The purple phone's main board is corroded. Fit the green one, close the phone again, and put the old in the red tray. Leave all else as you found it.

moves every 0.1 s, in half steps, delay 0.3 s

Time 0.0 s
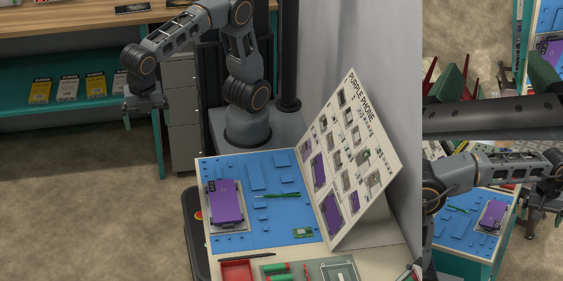C539 R443777612499600500599501516094e502725672

hold
R503500497
R508502493
R519506487500492500500
R527508480500480500500
R542512469500458500500
R560520454500436500500
R573524443500420500500
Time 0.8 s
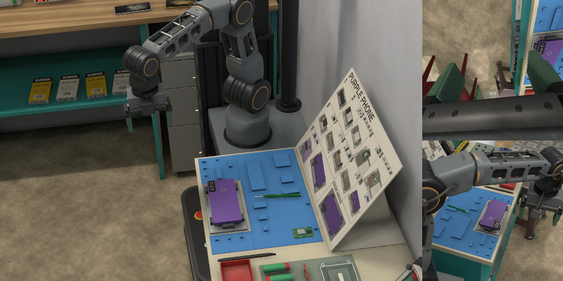C539 R446778610499600500598501520094e503725672

R580524438500414500500
R582524438500414500500
R583524440499414498500
R579524441499416498500
R572524445499422498500
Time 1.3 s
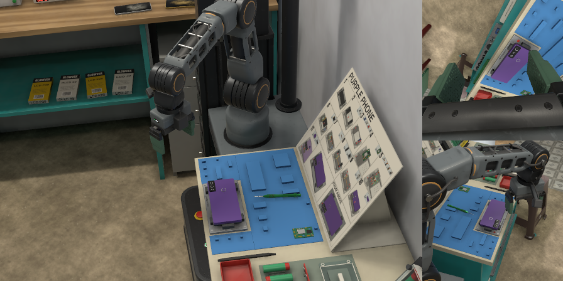C539 R463783597499600500566501575094e505725670

R560520454500436500500
R545514465498452501500
R529510475497466499500
R519508483499478498500
R515506488500488500500
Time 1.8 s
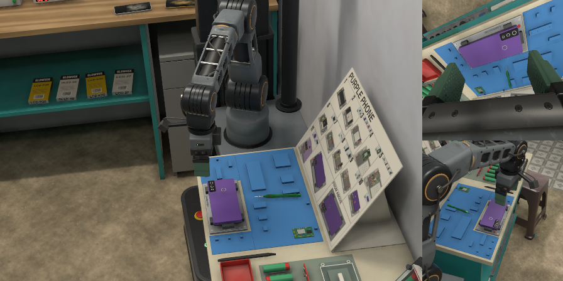C539 R482789583499600500504500600094e506726663

R510502492500496500500
R505502496
hold
R502500499
hold
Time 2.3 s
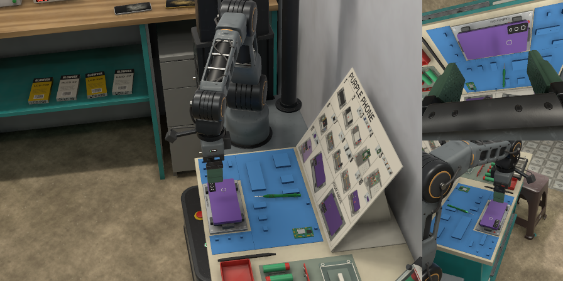C539 R486791580500600500489500599094e506727660

R500500500
R500502500
R500506500
R503514501500508500500
R506522500500520500491
R508532499500548500500
R511544501500580500500
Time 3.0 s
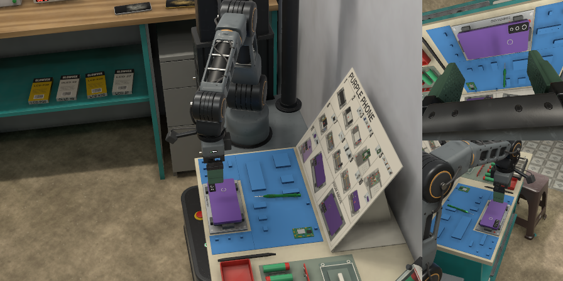C539 R486791579500600500489500599094e506727660

R513552500500598500500
R515554499500602500500
R513554500500604500500
R513554500498604501500
R511548501498592501500
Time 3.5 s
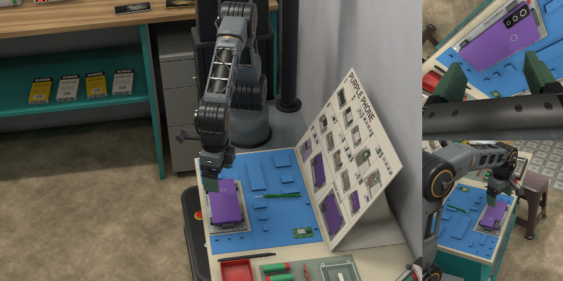C539 R489801579500600500541500591085e506728658

R506538500500574500500
R504526501499554498500
R503520501499538498500
R501512502500520500500
R500510500500508500500
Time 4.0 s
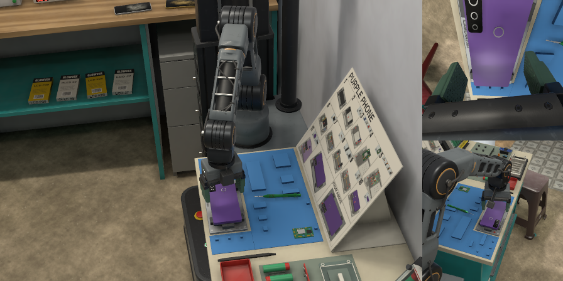C539 R492814578499600500596501529085e506729655

R502506499
R500504500
hold
R500502500
hold
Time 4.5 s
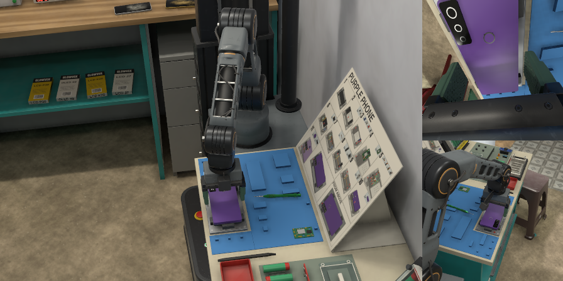C539 R492818578499600500599501510085e506729653

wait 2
R498502501
R498504501
R498506501
R501506502
R501506502
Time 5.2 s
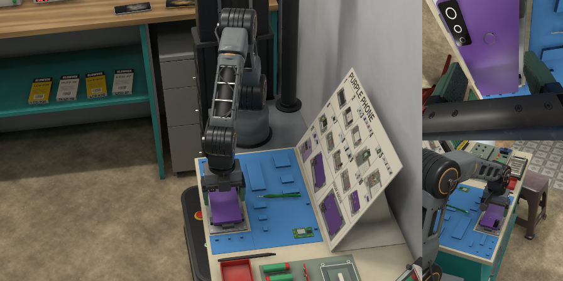C539 R492818578500600500599501511085e506730653

R500506500
R498506501
R498504501
hold
R500502500500500500493
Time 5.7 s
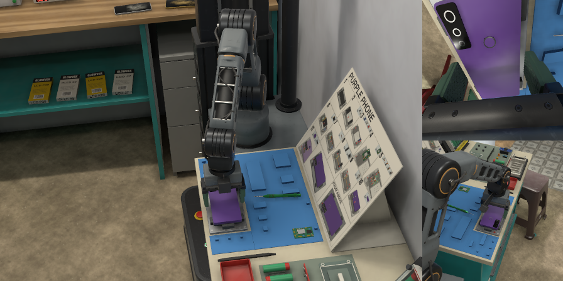C539 R492820579500600500599501511085e506730653

hold
hold
R500500500500500500504
hold
R500498500500500500493
hold
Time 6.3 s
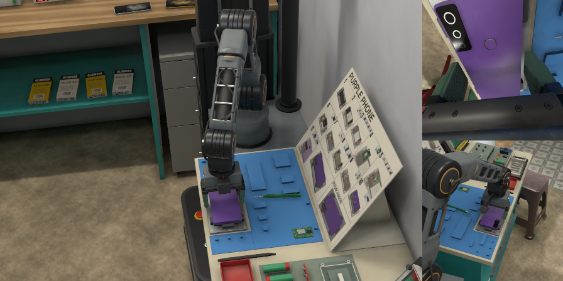C539 R492821579500600500599500511085e506730652

hold
R500500500501500502493
hold
hold
R499498498500500500493
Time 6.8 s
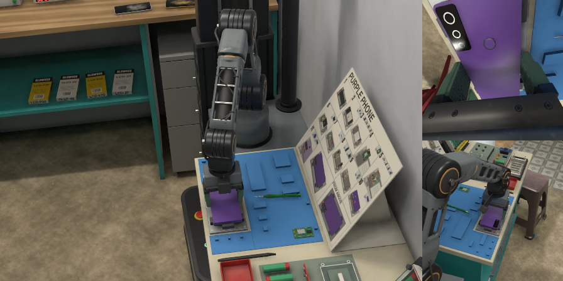C539 R492820579500600500599500511075e506730653

R499494498500500500504
R499490498
R500486500
R500488500
R500490500
R500492500
R500494500
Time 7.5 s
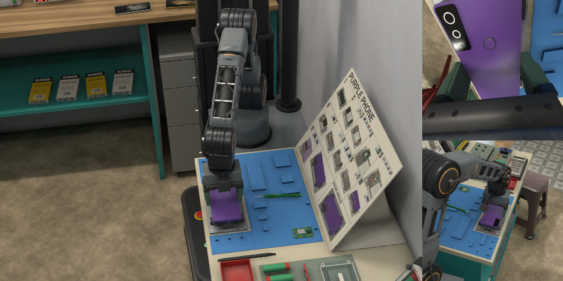C539 R492818579499600500599501511074e506730653

R500496500
hold
hold
R501492502
R504484505
R513484519
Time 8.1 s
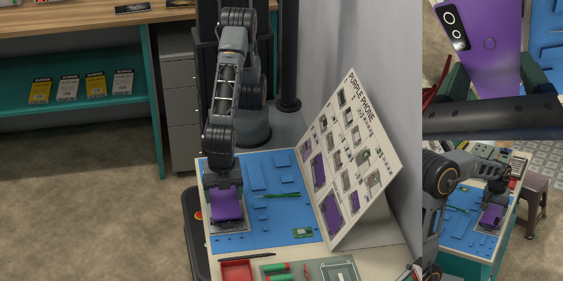C539 R492817579499600500599501511075e506729654

R525488536
R546490565
R562494588
R571498602
R573504600
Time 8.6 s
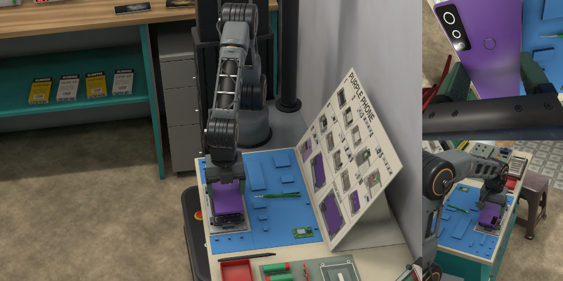C539 R494814583499600500599501511075e508728659

R560518581
R541532558
R521538531
R508536512
R501528502
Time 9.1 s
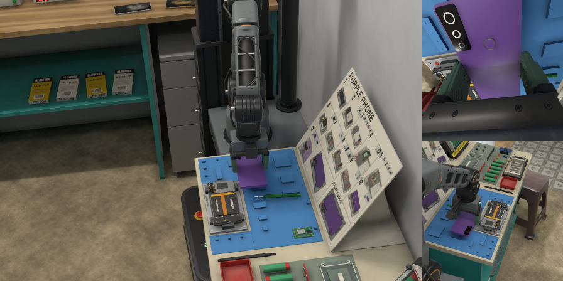C539 R512815606499600499599501511075e512724682

R499520498
R500514500
R500510500
R500506500
R500504500
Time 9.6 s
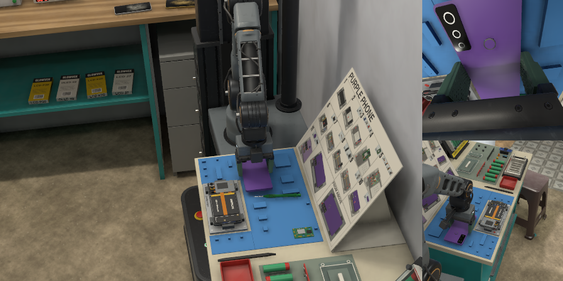C539 R514823610499600500599501511075e512724680

hold
R500502500500498500514
R499502498500498500509
hold
R500500500
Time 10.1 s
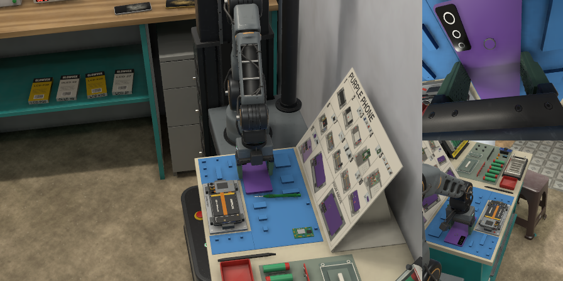C539 R514825610499600500599501511075e512724679

hold
hold
hold
hold
R500496500
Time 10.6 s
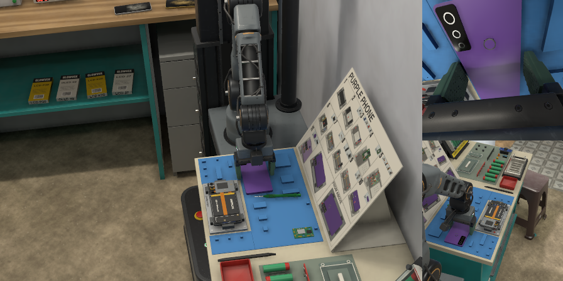C539 R514825610499600500599501512084e512724679

R500490500
R500482500501502502500
R497474499501502502460
R490462491499500503460
R478456478497500503460
R453466451493500505500
R431482429491500505460
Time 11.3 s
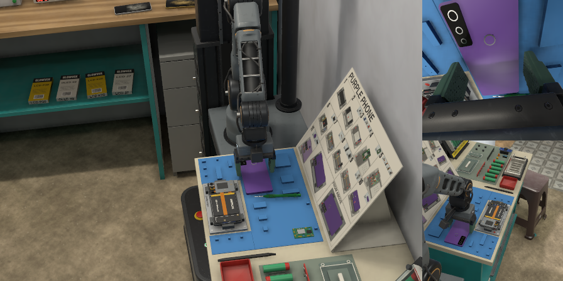C539 R514821610499600500599501511084e512724681

R433496428493500505460
R447506444496500506460
R463512462498500505460
R477514476497500503460
R489514487496500501467
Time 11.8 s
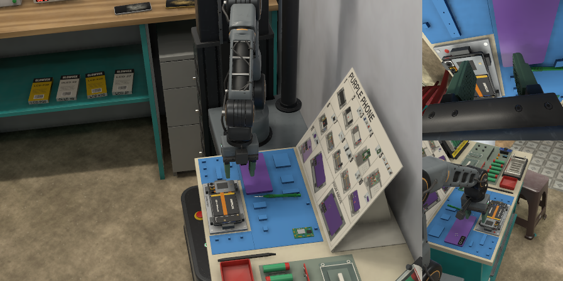C539 R502814597496600495599505511051e511724675

R496514495
R497512499
R500508500
R500504500
R500504500
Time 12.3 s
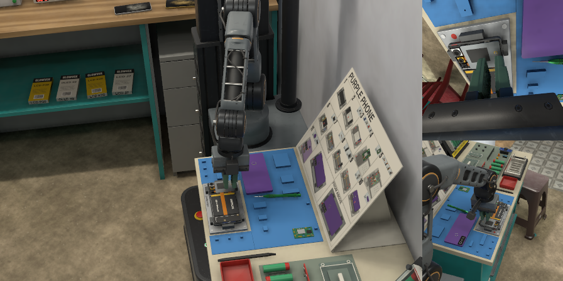C539 R496818591493600493599507511006e510725668

R500504500
R500506500
R500506500
R500506500
hold
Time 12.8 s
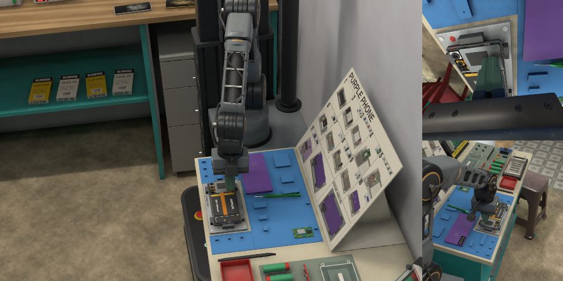C539 R496819591493599493599508511000e509725667

R500504500
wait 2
R500506500
R502508499500492500500
R508508499500452500500
R515508499500408500500
R515508501500386500500
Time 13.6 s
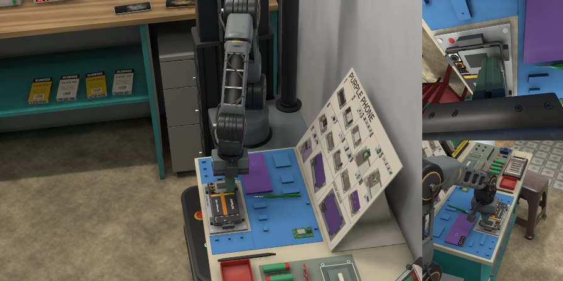C539 R496820591493599493599508511000e509726666

R515506506500382500500
R513506508500382500500
R512506511500380500500
R509506514500380500500
R505506515500378500500
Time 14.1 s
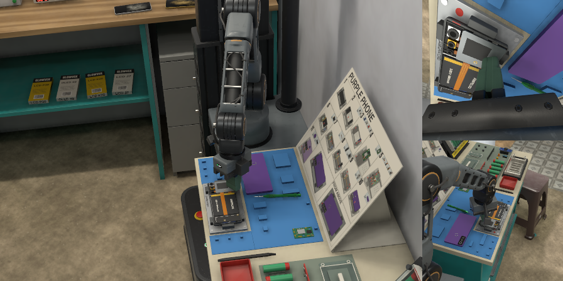C539 R499820592500599490565508576000e509725668

R501506515502380499500
R499506515502382499500
R494506515500380500500
R491506511499388498500
R494498506500428500500
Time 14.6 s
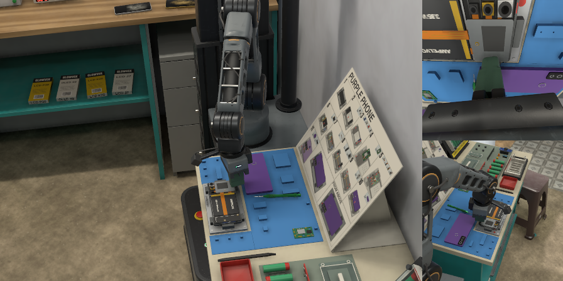C539 R501820596509600496463507593000e509725668

R498492501500480500500
R502492493500544500500
R504496488500592500500
R506500485500614500500
R503500484500618500500
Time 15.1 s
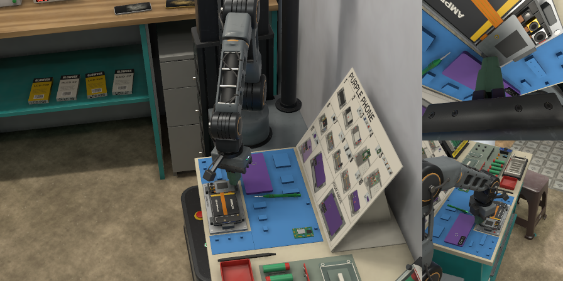C539 R500819599509600503411507544000e509725668

R499500484500620500500
R495500485500620500500
R491500486498620501500
R490500489498620501500
R487500492500618500500
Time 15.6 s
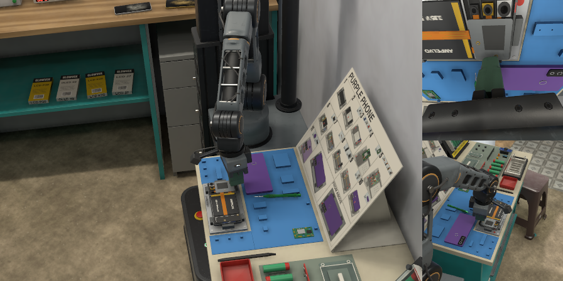C539 R501819595508600494486507599000e509725668

R485500494500620500500
R484500497500620500500
R483500500500620500500
R484500503500620500500
R486500507500620500500
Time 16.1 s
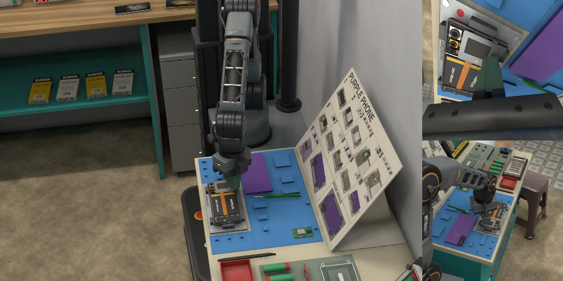C539 R498819592498599490581508558000e510725668

R487500511500620500500
R490500514500620500500
R494500515499620503500
R497500516501620502500
R501500516500620500500
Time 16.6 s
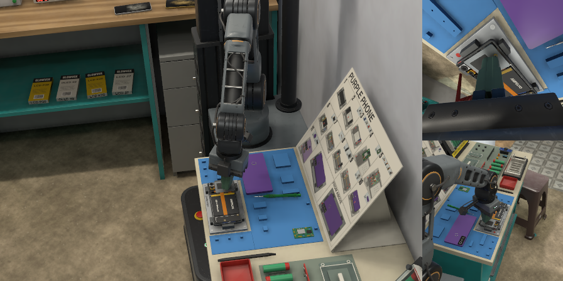C539 R494819592490600498589508454000e509726666

R503498516498620501500
R507498514498618501500
R510500511500618500500
R512502511500620500500
R513504506500612500500
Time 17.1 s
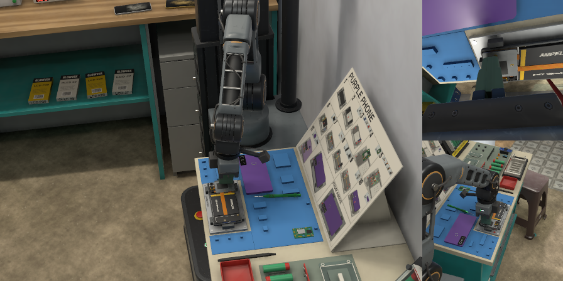C539 R492819597493599508499508400000e509726666

R508504504500570500500
R503504501500526500500
R500504500
R500504500
R500504500
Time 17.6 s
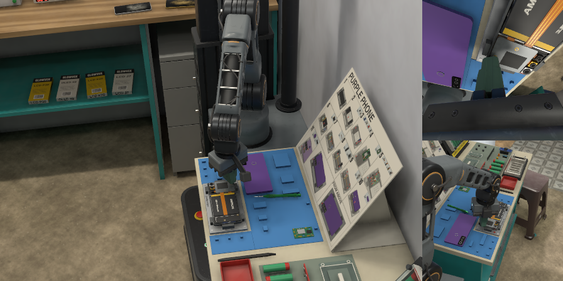C539 R495819600502599510418507443000e509726666

hold
hold
R500506500
R500508500500492500500
R495508498500452500500
R490508495502408499500
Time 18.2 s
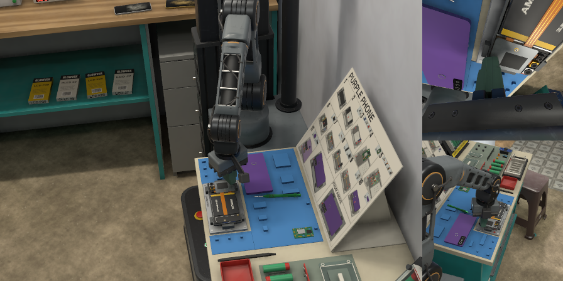C539 R495820600502599510417507444000e509726665

R489508491502384499500
R490506489502378499500
R491506486501378502500
R495506485501378502500
R497506486503378501500
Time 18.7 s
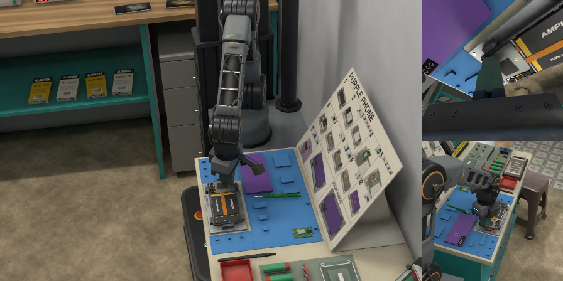C539 R493820598496600509469507405000e509726665

R501504485503380501500
R504504486500378500500
R506504487500378500500
R509504490501380502500
R512504492501378502500
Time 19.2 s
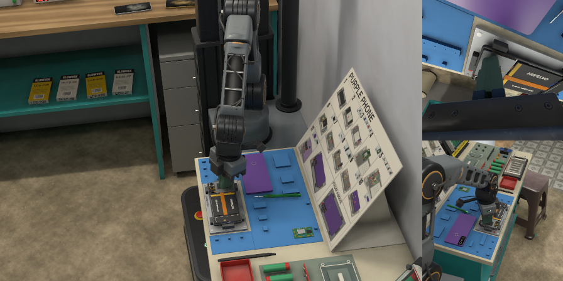C539 R493820593490599500570508429000e509726665

R513504495500378500500
R514504497502380499500
R513504502501380502500
R512504504501378502500
R511504509500378500500
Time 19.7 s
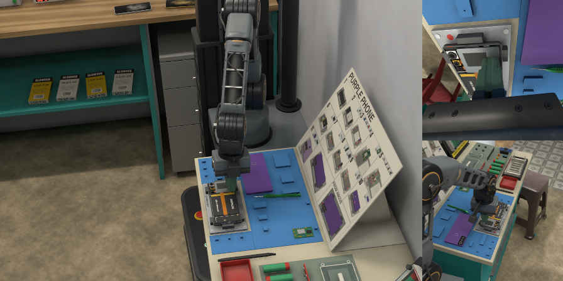C539 R497820591495599491595507529000e509725667

R510504509500378500500
R506504513500378500500
R505504513500380500500
R501504515500380500500
R499504515500380500500
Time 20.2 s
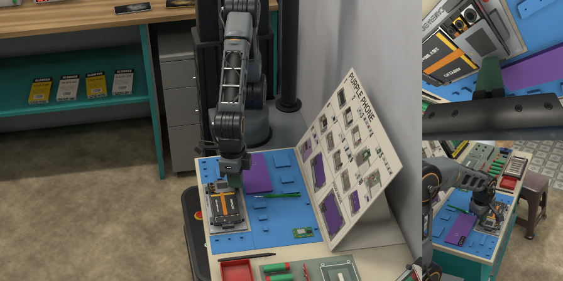C539 R501820594505599492517507598000e509725668

R494506515500378500500
R492504513500386500500
R494498508500426500500
R499494503500478500500
R502494495500542500500
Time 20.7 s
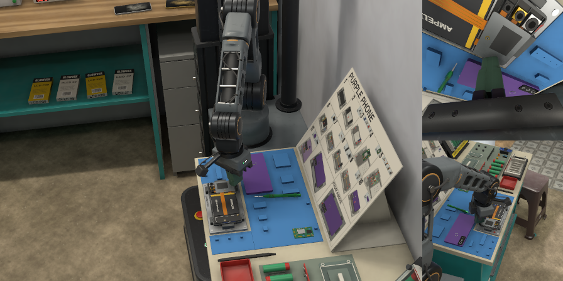C539 R500820598510599501421507561000e509725668

R504496488500592500500
R505498483500616500500
R503500484500620500500
R499500484500620500500
R495500485500618500500
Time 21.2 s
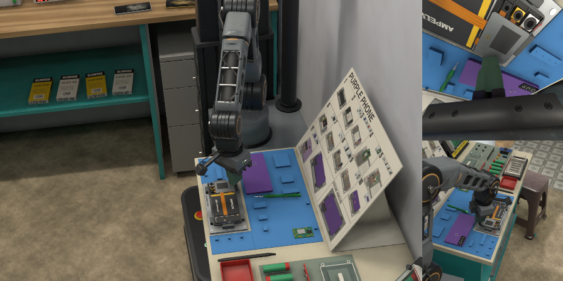C539 R500819597510600499437507577000e509725668

R491500486500620500500
R490500489500620500500
R487500492500620500500
R485500494500618500500
R484500497500618500500
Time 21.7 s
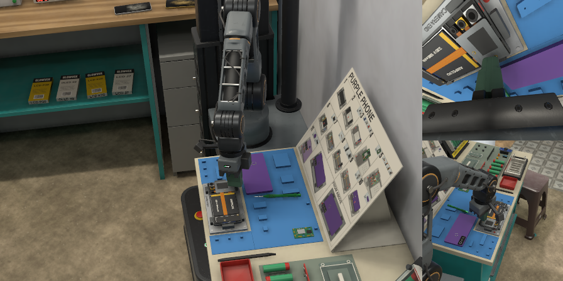C539 R500819593503600491540507591000e509725669

R483500500500620500500
R484500503498620501500
R486500507498620501500
R489500512500620500500
R490500514500620500500
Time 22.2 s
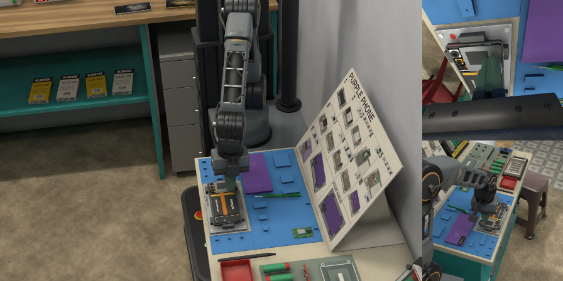C539 R496819591493599493599507507000e509725667

R494500515500620500500
R497500516500618500500
R501500516500618500500
R503500516500620500500
R507500514500620500500
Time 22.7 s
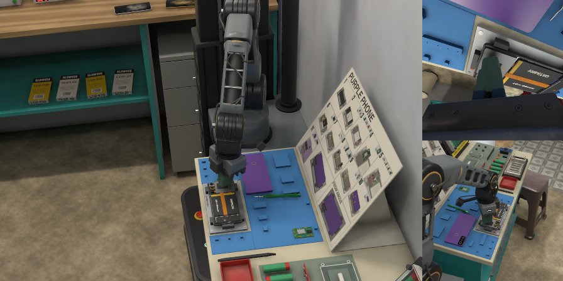C539 R492819594490599502552507415000e509726666

R510500511500620500500
R512502511500618500500
R513504506500610500500
R508504504500572500500
R504504501
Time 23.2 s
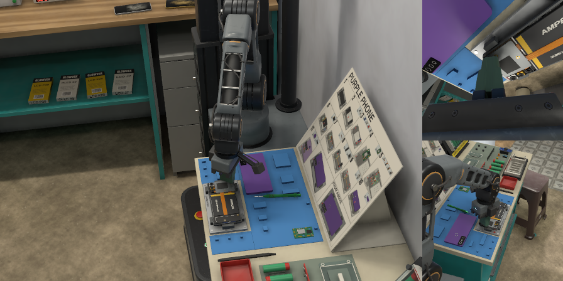C539 R494819599498599510448507415000e509726666

R502504499
R500504500
R500504500
R500504500500500500500
hold
hold
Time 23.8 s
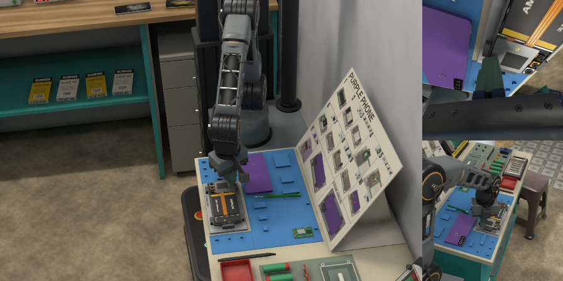C539 R495820600502599510417507444000e509726666

R500506500
R499506498500492500500
R492506496500450500500
R489504493500406500500
R488504489503384501500
R489506487503380501500
R492506484500378500500
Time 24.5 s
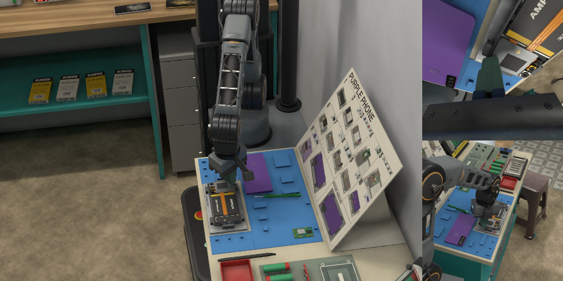C539 R494820599500600510432507427000e509726665

R494506483500378500500
R499506484500378500500
R500504483500380500500
R505504483500380500500
R507504485501378502500
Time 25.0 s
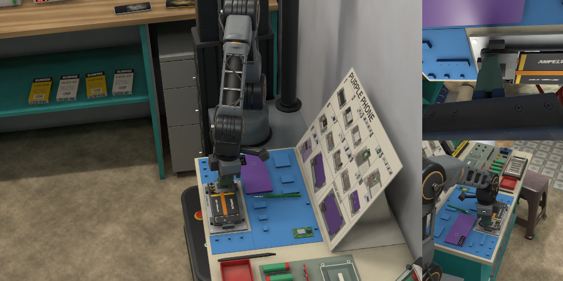C539 R492820595491599505533508406000e509726665

R512506487501378502500
R514506491500378500500
R515504495500380500500
R516504497500380500500
R517506500500378500500
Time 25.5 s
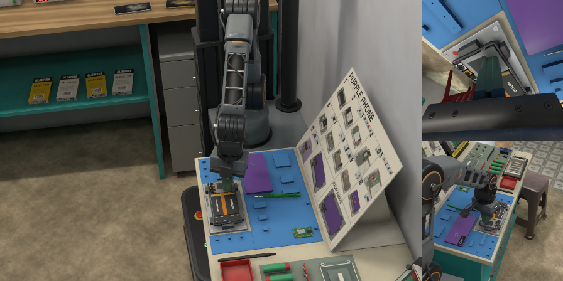C539 R495820591491599494599508487000e509726666

R517506505500378500500
R513504508500378500500
R512504511500378500500
R509504514500380500500
R505504515500380500500
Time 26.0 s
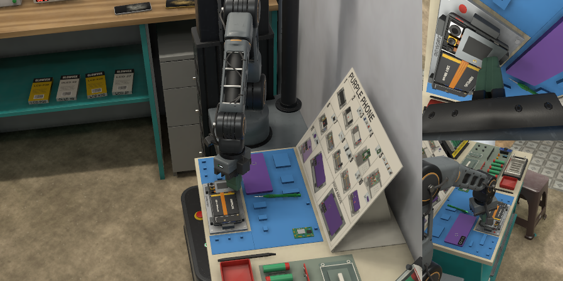C539 R500820592501599490557508582000e509725668

R501506516500378500500
R498506518500378500500
R495504517502380499500
R492504513503386501500
R494498508500428500500
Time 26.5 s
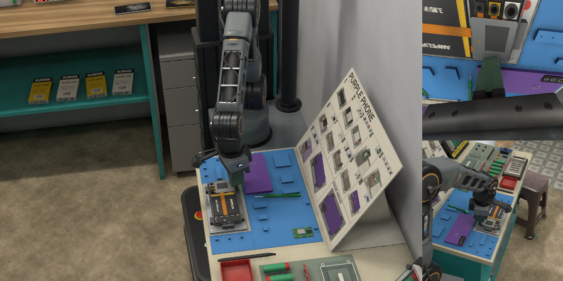C539 R501820597509599496454508588000e509725668

R496494501500478500500
R502494495500542500500
R506496487500592500500
R506498485500616500500
R503500484500620500500
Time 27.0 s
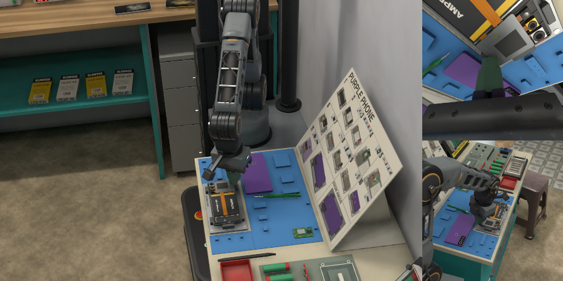C539 R499819599510600503412507548000e509725668

R499502485500618500500
R495502485500618500500
R489500487500620500500
R488500489500620500500
R487500492500620500500
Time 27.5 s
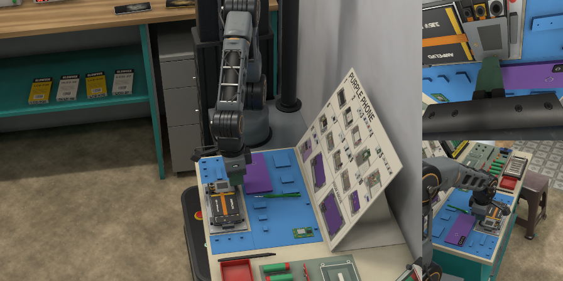C539 R501819595507600493497507600000e509725669

R485500493500620500500
R484500497498620501500
R485500501498620501500
R485500505500620500500
R486500507500620500500
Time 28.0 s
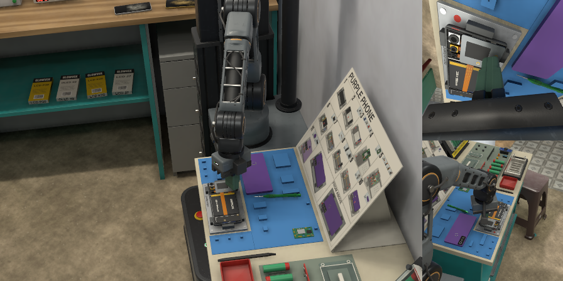C539 R497819591497600491587507548000e509725668

R489498510500618500500
R491498511500620500500
R493500515500620500500
R495502517500620500500
R501500516500618500500
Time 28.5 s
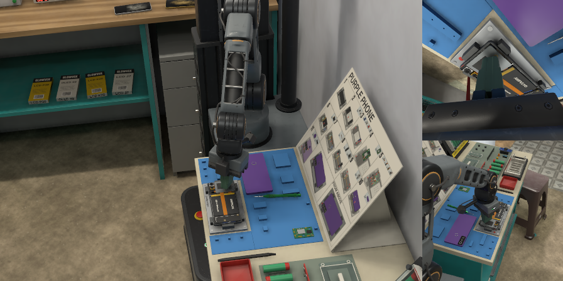C539 R493819593490599498583508445000e509725667

R505500515500618500500
R507500514500620500500
R508500512500620500500
R511502509500620500500
R513502506500612500500
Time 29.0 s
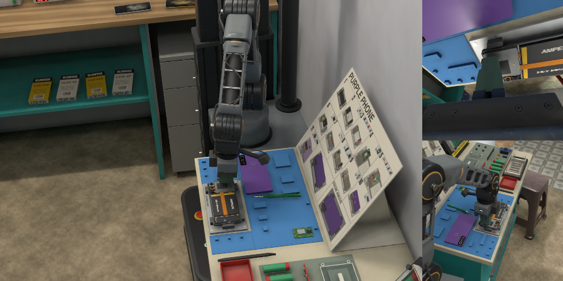C539 R493819597494599508489507401000e509726666

R510504503500570500500
R504504501500526500500
R502506499
R500506500
hold
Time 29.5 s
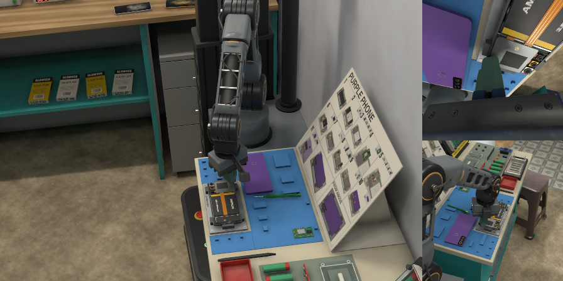C539 R495820600502599510418508444000e509726666

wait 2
R493506498500450500500
R487506494500402500500
R486504490501380502500
R487504488501380502500
R491504486500380500500
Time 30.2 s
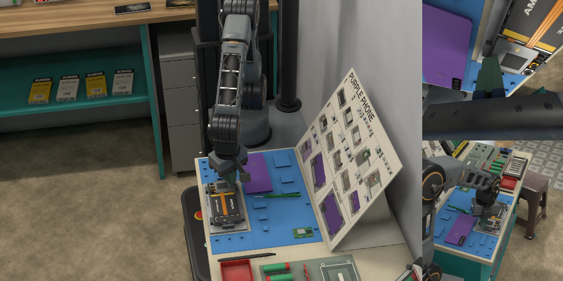C539 R495820599501600510425507434000e509726665

R495504485502378499500
R499504484501378502500
R500504483501378502500
R505504483500378500500
R507504485500378500500
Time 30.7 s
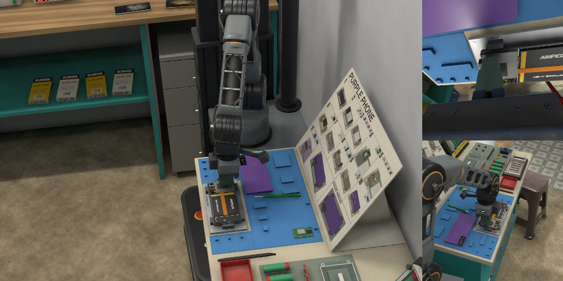C539 R492820596492600506522507403000e509726665

R511504488500378500500
R514504491501378502500
R515504495501378502500
R516504497500378500500
R515504501500378500500
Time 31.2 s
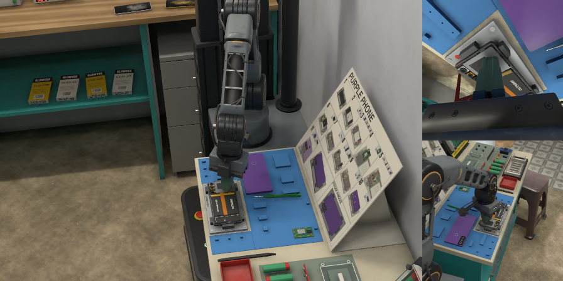C539 R495820592491599495597507476000e509726666

R515504506500378500500
R513504508500378500500
R512504511500378500500
R509504514500380500500
R505504515500378500500
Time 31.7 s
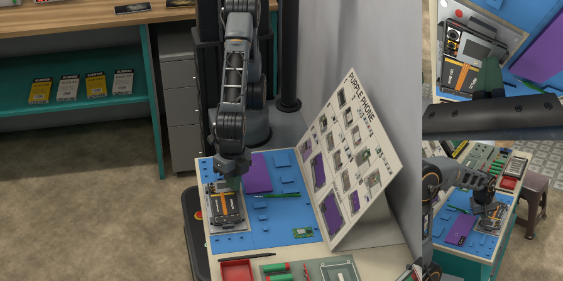C539 R499820592500599490566508575000e509725668

R503504516500378500500
R500504517500378500500
R495504517502378499500
R494504513502386499500
R494498508500426500500
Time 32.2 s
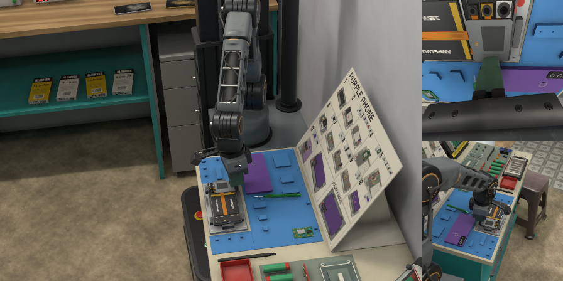C539 R501820596509599495464508593000e509725668

R497494503
R498494501500494500500
hold
hold
hold
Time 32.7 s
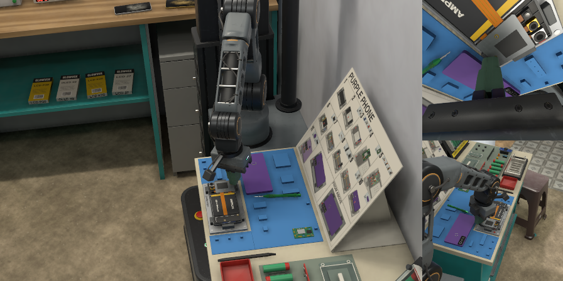C539 R499819599510599503410507543000e509725668

R499498496
R495498493500502500500
R492500490500510500500
R490500491500524500500
R492500490500556500500
R492500490501588502500
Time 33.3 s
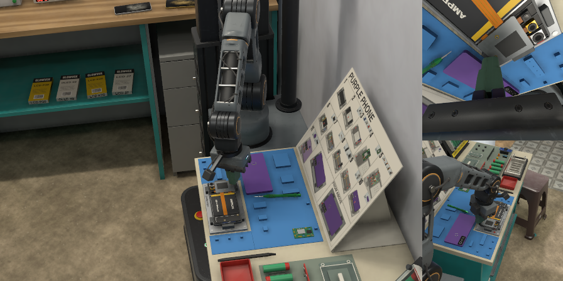C539 R499819598510599503410507543000e509725667

R492500488501602502500
R490500489498604501500
R490500489498604501500
R490500489500606500500
R492500488500606500500
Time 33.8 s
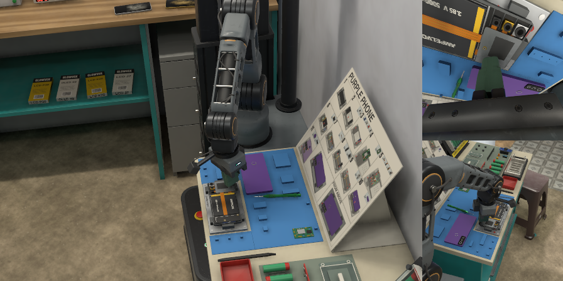C539 R497819595509600498448507585000e508726667

R490500491500606500500
R490500491500604500500
R490500489500606500500
R490500491498604501500
R490500491498606501500
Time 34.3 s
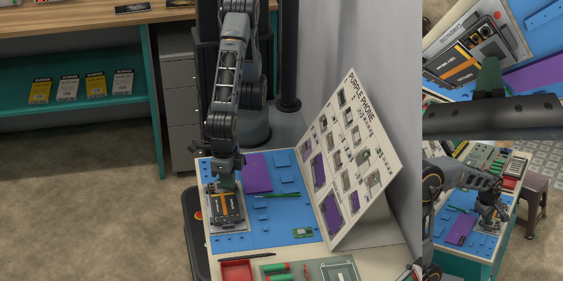C539 R495819592503600491540507591000e509725667

R490500491500606500500
R490502491500606500500
R489500493500602500500
R489500493500590500500
R492502494500556500500
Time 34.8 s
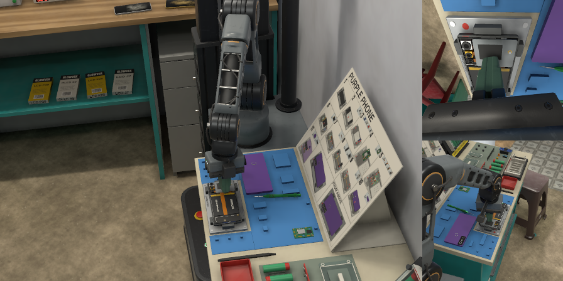C539 R492819589494599492598508519000e508726665

R496502495498522501500
R497502497
hold
R499504498
R500506500
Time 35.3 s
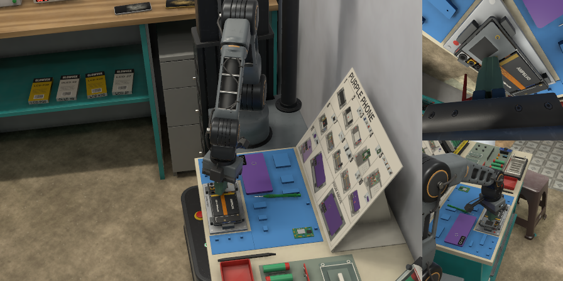C539 R490819587490599497590508457000e508727661

R500506500
R500504500
R500506500
hold
hold
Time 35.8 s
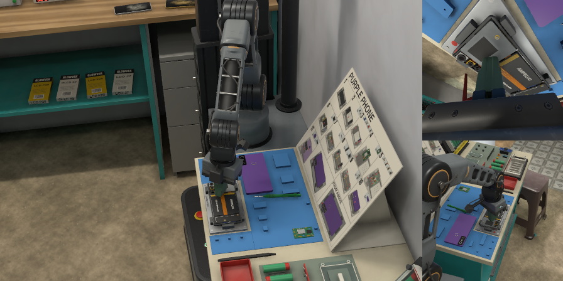C539 R489820586490599497590508457000e508727661

hold
R502506499
R502508499500492500500
R506508498502456499500
R511508494502418499500
R513508495500396500500
R516508497500392500500
R515508499500392500500
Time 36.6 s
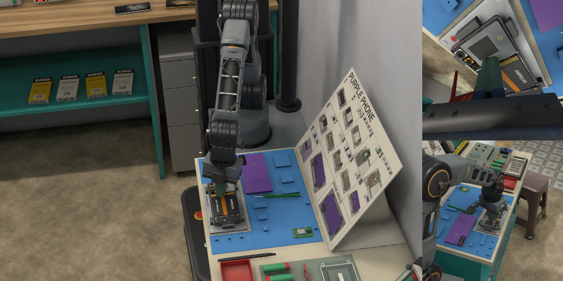C539 R490820586491599495597508477000e508727661

R515508501500392500500
R514508504500392500500
R513508508500392500500
R510508509500392500500
R508508512500392500500
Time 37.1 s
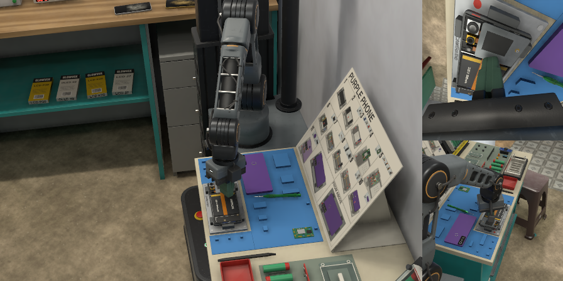C539 R494820586499599490574508567000e508727662

R506508513502392499500
R505508513502392499500
R501508515500392500500
R499508515500392500500
R496508514502392499500
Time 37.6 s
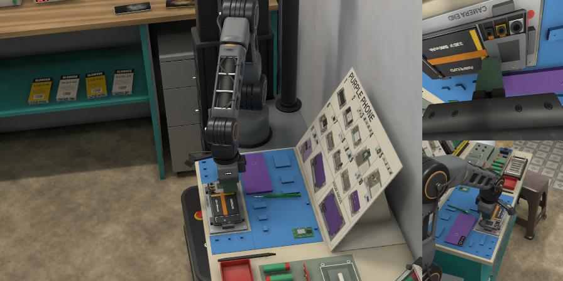C539 R497820590507600494486507599000e508726663

R494508513501398497500
R496500508501434497500
R499494503500482500500
R504494494500542500500
R506496487500590500500
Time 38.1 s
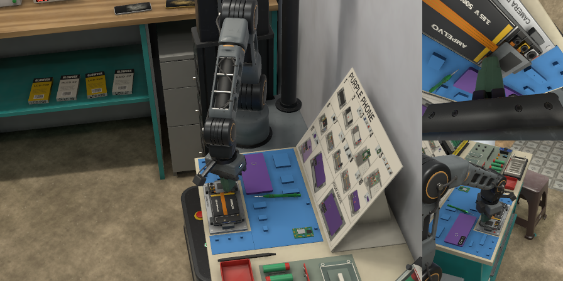C539 R495820593510600502413507548000e507727662

R505500483500612500500
R501500485500614500500
R499500485500614500500
R495500485498616501500
R492500488498616501500
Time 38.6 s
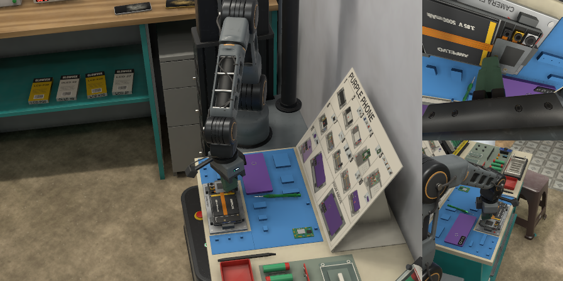C539 R497819591509600497455507589000e507726663

R490500489500616500500
R488500489500616500500
R487500492500616500500
R484500497500614500500
R485500501500614500500
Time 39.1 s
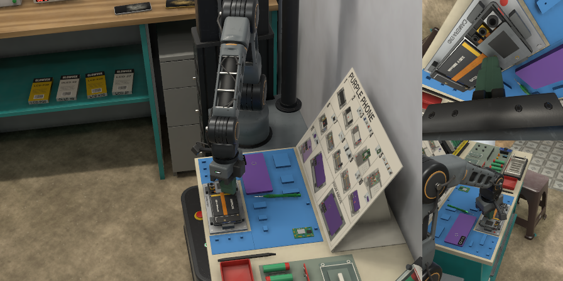C539 R495819587501600490555507583000e508726663

R486500503498616501500
R487500506498616501500
R488500508500616500500
R489500510500616500500
R492500513500614500500
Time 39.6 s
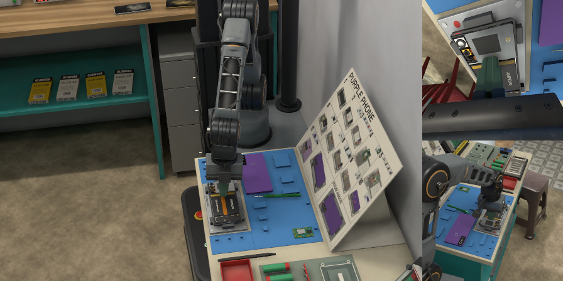C539 R491819586492599494599508492000e508727662

R494500515500614500500
R499500515500616500500
R501500515500616500500
R505500515500616500500
R506500513500614500500
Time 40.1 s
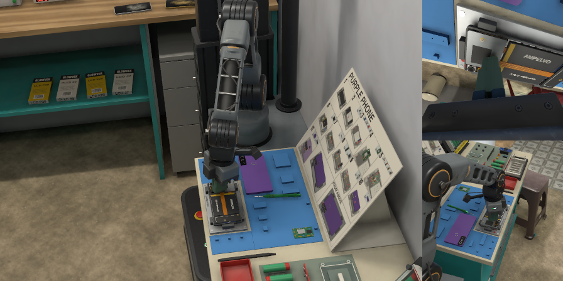C539 R488819589490599504543508410000e507727660

R510500511500614500500
R511500509500614500500
R515500507500616500500
R516500503501616502500
R516500499501614502500
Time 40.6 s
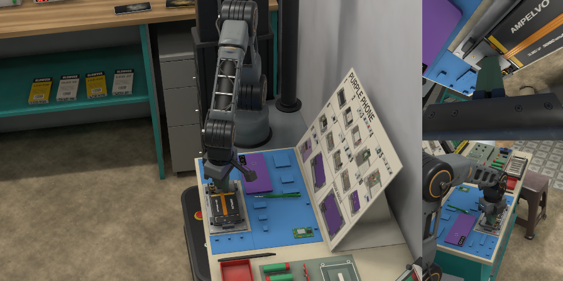C539 R489819593499599510443508419000e507727660

R514502497498606501500
R508504499498570501500
R502504499500526500500
R501504497
R500504500
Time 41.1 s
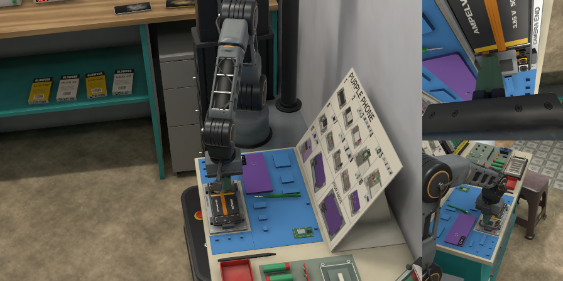C539 R494819594507600507400507504000e507727661

R500504500
R500506500
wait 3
R500506500502492499500
R494508502502452499500
R489506504500410500500
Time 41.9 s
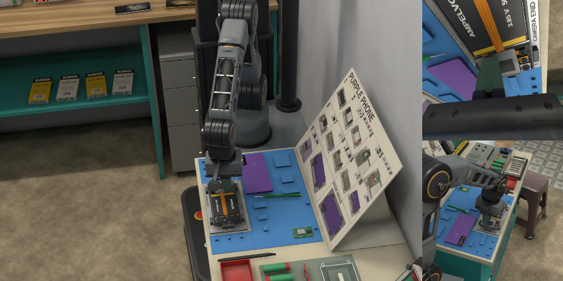C539 R494820594507600506401507509000e507727661

R486506503500388500500
R485506499502382499500
R486506496502382499500
R487506492502382499500
R490506489503382501500
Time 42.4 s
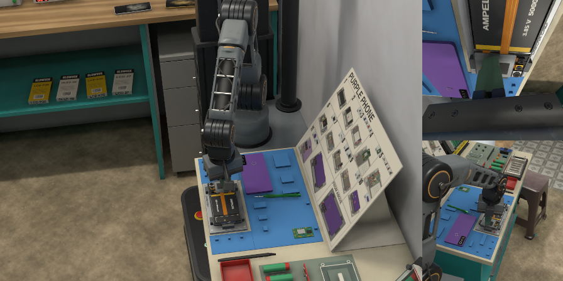C539 R491820594503600509410507458000e507727661

R491506486501382502500
R495506485500382500500
R497504484502384499500
R500504483502384499500
R503506484500382500500
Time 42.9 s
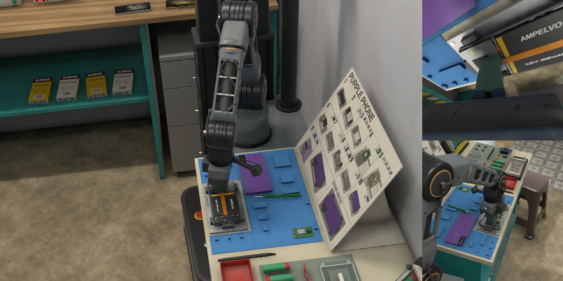C539 R488820591493599508493507401000e507727660

R507506485500382500500
R511504488501384502500
R511504490500384500500
R514504493500382500500
R516506497500382500500
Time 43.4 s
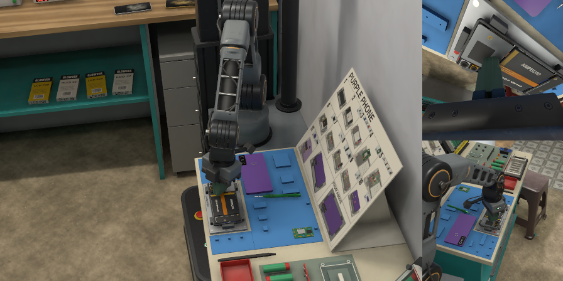C539 R489820587490599498583507445000e508727660

R516506499500382500500
R518506502502384499500
R517504505500384500500
R513504508500384500500
R512504511500382500500
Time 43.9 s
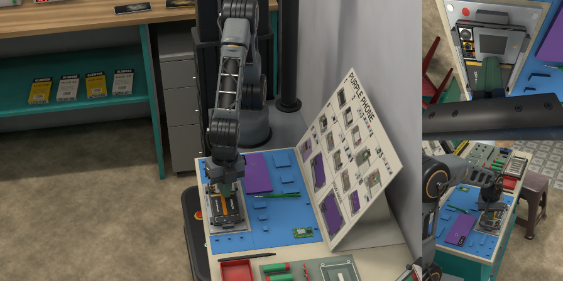C539 R493820586496599490589508545000e508727662

R509504514502382499500
R507504514502382499500
R503504516500384500500
R499504515500384500500
R497504516502382499500
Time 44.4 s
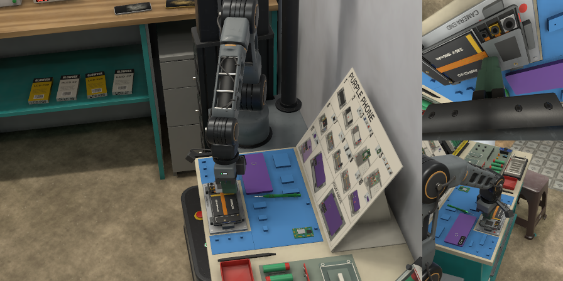C539 R496820589506600492504507600000e508726663

R494504515502390499500
R496498508500430500500
R499494503500480500500
R502494495500540500500
R505496490500588500500
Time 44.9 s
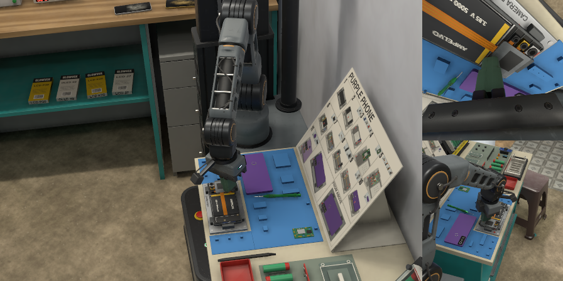C539 R496820593509600502416507555000e507727662

R506498485500612500500
R503500484500616500500
R499500484500614500500
R495500485498616501500
R492500488498616501500
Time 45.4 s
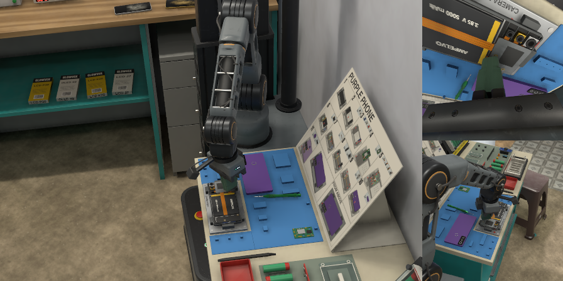C539 R496819591509600498446507584000e508726663

R490500489500616500500
R486500490500614500500
R485500493498614501500
R486500496498616501500
R485500501500616500500
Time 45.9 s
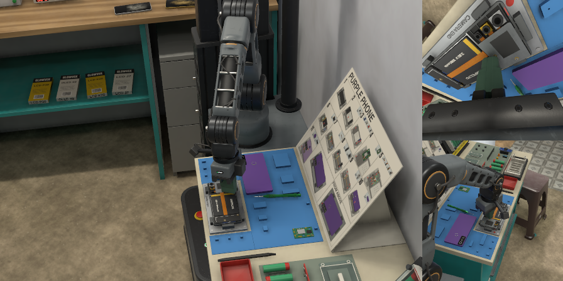C539 R496819587502600491546507588000e508726663

R485500505500616500500
R486500507500616500500
R488500508498616501500
R489500510500616500500
R492500513500614500500
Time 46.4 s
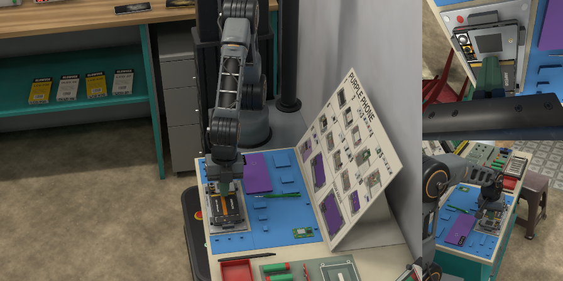C539 R491819586492599493600508503000e508727662

R494500515500616500500
R499500515498616501500
R503500516498616501500
R505500515500614500500
R507500514500614500500
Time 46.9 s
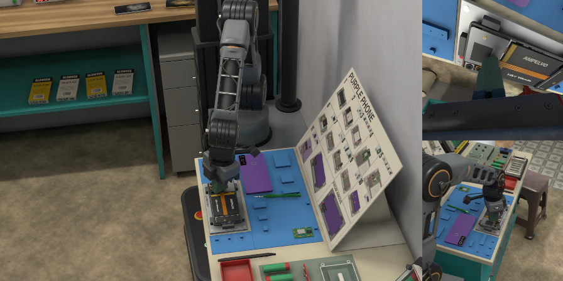C539 R488819589490599503552508415000e507727660

R510500511500616500500
R513500508500616500500
R515500506500616500500
R516500503500616500500
R516500499498614501500
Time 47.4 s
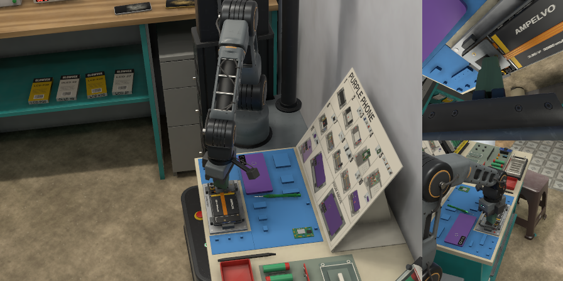C539 R489819593497599510451507413000e507727660

R513502495498606501500
R508504497500568500500
R502506499
R502506499500504500500
R500504500
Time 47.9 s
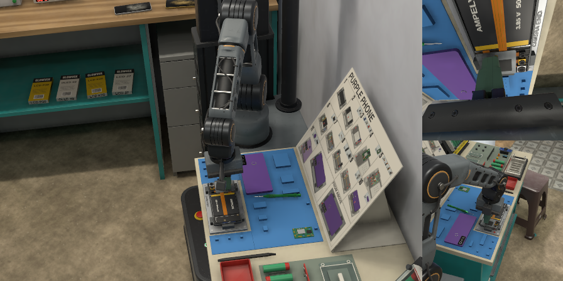C539 R493819594507600507400507498000e507727661

R500504500
hold
hold
R494504502502452499500
R489504504502406499500
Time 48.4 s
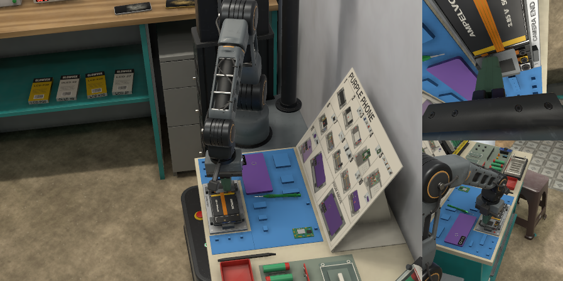C539 R494820594507600506401507509000e507727661

R486506503500386500500
R485504499500384500500
R486504496502382499500
R487504494502382499500
R489504491502382499500
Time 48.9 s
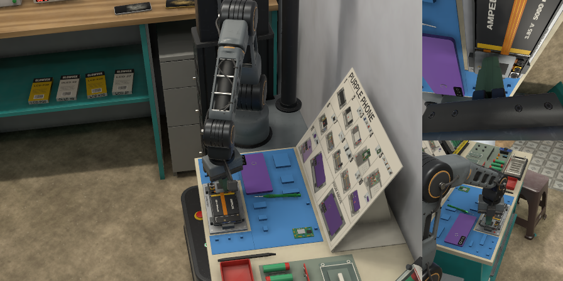C539 R491820594502600509414507449000e507727660

R490504489501382502500
R494504487501382502500
R497504484502382499500
R501504485502382499500
R504504486500382500500
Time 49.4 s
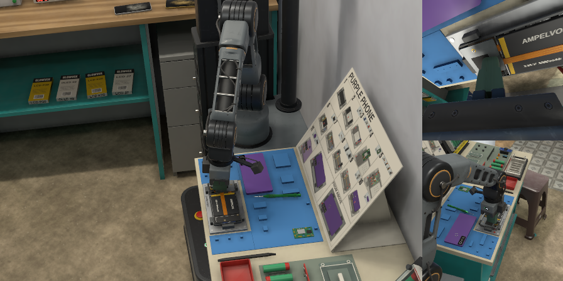C539 R488820591492599507503507400000e507727660

R508504487500382500500
R511504488501382502500
R513504489501384502500
R514504493502384499500
R516504497502382499500
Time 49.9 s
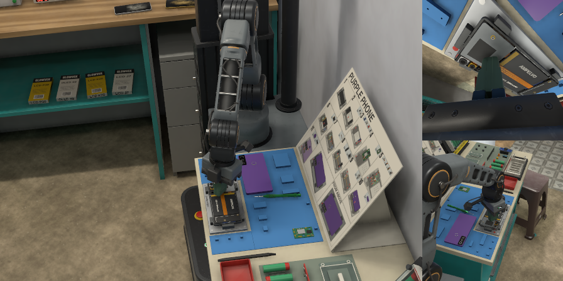C539 R489820587490599497588507454000e508727661

R516504499500382500500
R516504503500382500500
R515504506500384500500
R514504510502384499500
R513504512502382499500
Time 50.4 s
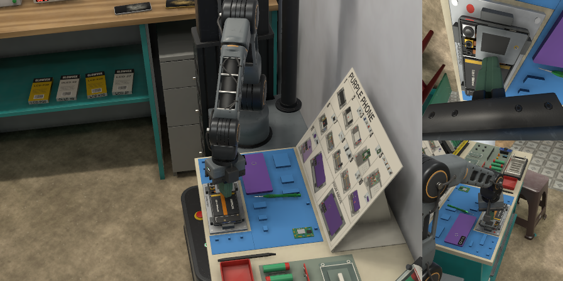C539 R494820586497599490584508554000e508727662

R509504514502382499500
R507504514500384500500
R503504516500384500500
R500504517500382500500
R497504516502382499500
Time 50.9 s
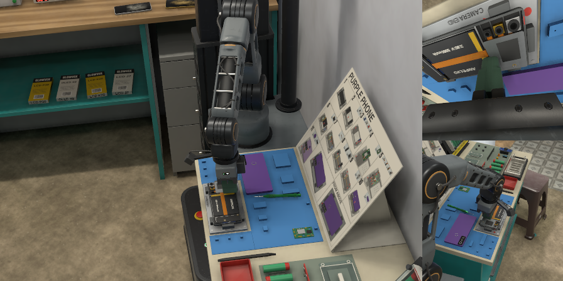C539 R497820589507600493494507600000e508726663

R494502515502390499500
R494496508502430499500
R499492503500480500500
R502492495500542500500
R505496490500588500500
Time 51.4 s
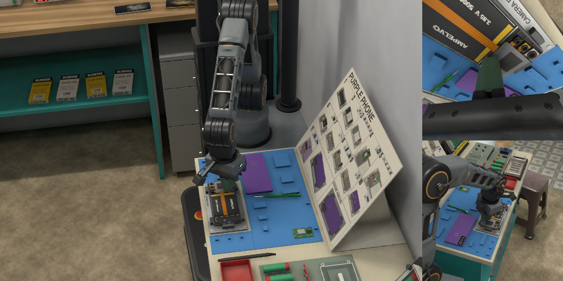C539 R495820593510600502413507549000e507727662

R504500486500610500500
R503500484500614500500
R499500484500616500500
R497500484500616500500
R494500487500616500500
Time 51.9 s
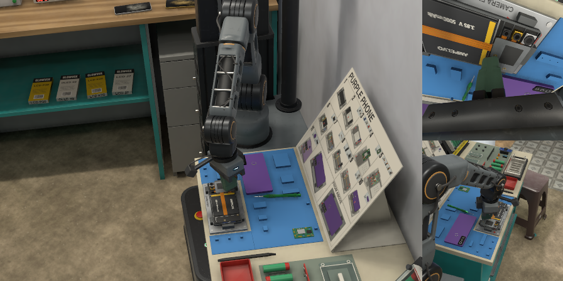C539 R496819591509600497455507589000e508726663

R490500489498616501500
R487500492498616501500
R487500494500616500500
R486500496500616500500
R485500499500616500500
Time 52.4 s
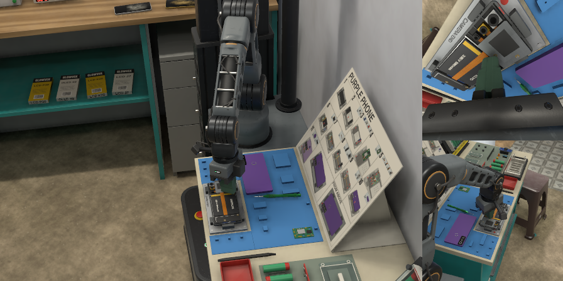C539 R495819587501599490555508583000e508726663

R484500503500616500500
R486500507500616500500
R488500508500614500500
R491500511500616500500
R492500513500616500500
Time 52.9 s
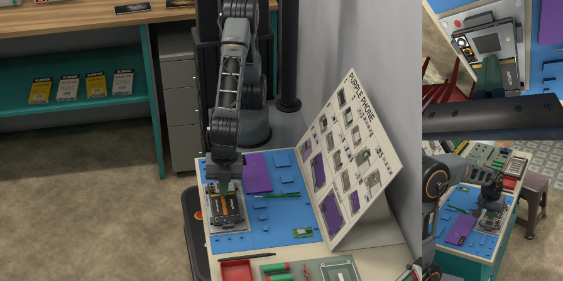C539 R491819586492599494599508493000e508727662

R494500515500614500500
R499500515500616500500
R501500515498616501500
R505500513501614502500
R507500514500614500500
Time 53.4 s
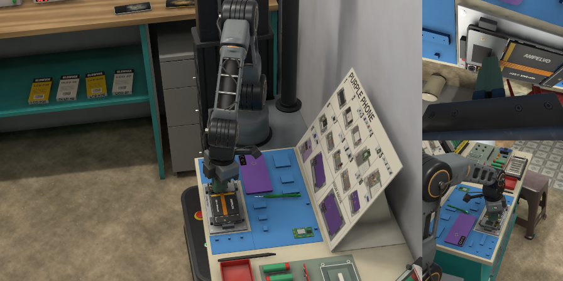C539 R488819589491599504543508410000e508727660

R510500511500616500500
R512500511500616500500
R515500506500616500500
R516500503498616501500
R516502499500614500500
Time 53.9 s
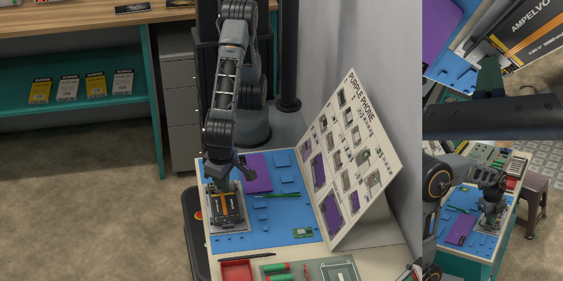C539 R489819593498599510442508419000e507727660

R514504497500606500500
R509504497500568500500
R504502499500526500500
R500504500
R498506501500500500500
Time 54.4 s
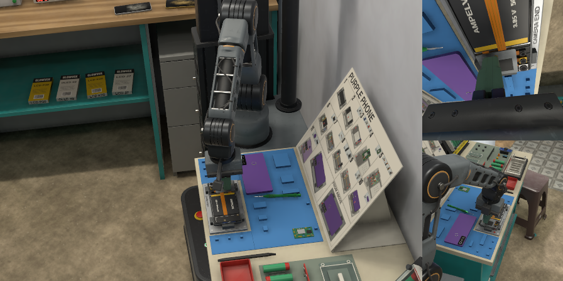C539 R494819594507599507400507504000e507727661

R500504500
hold
hold
R494504502500452500500
R486504503500406500500
R484504501500386500500
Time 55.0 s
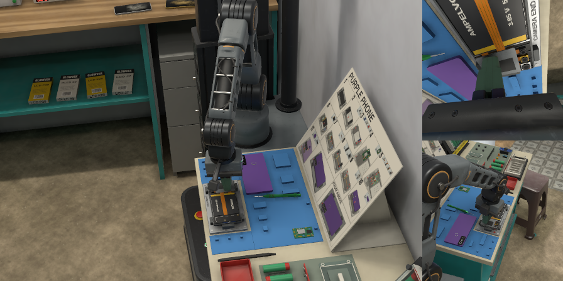C539 R494820594508599506401507509000e507727661

R484504497500384500500
R485504494502382499500
R486504490503382501500
R487504488501384502500
R491504486500384500500
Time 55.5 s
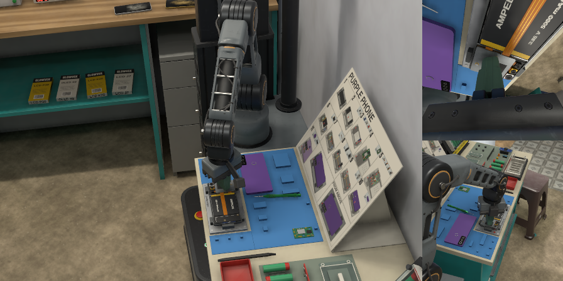C539 R490820594501600510427507432000e507727660

R495504485500382500500
R497504484500382500500
R500504483500384500500
R505506483502384499500
R507504485500382500500
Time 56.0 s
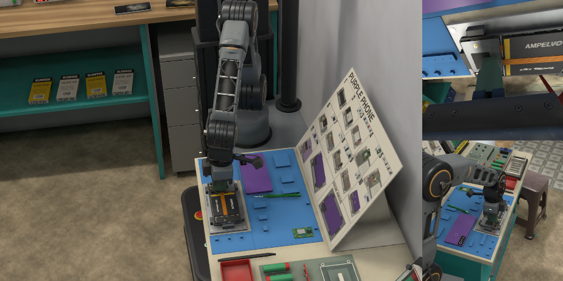C539 R488820590491599505524507403000e507727660

R511504488500382500500
R513504489500384500500
R514504493500384500500
R516504497500382500500
R516504499501384502500
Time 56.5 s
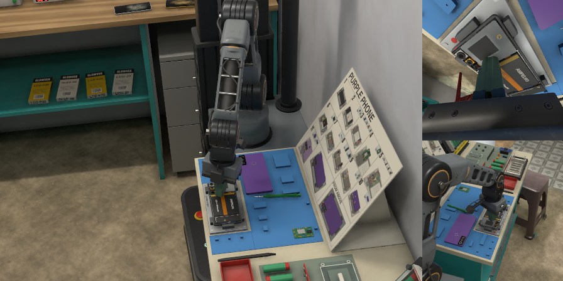C539 R490820586491599495596508473000e508727661

R516504503501384502500
R515504507502382499500
R514504510502382499500
R513504512502384499500
R509504514500382500500
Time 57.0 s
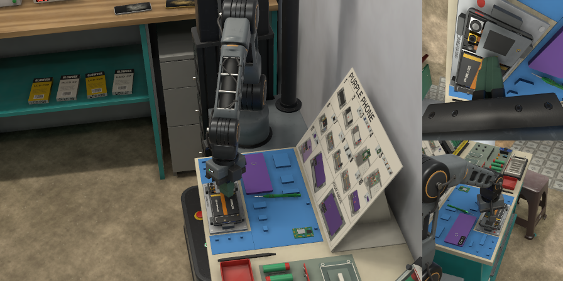C539 R494820586499599489570508570000e508727662

R505504515500382500500
R501504516502384499500
R500506517502384499500
R495506517500384500500
R494504515500390500500
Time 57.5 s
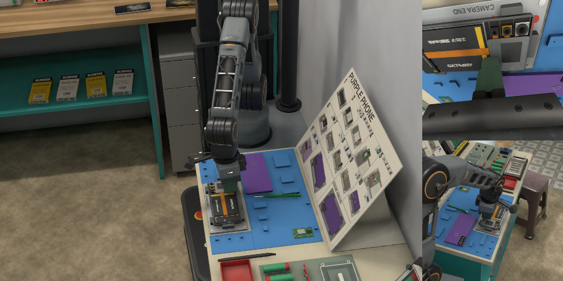C539 R497820590508600494473508596000e508726663

R494498508502428499500
R497494503
R498494501
hold
hold
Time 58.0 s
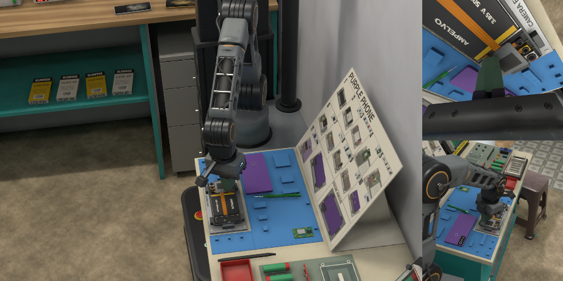C539 R495820593510599503411507545000e507727662

hold
R500498500
hold
R500496500
R500498500500502500500
R499498503500516500500
R499500503500536500500
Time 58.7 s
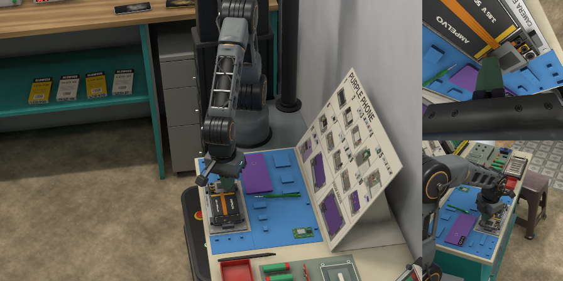C539 R495819593510599503411507544000e507727662

R498500501498566501500
R497500499498590501500
R498498501500600500500
R498500501500604500500
R498500501500604500500
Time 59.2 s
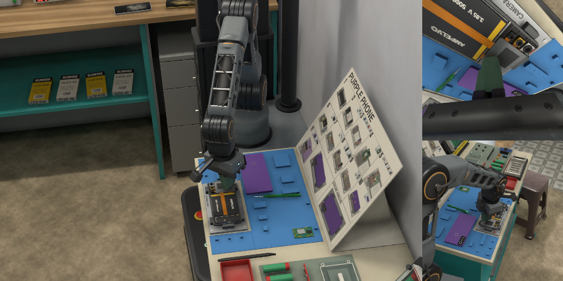C539 R495818593510599500426507566000e507726664

R496500499500604500500
R496500499500604500500
R496500501500604500500
R496500501500602500500
R496500501500604500500
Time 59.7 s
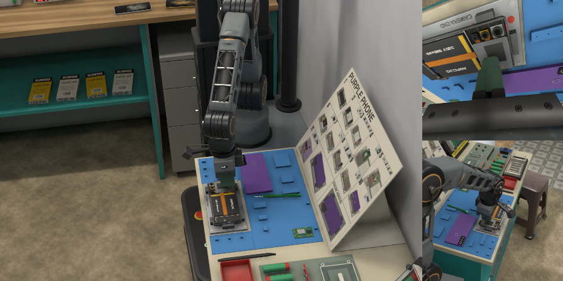C539 R495818593506599492510508599000e508725668

R496500501500604500500
R496500501500604500500
R497500503500604500500
R497500503500604500500
R497500503500604500500
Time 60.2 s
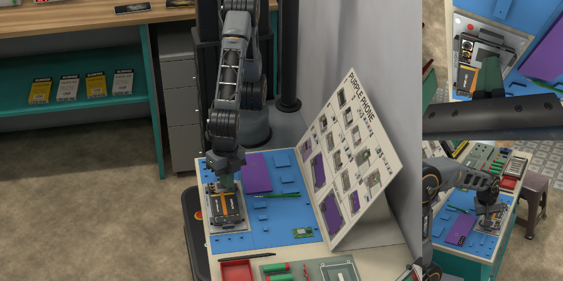C539 R494818593496599490587508549000e509725669

R497502503498602501500
R499502503498592501500
R499502503500576500500
R500502500500544500500
R501502502500516500500
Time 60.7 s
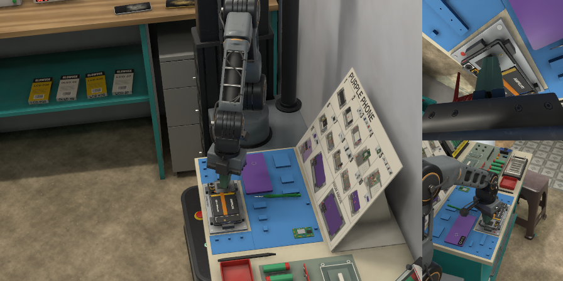C539 R493818593490599497591508459000e509725667

hold
hold
hold
R499502498
R497504499
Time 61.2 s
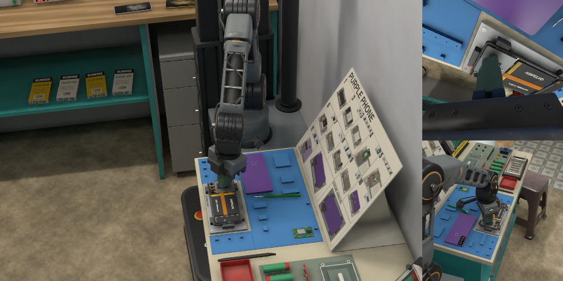C539 R492819594489599500570508429000e509726666

R497504499
R500504500
R500504500
R501504497499490498500
R504504492500450500500
R508504487500408500500
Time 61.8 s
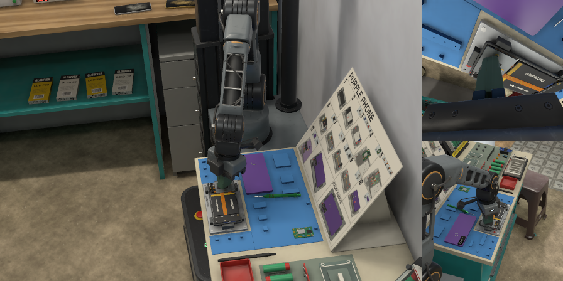C539 R492820593489599500570508429000e509726665

R512504487500386500500
R515504488500380500500
R517504494500378500500
R518504498500378500500
R518504502500378500500
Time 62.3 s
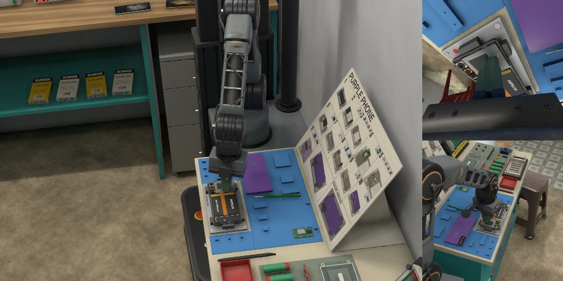C539 R494820591492599494599507488000e509726666

R517504505501380502500
R514504510501378502500
R513504512500378500500
R510504516500378500500
R506504517500380500500
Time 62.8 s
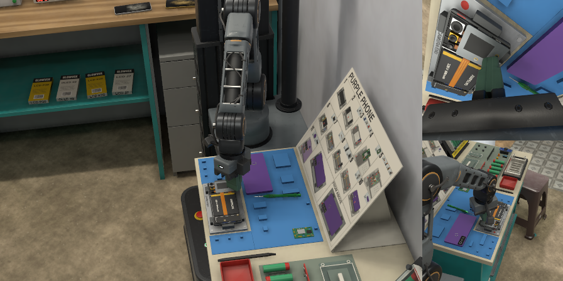C539 R500820591501599490556508582000e509725667

R502504518500378500500
R498504518500378500500
R493504517500378500500
R491502516500386500500
R493498509500428500500
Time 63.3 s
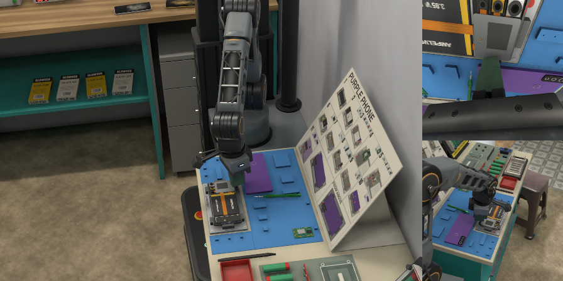C539 R502820596510599497452508587000e509725668

R494494502500472500500
R498494501
R500496500
hold
hold
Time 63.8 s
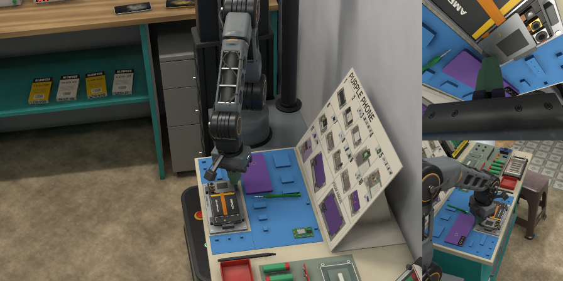C539 R500819599510599503409508541000e509725668

R500496500
R500490500501504502500
R497482497499520503500
R495480493499542503540
R487484488499568504540
R481494481498590507540
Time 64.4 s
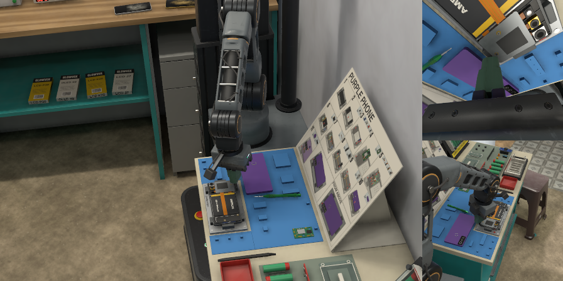C539 R500818599509599503409507541000e509725669

R481508481499596509540
R487518486501592508540
R494520494500572506534
R497516499499550504500
R498510501501524502500
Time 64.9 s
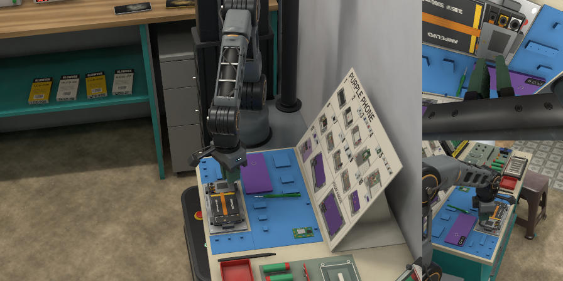C539 R497815596504600497452504588017e509725669

R500508500500508500500
R500506500
R501504502
hold
hold
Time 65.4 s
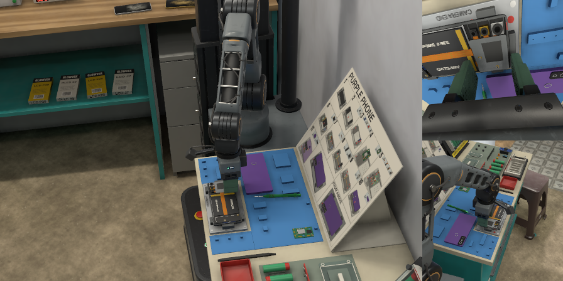C539 R496819594500600497489503599051e509725667

hold
R499504498
R499506498
R500506500
R500506500
hold
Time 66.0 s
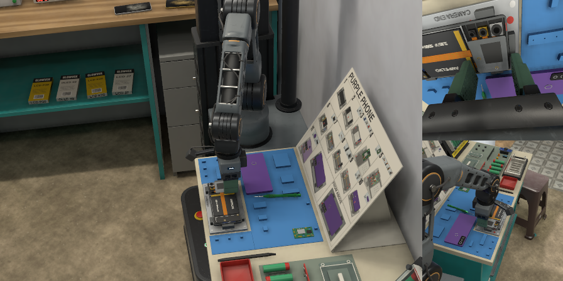C539 R496820595500600496489504599051e509726667

R500504500
hold
hold
R500502500502500499494
hold
hold
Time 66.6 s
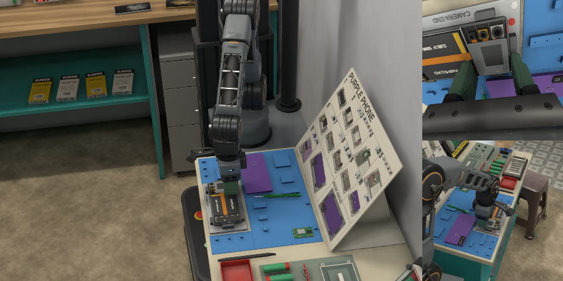C539 R496821595500600496489504599052e509726666

hold
hold
R499504503500500500494
hold
hold
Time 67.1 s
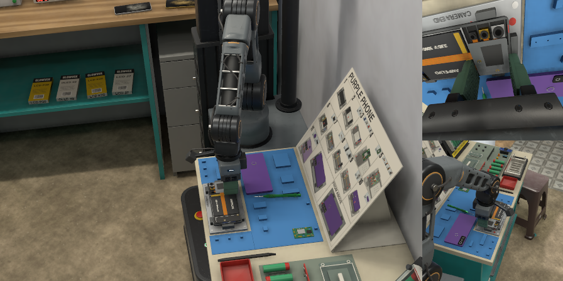C539 R496821594500600496489504599046e509726666

hold
R500502500502500499495
R500500500
R500500500500500500500
hold
hold
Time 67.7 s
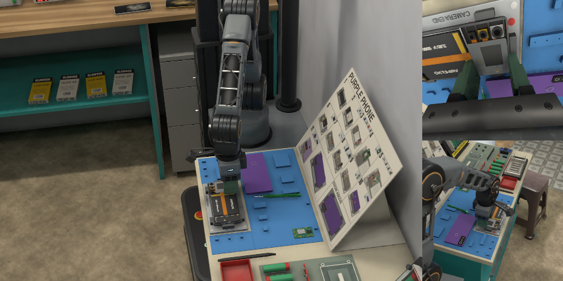C539 R496821595501600497489503599044e509726666

hold
hold
hold
R500498500
hold
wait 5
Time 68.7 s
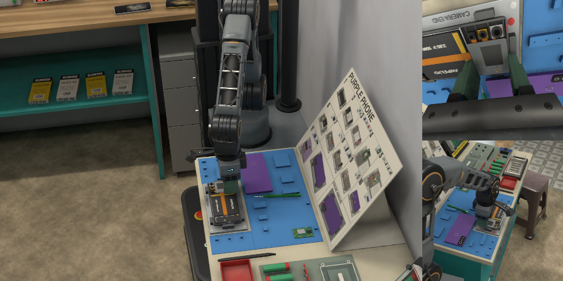C539 R496821595501600497489503599044e509726666

hold
hold
hold
hold
R500500500
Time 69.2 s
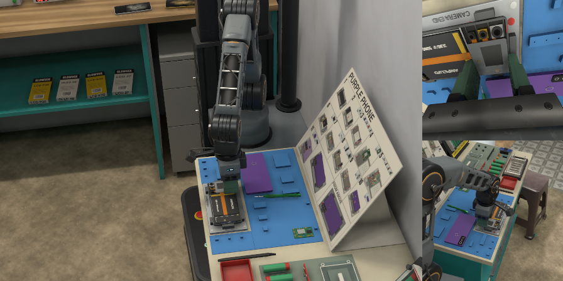C539 R496821595501600497489503599044e509726666

R500498500
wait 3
R500492500500500500504
R502484499
R511478502
R527476505
R559478511503500501500
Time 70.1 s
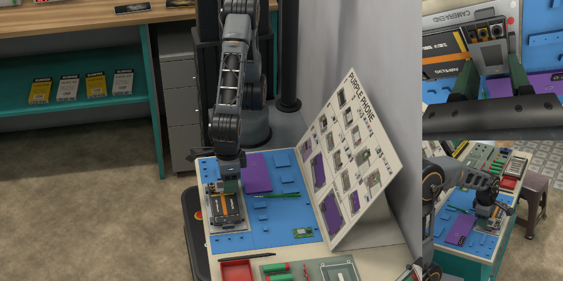C539 R496820595501600497489503599044e509726666

R588486516
R606494520
R610500523501500497500
R612502523
R607506522502500499500
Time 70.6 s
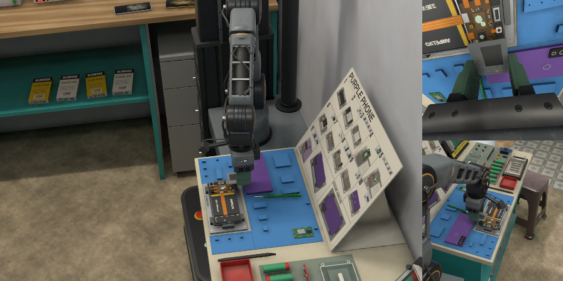C539 R508815597499600498489502599044e511725672

R591516519502500499500
R566526513
R538530506501500497500
R516530503
R504526501
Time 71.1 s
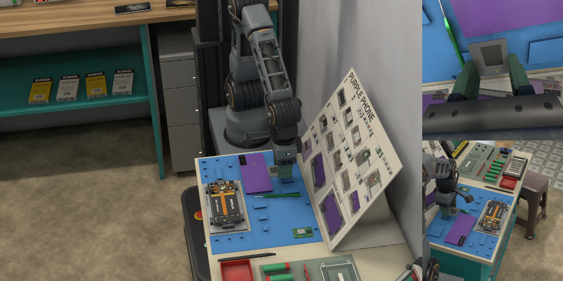C539 R535816602499600499489501599044e514725673

R500518500
R500512500
R500508500
R502506499
hold
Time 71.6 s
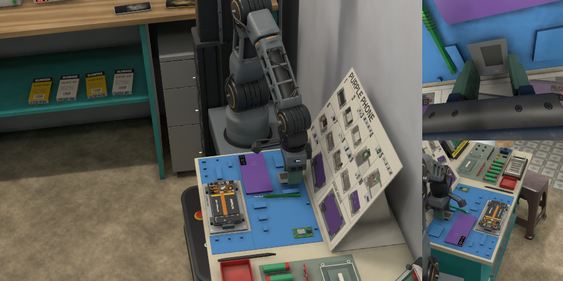C539 R540823603500600499489501599044e516725669

R500502500
R500502500500500500514
R500502500502500499505
hold
R500500500500500500500
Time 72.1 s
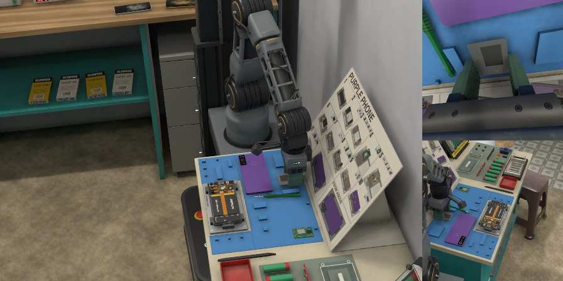C539 R540824603500600499489501599044e516725668

hold
hold
hold
hold
R500494500
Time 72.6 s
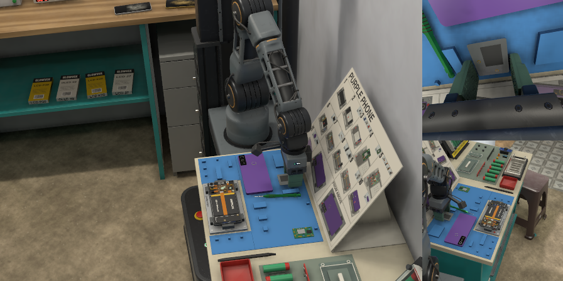C539 R540824603500600500489500599049e516725668

R500490500
R499482498
R497474497500500500460
R488466489499500498460
R474462475497500499460
R453470449497500497460
R431482424497500497466
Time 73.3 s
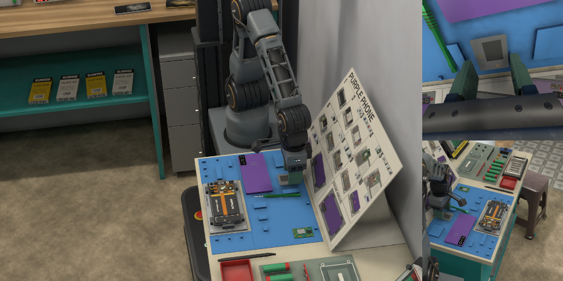C539 R540821603500600500489501599049e516725670

R417494412497500497500
R414498411497500497500
R415500413496500495500
R419502414496500495500
R431506429495502498500
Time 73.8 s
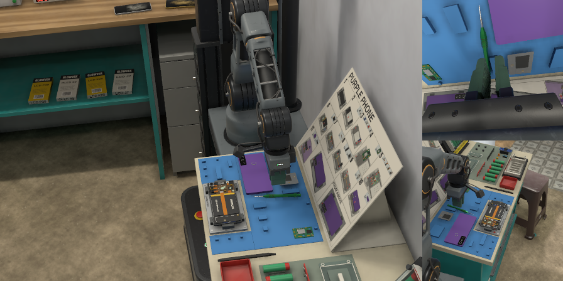C539 R526814588503600497489503599007e514726664

R447508446
R464510464497500499500
R479514476
R489516487
R496514495498500501500
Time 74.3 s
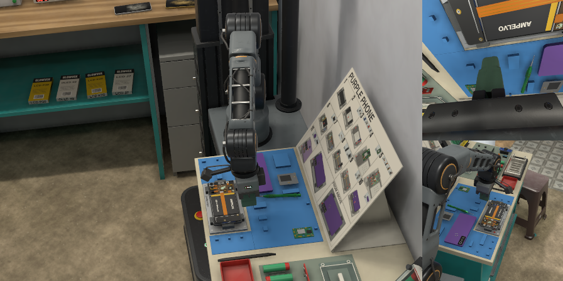C539 R507815569507600494490506599000e509731648

R499512498
R500508500
R502506499
R500504500
R500506500
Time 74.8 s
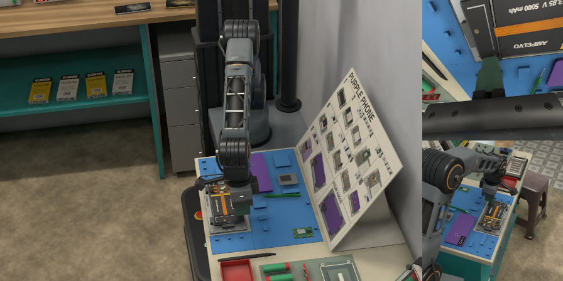C539 R504818565507600494489507599000e508733644

R500506500
R502506499
R502504499
R500506500
hold
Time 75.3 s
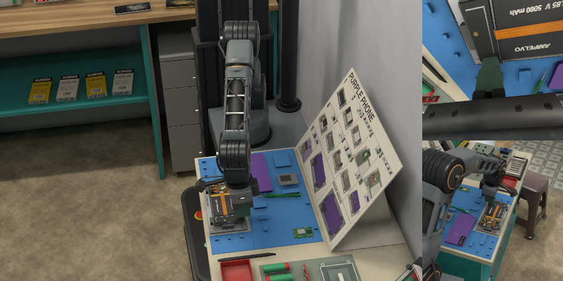C539 R504820565507600493490507599000e508734644

hold
R500508500
R502508499500494500500
R502508506500458500500
R501508510501420497500
R500508513501402497500
R498508513502398499500
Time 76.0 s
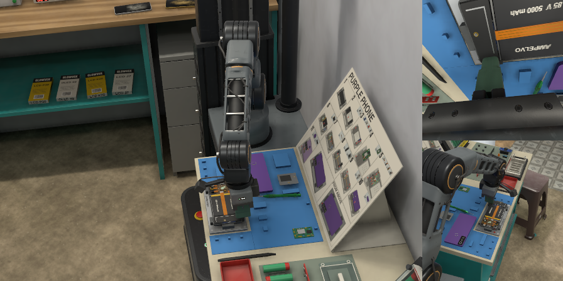C539 R504820565507600493488508599000e508734644

R496510514500396500500
R494508513502402499500
R496502508502438499500
R499496503502484499500
R504494494499544498500
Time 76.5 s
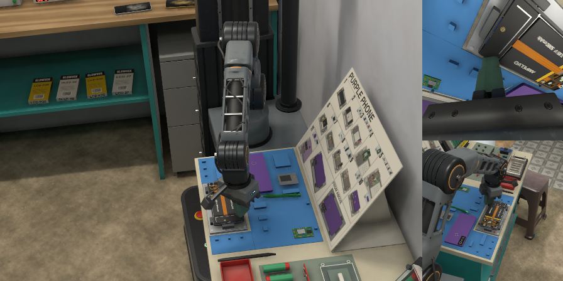C539 R503820569510600501419507558000e507734643

R506496487499592498500
R506498485500616500500
R505500483500620500500
R501500485500620500500
R497500484500620500500
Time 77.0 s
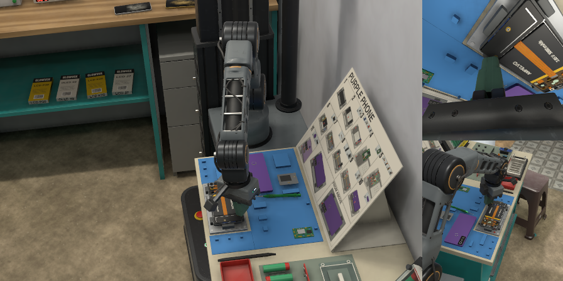C539 R504819568510599501423508564000e507734643

R493500486500620500500
R489500487500620500500
R486500490500620500500
R487500494500620500500
R486500496500622500500
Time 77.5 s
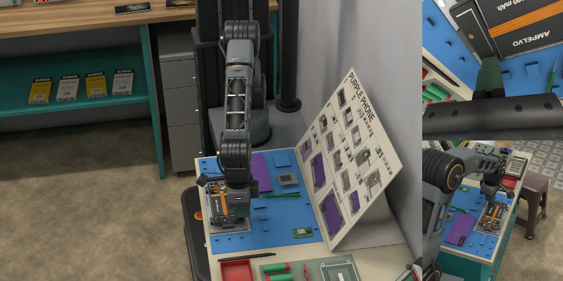C539 R504819564505599491522507597000e508734644

R483500500500622500500
R484500503500620500500
R486500507500620500500
R487500511500620500500
R489500512500620500500
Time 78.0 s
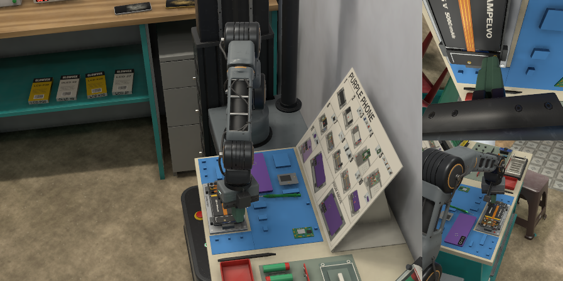C539 R500819561495599492597507524000e508734643

R492500513500620500500
R496500514500620500500
R499500515500622500500
R503500516500620500500
R507500514500620500500
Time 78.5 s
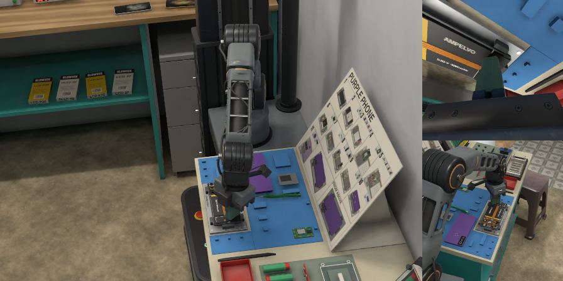C539 R496819564490599501565507425000e508735641

R509498514500622500500
R512498511500620500500
R513500508500620500500
R517502505500620500500
R513504502500612500500
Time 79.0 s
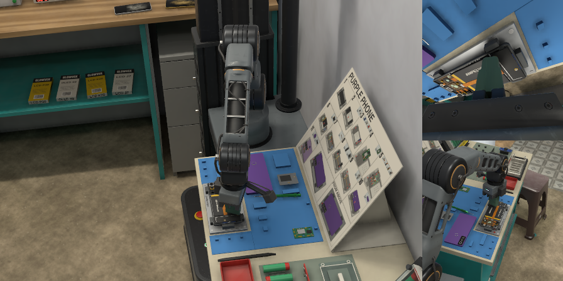C539 R497819568496599509462507408000e507735641

R509504501500572500500
R504504501500528500500
R502504499
R500504500
hold
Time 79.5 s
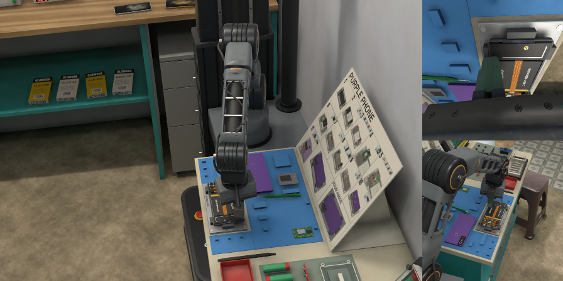C539 R500820570506599508403507479000e507735642

R500506500
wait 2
R500506500
R497508499502490499500
R491508499502450499500
R485508499502406499500
R484508497500384500500
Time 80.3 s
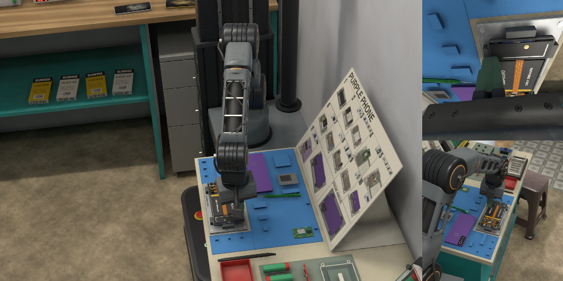C539 R500820570506600508402507481000e507735642

R485510494500378500500
R487510492503376501500
R490510489503376501500
R493508486503376501500
R495508485502378499500
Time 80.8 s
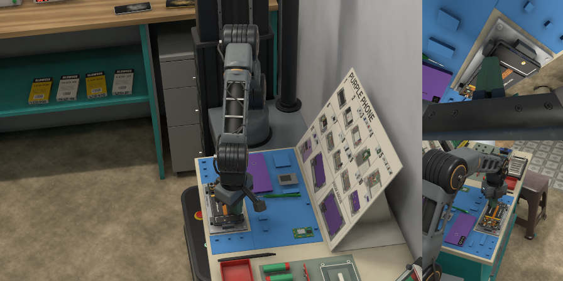C539 R497820569499600509443507418000e507735641

R499508485502378499500
R501508485500378500500
R506508487501376502500
R509506489501376502500
R511506490501376502500
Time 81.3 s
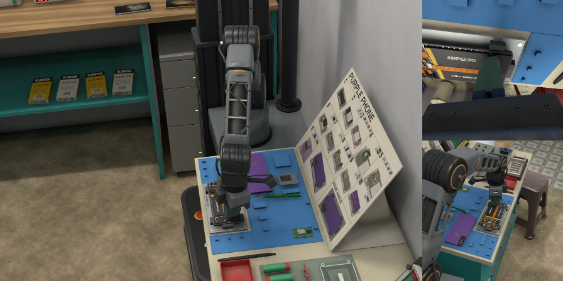C539 R496820564491600503548507412000e508736641

R513506494501376502500
R514506497500378500500
R515506499502378499500
R514506504503378501500
R513506506501376502500
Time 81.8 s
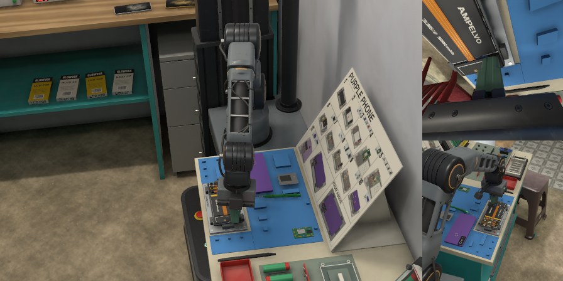C539 R499820561493599492600508504000e508735642

R511506509500376500500
R510506511500378500500
R506506513500376500500
R503506516500376500500
R499506515500378500500
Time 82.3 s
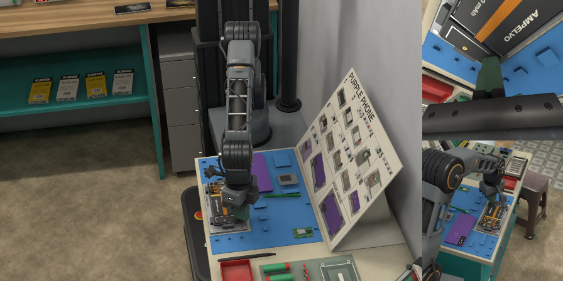C539 R504820563503600491542507591000e508734643

R497506516500378500500
R492506513500378500500
R491504511500384500500
R494500506500426500500
R498494501500478500500
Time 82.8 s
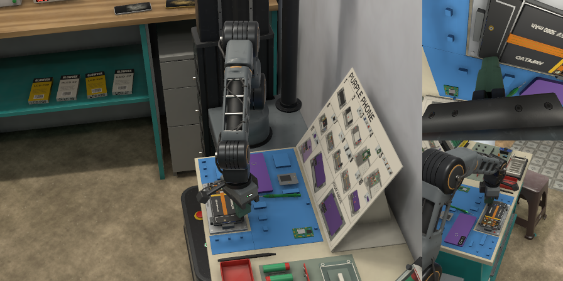C539 R504820568510599498438508578000e507734643

R502494493500542500500
R507496489500592500500
R506500485500616500500
R503500484500620500500
R499500484500620500500
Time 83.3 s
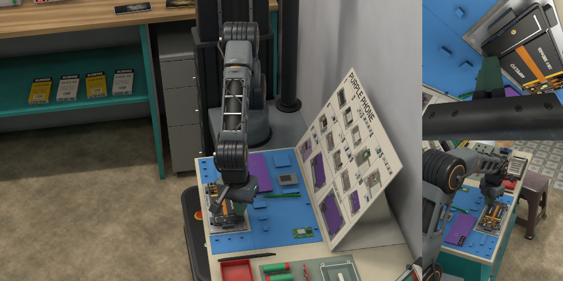C539 R503819569510599503412507547000e507734643

R497500484500620500500
R493500486500620500500
R492500488500620500500
R488500489500622500500
R487500492500620500500
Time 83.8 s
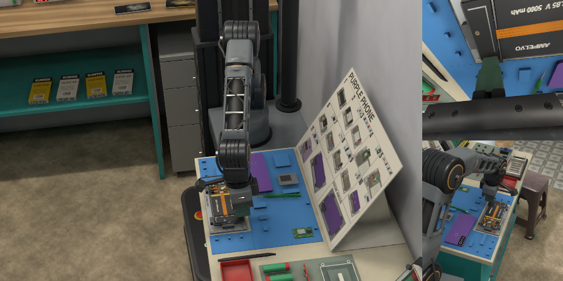C539 R504819564507599493500507600000e508734644

R484500497500620500500
R484500501500622500500
R484500503500622500500
R485500505500620500500
R488500508500620500500
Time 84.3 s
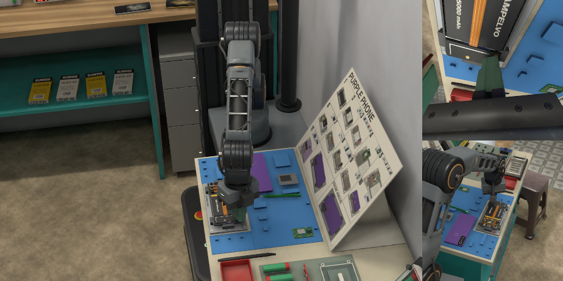C539 R501819561496599491589507545000e508734643

R489500512500620500500
R493500515500622500500
R495500517501620502500
R499500515501622502500
R503500516500620500500
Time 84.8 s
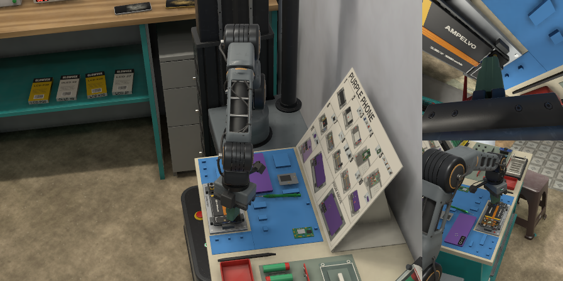C539 R497819563490600499580507441000e508735641

R507500514500620500500
R509500514500620500500
R512500511500622500500
R513498508498620501500
R517500505500620500500
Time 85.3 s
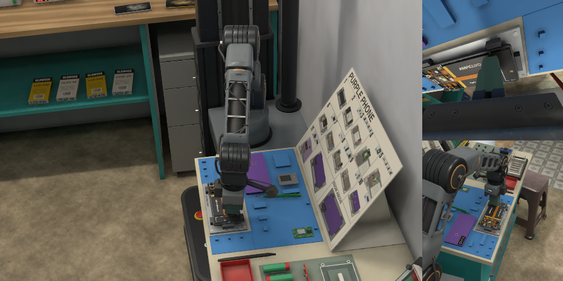C539 R496819567494599509483508402000e508735641

R515504501500612500500
R508504499500572500500
R504504501500528500500
R500504500
R500506500
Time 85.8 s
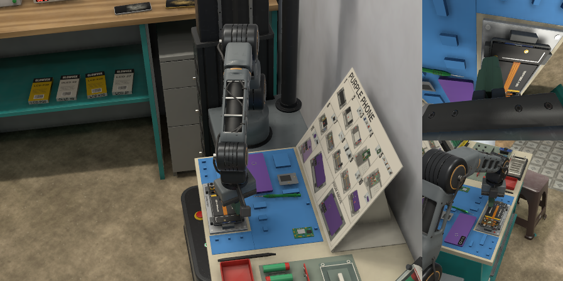C539 R500819570505599509405507469000e507735642

hold
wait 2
R500506500
R498506501500492500500
R494506500500450500500
R487506500500406500500
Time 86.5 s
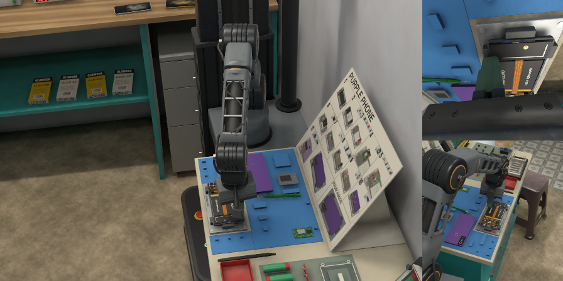C539 R500820570506599508402507481000e507735642

R484506497502382499500
R485506493503378501500
R486506490501378502500
R487506488500376500500
R491506486500378500500
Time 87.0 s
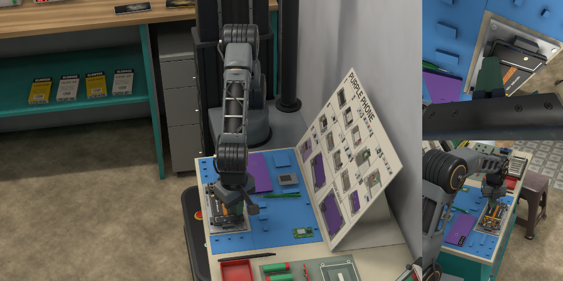C539 R498820569501600510427507432000e507735641

R495506485500378500500
R499506484501378502500
R502506482501378502500
R506506485501378502500
R508506487500378500500
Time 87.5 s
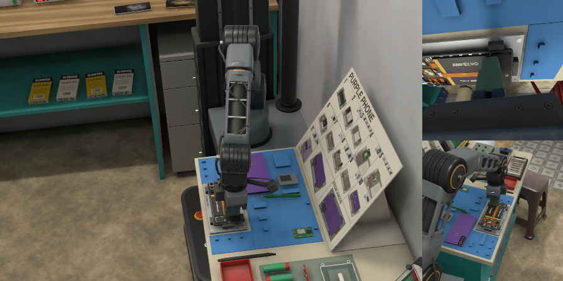C539 R496820566492600505528507404000e508735641

R511506490500378500500
R514506491501376502500
R515506495501376502500
R516506499500378500500
R516506503500378500500
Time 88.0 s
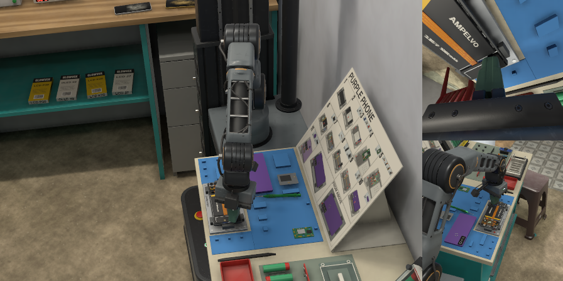C539 R498820562492599494598507481000e508735642

R515506506500376500500
R514506510500378500500
R511506513500378500500
R509506514501376502500
R505506515503376501500
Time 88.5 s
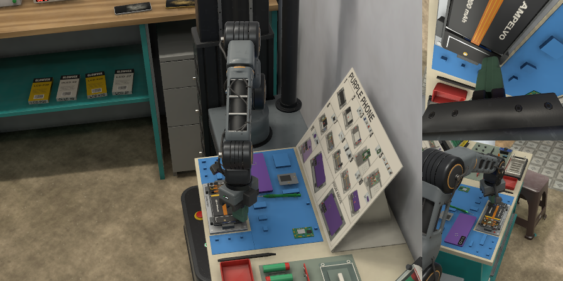C539 R503820562501599490560508580000e508734643

R501506516502378499500
R498506518501378497500
R493506517500378500500
R490504514500386500500
R493500509502426499500
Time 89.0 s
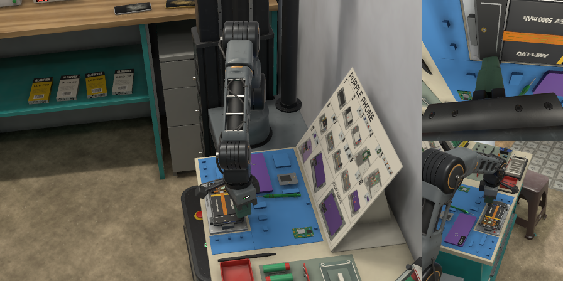C539 R504820567509600497456507590000e508734643

R496494501502478499500
R502494495500542500500
R507496489500594500500
R506500487500616500500
R503502484500620500500
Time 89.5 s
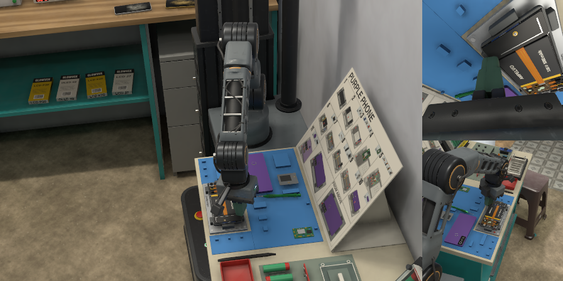C539 R502819569510599504407507536000e507734643

R500500483500620500500
R497500484500620500500
R493500486501620502500
R490500489500622500500
R488500489500622500500
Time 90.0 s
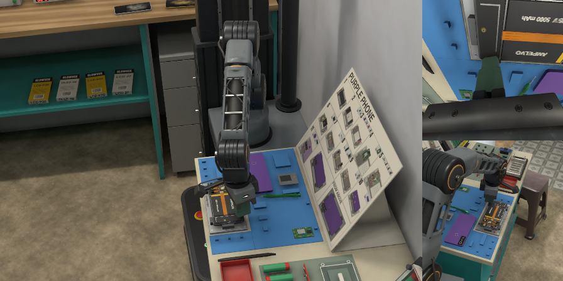C539 R504819565509599494478507597000e508734644

R487500494500620500500
R486500496500620500500
R483500500500620500500
R484500503500620500500
R486500507500622500500
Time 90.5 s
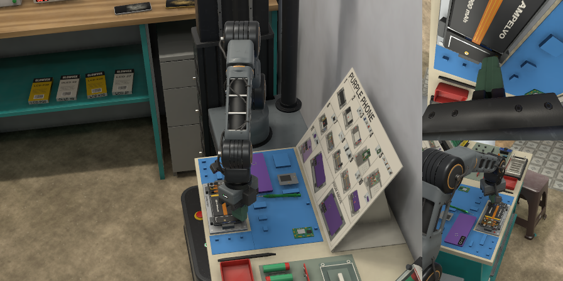C539 R502819562499600490577507563000e508734643

R487500511500622500500
R488500513501622502500
R492500513501620502500
R496500514500620500500
R499500515500620500500
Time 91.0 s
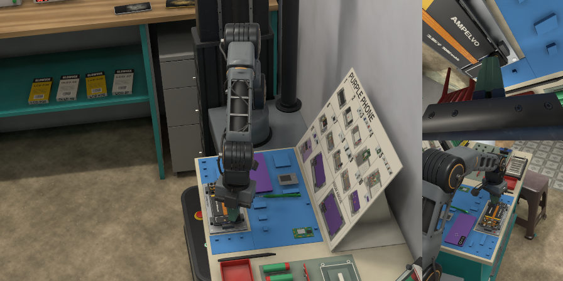C539 R497819562491600497591507460000e508735642

R503500516500620500500
R507500514500620500500
R511500513500620500500
R512500511500620500500
R513500508500620500500
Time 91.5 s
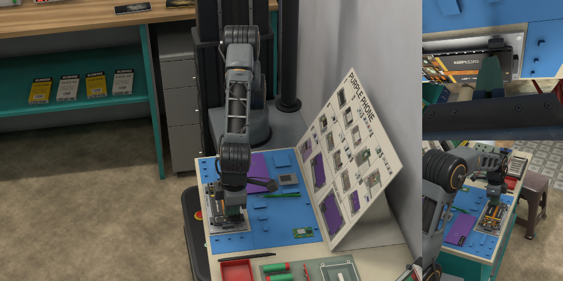C539 R496819567493599508505508400000e508735641

R515500506500622500500
R515502501500614500500
R510504499500572500500
R504504499
R500504500
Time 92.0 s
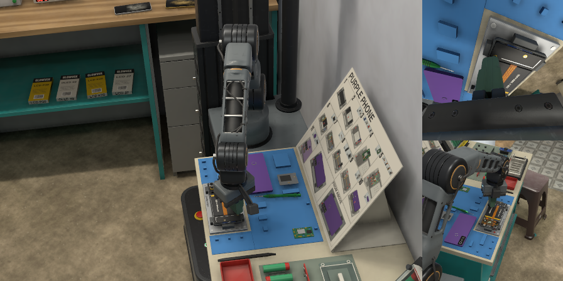C539 R499819570503599510413508451000e507735642

R500504500
R500504500501500502500
R500506500
hold
hold
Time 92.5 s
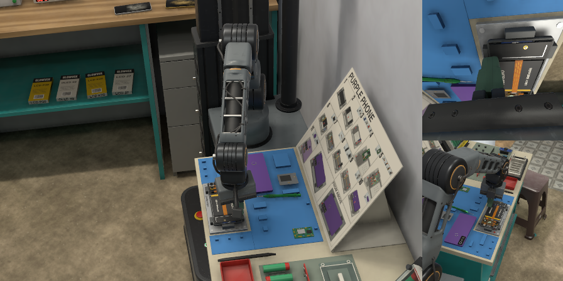C539 R500820570506599508402508481000e507735642

R492506501500450500500
R485506501502402499500
R484506497502380499500
R485506494502378499500
R487506492500378500500
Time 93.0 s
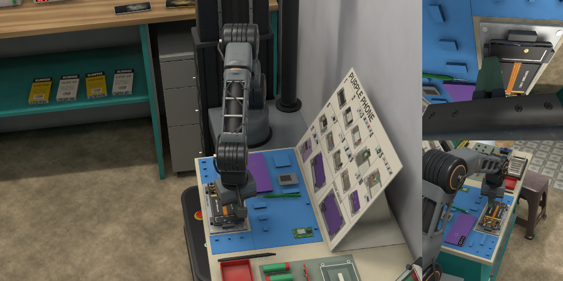C539 R499820570504600509409507459000e507735642

R488504489500378500500
R491504486501378502500
R495506485501378502500
R499506484501378502500
R501506485503378501500
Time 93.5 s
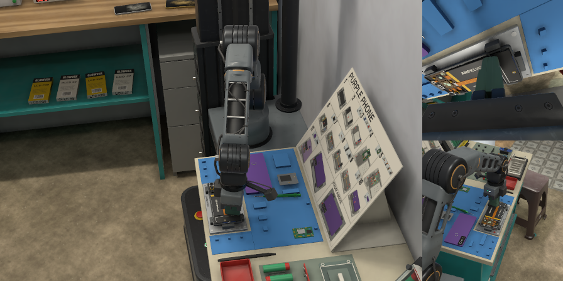C539 R496820567494600507495507400000e507735641

R506504485503376501500
R508504487500376500500
R511506490500378500500
R514506491500378500500
R515506495500378500500
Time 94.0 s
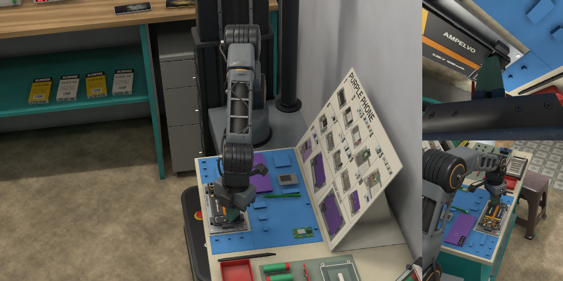C539 R497820563490599498587508451000e508735641

R515506499500378500500
R515506501500378500500
R515506506500378500500
R511506509500378500500
R510506511500378500500
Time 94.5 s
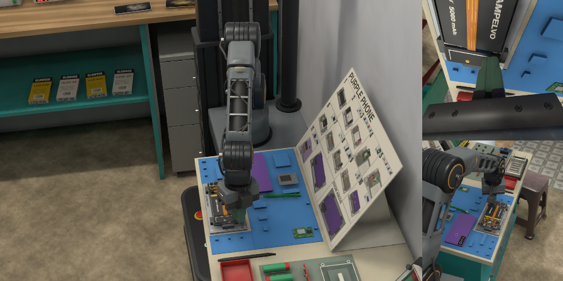C539 R502820562498599490583507555000e508734643

R507506514500376500500
R503506516500376500500
R501506516500378500500
R497506516500378500500
R493504515500378500500
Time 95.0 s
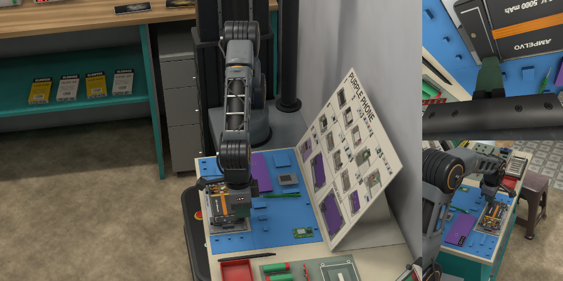C539 R504820565508599493487508599000e508734644

R490504514502386499500
R492500507502426499500
R497494503500470500500
R498494501
hold
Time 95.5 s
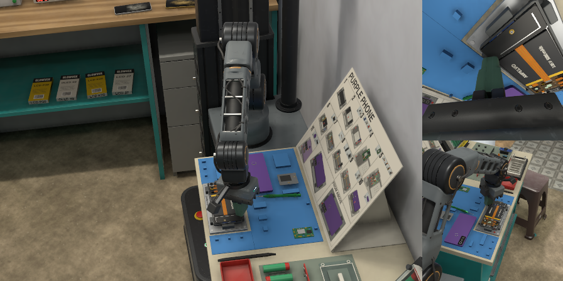C539 R503820569510599504408508539000e507734643

hold
hold
R497500497
R494498496500502500500
R491498493500516500500
R490500491500534500500
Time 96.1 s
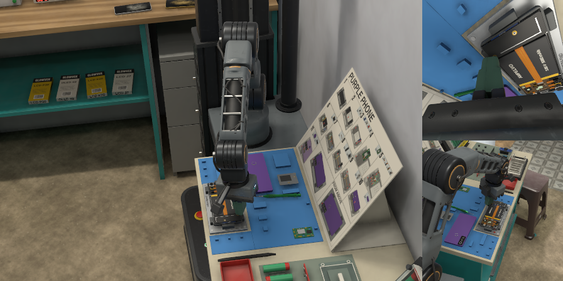C539 R502819569510599504406508534000e507734643

R488500489500562500500
R488498489501588502500
R486498490501602502500
R488500489500606500500
R488500489500606500500
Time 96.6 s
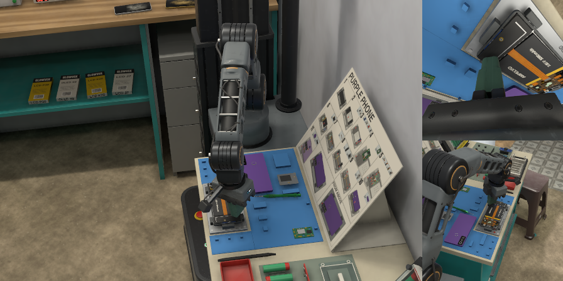C539 R500819567510599501423507563000e506735642

R488500489500604500500
R485502488500604500500
R486500490500604500500
R486500490500606500500
R486500490500606500500
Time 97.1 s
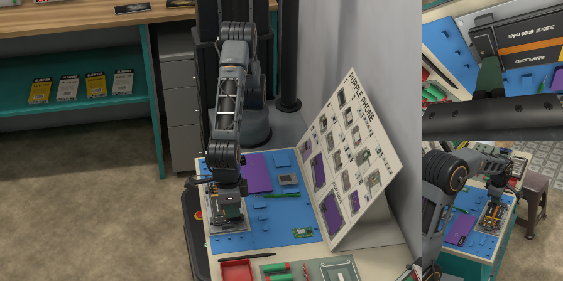C539 R497819564506600492507507599000e506734643

R486500490501604502500
R488500489501604502500
R487500492498606501500
R485502494498606501500
R485502493500602500500
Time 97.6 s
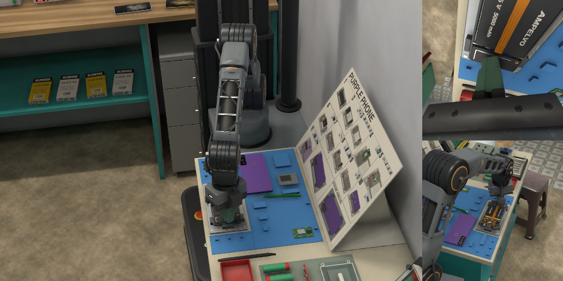C539 R493819560497600491586507551000e506735642

R489502491500590500500
R489502493500556500500
R494500496500520500500
R497500497
R500504500
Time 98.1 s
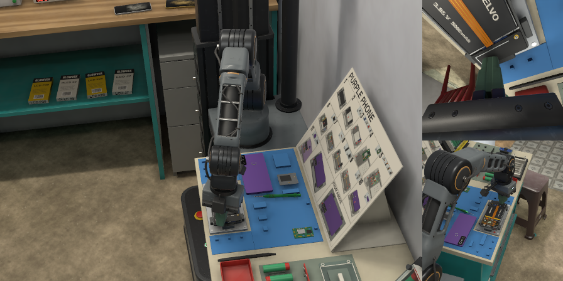C539 R490819558490599496594508467000e505737639

R500506500
R500506500
R500504500
R500506500
hold
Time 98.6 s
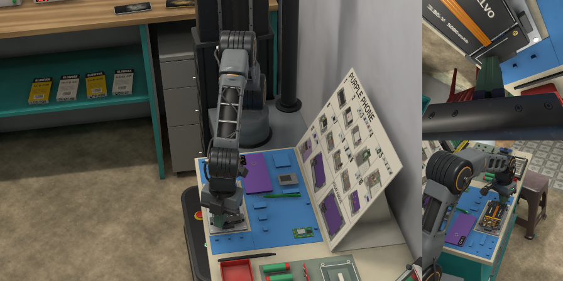C539 R489820557490599497593508463000e505738638

hold
R500506500
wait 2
R501508502
R501510502500494500500
R506510498500458500500
R509510495500418500500
R513510495500396500500
R514510497501390502500
R515510501501392502500
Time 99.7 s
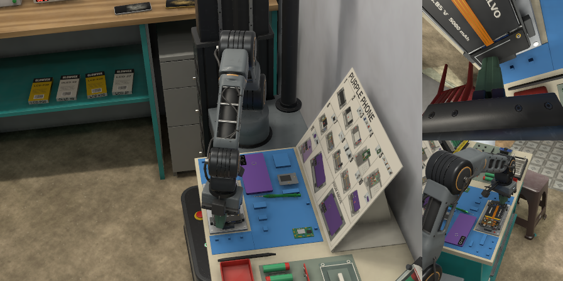C539 R490820557492599494598507482000e505738638

R514510504502392499500
R513510506502392499500
R511510507500392500500
R510508509500392500500
R508508512500392500500
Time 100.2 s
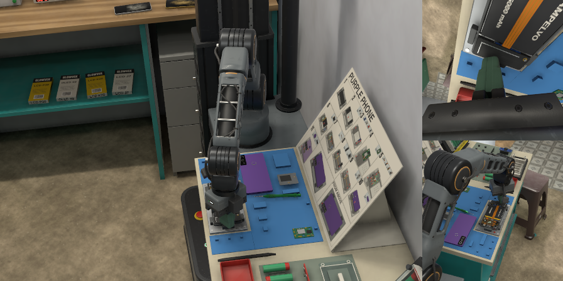C539 R494820557500600490570507571000e505737639

R505508513500392500500
R503508514500392500500
R500510513502390499500
R498510513501392497500
R494510513501392497500
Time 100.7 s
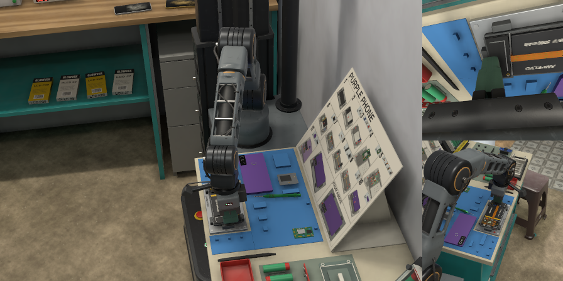C539 R496820561508600494480507598000e505736640

R493508511500400500500
R496502506500434500500
R498496501499482498500
R504494492499542498500
R507496489500588500500
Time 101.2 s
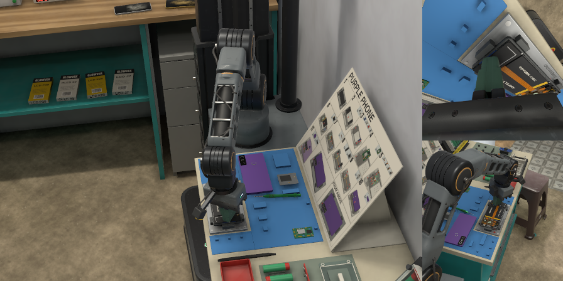C539 R494820565509600503410507543000e504737639

R506498485500610500500
R504500486500616500500
R499500485500616500500
R495500485500614500500
R493500486500614500500
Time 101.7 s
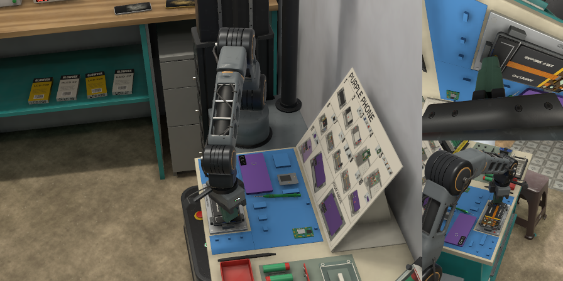C539 R496819562510599497450508586000e504737640

R492500488500616500500
R489500491500616500500
R487500492500614500500
R485500494500614500500
R485500499500616500500
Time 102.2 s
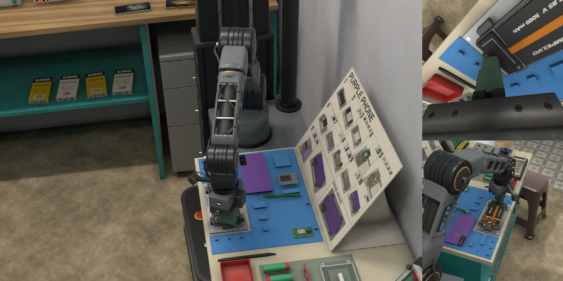C539 R495819558502599490550507586000e505736640

R484500503500616500500
R485500505500616500500
R488500508500616500500
R491500510500616500500
R491500511500614500500
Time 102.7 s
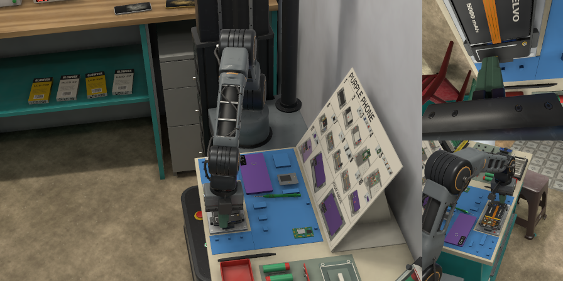C539 R490819557493599493600507499000e505737639

R494500515500614500500
R497500516501616502500
R501500515501616502500
R503500514500616500500
R507500514500614500500
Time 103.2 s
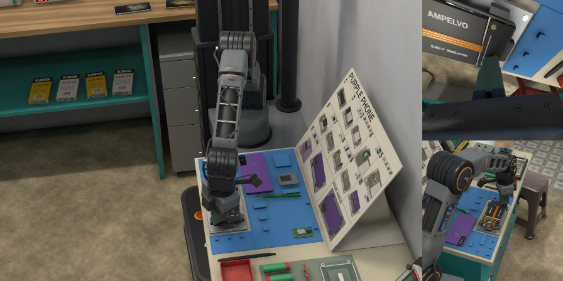C539 R487819560490599503548507413000e505738637

R511500513500614500500
R512500511500616500500
R513500506500616500500
R514500504500614500500
R515502501500616500500
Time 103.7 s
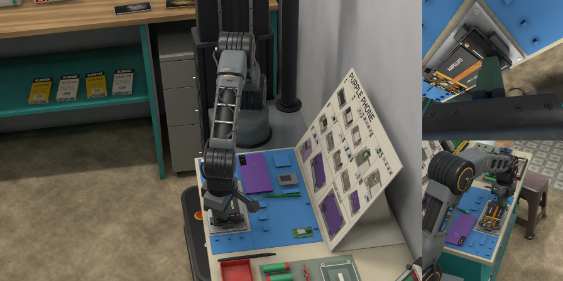C539 R489819564498599510447508415000e504738637

R515502499500608500500
R509504497500568500500
R504504499
R500504500
R500506500500500500500
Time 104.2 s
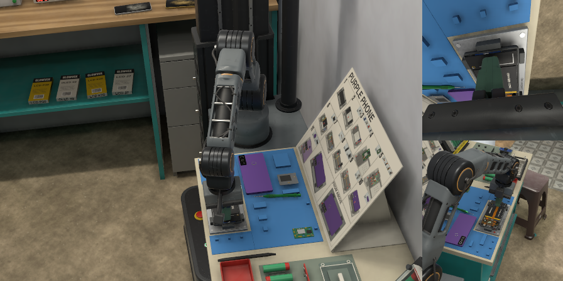C539 R492820565508599508400508498000e504738638

hold
R500506500
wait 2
R500508500
R498510501500490500500
R494508502500452500500
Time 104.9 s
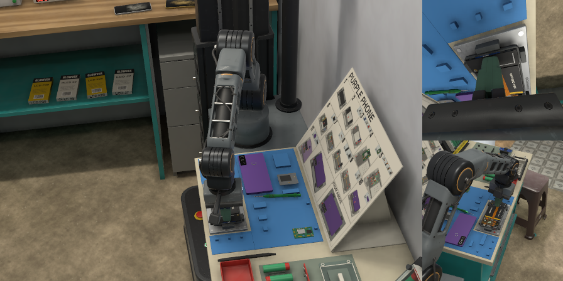C539 R493820565508599507400508503000e504738638

R489508504502410499500
R485508501503388501500
R485508499503382501500
R485506494502382499500
R487506492502384499500
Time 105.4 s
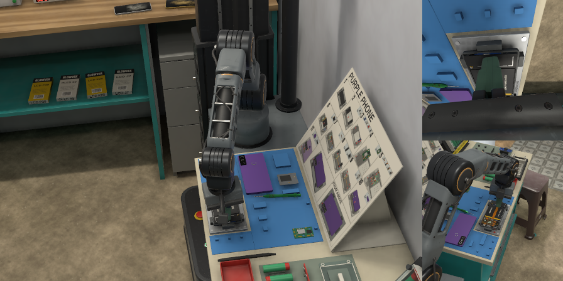C539 R491820565505600508404507471000e504738638

R490506489500382500500
R492506488500382500500
R495506487503382501500
R497506486503382501500
R501508485500384500500
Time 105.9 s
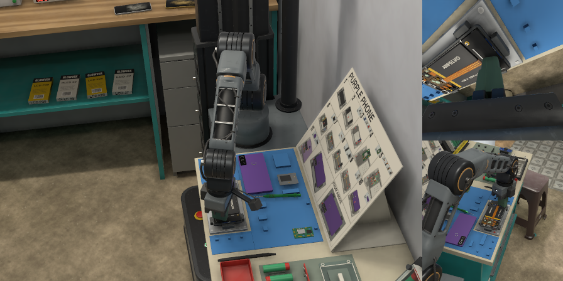C539 R488820563495600508478507403000e504738637

R506508485500384500500
R508506487501382502500
R511506488503382501500
R514506491502382499500
R514506493500382500500
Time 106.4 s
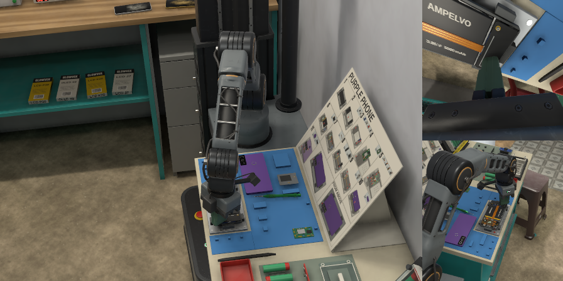C539 R488820559490600499573507433000e505738637

R516506497500382500500
R517506500500382500500
R516506503500382500500
R515506507500384500500
R512506511500384500500
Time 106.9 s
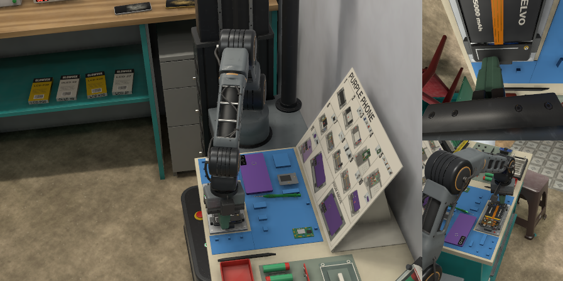C539 R492820557495599491595508531000e505737638

R511506513502384499500
R507506514502382499500
R505506515502382499500
R501506516500382500500
R499506515500384500500
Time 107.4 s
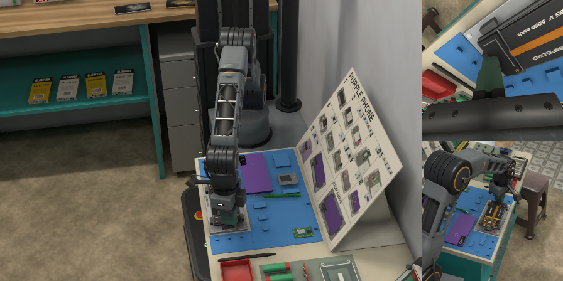C539 R496820559505599491520508598000e505736640

R494506515500382500500
R492506513502390499500
R494500508502430499500
R499496503502480499500
R502494495500540500500
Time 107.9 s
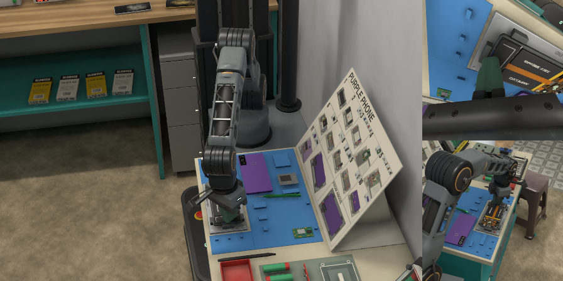C539 R495820564510600500424507565000e504737639

R505496490500588500500
R506498485500610500500
R503500484500614500500
R501500485498616501500
R497500486500616500500
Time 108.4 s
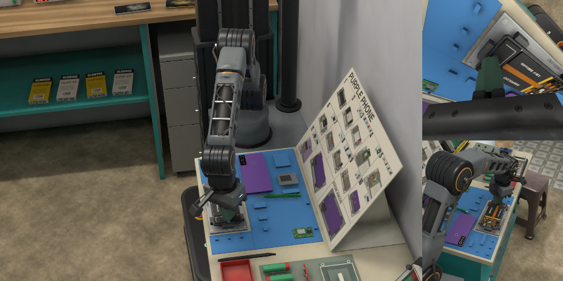C539 R495819564510599501425507566000e504737639

R493500486500616500500
R489500487500616500500
R488500489500616500500
R487500492500616500500
R486500496500616500500
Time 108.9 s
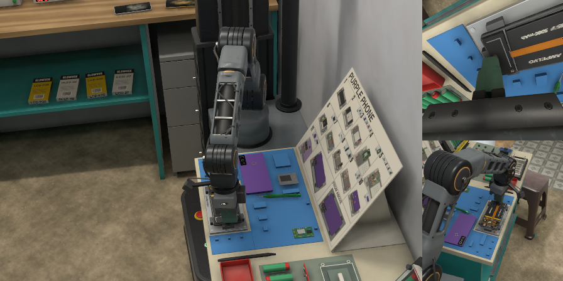C539 R495819559505599491520507598000e505736640

R485500499500614500500
R486500503500614500500
R487500505500616500500
R488500508501616502500
R489500510500616500500
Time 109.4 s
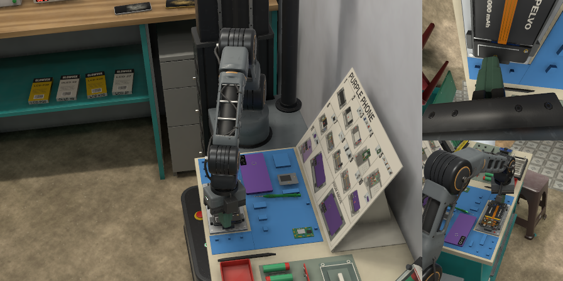C539 R492819557495599491595507530000e505737639

R492500513500616500500
R493500515500616500500
R497500516500616500500
R501500515500616500500
R505500515500614500500
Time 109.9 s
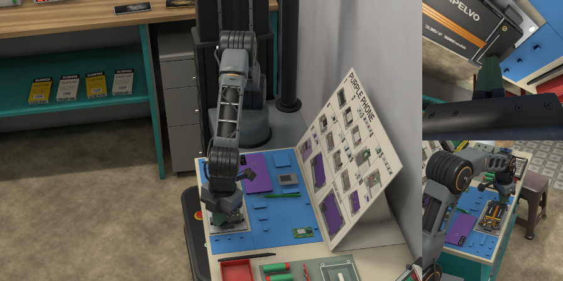C539 R488819559490599500573507432000e505738637

R507500514500614500500
R508500512500616500500
R511500509500616500500
R513500506500614500500
R514500504500616500500
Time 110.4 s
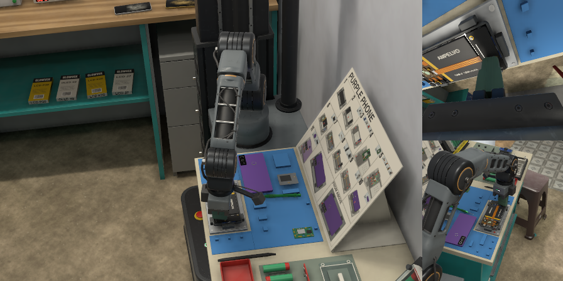C539 R488819563495599509477508403000e504738637

R515502501500616500500
R515502499500606500500
R510504499500568500500
R504504499500526500500
R502504499
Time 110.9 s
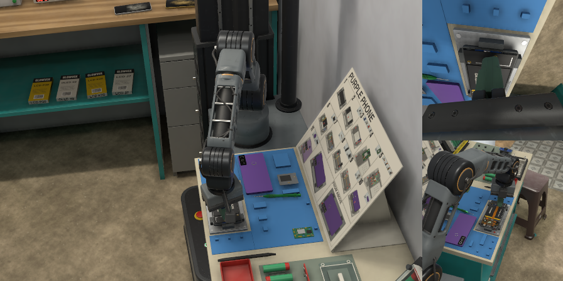C539 R491819565505599509404507473000e504738638

R499504498500500500500
R499506498
hold
hold
R494506500500452500500
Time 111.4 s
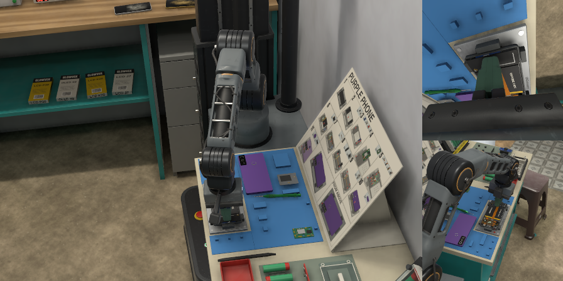C539 R493820565508599507400507503000e504737638

R486506503500406500500
R483506500500384500500
R484506497500382500500
R485506494500382500500
R487506492503384501500
R490506489503384501500
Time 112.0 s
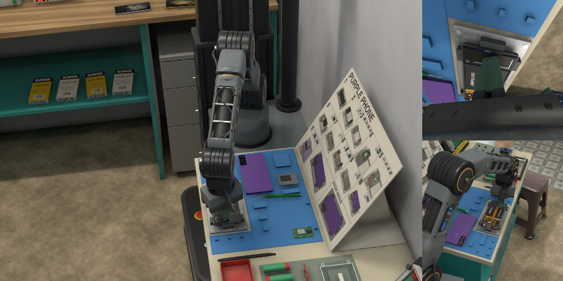C539 R490820565502600510418507443000e504738638

R491506486500382500500
R495506485500382500500
R499506484500382500500
R500506483502382499500
R505504483501382502500
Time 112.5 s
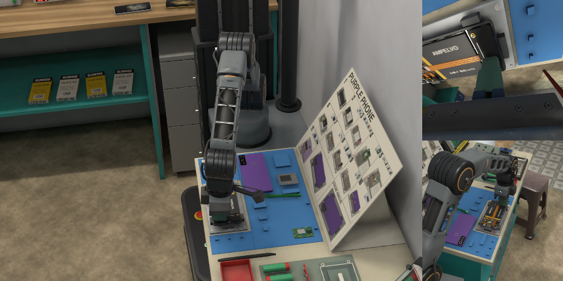C539 R487820562493600506509507401000e504738637

R508504487501382502500
R511506488500384500500
R514506491500384500500
R514504493500382500500
R516506497500382500500
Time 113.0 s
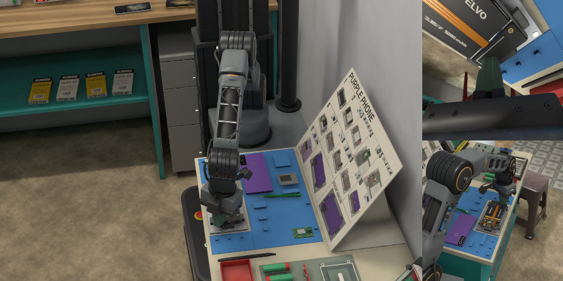C539 R489820558490599497591508460000e505738637

R517506500500382500500
R516506503500384500500
R515506507502382499500
R514504510502384499500
R511504513500382500500
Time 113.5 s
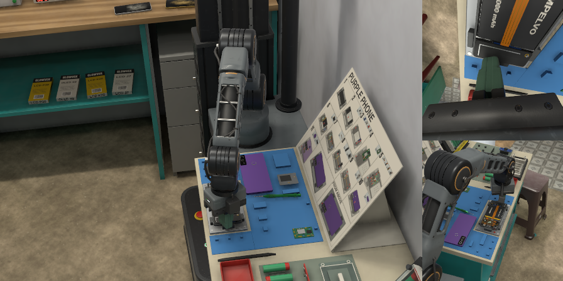C539 R493820557498599490580508560000e505737639

R507504514500382500500
R505504515500382500500
R501504516500384500500
R497504516500384500500
R494504515502384499500
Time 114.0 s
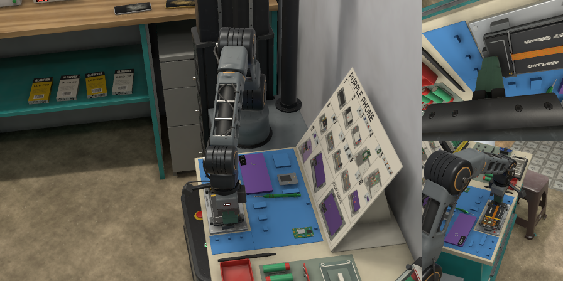C539 R496820560508599494488507599000e505736640

R492504513502390499500
R494498508500430500500
R496494501500478500500
R502494495500540500500
R505498490500588500500
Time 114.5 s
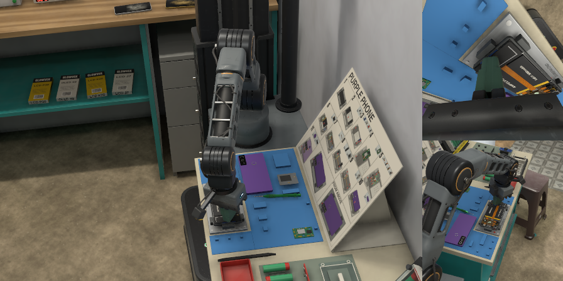C539 R495820565510599503410507544000e504737639

R506500487500610500500
R503500484500616500500
R500500483500616500500
R497500484500616500500
R494500487501616502500
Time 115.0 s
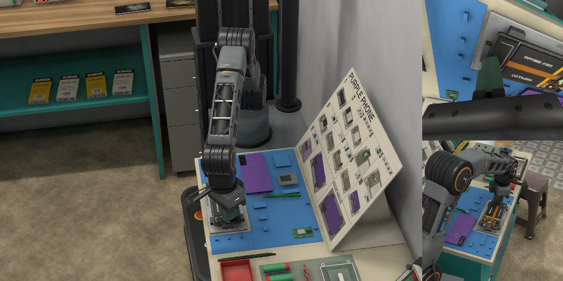C539 R496819562510599497449507586000e504737640

R490500489500616500500
R488500489500616500500
R487498492500614500500
R486498496500614500500
R485500499500616500500
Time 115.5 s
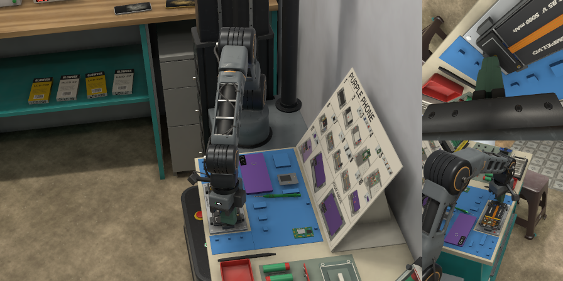C539 R495819558503599490550507586000e505736640

R485502501500616500500
R487500505501616502500
R486498509501616502500
R489498510500614500500
R492500513500616500500
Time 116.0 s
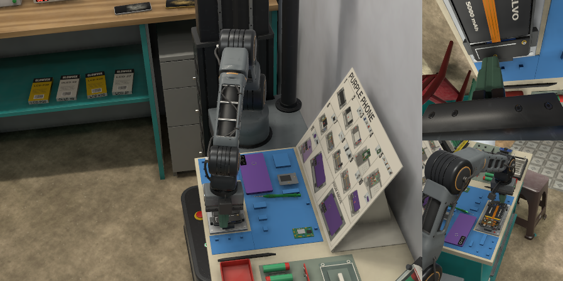C539 R490819557493599493600507499000e505737639

R494502515500616500500
R497502516500616500500
R499500515500616500500
R505500513500614500500
R508500512500614500500
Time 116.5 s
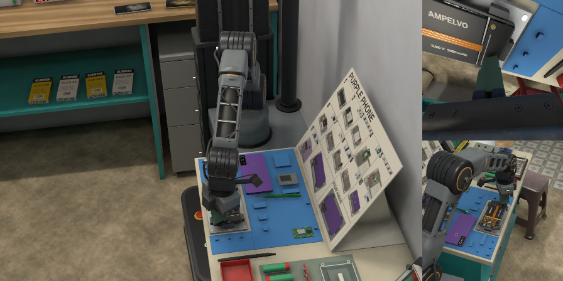C539 R487819560490599504548508413000e505738637

R511500513501614502500
R512500511501616502500
R513500508500616500500
R514500504500616500500
R515500501500616500500
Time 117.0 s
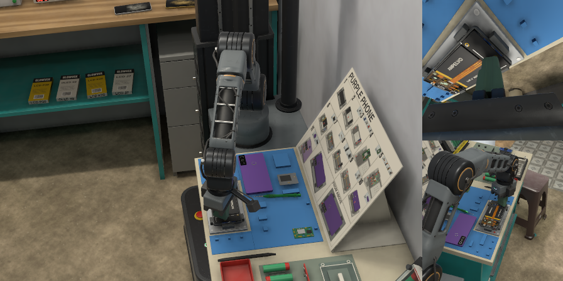C539 R489819564498599510448508415000e504738637

R514504497500608500500
R508504499500568500500
R504504499
R502504499
R500504500500500500500
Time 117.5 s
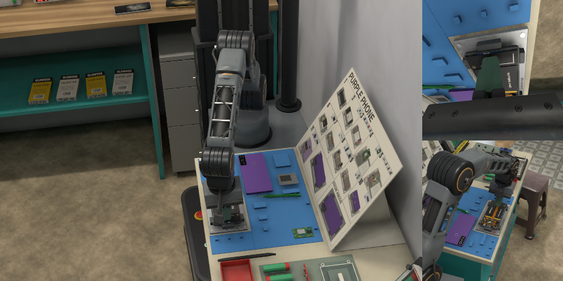C539 R493819565508599508400508499000e504738638

R500504500
hold
hold
R492504503500452500500
R486506503500406500500
R484506501500386500500
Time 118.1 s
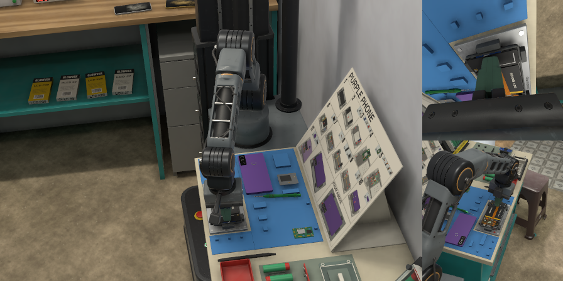C539 R493820565508599507400508503000e504738638

R482504498500382500500
R485504493500382500500
R486504490501382502500
R489506487501382502500
R491506486500384500500
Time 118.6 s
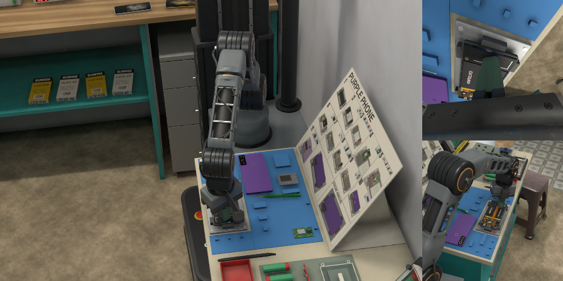C539 R490820565501600510425507435000e504738637

R494504483500382500500
R498504482500382500500
R500504483500382500500
R505504483500384500500
R507504485501382502500
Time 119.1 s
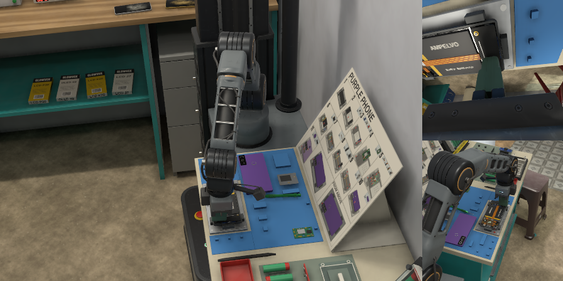C539 R487820561492600506520507402000e504738637

R510504486500382500500
R513504489500382500500
R516504492500382500500
R518504496500384500500
R516504499500384500500
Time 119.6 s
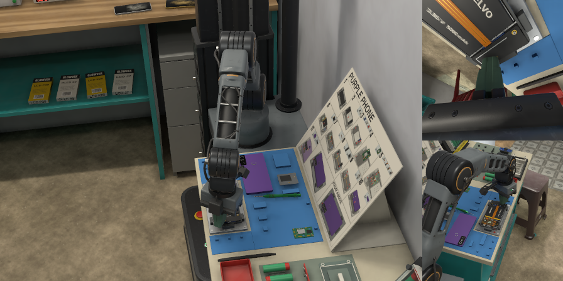C539 R489820557491600496595507469000e505738638

R516504503500382500500
R515504507500382500500
R514504510500382500500
R511504513502384499500
R507504514502384499500
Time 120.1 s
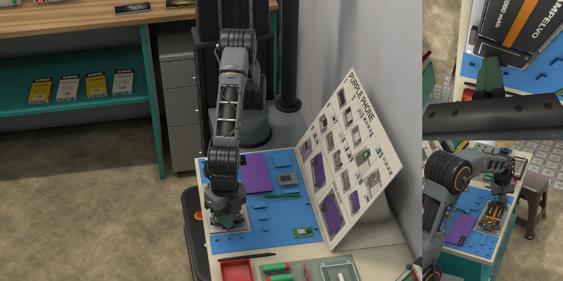C539 R493820557499599490573508567000e505737639

R506504517502382499500
R501504516500382500500
R498504518500382500500
R495506517502384499500
R492504513502392499500
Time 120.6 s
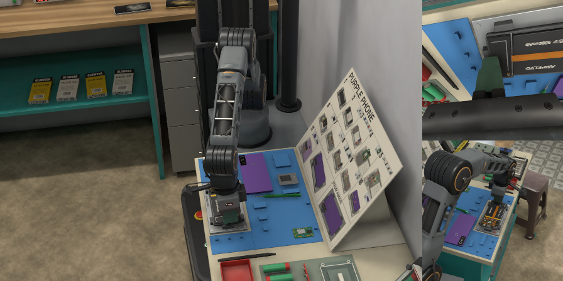C539 R496820561508600495477507597000e505737639

R494498508502430499500
R497494503500472500500
R500494500
R500496500
hold
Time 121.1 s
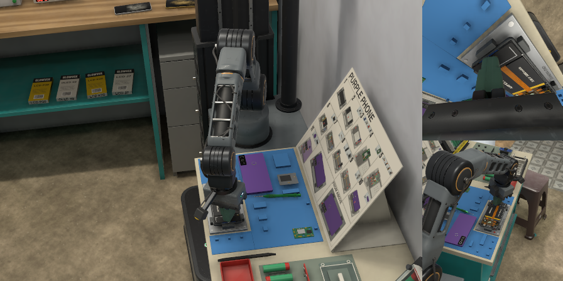C539 R494820565509599504409507541000e504737639

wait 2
R500498500
R502498499
R503498501500504500500
R504500499500526500500
R504500499500554500500
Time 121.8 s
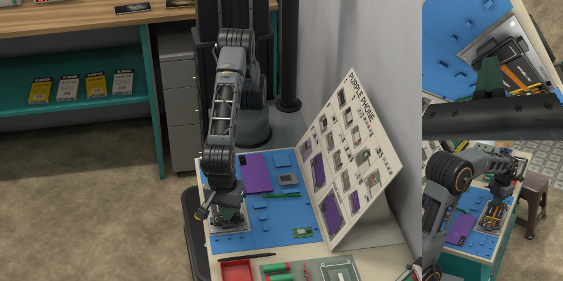C539 R494819565509600504408507538000e504737639

R504500499500580500500
R502498499500598500500
R501498497500608500500
R501500497500608500500
R501500497500608500500
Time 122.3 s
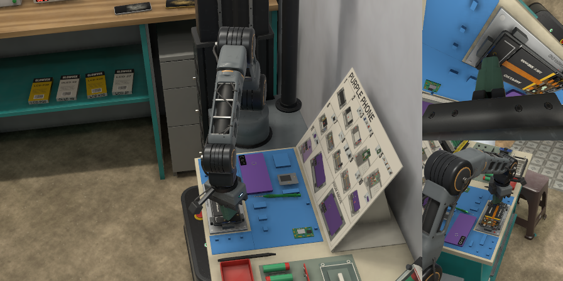C539 R495819564510600500427507568000e504736640

R502500499500610500500
R501500497500610500500
R499500498500608500500
R500500500500608500500
R501500502500608500500
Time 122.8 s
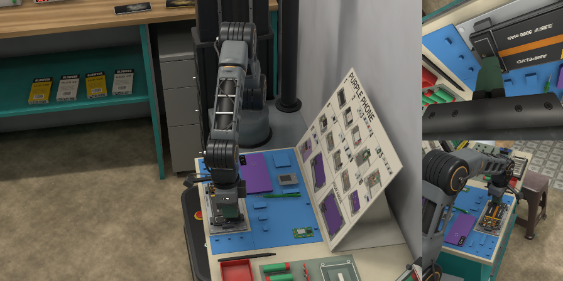C539 R496818564506600492517507598000e505734643

R500500500500610500500
R500500500500610500500
R503500501500610500500
R503502501500606500500
R501502502500600500500
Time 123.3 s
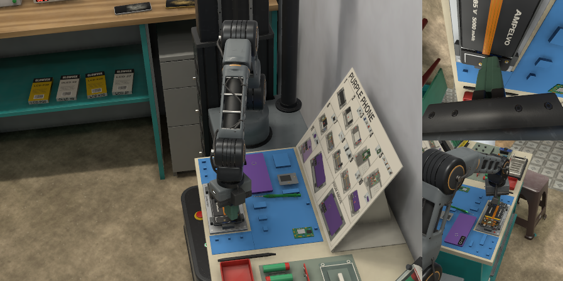C539 R496818563496600491592507539000e507734644

R500502500500586500500
R500502500500554500500
hold
hold
hold
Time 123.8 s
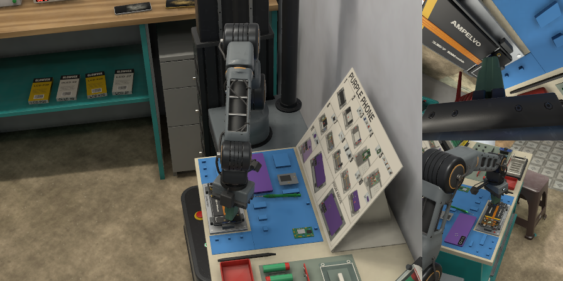C539 R496819563490599498587507451000e508735642

R501502502
R501504502
R500504500
R500504500
R500504500
R500506500500492500500
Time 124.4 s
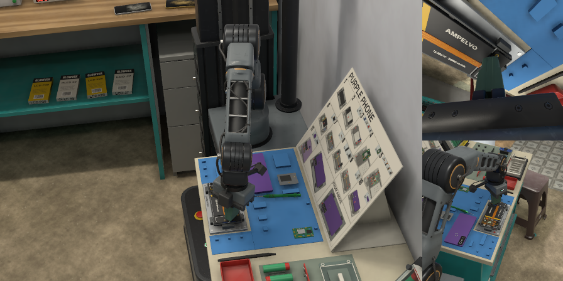C539 R496819563490599499582507443000e508735642

R502506495500452500500
R509504490500410500500
R513504489501388502500
R516504492501382502500
R518504496500382500500
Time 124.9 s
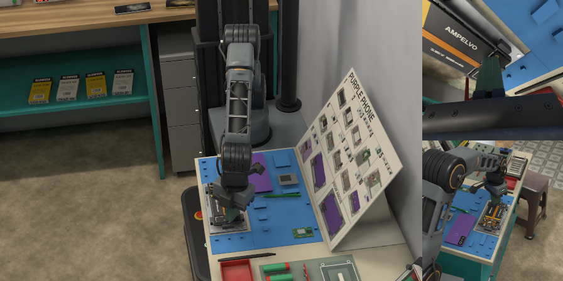C539 R497820562491600497589507455000e508735642

R519504500500382500500
R518504504500382500500
R517504507502382499500
R515504512502382499500
R513504514500382500500
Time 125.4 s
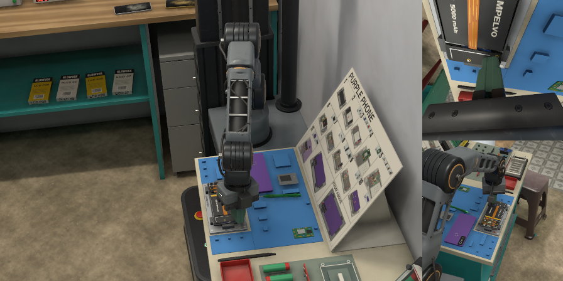C539 R501820561497599490584508554000e508734643

R510504516500382500500
R506504517502382499500
R502504518502382499500
R498504518501384497500
R494504519501382497500
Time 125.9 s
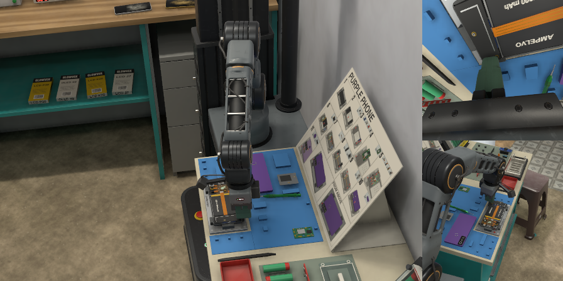C539 R505820564507600493492508599000e508734643

R491502516500390500500
R493498511500430500500
R497494503500472500500
R500494500
hold
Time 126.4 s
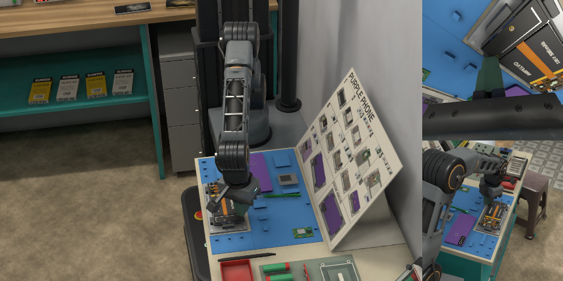C539 R504820569510599503410507543000e507734643

hold
hold
R500496500
R500490500500504500500
R497484499500520500500
R495484498500542500540
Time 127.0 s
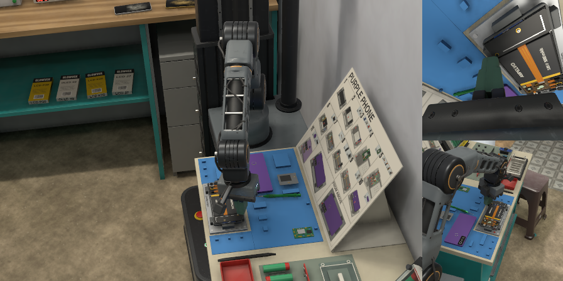C539 R503819570509600504406507532000e508734643

R492486494501570502540
R487490492499590504540
R483494489499600504540
R483496489501602504540
R483498489503604503540
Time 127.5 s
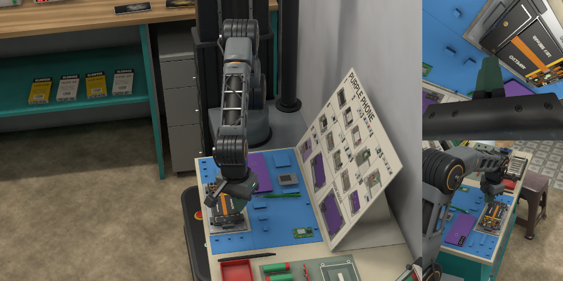C539 R502815569509600502419507558000e507733645

R483500489503604503540
R482500489503604503540
R482502491503602503536
R482504491503602503500
R485506493503604501500
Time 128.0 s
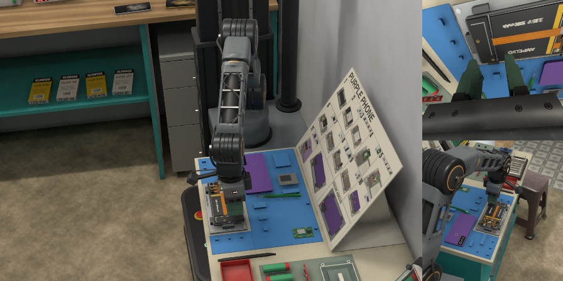C539 R499814566504600496499504600040e507733645

R487510494504604501500
R490514495504600499500
R494516496504590499500
R499514498502574499500
R500512500502542499500
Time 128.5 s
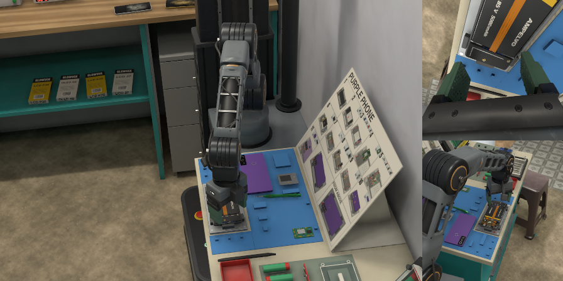C539 R495816563499600498580502560076e506735642

R501508502500514500500
R500506500
hold
R500502500
hold
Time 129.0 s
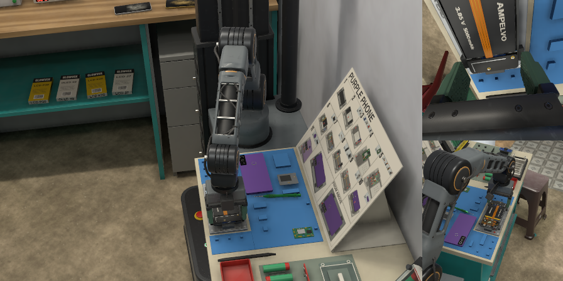C539 R494819562500600500599500511076e505736640

hold
R500502500
R500504500
R500506500
R500506500
R500504500
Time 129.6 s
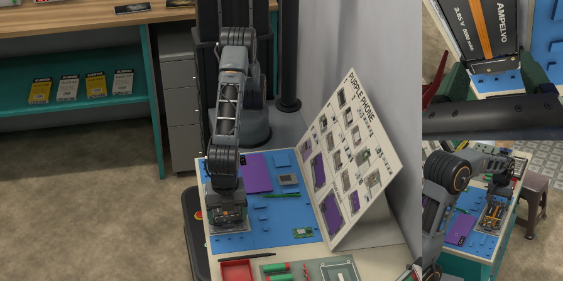C539 R494820562500600500599500511076e505736640

R500504500
hold
hold
R500500500500500500493
hold
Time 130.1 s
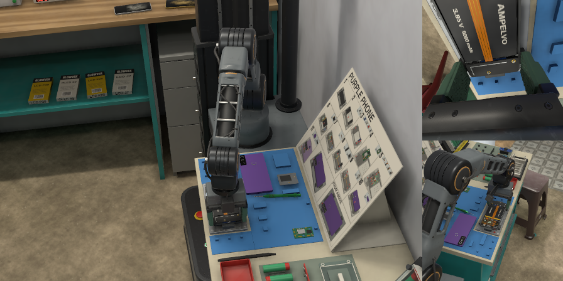C539 R494821562500600500599500511076e505737639

hold
R500500500500500500504
hold
R500500500500500500493
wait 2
R500500500500500500504
hold
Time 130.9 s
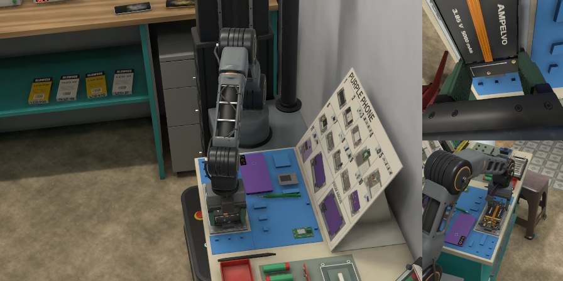C539 R494821562500600500599500511070e505737639

hold
R500498500
hold
R500496500
hold
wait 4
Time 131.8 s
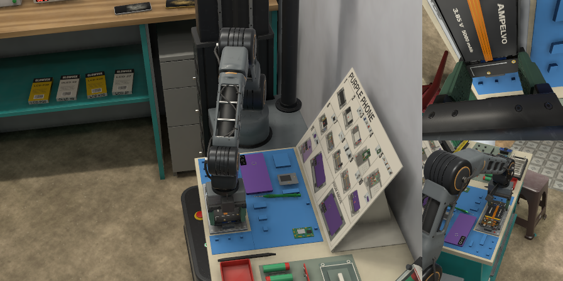C539 R494821562500600500599500511069e505737639

R500498500
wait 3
R500492500
R502484499500496500500
R510476499500474500500
R525474498500448500500
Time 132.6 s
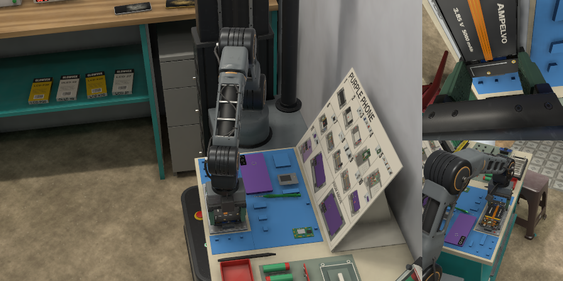C539 R494820562500600500599500511069e505736640

R542478498500426500500
R557488499500412500500
R565498499500404500500
R565504499500402500500
R561514498499404498500
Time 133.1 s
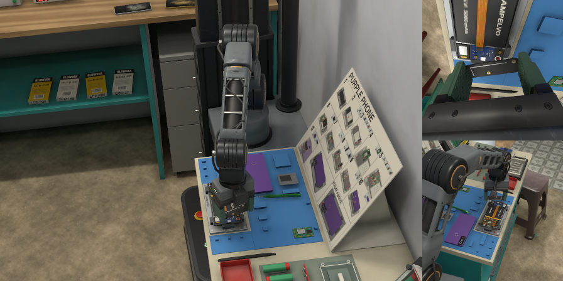C539 R500815562499600500586501551069e507735641

R552524499501408497500
R534532501502424499500
R515532501500442500500
R503524501497460499500
R500518500500472500500
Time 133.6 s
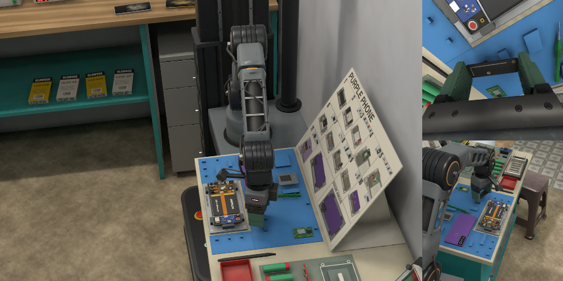C539 R516818563500600500517500599069e512736641

R498512501500486500500
R500510500
R500504500500500500500
R500504500
hold
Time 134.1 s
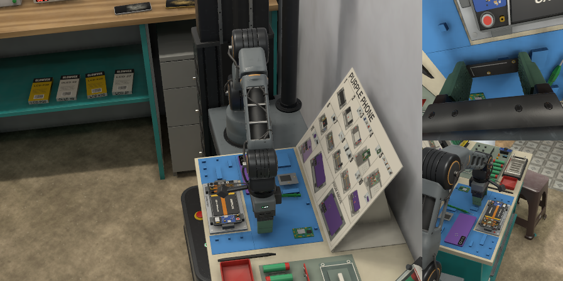C539 R516824563500600500489500599069e513737639

R500502500500500500514
R500502500500500500505
R500500500
hold
hold
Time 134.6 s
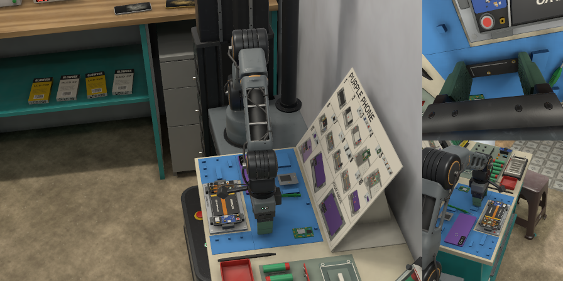C539 R517825563500600500489500599069e513737638

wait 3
R500496500
R500490500
R500482500500508500500
R498476501500518500460
R487468506500542500460
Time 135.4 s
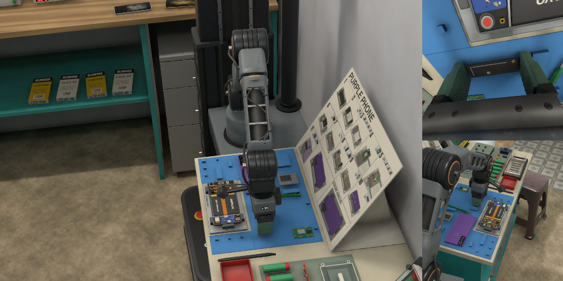C539 R517824563500600500489500599074e513737638

R475460513500566500460
R458466525500584500500
R442480533500594500460
R435494537500598500460
R435498537500598500462
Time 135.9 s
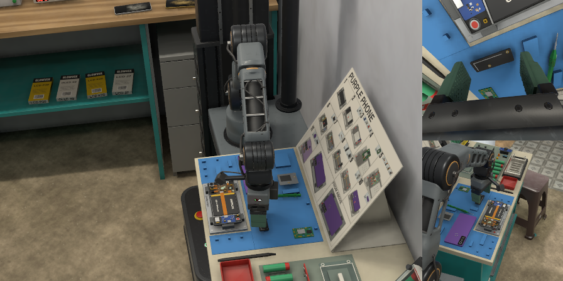C539 R514817564500600500518500598072e512735642

R438504536501590502500
R446508534503580501500
R462512524502564499500
R476514515500546500500
R487516506501530502500
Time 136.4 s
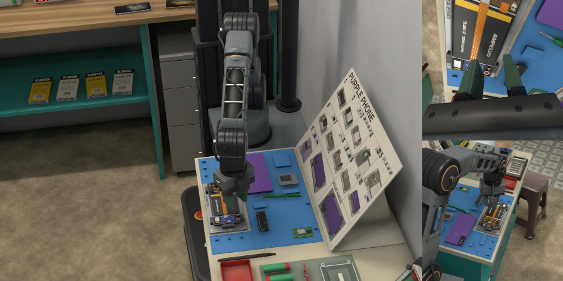C539 R498815573500600499587500550027e507731650

R494514502501518502500
R498510501500508500500
R501508502
hold
R500504500
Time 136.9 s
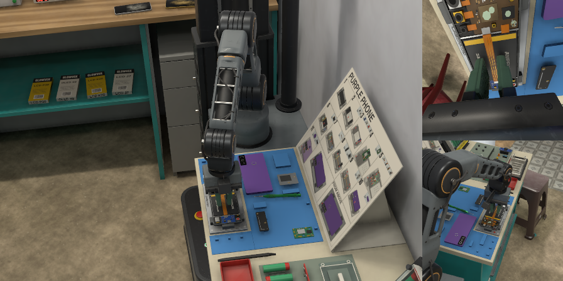C539 R492818576499600500599501512016e506730651

hold
hold
hold
R501502497
R501504497
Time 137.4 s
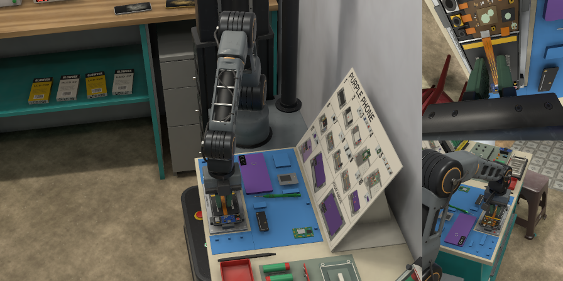C539 R492820577500600500599500511016e506731651

R501506497
R500506500
R500504500
R500502500
R500504500
R500504500500500500494
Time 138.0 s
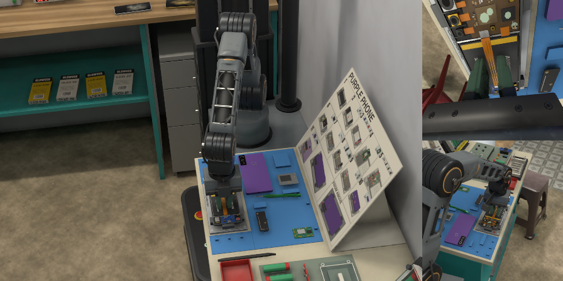C539 R492821576500600500599500511016e505731650

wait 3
R500504500500500500497
hold
R500504500500500500497
R500500500
R500496500
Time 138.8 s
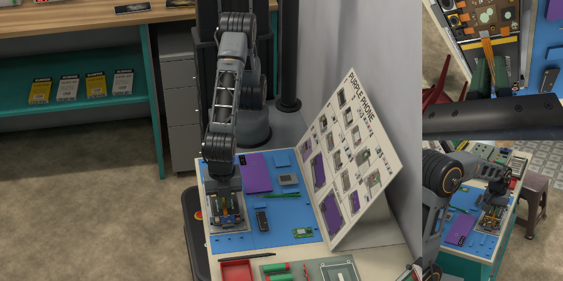C539 R492821576499600500599501511009e505731650

R500492500
R500488500
R500488500
R500490500
hold
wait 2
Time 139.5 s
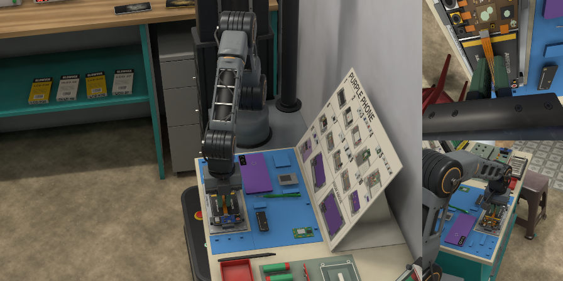C539 R492819576499600500599501511009e506730651

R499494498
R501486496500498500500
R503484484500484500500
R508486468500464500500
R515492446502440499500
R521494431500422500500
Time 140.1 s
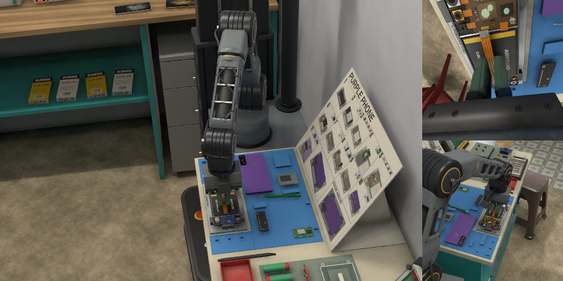C539 R492817576499600500599501511009e506730651

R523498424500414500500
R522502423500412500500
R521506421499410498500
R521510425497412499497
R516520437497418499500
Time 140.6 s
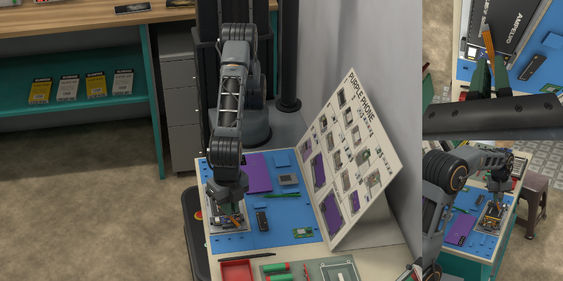C539 R496814562500600500578500563010e506736641

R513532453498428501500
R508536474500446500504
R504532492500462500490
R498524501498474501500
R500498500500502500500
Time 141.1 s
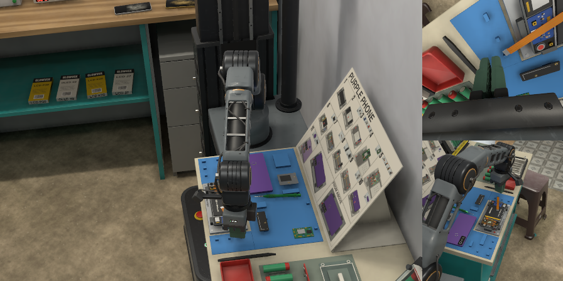C539 R501819545500600500513500599000e507747626

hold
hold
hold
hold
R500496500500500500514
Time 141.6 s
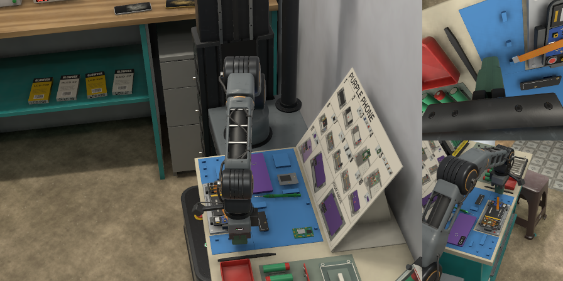C539 R501822544500600500498500600000e507749624

R500490500500502500500
R500482500500514500500
R499476503501532502516
R494472513501562502500
R490472527499588504500
R488482538501600504500
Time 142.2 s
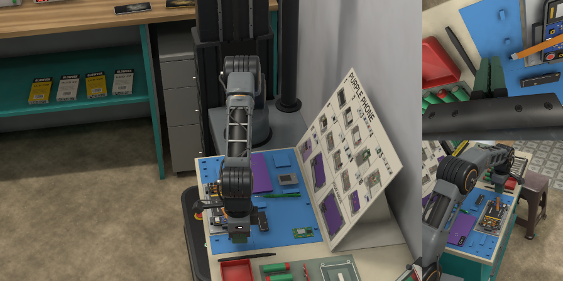C539 R501820544500600500503500600007e507749624

R488498540503600503500
R490512531503588503500
R495520521503570503500
R498520511503552501500
R499516503503534501500
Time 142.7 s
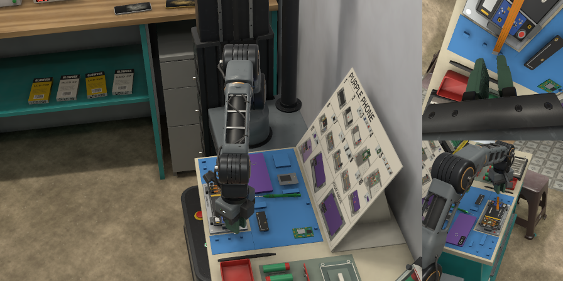C539 R499815550498600502570500571016e507743630

R500512500501518502500
R500508500
R501506502
hold
hold
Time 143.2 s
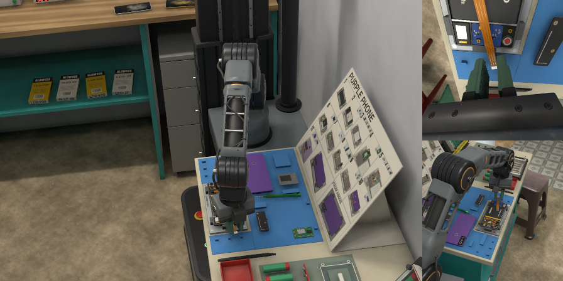C539 R498820553498600505594501535016e506743631

hold
R500502500502498499500
R502506499
R502506499
R502504499
R500504500
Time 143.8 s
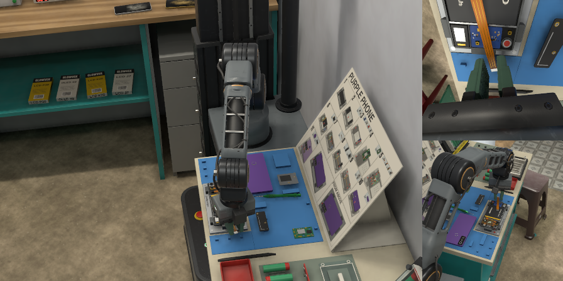C539 R498821553498600505594500535016e506743630

R500504500
hold
R500500500500500500494
hold
hold
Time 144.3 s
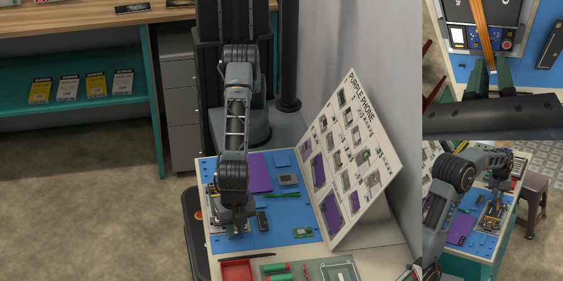C539 R498822553498600505593500535016e506744630

hold
R500500500500500500497
hold
hold
R500498500
R500494500
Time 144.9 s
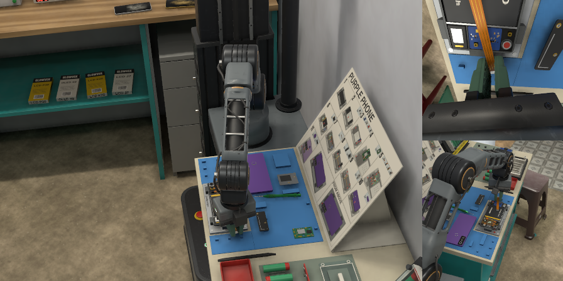C539 R498822553498600505593500535010e507744630

R500490500
R500488500
R500488500
R500490500
hold
hold
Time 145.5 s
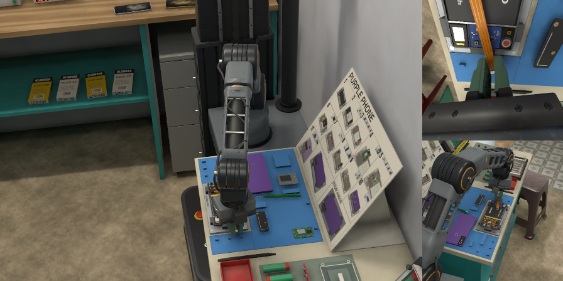C539 R498820553498600506593500535010e507743630

hold
R497494499500480500500
R499488498497460499500
R506482494497442499500
R516482490497428499500
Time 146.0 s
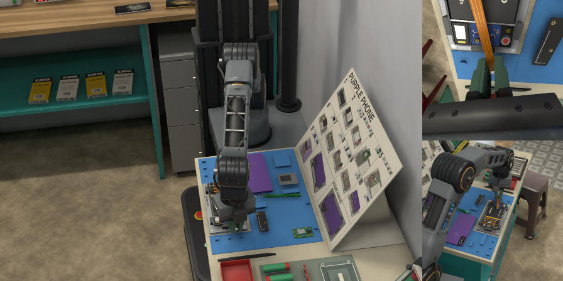C539 R498819553498600505593500537010e507743631

R528486482497422497500
R535492477497422497500
R537498472499422496500
R538504474499422496500
R531516479498424494500
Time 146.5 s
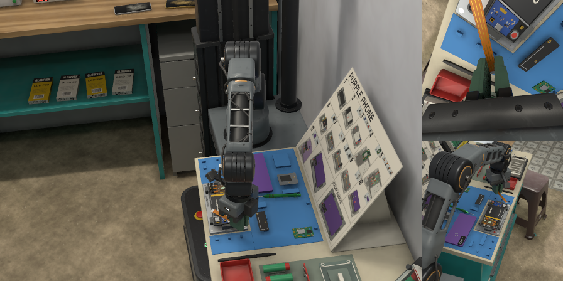C539 R502815550498600501556500583010e508742631

R524528483499428496500
R512536492499454498500
R503534497499482498500
R500528500
R500522500
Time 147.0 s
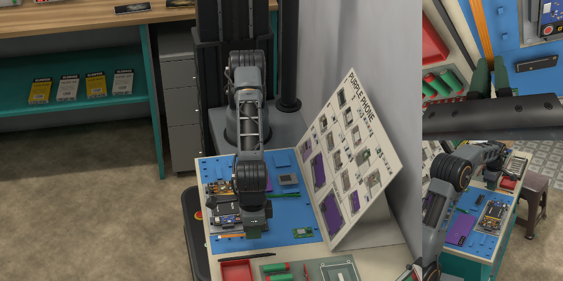C539 R510819545501600500492500600010e511746627

R500514500
R500508500
R500506500
R500504500
R498502501
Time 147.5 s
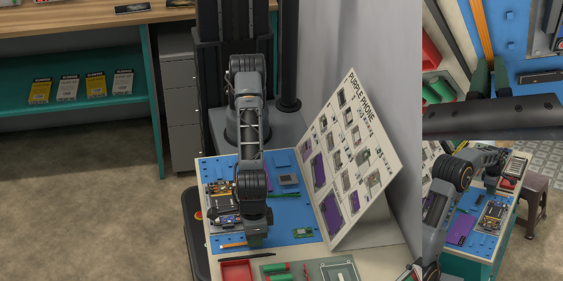C539 R510825545501600500488501599010e511748625

R498502501500500500504
hold
hold
hold
hold
hold
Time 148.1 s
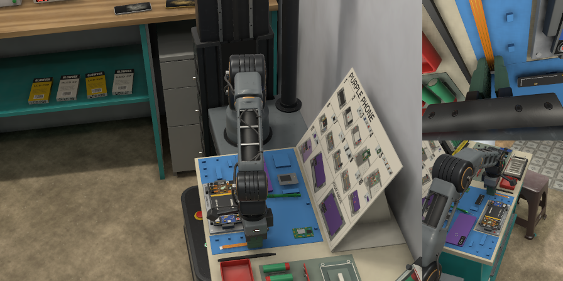C539 R510826545501600499488501599010e511748625

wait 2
R500494500
R500490500500502500500
R502482499500506500500
R500476500500512500500
R496462506500526500500
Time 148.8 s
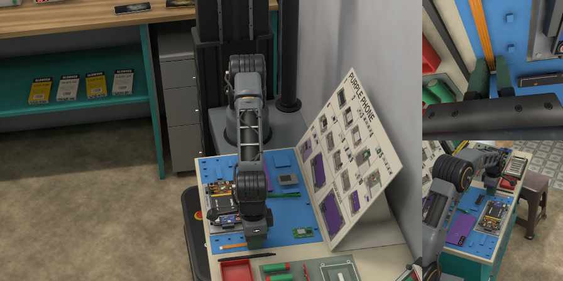C539 R510826545501600500488501599014e511748625

R486454520500544500500
R469462551501566502500
R452476582501584502500
R441488599500592500500
R438496602502594499500
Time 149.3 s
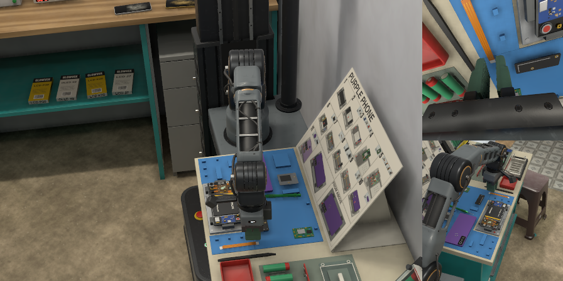C539 R509818547501600499508501600014e510745628

R436502603502594499500
R439502597503592501500
R450504581503576501500
R462508562502558499500
R476512540502540499500
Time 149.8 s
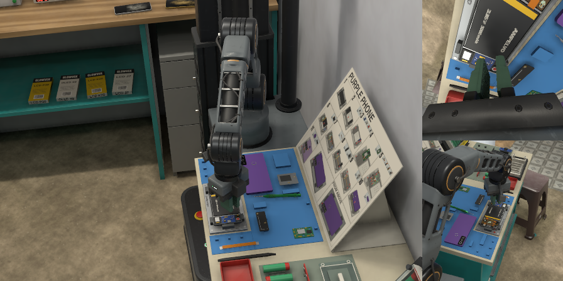C539 R494815570500600499579501562014e506732648

R483514525501528502500
R491516511501518502500
R498514505500512500500
R500512500
R500508500502502499500
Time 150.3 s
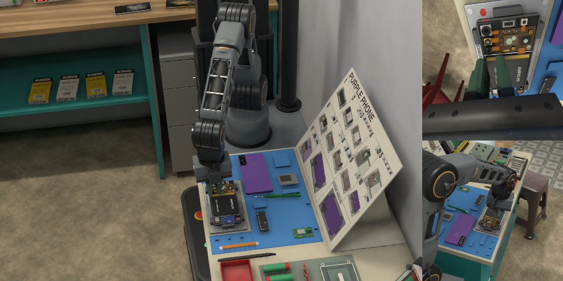C539 R485817585500600500599501517014e505728658

R500506500
R500504500500500500500
hold
hold
R500502500
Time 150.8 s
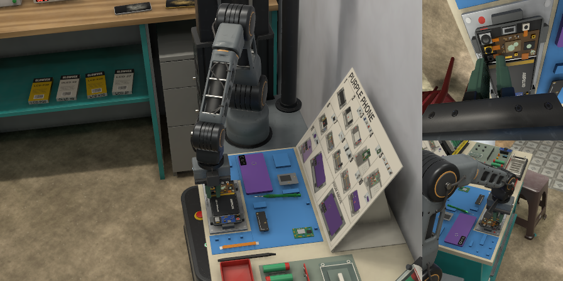C539 R485820586500600500599500511014e505728657

R500504500
R500506500
R500506500
hold
R500504500
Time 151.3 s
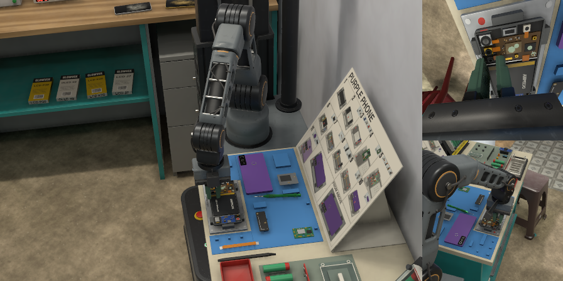C539 R485820586500600500599500511014e505728657

hold
R500504500500500500496
hold
R500504500500500500496
R500504500500500500496
hold
R500504500500500500497
hold
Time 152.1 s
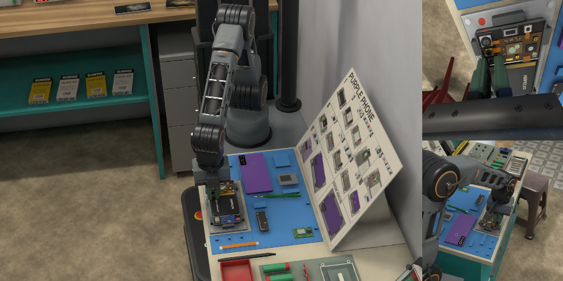C539 R485821586500600500599500511010e504728657

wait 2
R500502500
R500498500
R500492500
R500488500
R500488500
R499492498
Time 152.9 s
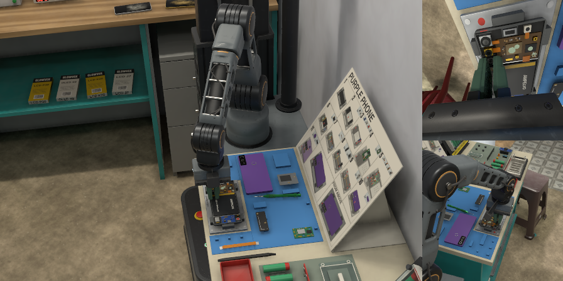C539 R485821586500600500599500511007e505728657

hold
hold
hold
R501494502
R499486504
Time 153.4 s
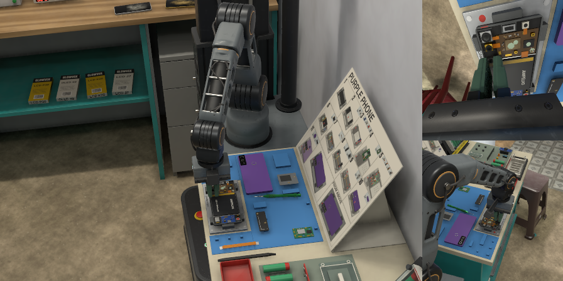C539 R485818585500600500599500511007e505728658

R501482515
R503484528
R508490554
R510494577
R511500592
R513504593
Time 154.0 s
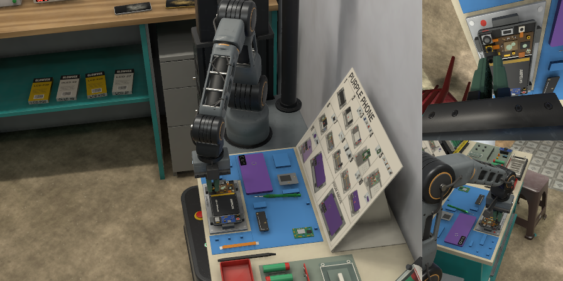C539 R485815589500600500599500511007e506727662

R510514579
R507522557
R502526531
R501524515
R500520506
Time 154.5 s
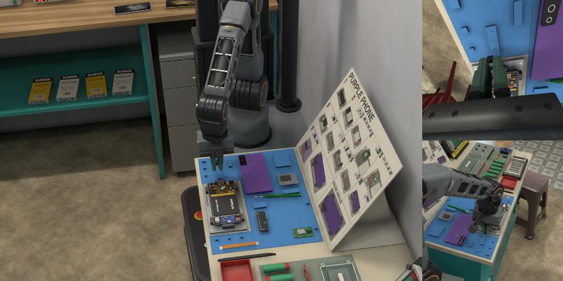C539 R488816610499600499599501511007e511724681

R501516502
R500510500
R500508500
hold
R500504500
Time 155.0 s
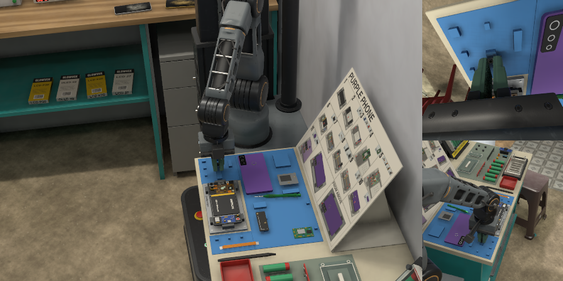C539 R488822615500600500599500511007e512724681

hold
R500502500502500499504
hold
R500500500500500500500
hold
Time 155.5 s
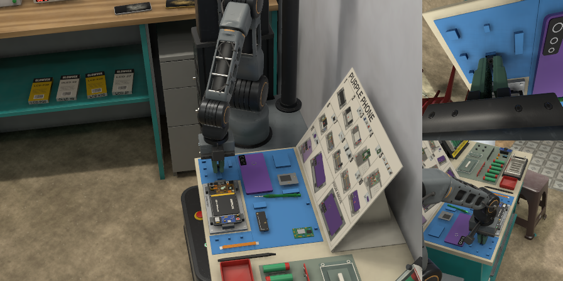C539 R488823615500600500599500511007e511724680

hold
hold
R500496500
R500490500
R500482500
R501476496500500500504
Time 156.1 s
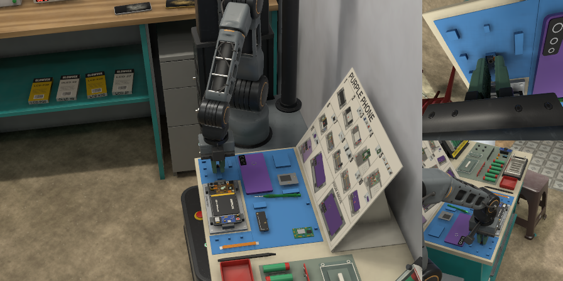C539 R488823615500600500599500511011e511724680

R498470482
R494468460
R487478426
R483488402
R485500408
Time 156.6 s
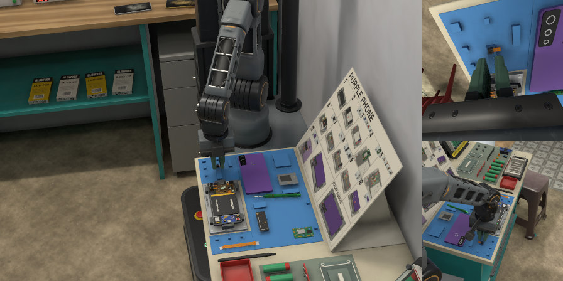C539 R488818613500600500599500511011e512724682

R491508431
R494514453
R496516470
R497514484
R498514494
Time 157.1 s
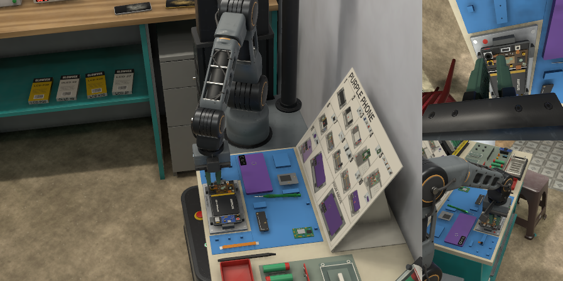C539 R485815593500600501599500511015e506726665

R500510500
R500508500
R500506500
hold
hold
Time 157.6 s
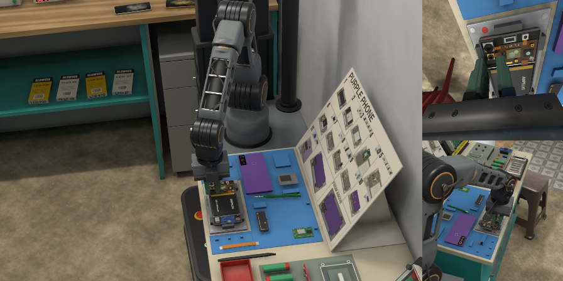C539 R484819589500600500599500511015e505727660

hold
R500502500
R500504500
R500506500
R500506500
hold
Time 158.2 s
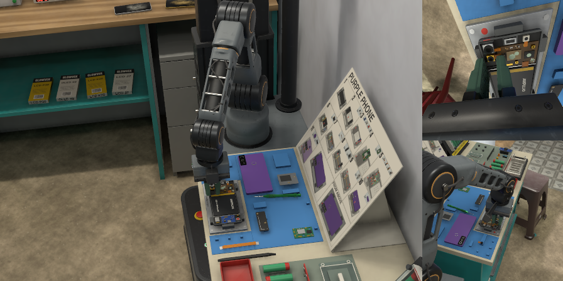C539 R484820589500600500599500511015e505728659

R500504500
hold
R501504502500500500495
hold
R501504502501500502495
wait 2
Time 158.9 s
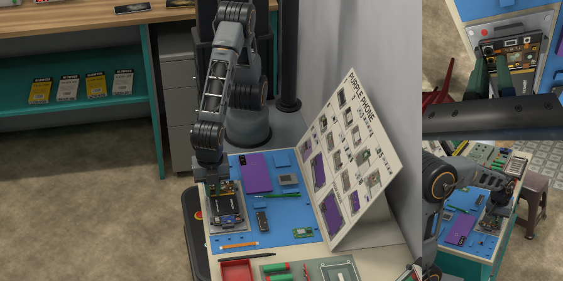C539 R484821589500600500599500511015e505728659

R498504501502500499497
hold
hold
hold
R498500501
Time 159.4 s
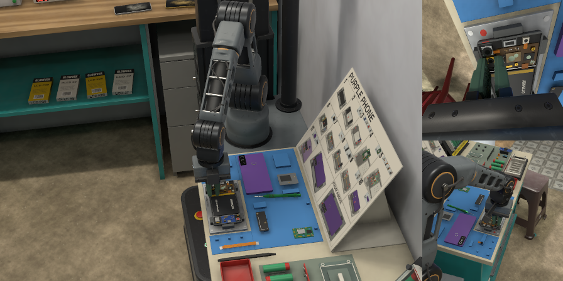C539 R485821589500600500599500511010e505728659

R498496501
R500492500
R500488500
R500490500
R500492500
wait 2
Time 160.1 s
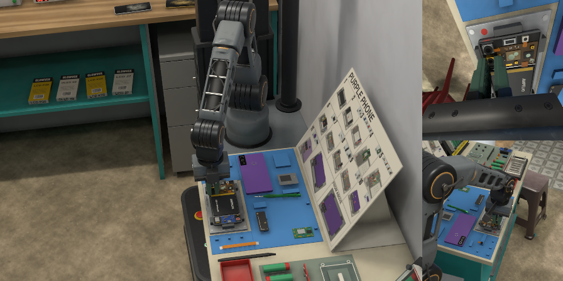C539 R484819589499600500599501511009e505727660

hold
R500492500
R499486503
R503484516
R507486533
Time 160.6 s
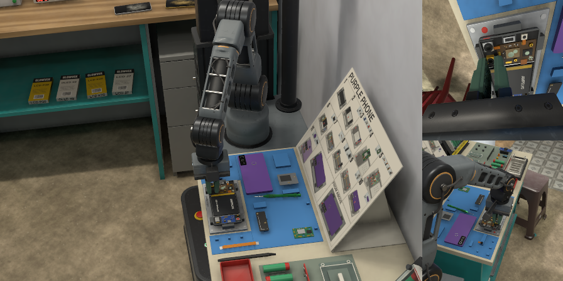C539 R484818589499600500599501511009e505727660

R513490563
R516498583
R516510583
R514520565
R509526537
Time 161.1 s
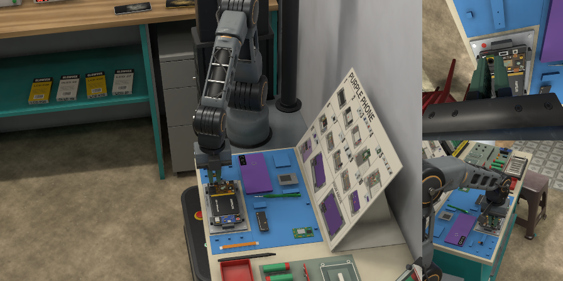C539 R486815598499600500599501511009e508725668

R504526518
R500522506
R499516503
R500512500
R500508500
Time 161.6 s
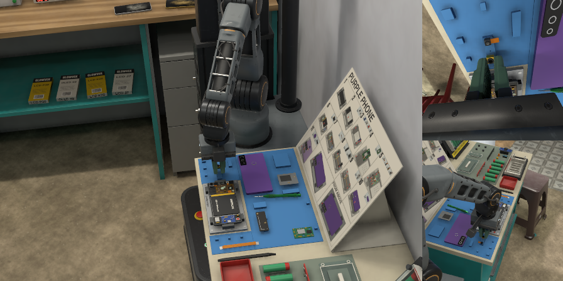C539 R489820610499600500599501511009e511724679

R500504500
R500504500
hold
R500502500500500500504
hold
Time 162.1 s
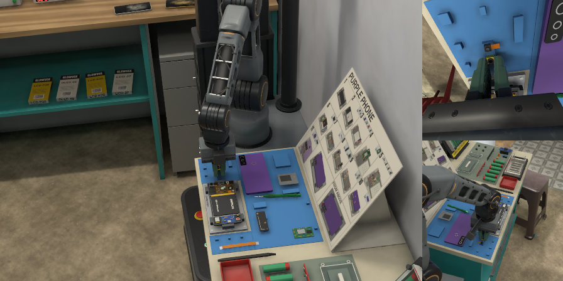C539 R489823611499600500599501511009e510724677

hold
hold
hold
hold
hold
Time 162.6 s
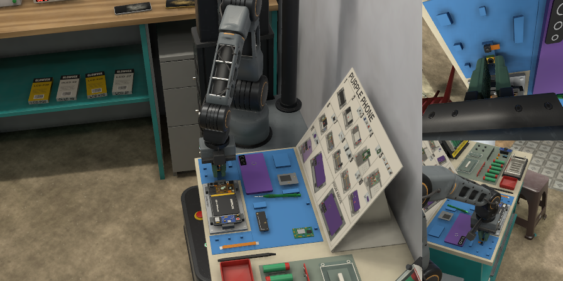C539 R489823611499600500599501511013e510724677

R500496500
R500492500
R500486500
R501480497500500500505
R499470490
R495466479
R487474451
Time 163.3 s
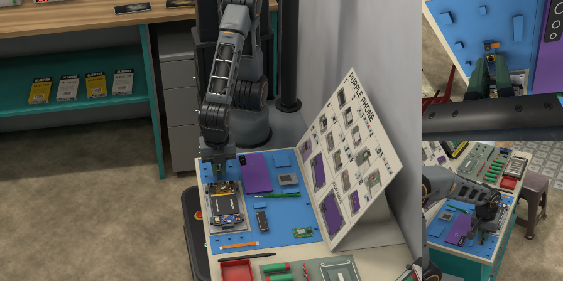C539 R489822611499600500599501511013e510724678

R482486430
R482500430
R484508448
R491514467
R493516481
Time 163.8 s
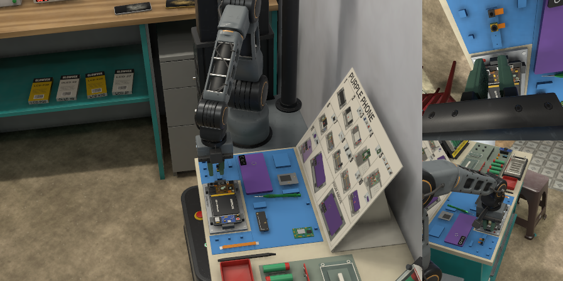C539 R486815601499600500599500511018e509725672

R498516494
R499512498
R500508500
R500506500
hold
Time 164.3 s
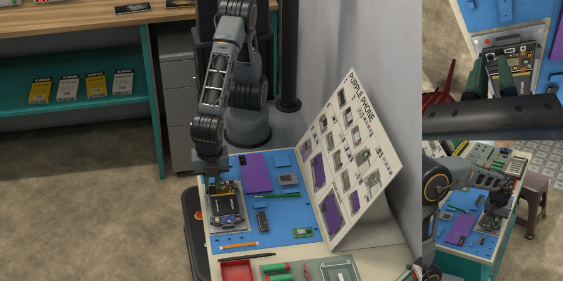C539 R484818593500600501599500511018e506726663

R500502500
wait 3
R498502501
R498504501
R498506501
R500506500
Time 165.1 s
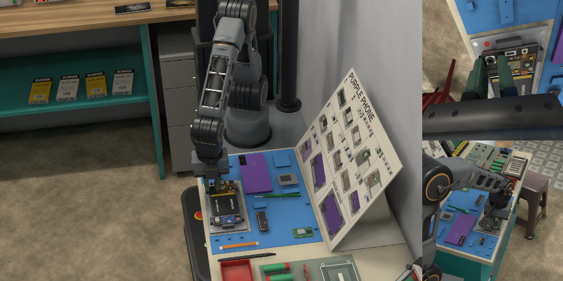C539 R484820593499600500599501511018e506727663

R500504500498500501500
R501502502
R501502502
hold
R500504500502500499494
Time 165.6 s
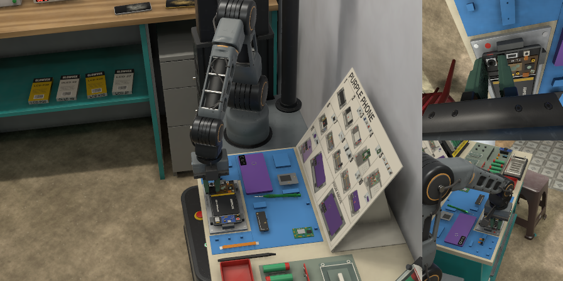C539 R484821593499600500599501511018e505727662

hold
hold
R500504500500500500496
hold
R500504500500500500496
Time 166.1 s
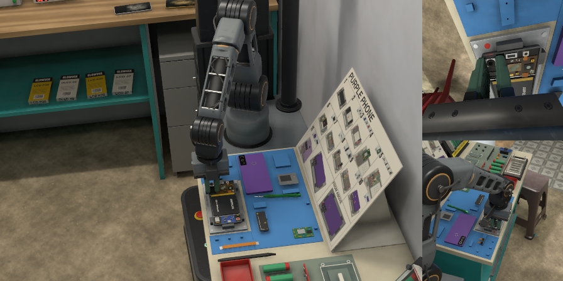C539 R484821593499600500599501511013e505727662

R500502500
R500500500
R500496500
R498490501500500500504
R498486501
R500490500
R500492500
hold
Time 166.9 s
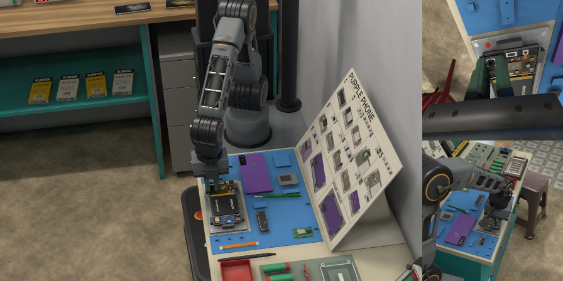C539 R484820593500600500599500511012e506727663

hold
hold
R500494500
R501488502
R505484509
R509484520
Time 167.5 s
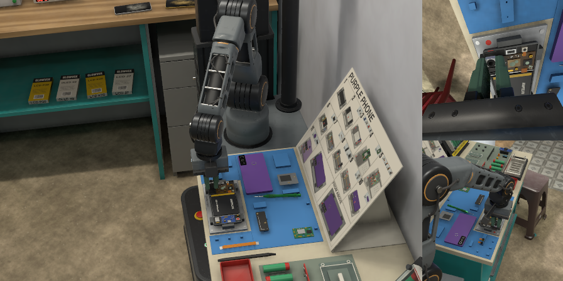C539 R484818593500600500599500511012e506726664

R517490543
R523500560
R523514555
R518526538500500500500
R508530518
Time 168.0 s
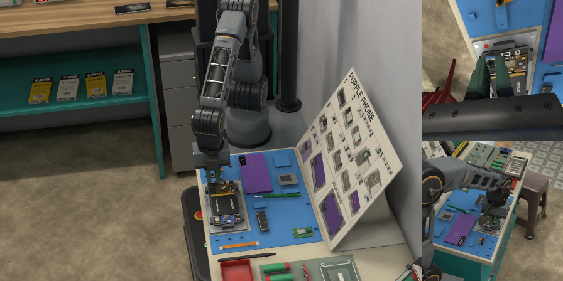C539 R486815598500600500599500511012e508725670

R503526508
R501520502
R500512500
R500508500
R499506498
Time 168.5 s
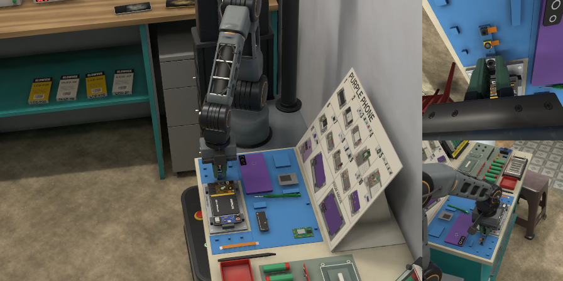C539 R489821607499600500599501511012e510724675

R499504498
R500504500
hold
R500502500500500500514
R500500500500500500504
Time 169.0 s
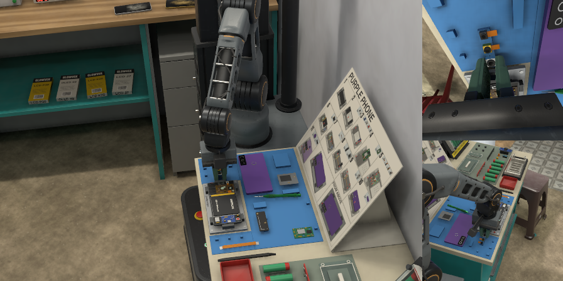C539 R489823607499600500599501511012e509725674

hold
hold
hold
hold
hold
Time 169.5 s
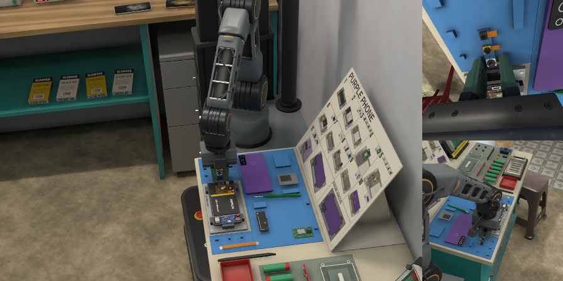C539 R489823607499600500599501511019e509725673

hold
R500498500
R500492500
R500486500
R499480498500500500540
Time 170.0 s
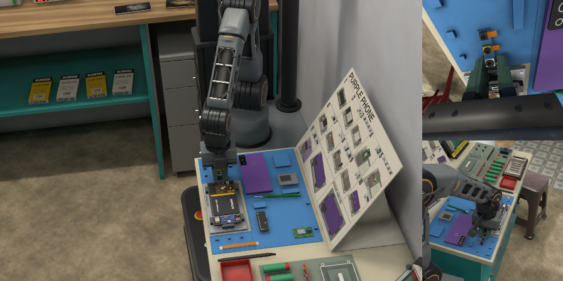C539 R489823607499600500599501511016e509725674

R501472489500500500540
R502466474500500500540
R506470445500500500540
R510482418500500500540
R511494403500500500540
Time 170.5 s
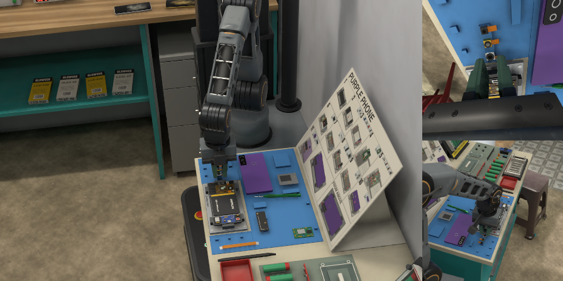C539 R489819606499600500599501511016e510724675

R510500406
R507506421
R505512441
R504516463
R501518478
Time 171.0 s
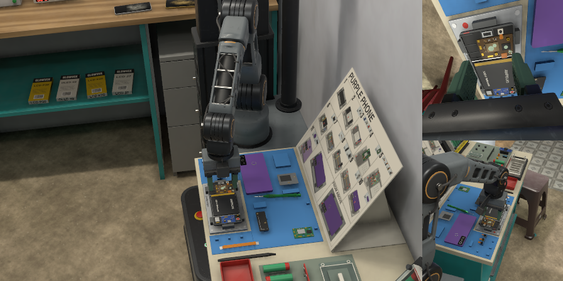C539 R491815586499600500599501511058e507727660

R501514489
R499512498
R500508500
R500506500
R500504500
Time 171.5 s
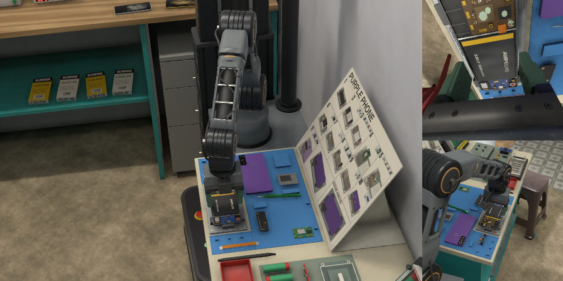C539 R492818576499600500599501511071e506730651

R500504500
hold
hold
hold
R501502502
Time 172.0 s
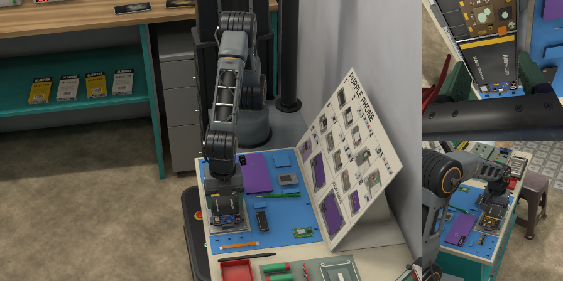C539 R492820576499600500599501511071e506731651

R501504502
R500506500
R500506500
R498504501
R498502501
R500502500
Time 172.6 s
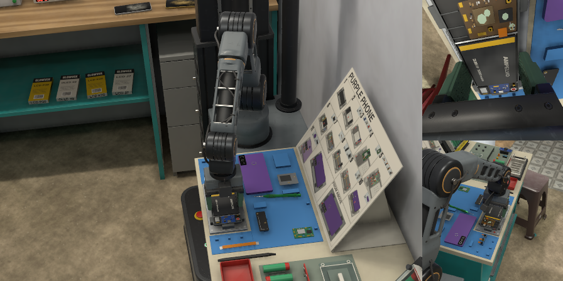C539 R492821576499600500599501511071e506731650

R500502500500500500493
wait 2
R500502500500500500493
hold
R500502500500500500493
R500502500500500500504
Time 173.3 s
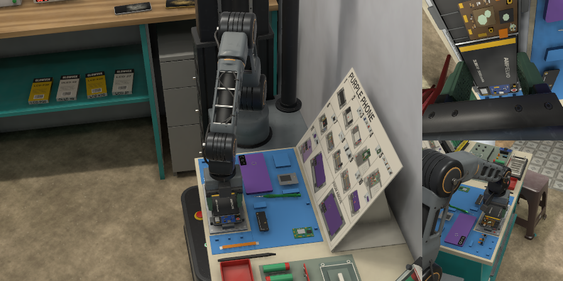C539 R492821576499600500599501511067e506731650

R500500500
R500496500
R500490500
R500486500
R500488500
R500492500
hold
R500498500
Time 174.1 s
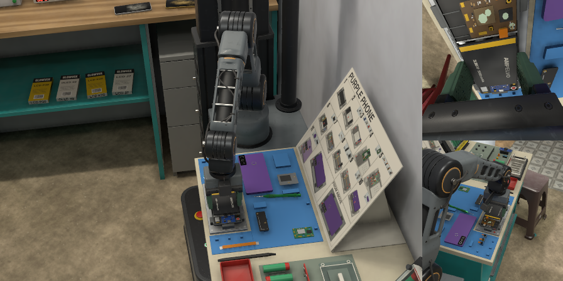C539 R492820576499600500599501511066e506730651

hold
hold
R500492500
R504486499
R516482497
R534484495
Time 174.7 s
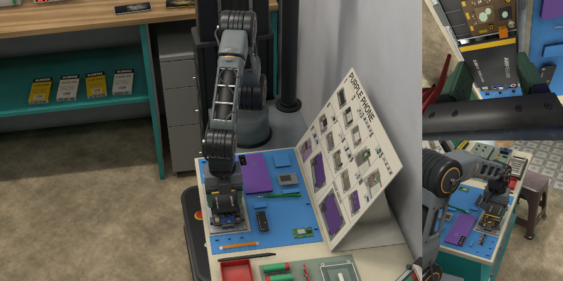C539 R492819576499600500599501511066e506730651

R561486487
R585492483
R599496480
R603500479
R605502479
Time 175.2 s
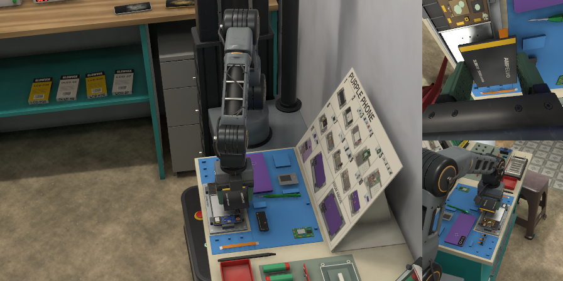C539 R502814574499600499599501511066e508730652

R602510482
R580520485
R556532489
R528534495
R510530499
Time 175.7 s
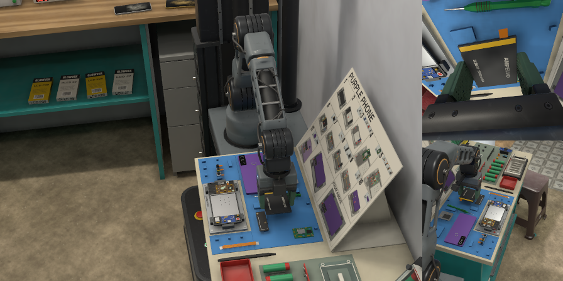C539 R529816569499600500599501511066e516732648

R500522500
R500518500
R500510500
R500506500
R500504500
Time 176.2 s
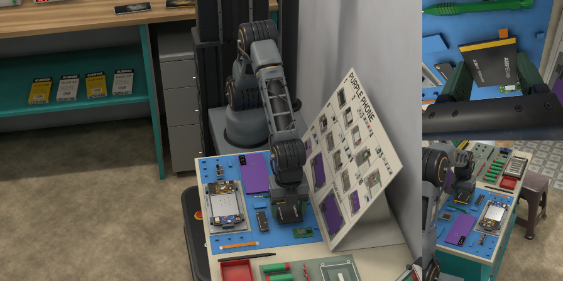C539 R534823568499600500599501511066e519734643

R500504500
hold
R500502500500500500514
R500502500500500500503
hold
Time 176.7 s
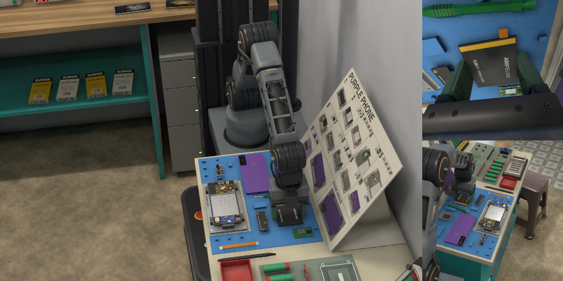C539 R534825568499600500599501511066e519735642

hold
hold
R500498500502500499493
hold
R498500501500500500500
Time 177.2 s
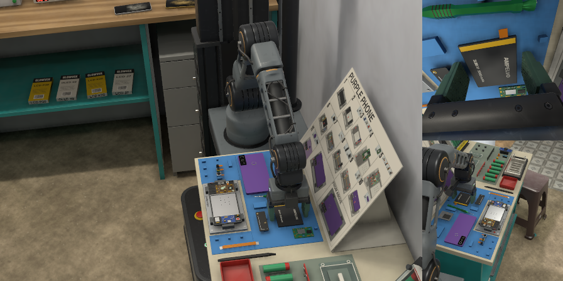C539 R534825568499600500599501511074e519735642

hold
R500500500
hold
hold
hold
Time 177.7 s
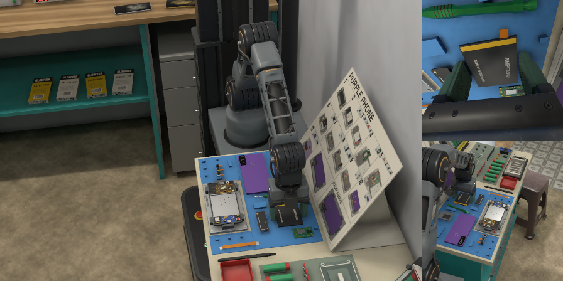C539 R534825568500600500599500511072e519735642

R500496500
R500490500500500500503
R500482500
R500476500497500499460
R492466503494500500460
R481460511489500499460
R453464529485500499460
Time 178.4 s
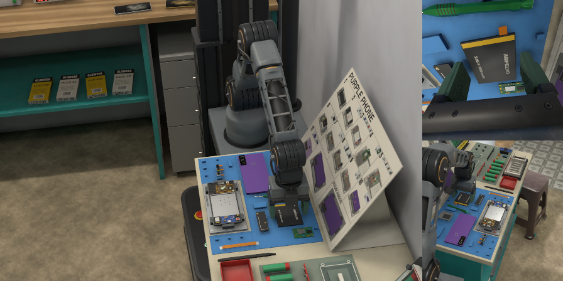C539 R534823568500600500599500511075e519735643

R425476547482500498460
R409488555480500496460
R406496558480500498464
R405498561480500498500
R410500559480500498500
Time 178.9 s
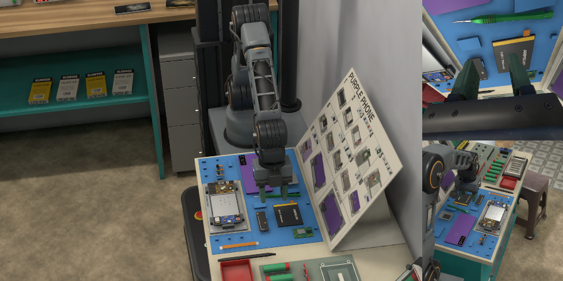C539 R522814576501599487599500511041e515728656

R425502547483500500500
R444506534487500500500
R461510522492500501500
R474512515494500500500
R488514508
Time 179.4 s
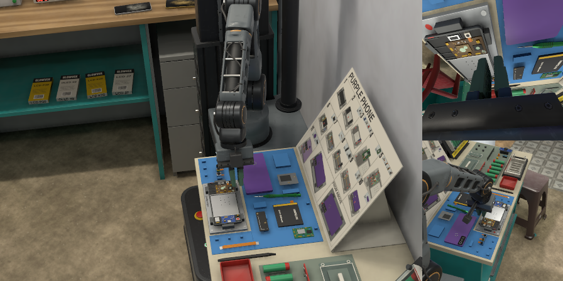C539 R500814590503595470599500511009e511724676

R496514501
R500512500
R500508500
R500504500
R500504500
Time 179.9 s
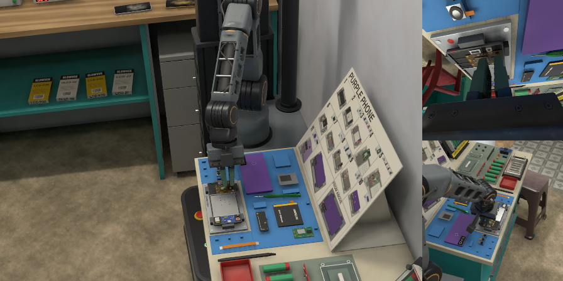C539 R495818592504594466599500511009e511724678

hold
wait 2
R500502500
R500504500498500501500
R500504500
R499504498
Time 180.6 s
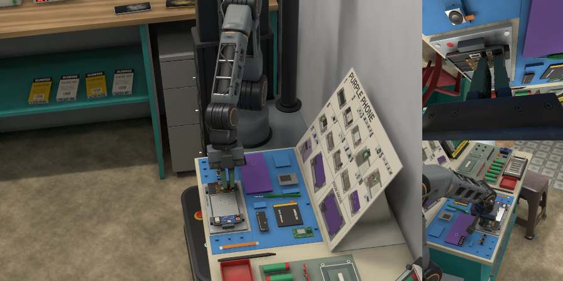C539 R495819592503594466599500511009e511724678

hold
R500502500
hold
R500504500500500500497
hold
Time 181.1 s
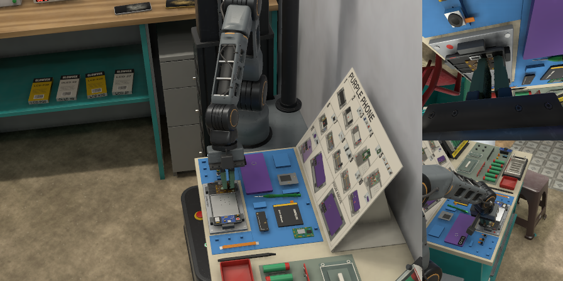C539 R495820592503594466599501511009e511724677

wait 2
R500504500500500500506
R500504500500500500497
hold
R500500500
R500496500500500500506
R500492500
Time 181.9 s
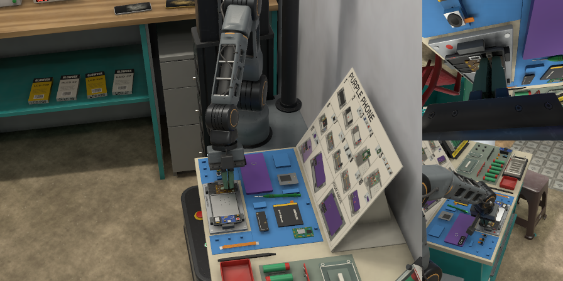C539 R495820592503594465599501511004e511724677

R500488500500500500506
R500488500
R500492500
R500496500502500499506
hold
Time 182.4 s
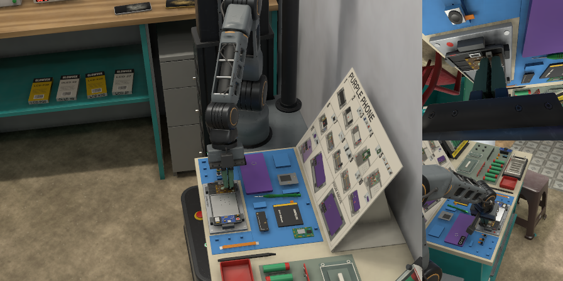C539 R495818592503594465599500511003e511724678

hold
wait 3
R501494497
R502488495
R512486485
R522488471
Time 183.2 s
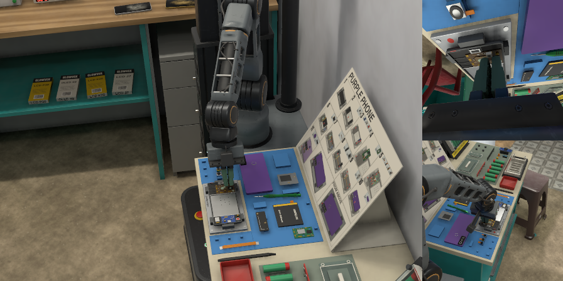C539 R495817592504594466599500511003e511724679

R539494446
R552498425
R562498415498500501500
R565498414
R565500412
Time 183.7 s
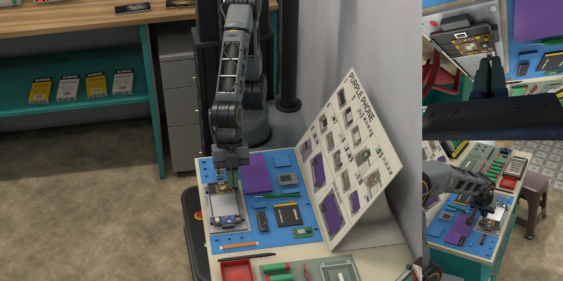C539 R500814586503594466599500511003e510724675

R566502409
R566502409
R563504413
R551514427
R537524449
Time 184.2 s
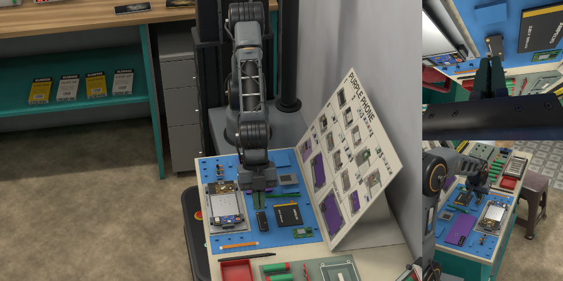C539 R517814563503594466599501511003e512728656

R522528471
R509528489
R501524497
R500518500
R500512500
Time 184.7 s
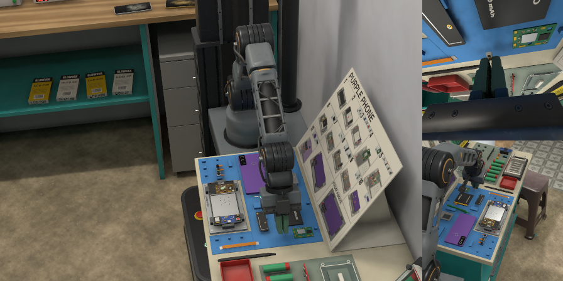C539 R529819547503594466599501511003e517736640

R500508500
R500506500
hold
hold
R498500501500500500515
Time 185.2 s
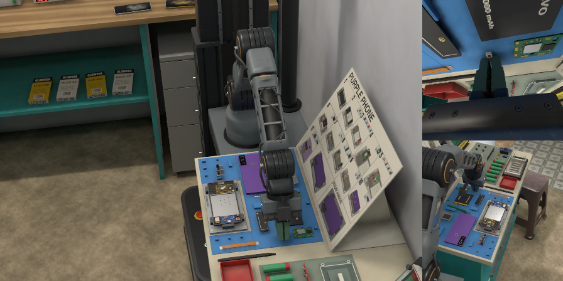C539 R529823546503594465599501511003e517737639

R500500500500500500506
R500500500
hold
hold
hold
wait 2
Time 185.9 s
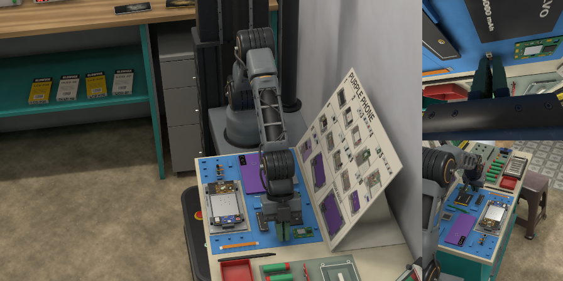C539 R529824546503594465599501511009e517737638

R500496500
R500490500
R500480500502500499500
R497474503502500499517
R488466515503500501500
R475462532504500501500
R448470558506500500500
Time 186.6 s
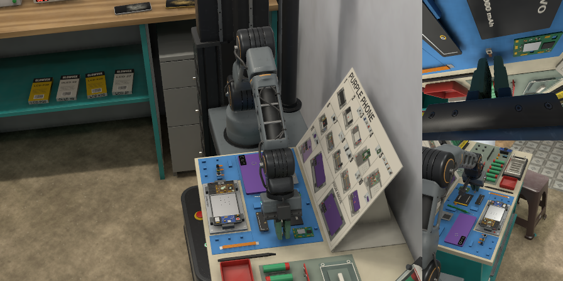C539 R529822546503594466599500511009e517737639

R427484582506500500500
R417492596509500501500
R416496599509500501500
R414500600509500501500
R417502596509500501500
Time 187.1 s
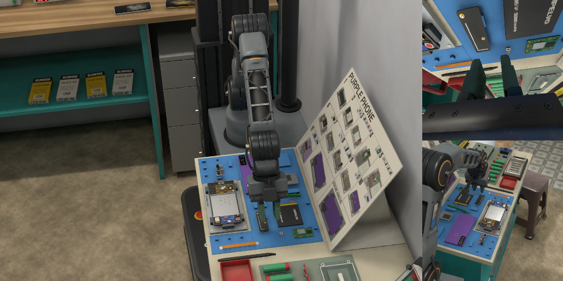C539 R519814558503595470599500511026e513730650

R430504579509502501500
R446508559507502502500
R463512540505500502500
R476516527
R488516515503500501500
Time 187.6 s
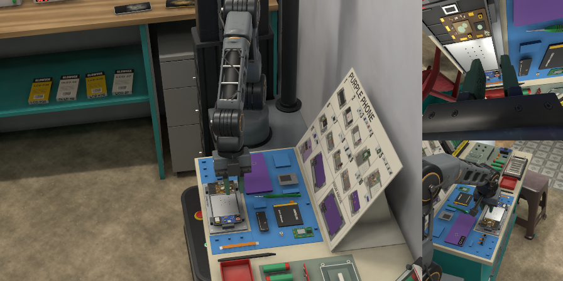C539 R498814583503597476599500511026e509725668

R496516506
R498512501
R500510500
R500506500
R500504500
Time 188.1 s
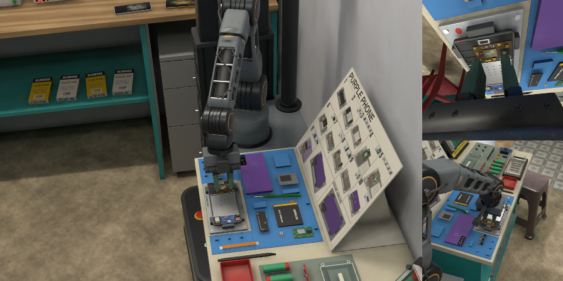C539 R492818589502598479599500511026e509725670

R500502500
hold
hold
R500504500
R500506500
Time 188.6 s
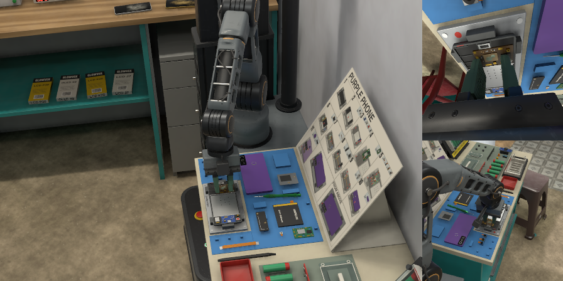C539 R492819589502598479599501511026e509725670

R500508500502500499500
R500506500
R500504500
R500506500
hold
R500506500500500500491
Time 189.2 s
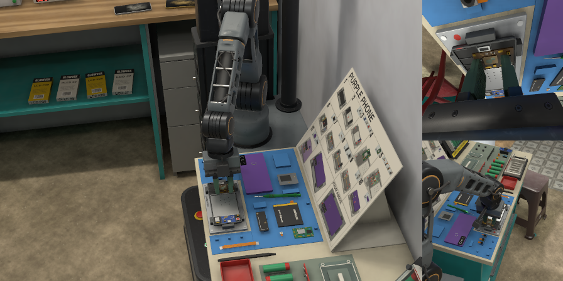C539 R492820589502598479599500511026e508725669

hold
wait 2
R499506498500500500491
hold
hold
R499502498
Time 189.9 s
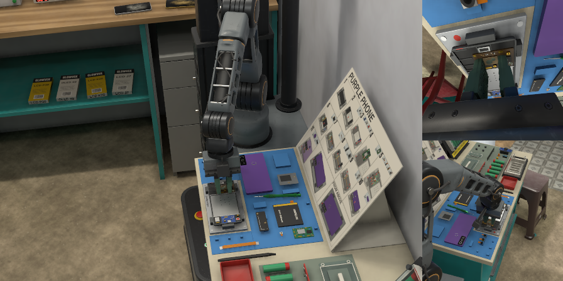C539 R492820589502598480599500511019e508725669

R499498498
R499494498
R500488500
R500488500
R500490500
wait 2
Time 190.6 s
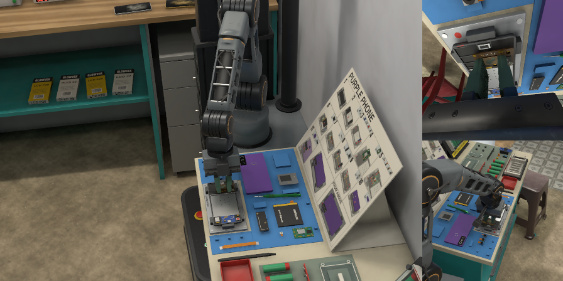C539 R492819589502598480599500511018e508725669

hold
R500492500
R499484498
R501474491
R500472477
R503474442498500501500
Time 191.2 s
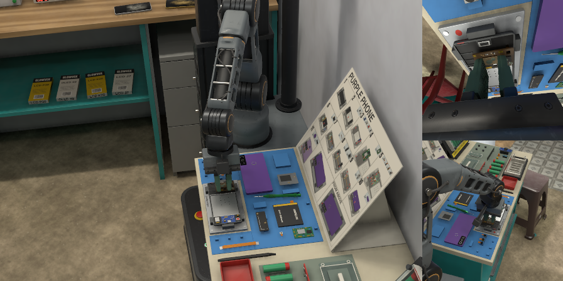C539 R492818589502598480599500511018e509725670

R507482409
R507492392
R506498388
R506500388
R507500385
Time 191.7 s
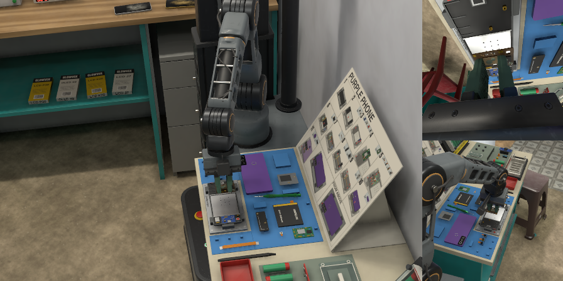C539 R493811578502598479599500511018e508726663

R507500385
R507502385
R508504394496500499500
R507506404
R506506426
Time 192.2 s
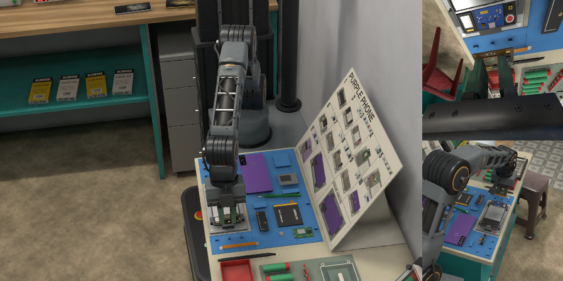C539 R494811548502598479599500511018e505737639

R504506446
R503504465
R502504476
R500502483
R501502489
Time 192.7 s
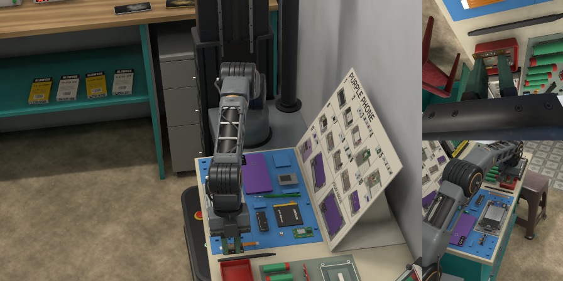C539 R496812526502598478599500511018e504753621

hold
R499500498
hold
hold
R501502497
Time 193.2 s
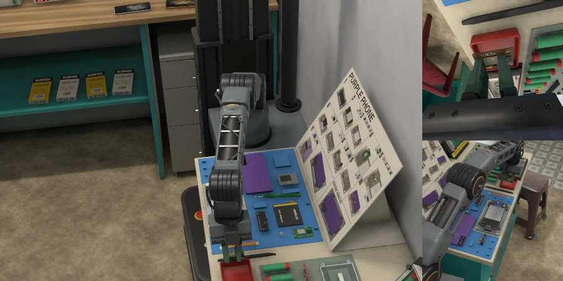C539 R496813522502597478599500511018e504758617

R502504495
R504510492
R504516488
R503528484
R503536484
R502536489
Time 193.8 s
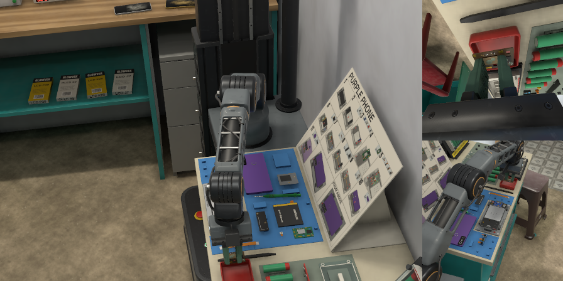C539 R497814521502597478599500511018e504759616

R502528493
R499518498
R500512500
R500508500
R499506498
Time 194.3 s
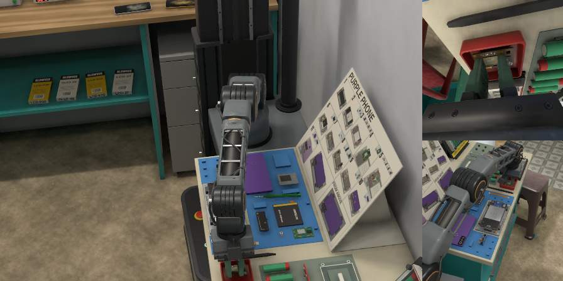C539 R497822517502597478599500511018e504765613

R500504500
R500504500500500500514
R500502500500500500509
hold
hold
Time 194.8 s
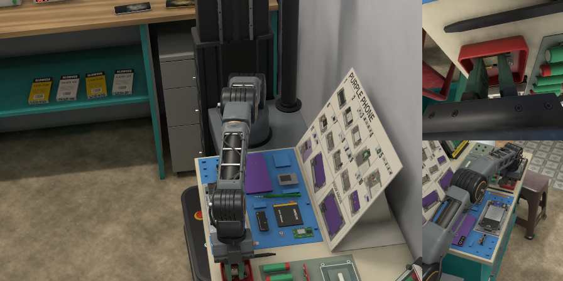C539 R497824517502597478599500511018e504766612

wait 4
R500498500
R500494500
R500486500
R499478503
R499470509
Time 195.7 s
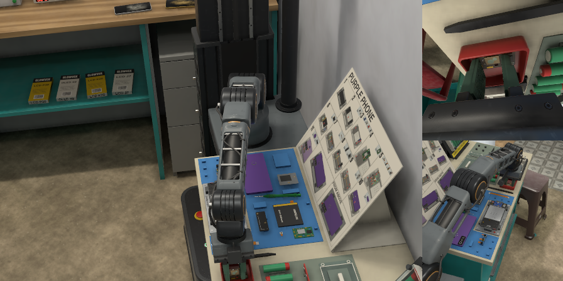C539 R497824517502597478599500511027e504766612

R500462517
R501460527
R504466535500500500503
R512476547
R528484556
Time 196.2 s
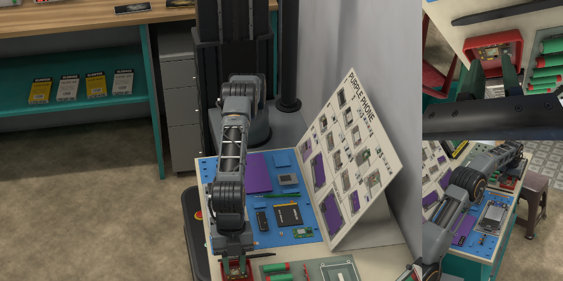C539 R497818519502597478599500511027e504762615

R561492561
R594498558503500501503
R611502557503500501495
R612504554
R612506554502500499500
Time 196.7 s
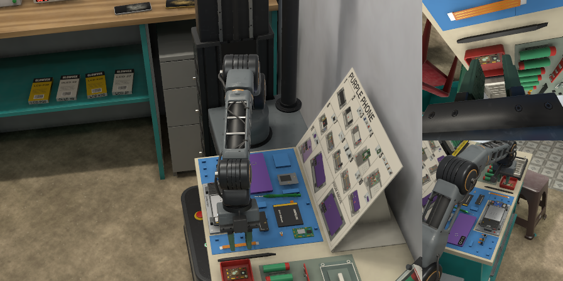C539 R504812532502597477599500511030e508747626

R608512549502502499505
R585522538
R555530525502500499500
R527534512
R510532503
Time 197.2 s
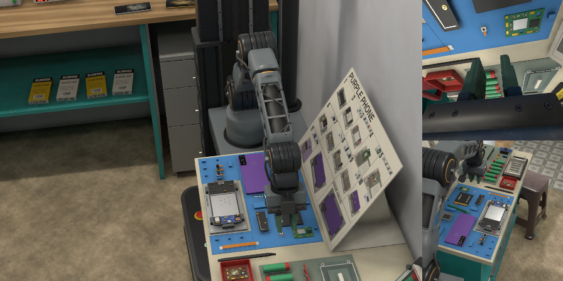C539 R533813546501598478600501510025e519738637

R501524502
R500518500
R500512500
R500510500
hold
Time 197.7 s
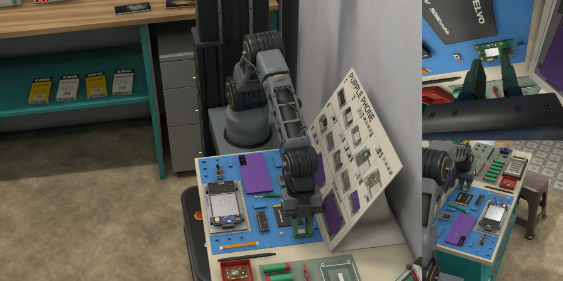C539 R541821549501598479600501510025e522739636

R500504500
hold
hold
hold
R502502499
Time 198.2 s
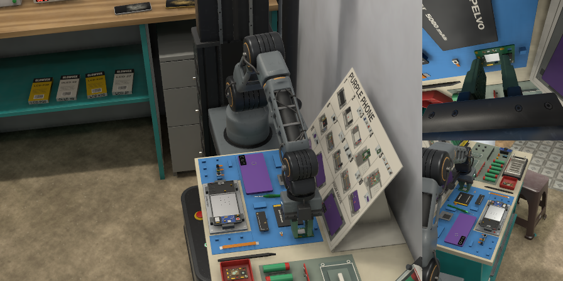C539 R541823549501598479600501510025e522740636

R502504499
R502504499500498500500
R502504499
R502504499
hold
R500504500
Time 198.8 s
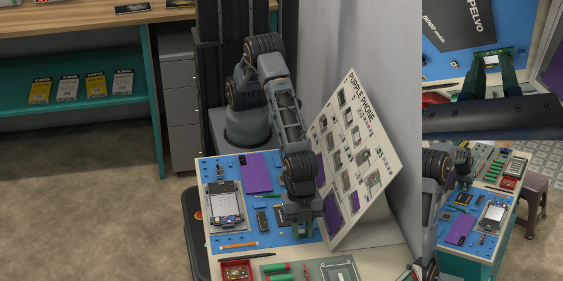C539 R541824549502598479599501511025e522740635

R500504500500500500491
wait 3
R500504500500500500491
hold
hold
R500500500500500500492
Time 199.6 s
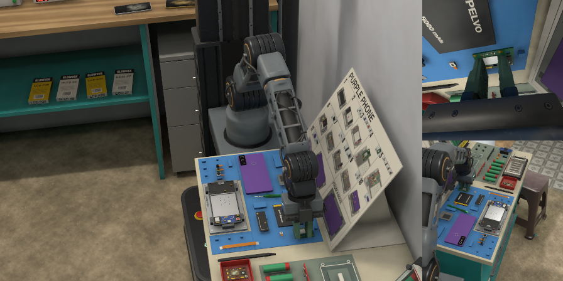C539 R542824549502598479599500511018e522740635

R500496500
R500490500
R500486500
R500488500
R500492500
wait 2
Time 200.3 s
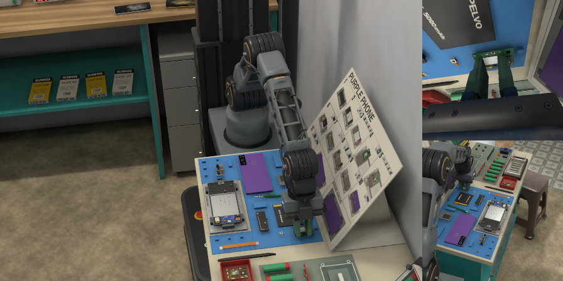C539 R542822549502598479599500511018e522740636

hold
R500492500
R498482501501502502500
R491472505
R480468515500500500500
R452472538
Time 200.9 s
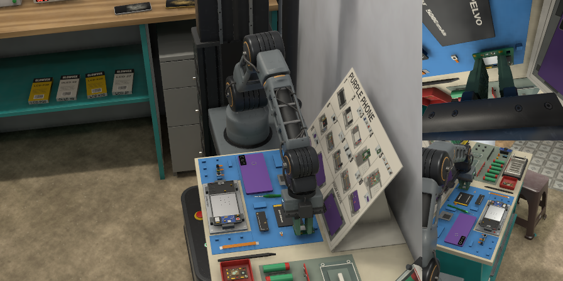C539 R542821549502598479599500511018e522739636

R425480560
R409490574
R406498577
R405502575
R405500575
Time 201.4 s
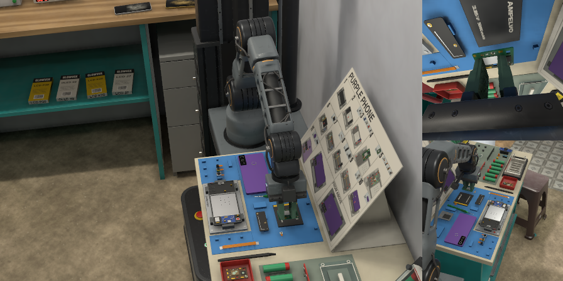C539 R530814559502598479599500510018e518733645

R405500575
R407500573
R422502561
R440504546
R461508533
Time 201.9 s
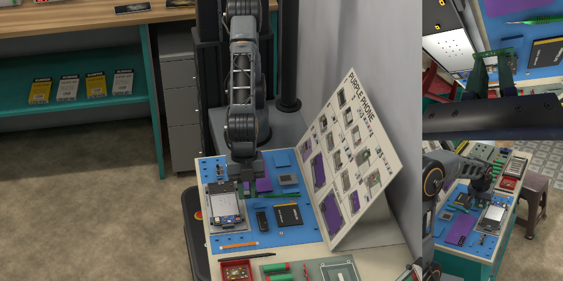C539 R505814579502598479599500511018e510726663

R472512522
R485512512
R492512507
R497510503
R499508498
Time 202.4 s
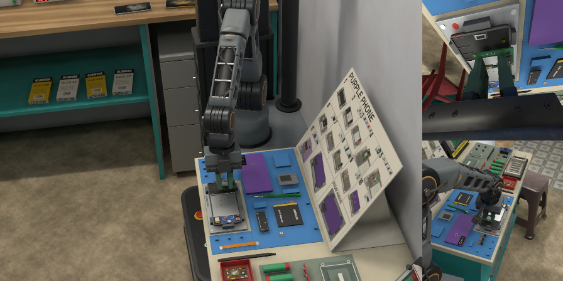C539 R492816589502598479599501510018e509725671

R499506498
hold
R500502500
hold
hold
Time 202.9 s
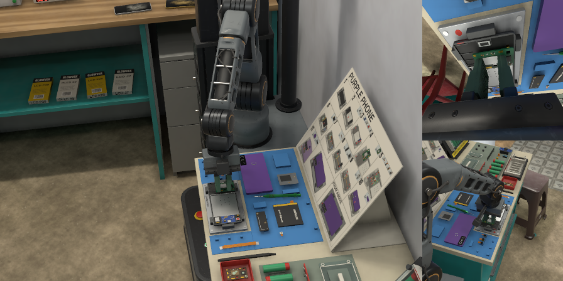C539 R492818589501598479599501510018e509725670

hold
R501500502
R501502502499500498500
hold
R498504501
hold
R500504500
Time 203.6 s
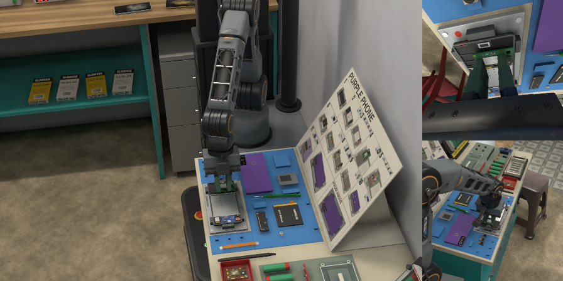C539 R492819589502598479599500510018e509725670

hold
R500502500
R500502500
hold
R500502500
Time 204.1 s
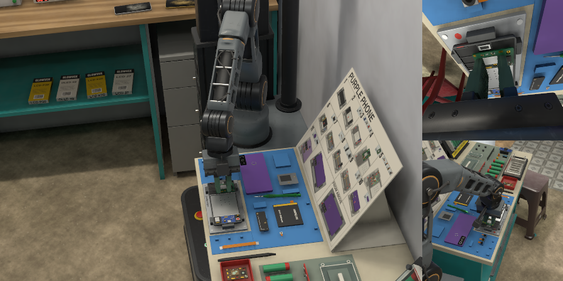C539 R492819589502598479599500510018e508725669

R500502500
R500504500
hold
hold
hold
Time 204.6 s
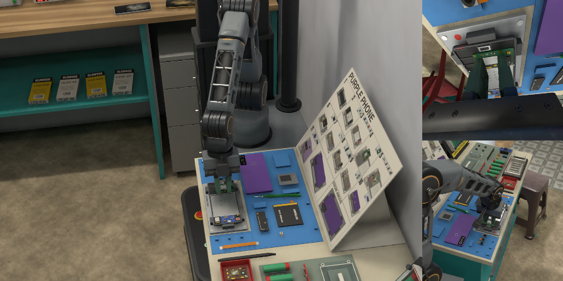C539 R492820589502598479599500510018e508725669

hold
R500500500500500500515
R500500500500500500505
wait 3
R500496500
R500492500
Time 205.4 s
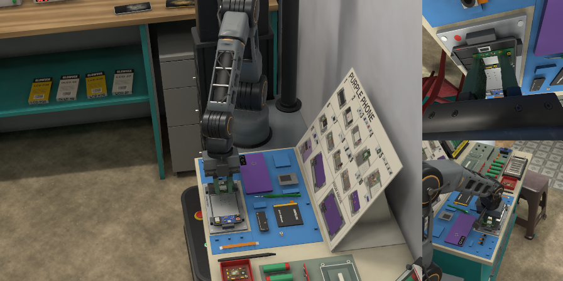C539 R492820589502598479599500510028e508725669

R500490500
R500492500
hold
R500498500
hold
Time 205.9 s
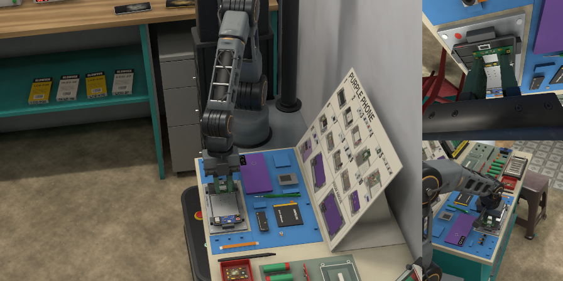C539 R492819589502598479599500510023e508725670

hold
R500494500
R500490500
R504484494
R511482488500500500487
R522484473497500499500
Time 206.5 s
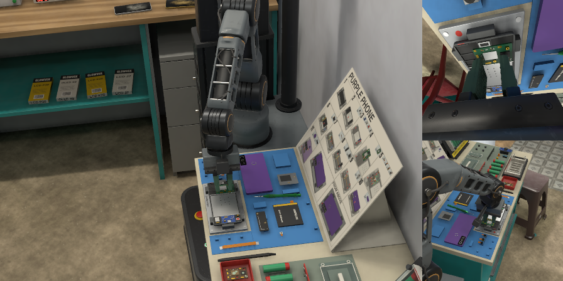C539 R492818589502598479599500510023e509725670

R536488458496500499500
R557494432494500500500
R574498413494498500500
R582500406491498499500
R580498407491500499500
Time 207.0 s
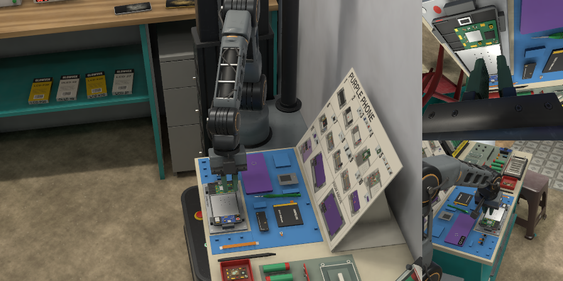C539 R498814582502597477599500510011e509725669

R582500406491500499500
R580504407491500499500
R567508424491500499500
R549512445493500498500
R531518466
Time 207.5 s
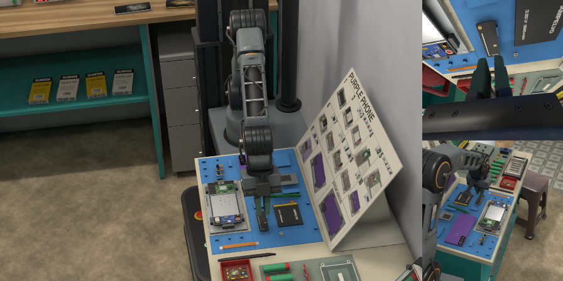C539 R519814558503596471599501511010e512730652

R516522480496500499500
R506520492
R501516497
R500512500
R500508500
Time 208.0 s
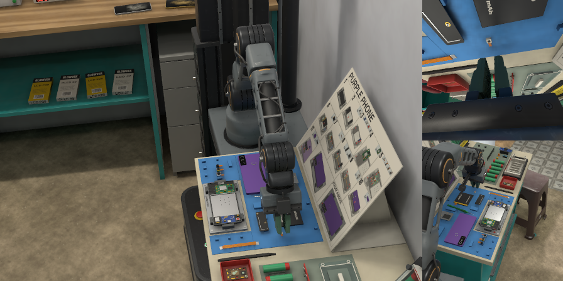C539 R529818547503594466599501511010e517736641

R500504500
R500504500
hold
hold
hold
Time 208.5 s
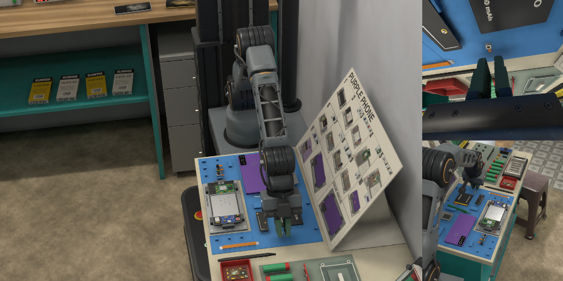C539 R529820546503594466599501511010e517736640

R500502500500498500500
R499504498
R499508498
R500510500
R501510502
R500508500
R499506498
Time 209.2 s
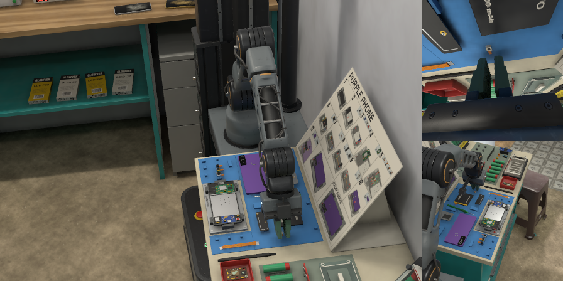C539 R529822546503594466599501511010e517737639

R499506498
hold
hold
R498500501500500500497
hold
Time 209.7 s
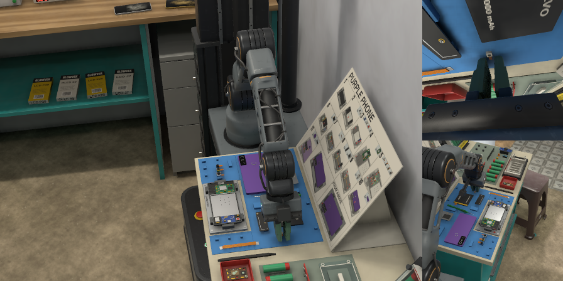C539 R529824546503594466599501511010e517737638

hold
R500500500500500500506
R501500502500500500497
hold
hold
R500500500500500500506
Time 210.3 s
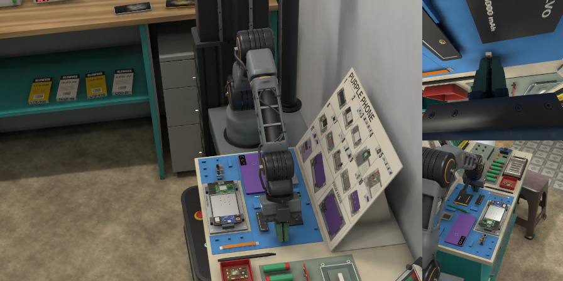C539 R529824546503594466599501511004e517737638

hold
hold
R500498500500500500506
R500496500
R499492498500500500506
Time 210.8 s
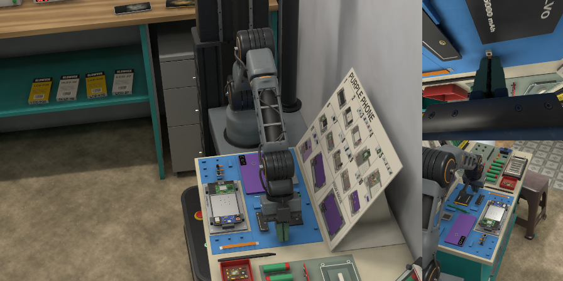C539 R529824546503594466599501511003e517737638

R499490498
R500488500
R500490500
R500492500
R500496500
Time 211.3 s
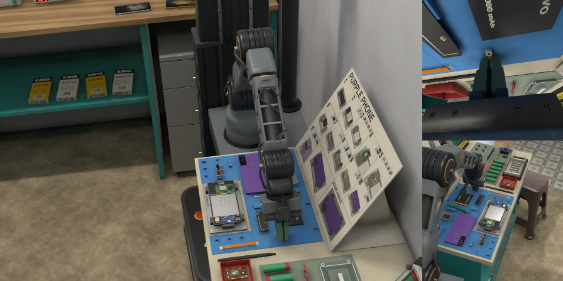C539 R529823546503594466599501511003e517737638

hold
hold
R500494500
R501484502
R496474508
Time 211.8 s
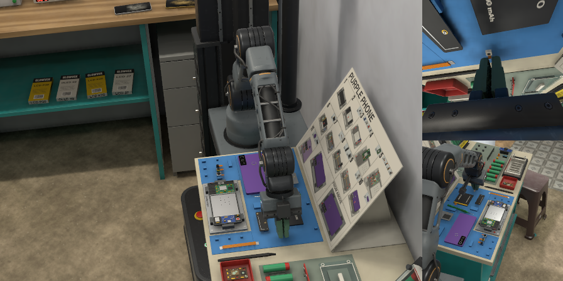C539 R529821546503594466599501511003e517737639

R489472517
R468476543
R448482569
R436488584
R435496586
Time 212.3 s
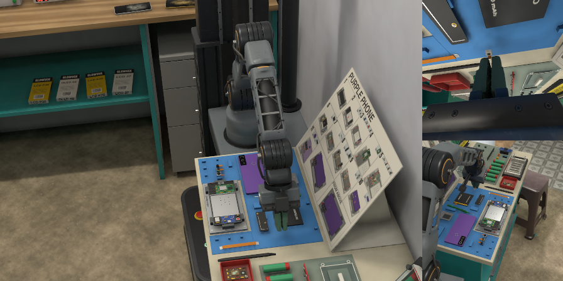C539 R527816549503594466599501512003e516735642

R435500588
R436500590
R434500591
R435502586
R446504571
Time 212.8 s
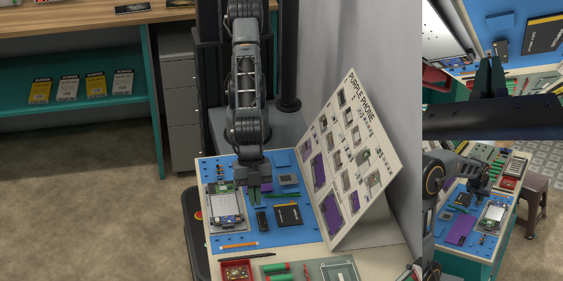C539 R510814571504594465599500512003e511727661

R461506554
R474510534
R481512524
R489512512
R496510506
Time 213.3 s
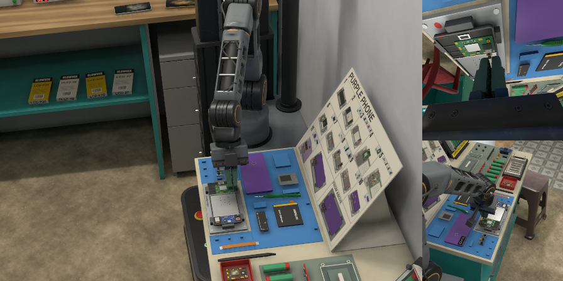C539 R497815590504594466599500511003e511724678

R498510501
R500508500
R500506500
R500504500
hold
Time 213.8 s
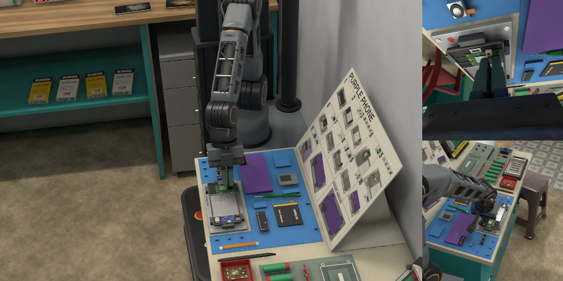C539 R495817592503594466599501511003e511724678

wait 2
R500502500
R502504499500502500500
R502504499
R500504500
hold
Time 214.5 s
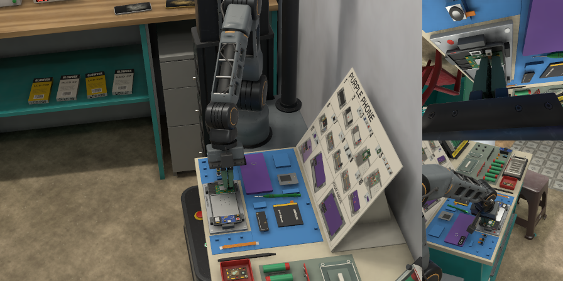C539 R495818592503594466599501511003e511724678

R500502500
R502502499
hold
R500504500
R498504501500500500514
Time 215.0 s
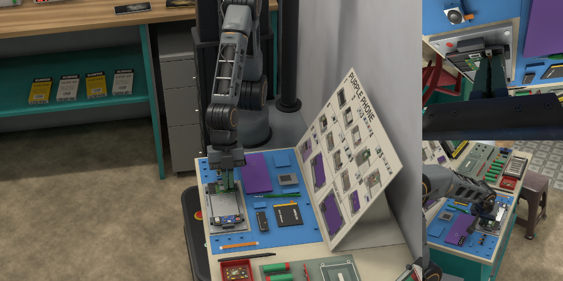C539 R495819592503594466599501511003e511724677

R498502501500500500505
hold
hold
R502502499500500500497
hold
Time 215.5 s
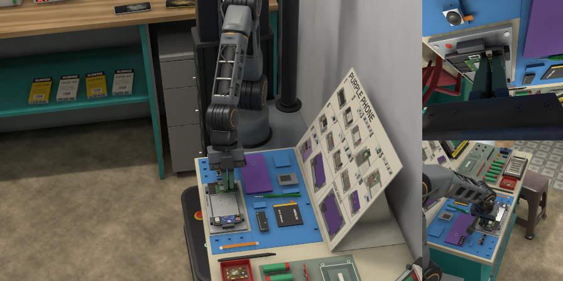C539 R495820592503594466599501511009e510724677

hold
R500502500500500500497
hold
hold
hold
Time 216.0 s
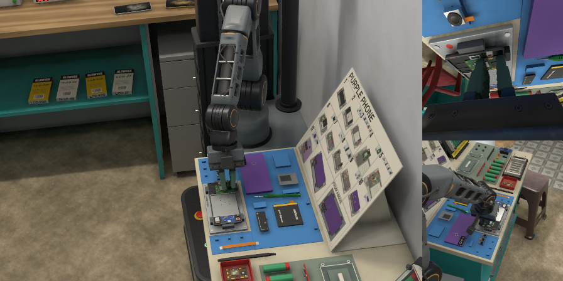C539 R495820592503594466599500511014e510724677

hold
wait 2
R499496498
R500490500
R499490504
R499494509
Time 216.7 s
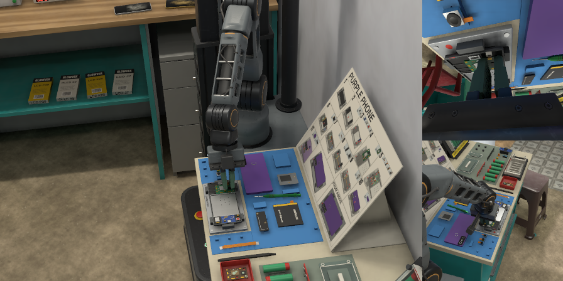C539 R495820592503594466599500511009e510724677

hold
R499500503
hold
R500500500500500500491
hold
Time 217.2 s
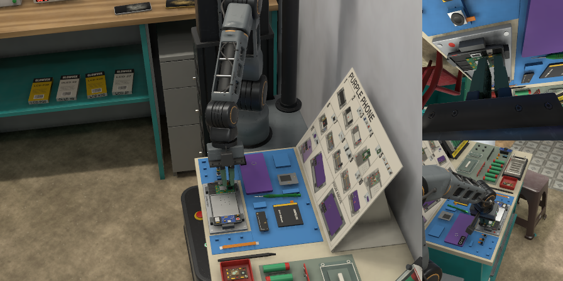C539 R495818593503594466599500511009e511724679

hold
hold
hold
hold
R500502500
R500504500
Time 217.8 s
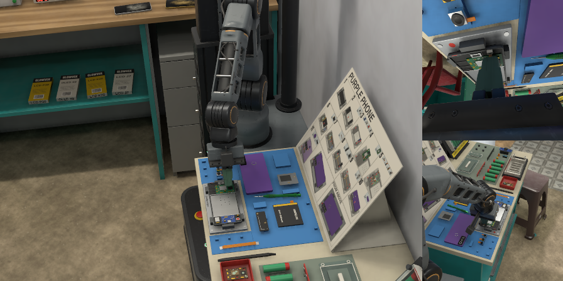C539 R495818593503594466599500511000e511724679

R500504500
R500504500
R500504500
R500504500
hold
R500504500
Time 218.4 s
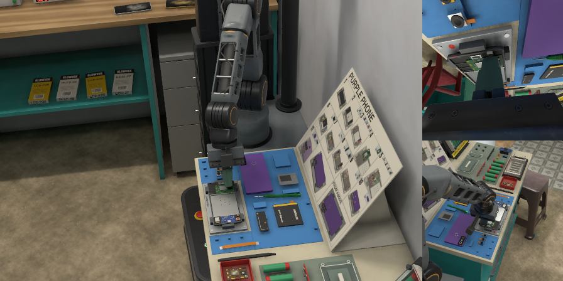C539 R495819593503594466599500511000e511724678

hold
R500506500
hold
hold
R500504500
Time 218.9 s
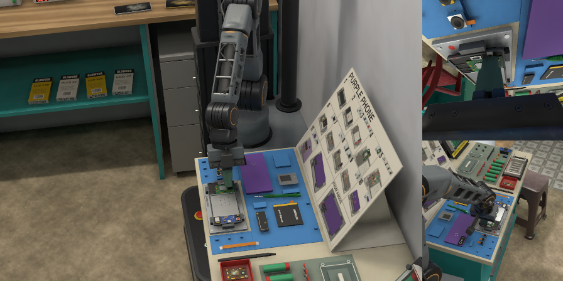C539 R495819593503594466599501511000e511724678

R500502500
R500500500
R500496500
R500494500
hold
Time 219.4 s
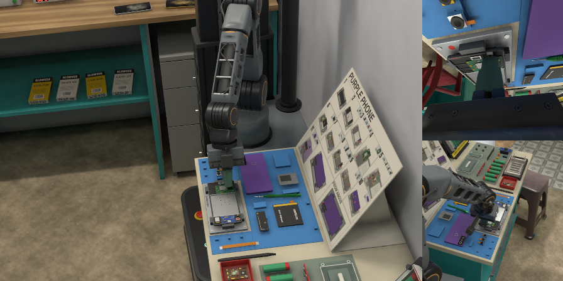C539 R495819593503594466599500511000e511724678

R500498500
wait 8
R500502500
R500504500
R500504500
R500504500
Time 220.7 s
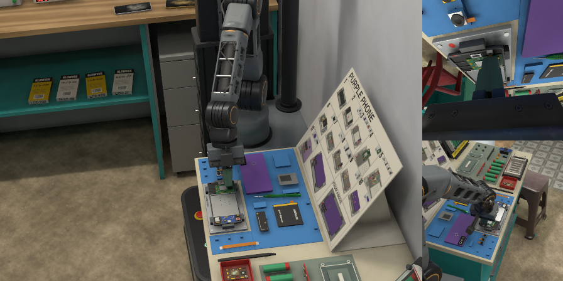C539 R495818593503594466599500511000e511724679

R500504500
hold
R500504500
hold
R500506500
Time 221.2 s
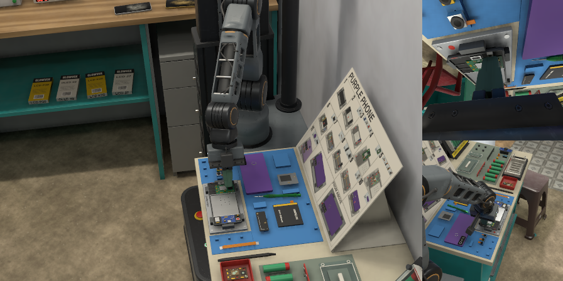C539 R495819593503594466599500511000e511724678

hold
hold
hold
R500504500
R500500500
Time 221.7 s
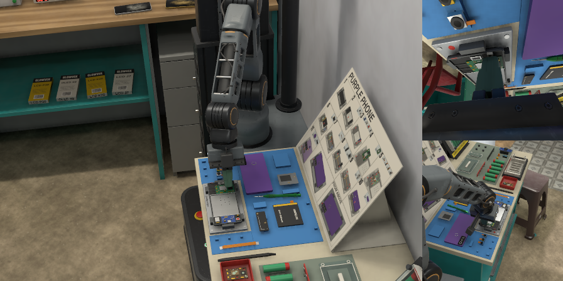C539 R495819593503594466599501511000e511724678

R500498500
R500494500
R500494500
hold
hold
R500500500509502501514
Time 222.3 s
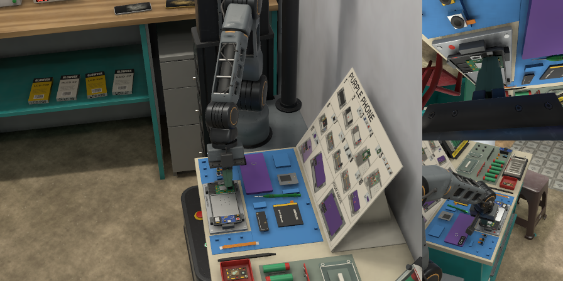C539 R495819593503594466599500511000e511724679

R499500503520504502513
R499502503528506503500
R499504504530508502500
R499506503526506502500
R501504502520504502500
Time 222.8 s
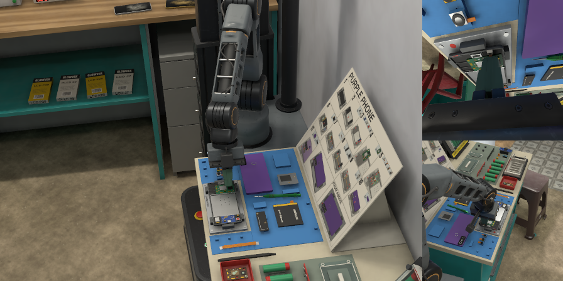C539 R495818594502596472600500509000e511724677

R501502502513502502500
R501502502509502501500
hold
hold
hold
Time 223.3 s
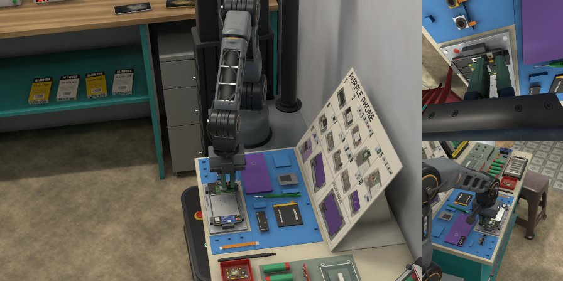C539 R495819594500600493600501505013e509725669

R498502501499502498500
R498504501499504498500
R498506501
R500506500
hold
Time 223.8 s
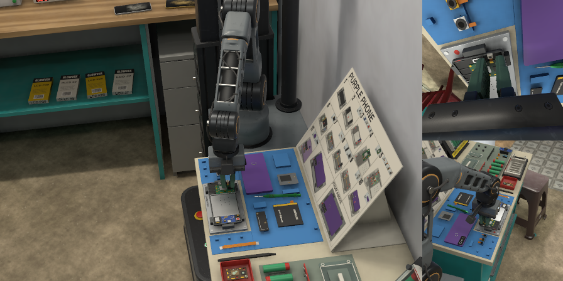C539 R495820595500600495600500503013e509725668

R500502500
hold
R500502500500500500497
hold
hold
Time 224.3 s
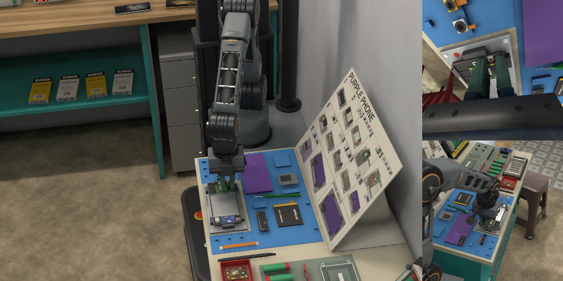C539 R495821595500600494600500502013e509725668

hold
R500500500500500500497
R502500499500500500497
hold
hold
hold
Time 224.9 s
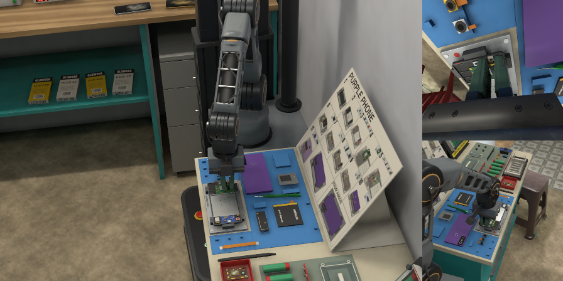C539 R495821595500600495600500502010e509725668

R499500498500500500497
R499498498
R500496500
R500496500500500500506
hold
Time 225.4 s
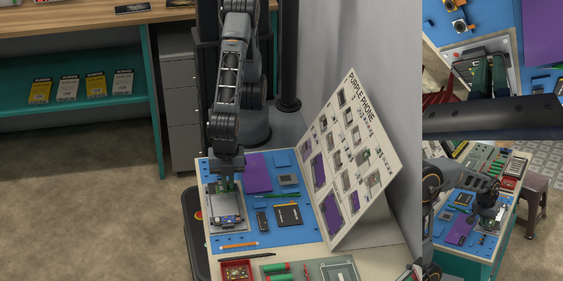C539 R495821595500600495600500502006e509725668

hold
hold
hold
hold
hold
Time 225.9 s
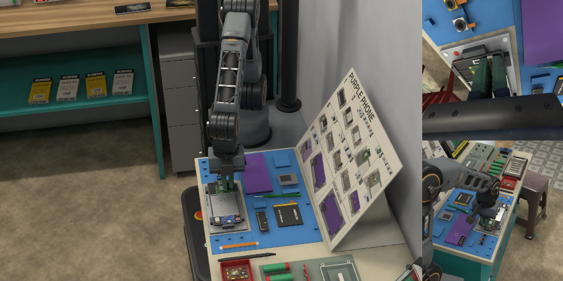C539 R495820594500600495600500502006e509725668

R499498498489496499500
R499496498478492499500
R501496497474490498500
R501498497477490500500
R499498498483494500500
R500498500489496499500
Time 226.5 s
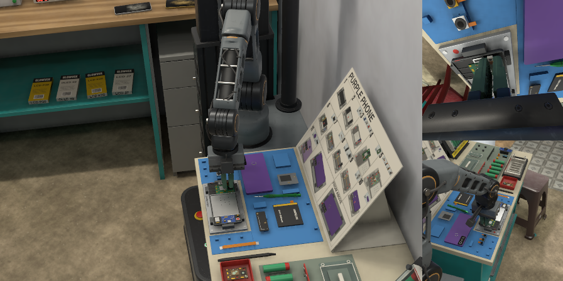C539 R495820594501599485600500506006e509725671

R500500500
R500502500
R500502500
R500502500
hold
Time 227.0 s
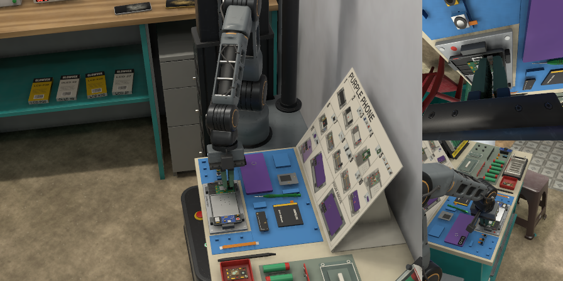C539 R495819594502597474599501511006e510724676

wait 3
R500502500499500498500
hold
R500502500500500500514
R500502500500500500504
hold
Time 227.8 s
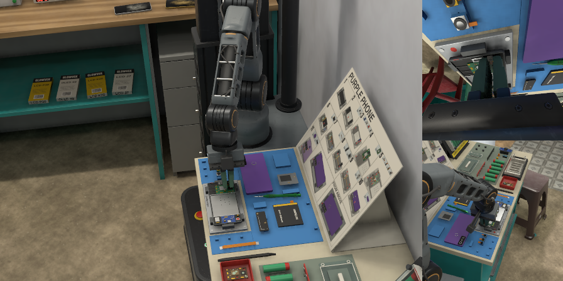C539 R495820594503596474599500511006e510724676

hold
hold
hold
hold
R500500500
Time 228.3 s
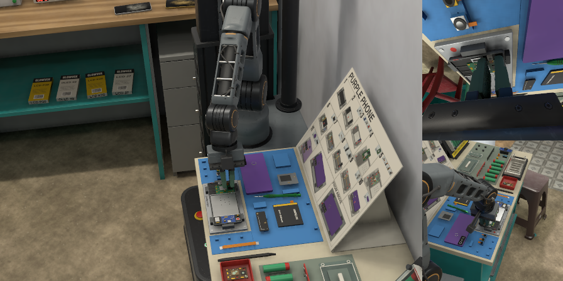C539 R495820594503596474599500511010e510724676

R500498500
R500496500
R500494500
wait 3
R501498497491500499500
R501496496483500500490
R499496498487500500500
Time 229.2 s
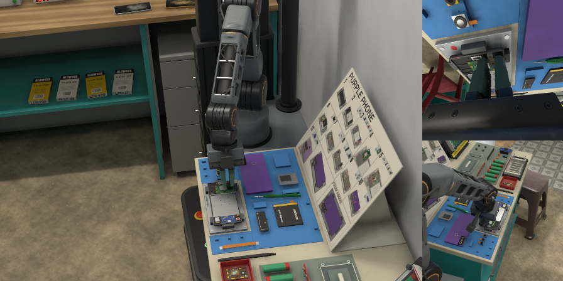C539 R495819594503596474599500511010e510724676

hold
hold
hold
hold
hold
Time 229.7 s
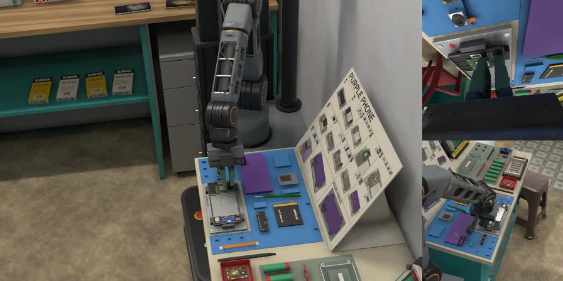C539 R495818593503594466599501511010e511724679

R500502500
R502504499
R500504500
R500504500
hold
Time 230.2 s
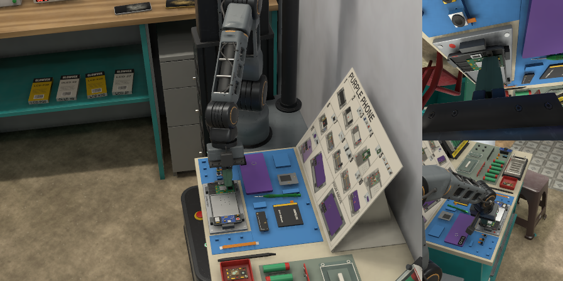C539 R495819593503594466599501511000e511724679

R500504500
hold
hold
R500504500
hold
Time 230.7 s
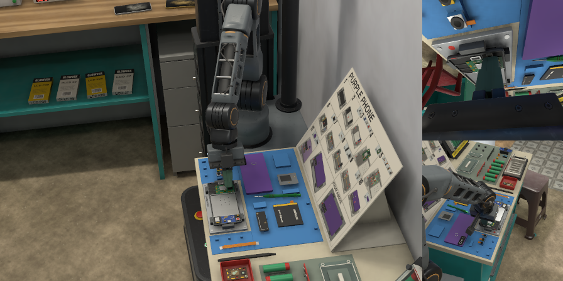C539 R495819593503594466599501511000e511724678

hold
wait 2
R500500500
R500496500
R500492500
hold
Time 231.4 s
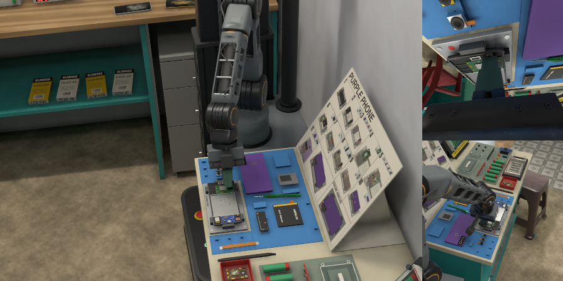C539 R495819593503594466599501511000e511724678

hold
hold
R500496500
R500490500
R503484497
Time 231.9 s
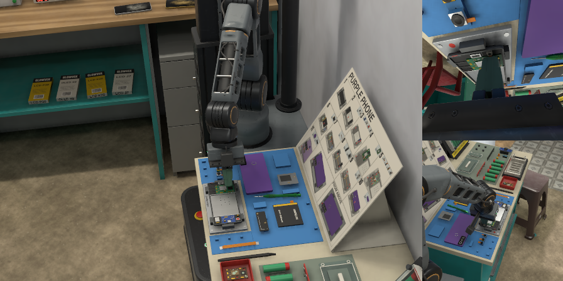C539 R495818593503594466599501511000e511724679

R508482493502500499540
R524486483504500501540
R541490473509500501540
R565494456515498501540
R583498446520498502540
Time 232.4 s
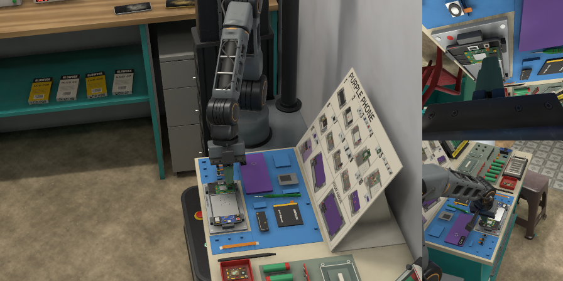C539 R496815592503594467599500510000e511724680

R590502441520500502540
R590502441520500502540
R590504441522500501540
R589510444520500502539
R570520457515500501500
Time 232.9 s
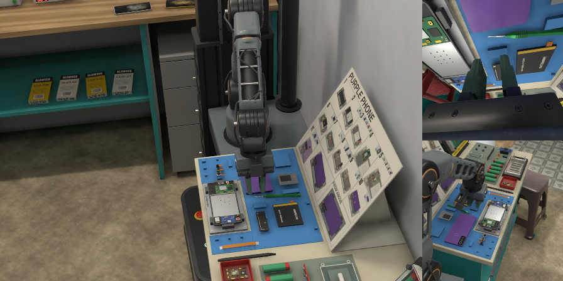C539 R516814580501598482599501511028e512725667

R547528471513500500500
R523530486508500499500
R507528495506500500500
R500520500
R500514500502500499500
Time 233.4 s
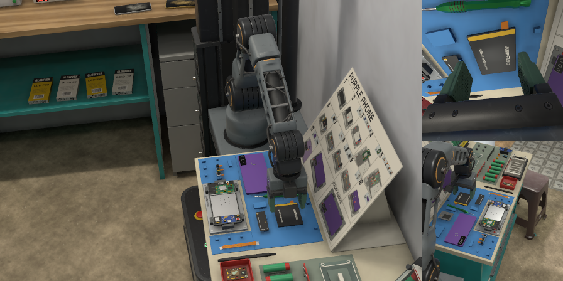C539 R534819568500600497599501511072e518732647

R500510500
R498508501
R498506501
R500504500
hold
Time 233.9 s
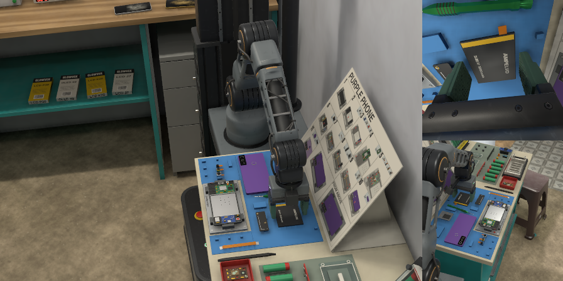C539 R534823568500600500599501511072e519735643

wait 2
R500502500
R500504500
R500504500
R500504500
hold
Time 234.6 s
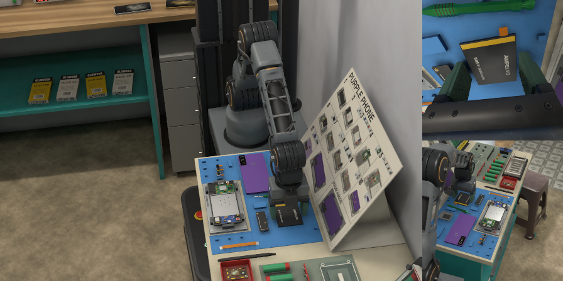C539 R534824568500600500599500511072e519735643

R500502500
R500502500
R500502500500500500493
hold
hold
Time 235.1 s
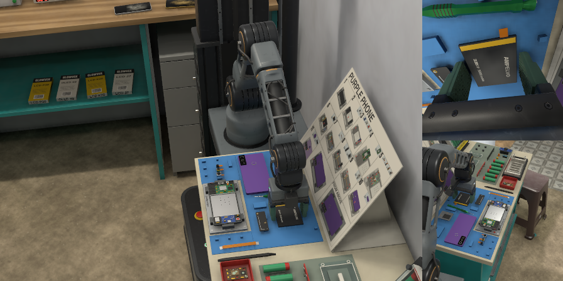C539 R534825568500600500599500511072e519735642

R500500500500500500504
R500500500500500500504
hold
hold
hold
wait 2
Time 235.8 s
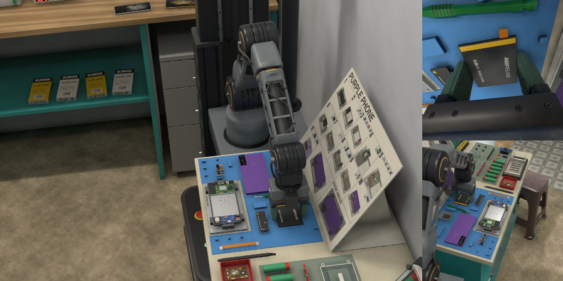C539 R534825568500600500599500511067e519735642

hold
R500496500
R500492500
R500490500
R500488500
R500488500
R500490500
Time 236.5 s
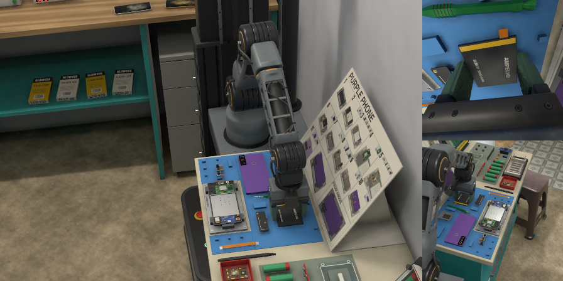C539 R534825568500600500599500511066e519735642

hold
hold
hold
R500492500
R500484500
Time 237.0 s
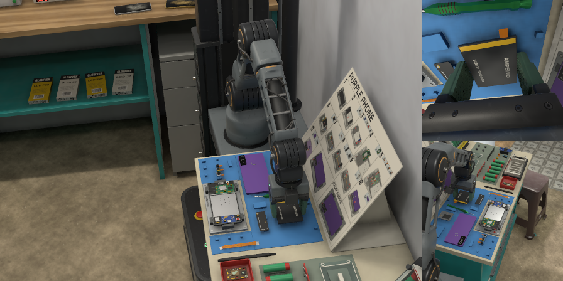C539 R534822568500600500599500511066e519734643

R494474502
R482470504
R453470510
R422476514
R405486518
R398494518
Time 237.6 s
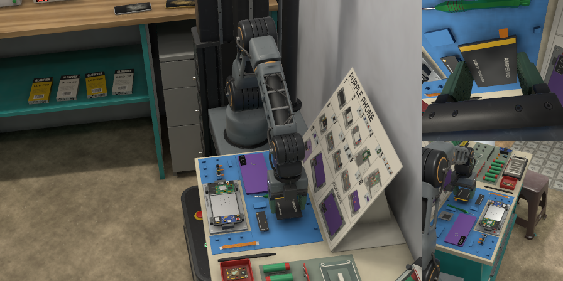C539 R532818569500600500599500511066e518733646

R395500520
R396504519
R417504516
R437506513
R458510508
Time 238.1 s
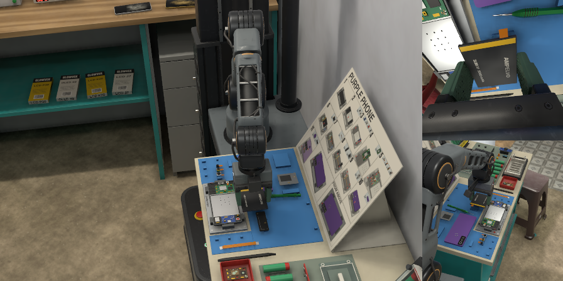C539 R508814573500600500599500511066e510730651

R473512503
R487512500
R494512502
R498510501
R500506500
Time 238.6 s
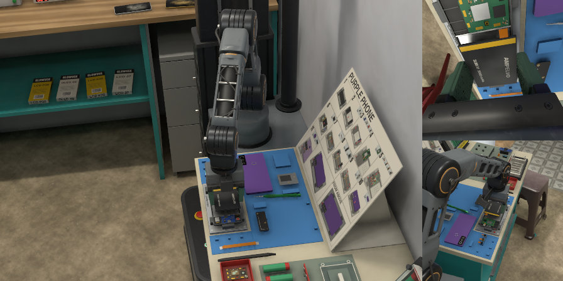C539 R493817576500600500599500511066e506730652

R502504499
hold
hold
R500500500
hold
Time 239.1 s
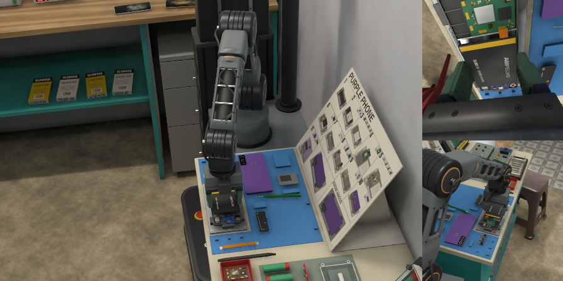C539 R492819576500600500599500511066e506730651

hold
R500502500
R498504501
R498504501
R500504500
R500504500
R500504500
hold
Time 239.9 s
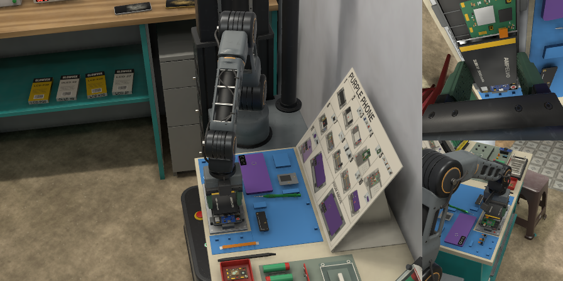C539 R492820576500600500599500511066e506730651

R500502500
hold
R500502500502500499514
R500500500500500500503
R500500500500500500500
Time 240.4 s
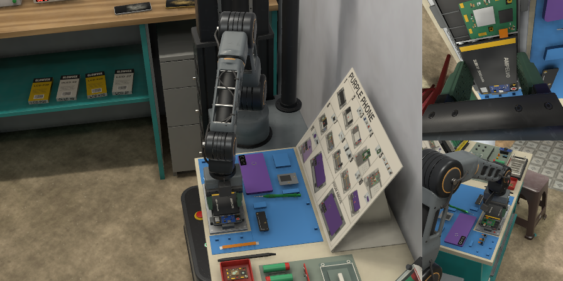C539 R492821576500600500599500511066e506731650

hold
hold
hold
hold
R500496500
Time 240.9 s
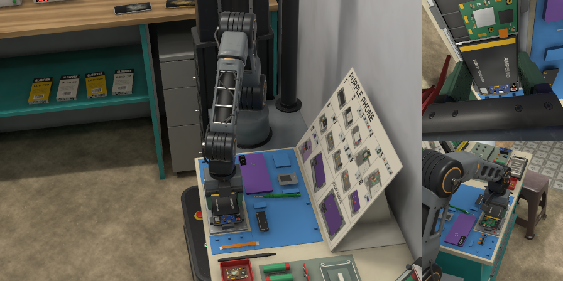C539 R492821576500600500599500511069e506731650

R500492500
hold
R501496497
R501498497500500500471
R500500500
hold
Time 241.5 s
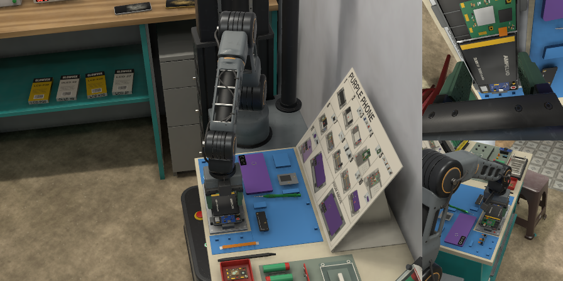C539 R492820576500600500599500511069e506731651

hold
hold
hold
hold
hold
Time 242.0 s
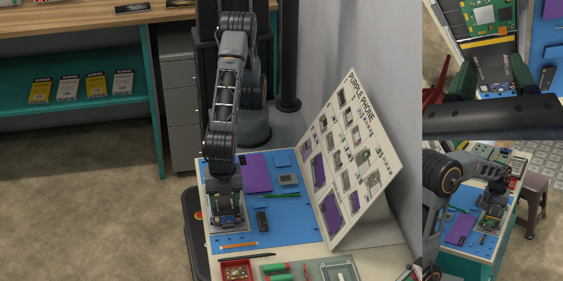C539 R492820576500600500599500511048e506731651

hold
R500502500
R500504500
R500504500
R500504500
hold
R500504500
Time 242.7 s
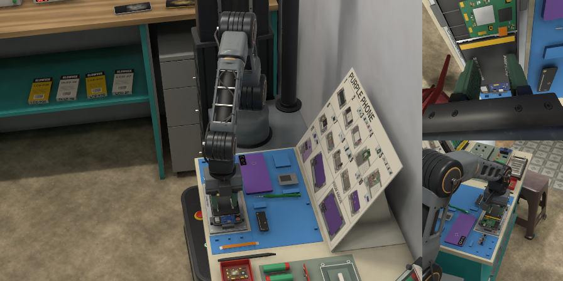C539 R492820576500600500599500511040e506731650

hold
R500504500
hold
R500504500
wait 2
R500502500
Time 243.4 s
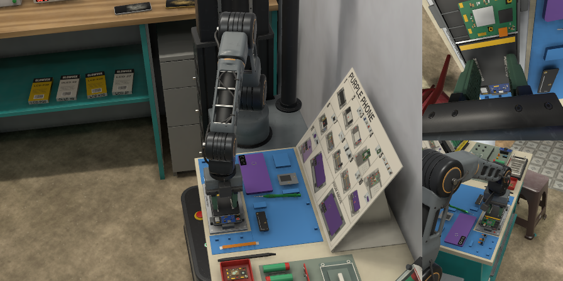C539 R492821576500600500599500511040e506731650

R500500500
R500496500
R500492500
R500492500
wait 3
R500496500
R500490500
R499484504
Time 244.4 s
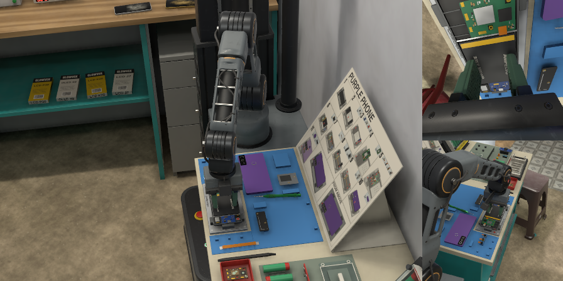C539 R492820576500600500599500511040e506731651

R500480513500500500478
R498480532
R494484555
R492492585
R491498607
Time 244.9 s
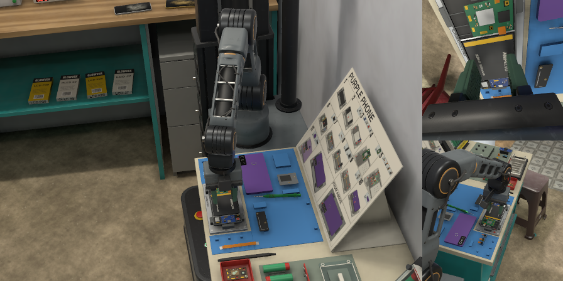C539 R492816578500600500599500511040e506730653

R492502598
R492506575
R494514549
R496516531
R497516516
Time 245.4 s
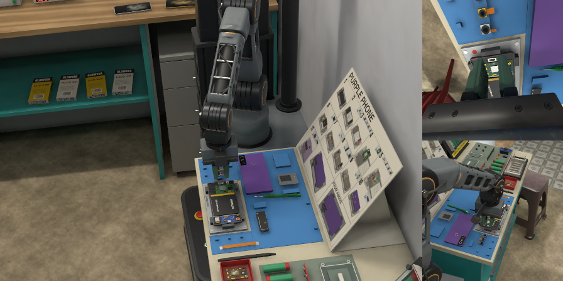C539 R490815601500600499599500511018e509725672

R498514507
R501512502
R500510500
R500506500
hold
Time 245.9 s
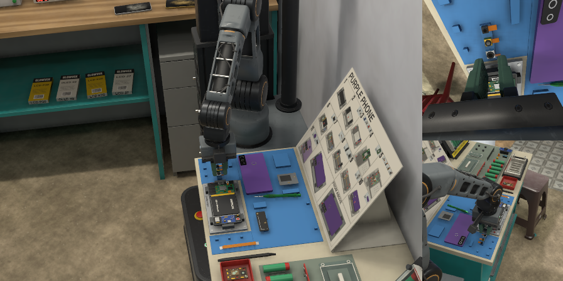C539 R489819607500600500599500511018e510724676

R500502500
hold
hold
hold
R499502498
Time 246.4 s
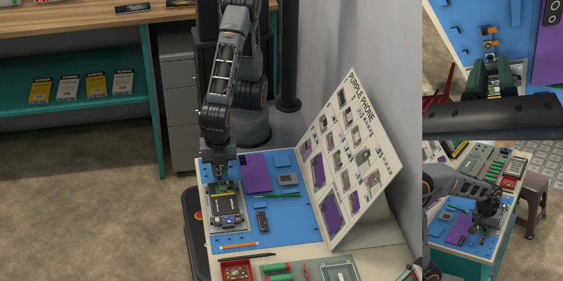C539 R489820607500600500599500511018e510724676

R499504498
R499506498
R500508500
R500510500
R497510499
hold
R500504500
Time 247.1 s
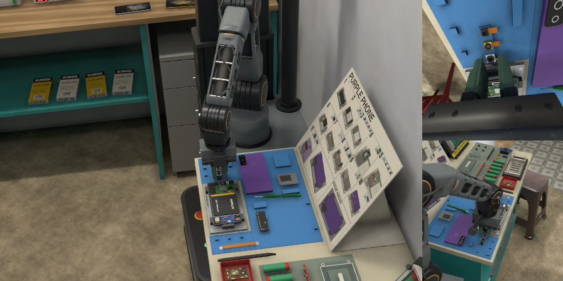C539 R489821607500600500599500511018e510724674

hold
R500502500
R500502500500500500494
R500500500
hold
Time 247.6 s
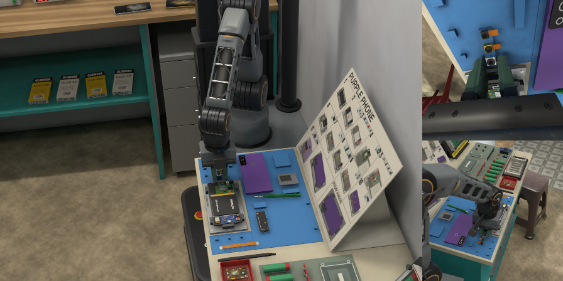C539 R489823606500600500599500511018e509725673

hold
R500500500500500500496
hold
R500500500500500500496
R500498500
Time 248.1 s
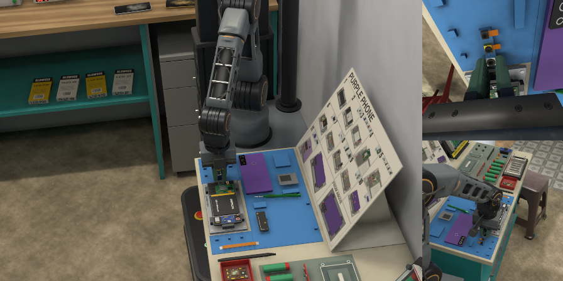C539 R489823606500600500599500511013e509725673

R500494500
R500490500
R500488500
R499490498
R499492498
hold
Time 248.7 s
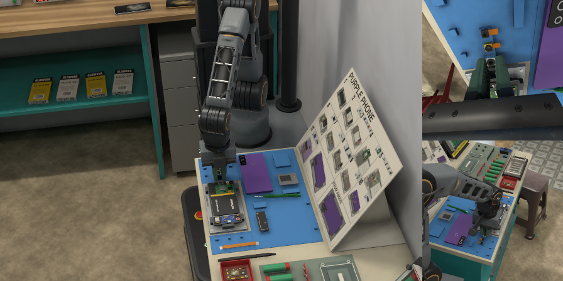C539 R489822606500600500599500511012e509724674

hold
hold
R500494500
R500486500
R499478496
R494476489
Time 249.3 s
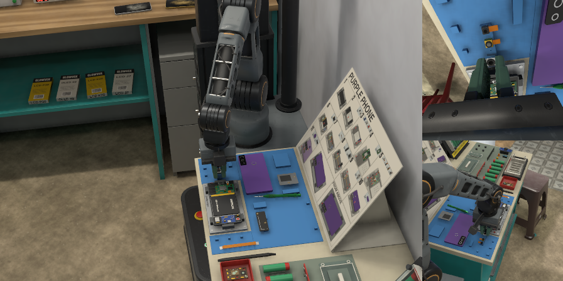C539 R489820606500600500599500511012e510724675

R486478467
R479484446
R478496444
R484506455
R490514472
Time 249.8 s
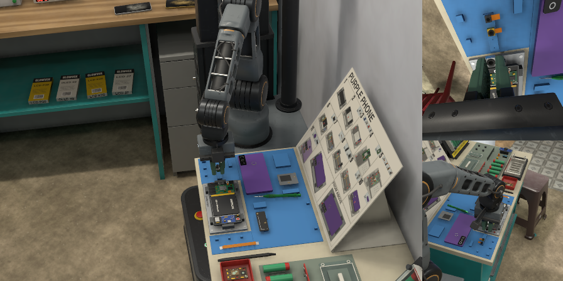C539 R488815603500600500599500511012e509724674

R495516485
R498512494
R499510498
R500508500
R500506500
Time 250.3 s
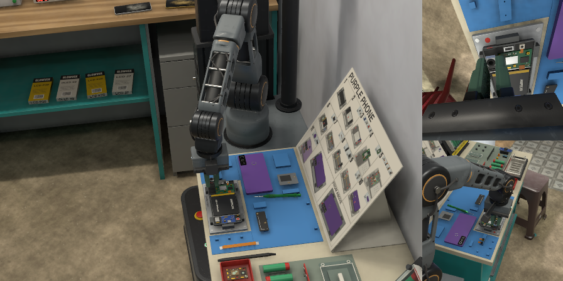C539 R484817593500600500599500511012e506726664

R500504500
hold
hold
hold
R500502500
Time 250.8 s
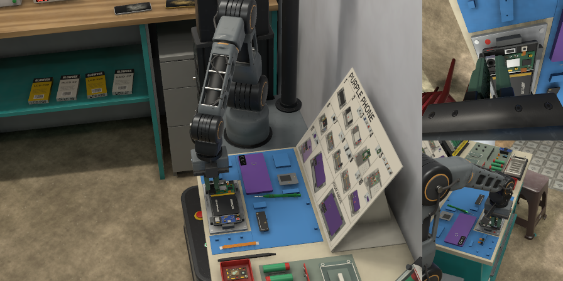C539 R484819593500600500599500511012e506726663

R500506500
R500506500
R500504500
R500504500
hold
R500504500
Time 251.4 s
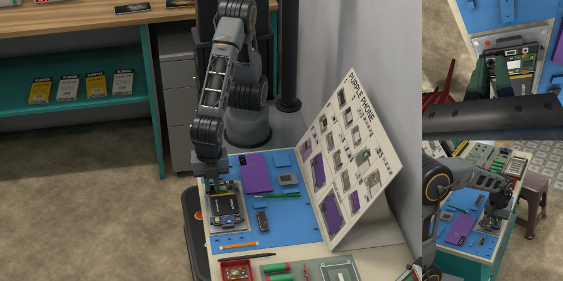C539 R484820593500600500599500511012e506727663

hold
R500502500
R500502500
R500504500
hold
R500504500
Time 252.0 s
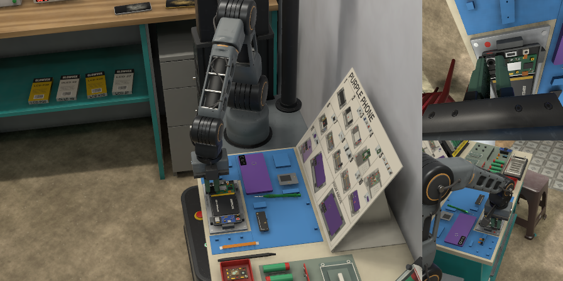C539 R484821593500600500599500511012e505727662

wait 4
R499500498500500500515
R499500498500500500504
hold
R499496498
R500494500
hold
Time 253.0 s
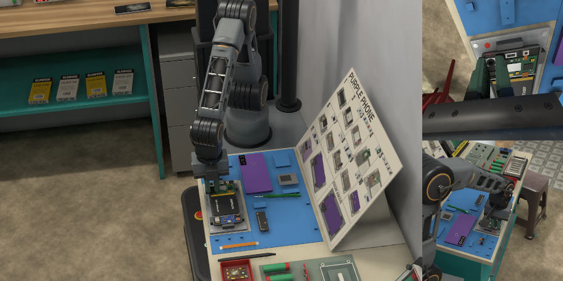C539 R484821593500600500599500511015e505727662

R500498500
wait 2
R500496500
R501492502
R501488502
R501484504500500500503
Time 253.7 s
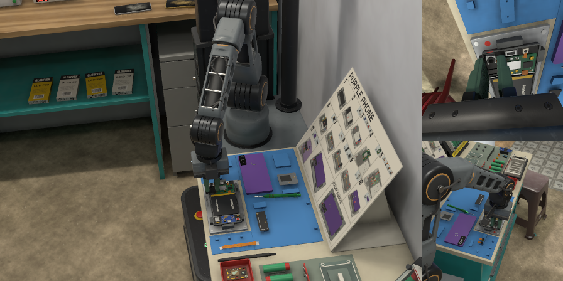C539 R484820593500600500599500511016e506727662

R505480513
R509480531
R515486556500500500496
R519494572
R517504566
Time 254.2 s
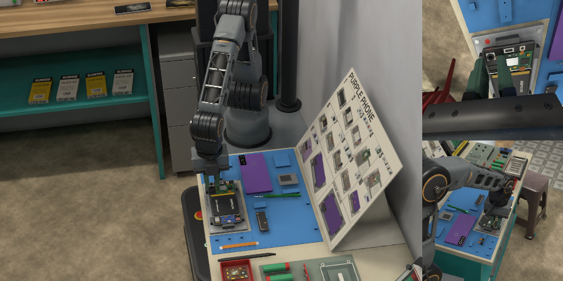C539 R484817594500600500599500511019e506726665

R513512549
R507516527
R505516513
R501516504
R500512500
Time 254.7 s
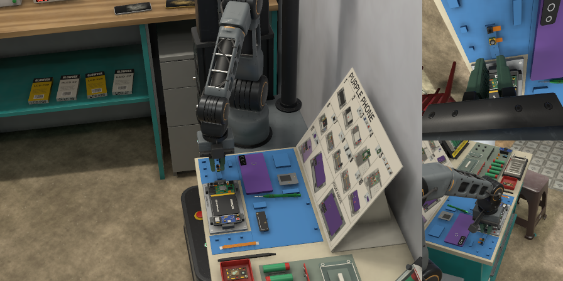C539 R488816609500600500599501511015e511724680

R500508500
R500506500
hold
R500502500
hold
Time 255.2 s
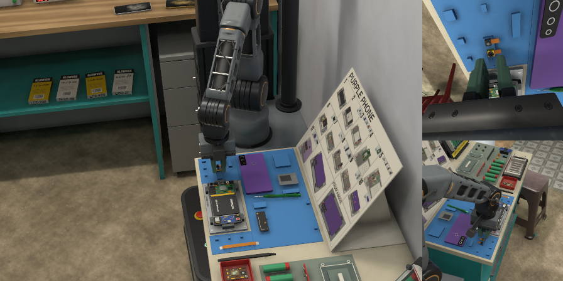C539 R489819611500600500599500511015e511724679

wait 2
R500504500500498500500
R499506498500496500500
R499508498500496500500
R500510500
R501510502
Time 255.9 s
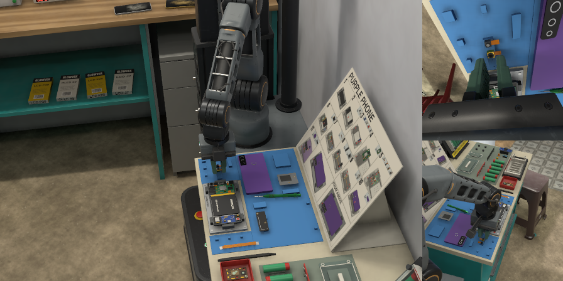C539 R489820611500600500599500512015e511724679

R500508500
R499506498
R499506498
hold
hold
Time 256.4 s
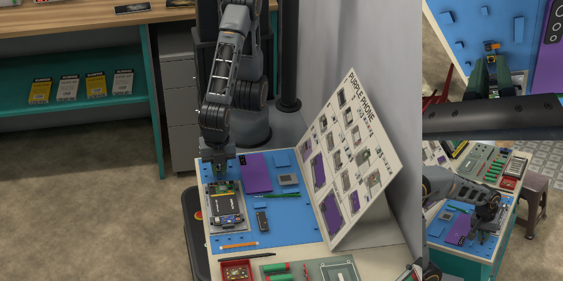C539 R489823611500600500599500513015e510724677

R500500500500500500495
hold
R500500500500500500495
R500500500500500500497
hold
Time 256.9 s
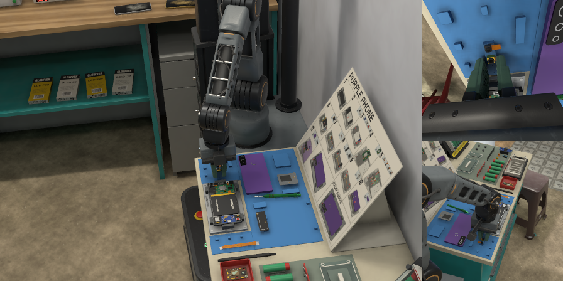C539 R489823611500600500599500513014e510724677

hold
hold
hold
hold
R500496500500500500497
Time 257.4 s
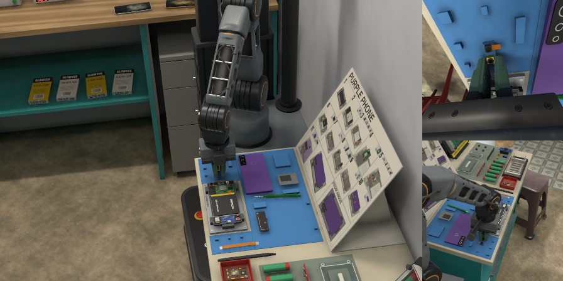C539 R489823611500600500599500513010e510724677

R500492500
R500490500
R500490500
R500490500
R500492500
R500496500
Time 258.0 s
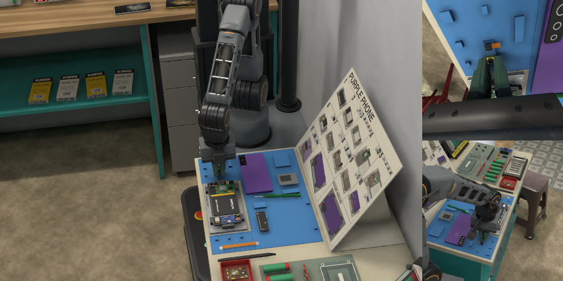C539 R489822611500600500599500513009e510724677

hold
hold
R500492500
R500484500
R497478491
R495476474
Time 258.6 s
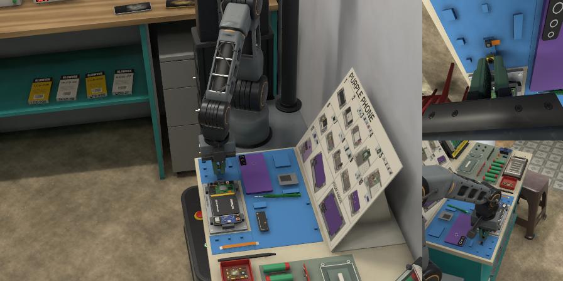C539 R489820611500600500599500513009e511724678

R489480443500502500500
R484488417
R482498417500502500500
R487504437
R491510456
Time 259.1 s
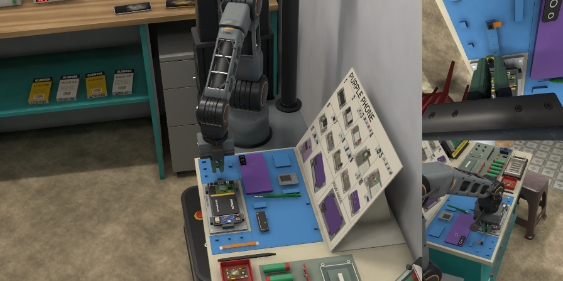C539 R488815605500600500599501513009e510724676

R495514472
R497512486
R500512494
R501510497
R500508500
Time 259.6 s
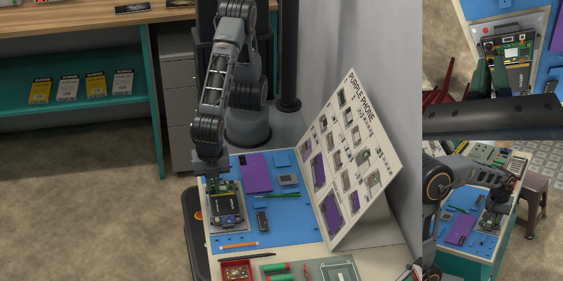C539 R484817589500600500599500512009e506727661

R501504502
R501504502
hold
hold
hold
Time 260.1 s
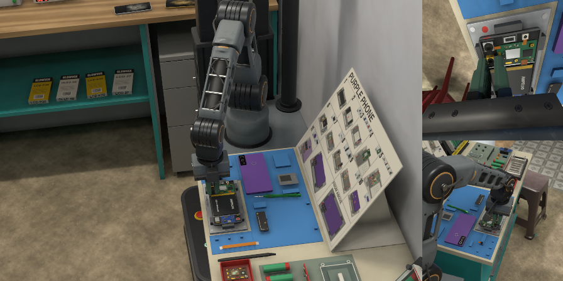C539 R484819589500600500599500512009e505727660

R500502500
R499502498500502500500
R499504498
hold
R500504500
hold
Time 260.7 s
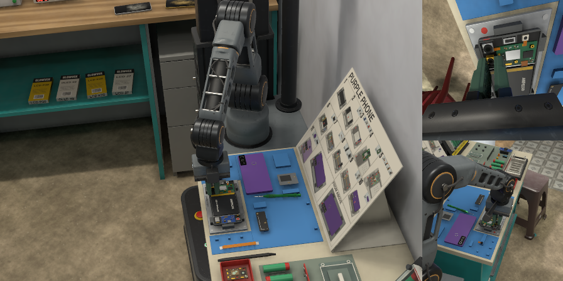C539 R484820588499600500599501511009e505727660

R500504500
hold
R500502500
R498502501
hold
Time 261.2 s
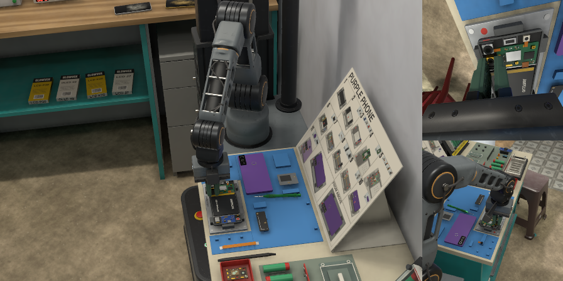C539 R484821588500600500599501511009e505728659

R500504500
hold
R500506500
hold
hold
R500504500
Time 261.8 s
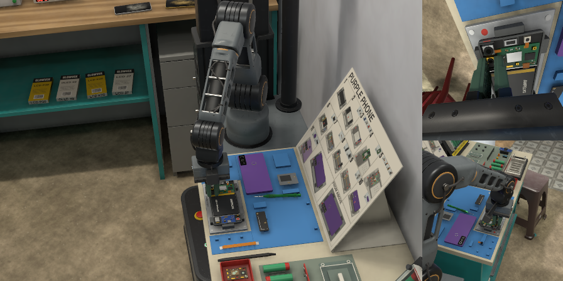C539 R484821589500600500599500511009e505728659

R500502500502498499504
hold
R500500500
R500498500
R500494500
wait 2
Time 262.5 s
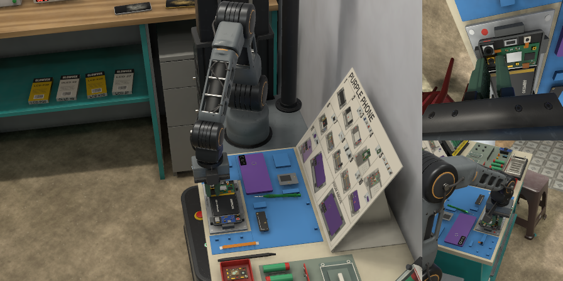C539 R484821589500600500599500512013e505728659

hold
R500496500
R500494500
R500494500
hold
hold
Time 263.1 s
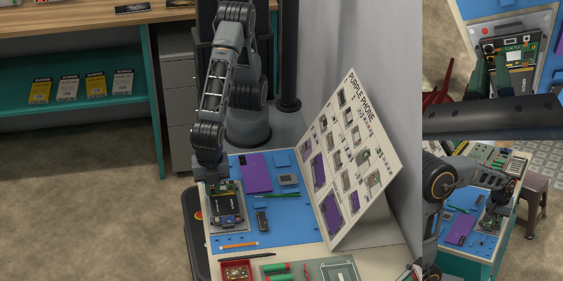C539 R484820589500600500599500512013e505728659

R501500502500502500487
hold
R500500500
hold
hold
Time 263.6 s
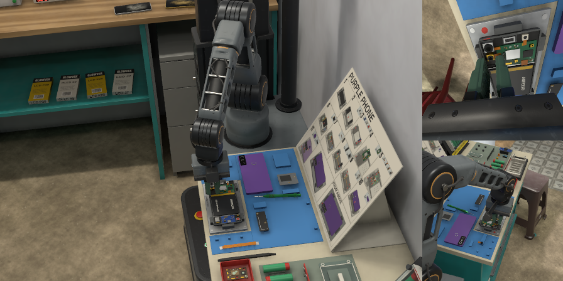C539 R484819589500600500599500511013e505727660

hold
hold
R500502500
R500504500
R500506500
hold
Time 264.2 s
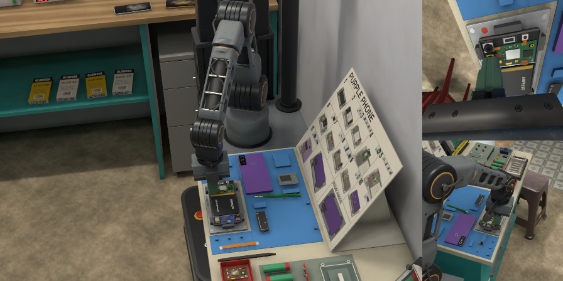C539 R484819589500600500599500511000e505727660

R500502500
R500502500
R500502500
R500504500
hold
hold
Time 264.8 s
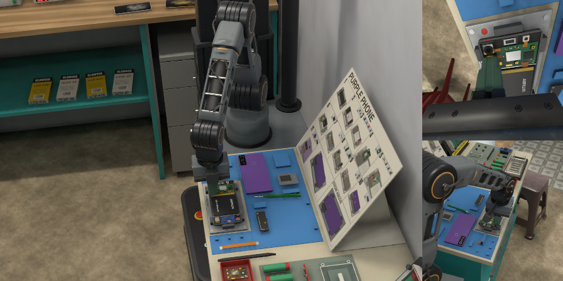C539 R484820589500600500599500511000e505728659

hold
hold
R500502500
R500500500
R500496500
R500492500
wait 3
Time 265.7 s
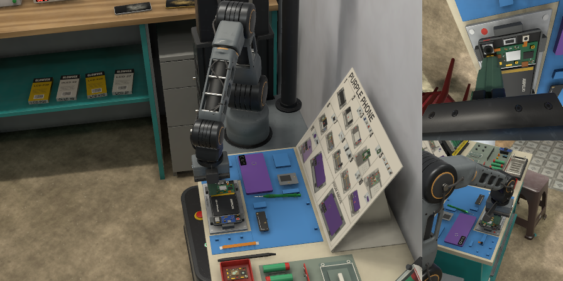C539 R484820589500600500599500511000e505728659

R500496500
R500490500
R501486504
R502484512500500500514
R503484528500500500513
R506486549
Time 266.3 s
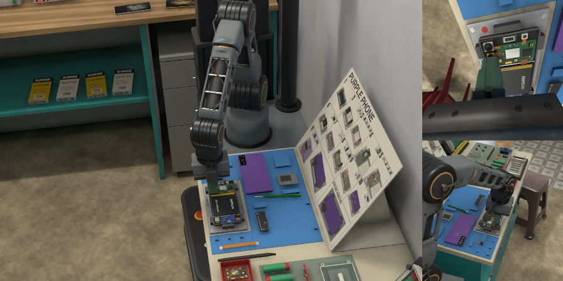C539 R484818589500600500599500511000e505727660

R512492576
R513496593
R512502585
R508510565
R506516542
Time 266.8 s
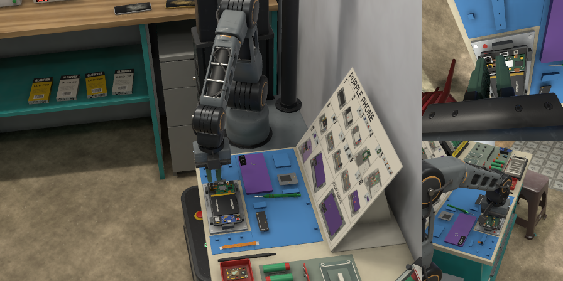C539 R486815599500600500599500511013e508725671

R505516526
R502516512
R499514503
R500512500
R500508500
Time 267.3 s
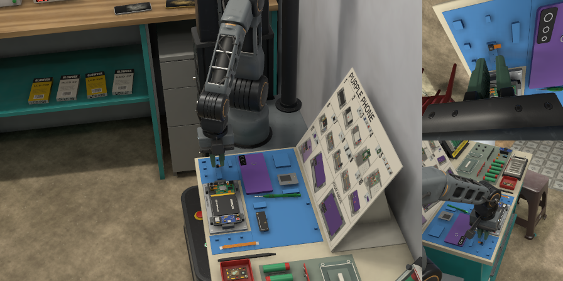C539 R488817615500600500599500511013e512724684

R500504500
R500502500
hold
hold
hold
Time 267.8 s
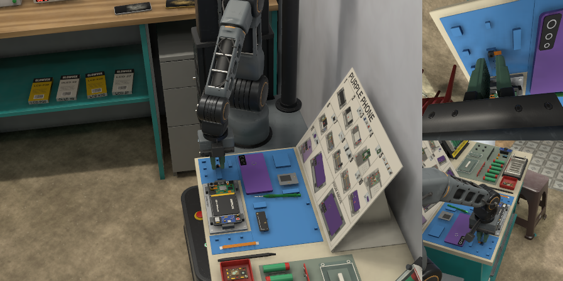C539 R488820615500600500599500511013e512724682

R499502498500496500500
R499506498498494501500
R500508500
R500510500
R502510499
R502510499
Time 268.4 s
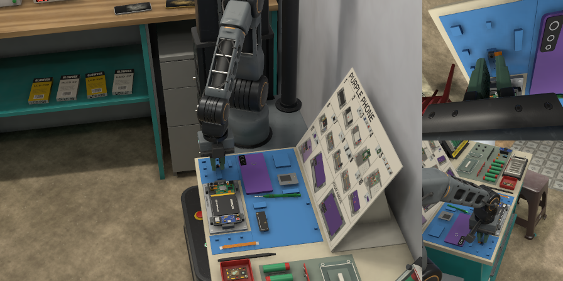C539 R488821615500600500599500513013e512724682

hold
R500504500
R500504500
hold
hold
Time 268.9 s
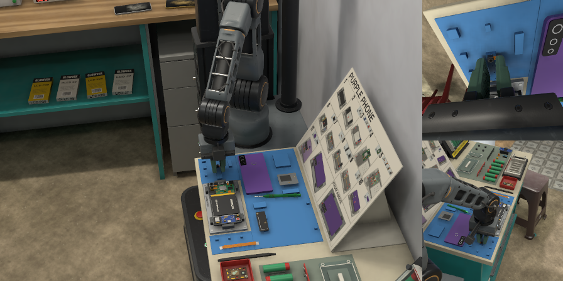C539 R488823615500600499599500513013e511724681

R500500500500500500496
hold
R500500500500500500496
R500500500500500500504
hold
R500500500500500500504
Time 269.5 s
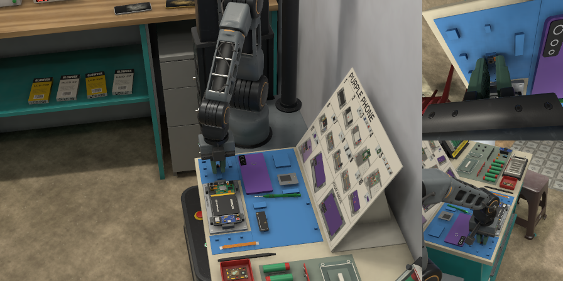C539 R488823615500600499599500513013e511724680

hold
hold
hold
R500496500
R500492500
R499490498
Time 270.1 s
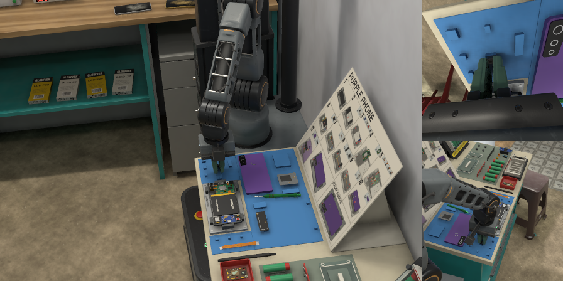C539 R488823615500600499599500513007e511724680

R499490498
R500490500
R500492500
hold
R500498500
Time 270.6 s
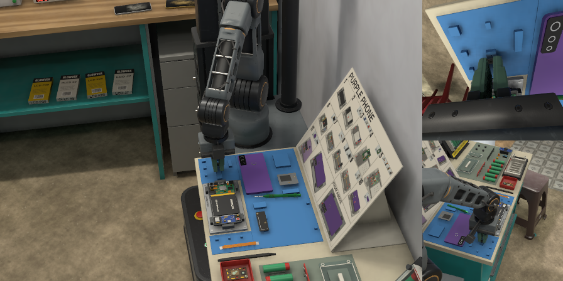C539 R488821615500600499599500513007e512724681

hold
hold
R497494499
R499486498
R499478492
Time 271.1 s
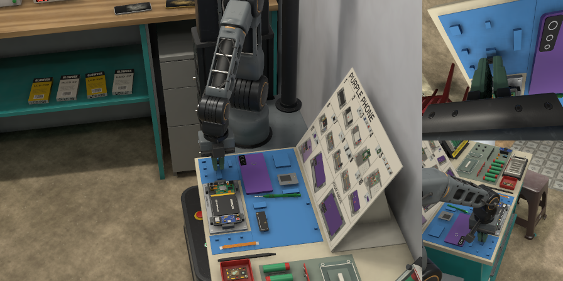C539 R488820615500600499599500513007e512724682

R497476480
R494480451502500499500
R492486427502502499500
R490496410
R489502408
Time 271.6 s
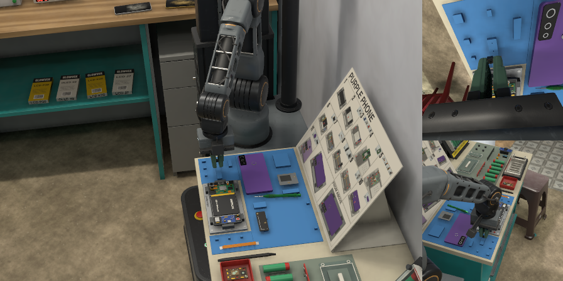C539 R488816612500600500599500513007e512724683

R490506423498502501500
R490508442
R493510462
R498512475
R500512487
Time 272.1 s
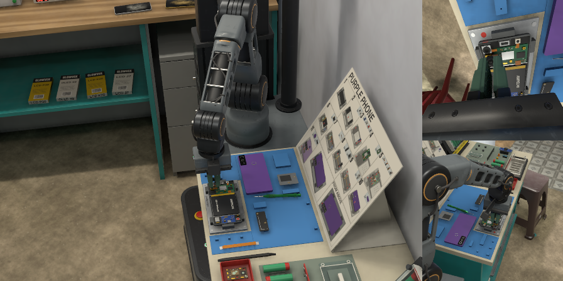C539 R485815590500600501599500512007e506726664

R499510496
R500508500
R500506500
R500504500
R500504500
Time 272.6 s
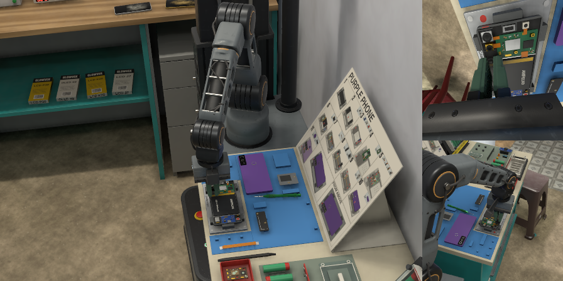C539 R484818586500600500599500512007e505728658

R500502500
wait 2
R500500500
R500502500
R500504500
R502504499
R502504499
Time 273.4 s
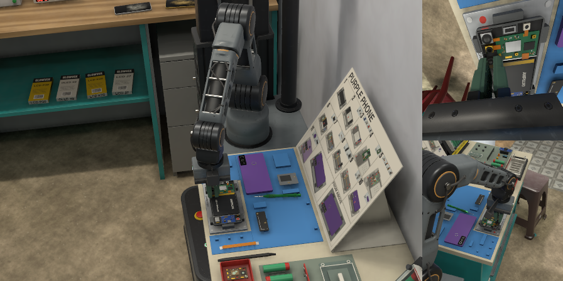C539 R485819586500600500599500512007e505728657

hold
R500502500
R500502500
R500504500
hold
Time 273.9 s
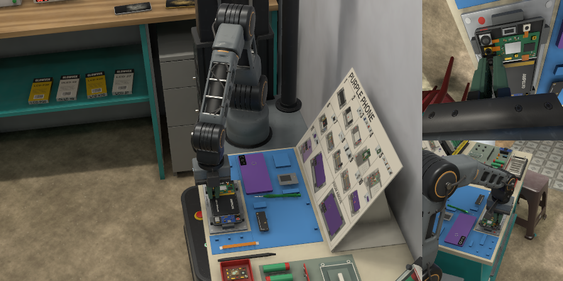C539 R485820585500600500599500512007e505728657

R500502500
R500502500
R500504500
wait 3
R500502500
R500500500500500500514
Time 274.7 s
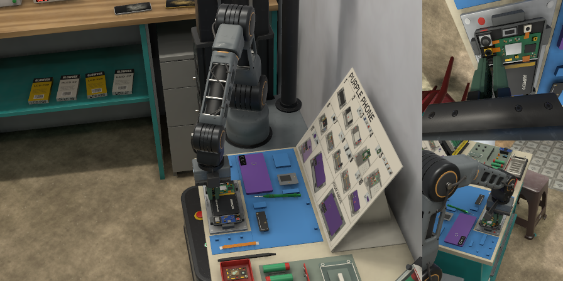C539 R485821585500600500599500512007e504728657

R500500500500500500504
hold
R500496500
R500494500
R500494500500500500494
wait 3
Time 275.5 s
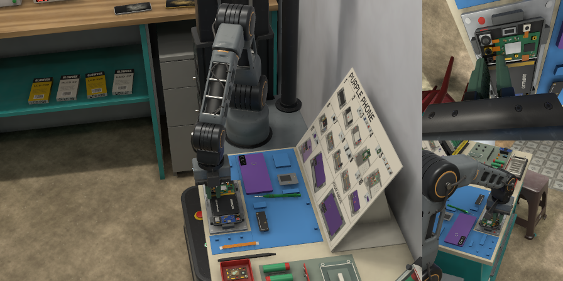C539 R485820586500600500599500512011e505728657

R499500498500500500496
hold
R500500500
R500500500500500500506
hold
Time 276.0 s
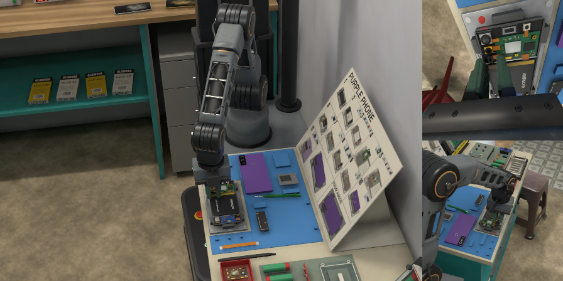C539 R485820585500600500599500512015e505728657

R500500500
R500496500
R500494500
hold
R500498500
R500498500500500500489
hold
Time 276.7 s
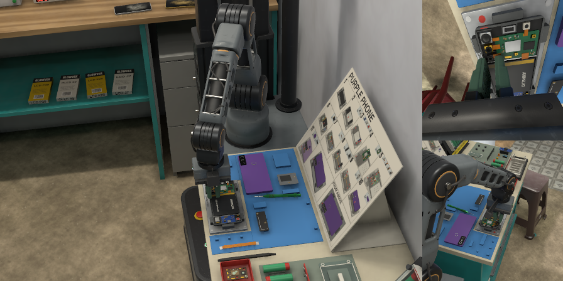C539 R485819585500600500599500512011e505728657

hold
hold
hold
hold
hold
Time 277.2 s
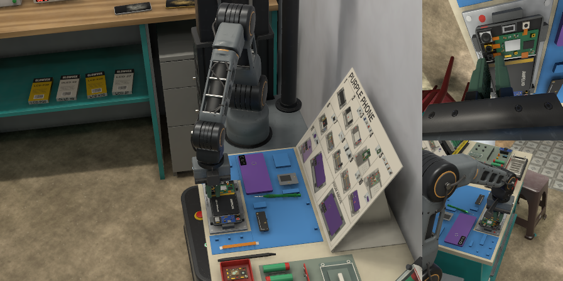C539 R485819585499600500599501512008e505728657

R500502500
R500504500
R500506500
hold
R500502500
R500502500
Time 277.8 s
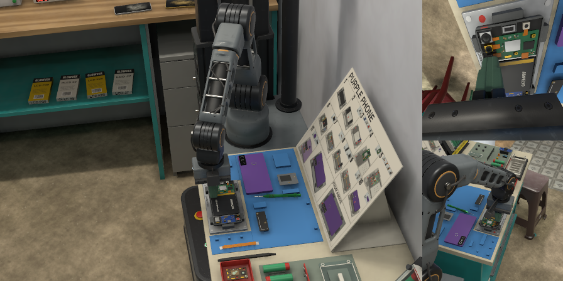C539 R485819585500600500599500512000e505728657

R500504500
R500504500
R500504500
hold
hold
hold
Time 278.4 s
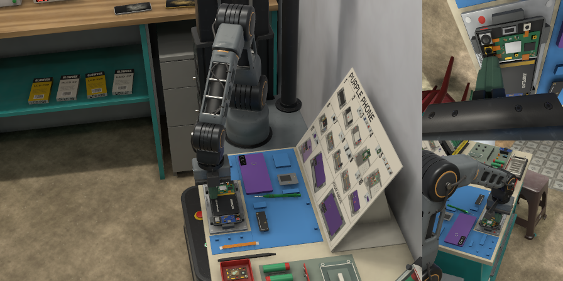C539 R485820585499600500599501512000e505728657

R501502502
R501500502
R501496502
R500492500
hold
hold
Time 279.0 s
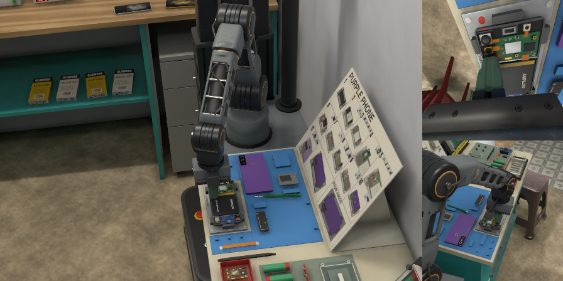C539 R485820586499600500599501512000e505728657

hold
R500496500
R500492500
R501486496500496500500
R502482489500488500516
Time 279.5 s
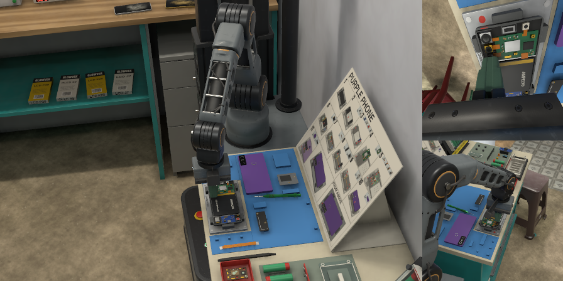C539 R485819586500600500599500512000e505728657

R512484473500472500500
R520488453500456500500
R526494429500434500500
R532496410500416500500
R537498400500408500500
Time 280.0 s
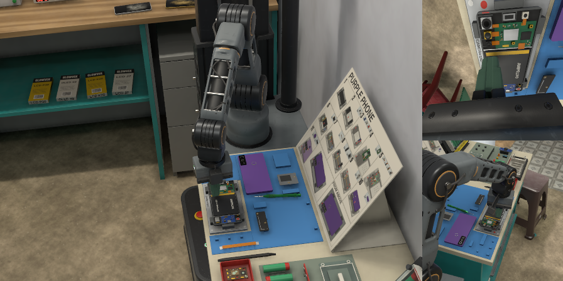C539 R486815582500600500597500526000e505728657

R539500400500406500500
R538504402500408500500
R535512405500410500500
R529522424497424499500
R519530451497442499500
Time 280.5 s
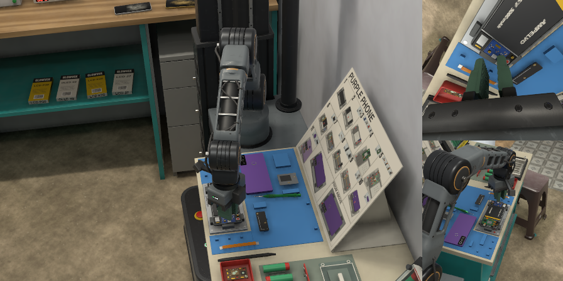C539 R496814558499600500550500586016e506737639

R510530475497458499500
R503530490500470500500
R499522498500482500500
R498516501500490500500
R501512502500494500500
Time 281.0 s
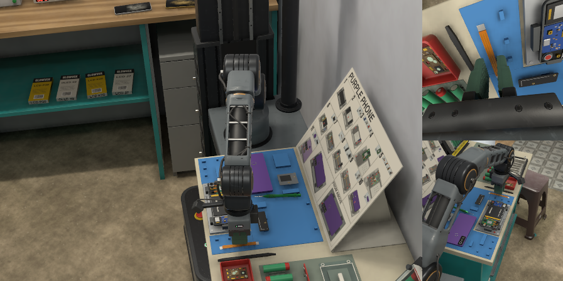C539 R501821544500600500496500600016e507748625

R501508502
R500504500
hold
R500502500
R500502500
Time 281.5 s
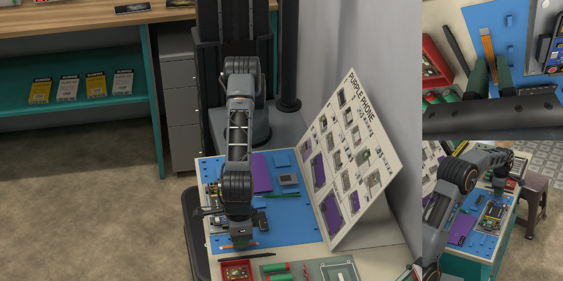C539 R501824544500600500488500599016e507749624

hold
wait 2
R500504500
R500504500498500501500
R498504501
R498502501
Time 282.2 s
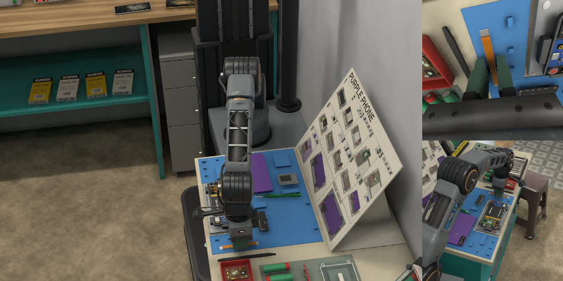C539 R501825544500600500488500599016e507749624

R499504498
hold
hold
R501500502500500500494
hold
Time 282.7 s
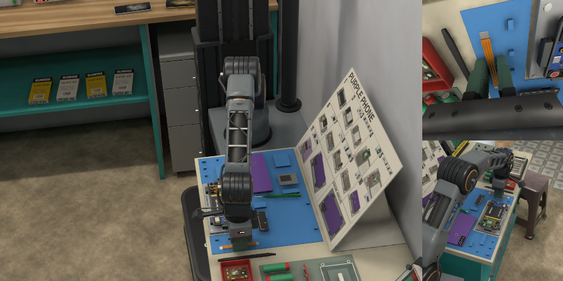C539 R501826544500600499488501599016e507749624

R500500500
hold
R500500500500500500497
hold
R500498500500500500497
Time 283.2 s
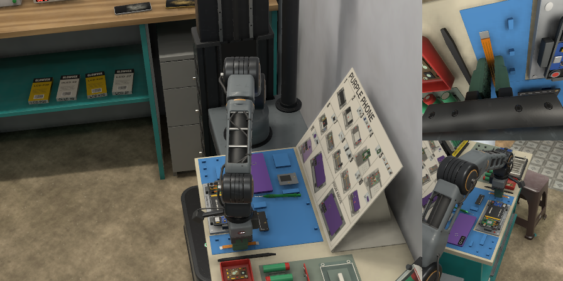C539 R501826544500600499488501599010e507749624

R500496500
R500494500
R500490500
R500488500
R500490500
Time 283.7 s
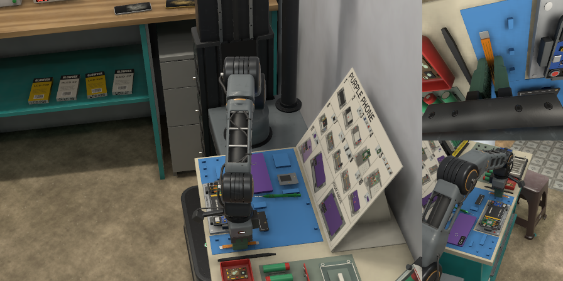C539 R501826544500600499488501599009e507749624

R500492500
hold
hold
hold
R500492500
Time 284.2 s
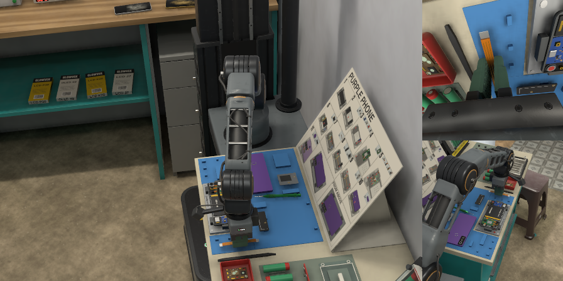C539 R501823544500600499488501599009e507749624

R498484501499504498500
R498472505499518498500
R496468514502538499500
R490470537502562499500
R482476559500582500500
R479484573500590500500
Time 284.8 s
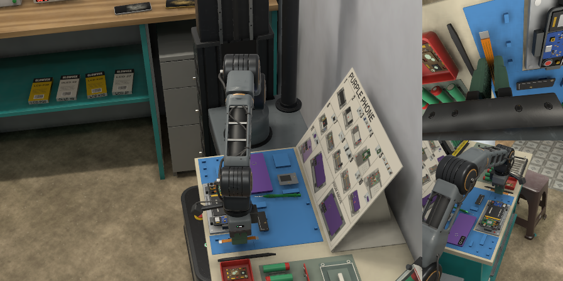C539 R501820544500600499493501600009e507748626

R480494577500590500500
R480500577502590499500
R480500577502590499500
R481504566503582501500
R483508555503568501500
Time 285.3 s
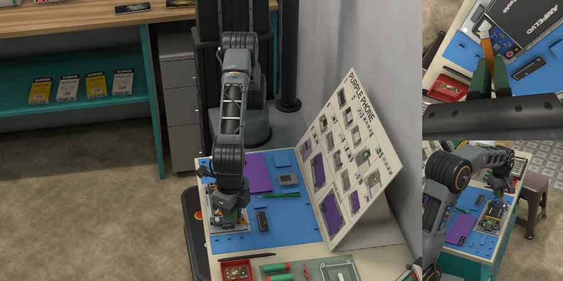C539 R497815559500600499560501580009e506737639

R488512540502552499500
R492512526500538500500
R498512511500524500500
R499512504500514500500
R500510500500506500500
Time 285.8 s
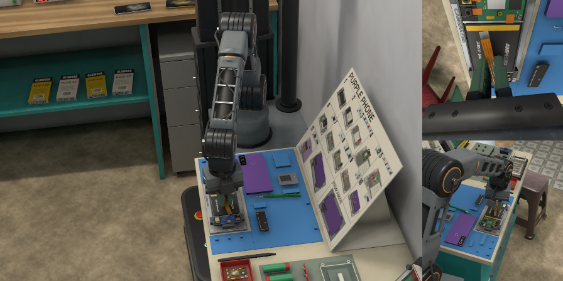C539 R492816575500600500597500524009e506731651

R500508500
hold
R500502500
R500502500
hold
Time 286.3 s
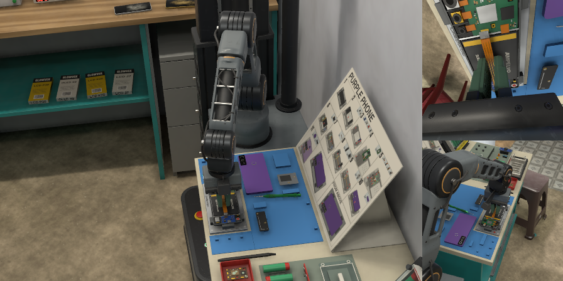C539 R492819576500600500599500511009e506731651

hold
hold
R500500500500502500500
R501502502
R501504502
R500504500
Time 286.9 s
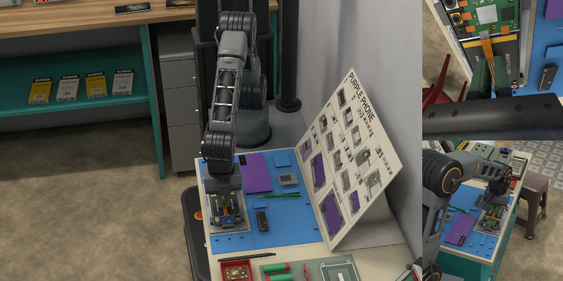C539 R492820576500600500599500512009e506731651

R500504500
hold
R500502500
R500504500500500500505
hold
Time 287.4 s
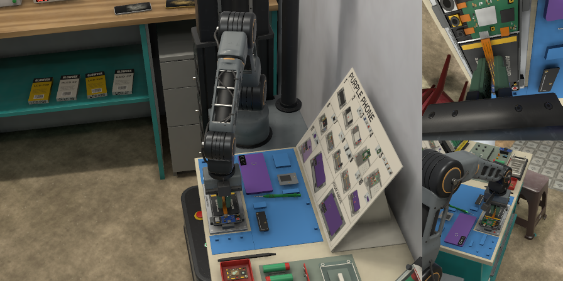C539 R492820576500600500599500511009e506731650

hold
hold
hold
hold
R500496500
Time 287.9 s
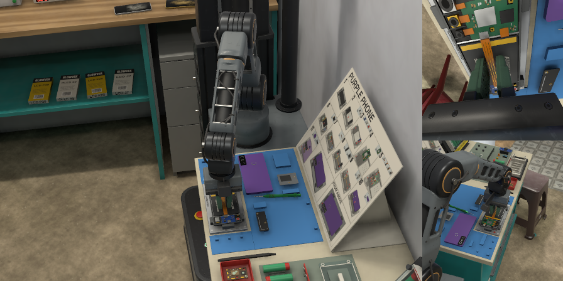C539 R492821576500600500599500511014e506731650

R500492500
R500492500
R500494500
hold
R499500498500500500486
hold
R500500500
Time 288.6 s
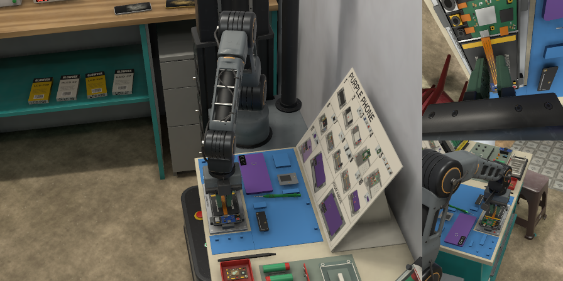C539 R492819576500600500599500511014e506730651

hold
hold
hold
R500502500
R500504500
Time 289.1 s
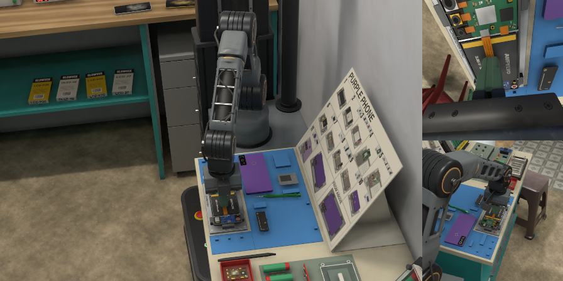C539 R492819576500600500599500511000e506731651

R500504500
R498504501
hold
R500504500
hold
R500504500
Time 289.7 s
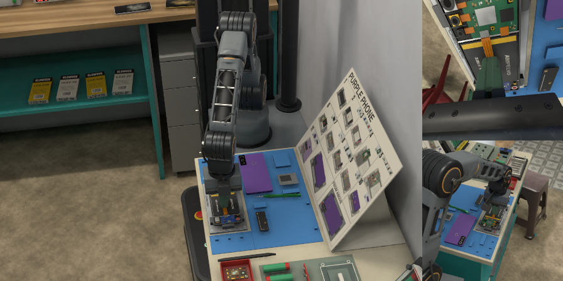C539 R492820576500600500599500511000e506731651

hold
R500504500
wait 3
R500502500
R500498500
R500494500
R500492500
hold
hold
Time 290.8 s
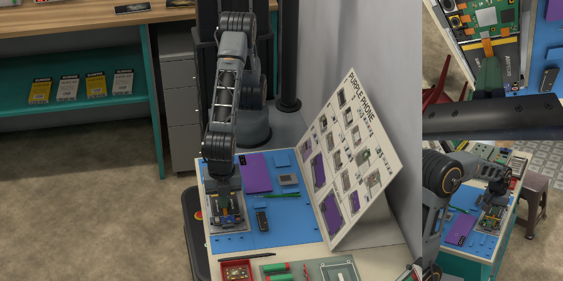C539 R492820576500600500599500511000e506731650

hold
R500496500
R500490500500498500500
R504484499500492500500
R509482495500482500540
R526482485500458500540
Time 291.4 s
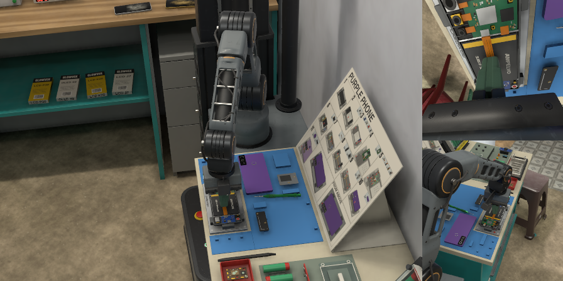C539 R492819576500600500599500511000e506730651

R543486477500432500540
R555492470500414500540
R558494467500408500540
R562500466500406500540
R562506466500406500540
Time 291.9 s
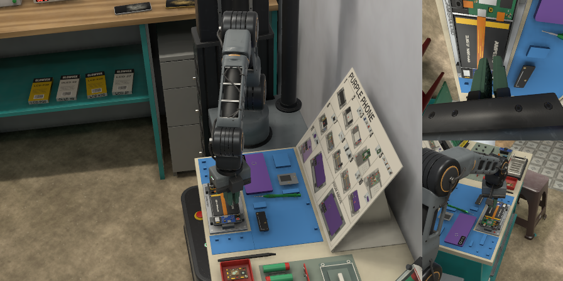C539 R498815573500600500588500547011e507730651

R557514468500410500540
R547522471499418498534
R530526481499436498500
R514526491500454500500
R503520497500470500500
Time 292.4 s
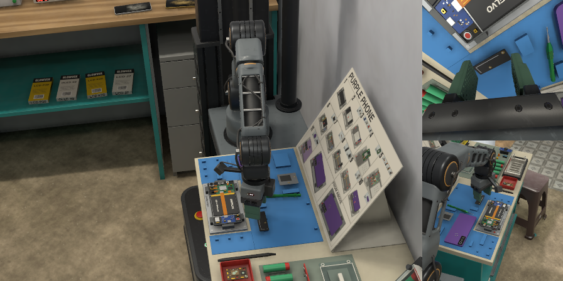C539 R514816565500600500523500597056e512734644

R500516500500482500500
R498512501499492498500
R500508500
R499504498500500500500
R500504500
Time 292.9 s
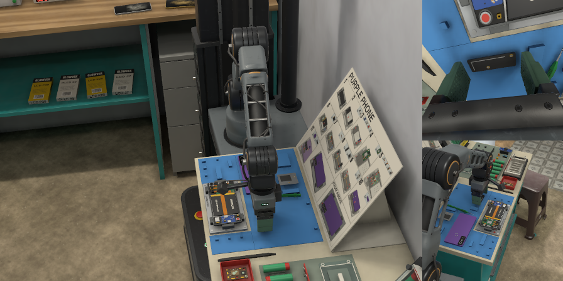C539 R517822563500600500490500599077e513736639

hold
hold
hold
R499502498500498500500
R499504498
hold
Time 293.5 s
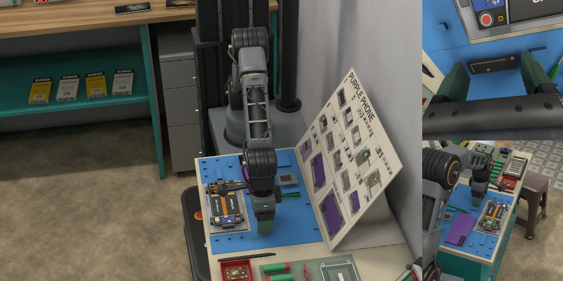C539 R517823563500600500490500599077e513737639

R500504500
R500504500
R500504500
hold
R500500500498500501493
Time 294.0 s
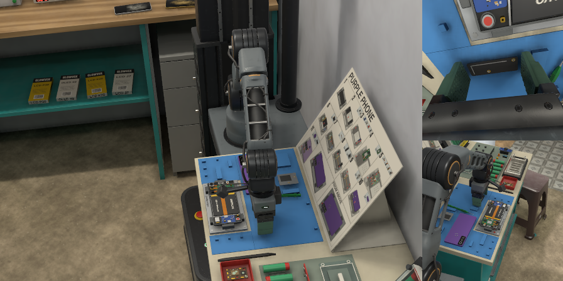C539 R517824563500600500489500599077e513737638

hold
hold
R500500500500500500493
R500500500500500500493
hold
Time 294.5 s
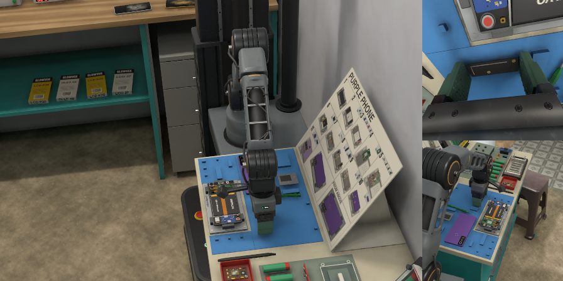C539 R517824563500600499489501599070e513737639

hold
R500498500
R500494500
R500490500
R500488500
R500490500
R498492501
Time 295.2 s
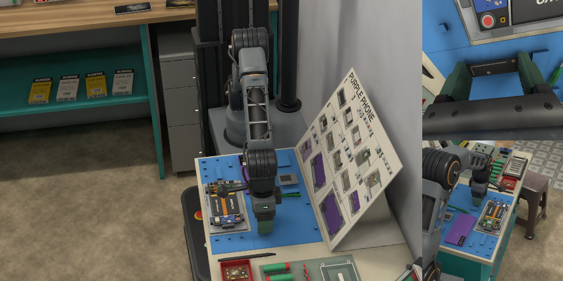C539 R517824563500600499489501599069e513737639

hold
R500498500
hold
hold
R500492500
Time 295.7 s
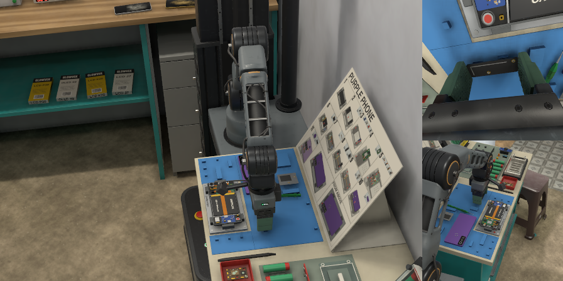C539 R516822563500600499489501599069e513736640

R498482501502504499500
R490472501502528499500
R481470500500558500500
R466476501500580500500
R452486502500590500500
R445492500500596500500
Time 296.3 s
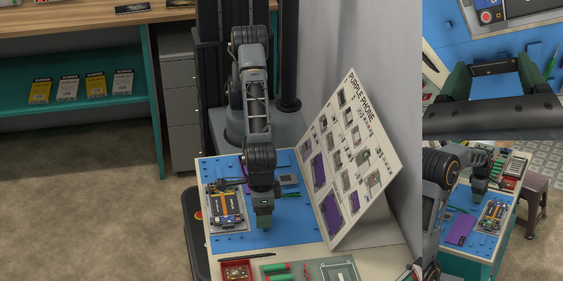C539 R516818563500600500497500600069e513736641

R445498500500596500500
R445502500501596502500
R446506502501592502500
R456510501500578500500
R470512500500558500500
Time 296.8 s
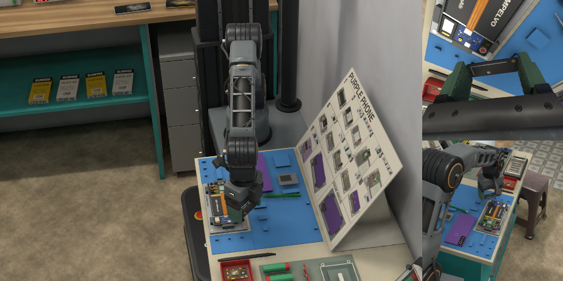C539 R504814563500600500571500571069e509735642

R485514501500538500500
R494512500500524500500
R498510501500514500500
R500508500
R500506500
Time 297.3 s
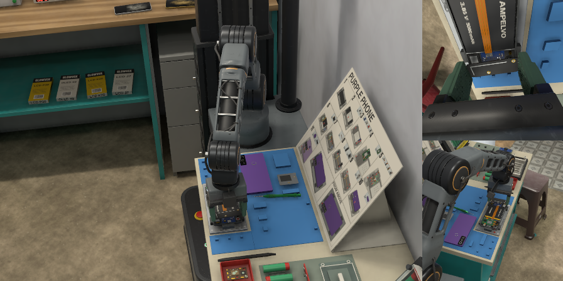C539 R494817562500600500599500516069e505736641

hold
hold
R500500500
hold
hold
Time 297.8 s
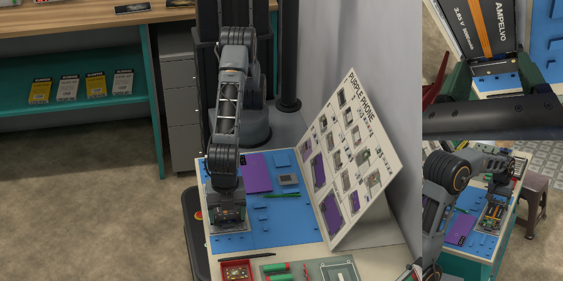C539 R494819562500600500600500509069e505736640

R500502500
hold
R500504500
R500504500
R500504500
R500504500
hold
R500502500
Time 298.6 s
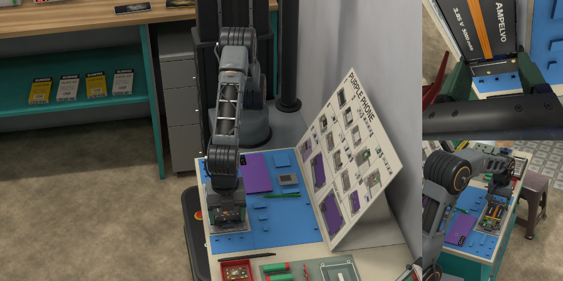C539 R494820562500600500600500510069e505736640

R500502500
R500504500
hold
R500504500
hold
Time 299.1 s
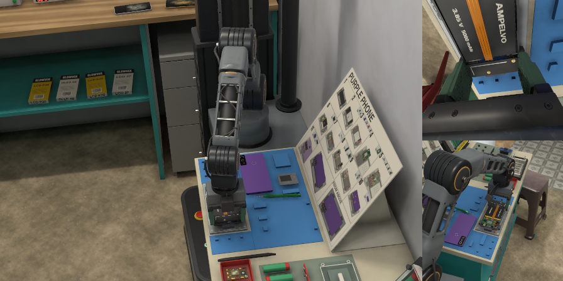C539 R494821562500600500600500510069e505736640

hold
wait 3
R500500500500500500514
R500500500500500500505
hold
hold
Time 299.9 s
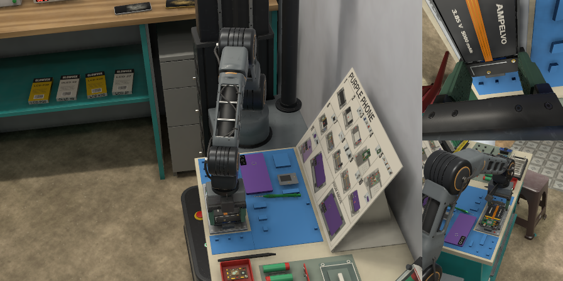C539 R494821562500600500600500510069e505737639

hold
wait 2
R500496500
R500492500
hold
hold
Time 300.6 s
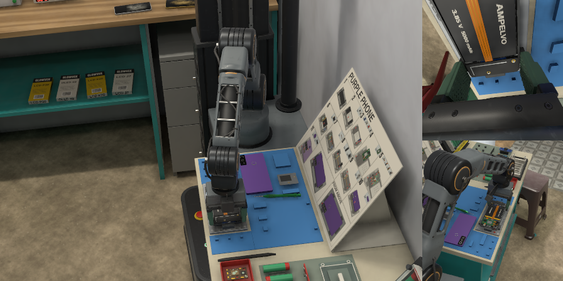C539 R494821562500600500600500510074e505737639

hold
R500496500
R500492500
R502488499
R504486499498500501460
R516486497493500505460
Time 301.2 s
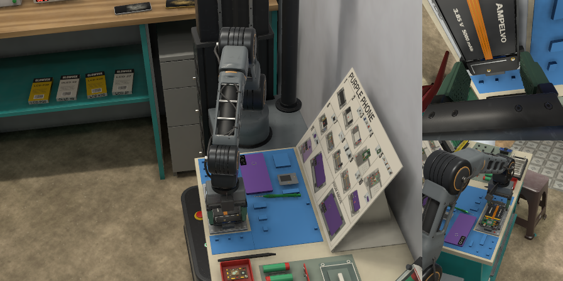C539 R494820562500600500600500510074e505736640

R525488493490500508460
R525498493492500507460
R517506494494500506460
R508510497495500504460
R504510499499500503460
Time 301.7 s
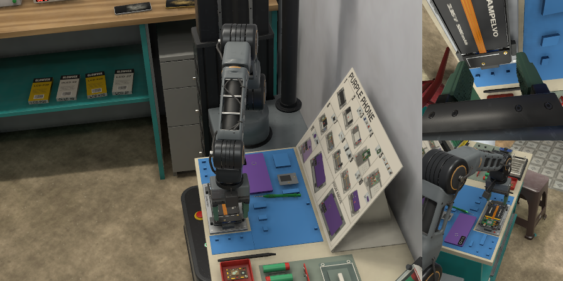C539 R497817562497600496599504510060e507735642

R499506498500500500466
R499504498
R498502501
R500504500
R500502500
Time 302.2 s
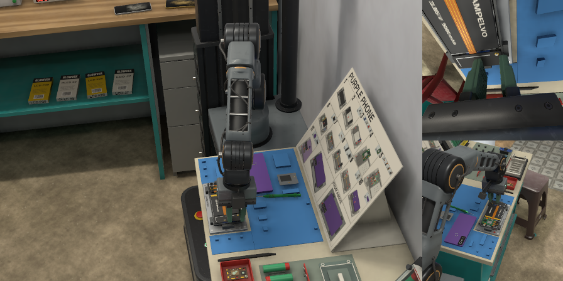C539 R499819561493600493599507509018e508735642

hold
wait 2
R502502499
R502504499
R500504500
R500504500
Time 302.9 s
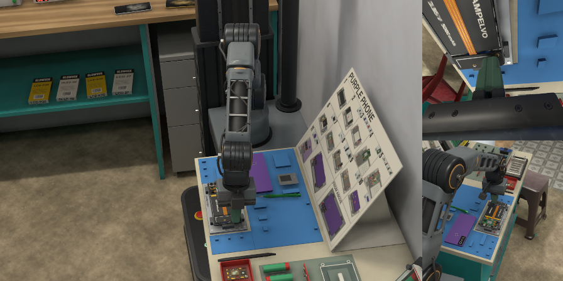C539 R499819561494600493599507509000e508735642

R499504503498508501500
R495504504500542500500
R490504508500578500500
R488504513500596500500
R490504514500600500500
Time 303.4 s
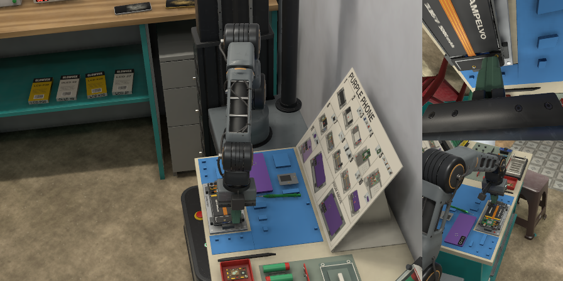C539 R499820561493599492600507504000e508735642

R493504515502602499500
R495504517502602499500
R498504518503602501500
R502504518501600502500
R504504518500600500500
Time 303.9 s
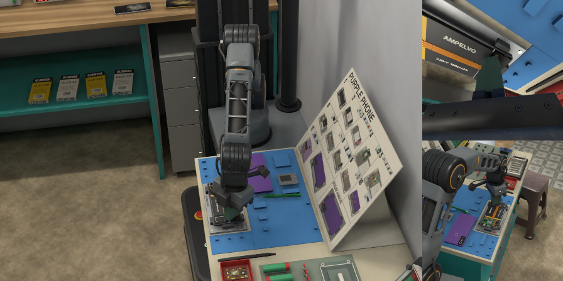C539 R496820564490600500567507426000e508735641

R506504517502594499500
R506498511502562499500
R504494505
R501494502
hold
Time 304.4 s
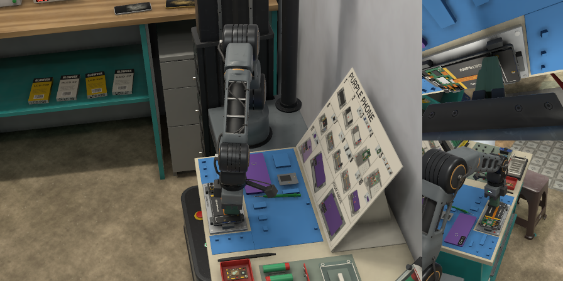C539 R496820568494600508488507401000e507735641

hold
hold
R499498496
R495498493500498500500
R494498489500486500500
R491500486500468500500
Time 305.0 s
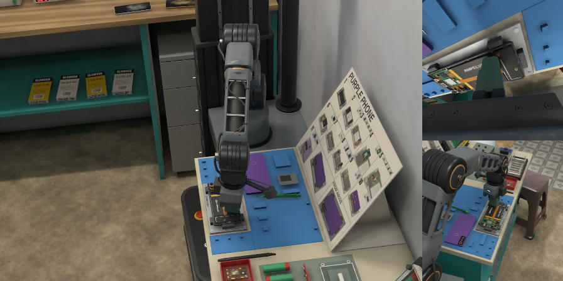C539 R496819568495600508483507402000e507735642

R490500484500440500500
R490500484500416500500
R492498484500404500500
R492500482500402500500
R490500482500402500500
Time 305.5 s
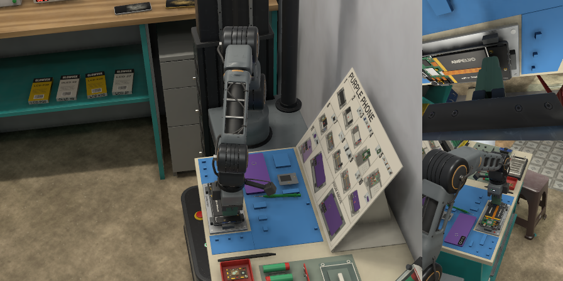C539 R494819565492600506515507401000e507736640

R490500484500402500500
R492500484500402500500
R492500484498404501500
R493500486498412501500
R494502489500428500500
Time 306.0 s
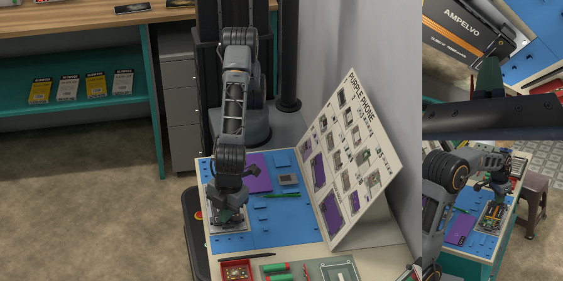C539 R492818560490600498587507451000e507736640

R495502491500458500500
R495502493500484500500
R499502496
hold
R500504500
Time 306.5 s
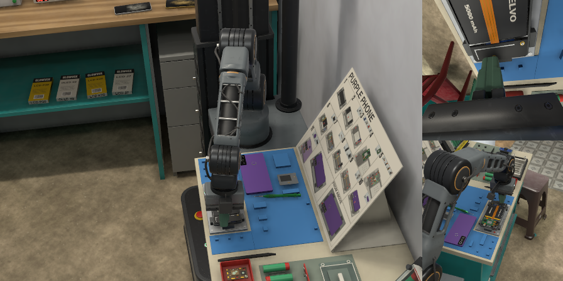C539 R491819557493599492599507509000e505737639

R500504500
R500506500
R500504500
R500504500
R500506500
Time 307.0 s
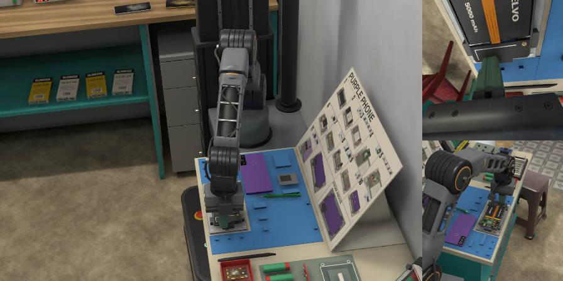C539 R491820557493599492599507509000e505737638

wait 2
R495506504500546500500
R490506508500590500500
R489506510500610500500
R490506514502612499500
R493506515502614499500
R497506516502614499500
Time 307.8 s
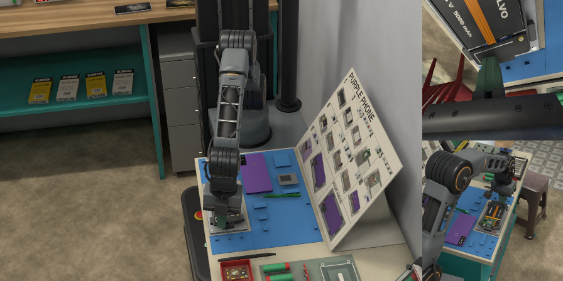C539 R490820557491599494597507478000e505737638

R500506517500612500500
R504504518501612502500
R508504516503614501500
R510504516502612499500
R513506512500612500500
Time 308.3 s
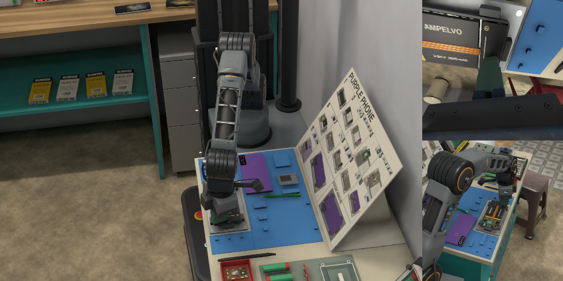C539 R487820561492600504533507406000e504738637

R514504510502612499500
R517504507502614499500
R517504505502612499500
R517504500500612500500
R516504499500604500500
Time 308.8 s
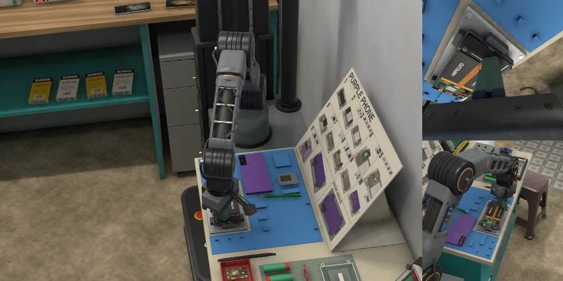C539 R489820565499600510437507423000e504738637

R512498498502568499500
R504492501501518497500
R496494501499458498500
R488496502500412500500
R485500501500390500500
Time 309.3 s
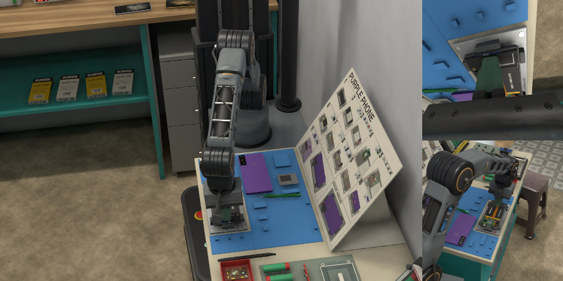C539 R493820565507600507400507501000e504737638

R485500499500384500500
R483500495500384500500
R486500490500384500500
R490500489500386500500
R492500488500384500500
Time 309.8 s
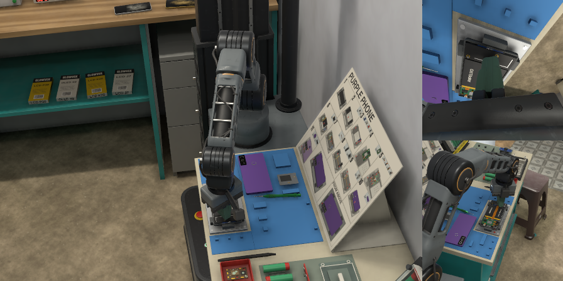C539 R490819565501599510425508434000e504738638

R493502486500384500500
R497502484500386500500
R501500485500384500500
R504498486500384500500
R508500487500384500500
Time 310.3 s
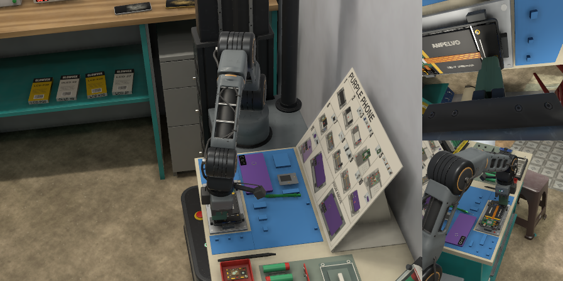C539 R487819561492599506521508402000e504738637

R511502488500386500500
R511500490500386500500
R513498494499386498500
R515500495499384498500
R516500499500384500500
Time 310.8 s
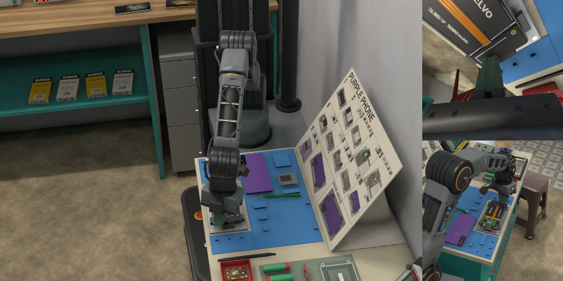C539 R489819557491599496595508470000e505737638

R516500503498384501500
R515500506500384500500
R511500509500384500500
R510500511500384500500
R507500514500384500500
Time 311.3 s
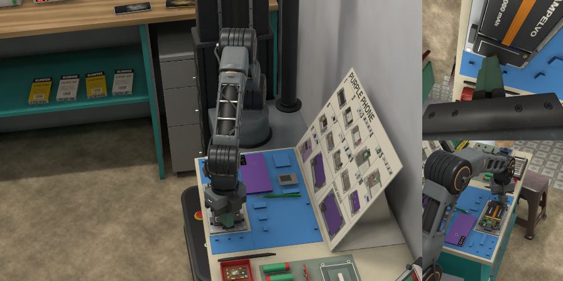C539 R494819557499599490573507568000e505736640

R505500515500386500500
R503500516500384500500
R499500515500384500500
R494502515500384500500
R492504513500394500500
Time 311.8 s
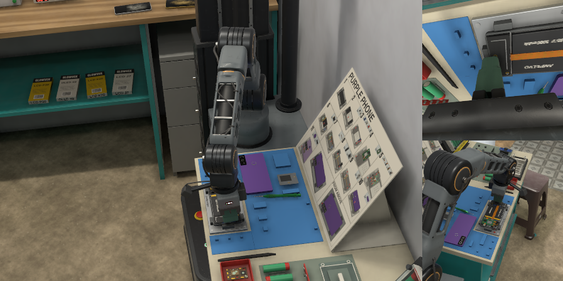C539 R496819561508599494477507597000e505736640

R494504508500432500500
R499504503500474500500
R500504500
R500506500
hold
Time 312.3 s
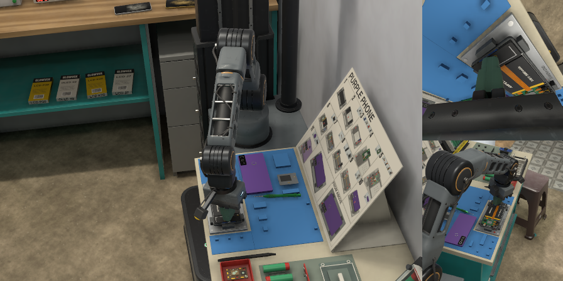C539 R494820565509599503409507540000e504737639

R500506500
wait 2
R504506494502548499500
R507506489502594499500
R506506485499616498500
R503506484499618498500
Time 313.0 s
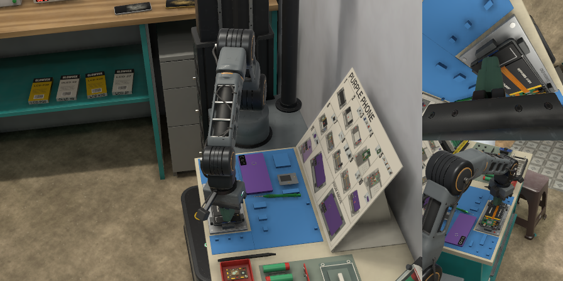C539 R494820565509600503409507541000e504737639

R499506484502618499500
R497506484502616499500
R493506486500616500500
R492506488500618500500
R488506489500618500500
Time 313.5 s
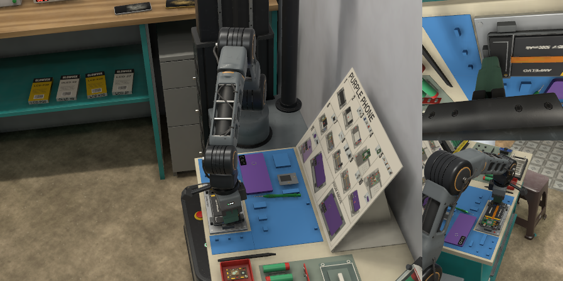C539 R496820560508599494489507599000e504736640

R487506492499618498500
R486506496499616498500
R485506499500616500500
R486506503502618499500
R487506506500618500500
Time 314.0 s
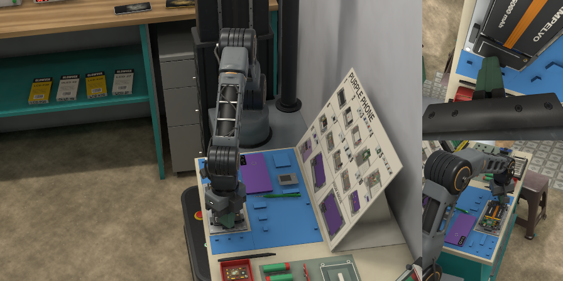C539 R493820557498599490581508559000e505737639

R488506508500618500500
R489506512500618500500
R492506513500618500500
R496506514500616500500
R501506515500618500500
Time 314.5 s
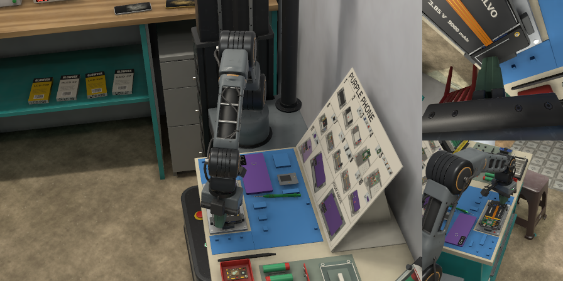C539 R489820558490599497591508459000e505738638

R503504516500618500500
R507504514500616500500
R509506514500616500500
R512506511500618500500
R513506508500618500500
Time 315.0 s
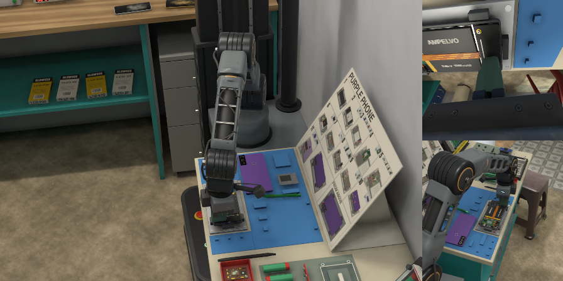C539 R487820562493599507508507401000e504738637

R515504506500616500500
R516504503502616499500
R516506499502618499500
R516504497500610500500
R509498497500570500500
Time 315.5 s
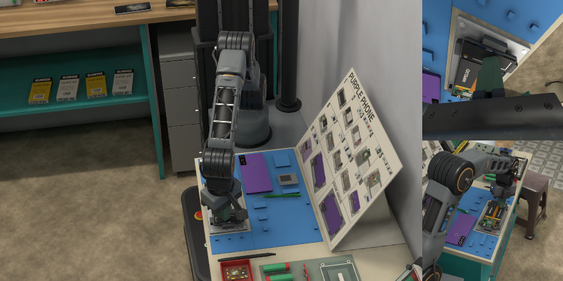C539 R490820565502600510418507443000e504738637

R504492499500520500500
R496492499500460500500
R488496502500412500500
R485500501500388500500
R485500499500384500500
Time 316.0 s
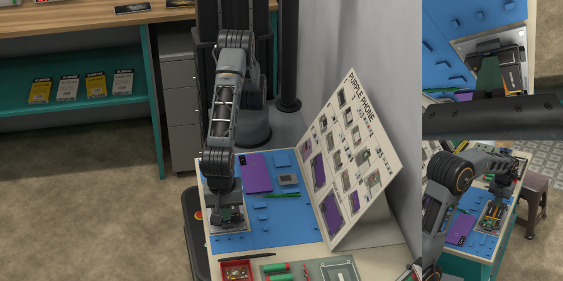C539 R493819565507599507400507497000e504737638

R485500494500386500500
R487502492500384500500
R490500489500384500500
R492500488500386500500
R493500486500386500500
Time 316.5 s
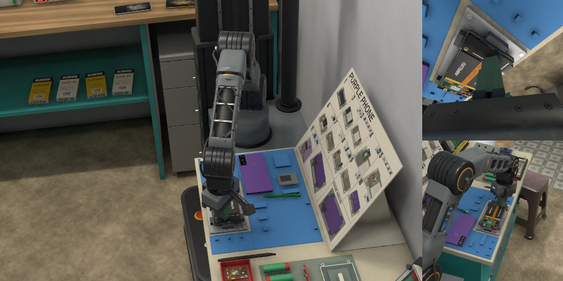C539 R489819564498599510449507414000e504738637

R497500486500384500500
R501500485500384500500
R505500483500386500500
R507500485500386500500
R511500488500384500500
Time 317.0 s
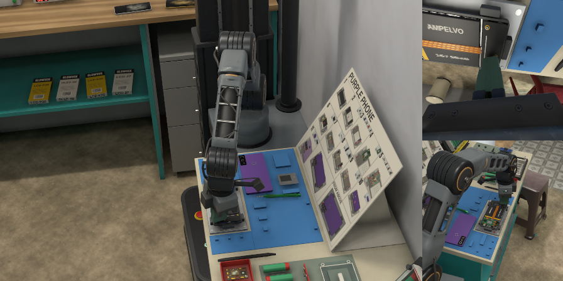C539 R487819560490599503550507414000e505738637

R512500492500384500500
R514500493500384500500
R513500495500384500500
R515500499500386500500
R513500502500386500500
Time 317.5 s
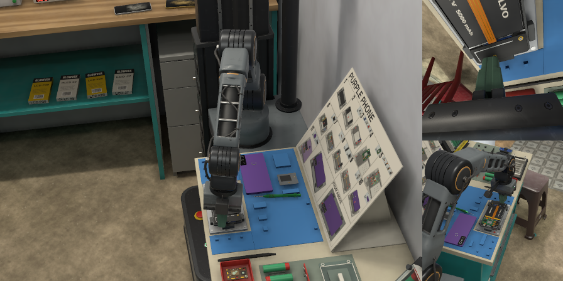C539 R491819557493600493600507501000e505737638

R515500506500384500500
R513500508500384500500
R510500511499384498500
R507500514499384498500
R505500515500384500500
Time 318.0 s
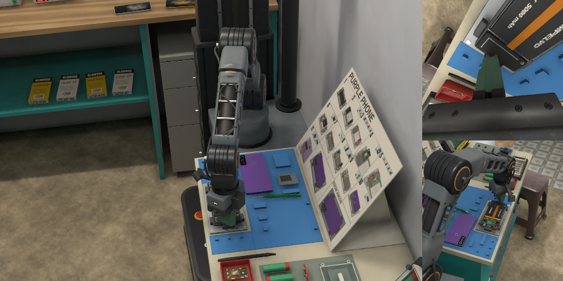C539 R495819558502600490548507587000e505736640

R503500516500386500500
R499500515500386500500
R494502515500384500500
R494504513500392500500
R496504508500432500500
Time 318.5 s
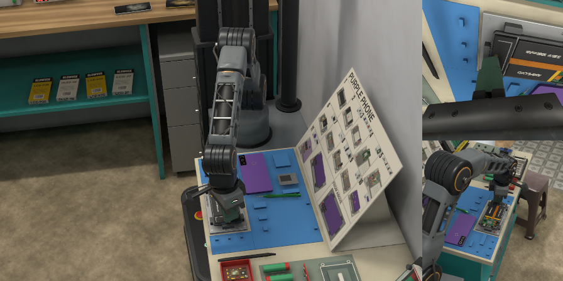C539 R496819562510599497448507585000e504736640

R499504503500474500500
R501504502
R500504500
R500506500
hold
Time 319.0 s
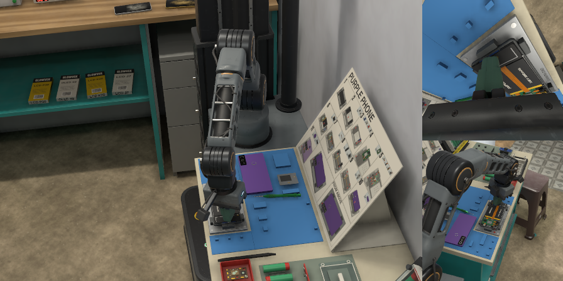C539 R494820564510599504408507538000e504737639

hold
R502506495500548500500
R505506490500594500500
R504506486500614500500
R501506485502616499500
R499506485502618499500
R495506487500618500500
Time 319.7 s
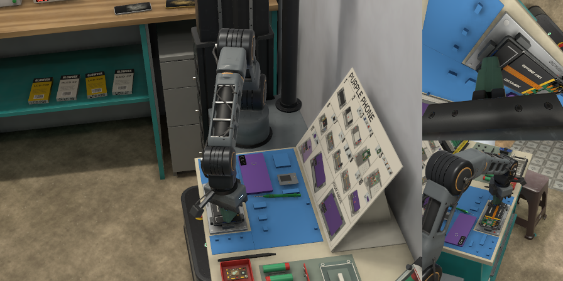C539 R495820563510600500425508566000e504737639

R494506487500618500500
R490506489499618498500
R489506491499616498500
R487506494502616499500
R486506496502618499500
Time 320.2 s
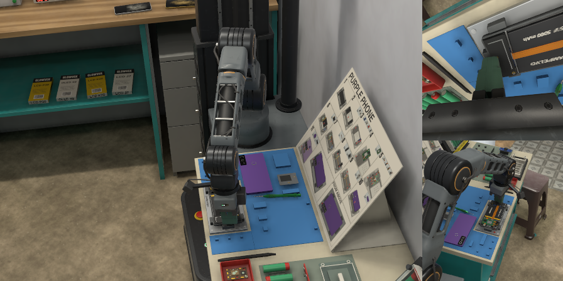C539 R495820559505599491520508598000e505737639

R485506501500618500500
R486506503500616500500
R487506506500618500500
R489506510500618500500
R491506511500618500500
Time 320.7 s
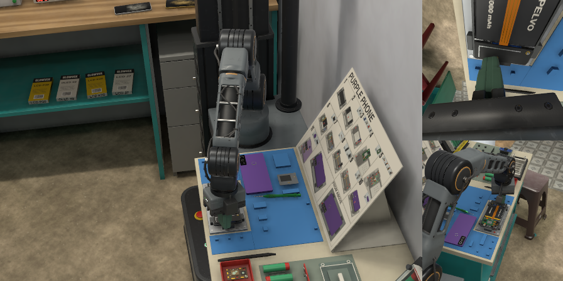C539 R492820557495599491595508531000e505737638

R494506513500616500500
R496506514500616500500
R501506515500618500500
R503506514500618500500
R506506513500618500500
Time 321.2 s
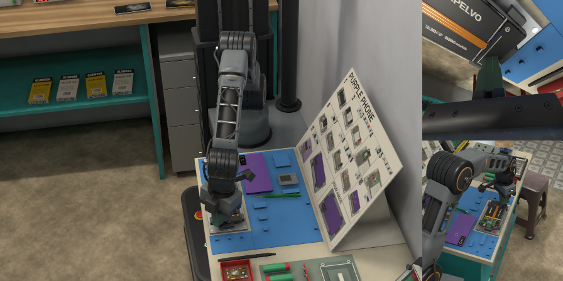C539 R488820559490599500573508433000e505738637

R508506512500618500500
R511506509500618500500
R513506506500616500500
R514506504500616500500
R515506501501618502500
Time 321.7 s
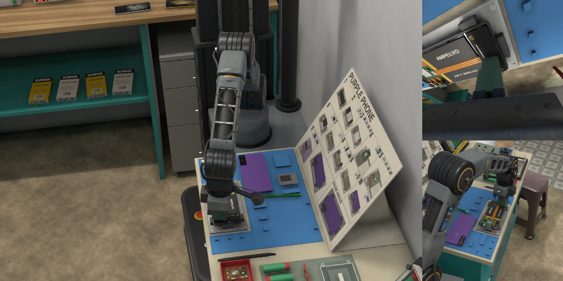C539 R488820563495599509477508403000e504738637

R516506499501618502500
R513504495500610500500
R509498497500570500500
R501494497500520500500
R494494500500460500500
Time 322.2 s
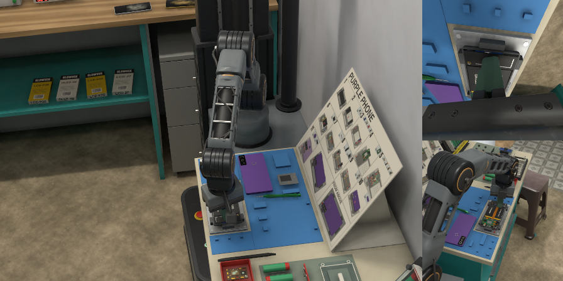C539 R492820566505599509404507472000e504738638

R488496502500412500500
R485500501500390500500
R485500499500384500500
R485500494500384500500
R487500492500386500500
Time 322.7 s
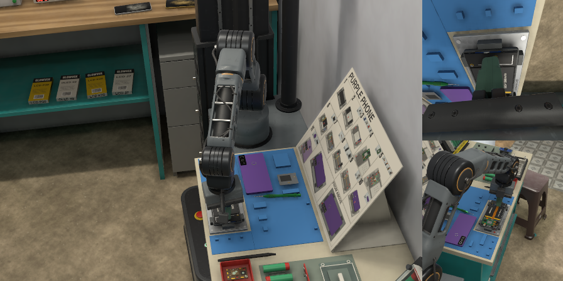C539 R491819565505599509405507471000e504738638

R490500489500386500500
R491500486500384500500
R495500485500384500500
R497500484500386500500
R501500485500386500500
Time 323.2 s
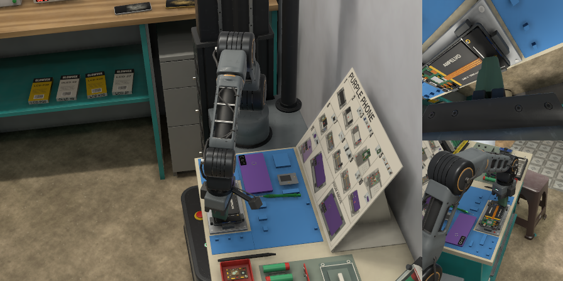C539 R488819563495600509478507403000e504738637

R503502484500384500500
R506500487500384500500
R511500488500386500500
R514500491500386500500
R514500493500384500500
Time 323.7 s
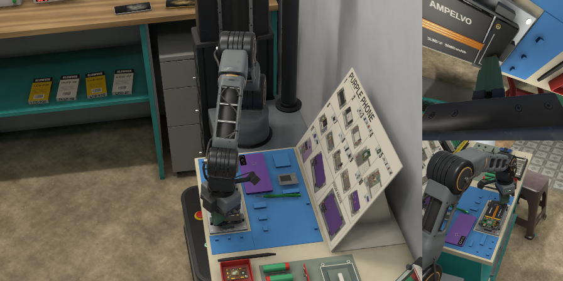C539 R488819558490600500574507434000e505738637

R513498495500384500500
R515500499500386500500
R516500503500386500500
R515500506500384500500
R511500509499384498500
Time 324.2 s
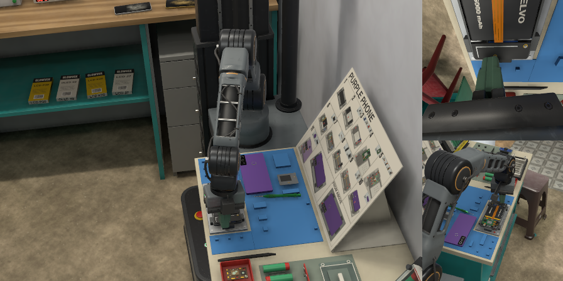C539 R492819557495600491594507532000e505737639

R510500511499384498500
R509500514500384500500
R505500515500384500500
R501500515500386500500
R497500516500386500500
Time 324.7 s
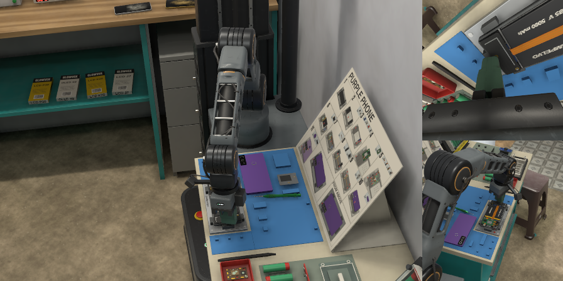C539 R495819559506599491519507598000e505736640

R496502514500384500500
R494504513500392500500
R494504508500432500500
R497504503500474500500
R500504500
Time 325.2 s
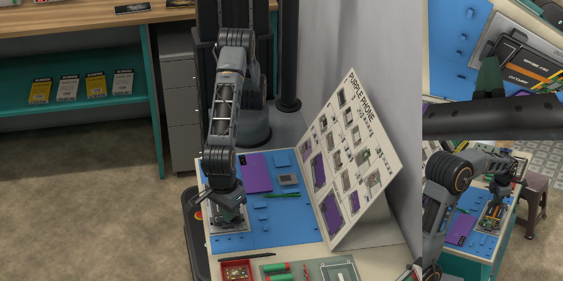C539 R495819563510599501424507564000e504737639

R502506499
hold
R500506500
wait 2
R505506496499546498500
R507506491499594498500
R508508487502616499500
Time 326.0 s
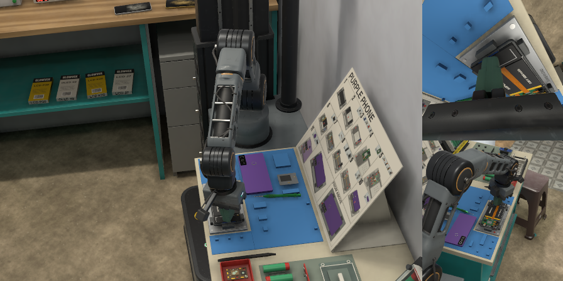C539 R494820564509600504408507538000e504737638

R506508485502618499500
R501508485502616499500
R497508484500616500500
R495508487499618498500
R492508488499618498500
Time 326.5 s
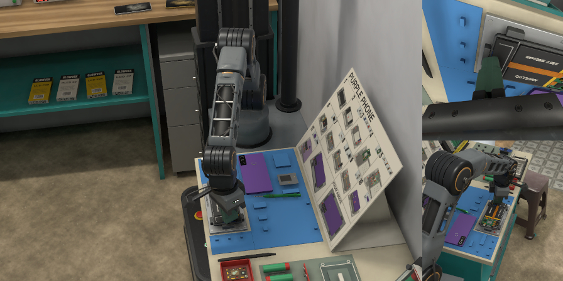C539 R496820562509600496458508591000e504737639

R490508491501618497500
R487508492501618497500
R486508496500616500500
R485508499500616500500
R485508501500618500500
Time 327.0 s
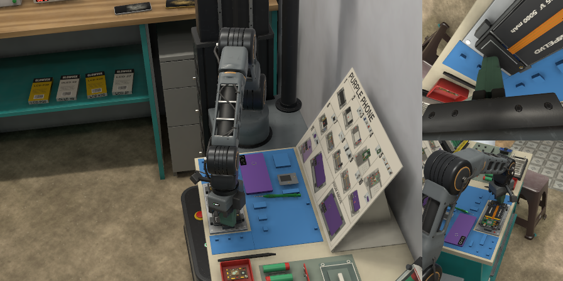C539 R494820558501599490558508581000e505737639

R487508505500618500500
R488508508500618500500
R491508510500616500500
R494508513500616500500
R496508514500618500500
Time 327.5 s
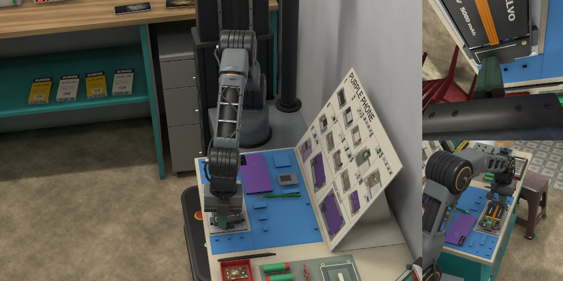C539 R490820557492600494599507489000e505738638

R499508515500618500500
R503508514501618502500
R505508513501618502500
R508508512500618500500
R510508511500618500500
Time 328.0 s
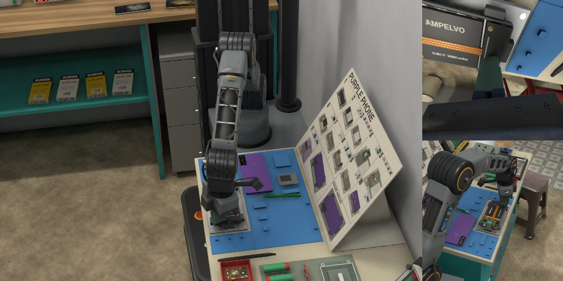C539 R487820561491600504539507408000e504738637

R511508509500618500500
R513508508503618501500
R515508506502618499500
R515508501502618499500
R515508499502610499500
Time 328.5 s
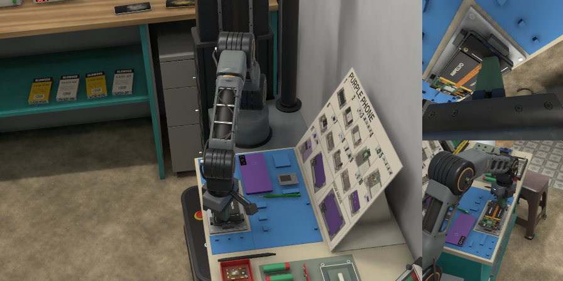C539 R489820564499600509440507421000e504738637

R509502501503570501500
R503494503503528501500
R501494504502506499500
R500496500
hold
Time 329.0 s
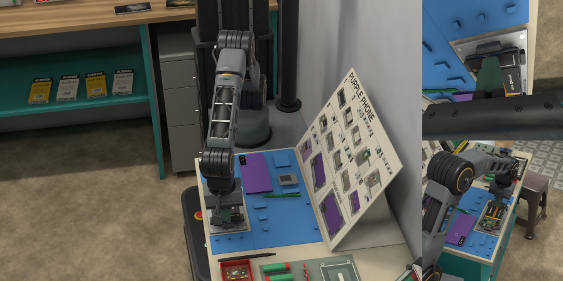C539 R493820565507600506400507500000e504738638

hold
R502498499
R502496499
R504496499
R504498499500496500500
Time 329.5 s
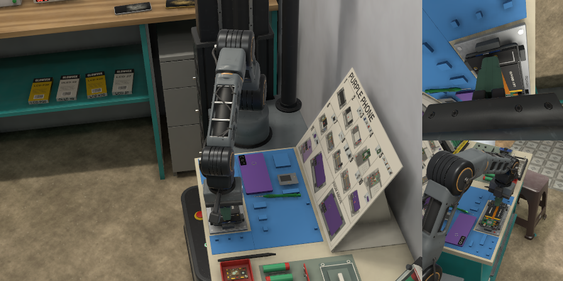C539 R493819565508599507400508503000e504737638

R506500498500480500500
R506500498500458500500
R504500499500432500500
R504500499500410500500
R504500499500400500500
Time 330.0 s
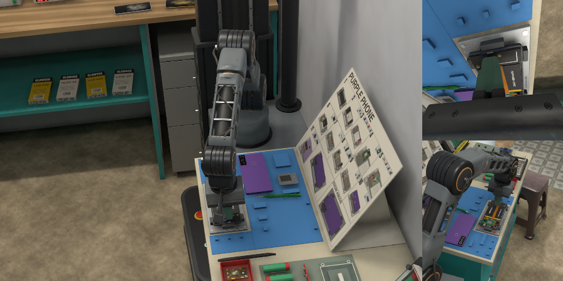C539 R494818565507599508401508493000e504737638

R504500499500398500500
R504500499500398500500
R503500497500398500500
R503500497500398500500
R503500497500398500500
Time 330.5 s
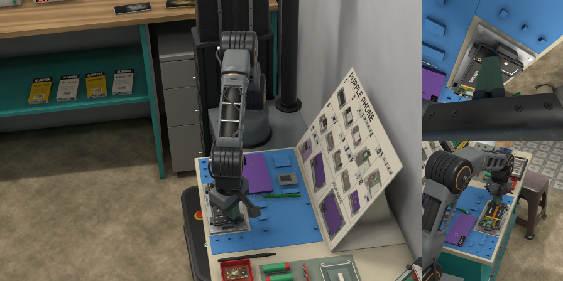C539 R495818564499599510439508421000e506738637

R504500499500398500500
R506500498500398500500
R505500496500398500500
R505500496500400500500
R505500496500398500500
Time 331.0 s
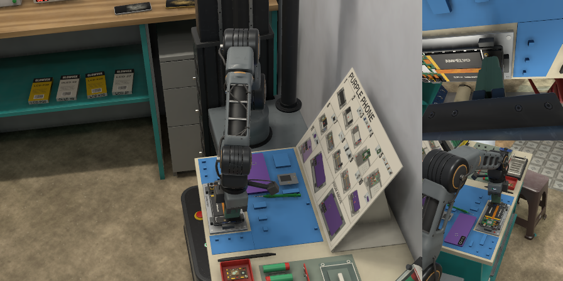C539 R496818563491599505528508404000e508737639

R505500496500398500500
R505500496500398500500
R506500498500404500500
R506500498500428500500
R505502496500454500500
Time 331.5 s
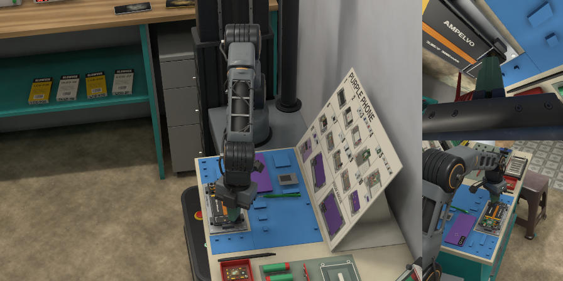C539 R498819561490599496593508465000e509735642

R504504499502478499500
hold
R500504500500500500500
R500504500
R500506500
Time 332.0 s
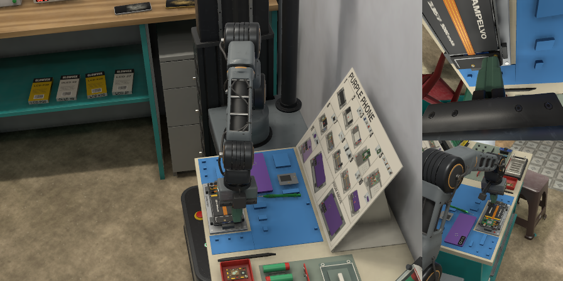C539 R500819561494600492599507513000e508734643

R500506500
hold
R500506500
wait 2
R495506504500544500500
R490506508500590500500
R489506510500610500500
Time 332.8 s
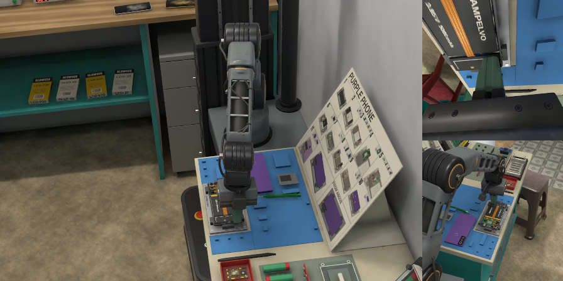C539 R500820561493599492599507512000e508735642

R492506513500612500500
R494506515500612500500
R497506516502612499500
R500506517502612499500
R501506516502612499500
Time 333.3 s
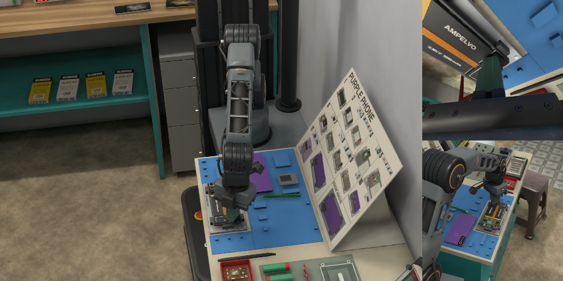C539 R497820563490599498583507445000e508735641

R505506515500612500500
R509506514500612500500
R511506513502610499500
R514506510502610499500
R515506507502612499500
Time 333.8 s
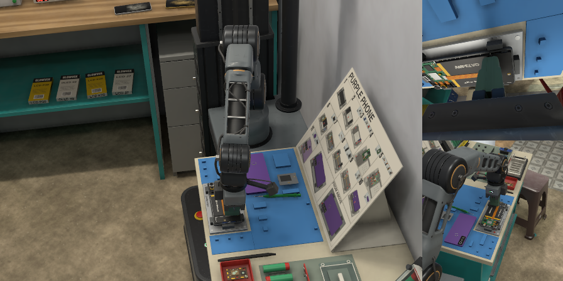C539 R496820567494600507497507400000e508735641

R516506503502612499500
R517506500502610499500
R516504499502604499500
R512498498500566500500
R504494499500518500500
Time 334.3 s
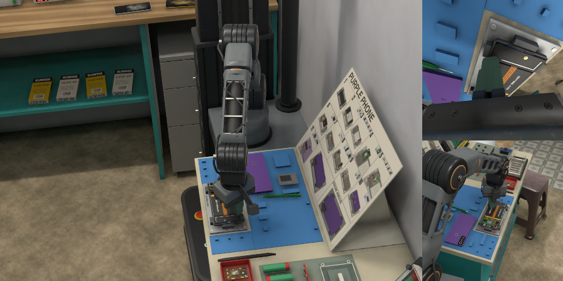C539 R499820570503600509414507449000e507735642

R496494499500458500500
R487496500500412500500
R485500501500390500500
R485500499500386500500
R485500494500384500500
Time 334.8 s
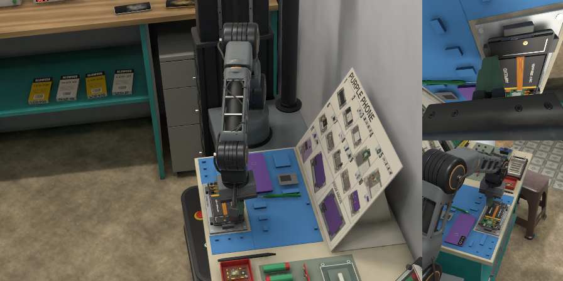C539 R501819570506600508402507483000e507735642

R488500489500384500500
R489500487500386500500
R491500486500386500500
R495500487500386500500
R499500485500384500500
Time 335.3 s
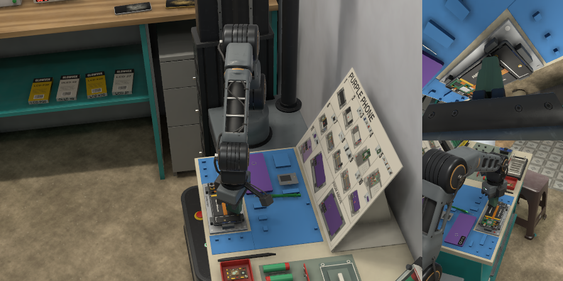C539 R497819568496600509465507407000e507735641

R503500484500386500500
R506500485500386500500
R508502487500386500500
R509502489498384501500
R512500492498384501500
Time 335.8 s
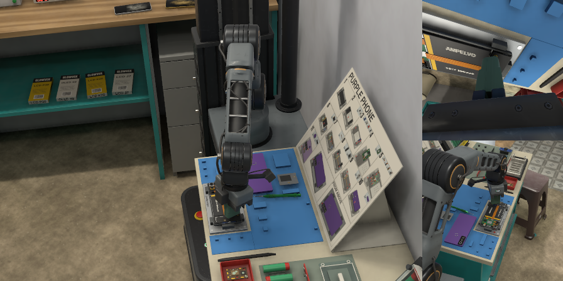C539 R496819564490600501563507423000e508735641

R513498495500386500500
R514500497500386500500
R515500499500386500500
R516500503500386500500
R515500506500384500500
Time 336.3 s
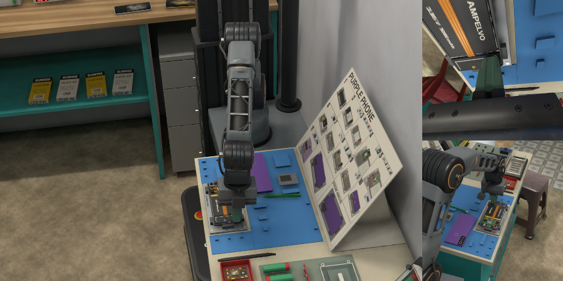C539 R500819561494599492598507517000e508734643

R512500511500384500500
R510500511500384500500
R508500512500384500500
R505500513500386500500
R501500516500386500500
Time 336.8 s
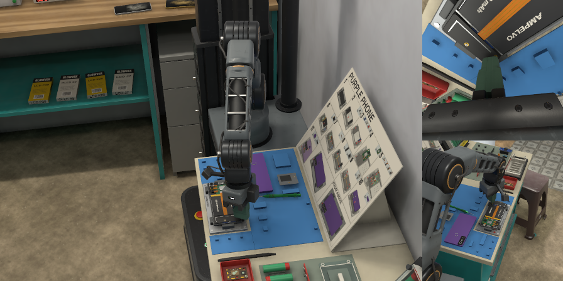C539 R504819563504599491534507594000e508734644

R497500516500384500500
R494502515500386500500
R493504511500394500500
R494504508500432500500
R497504503499474498500
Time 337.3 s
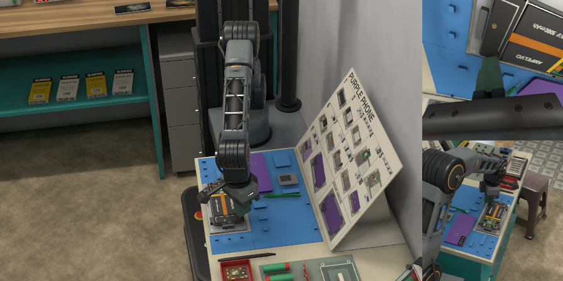C539 R504819568510599499435507576000e508734644

R501504502
R500506500500500500500
R500506500
hold
R500506500
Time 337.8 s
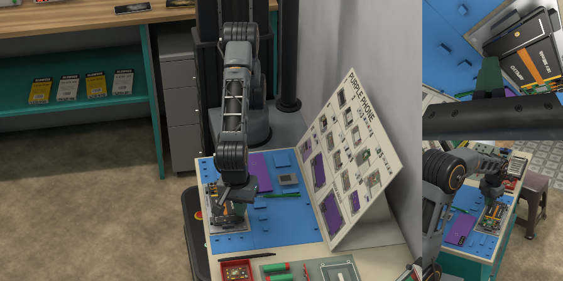C539 R503820569510599504406508534000e507734643

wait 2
R502506495502548499500
R507506489502594499500
R506506487500616500500
R504506486500618500500
R501506485502618499500
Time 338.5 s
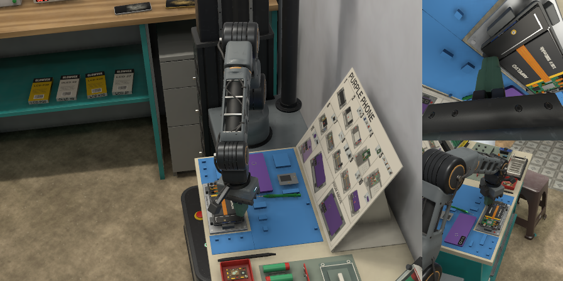C539 R503820568510599502416508553000e507734643

R497506486502616499500
R494506487502616499500
R492506490499616498500
R489506491499618498500
R487506494500618500500
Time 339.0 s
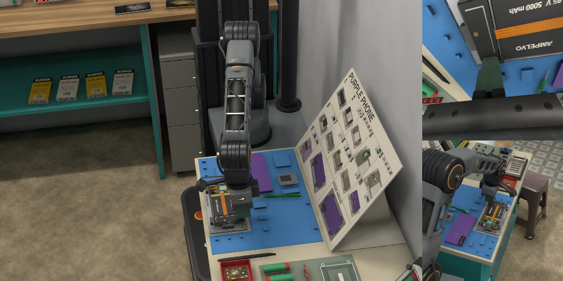C539 R504820564506599492504508600000e508734644

R486506496502618499500
R487506498502618499500
R486506503500618500500
R487504506500616500500
R488504508500616500500
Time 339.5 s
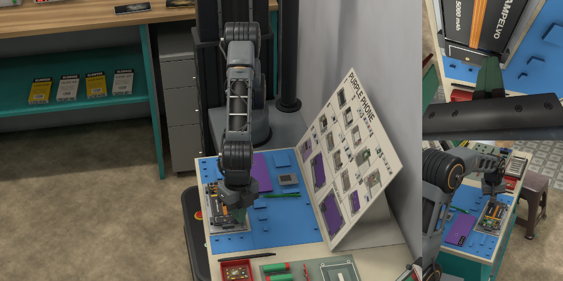C539 R501820561497599490589507545000e508734643

R491504510500616500500
R494504513500618500500
R496506514500618500500
R499506515500618500500
R501504515500618500500
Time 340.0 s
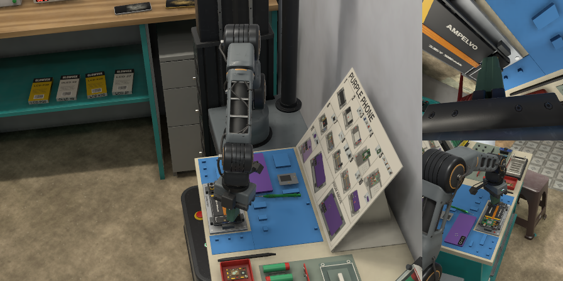C539 R497820563490599499584508446000e508735641

R505504513500616500500
R506506513500616500500
R510506511500616500500
R512504511501618502500
R515504506501618502500
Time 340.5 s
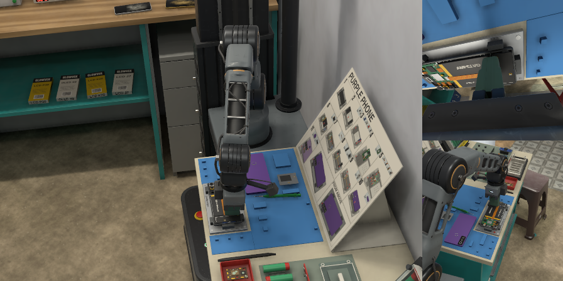C539 R496820567494600508494508400000e508736641

R516504503500616500500
R515504501500616500500
R514504497500610500500
R509498497502572499500
R502494499502520499500
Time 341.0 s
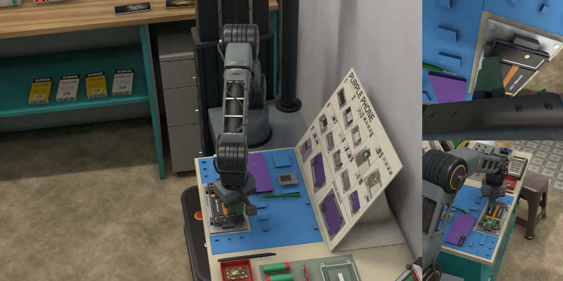C539 R499820570504600509411507456000e507735642

R494494502500460500500
R488496502498412501500
R485498499500390500500
R486500496500384500500
R487500494500384500500
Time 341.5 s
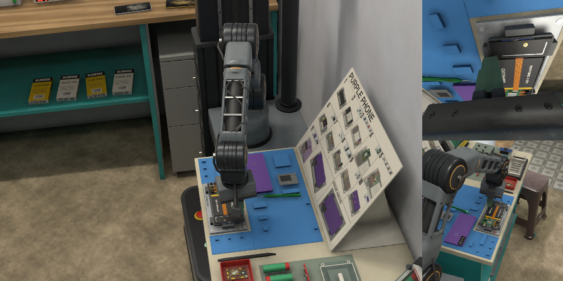C539 R500819570506599509404508474000e507735642

R489502491500384500500
R490502489500386500500
R491502486500386500500
R495500487500384500500
R499500485500384500500
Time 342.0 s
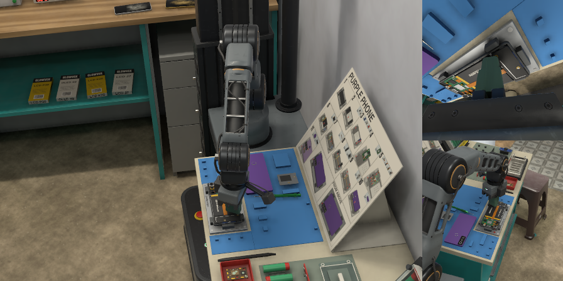C539 R496819568495599509475508404000e507735641

R503500484500386500500
R505500483500386500500
R506500487500386500500
R509500490500384500500
R512498492500384500500
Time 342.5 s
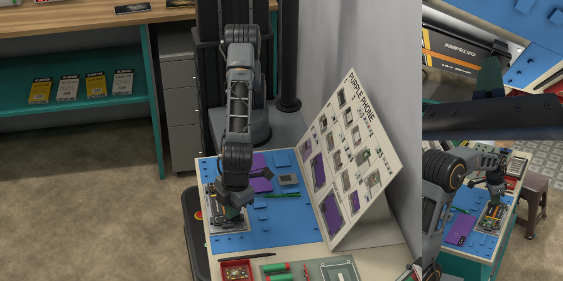C539 R497819563490599500571508430000e508735641

R514498493500386500500
R516500497500386500500
R515500499499384498500
R514500504499384498500
R513500506500386500500
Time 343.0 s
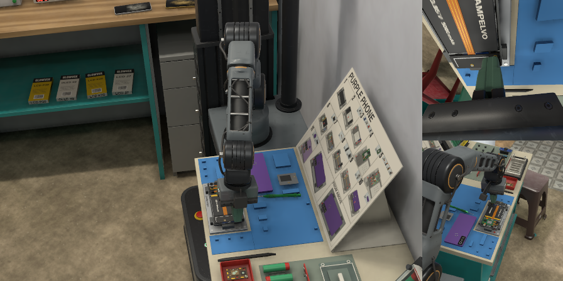C539 R500819561495600492596508527000e508734643

R513500508498386501500
R510500511500384500500
R507500514500384500500
R505500515500384500500
R501500516500386500500
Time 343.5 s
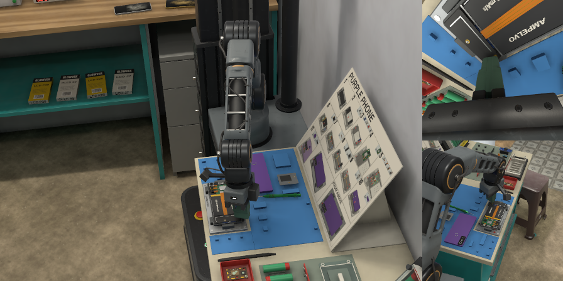C539 R504819564505599491524508597000e508734644

R497500516500386500500
R494502515500384500500
R494504513500392500500
R494504506500432500500
R496504501
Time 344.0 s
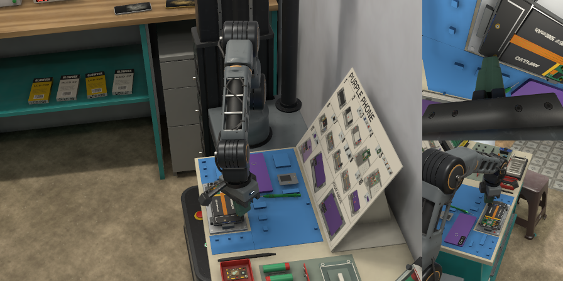C539 R504819568510599500427507568000e508734644

R500504500
R500506500500500500500
hold
R500506500
hold
hold
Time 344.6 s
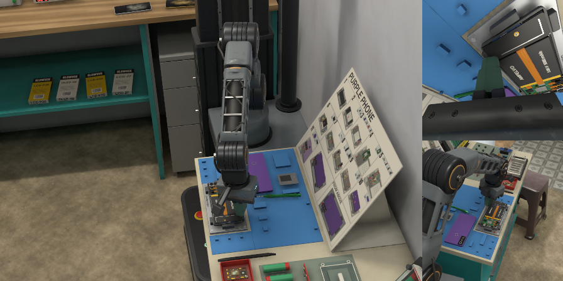C539 R503820569509599504406507533000e507734643

R504506494500548500500
R509506489500594500500
R507506485501614497500
R505506483501616497500
R501506485500618500500
R497506484500618500500
R495506487500616500500
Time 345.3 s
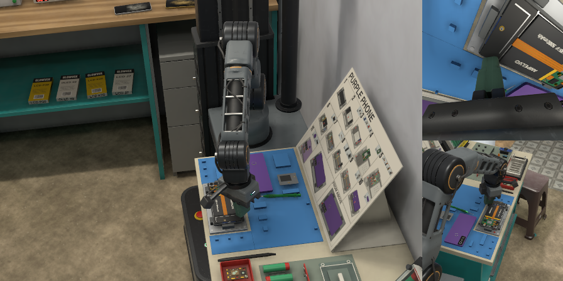C539 R504820568510599499436508576000e507734643

R492506488501616497500
R490506491499616498500
R487506494500618500500
R486506496500618500500
R487506498501618497500
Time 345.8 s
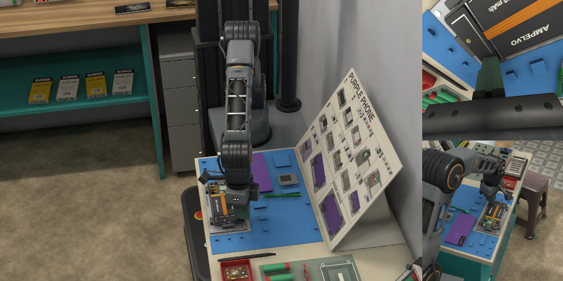C539 R504820563504599490535508593000e508734644

R486506503501616497500
R487506505500616500500
R488506508500616500500
R489506512500618500500
R492506513500618500500
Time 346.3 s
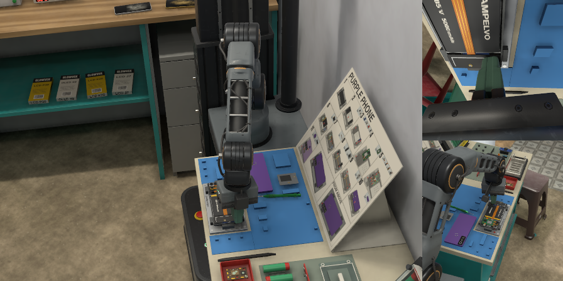C539 R500820561494600492599507516000e508735642

R494506515500616500500
R499506515500616500500
R501506515502616499500
R505506515502616499500
R509506514500618500500
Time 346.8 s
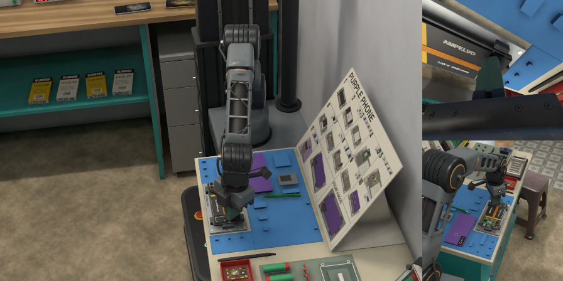C539 R496820564490600501562507422000e508735641

R510506511500618500500
R514504510500618500500
R515504506500618500500
R516506503502616499500
R517506500502616499500
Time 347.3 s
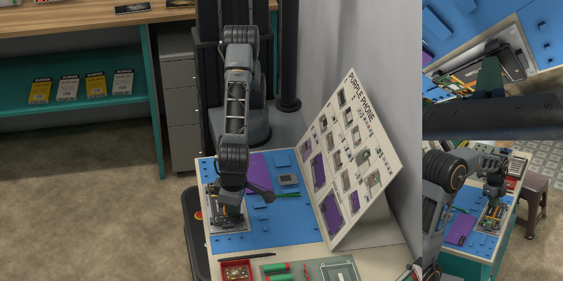C539 R496820568497600509463507407000e507735641

R516504497502610499500
R509498497500572500500
R504494499500520500500
R496494501500458500500
R490496501500412500500
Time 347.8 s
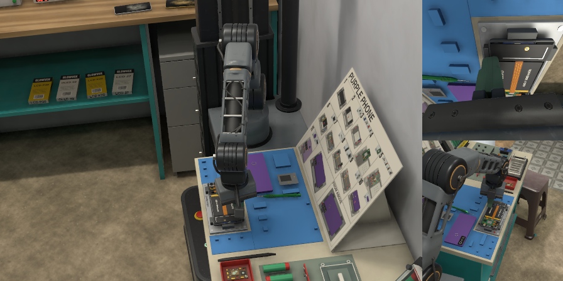C539 R501820570507599508402508484000e507735642

R485500499500390500500
R484500497500386500500
R485500494500384500500
R489500491500384500500
R490500489500386500500
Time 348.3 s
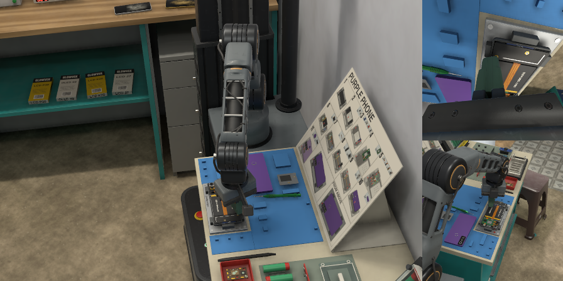C539 R499819570503599510416508446000e507735642

R493500486500386500500
R495500485500384500500
R499502484500384500500
R501500485500386500500
R504500486500386500500
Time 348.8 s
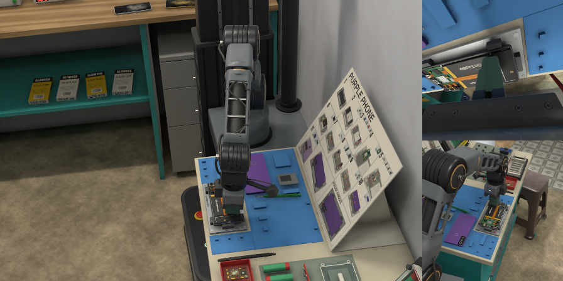C539 R496819566493599507505508400000e508735641

R507500489500384500500
R511500490500384500500
R513500489499384498500
R514500493499386498500
R514500497498386501500
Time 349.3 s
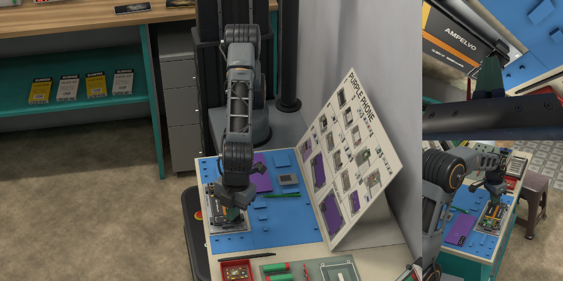C539 R497819562490599498589508456000e508735642

R515500501498384501500
R514500504500386500500
R513500506500386500500
R511500509500384500500
R510500511500384500500
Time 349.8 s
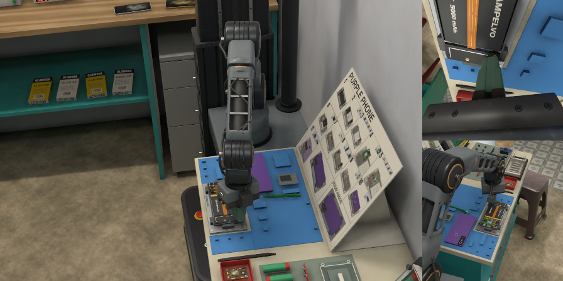C539 R502819562498599490583508556000e508734643

R507500514500384500500
R505500515500384500500
R503500516500386500500
R499500515500386500500
R494502515500384500500
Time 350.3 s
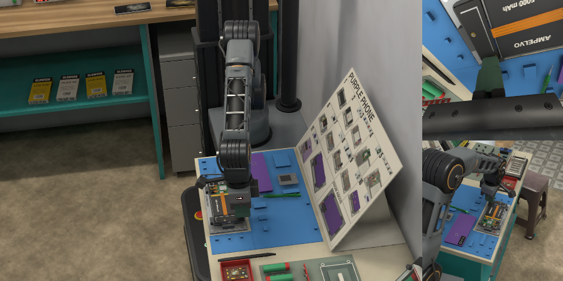C539 R504819565508599493492508599000e508734644

R491504511500392500500
R494504506500432500500
R497504503500474500500
R500504500
R500506500
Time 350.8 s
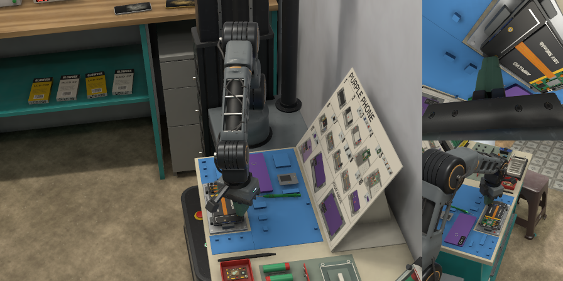C539 R503820569510599503411508544000e507734643

hold
R500506500
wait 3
R500506500500508500500
R504508494500548500500
R507508489502590499500
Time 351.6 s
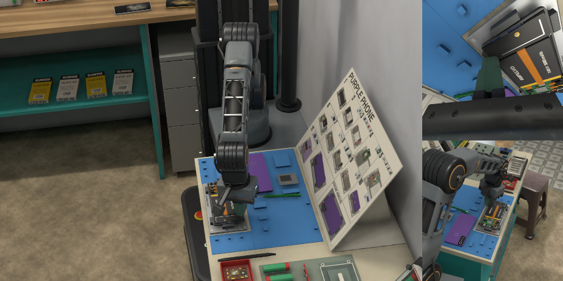C539 R503820569509599504406507533000e507734643

R506508487502612499500
R504508486500618500500
R501508485499618498500
R497508486501618497500
R494510487501618497500
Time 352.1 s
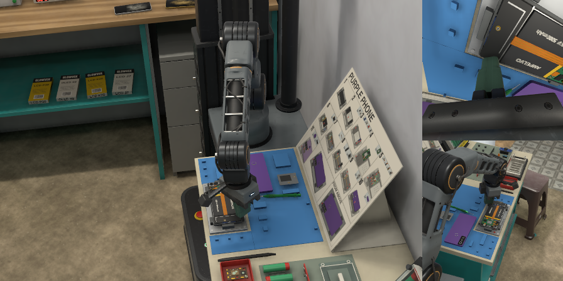C539 R504820567509600497444507583000e508734643

R492510488502618499500
R489510491502616499500
R487508494500616500500
R486508496500618500500
R485508499499618498500
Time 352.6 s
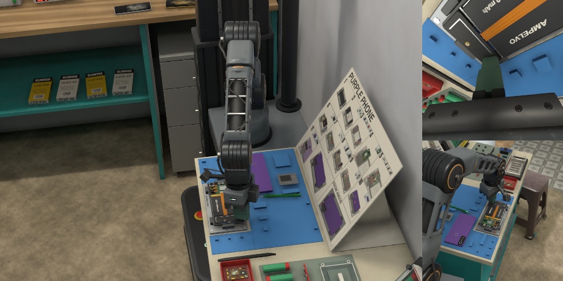C539 R503820563503599490545508589000e508734643

R486508503499616498500
R487510505500618500500
R488510508500618500500
R491510510500618500500
R493510511500616500500
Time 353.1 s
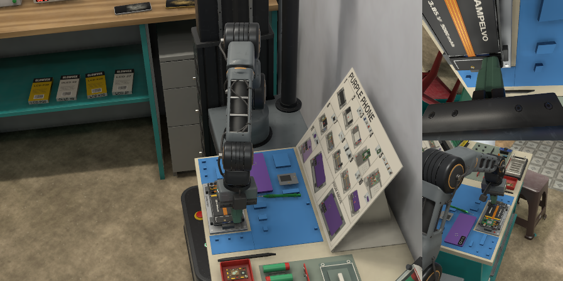C539 R499820561493599492600507506000e508734642

R494508515500618500500
R496508514500618500500
R499510515500618500500
R503508514500618500500
R505508513500618500500
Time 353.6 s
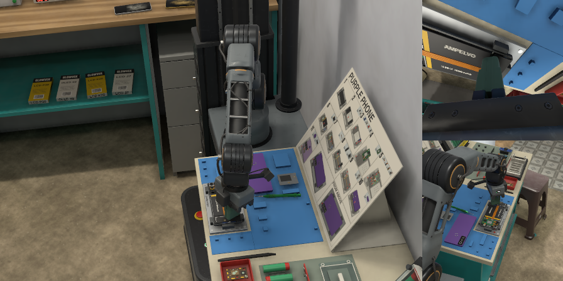C539 R496820564490600503554507416000e508735641

R508508512501618502500
R510508511503618501500
R513508508502618499500
R515508506502618499500
R514508504503616501500
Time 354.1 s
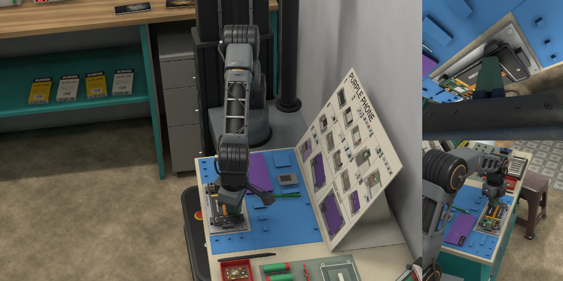C539 R497820568498600509454507411000e507735641

R515508501503610501500
R509500501502572499500
R503494503502528499500
R501494502
hold
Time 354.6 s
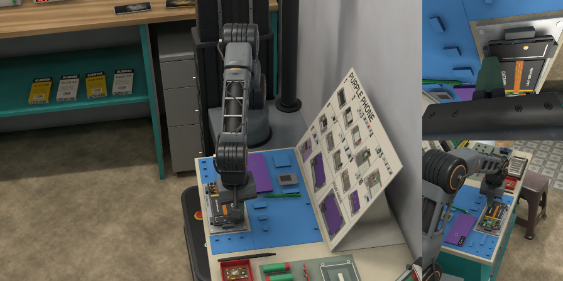C539 R501820570507600507401507491000e507735642

hold
hold
R500494500
R501488502500498500500
R504484505500484500500
R509484507498464501540
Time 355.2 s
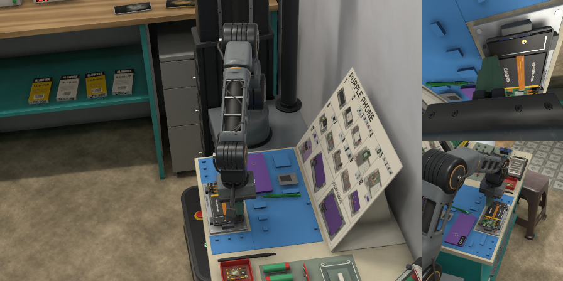C539 R501819570507599507400508496000e507735642

R518486515498434501540
R525488523498410501540
R528492526498398501540
R529496528498396501540
R531498527498396501533
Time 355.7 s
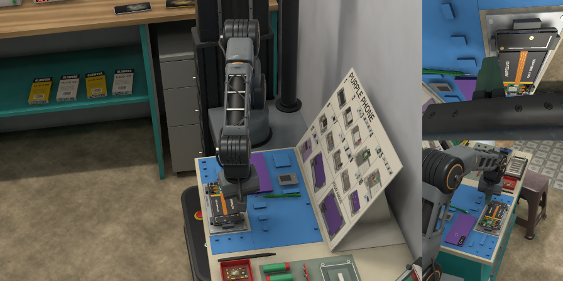C539 R503815572505600508405507470000e508733645

R533498527497396499500
R530500526499396498500
R530502526499396498500
R531502527499396498500
R531500527499396498500
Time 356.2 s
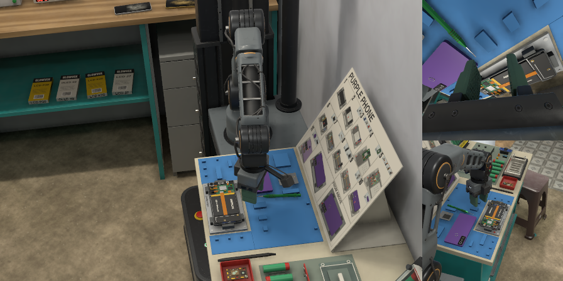C539 R511814578497600507469505405045e512730653

R533500527499396498500
R533500527499394498500
R533500527501396497500
R533500527501396497500
R531500527501396497500
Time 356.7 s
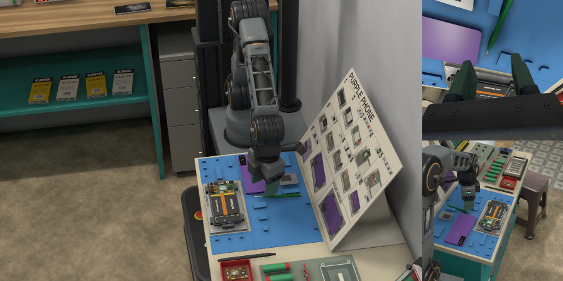C539 R520815585494600501560504420051e514727661

R531500529501396497500
R531500529504396499500
R533500527502396499500
R533504527502396499500
R533506527502396499500
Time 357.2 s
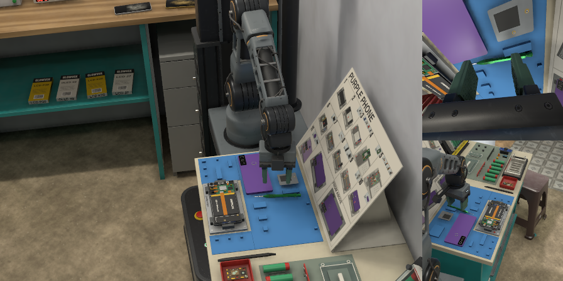C539 R529815592497600497600503504051e514725668

R531510527504396499500
R526514525503398501500
R519522517503406501500
R511526509502420499500
R505524502502442499500
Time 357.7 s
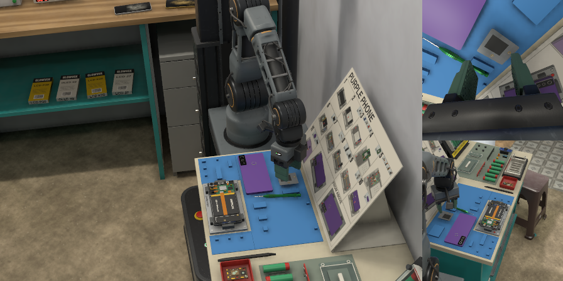C539 R538816600500600498554502584051e515725672

R501516502500460500500
R498512501500478500500
R498508501
R500506500
R500504500
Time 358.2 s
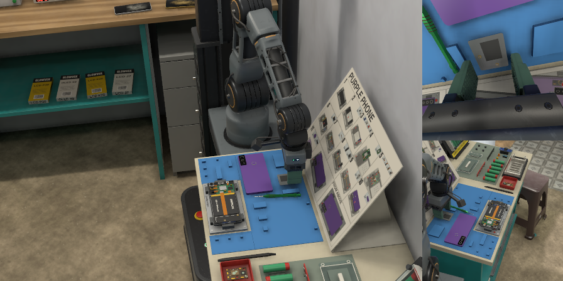C539 R540821603500600499492501600051e516725670

hold
hold
hold
R502502499
R502504499
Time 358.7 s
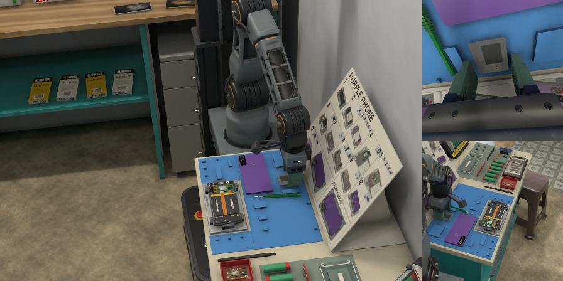C539 R540823603500600500489500599051e516725669

R502506499
hold
R500504500
hold
R500502500
R500500500500500500494
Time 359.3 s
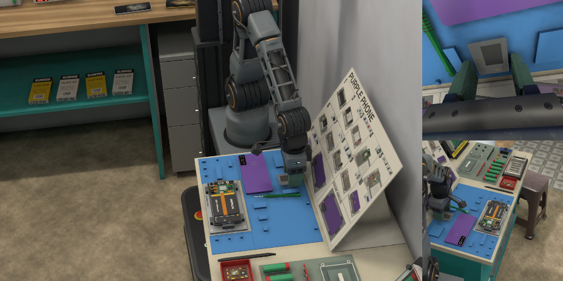C539 R540824603500600500489500599051e516725668

hold
hold
R500500500500500500494
R500500500500500500494
hold
R500500500500500500494
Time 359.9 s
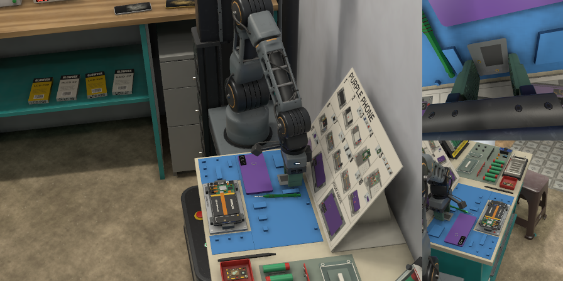C539 R540824603500600500489500599045e516725668

R499498498
R499494498
R500488500
R500486500
R500490500
R500494500
hold
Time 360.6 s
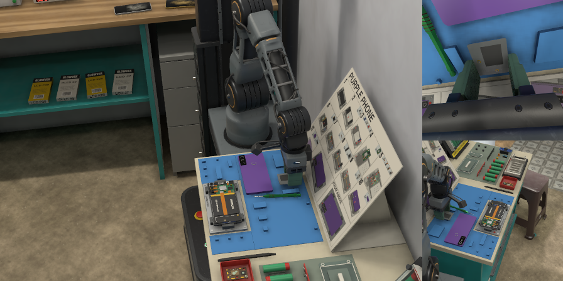C539 R540823603500600500489500599044e516725669

hold
R500500500
hold
R500498500
R500492500
R497484499
R491476499
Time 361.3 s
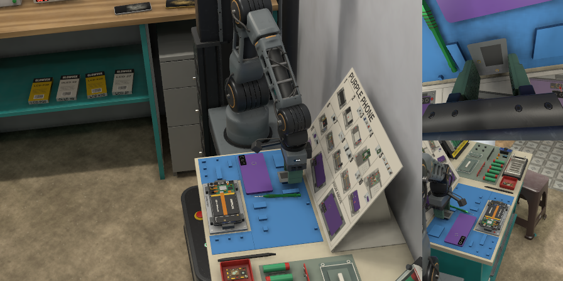C539 R540821603500600500489500599044e516725669

R478470497
R447474489
R416484483
R398494480
R394498480
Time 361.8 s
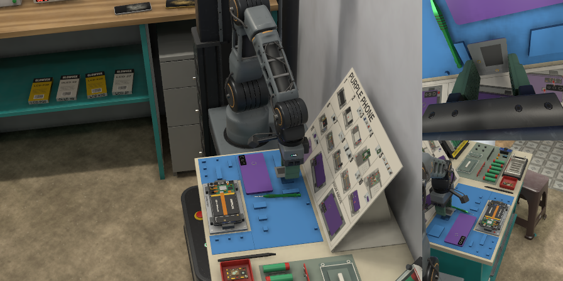C539 R537816603501600499489501599044e515725672

R394502480
R395502479
R411504482
R433506485
R454508490
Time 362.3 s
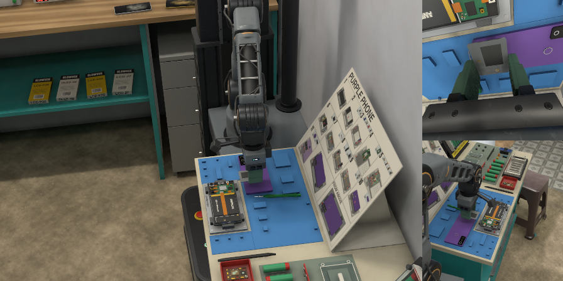C539 R510815597501600500489500599044e512725672

R470510493
R484512497
R494512500
R501512502
R502508499
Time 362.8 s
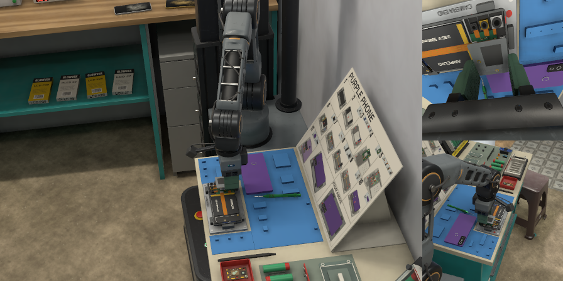C539 R496816594501600500489501599044e509725667

R500504500
R500502500
hold
R500502500
hold
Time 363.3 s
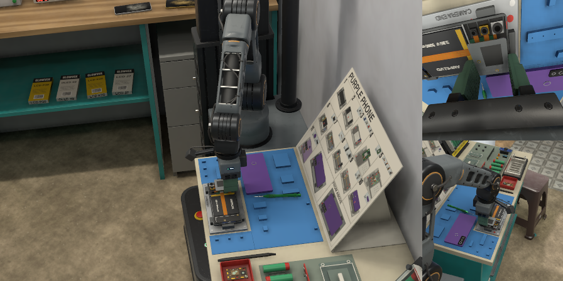C539 R496819595500600500489500599044e509726666

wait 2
R498502501
R498504501
R500504500
R500504500
R500504500
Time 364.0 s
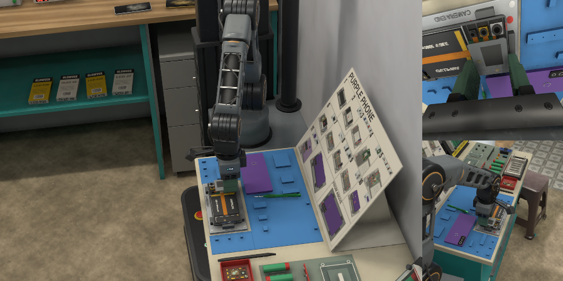C539 R496819595500600500489500599044e509726666

hold
R500502500
R500502500
R500504500
hold
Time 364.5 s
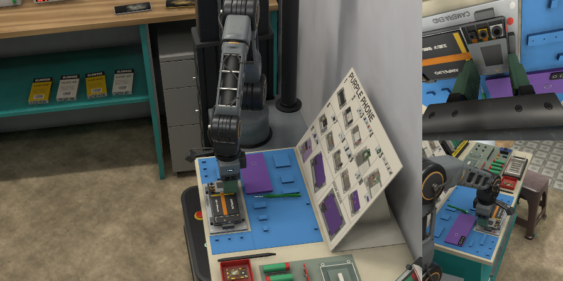C539 R496820595500600500489501599044e509726665

R500502500
R500502500
hold
hold
R500500500501502502515
R500500500501502502505
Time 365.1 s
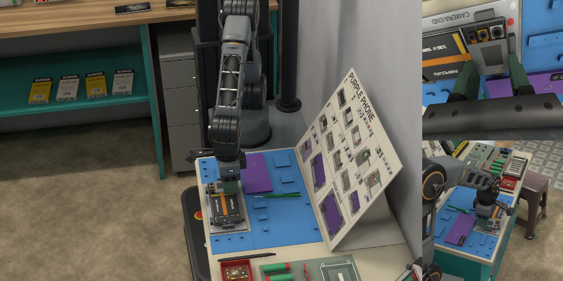C539 R496821595500600499489501599044e509726665

R500500500500500500500
hold
hold
hold
R500498500
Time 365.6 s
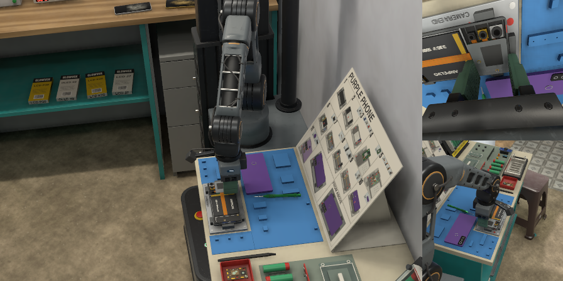C539 R496821595500600500490500599044e509726665

R500496500
R500494500
R500494500
hold
hold
hold
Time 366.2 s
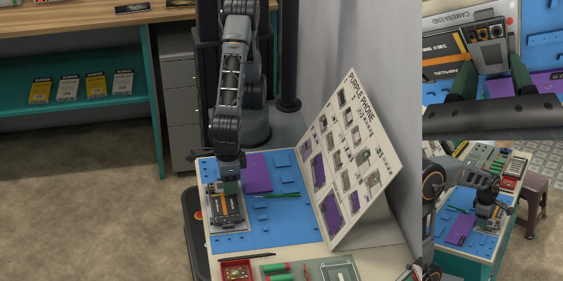C539 R496820595500600500490500599049e509726665

R500496500
R500490500
R502484493497500497500
R502482487496500495460
R503488478495500493460
R505498473493500492460
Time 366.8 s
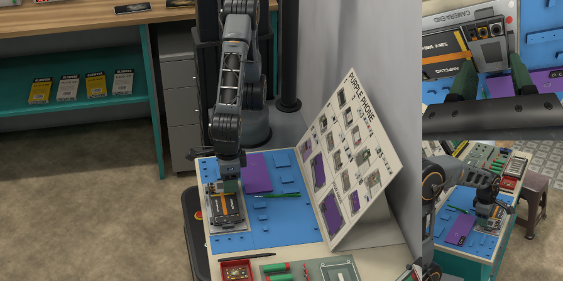C539 R496819595500600499490501599049e509726666

R505506477493500492500
R502510489495500493460
R501510496497500497462
R501510497
R500506500
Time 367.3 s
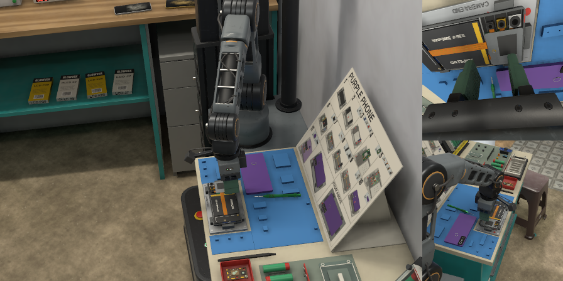C539 R497817589506600494490506599038e508726664

R500504500
hold
hold
hold
R500502500
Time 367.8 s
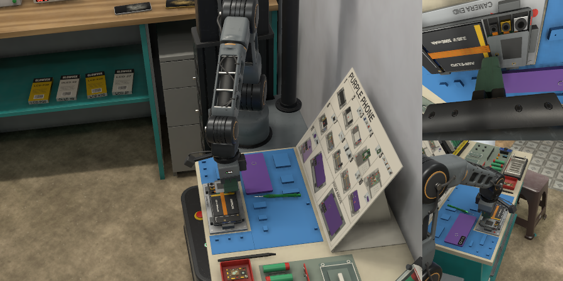C539 R497819589508599493490508599000e508726663

R500504500
R500504500
R500504500
R500504500
R499504498500508500500
R496504495500542500500
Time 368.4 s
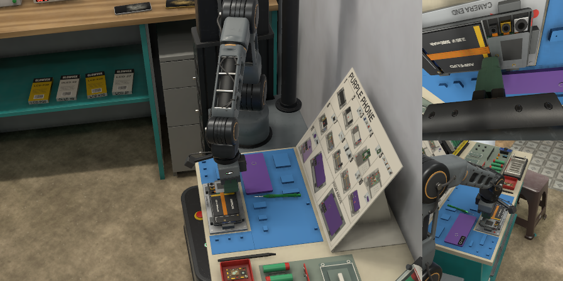C539 R497820589507599493490508599000e508726663

R492504490502578499500
R490504489501596497500
R488504489500600500500
R485504493500602500500
R483504495500602500500
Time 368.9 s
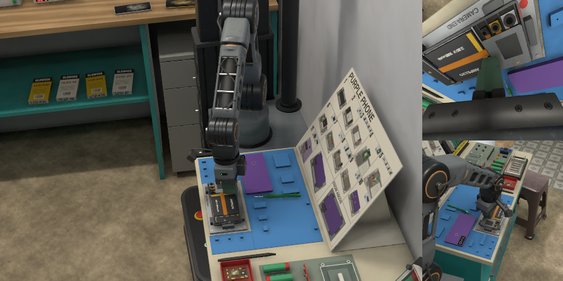C539 R496820587505600491527507596000e508727662

R485504499500600500500
R484504501500600500500
R485504505500602500500
R487502506500596500500
R491498505500560500500
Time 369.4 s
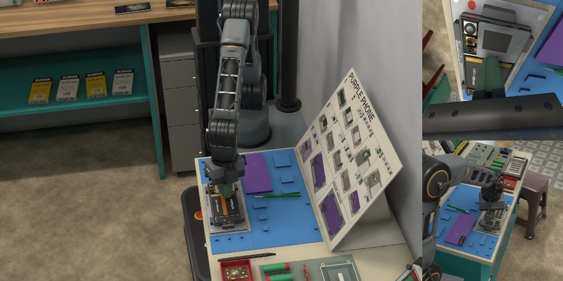C539 R492820585496599491592507537000e508727661

R497494503500524500500
hold
hold
hold
R503498501
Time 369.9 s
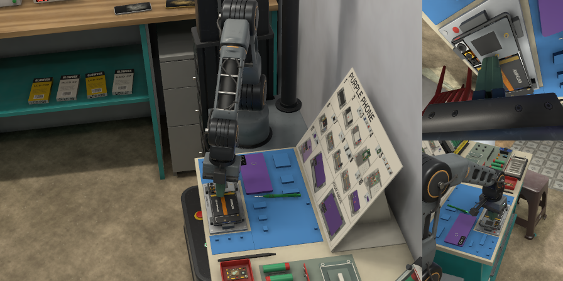C539 R490819585492599494598507483000e508727661

R506496504500498500500
R512496511500490500500
R516498516500480500500
R519500517500472500500
R519502517500468500500
R515502514500472500500
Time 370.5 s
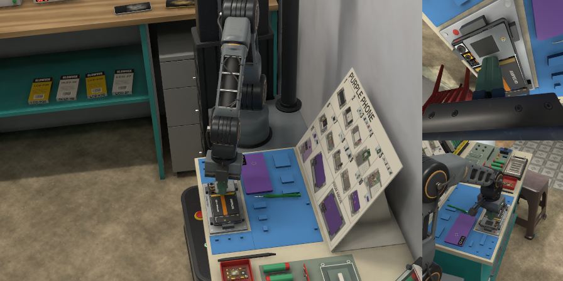C539 R492818587492599494599507488000e508726663

R510500511500480500500
R506500506500490500500
R506502504
R503504503
hold
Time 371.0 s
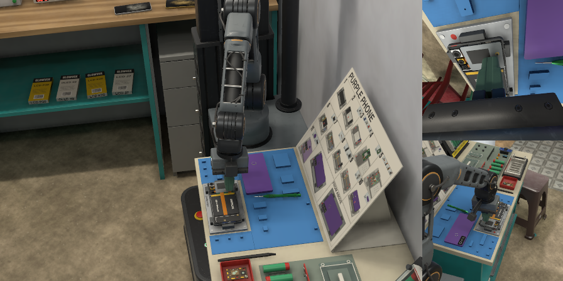C539 R496819591493599492599508511000e509725667

R500504500
R500504500
R500506500
hold
R500506500
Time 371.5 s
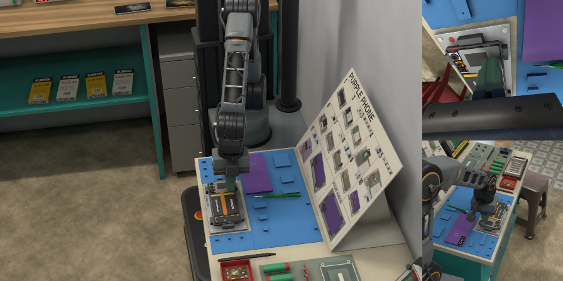C539 R496820591493599492599508512000e510725667

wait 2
R492506503500546500500
R487506506500592500500
R486506509500612500500
R489504512500614500500
R492504513500614500500
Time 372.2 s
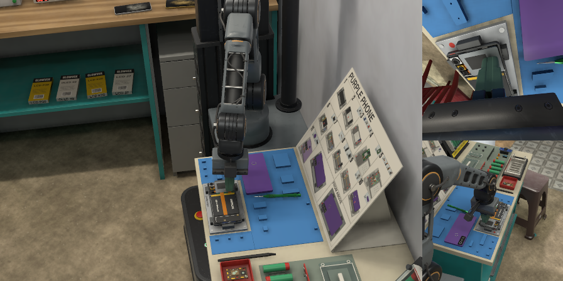C539 R495820592492599493599507490000e509725667

R495506517502614499500
R499506515502614499500
R501504516501614502500
R505504515501614502500
R507504514500616500500
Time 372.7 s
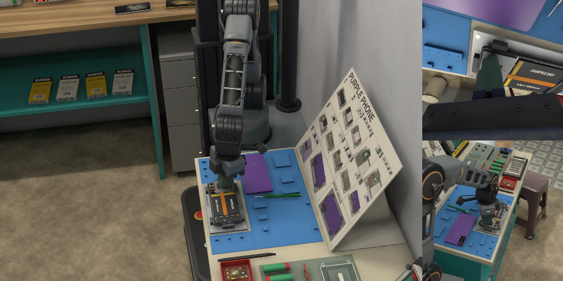C539 R492820595491600504543507410000e509726665

R511504513502614499500
R512504511502614499500
R515504507502614499500
R516504503500614500500
R515504501500614500500
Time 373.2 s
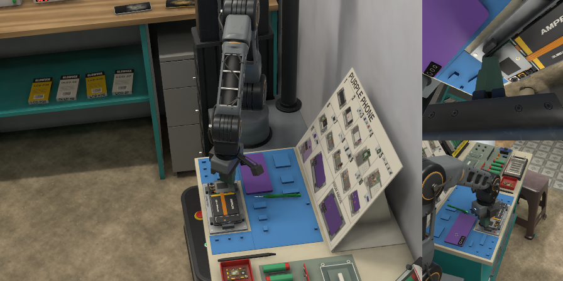C539 R494820599499600510444507417000e509726665

R514502497502606499500
R509498497502568499500
R504492499502520499500
R494492502500458500500
R488496502500412500500
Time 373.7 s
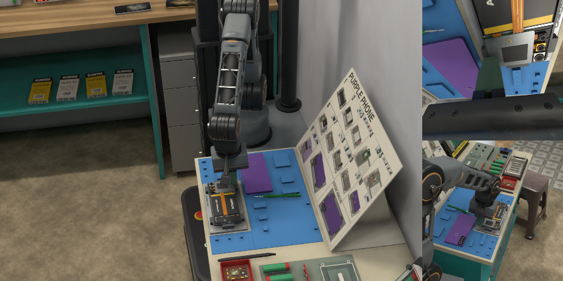C539 R498820600508599507400508500000e509726667

R485502501500390500500
R485502499500386500500
R486500496500384500500
R487500492500384500500
R488500489500384500500
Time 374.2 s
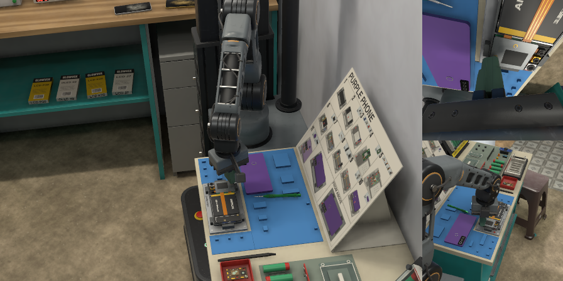C539 R495819600503599510417508445000e509726666

R489500487500386500500
R493500486500386500500
R497500484500384500500
R501500485500386500500
R504500486500386500500
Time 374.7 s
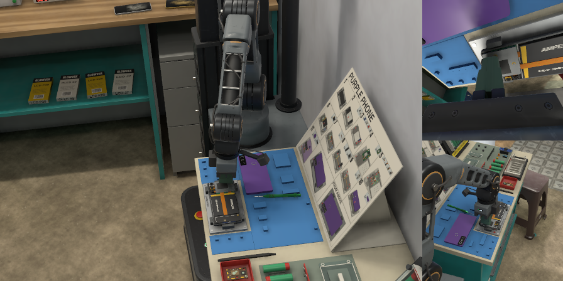C539 R492819596493599507507508401000e509726665

R506500487500384500500
R509500489500384500500
R511500490500386500500
R514500493500386500500
R516500497500386500500
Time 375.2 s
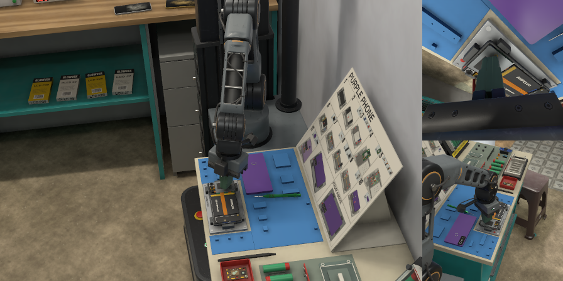C539 R494819592490599497590508457000e509726666

R516500499500386500500
R515500501500384500500
R515500506500384500500
R511500509500386500500
R510500511500386500500
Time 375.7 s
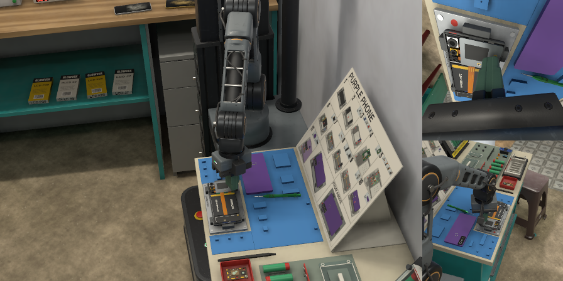C539 R498819592498599490582508557000e510725668

R508500512500386500500
R507500514502386499500
R503500514502384499500
R499500515500384500500
R494502515499386498500
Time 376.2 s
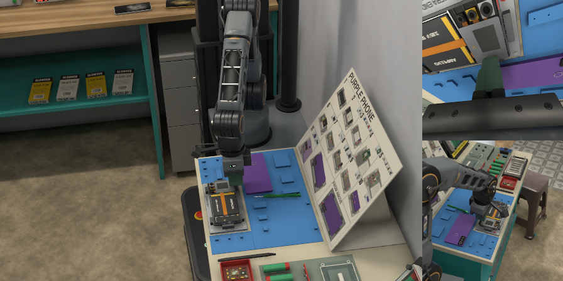C539 R501819595507599493491508599000e509725669

R494504513500392500500
R496504508500432500500
R499504503500474500500
R498504501
R500506500
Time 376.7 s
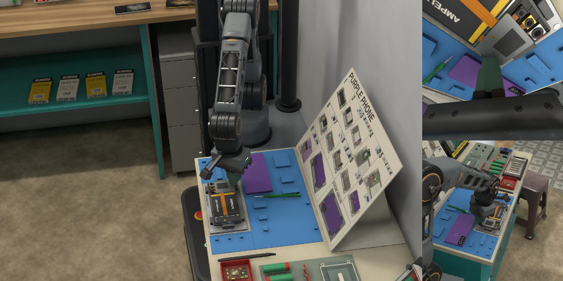C539 R500820599510599503412507546000e509725668

hold
R500506500
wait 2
R502506495500548500500
R505506490500594500500
R504506486500614500500
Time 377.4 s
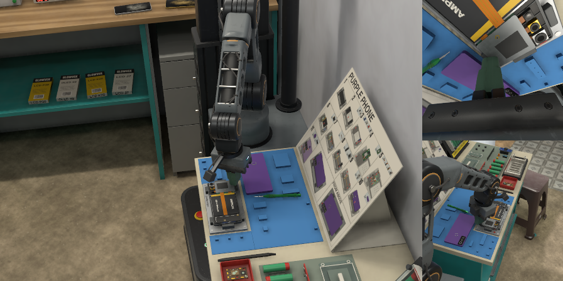C539 R499820599510599503409507542000e509725667

R501504485502618499500
R499504484502618499500
R495506485500618500500
R491506486500616500500
R490504489499616498500
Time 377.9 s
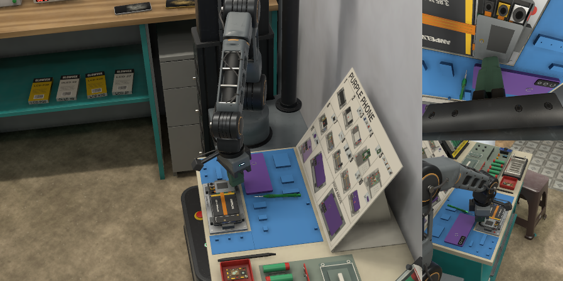C539 R501820596509600496461507592000e509725668

R487506492500618500500
R485506494500618500500
R484506497500618500500
R485506501500616500500
R484506503500616500500
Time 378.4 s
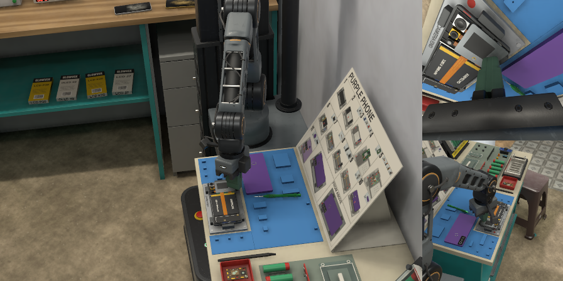C539 R499820592501599490561507579000e509725668

R486506507500616500500
R488504508500618500500
R489504512500618500500
R492504513498618501500
R494506515501616502500
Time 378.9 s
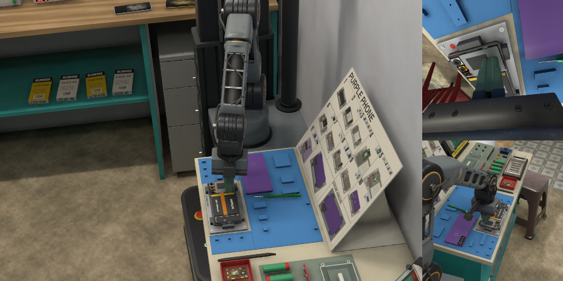C539 R495820592492600494599507486000e509726666

R499504515500618500500
R501504516500618500500
R505504515500618500500
R506504513501618502500
R510504511501616502500
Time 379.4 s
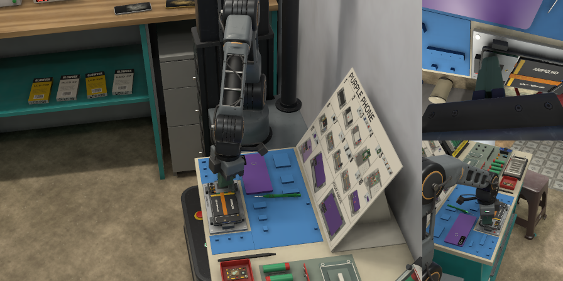C539 R492820595491600505537508407000e509726665

R511504509500616500500
R515504506500618500500
R515504501500618500500
R515504499500618500500
R513504495500610500500
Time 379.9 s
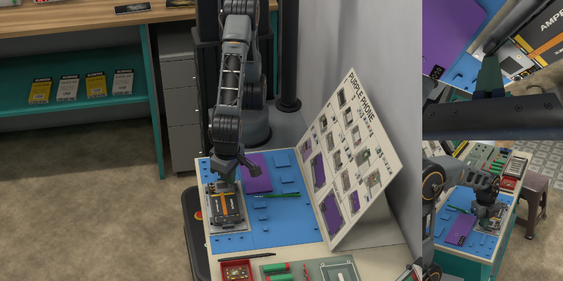C539 R494820599500599510438508422000e509726665

R507498495502570499500
R501494497502522499500
R494494502500460500500
R489496504498412501500
R485500501500390500500
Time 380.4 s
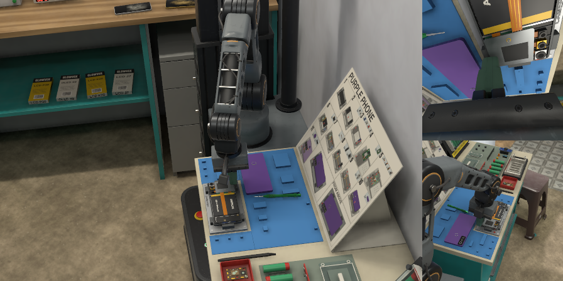C539 R498820600508599507400508502000e509726667

R484500497501386502500
R485500494500384500500
R487500492500384500500
R490500489500384500500
R492500488500384500500
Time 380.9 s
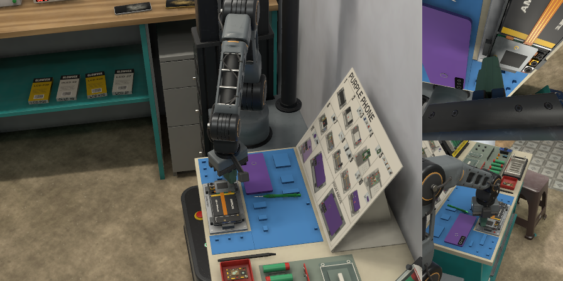C539 R495819599501599510423508437000e509726666

R494500487500386500500
R497500484500386500500
R501500485500386500500
R504500486500386500500
R506500487500384500500
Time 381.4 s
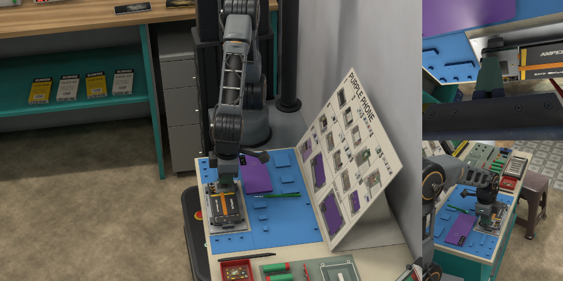C539 R492819596492599506518508402000e509726665

R508500487500384500500
R511500490500386500500
R513500494500386500500
R516500497500386500500
R515500499500384500500
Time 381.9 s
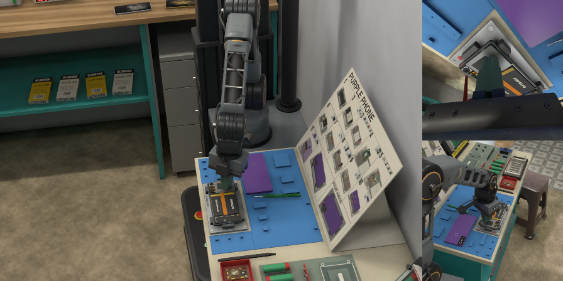C539 R494819592490599496594508467000e509726667

R515500501500384500500
R515500506500384500500
R513500508500386500500
R512500511500386500500
R508500512500384500500
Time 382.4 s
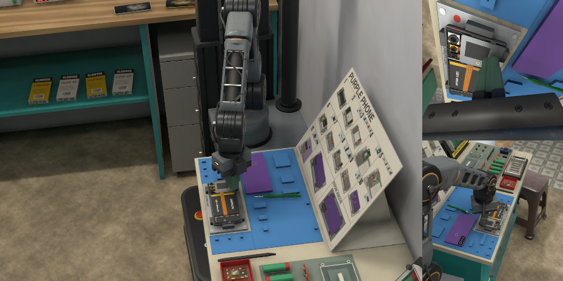C539 R498819592499599490575508565000e510725668

R505500515500384500500
R501500515500384500500
R499500515502386499500
R496502514500384500500
R494504513500392500500
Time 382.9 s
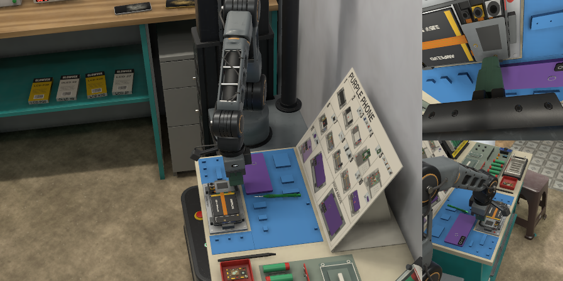C539 R501819595508599494481508598000e509725669

R497504510500432500500
R499504503500474500500
R500504500
R499504498
R499506498
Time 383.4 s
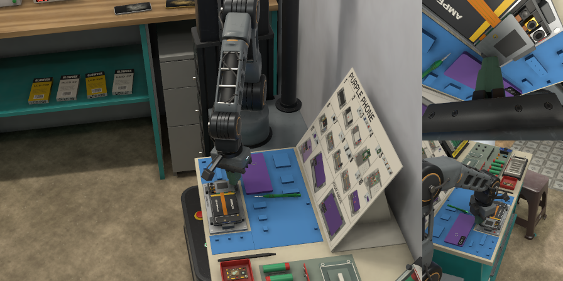C539 R499820599510599503410508544000e509725667

hold
hold
R502506493500548500500
R504506488500594500500
R503506484500614500500
R500506483500616500500
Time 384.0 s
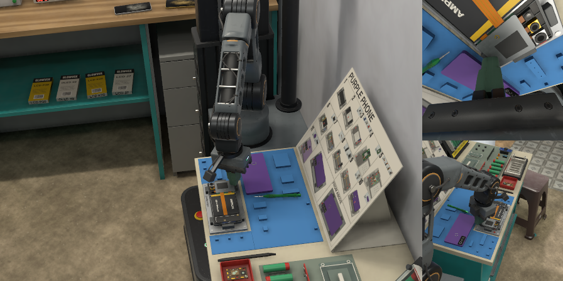C539 R499820599510599503410507542000e509725667

R497506484500618500500
R494506483500618500500
R491506486500618500500
R487506488500616500500
R486506490500616500500
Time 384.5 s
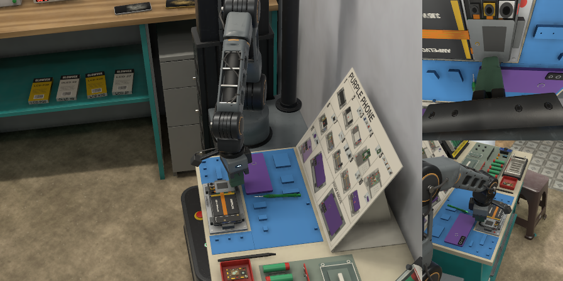C539 R501820595508599494482507598000e509725668

R483504493500616500500
R482504498500616500500
R483504500500618500500
R482506504500618500500
R484506508498618501500
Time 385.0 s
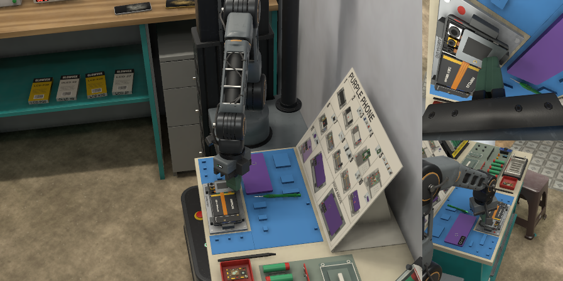C539 R499820592499600490576507564000e509725667

R487504511500616500500
R489504512501616502500
R493506515501616502500
R494506515500616500500
R499506515500618500500
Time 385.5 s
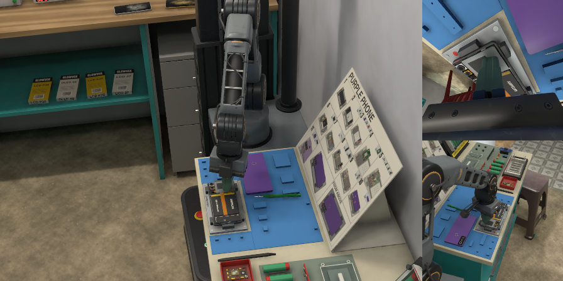C539 R494820592491600496594507465000e509726666

R501504516500616500500
R505504515500616500500
R509504514500618500500
R510504511501618502500
R513504508501616502500
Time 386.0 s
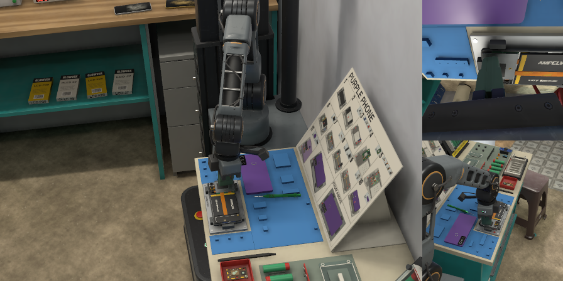C539 R492820596492600506516507402000e509726665

R515504506500616500500
R515504501500618500500
R515504499500618500500
R513504495500610500500
R508498497500570500500
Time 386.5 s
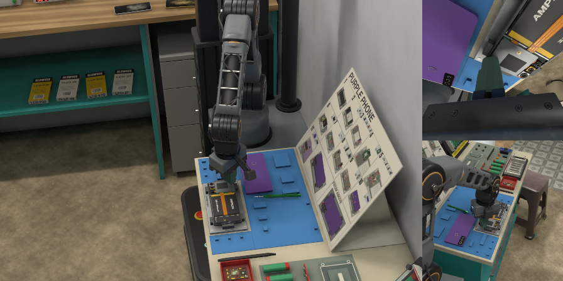C539 R495820600501600510423507437000e509726666

R501494497500520500500
R494494500500460500500
R488496502500412500500
R485500501502390499500
R485500499502384499500
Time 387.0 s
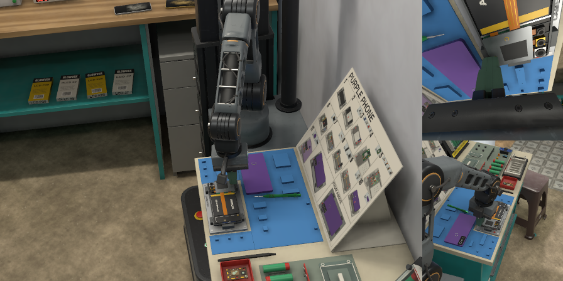C539 R498819600507600507400507503000e509726667

R486500496500386500500
R487500494500386500500
R490500489500384500500
R491500486500384500500
R493500486500384500500
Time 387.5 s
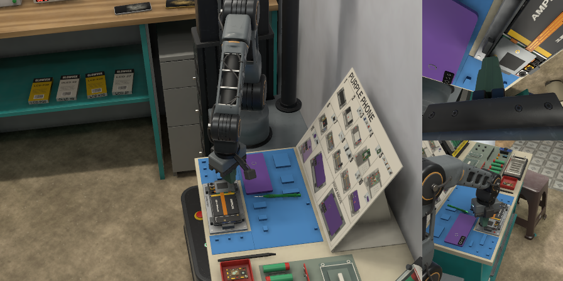C539 R494819599499599510438508422000e509726666

R497500484500386500500
R501500485500386500500
R504500486500386500500
R506500487500384500500
R508500487500384500500
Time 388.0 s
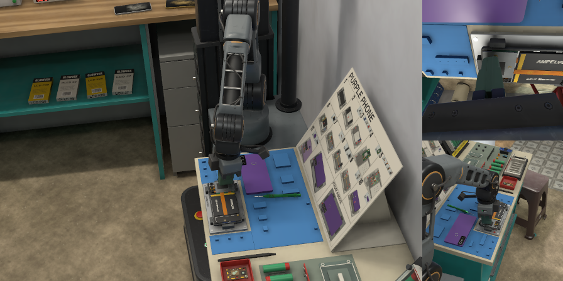C539 R492819595490599504538508408000e509726665

R511500490500384500500
R514500493502386499500
R516500497500386500500
R515500499500386500500
R513500502500384500500
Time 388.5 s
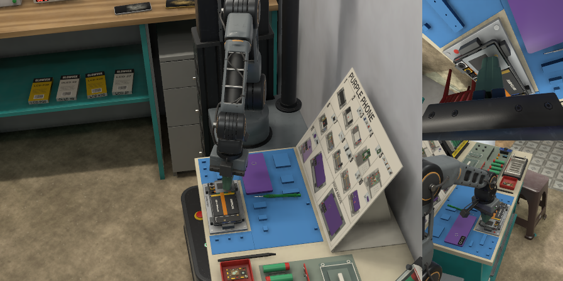C539 R495819592491599494599508487000e509725667

R514500504500384500500
R513500508500384500500
R510500511500386500500
R508500512500384500500
R505500515500384500500
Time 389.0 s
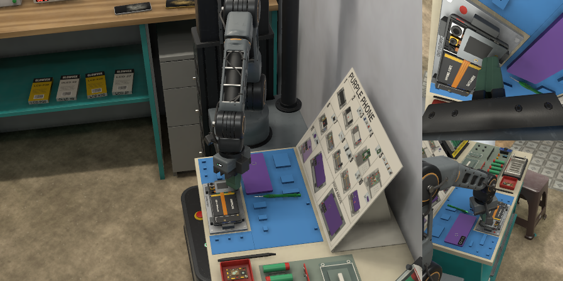C539 R499819592501599490560508580000e510725668

R503500514500386500500
R499502515502386499500
R496502514502386499500
R494502513500392500500
R494502508500432500500
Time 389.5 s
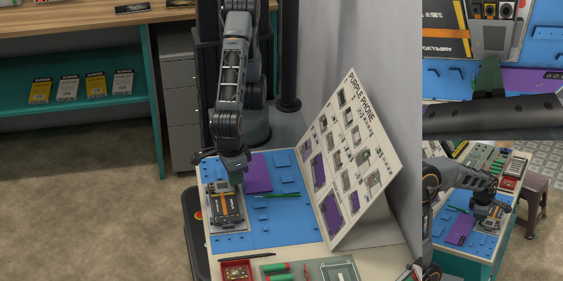C539 R501819596509599496461508592000e509725669

R497504503500474500500
R500506500
R500506500
hold
R500506500
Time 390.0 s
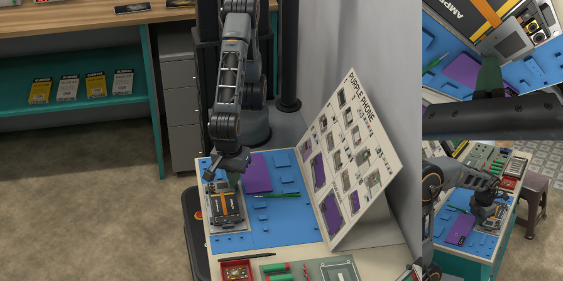C539 R499820599510599504410507542000e509725667

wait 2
R504506494500548500500
R509506489500594500500
R507506485500614500500
R505506483499618498500
R500508483499618498500
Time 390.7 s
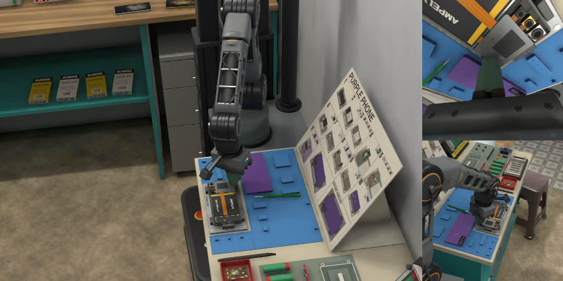C539 R500820598510600501421507561000e509725667

R497508484499616498500
R493508486500616500500
R491508486499618498500
R488508489499616498500
R487508492499616498500
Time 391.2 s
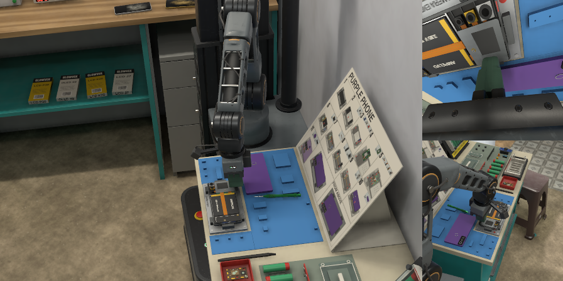C539 R501820594505599491513508599000e509725668

R485508494500616500500
R484508497500618500500
R484508501500618500500
R485508505498618501500
R486508507498616501500
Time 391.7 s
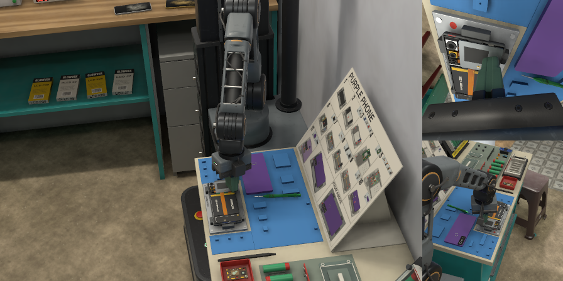C539 R497820591495600491592508538000e509725667

R489508510498616501500
R489508512500618500500
R492508513500616500500
R496508514501616502500
R499508515501618502500
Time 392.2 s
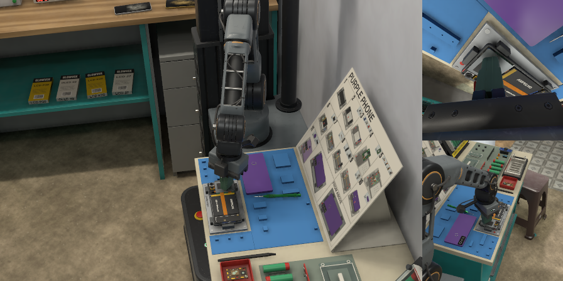C539 R493820593490600499578507438000e509726666

R503508514501618502500
R506508513501618502500
R508508510501618502500
R510508509501618502500
R513508506501618502500
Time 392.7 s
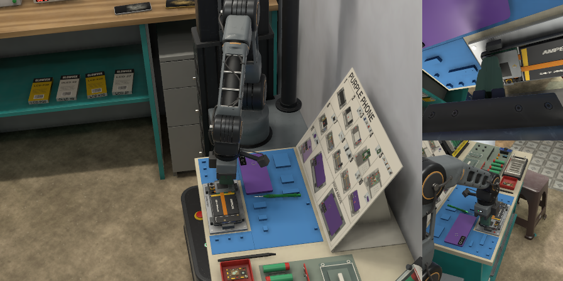C539 R493820597495600509485508401000e509726665

R514508504503616501500
R515508501503616501500
R513506500502610499500
R509500501500572500500
R503494503
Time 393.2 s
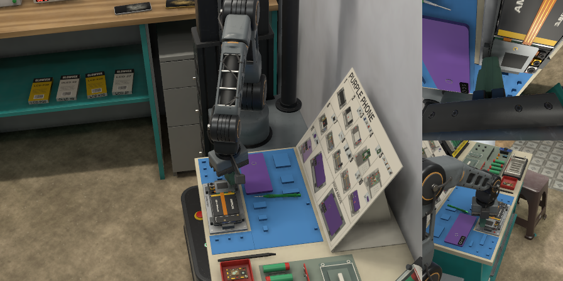C539 R496820599505599509407508464000e509726665

R501492502
hold
hold
hold
R499500498502502499500
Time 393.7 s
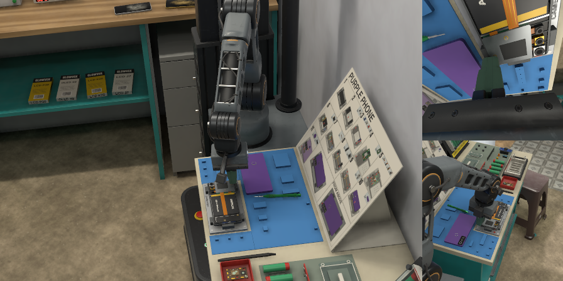C539 R498819600508600506400507505000e509725667

R496498495502500499500
R493498492500488500500
R492498490500472500500
R492500488500442500500
R490500489500414500500
R490500489500400500500
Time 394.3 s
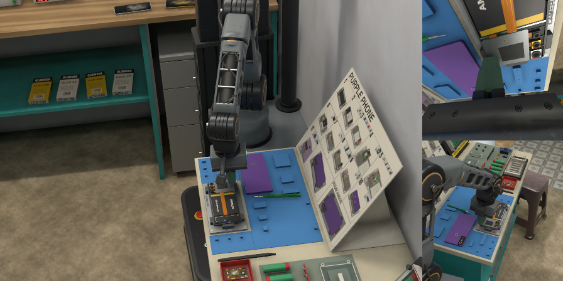C539 R497819599508599507400508499000e509726666

R490500489500400500500
R490500489500400500500
R489500487499398498500
R489500487499398498500
R489500487500400500500
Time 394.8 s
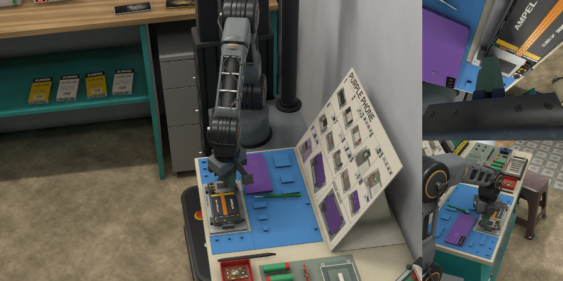C539 R494818595500599511431508428000e508727662

R489500487500400500500
R489500487500398500500
R489500487500398500500
R492500488500400500500
R492502488500404500500
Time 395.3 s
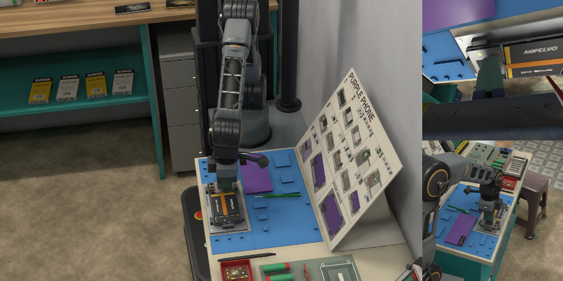C539 R491818591492599507517508402000e508727661

R492502488500414500500
R492502490500446500500
R495502493
R499502496
R499502498
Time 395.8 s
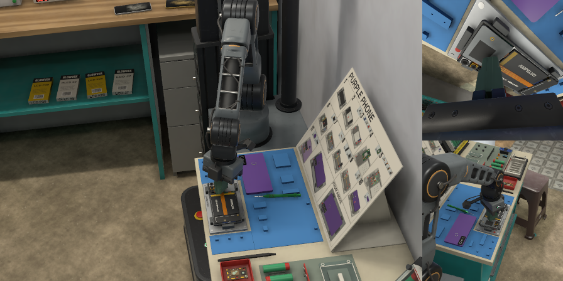C539 R490819587490599499584508447000e508727661

R500504500
R500504500
R500506500
hold
R500506500
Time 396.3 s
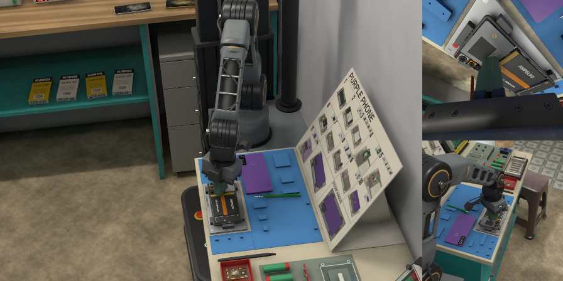C539 R489820587490599498586508450000e508727660

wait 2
R498506505500542500500
R496506512500586500500
R496506514500604500500
R501506515500608500500
R503506514500608500500
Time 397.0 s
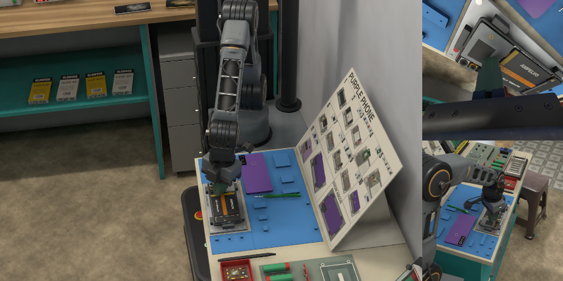C539 R489820587490599500575508434000e507727660

R505506515500608500500
R509506514500606500500
R510504511502608499500
R511504509502608499500
R513506508502606499500
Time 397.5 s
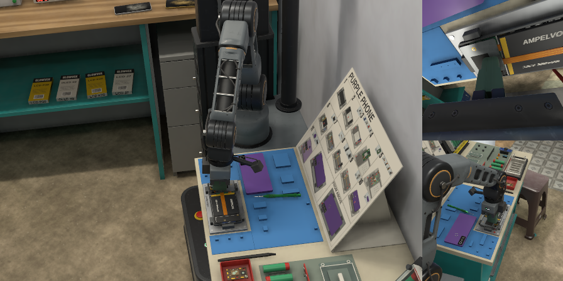C539 R488820591494600508488507401000e507727660

R514506504500606500500
R515504501502608499500
R516504499502608499500
R514504497502600499500
R509498497500564500500
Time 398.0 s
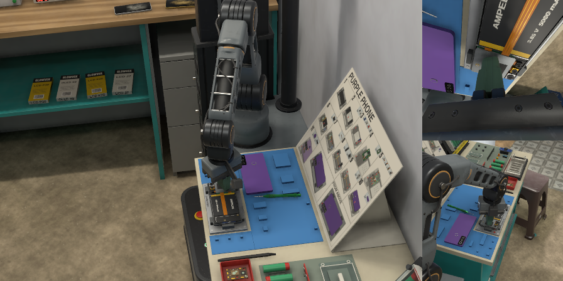C539 R491820594504600509412508453000e507727660

R504494499500518500500
R494494502500458500500
R488496502500410500500
R484500501500390500500
R485500499500386500500
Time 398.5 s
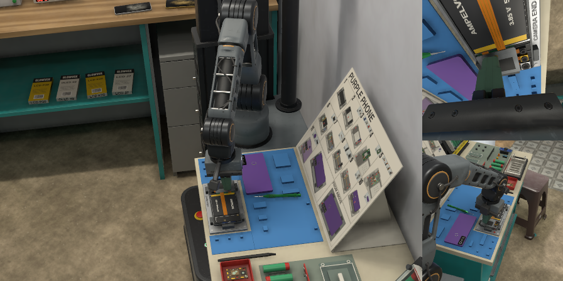C539 R494819594508599507400508503000e507727662

R486500496500384500500
R487500494500386500500
R488500489500386500500
R489500487500384500500
R493500486500386500500
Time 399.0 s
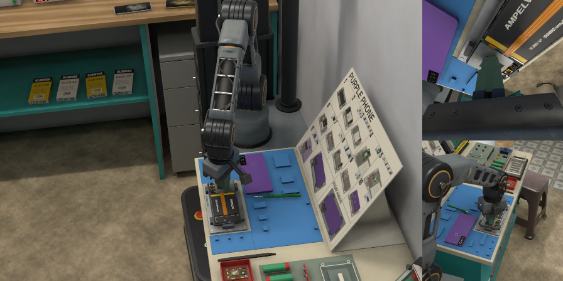C539 R489819593499599510444508418000e507727660

R497500484500386500500
R499500485500386500500
R504500486500384500500
R506500487500386500500
R508500487500386500500
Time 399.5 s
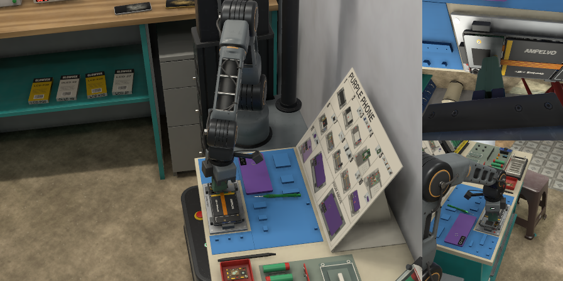C539 R488819589491599504544508411000e507727660

R511500490500384500500
R514500493500384500500
R515500495499386498500
R514500497499386498500
R513500502500384500500
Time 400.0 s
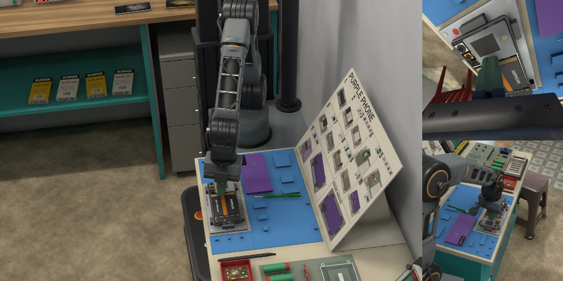C539 R491819586492599494600508494000e508727661

R515500506500384500500
R513500508500384500500
R512500511500386500500
R508500512500386500500
R505500513500384500500
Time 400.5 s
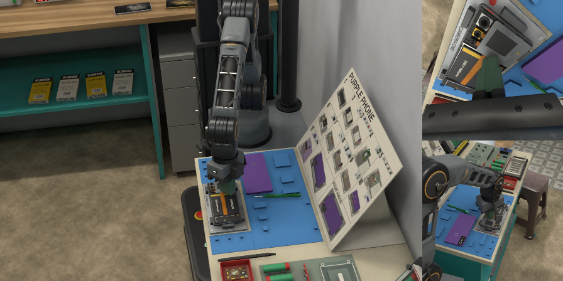C539 R495819587502600490554507584000e508726663

R503500514500386500500
R501500515500384500500
R497502516499386498500
R494504515499394498500
R496504508500432500500
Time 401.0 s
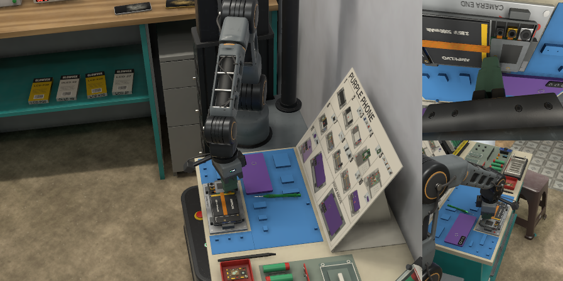C539 R496819591509600497454507589000e508726663

R499504503500474500500
R500504500
R500506500
hold
hold
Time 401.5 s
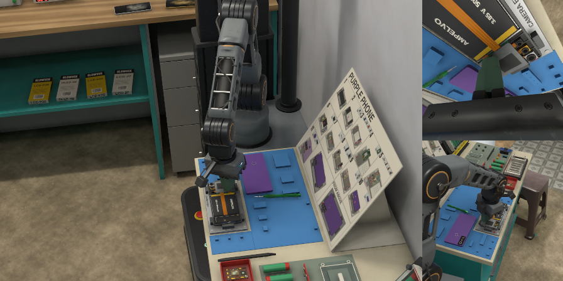C539 R495820593510599503411508545000e507727662

R500506500
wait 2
R502506495502546499500
R504506488502594499500
R504506486500616500500
R501506485500618500500
R497506486502616499500
R495506487502616499500
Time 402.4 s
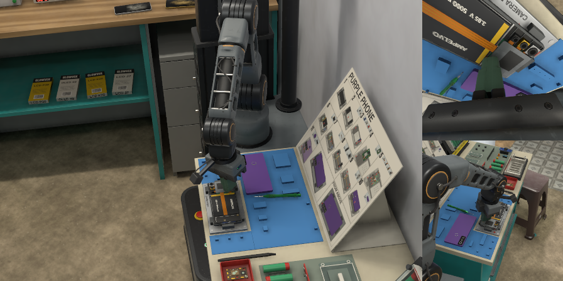C539 R496820592511599500430508571000e507727662

R492506488500616500500
R488504489500618500500
R487504492502618499500
R483504495502616499500
R483504500500618500500
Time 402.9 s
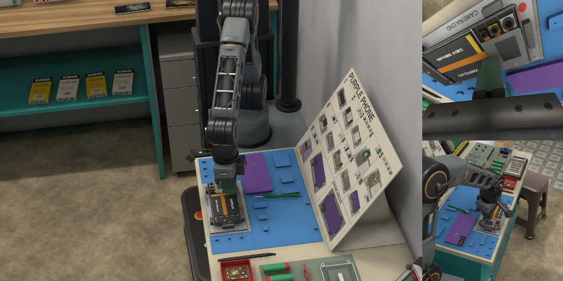C539 R496820588504599491527508596000e508726663

R484504501500618500500
R485504505500616500500
R486504507500616500500
R489504510500618500500
R489504512501618502500
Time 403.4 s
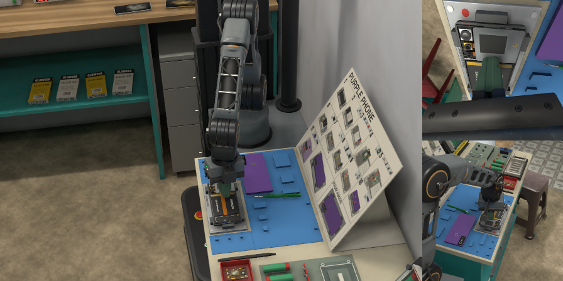C539 R492820585495600492597507524000e508727661

R494504515501616502500
R497504516500616500500
R499506515500618500500
R501506516500618500500
R505504513500616500500
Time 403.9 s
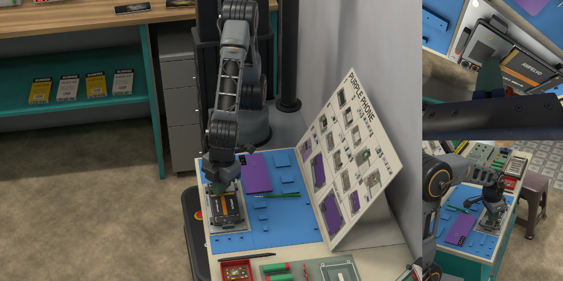C539 R488820588490599501569508428000e507727660

R508504512500616500500
R510504511501616502500
R511504509503618501500
R515504506502618499500
R513504502500618500500
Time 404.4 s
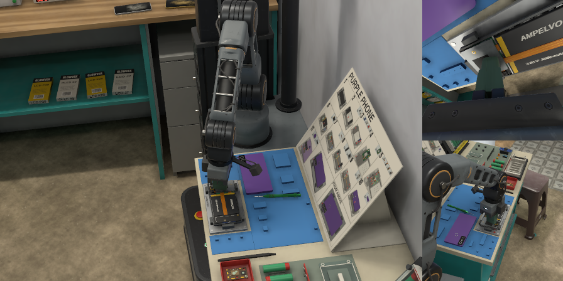C539 R489820592496600509471507405000e507727660

R515504499500616500500
R514504497500610500500
R508498497500572500500
R502492499503520501500
R494494502503458501500
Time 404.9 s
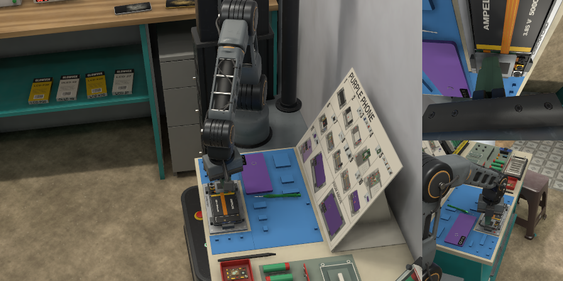C539 R492820594506599508403508478000e507727661

R488498502500412500500
R485500501499390498500
R485500499500386500500
R485500494500384500500
R487500492500386500500
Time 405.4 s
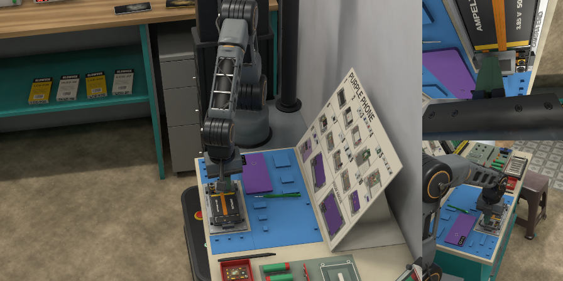C539 R492819594506599509403508477000e507727661

R488500489500386500500
R492500488500384500500
R494500487500384500500
R495500487500386500500
R499500485500386500500
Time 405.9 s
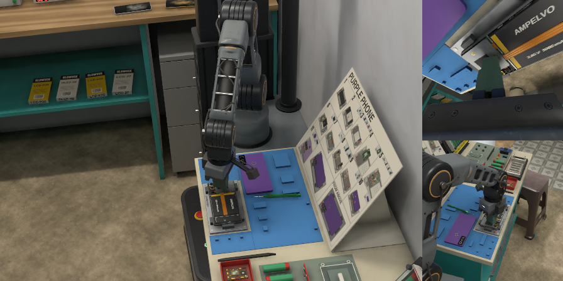C539 R488819592495599509472508404000e507727660

R503500484500386500500
R507500485500384500500
R508500487500386500500
R511500490499386498500
R512500492500384500500
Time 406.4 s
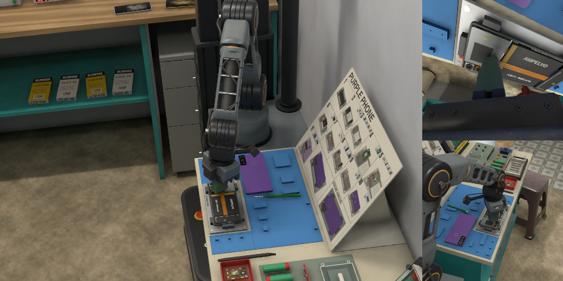C539 R488819588490599501570508429000e508727660

R515500495500384500500
R516500499500384500500
R516500503500386500500
R515500506500386500500
R513500506500384500500
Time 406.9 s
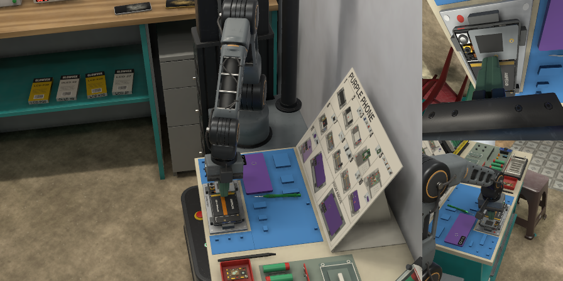C539 R492819585495599491596507525000e508727662

R510498509500384500500
R508498512500386500500
R505500515500386500500
R503502516500384500500
R500502517500384500500
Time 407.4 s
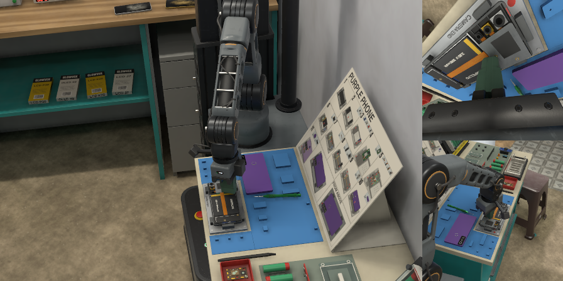C539 R496819588505599491526507596000e508726663

R497502516500386500500
R494502513500394500500
R496504508500432500500
R499504503502474499500
R500504500
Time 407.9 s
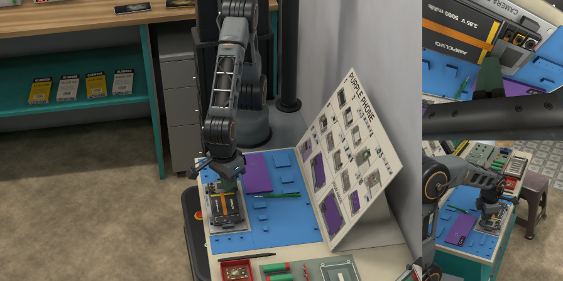C539 R496819592510599500429507570000e507726663

R499506498500500500500
hold
hold
hold
R502506493500548500500
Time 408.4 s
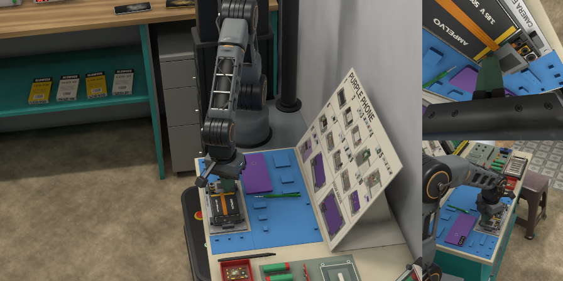C539 R495820593510599503411507546000e507727662

R506506487500594500500
R503506484500614500500
R500506483500616500500
R497506484500618500500
R494506483500618500500
R491506486500616500500
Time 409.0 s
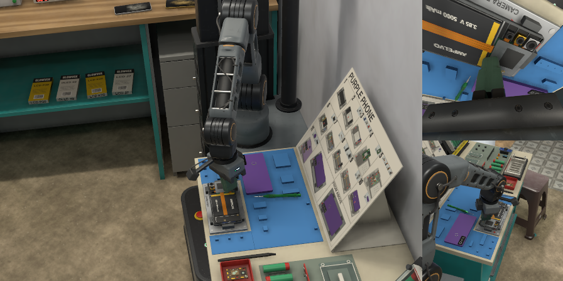C539 R496820591510599498446507584000e507727662

R487506488500616500500
R485506493500616500500
R483504495500618500500
R482506498500618500500
R484506501500616500500
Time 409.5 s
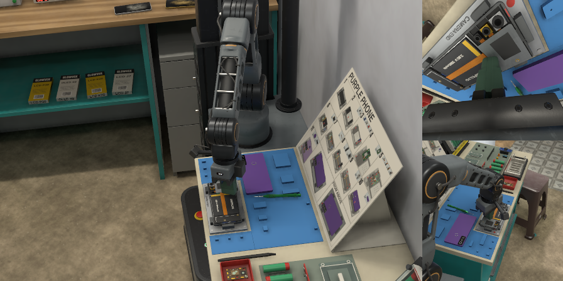C539 R496820587503600491546507588000e508727662

R485506505500616500500
R486506507500616500500
R487504511501618502500
R489504512501618502500
R493504515500616500500
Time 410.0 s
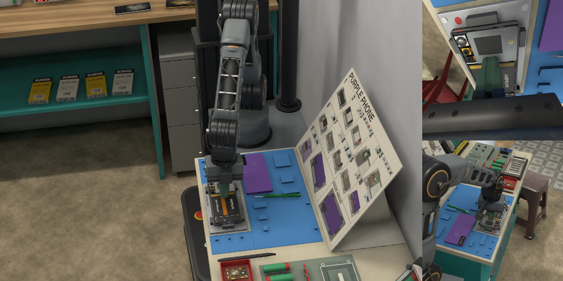C539 R491820586493600493600507503000e508727661

R495504517500616500500
R499504515500616500500
R501504516501618502500
R505504515501618502500
R509504514502618499500
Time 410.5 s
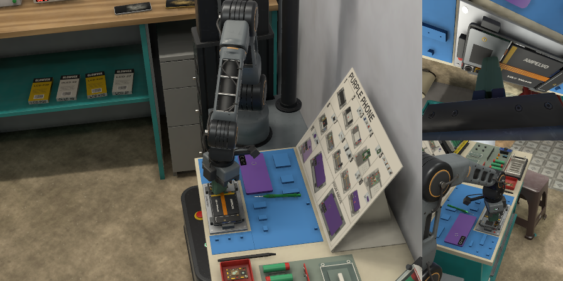C539 R488820589491600503552507415000e507727660

R510504511500616500500
R513504508500616500500
R515504506500618500500
R516504503502618499500
R516504499502618499500
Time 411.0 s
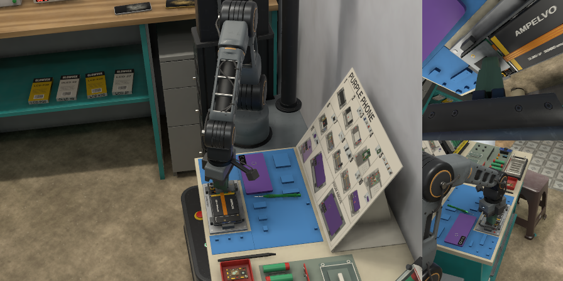C539 R489820593498599510452508413000e507727660

R515504495500610500500
R509498495500570500500
R503494497500520500500
R494494502500458500500
R489496504500412500500
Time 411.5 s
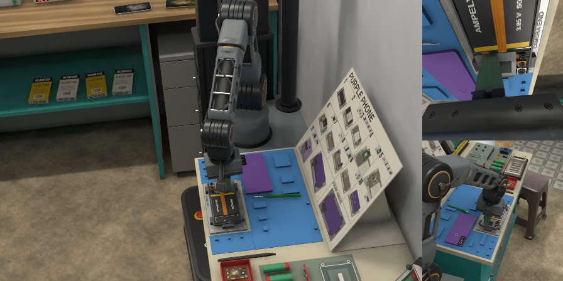C539 R493820594508599507400508497000e507727661

R485500501500390500500
R485500499500384500500
R484500497500384500500
R487500494500386500500
R488500489500386500500
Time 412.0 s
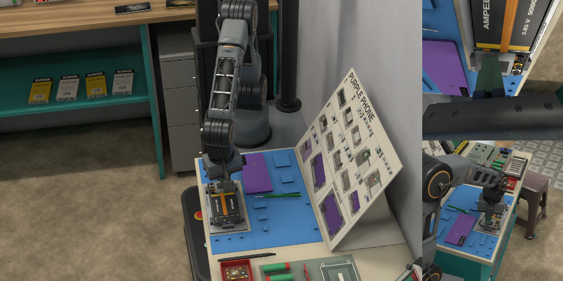C539 R491819594504599509410508457000e507727661

R490500489500386500500
R493500486500386500500
R497500484500386500500
R499500484500384500500
R501500485500384500500
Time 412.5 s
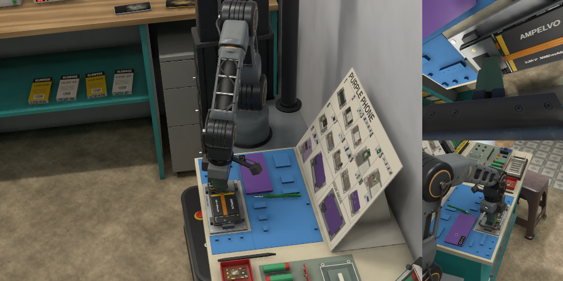C539 R488819591494599508493508401000e507727660

R506500487500384500500
R511500488500386500500
R511500490500386500500
R512500492500386500500
R515500495500384500500
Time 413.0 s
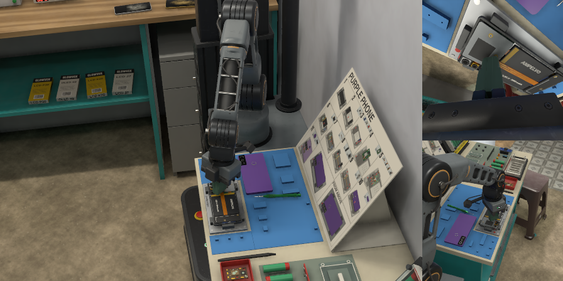C539 R489819587490599499583508445000e508727661

R516500499500384500500
R516500503500384500500
R515500506499386498500
R513500508499386498500
R510500509500386500500
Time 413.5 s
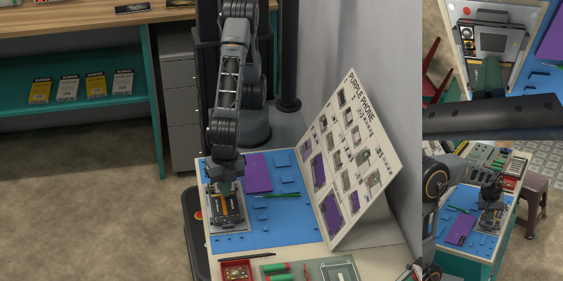C539 R493819586496599491589508545000e508727662

R508500512500384500500
R506500513500384500500
R503500516500384500500
R501500515500384500500
R496502514500386500500
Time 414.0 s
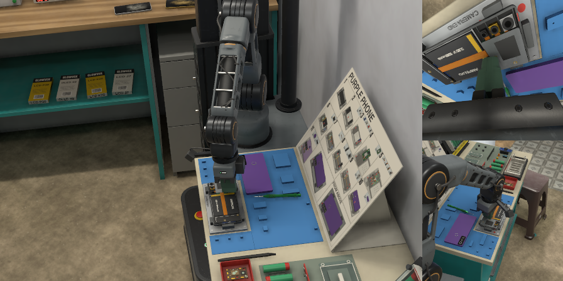C539 R496819589507599492506507600000e508726663

R494502515500392500500
R495504510500432500500
R499504503500474500500
R500506500
R500504500
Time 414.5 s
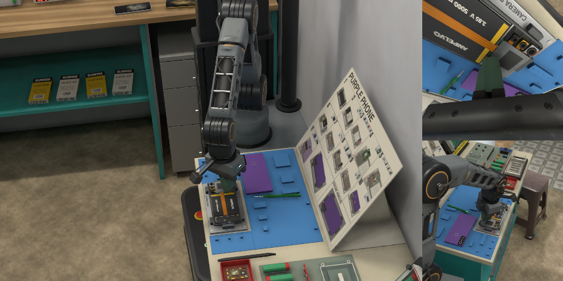C539 R495819593510599502417507555000e507727662

R500506500
hold
hold
hold
R501506497500508500500
R504506492500548500500
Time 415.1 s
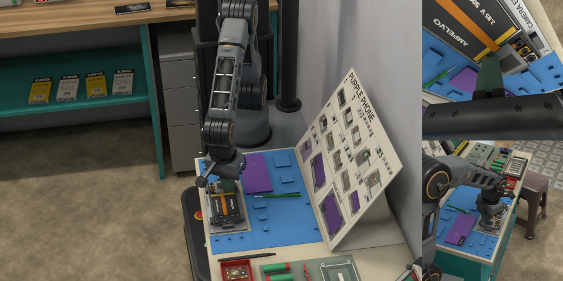C539 R495820593510599503411508545000e507727662

R506506487500590500500
R503506484502612499500
R500508483499616498500
R499508484500616500500
R495508485500616500500
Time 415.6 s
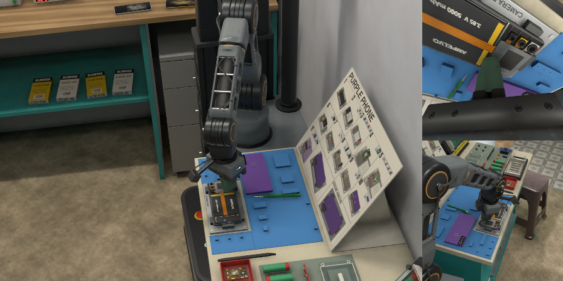C539 R496820592510600498438507578000e507727662

R491508486500616500500
R489508487499618498500
R486508490499618498500
R485508493499618498500
R484508497500618500500
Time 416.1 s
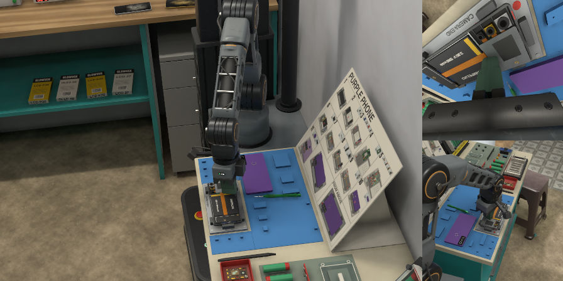C539 R496820587503600491537508593000e508726662

R485508501500616500500
R486508503500616500500
R487508506500618500500
R488508508500618500500
R491508511500618500500
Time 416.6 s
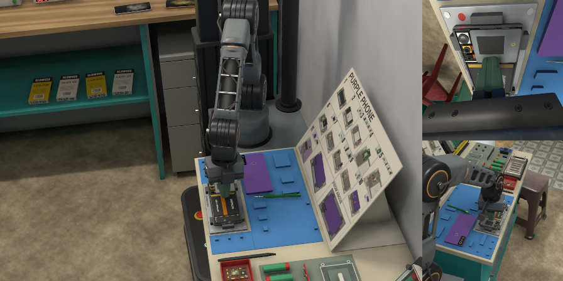C539 R492820586494600492599507514000e508727661

R494508513500616500500
R494508515501616502500
R499508515501618502500
R501508515501618502500
R505508513501616502500
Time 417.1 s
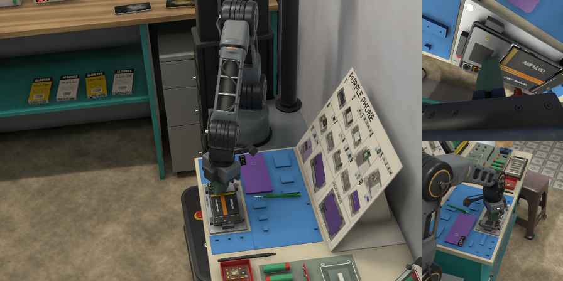C539 R488820588491600502561507421000e507727660

R506508513501616502500
R508508512500618500500
R512508511500618500500
R513508508503618501500
R515508506503618501500
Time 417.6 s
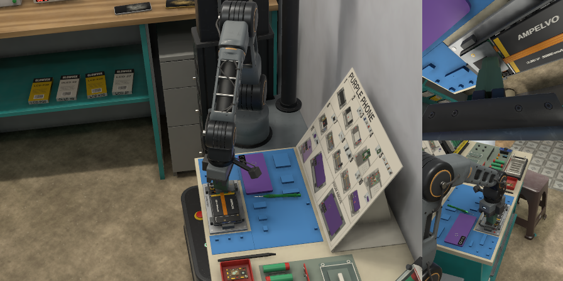C539 R489820592497599510462508408000e507727659

R515508501502618499500
R515508499502610499500
R508500499502570499500
R503494503502528499500
R501494504
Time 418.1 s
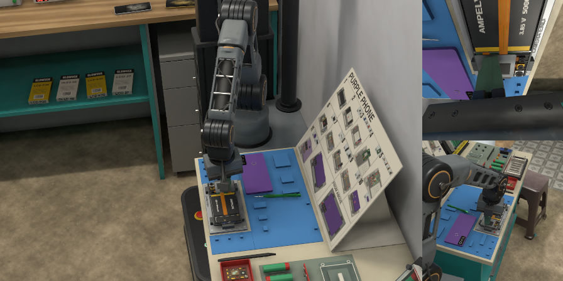C539 R493820594507600507401508488000e507727660

hold
hold
hold
R500494500
R500490500501496502500
R503484503501478502500
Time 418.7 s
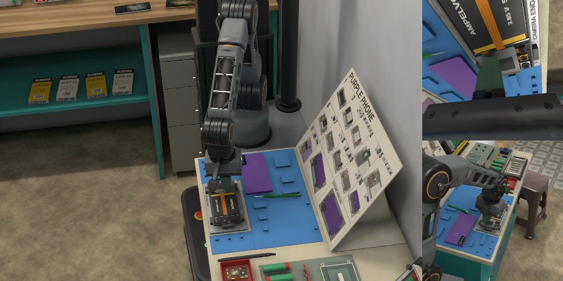C539 R494819594509599506401508509000e507727662

R507482508500456500540
R513484514498430501540
R520490521498410501540
R524494521498400501540
R524496521496396499540
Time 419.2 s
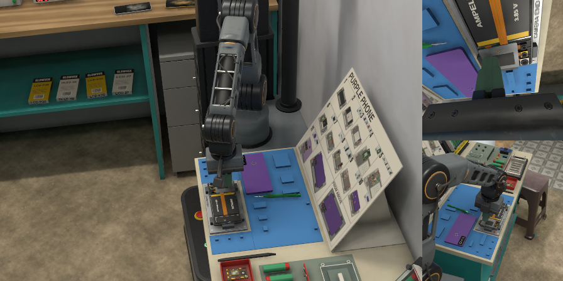C539 R494816595507599507400507493000e508726663

R522498522496396499540
R522500522497398499540
R524500521497398499540
R524500521497398499538
R524500521499396498500
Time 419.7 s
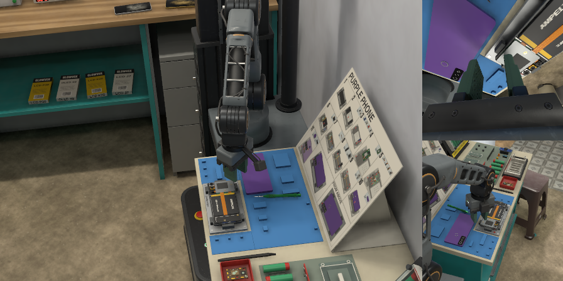C539 R500814600499600507443505418038e510725671

R524502519499396498500
R524504519499398496500
R526506521501398496500
R524510521501398496500
R521516518501398496500
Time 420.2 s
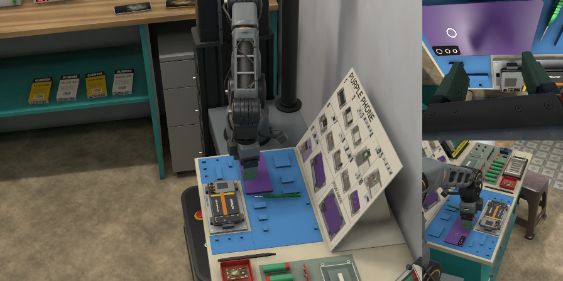C539 R507815605496600502534504406083e512724679

R515522514501400497500
R510526509501408497500
R506522504501426497500
R501516502502450499500
R499510498502474499500
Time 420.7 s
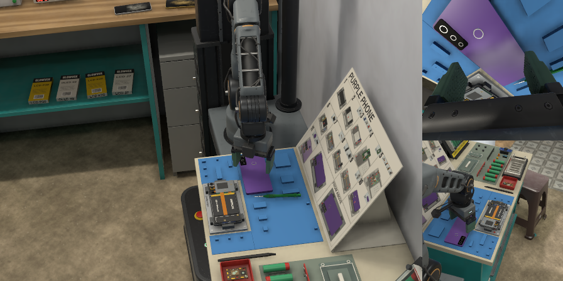C539 R513818609498600500596502472085e512724683

R499508498
R500506500
hold
R500502500
hold
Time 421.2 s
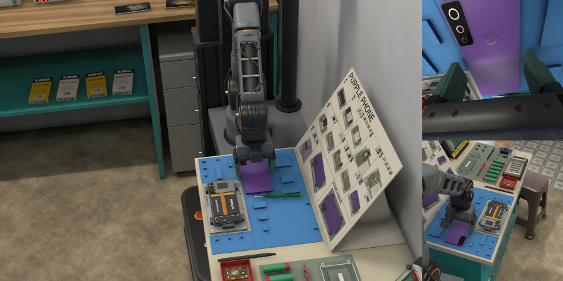C539 R514822610500600501599500512085e512724680

hold
hold
R500502500
R502504499498498501500
R503506501
R501506502500500500500
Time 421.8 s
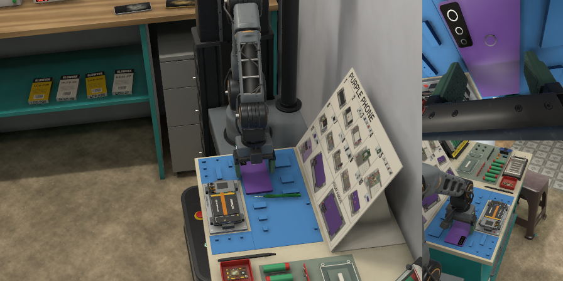C539 R514823610500600500599500511085e512724680

R498508501
R500506500
R500504500
R500504500
hold
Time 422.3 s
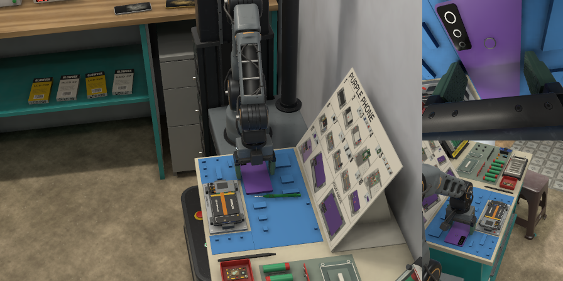C539 R514825610499600500599501512085e512724679

hold
R500500500500500500493
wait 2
R500500500500500500504
R500500500500500500504
R500500500500500500504
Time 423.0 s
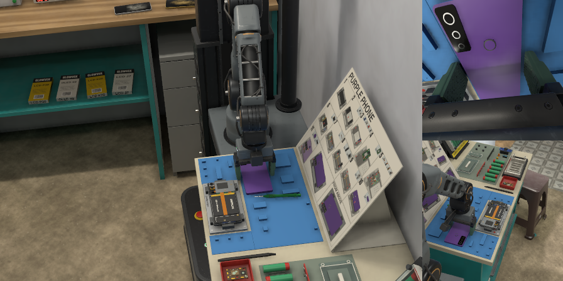C539 R514825610499600500599501512085e512724678

R500500500500500500504
R500500500500500500504
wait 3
R500498500
R500494500
R500490500
R500488500
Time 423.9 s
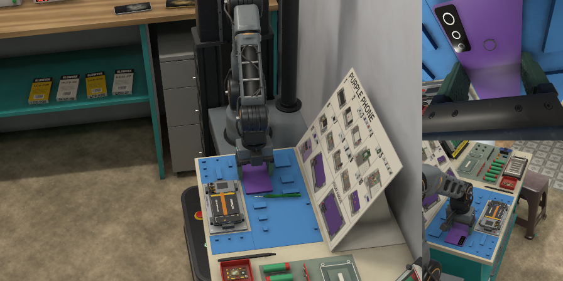C539 R514825610499600500599501512075e512724678

R500488500
R502488499
R500492500
R500494500
hold
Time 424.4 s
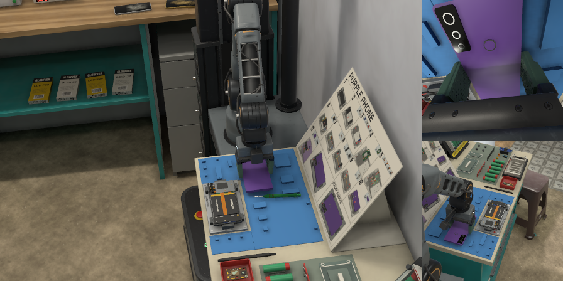C539 R514823610499600500599501512075e512724680

hold
hold
R500492500
R498482501
R494470494
R486464479
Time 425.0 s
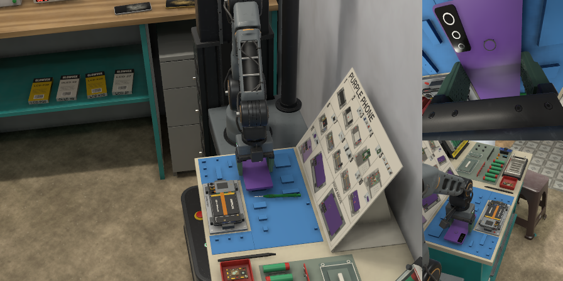C539 R514822610499600500599501512075e512724681

R465470449
R442482418
R429494400
R429500400
R440504417
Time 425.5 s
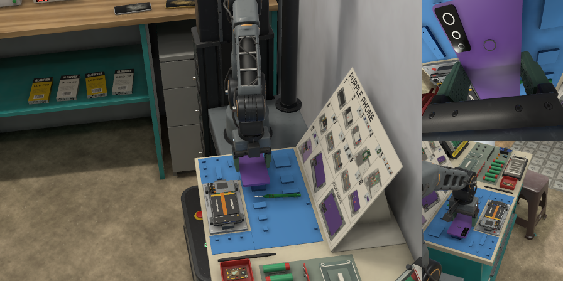C539 R511814605500600500599500512075e512724680

R453508438
R470512457
R482516472
R491516486
R496514495
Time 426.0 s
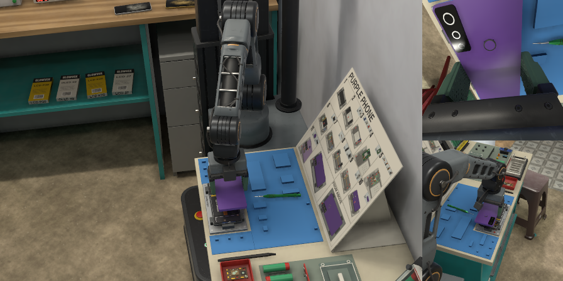C539 R495814583500600500599500512075e507728658

R499510498
R500508500
R500506500
R500504500
hold
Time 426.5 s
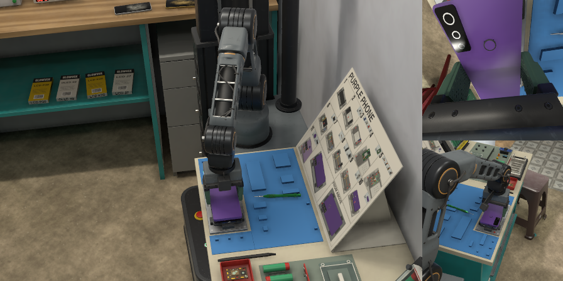C539 R492818579499600500599501512075e506729653

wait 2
R500502500500502500500
R500504500
R500506500
R500506500
R500506500
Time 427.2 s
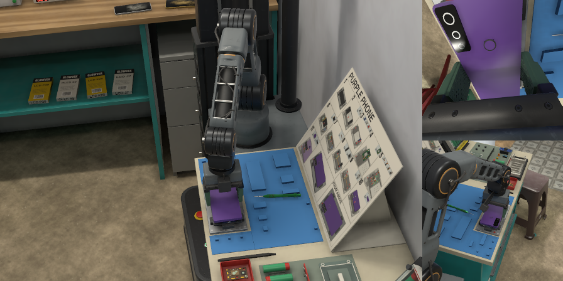C539 R492819579499600500599501511075e506730653

R500504500
R500504500
hold
R500502500
R500504500
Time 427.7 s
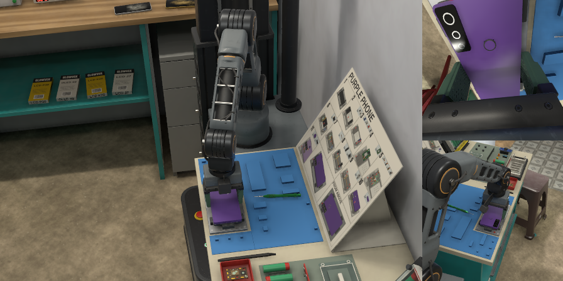C539 R492820579499600500599501511075e506730652

hold
R500504500
R500504500
R500506500
hold
hold
R500504500
R500502500500500500514
R500502500500500500509
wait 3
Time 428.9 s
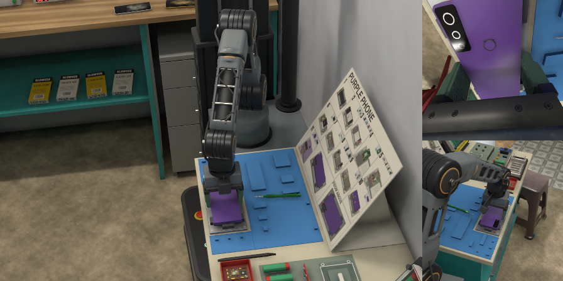C539 R492821579499600500599501511075e506730652

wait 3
R500492500500500500511
R500482500500498500500
R499468498500484500500
R497454499500466500500
R487432498500440500500
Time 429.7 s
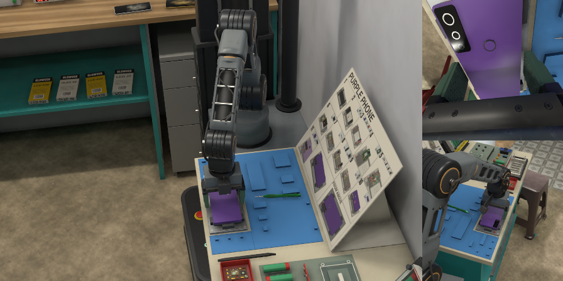C539 R492821579499600500599501511084e506730652

R469414496500418500500
R436418493500406500500
R412436490500404500500
R410454491500414500500
R425466492500430500500
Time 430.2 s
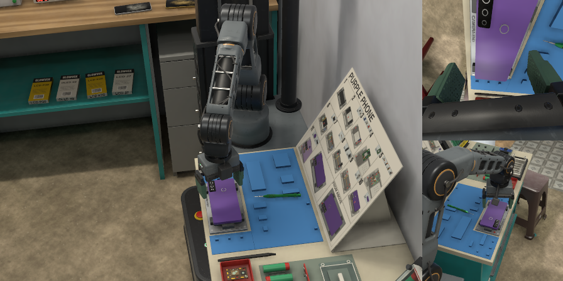C539 R489806579500600499587501550094e506728657

R443474494501448502500
R458482495501464502500
R473488497500480500500
R482492498500490500500
hold
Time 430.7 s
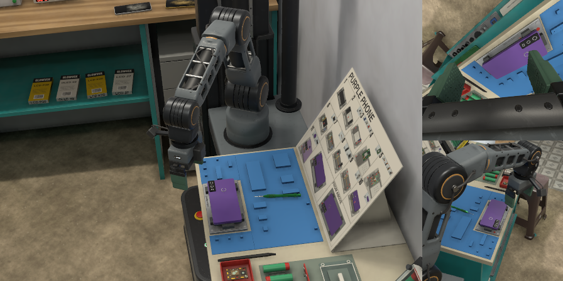C539 R469793577500600499533501594094e500730654

hold
hold
hold
hold
hold
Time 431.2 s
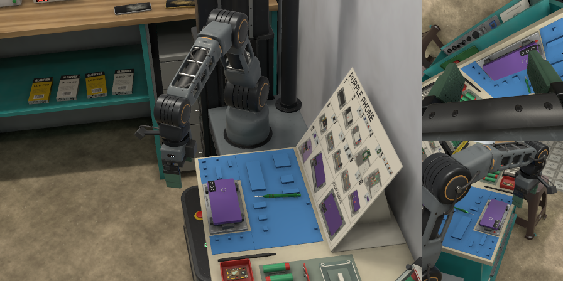C539 R465791577500600499523501597094e499731653

hold
hold
hold
hold
hold
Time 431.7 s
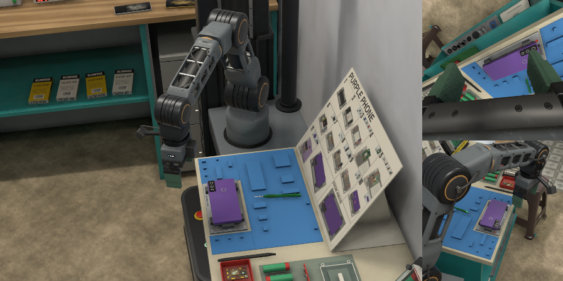C539 R465791577500600499524501597094e499731653

hold
hold
hold
hold
hold
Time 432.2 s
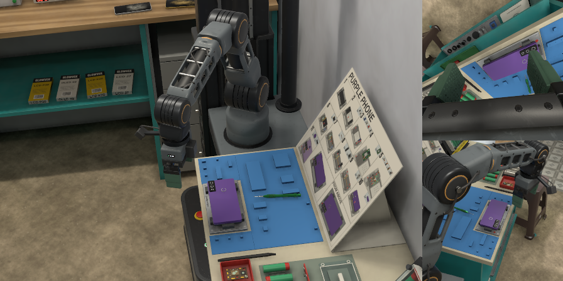C539 R465791577500600499524501597094e499731653

done
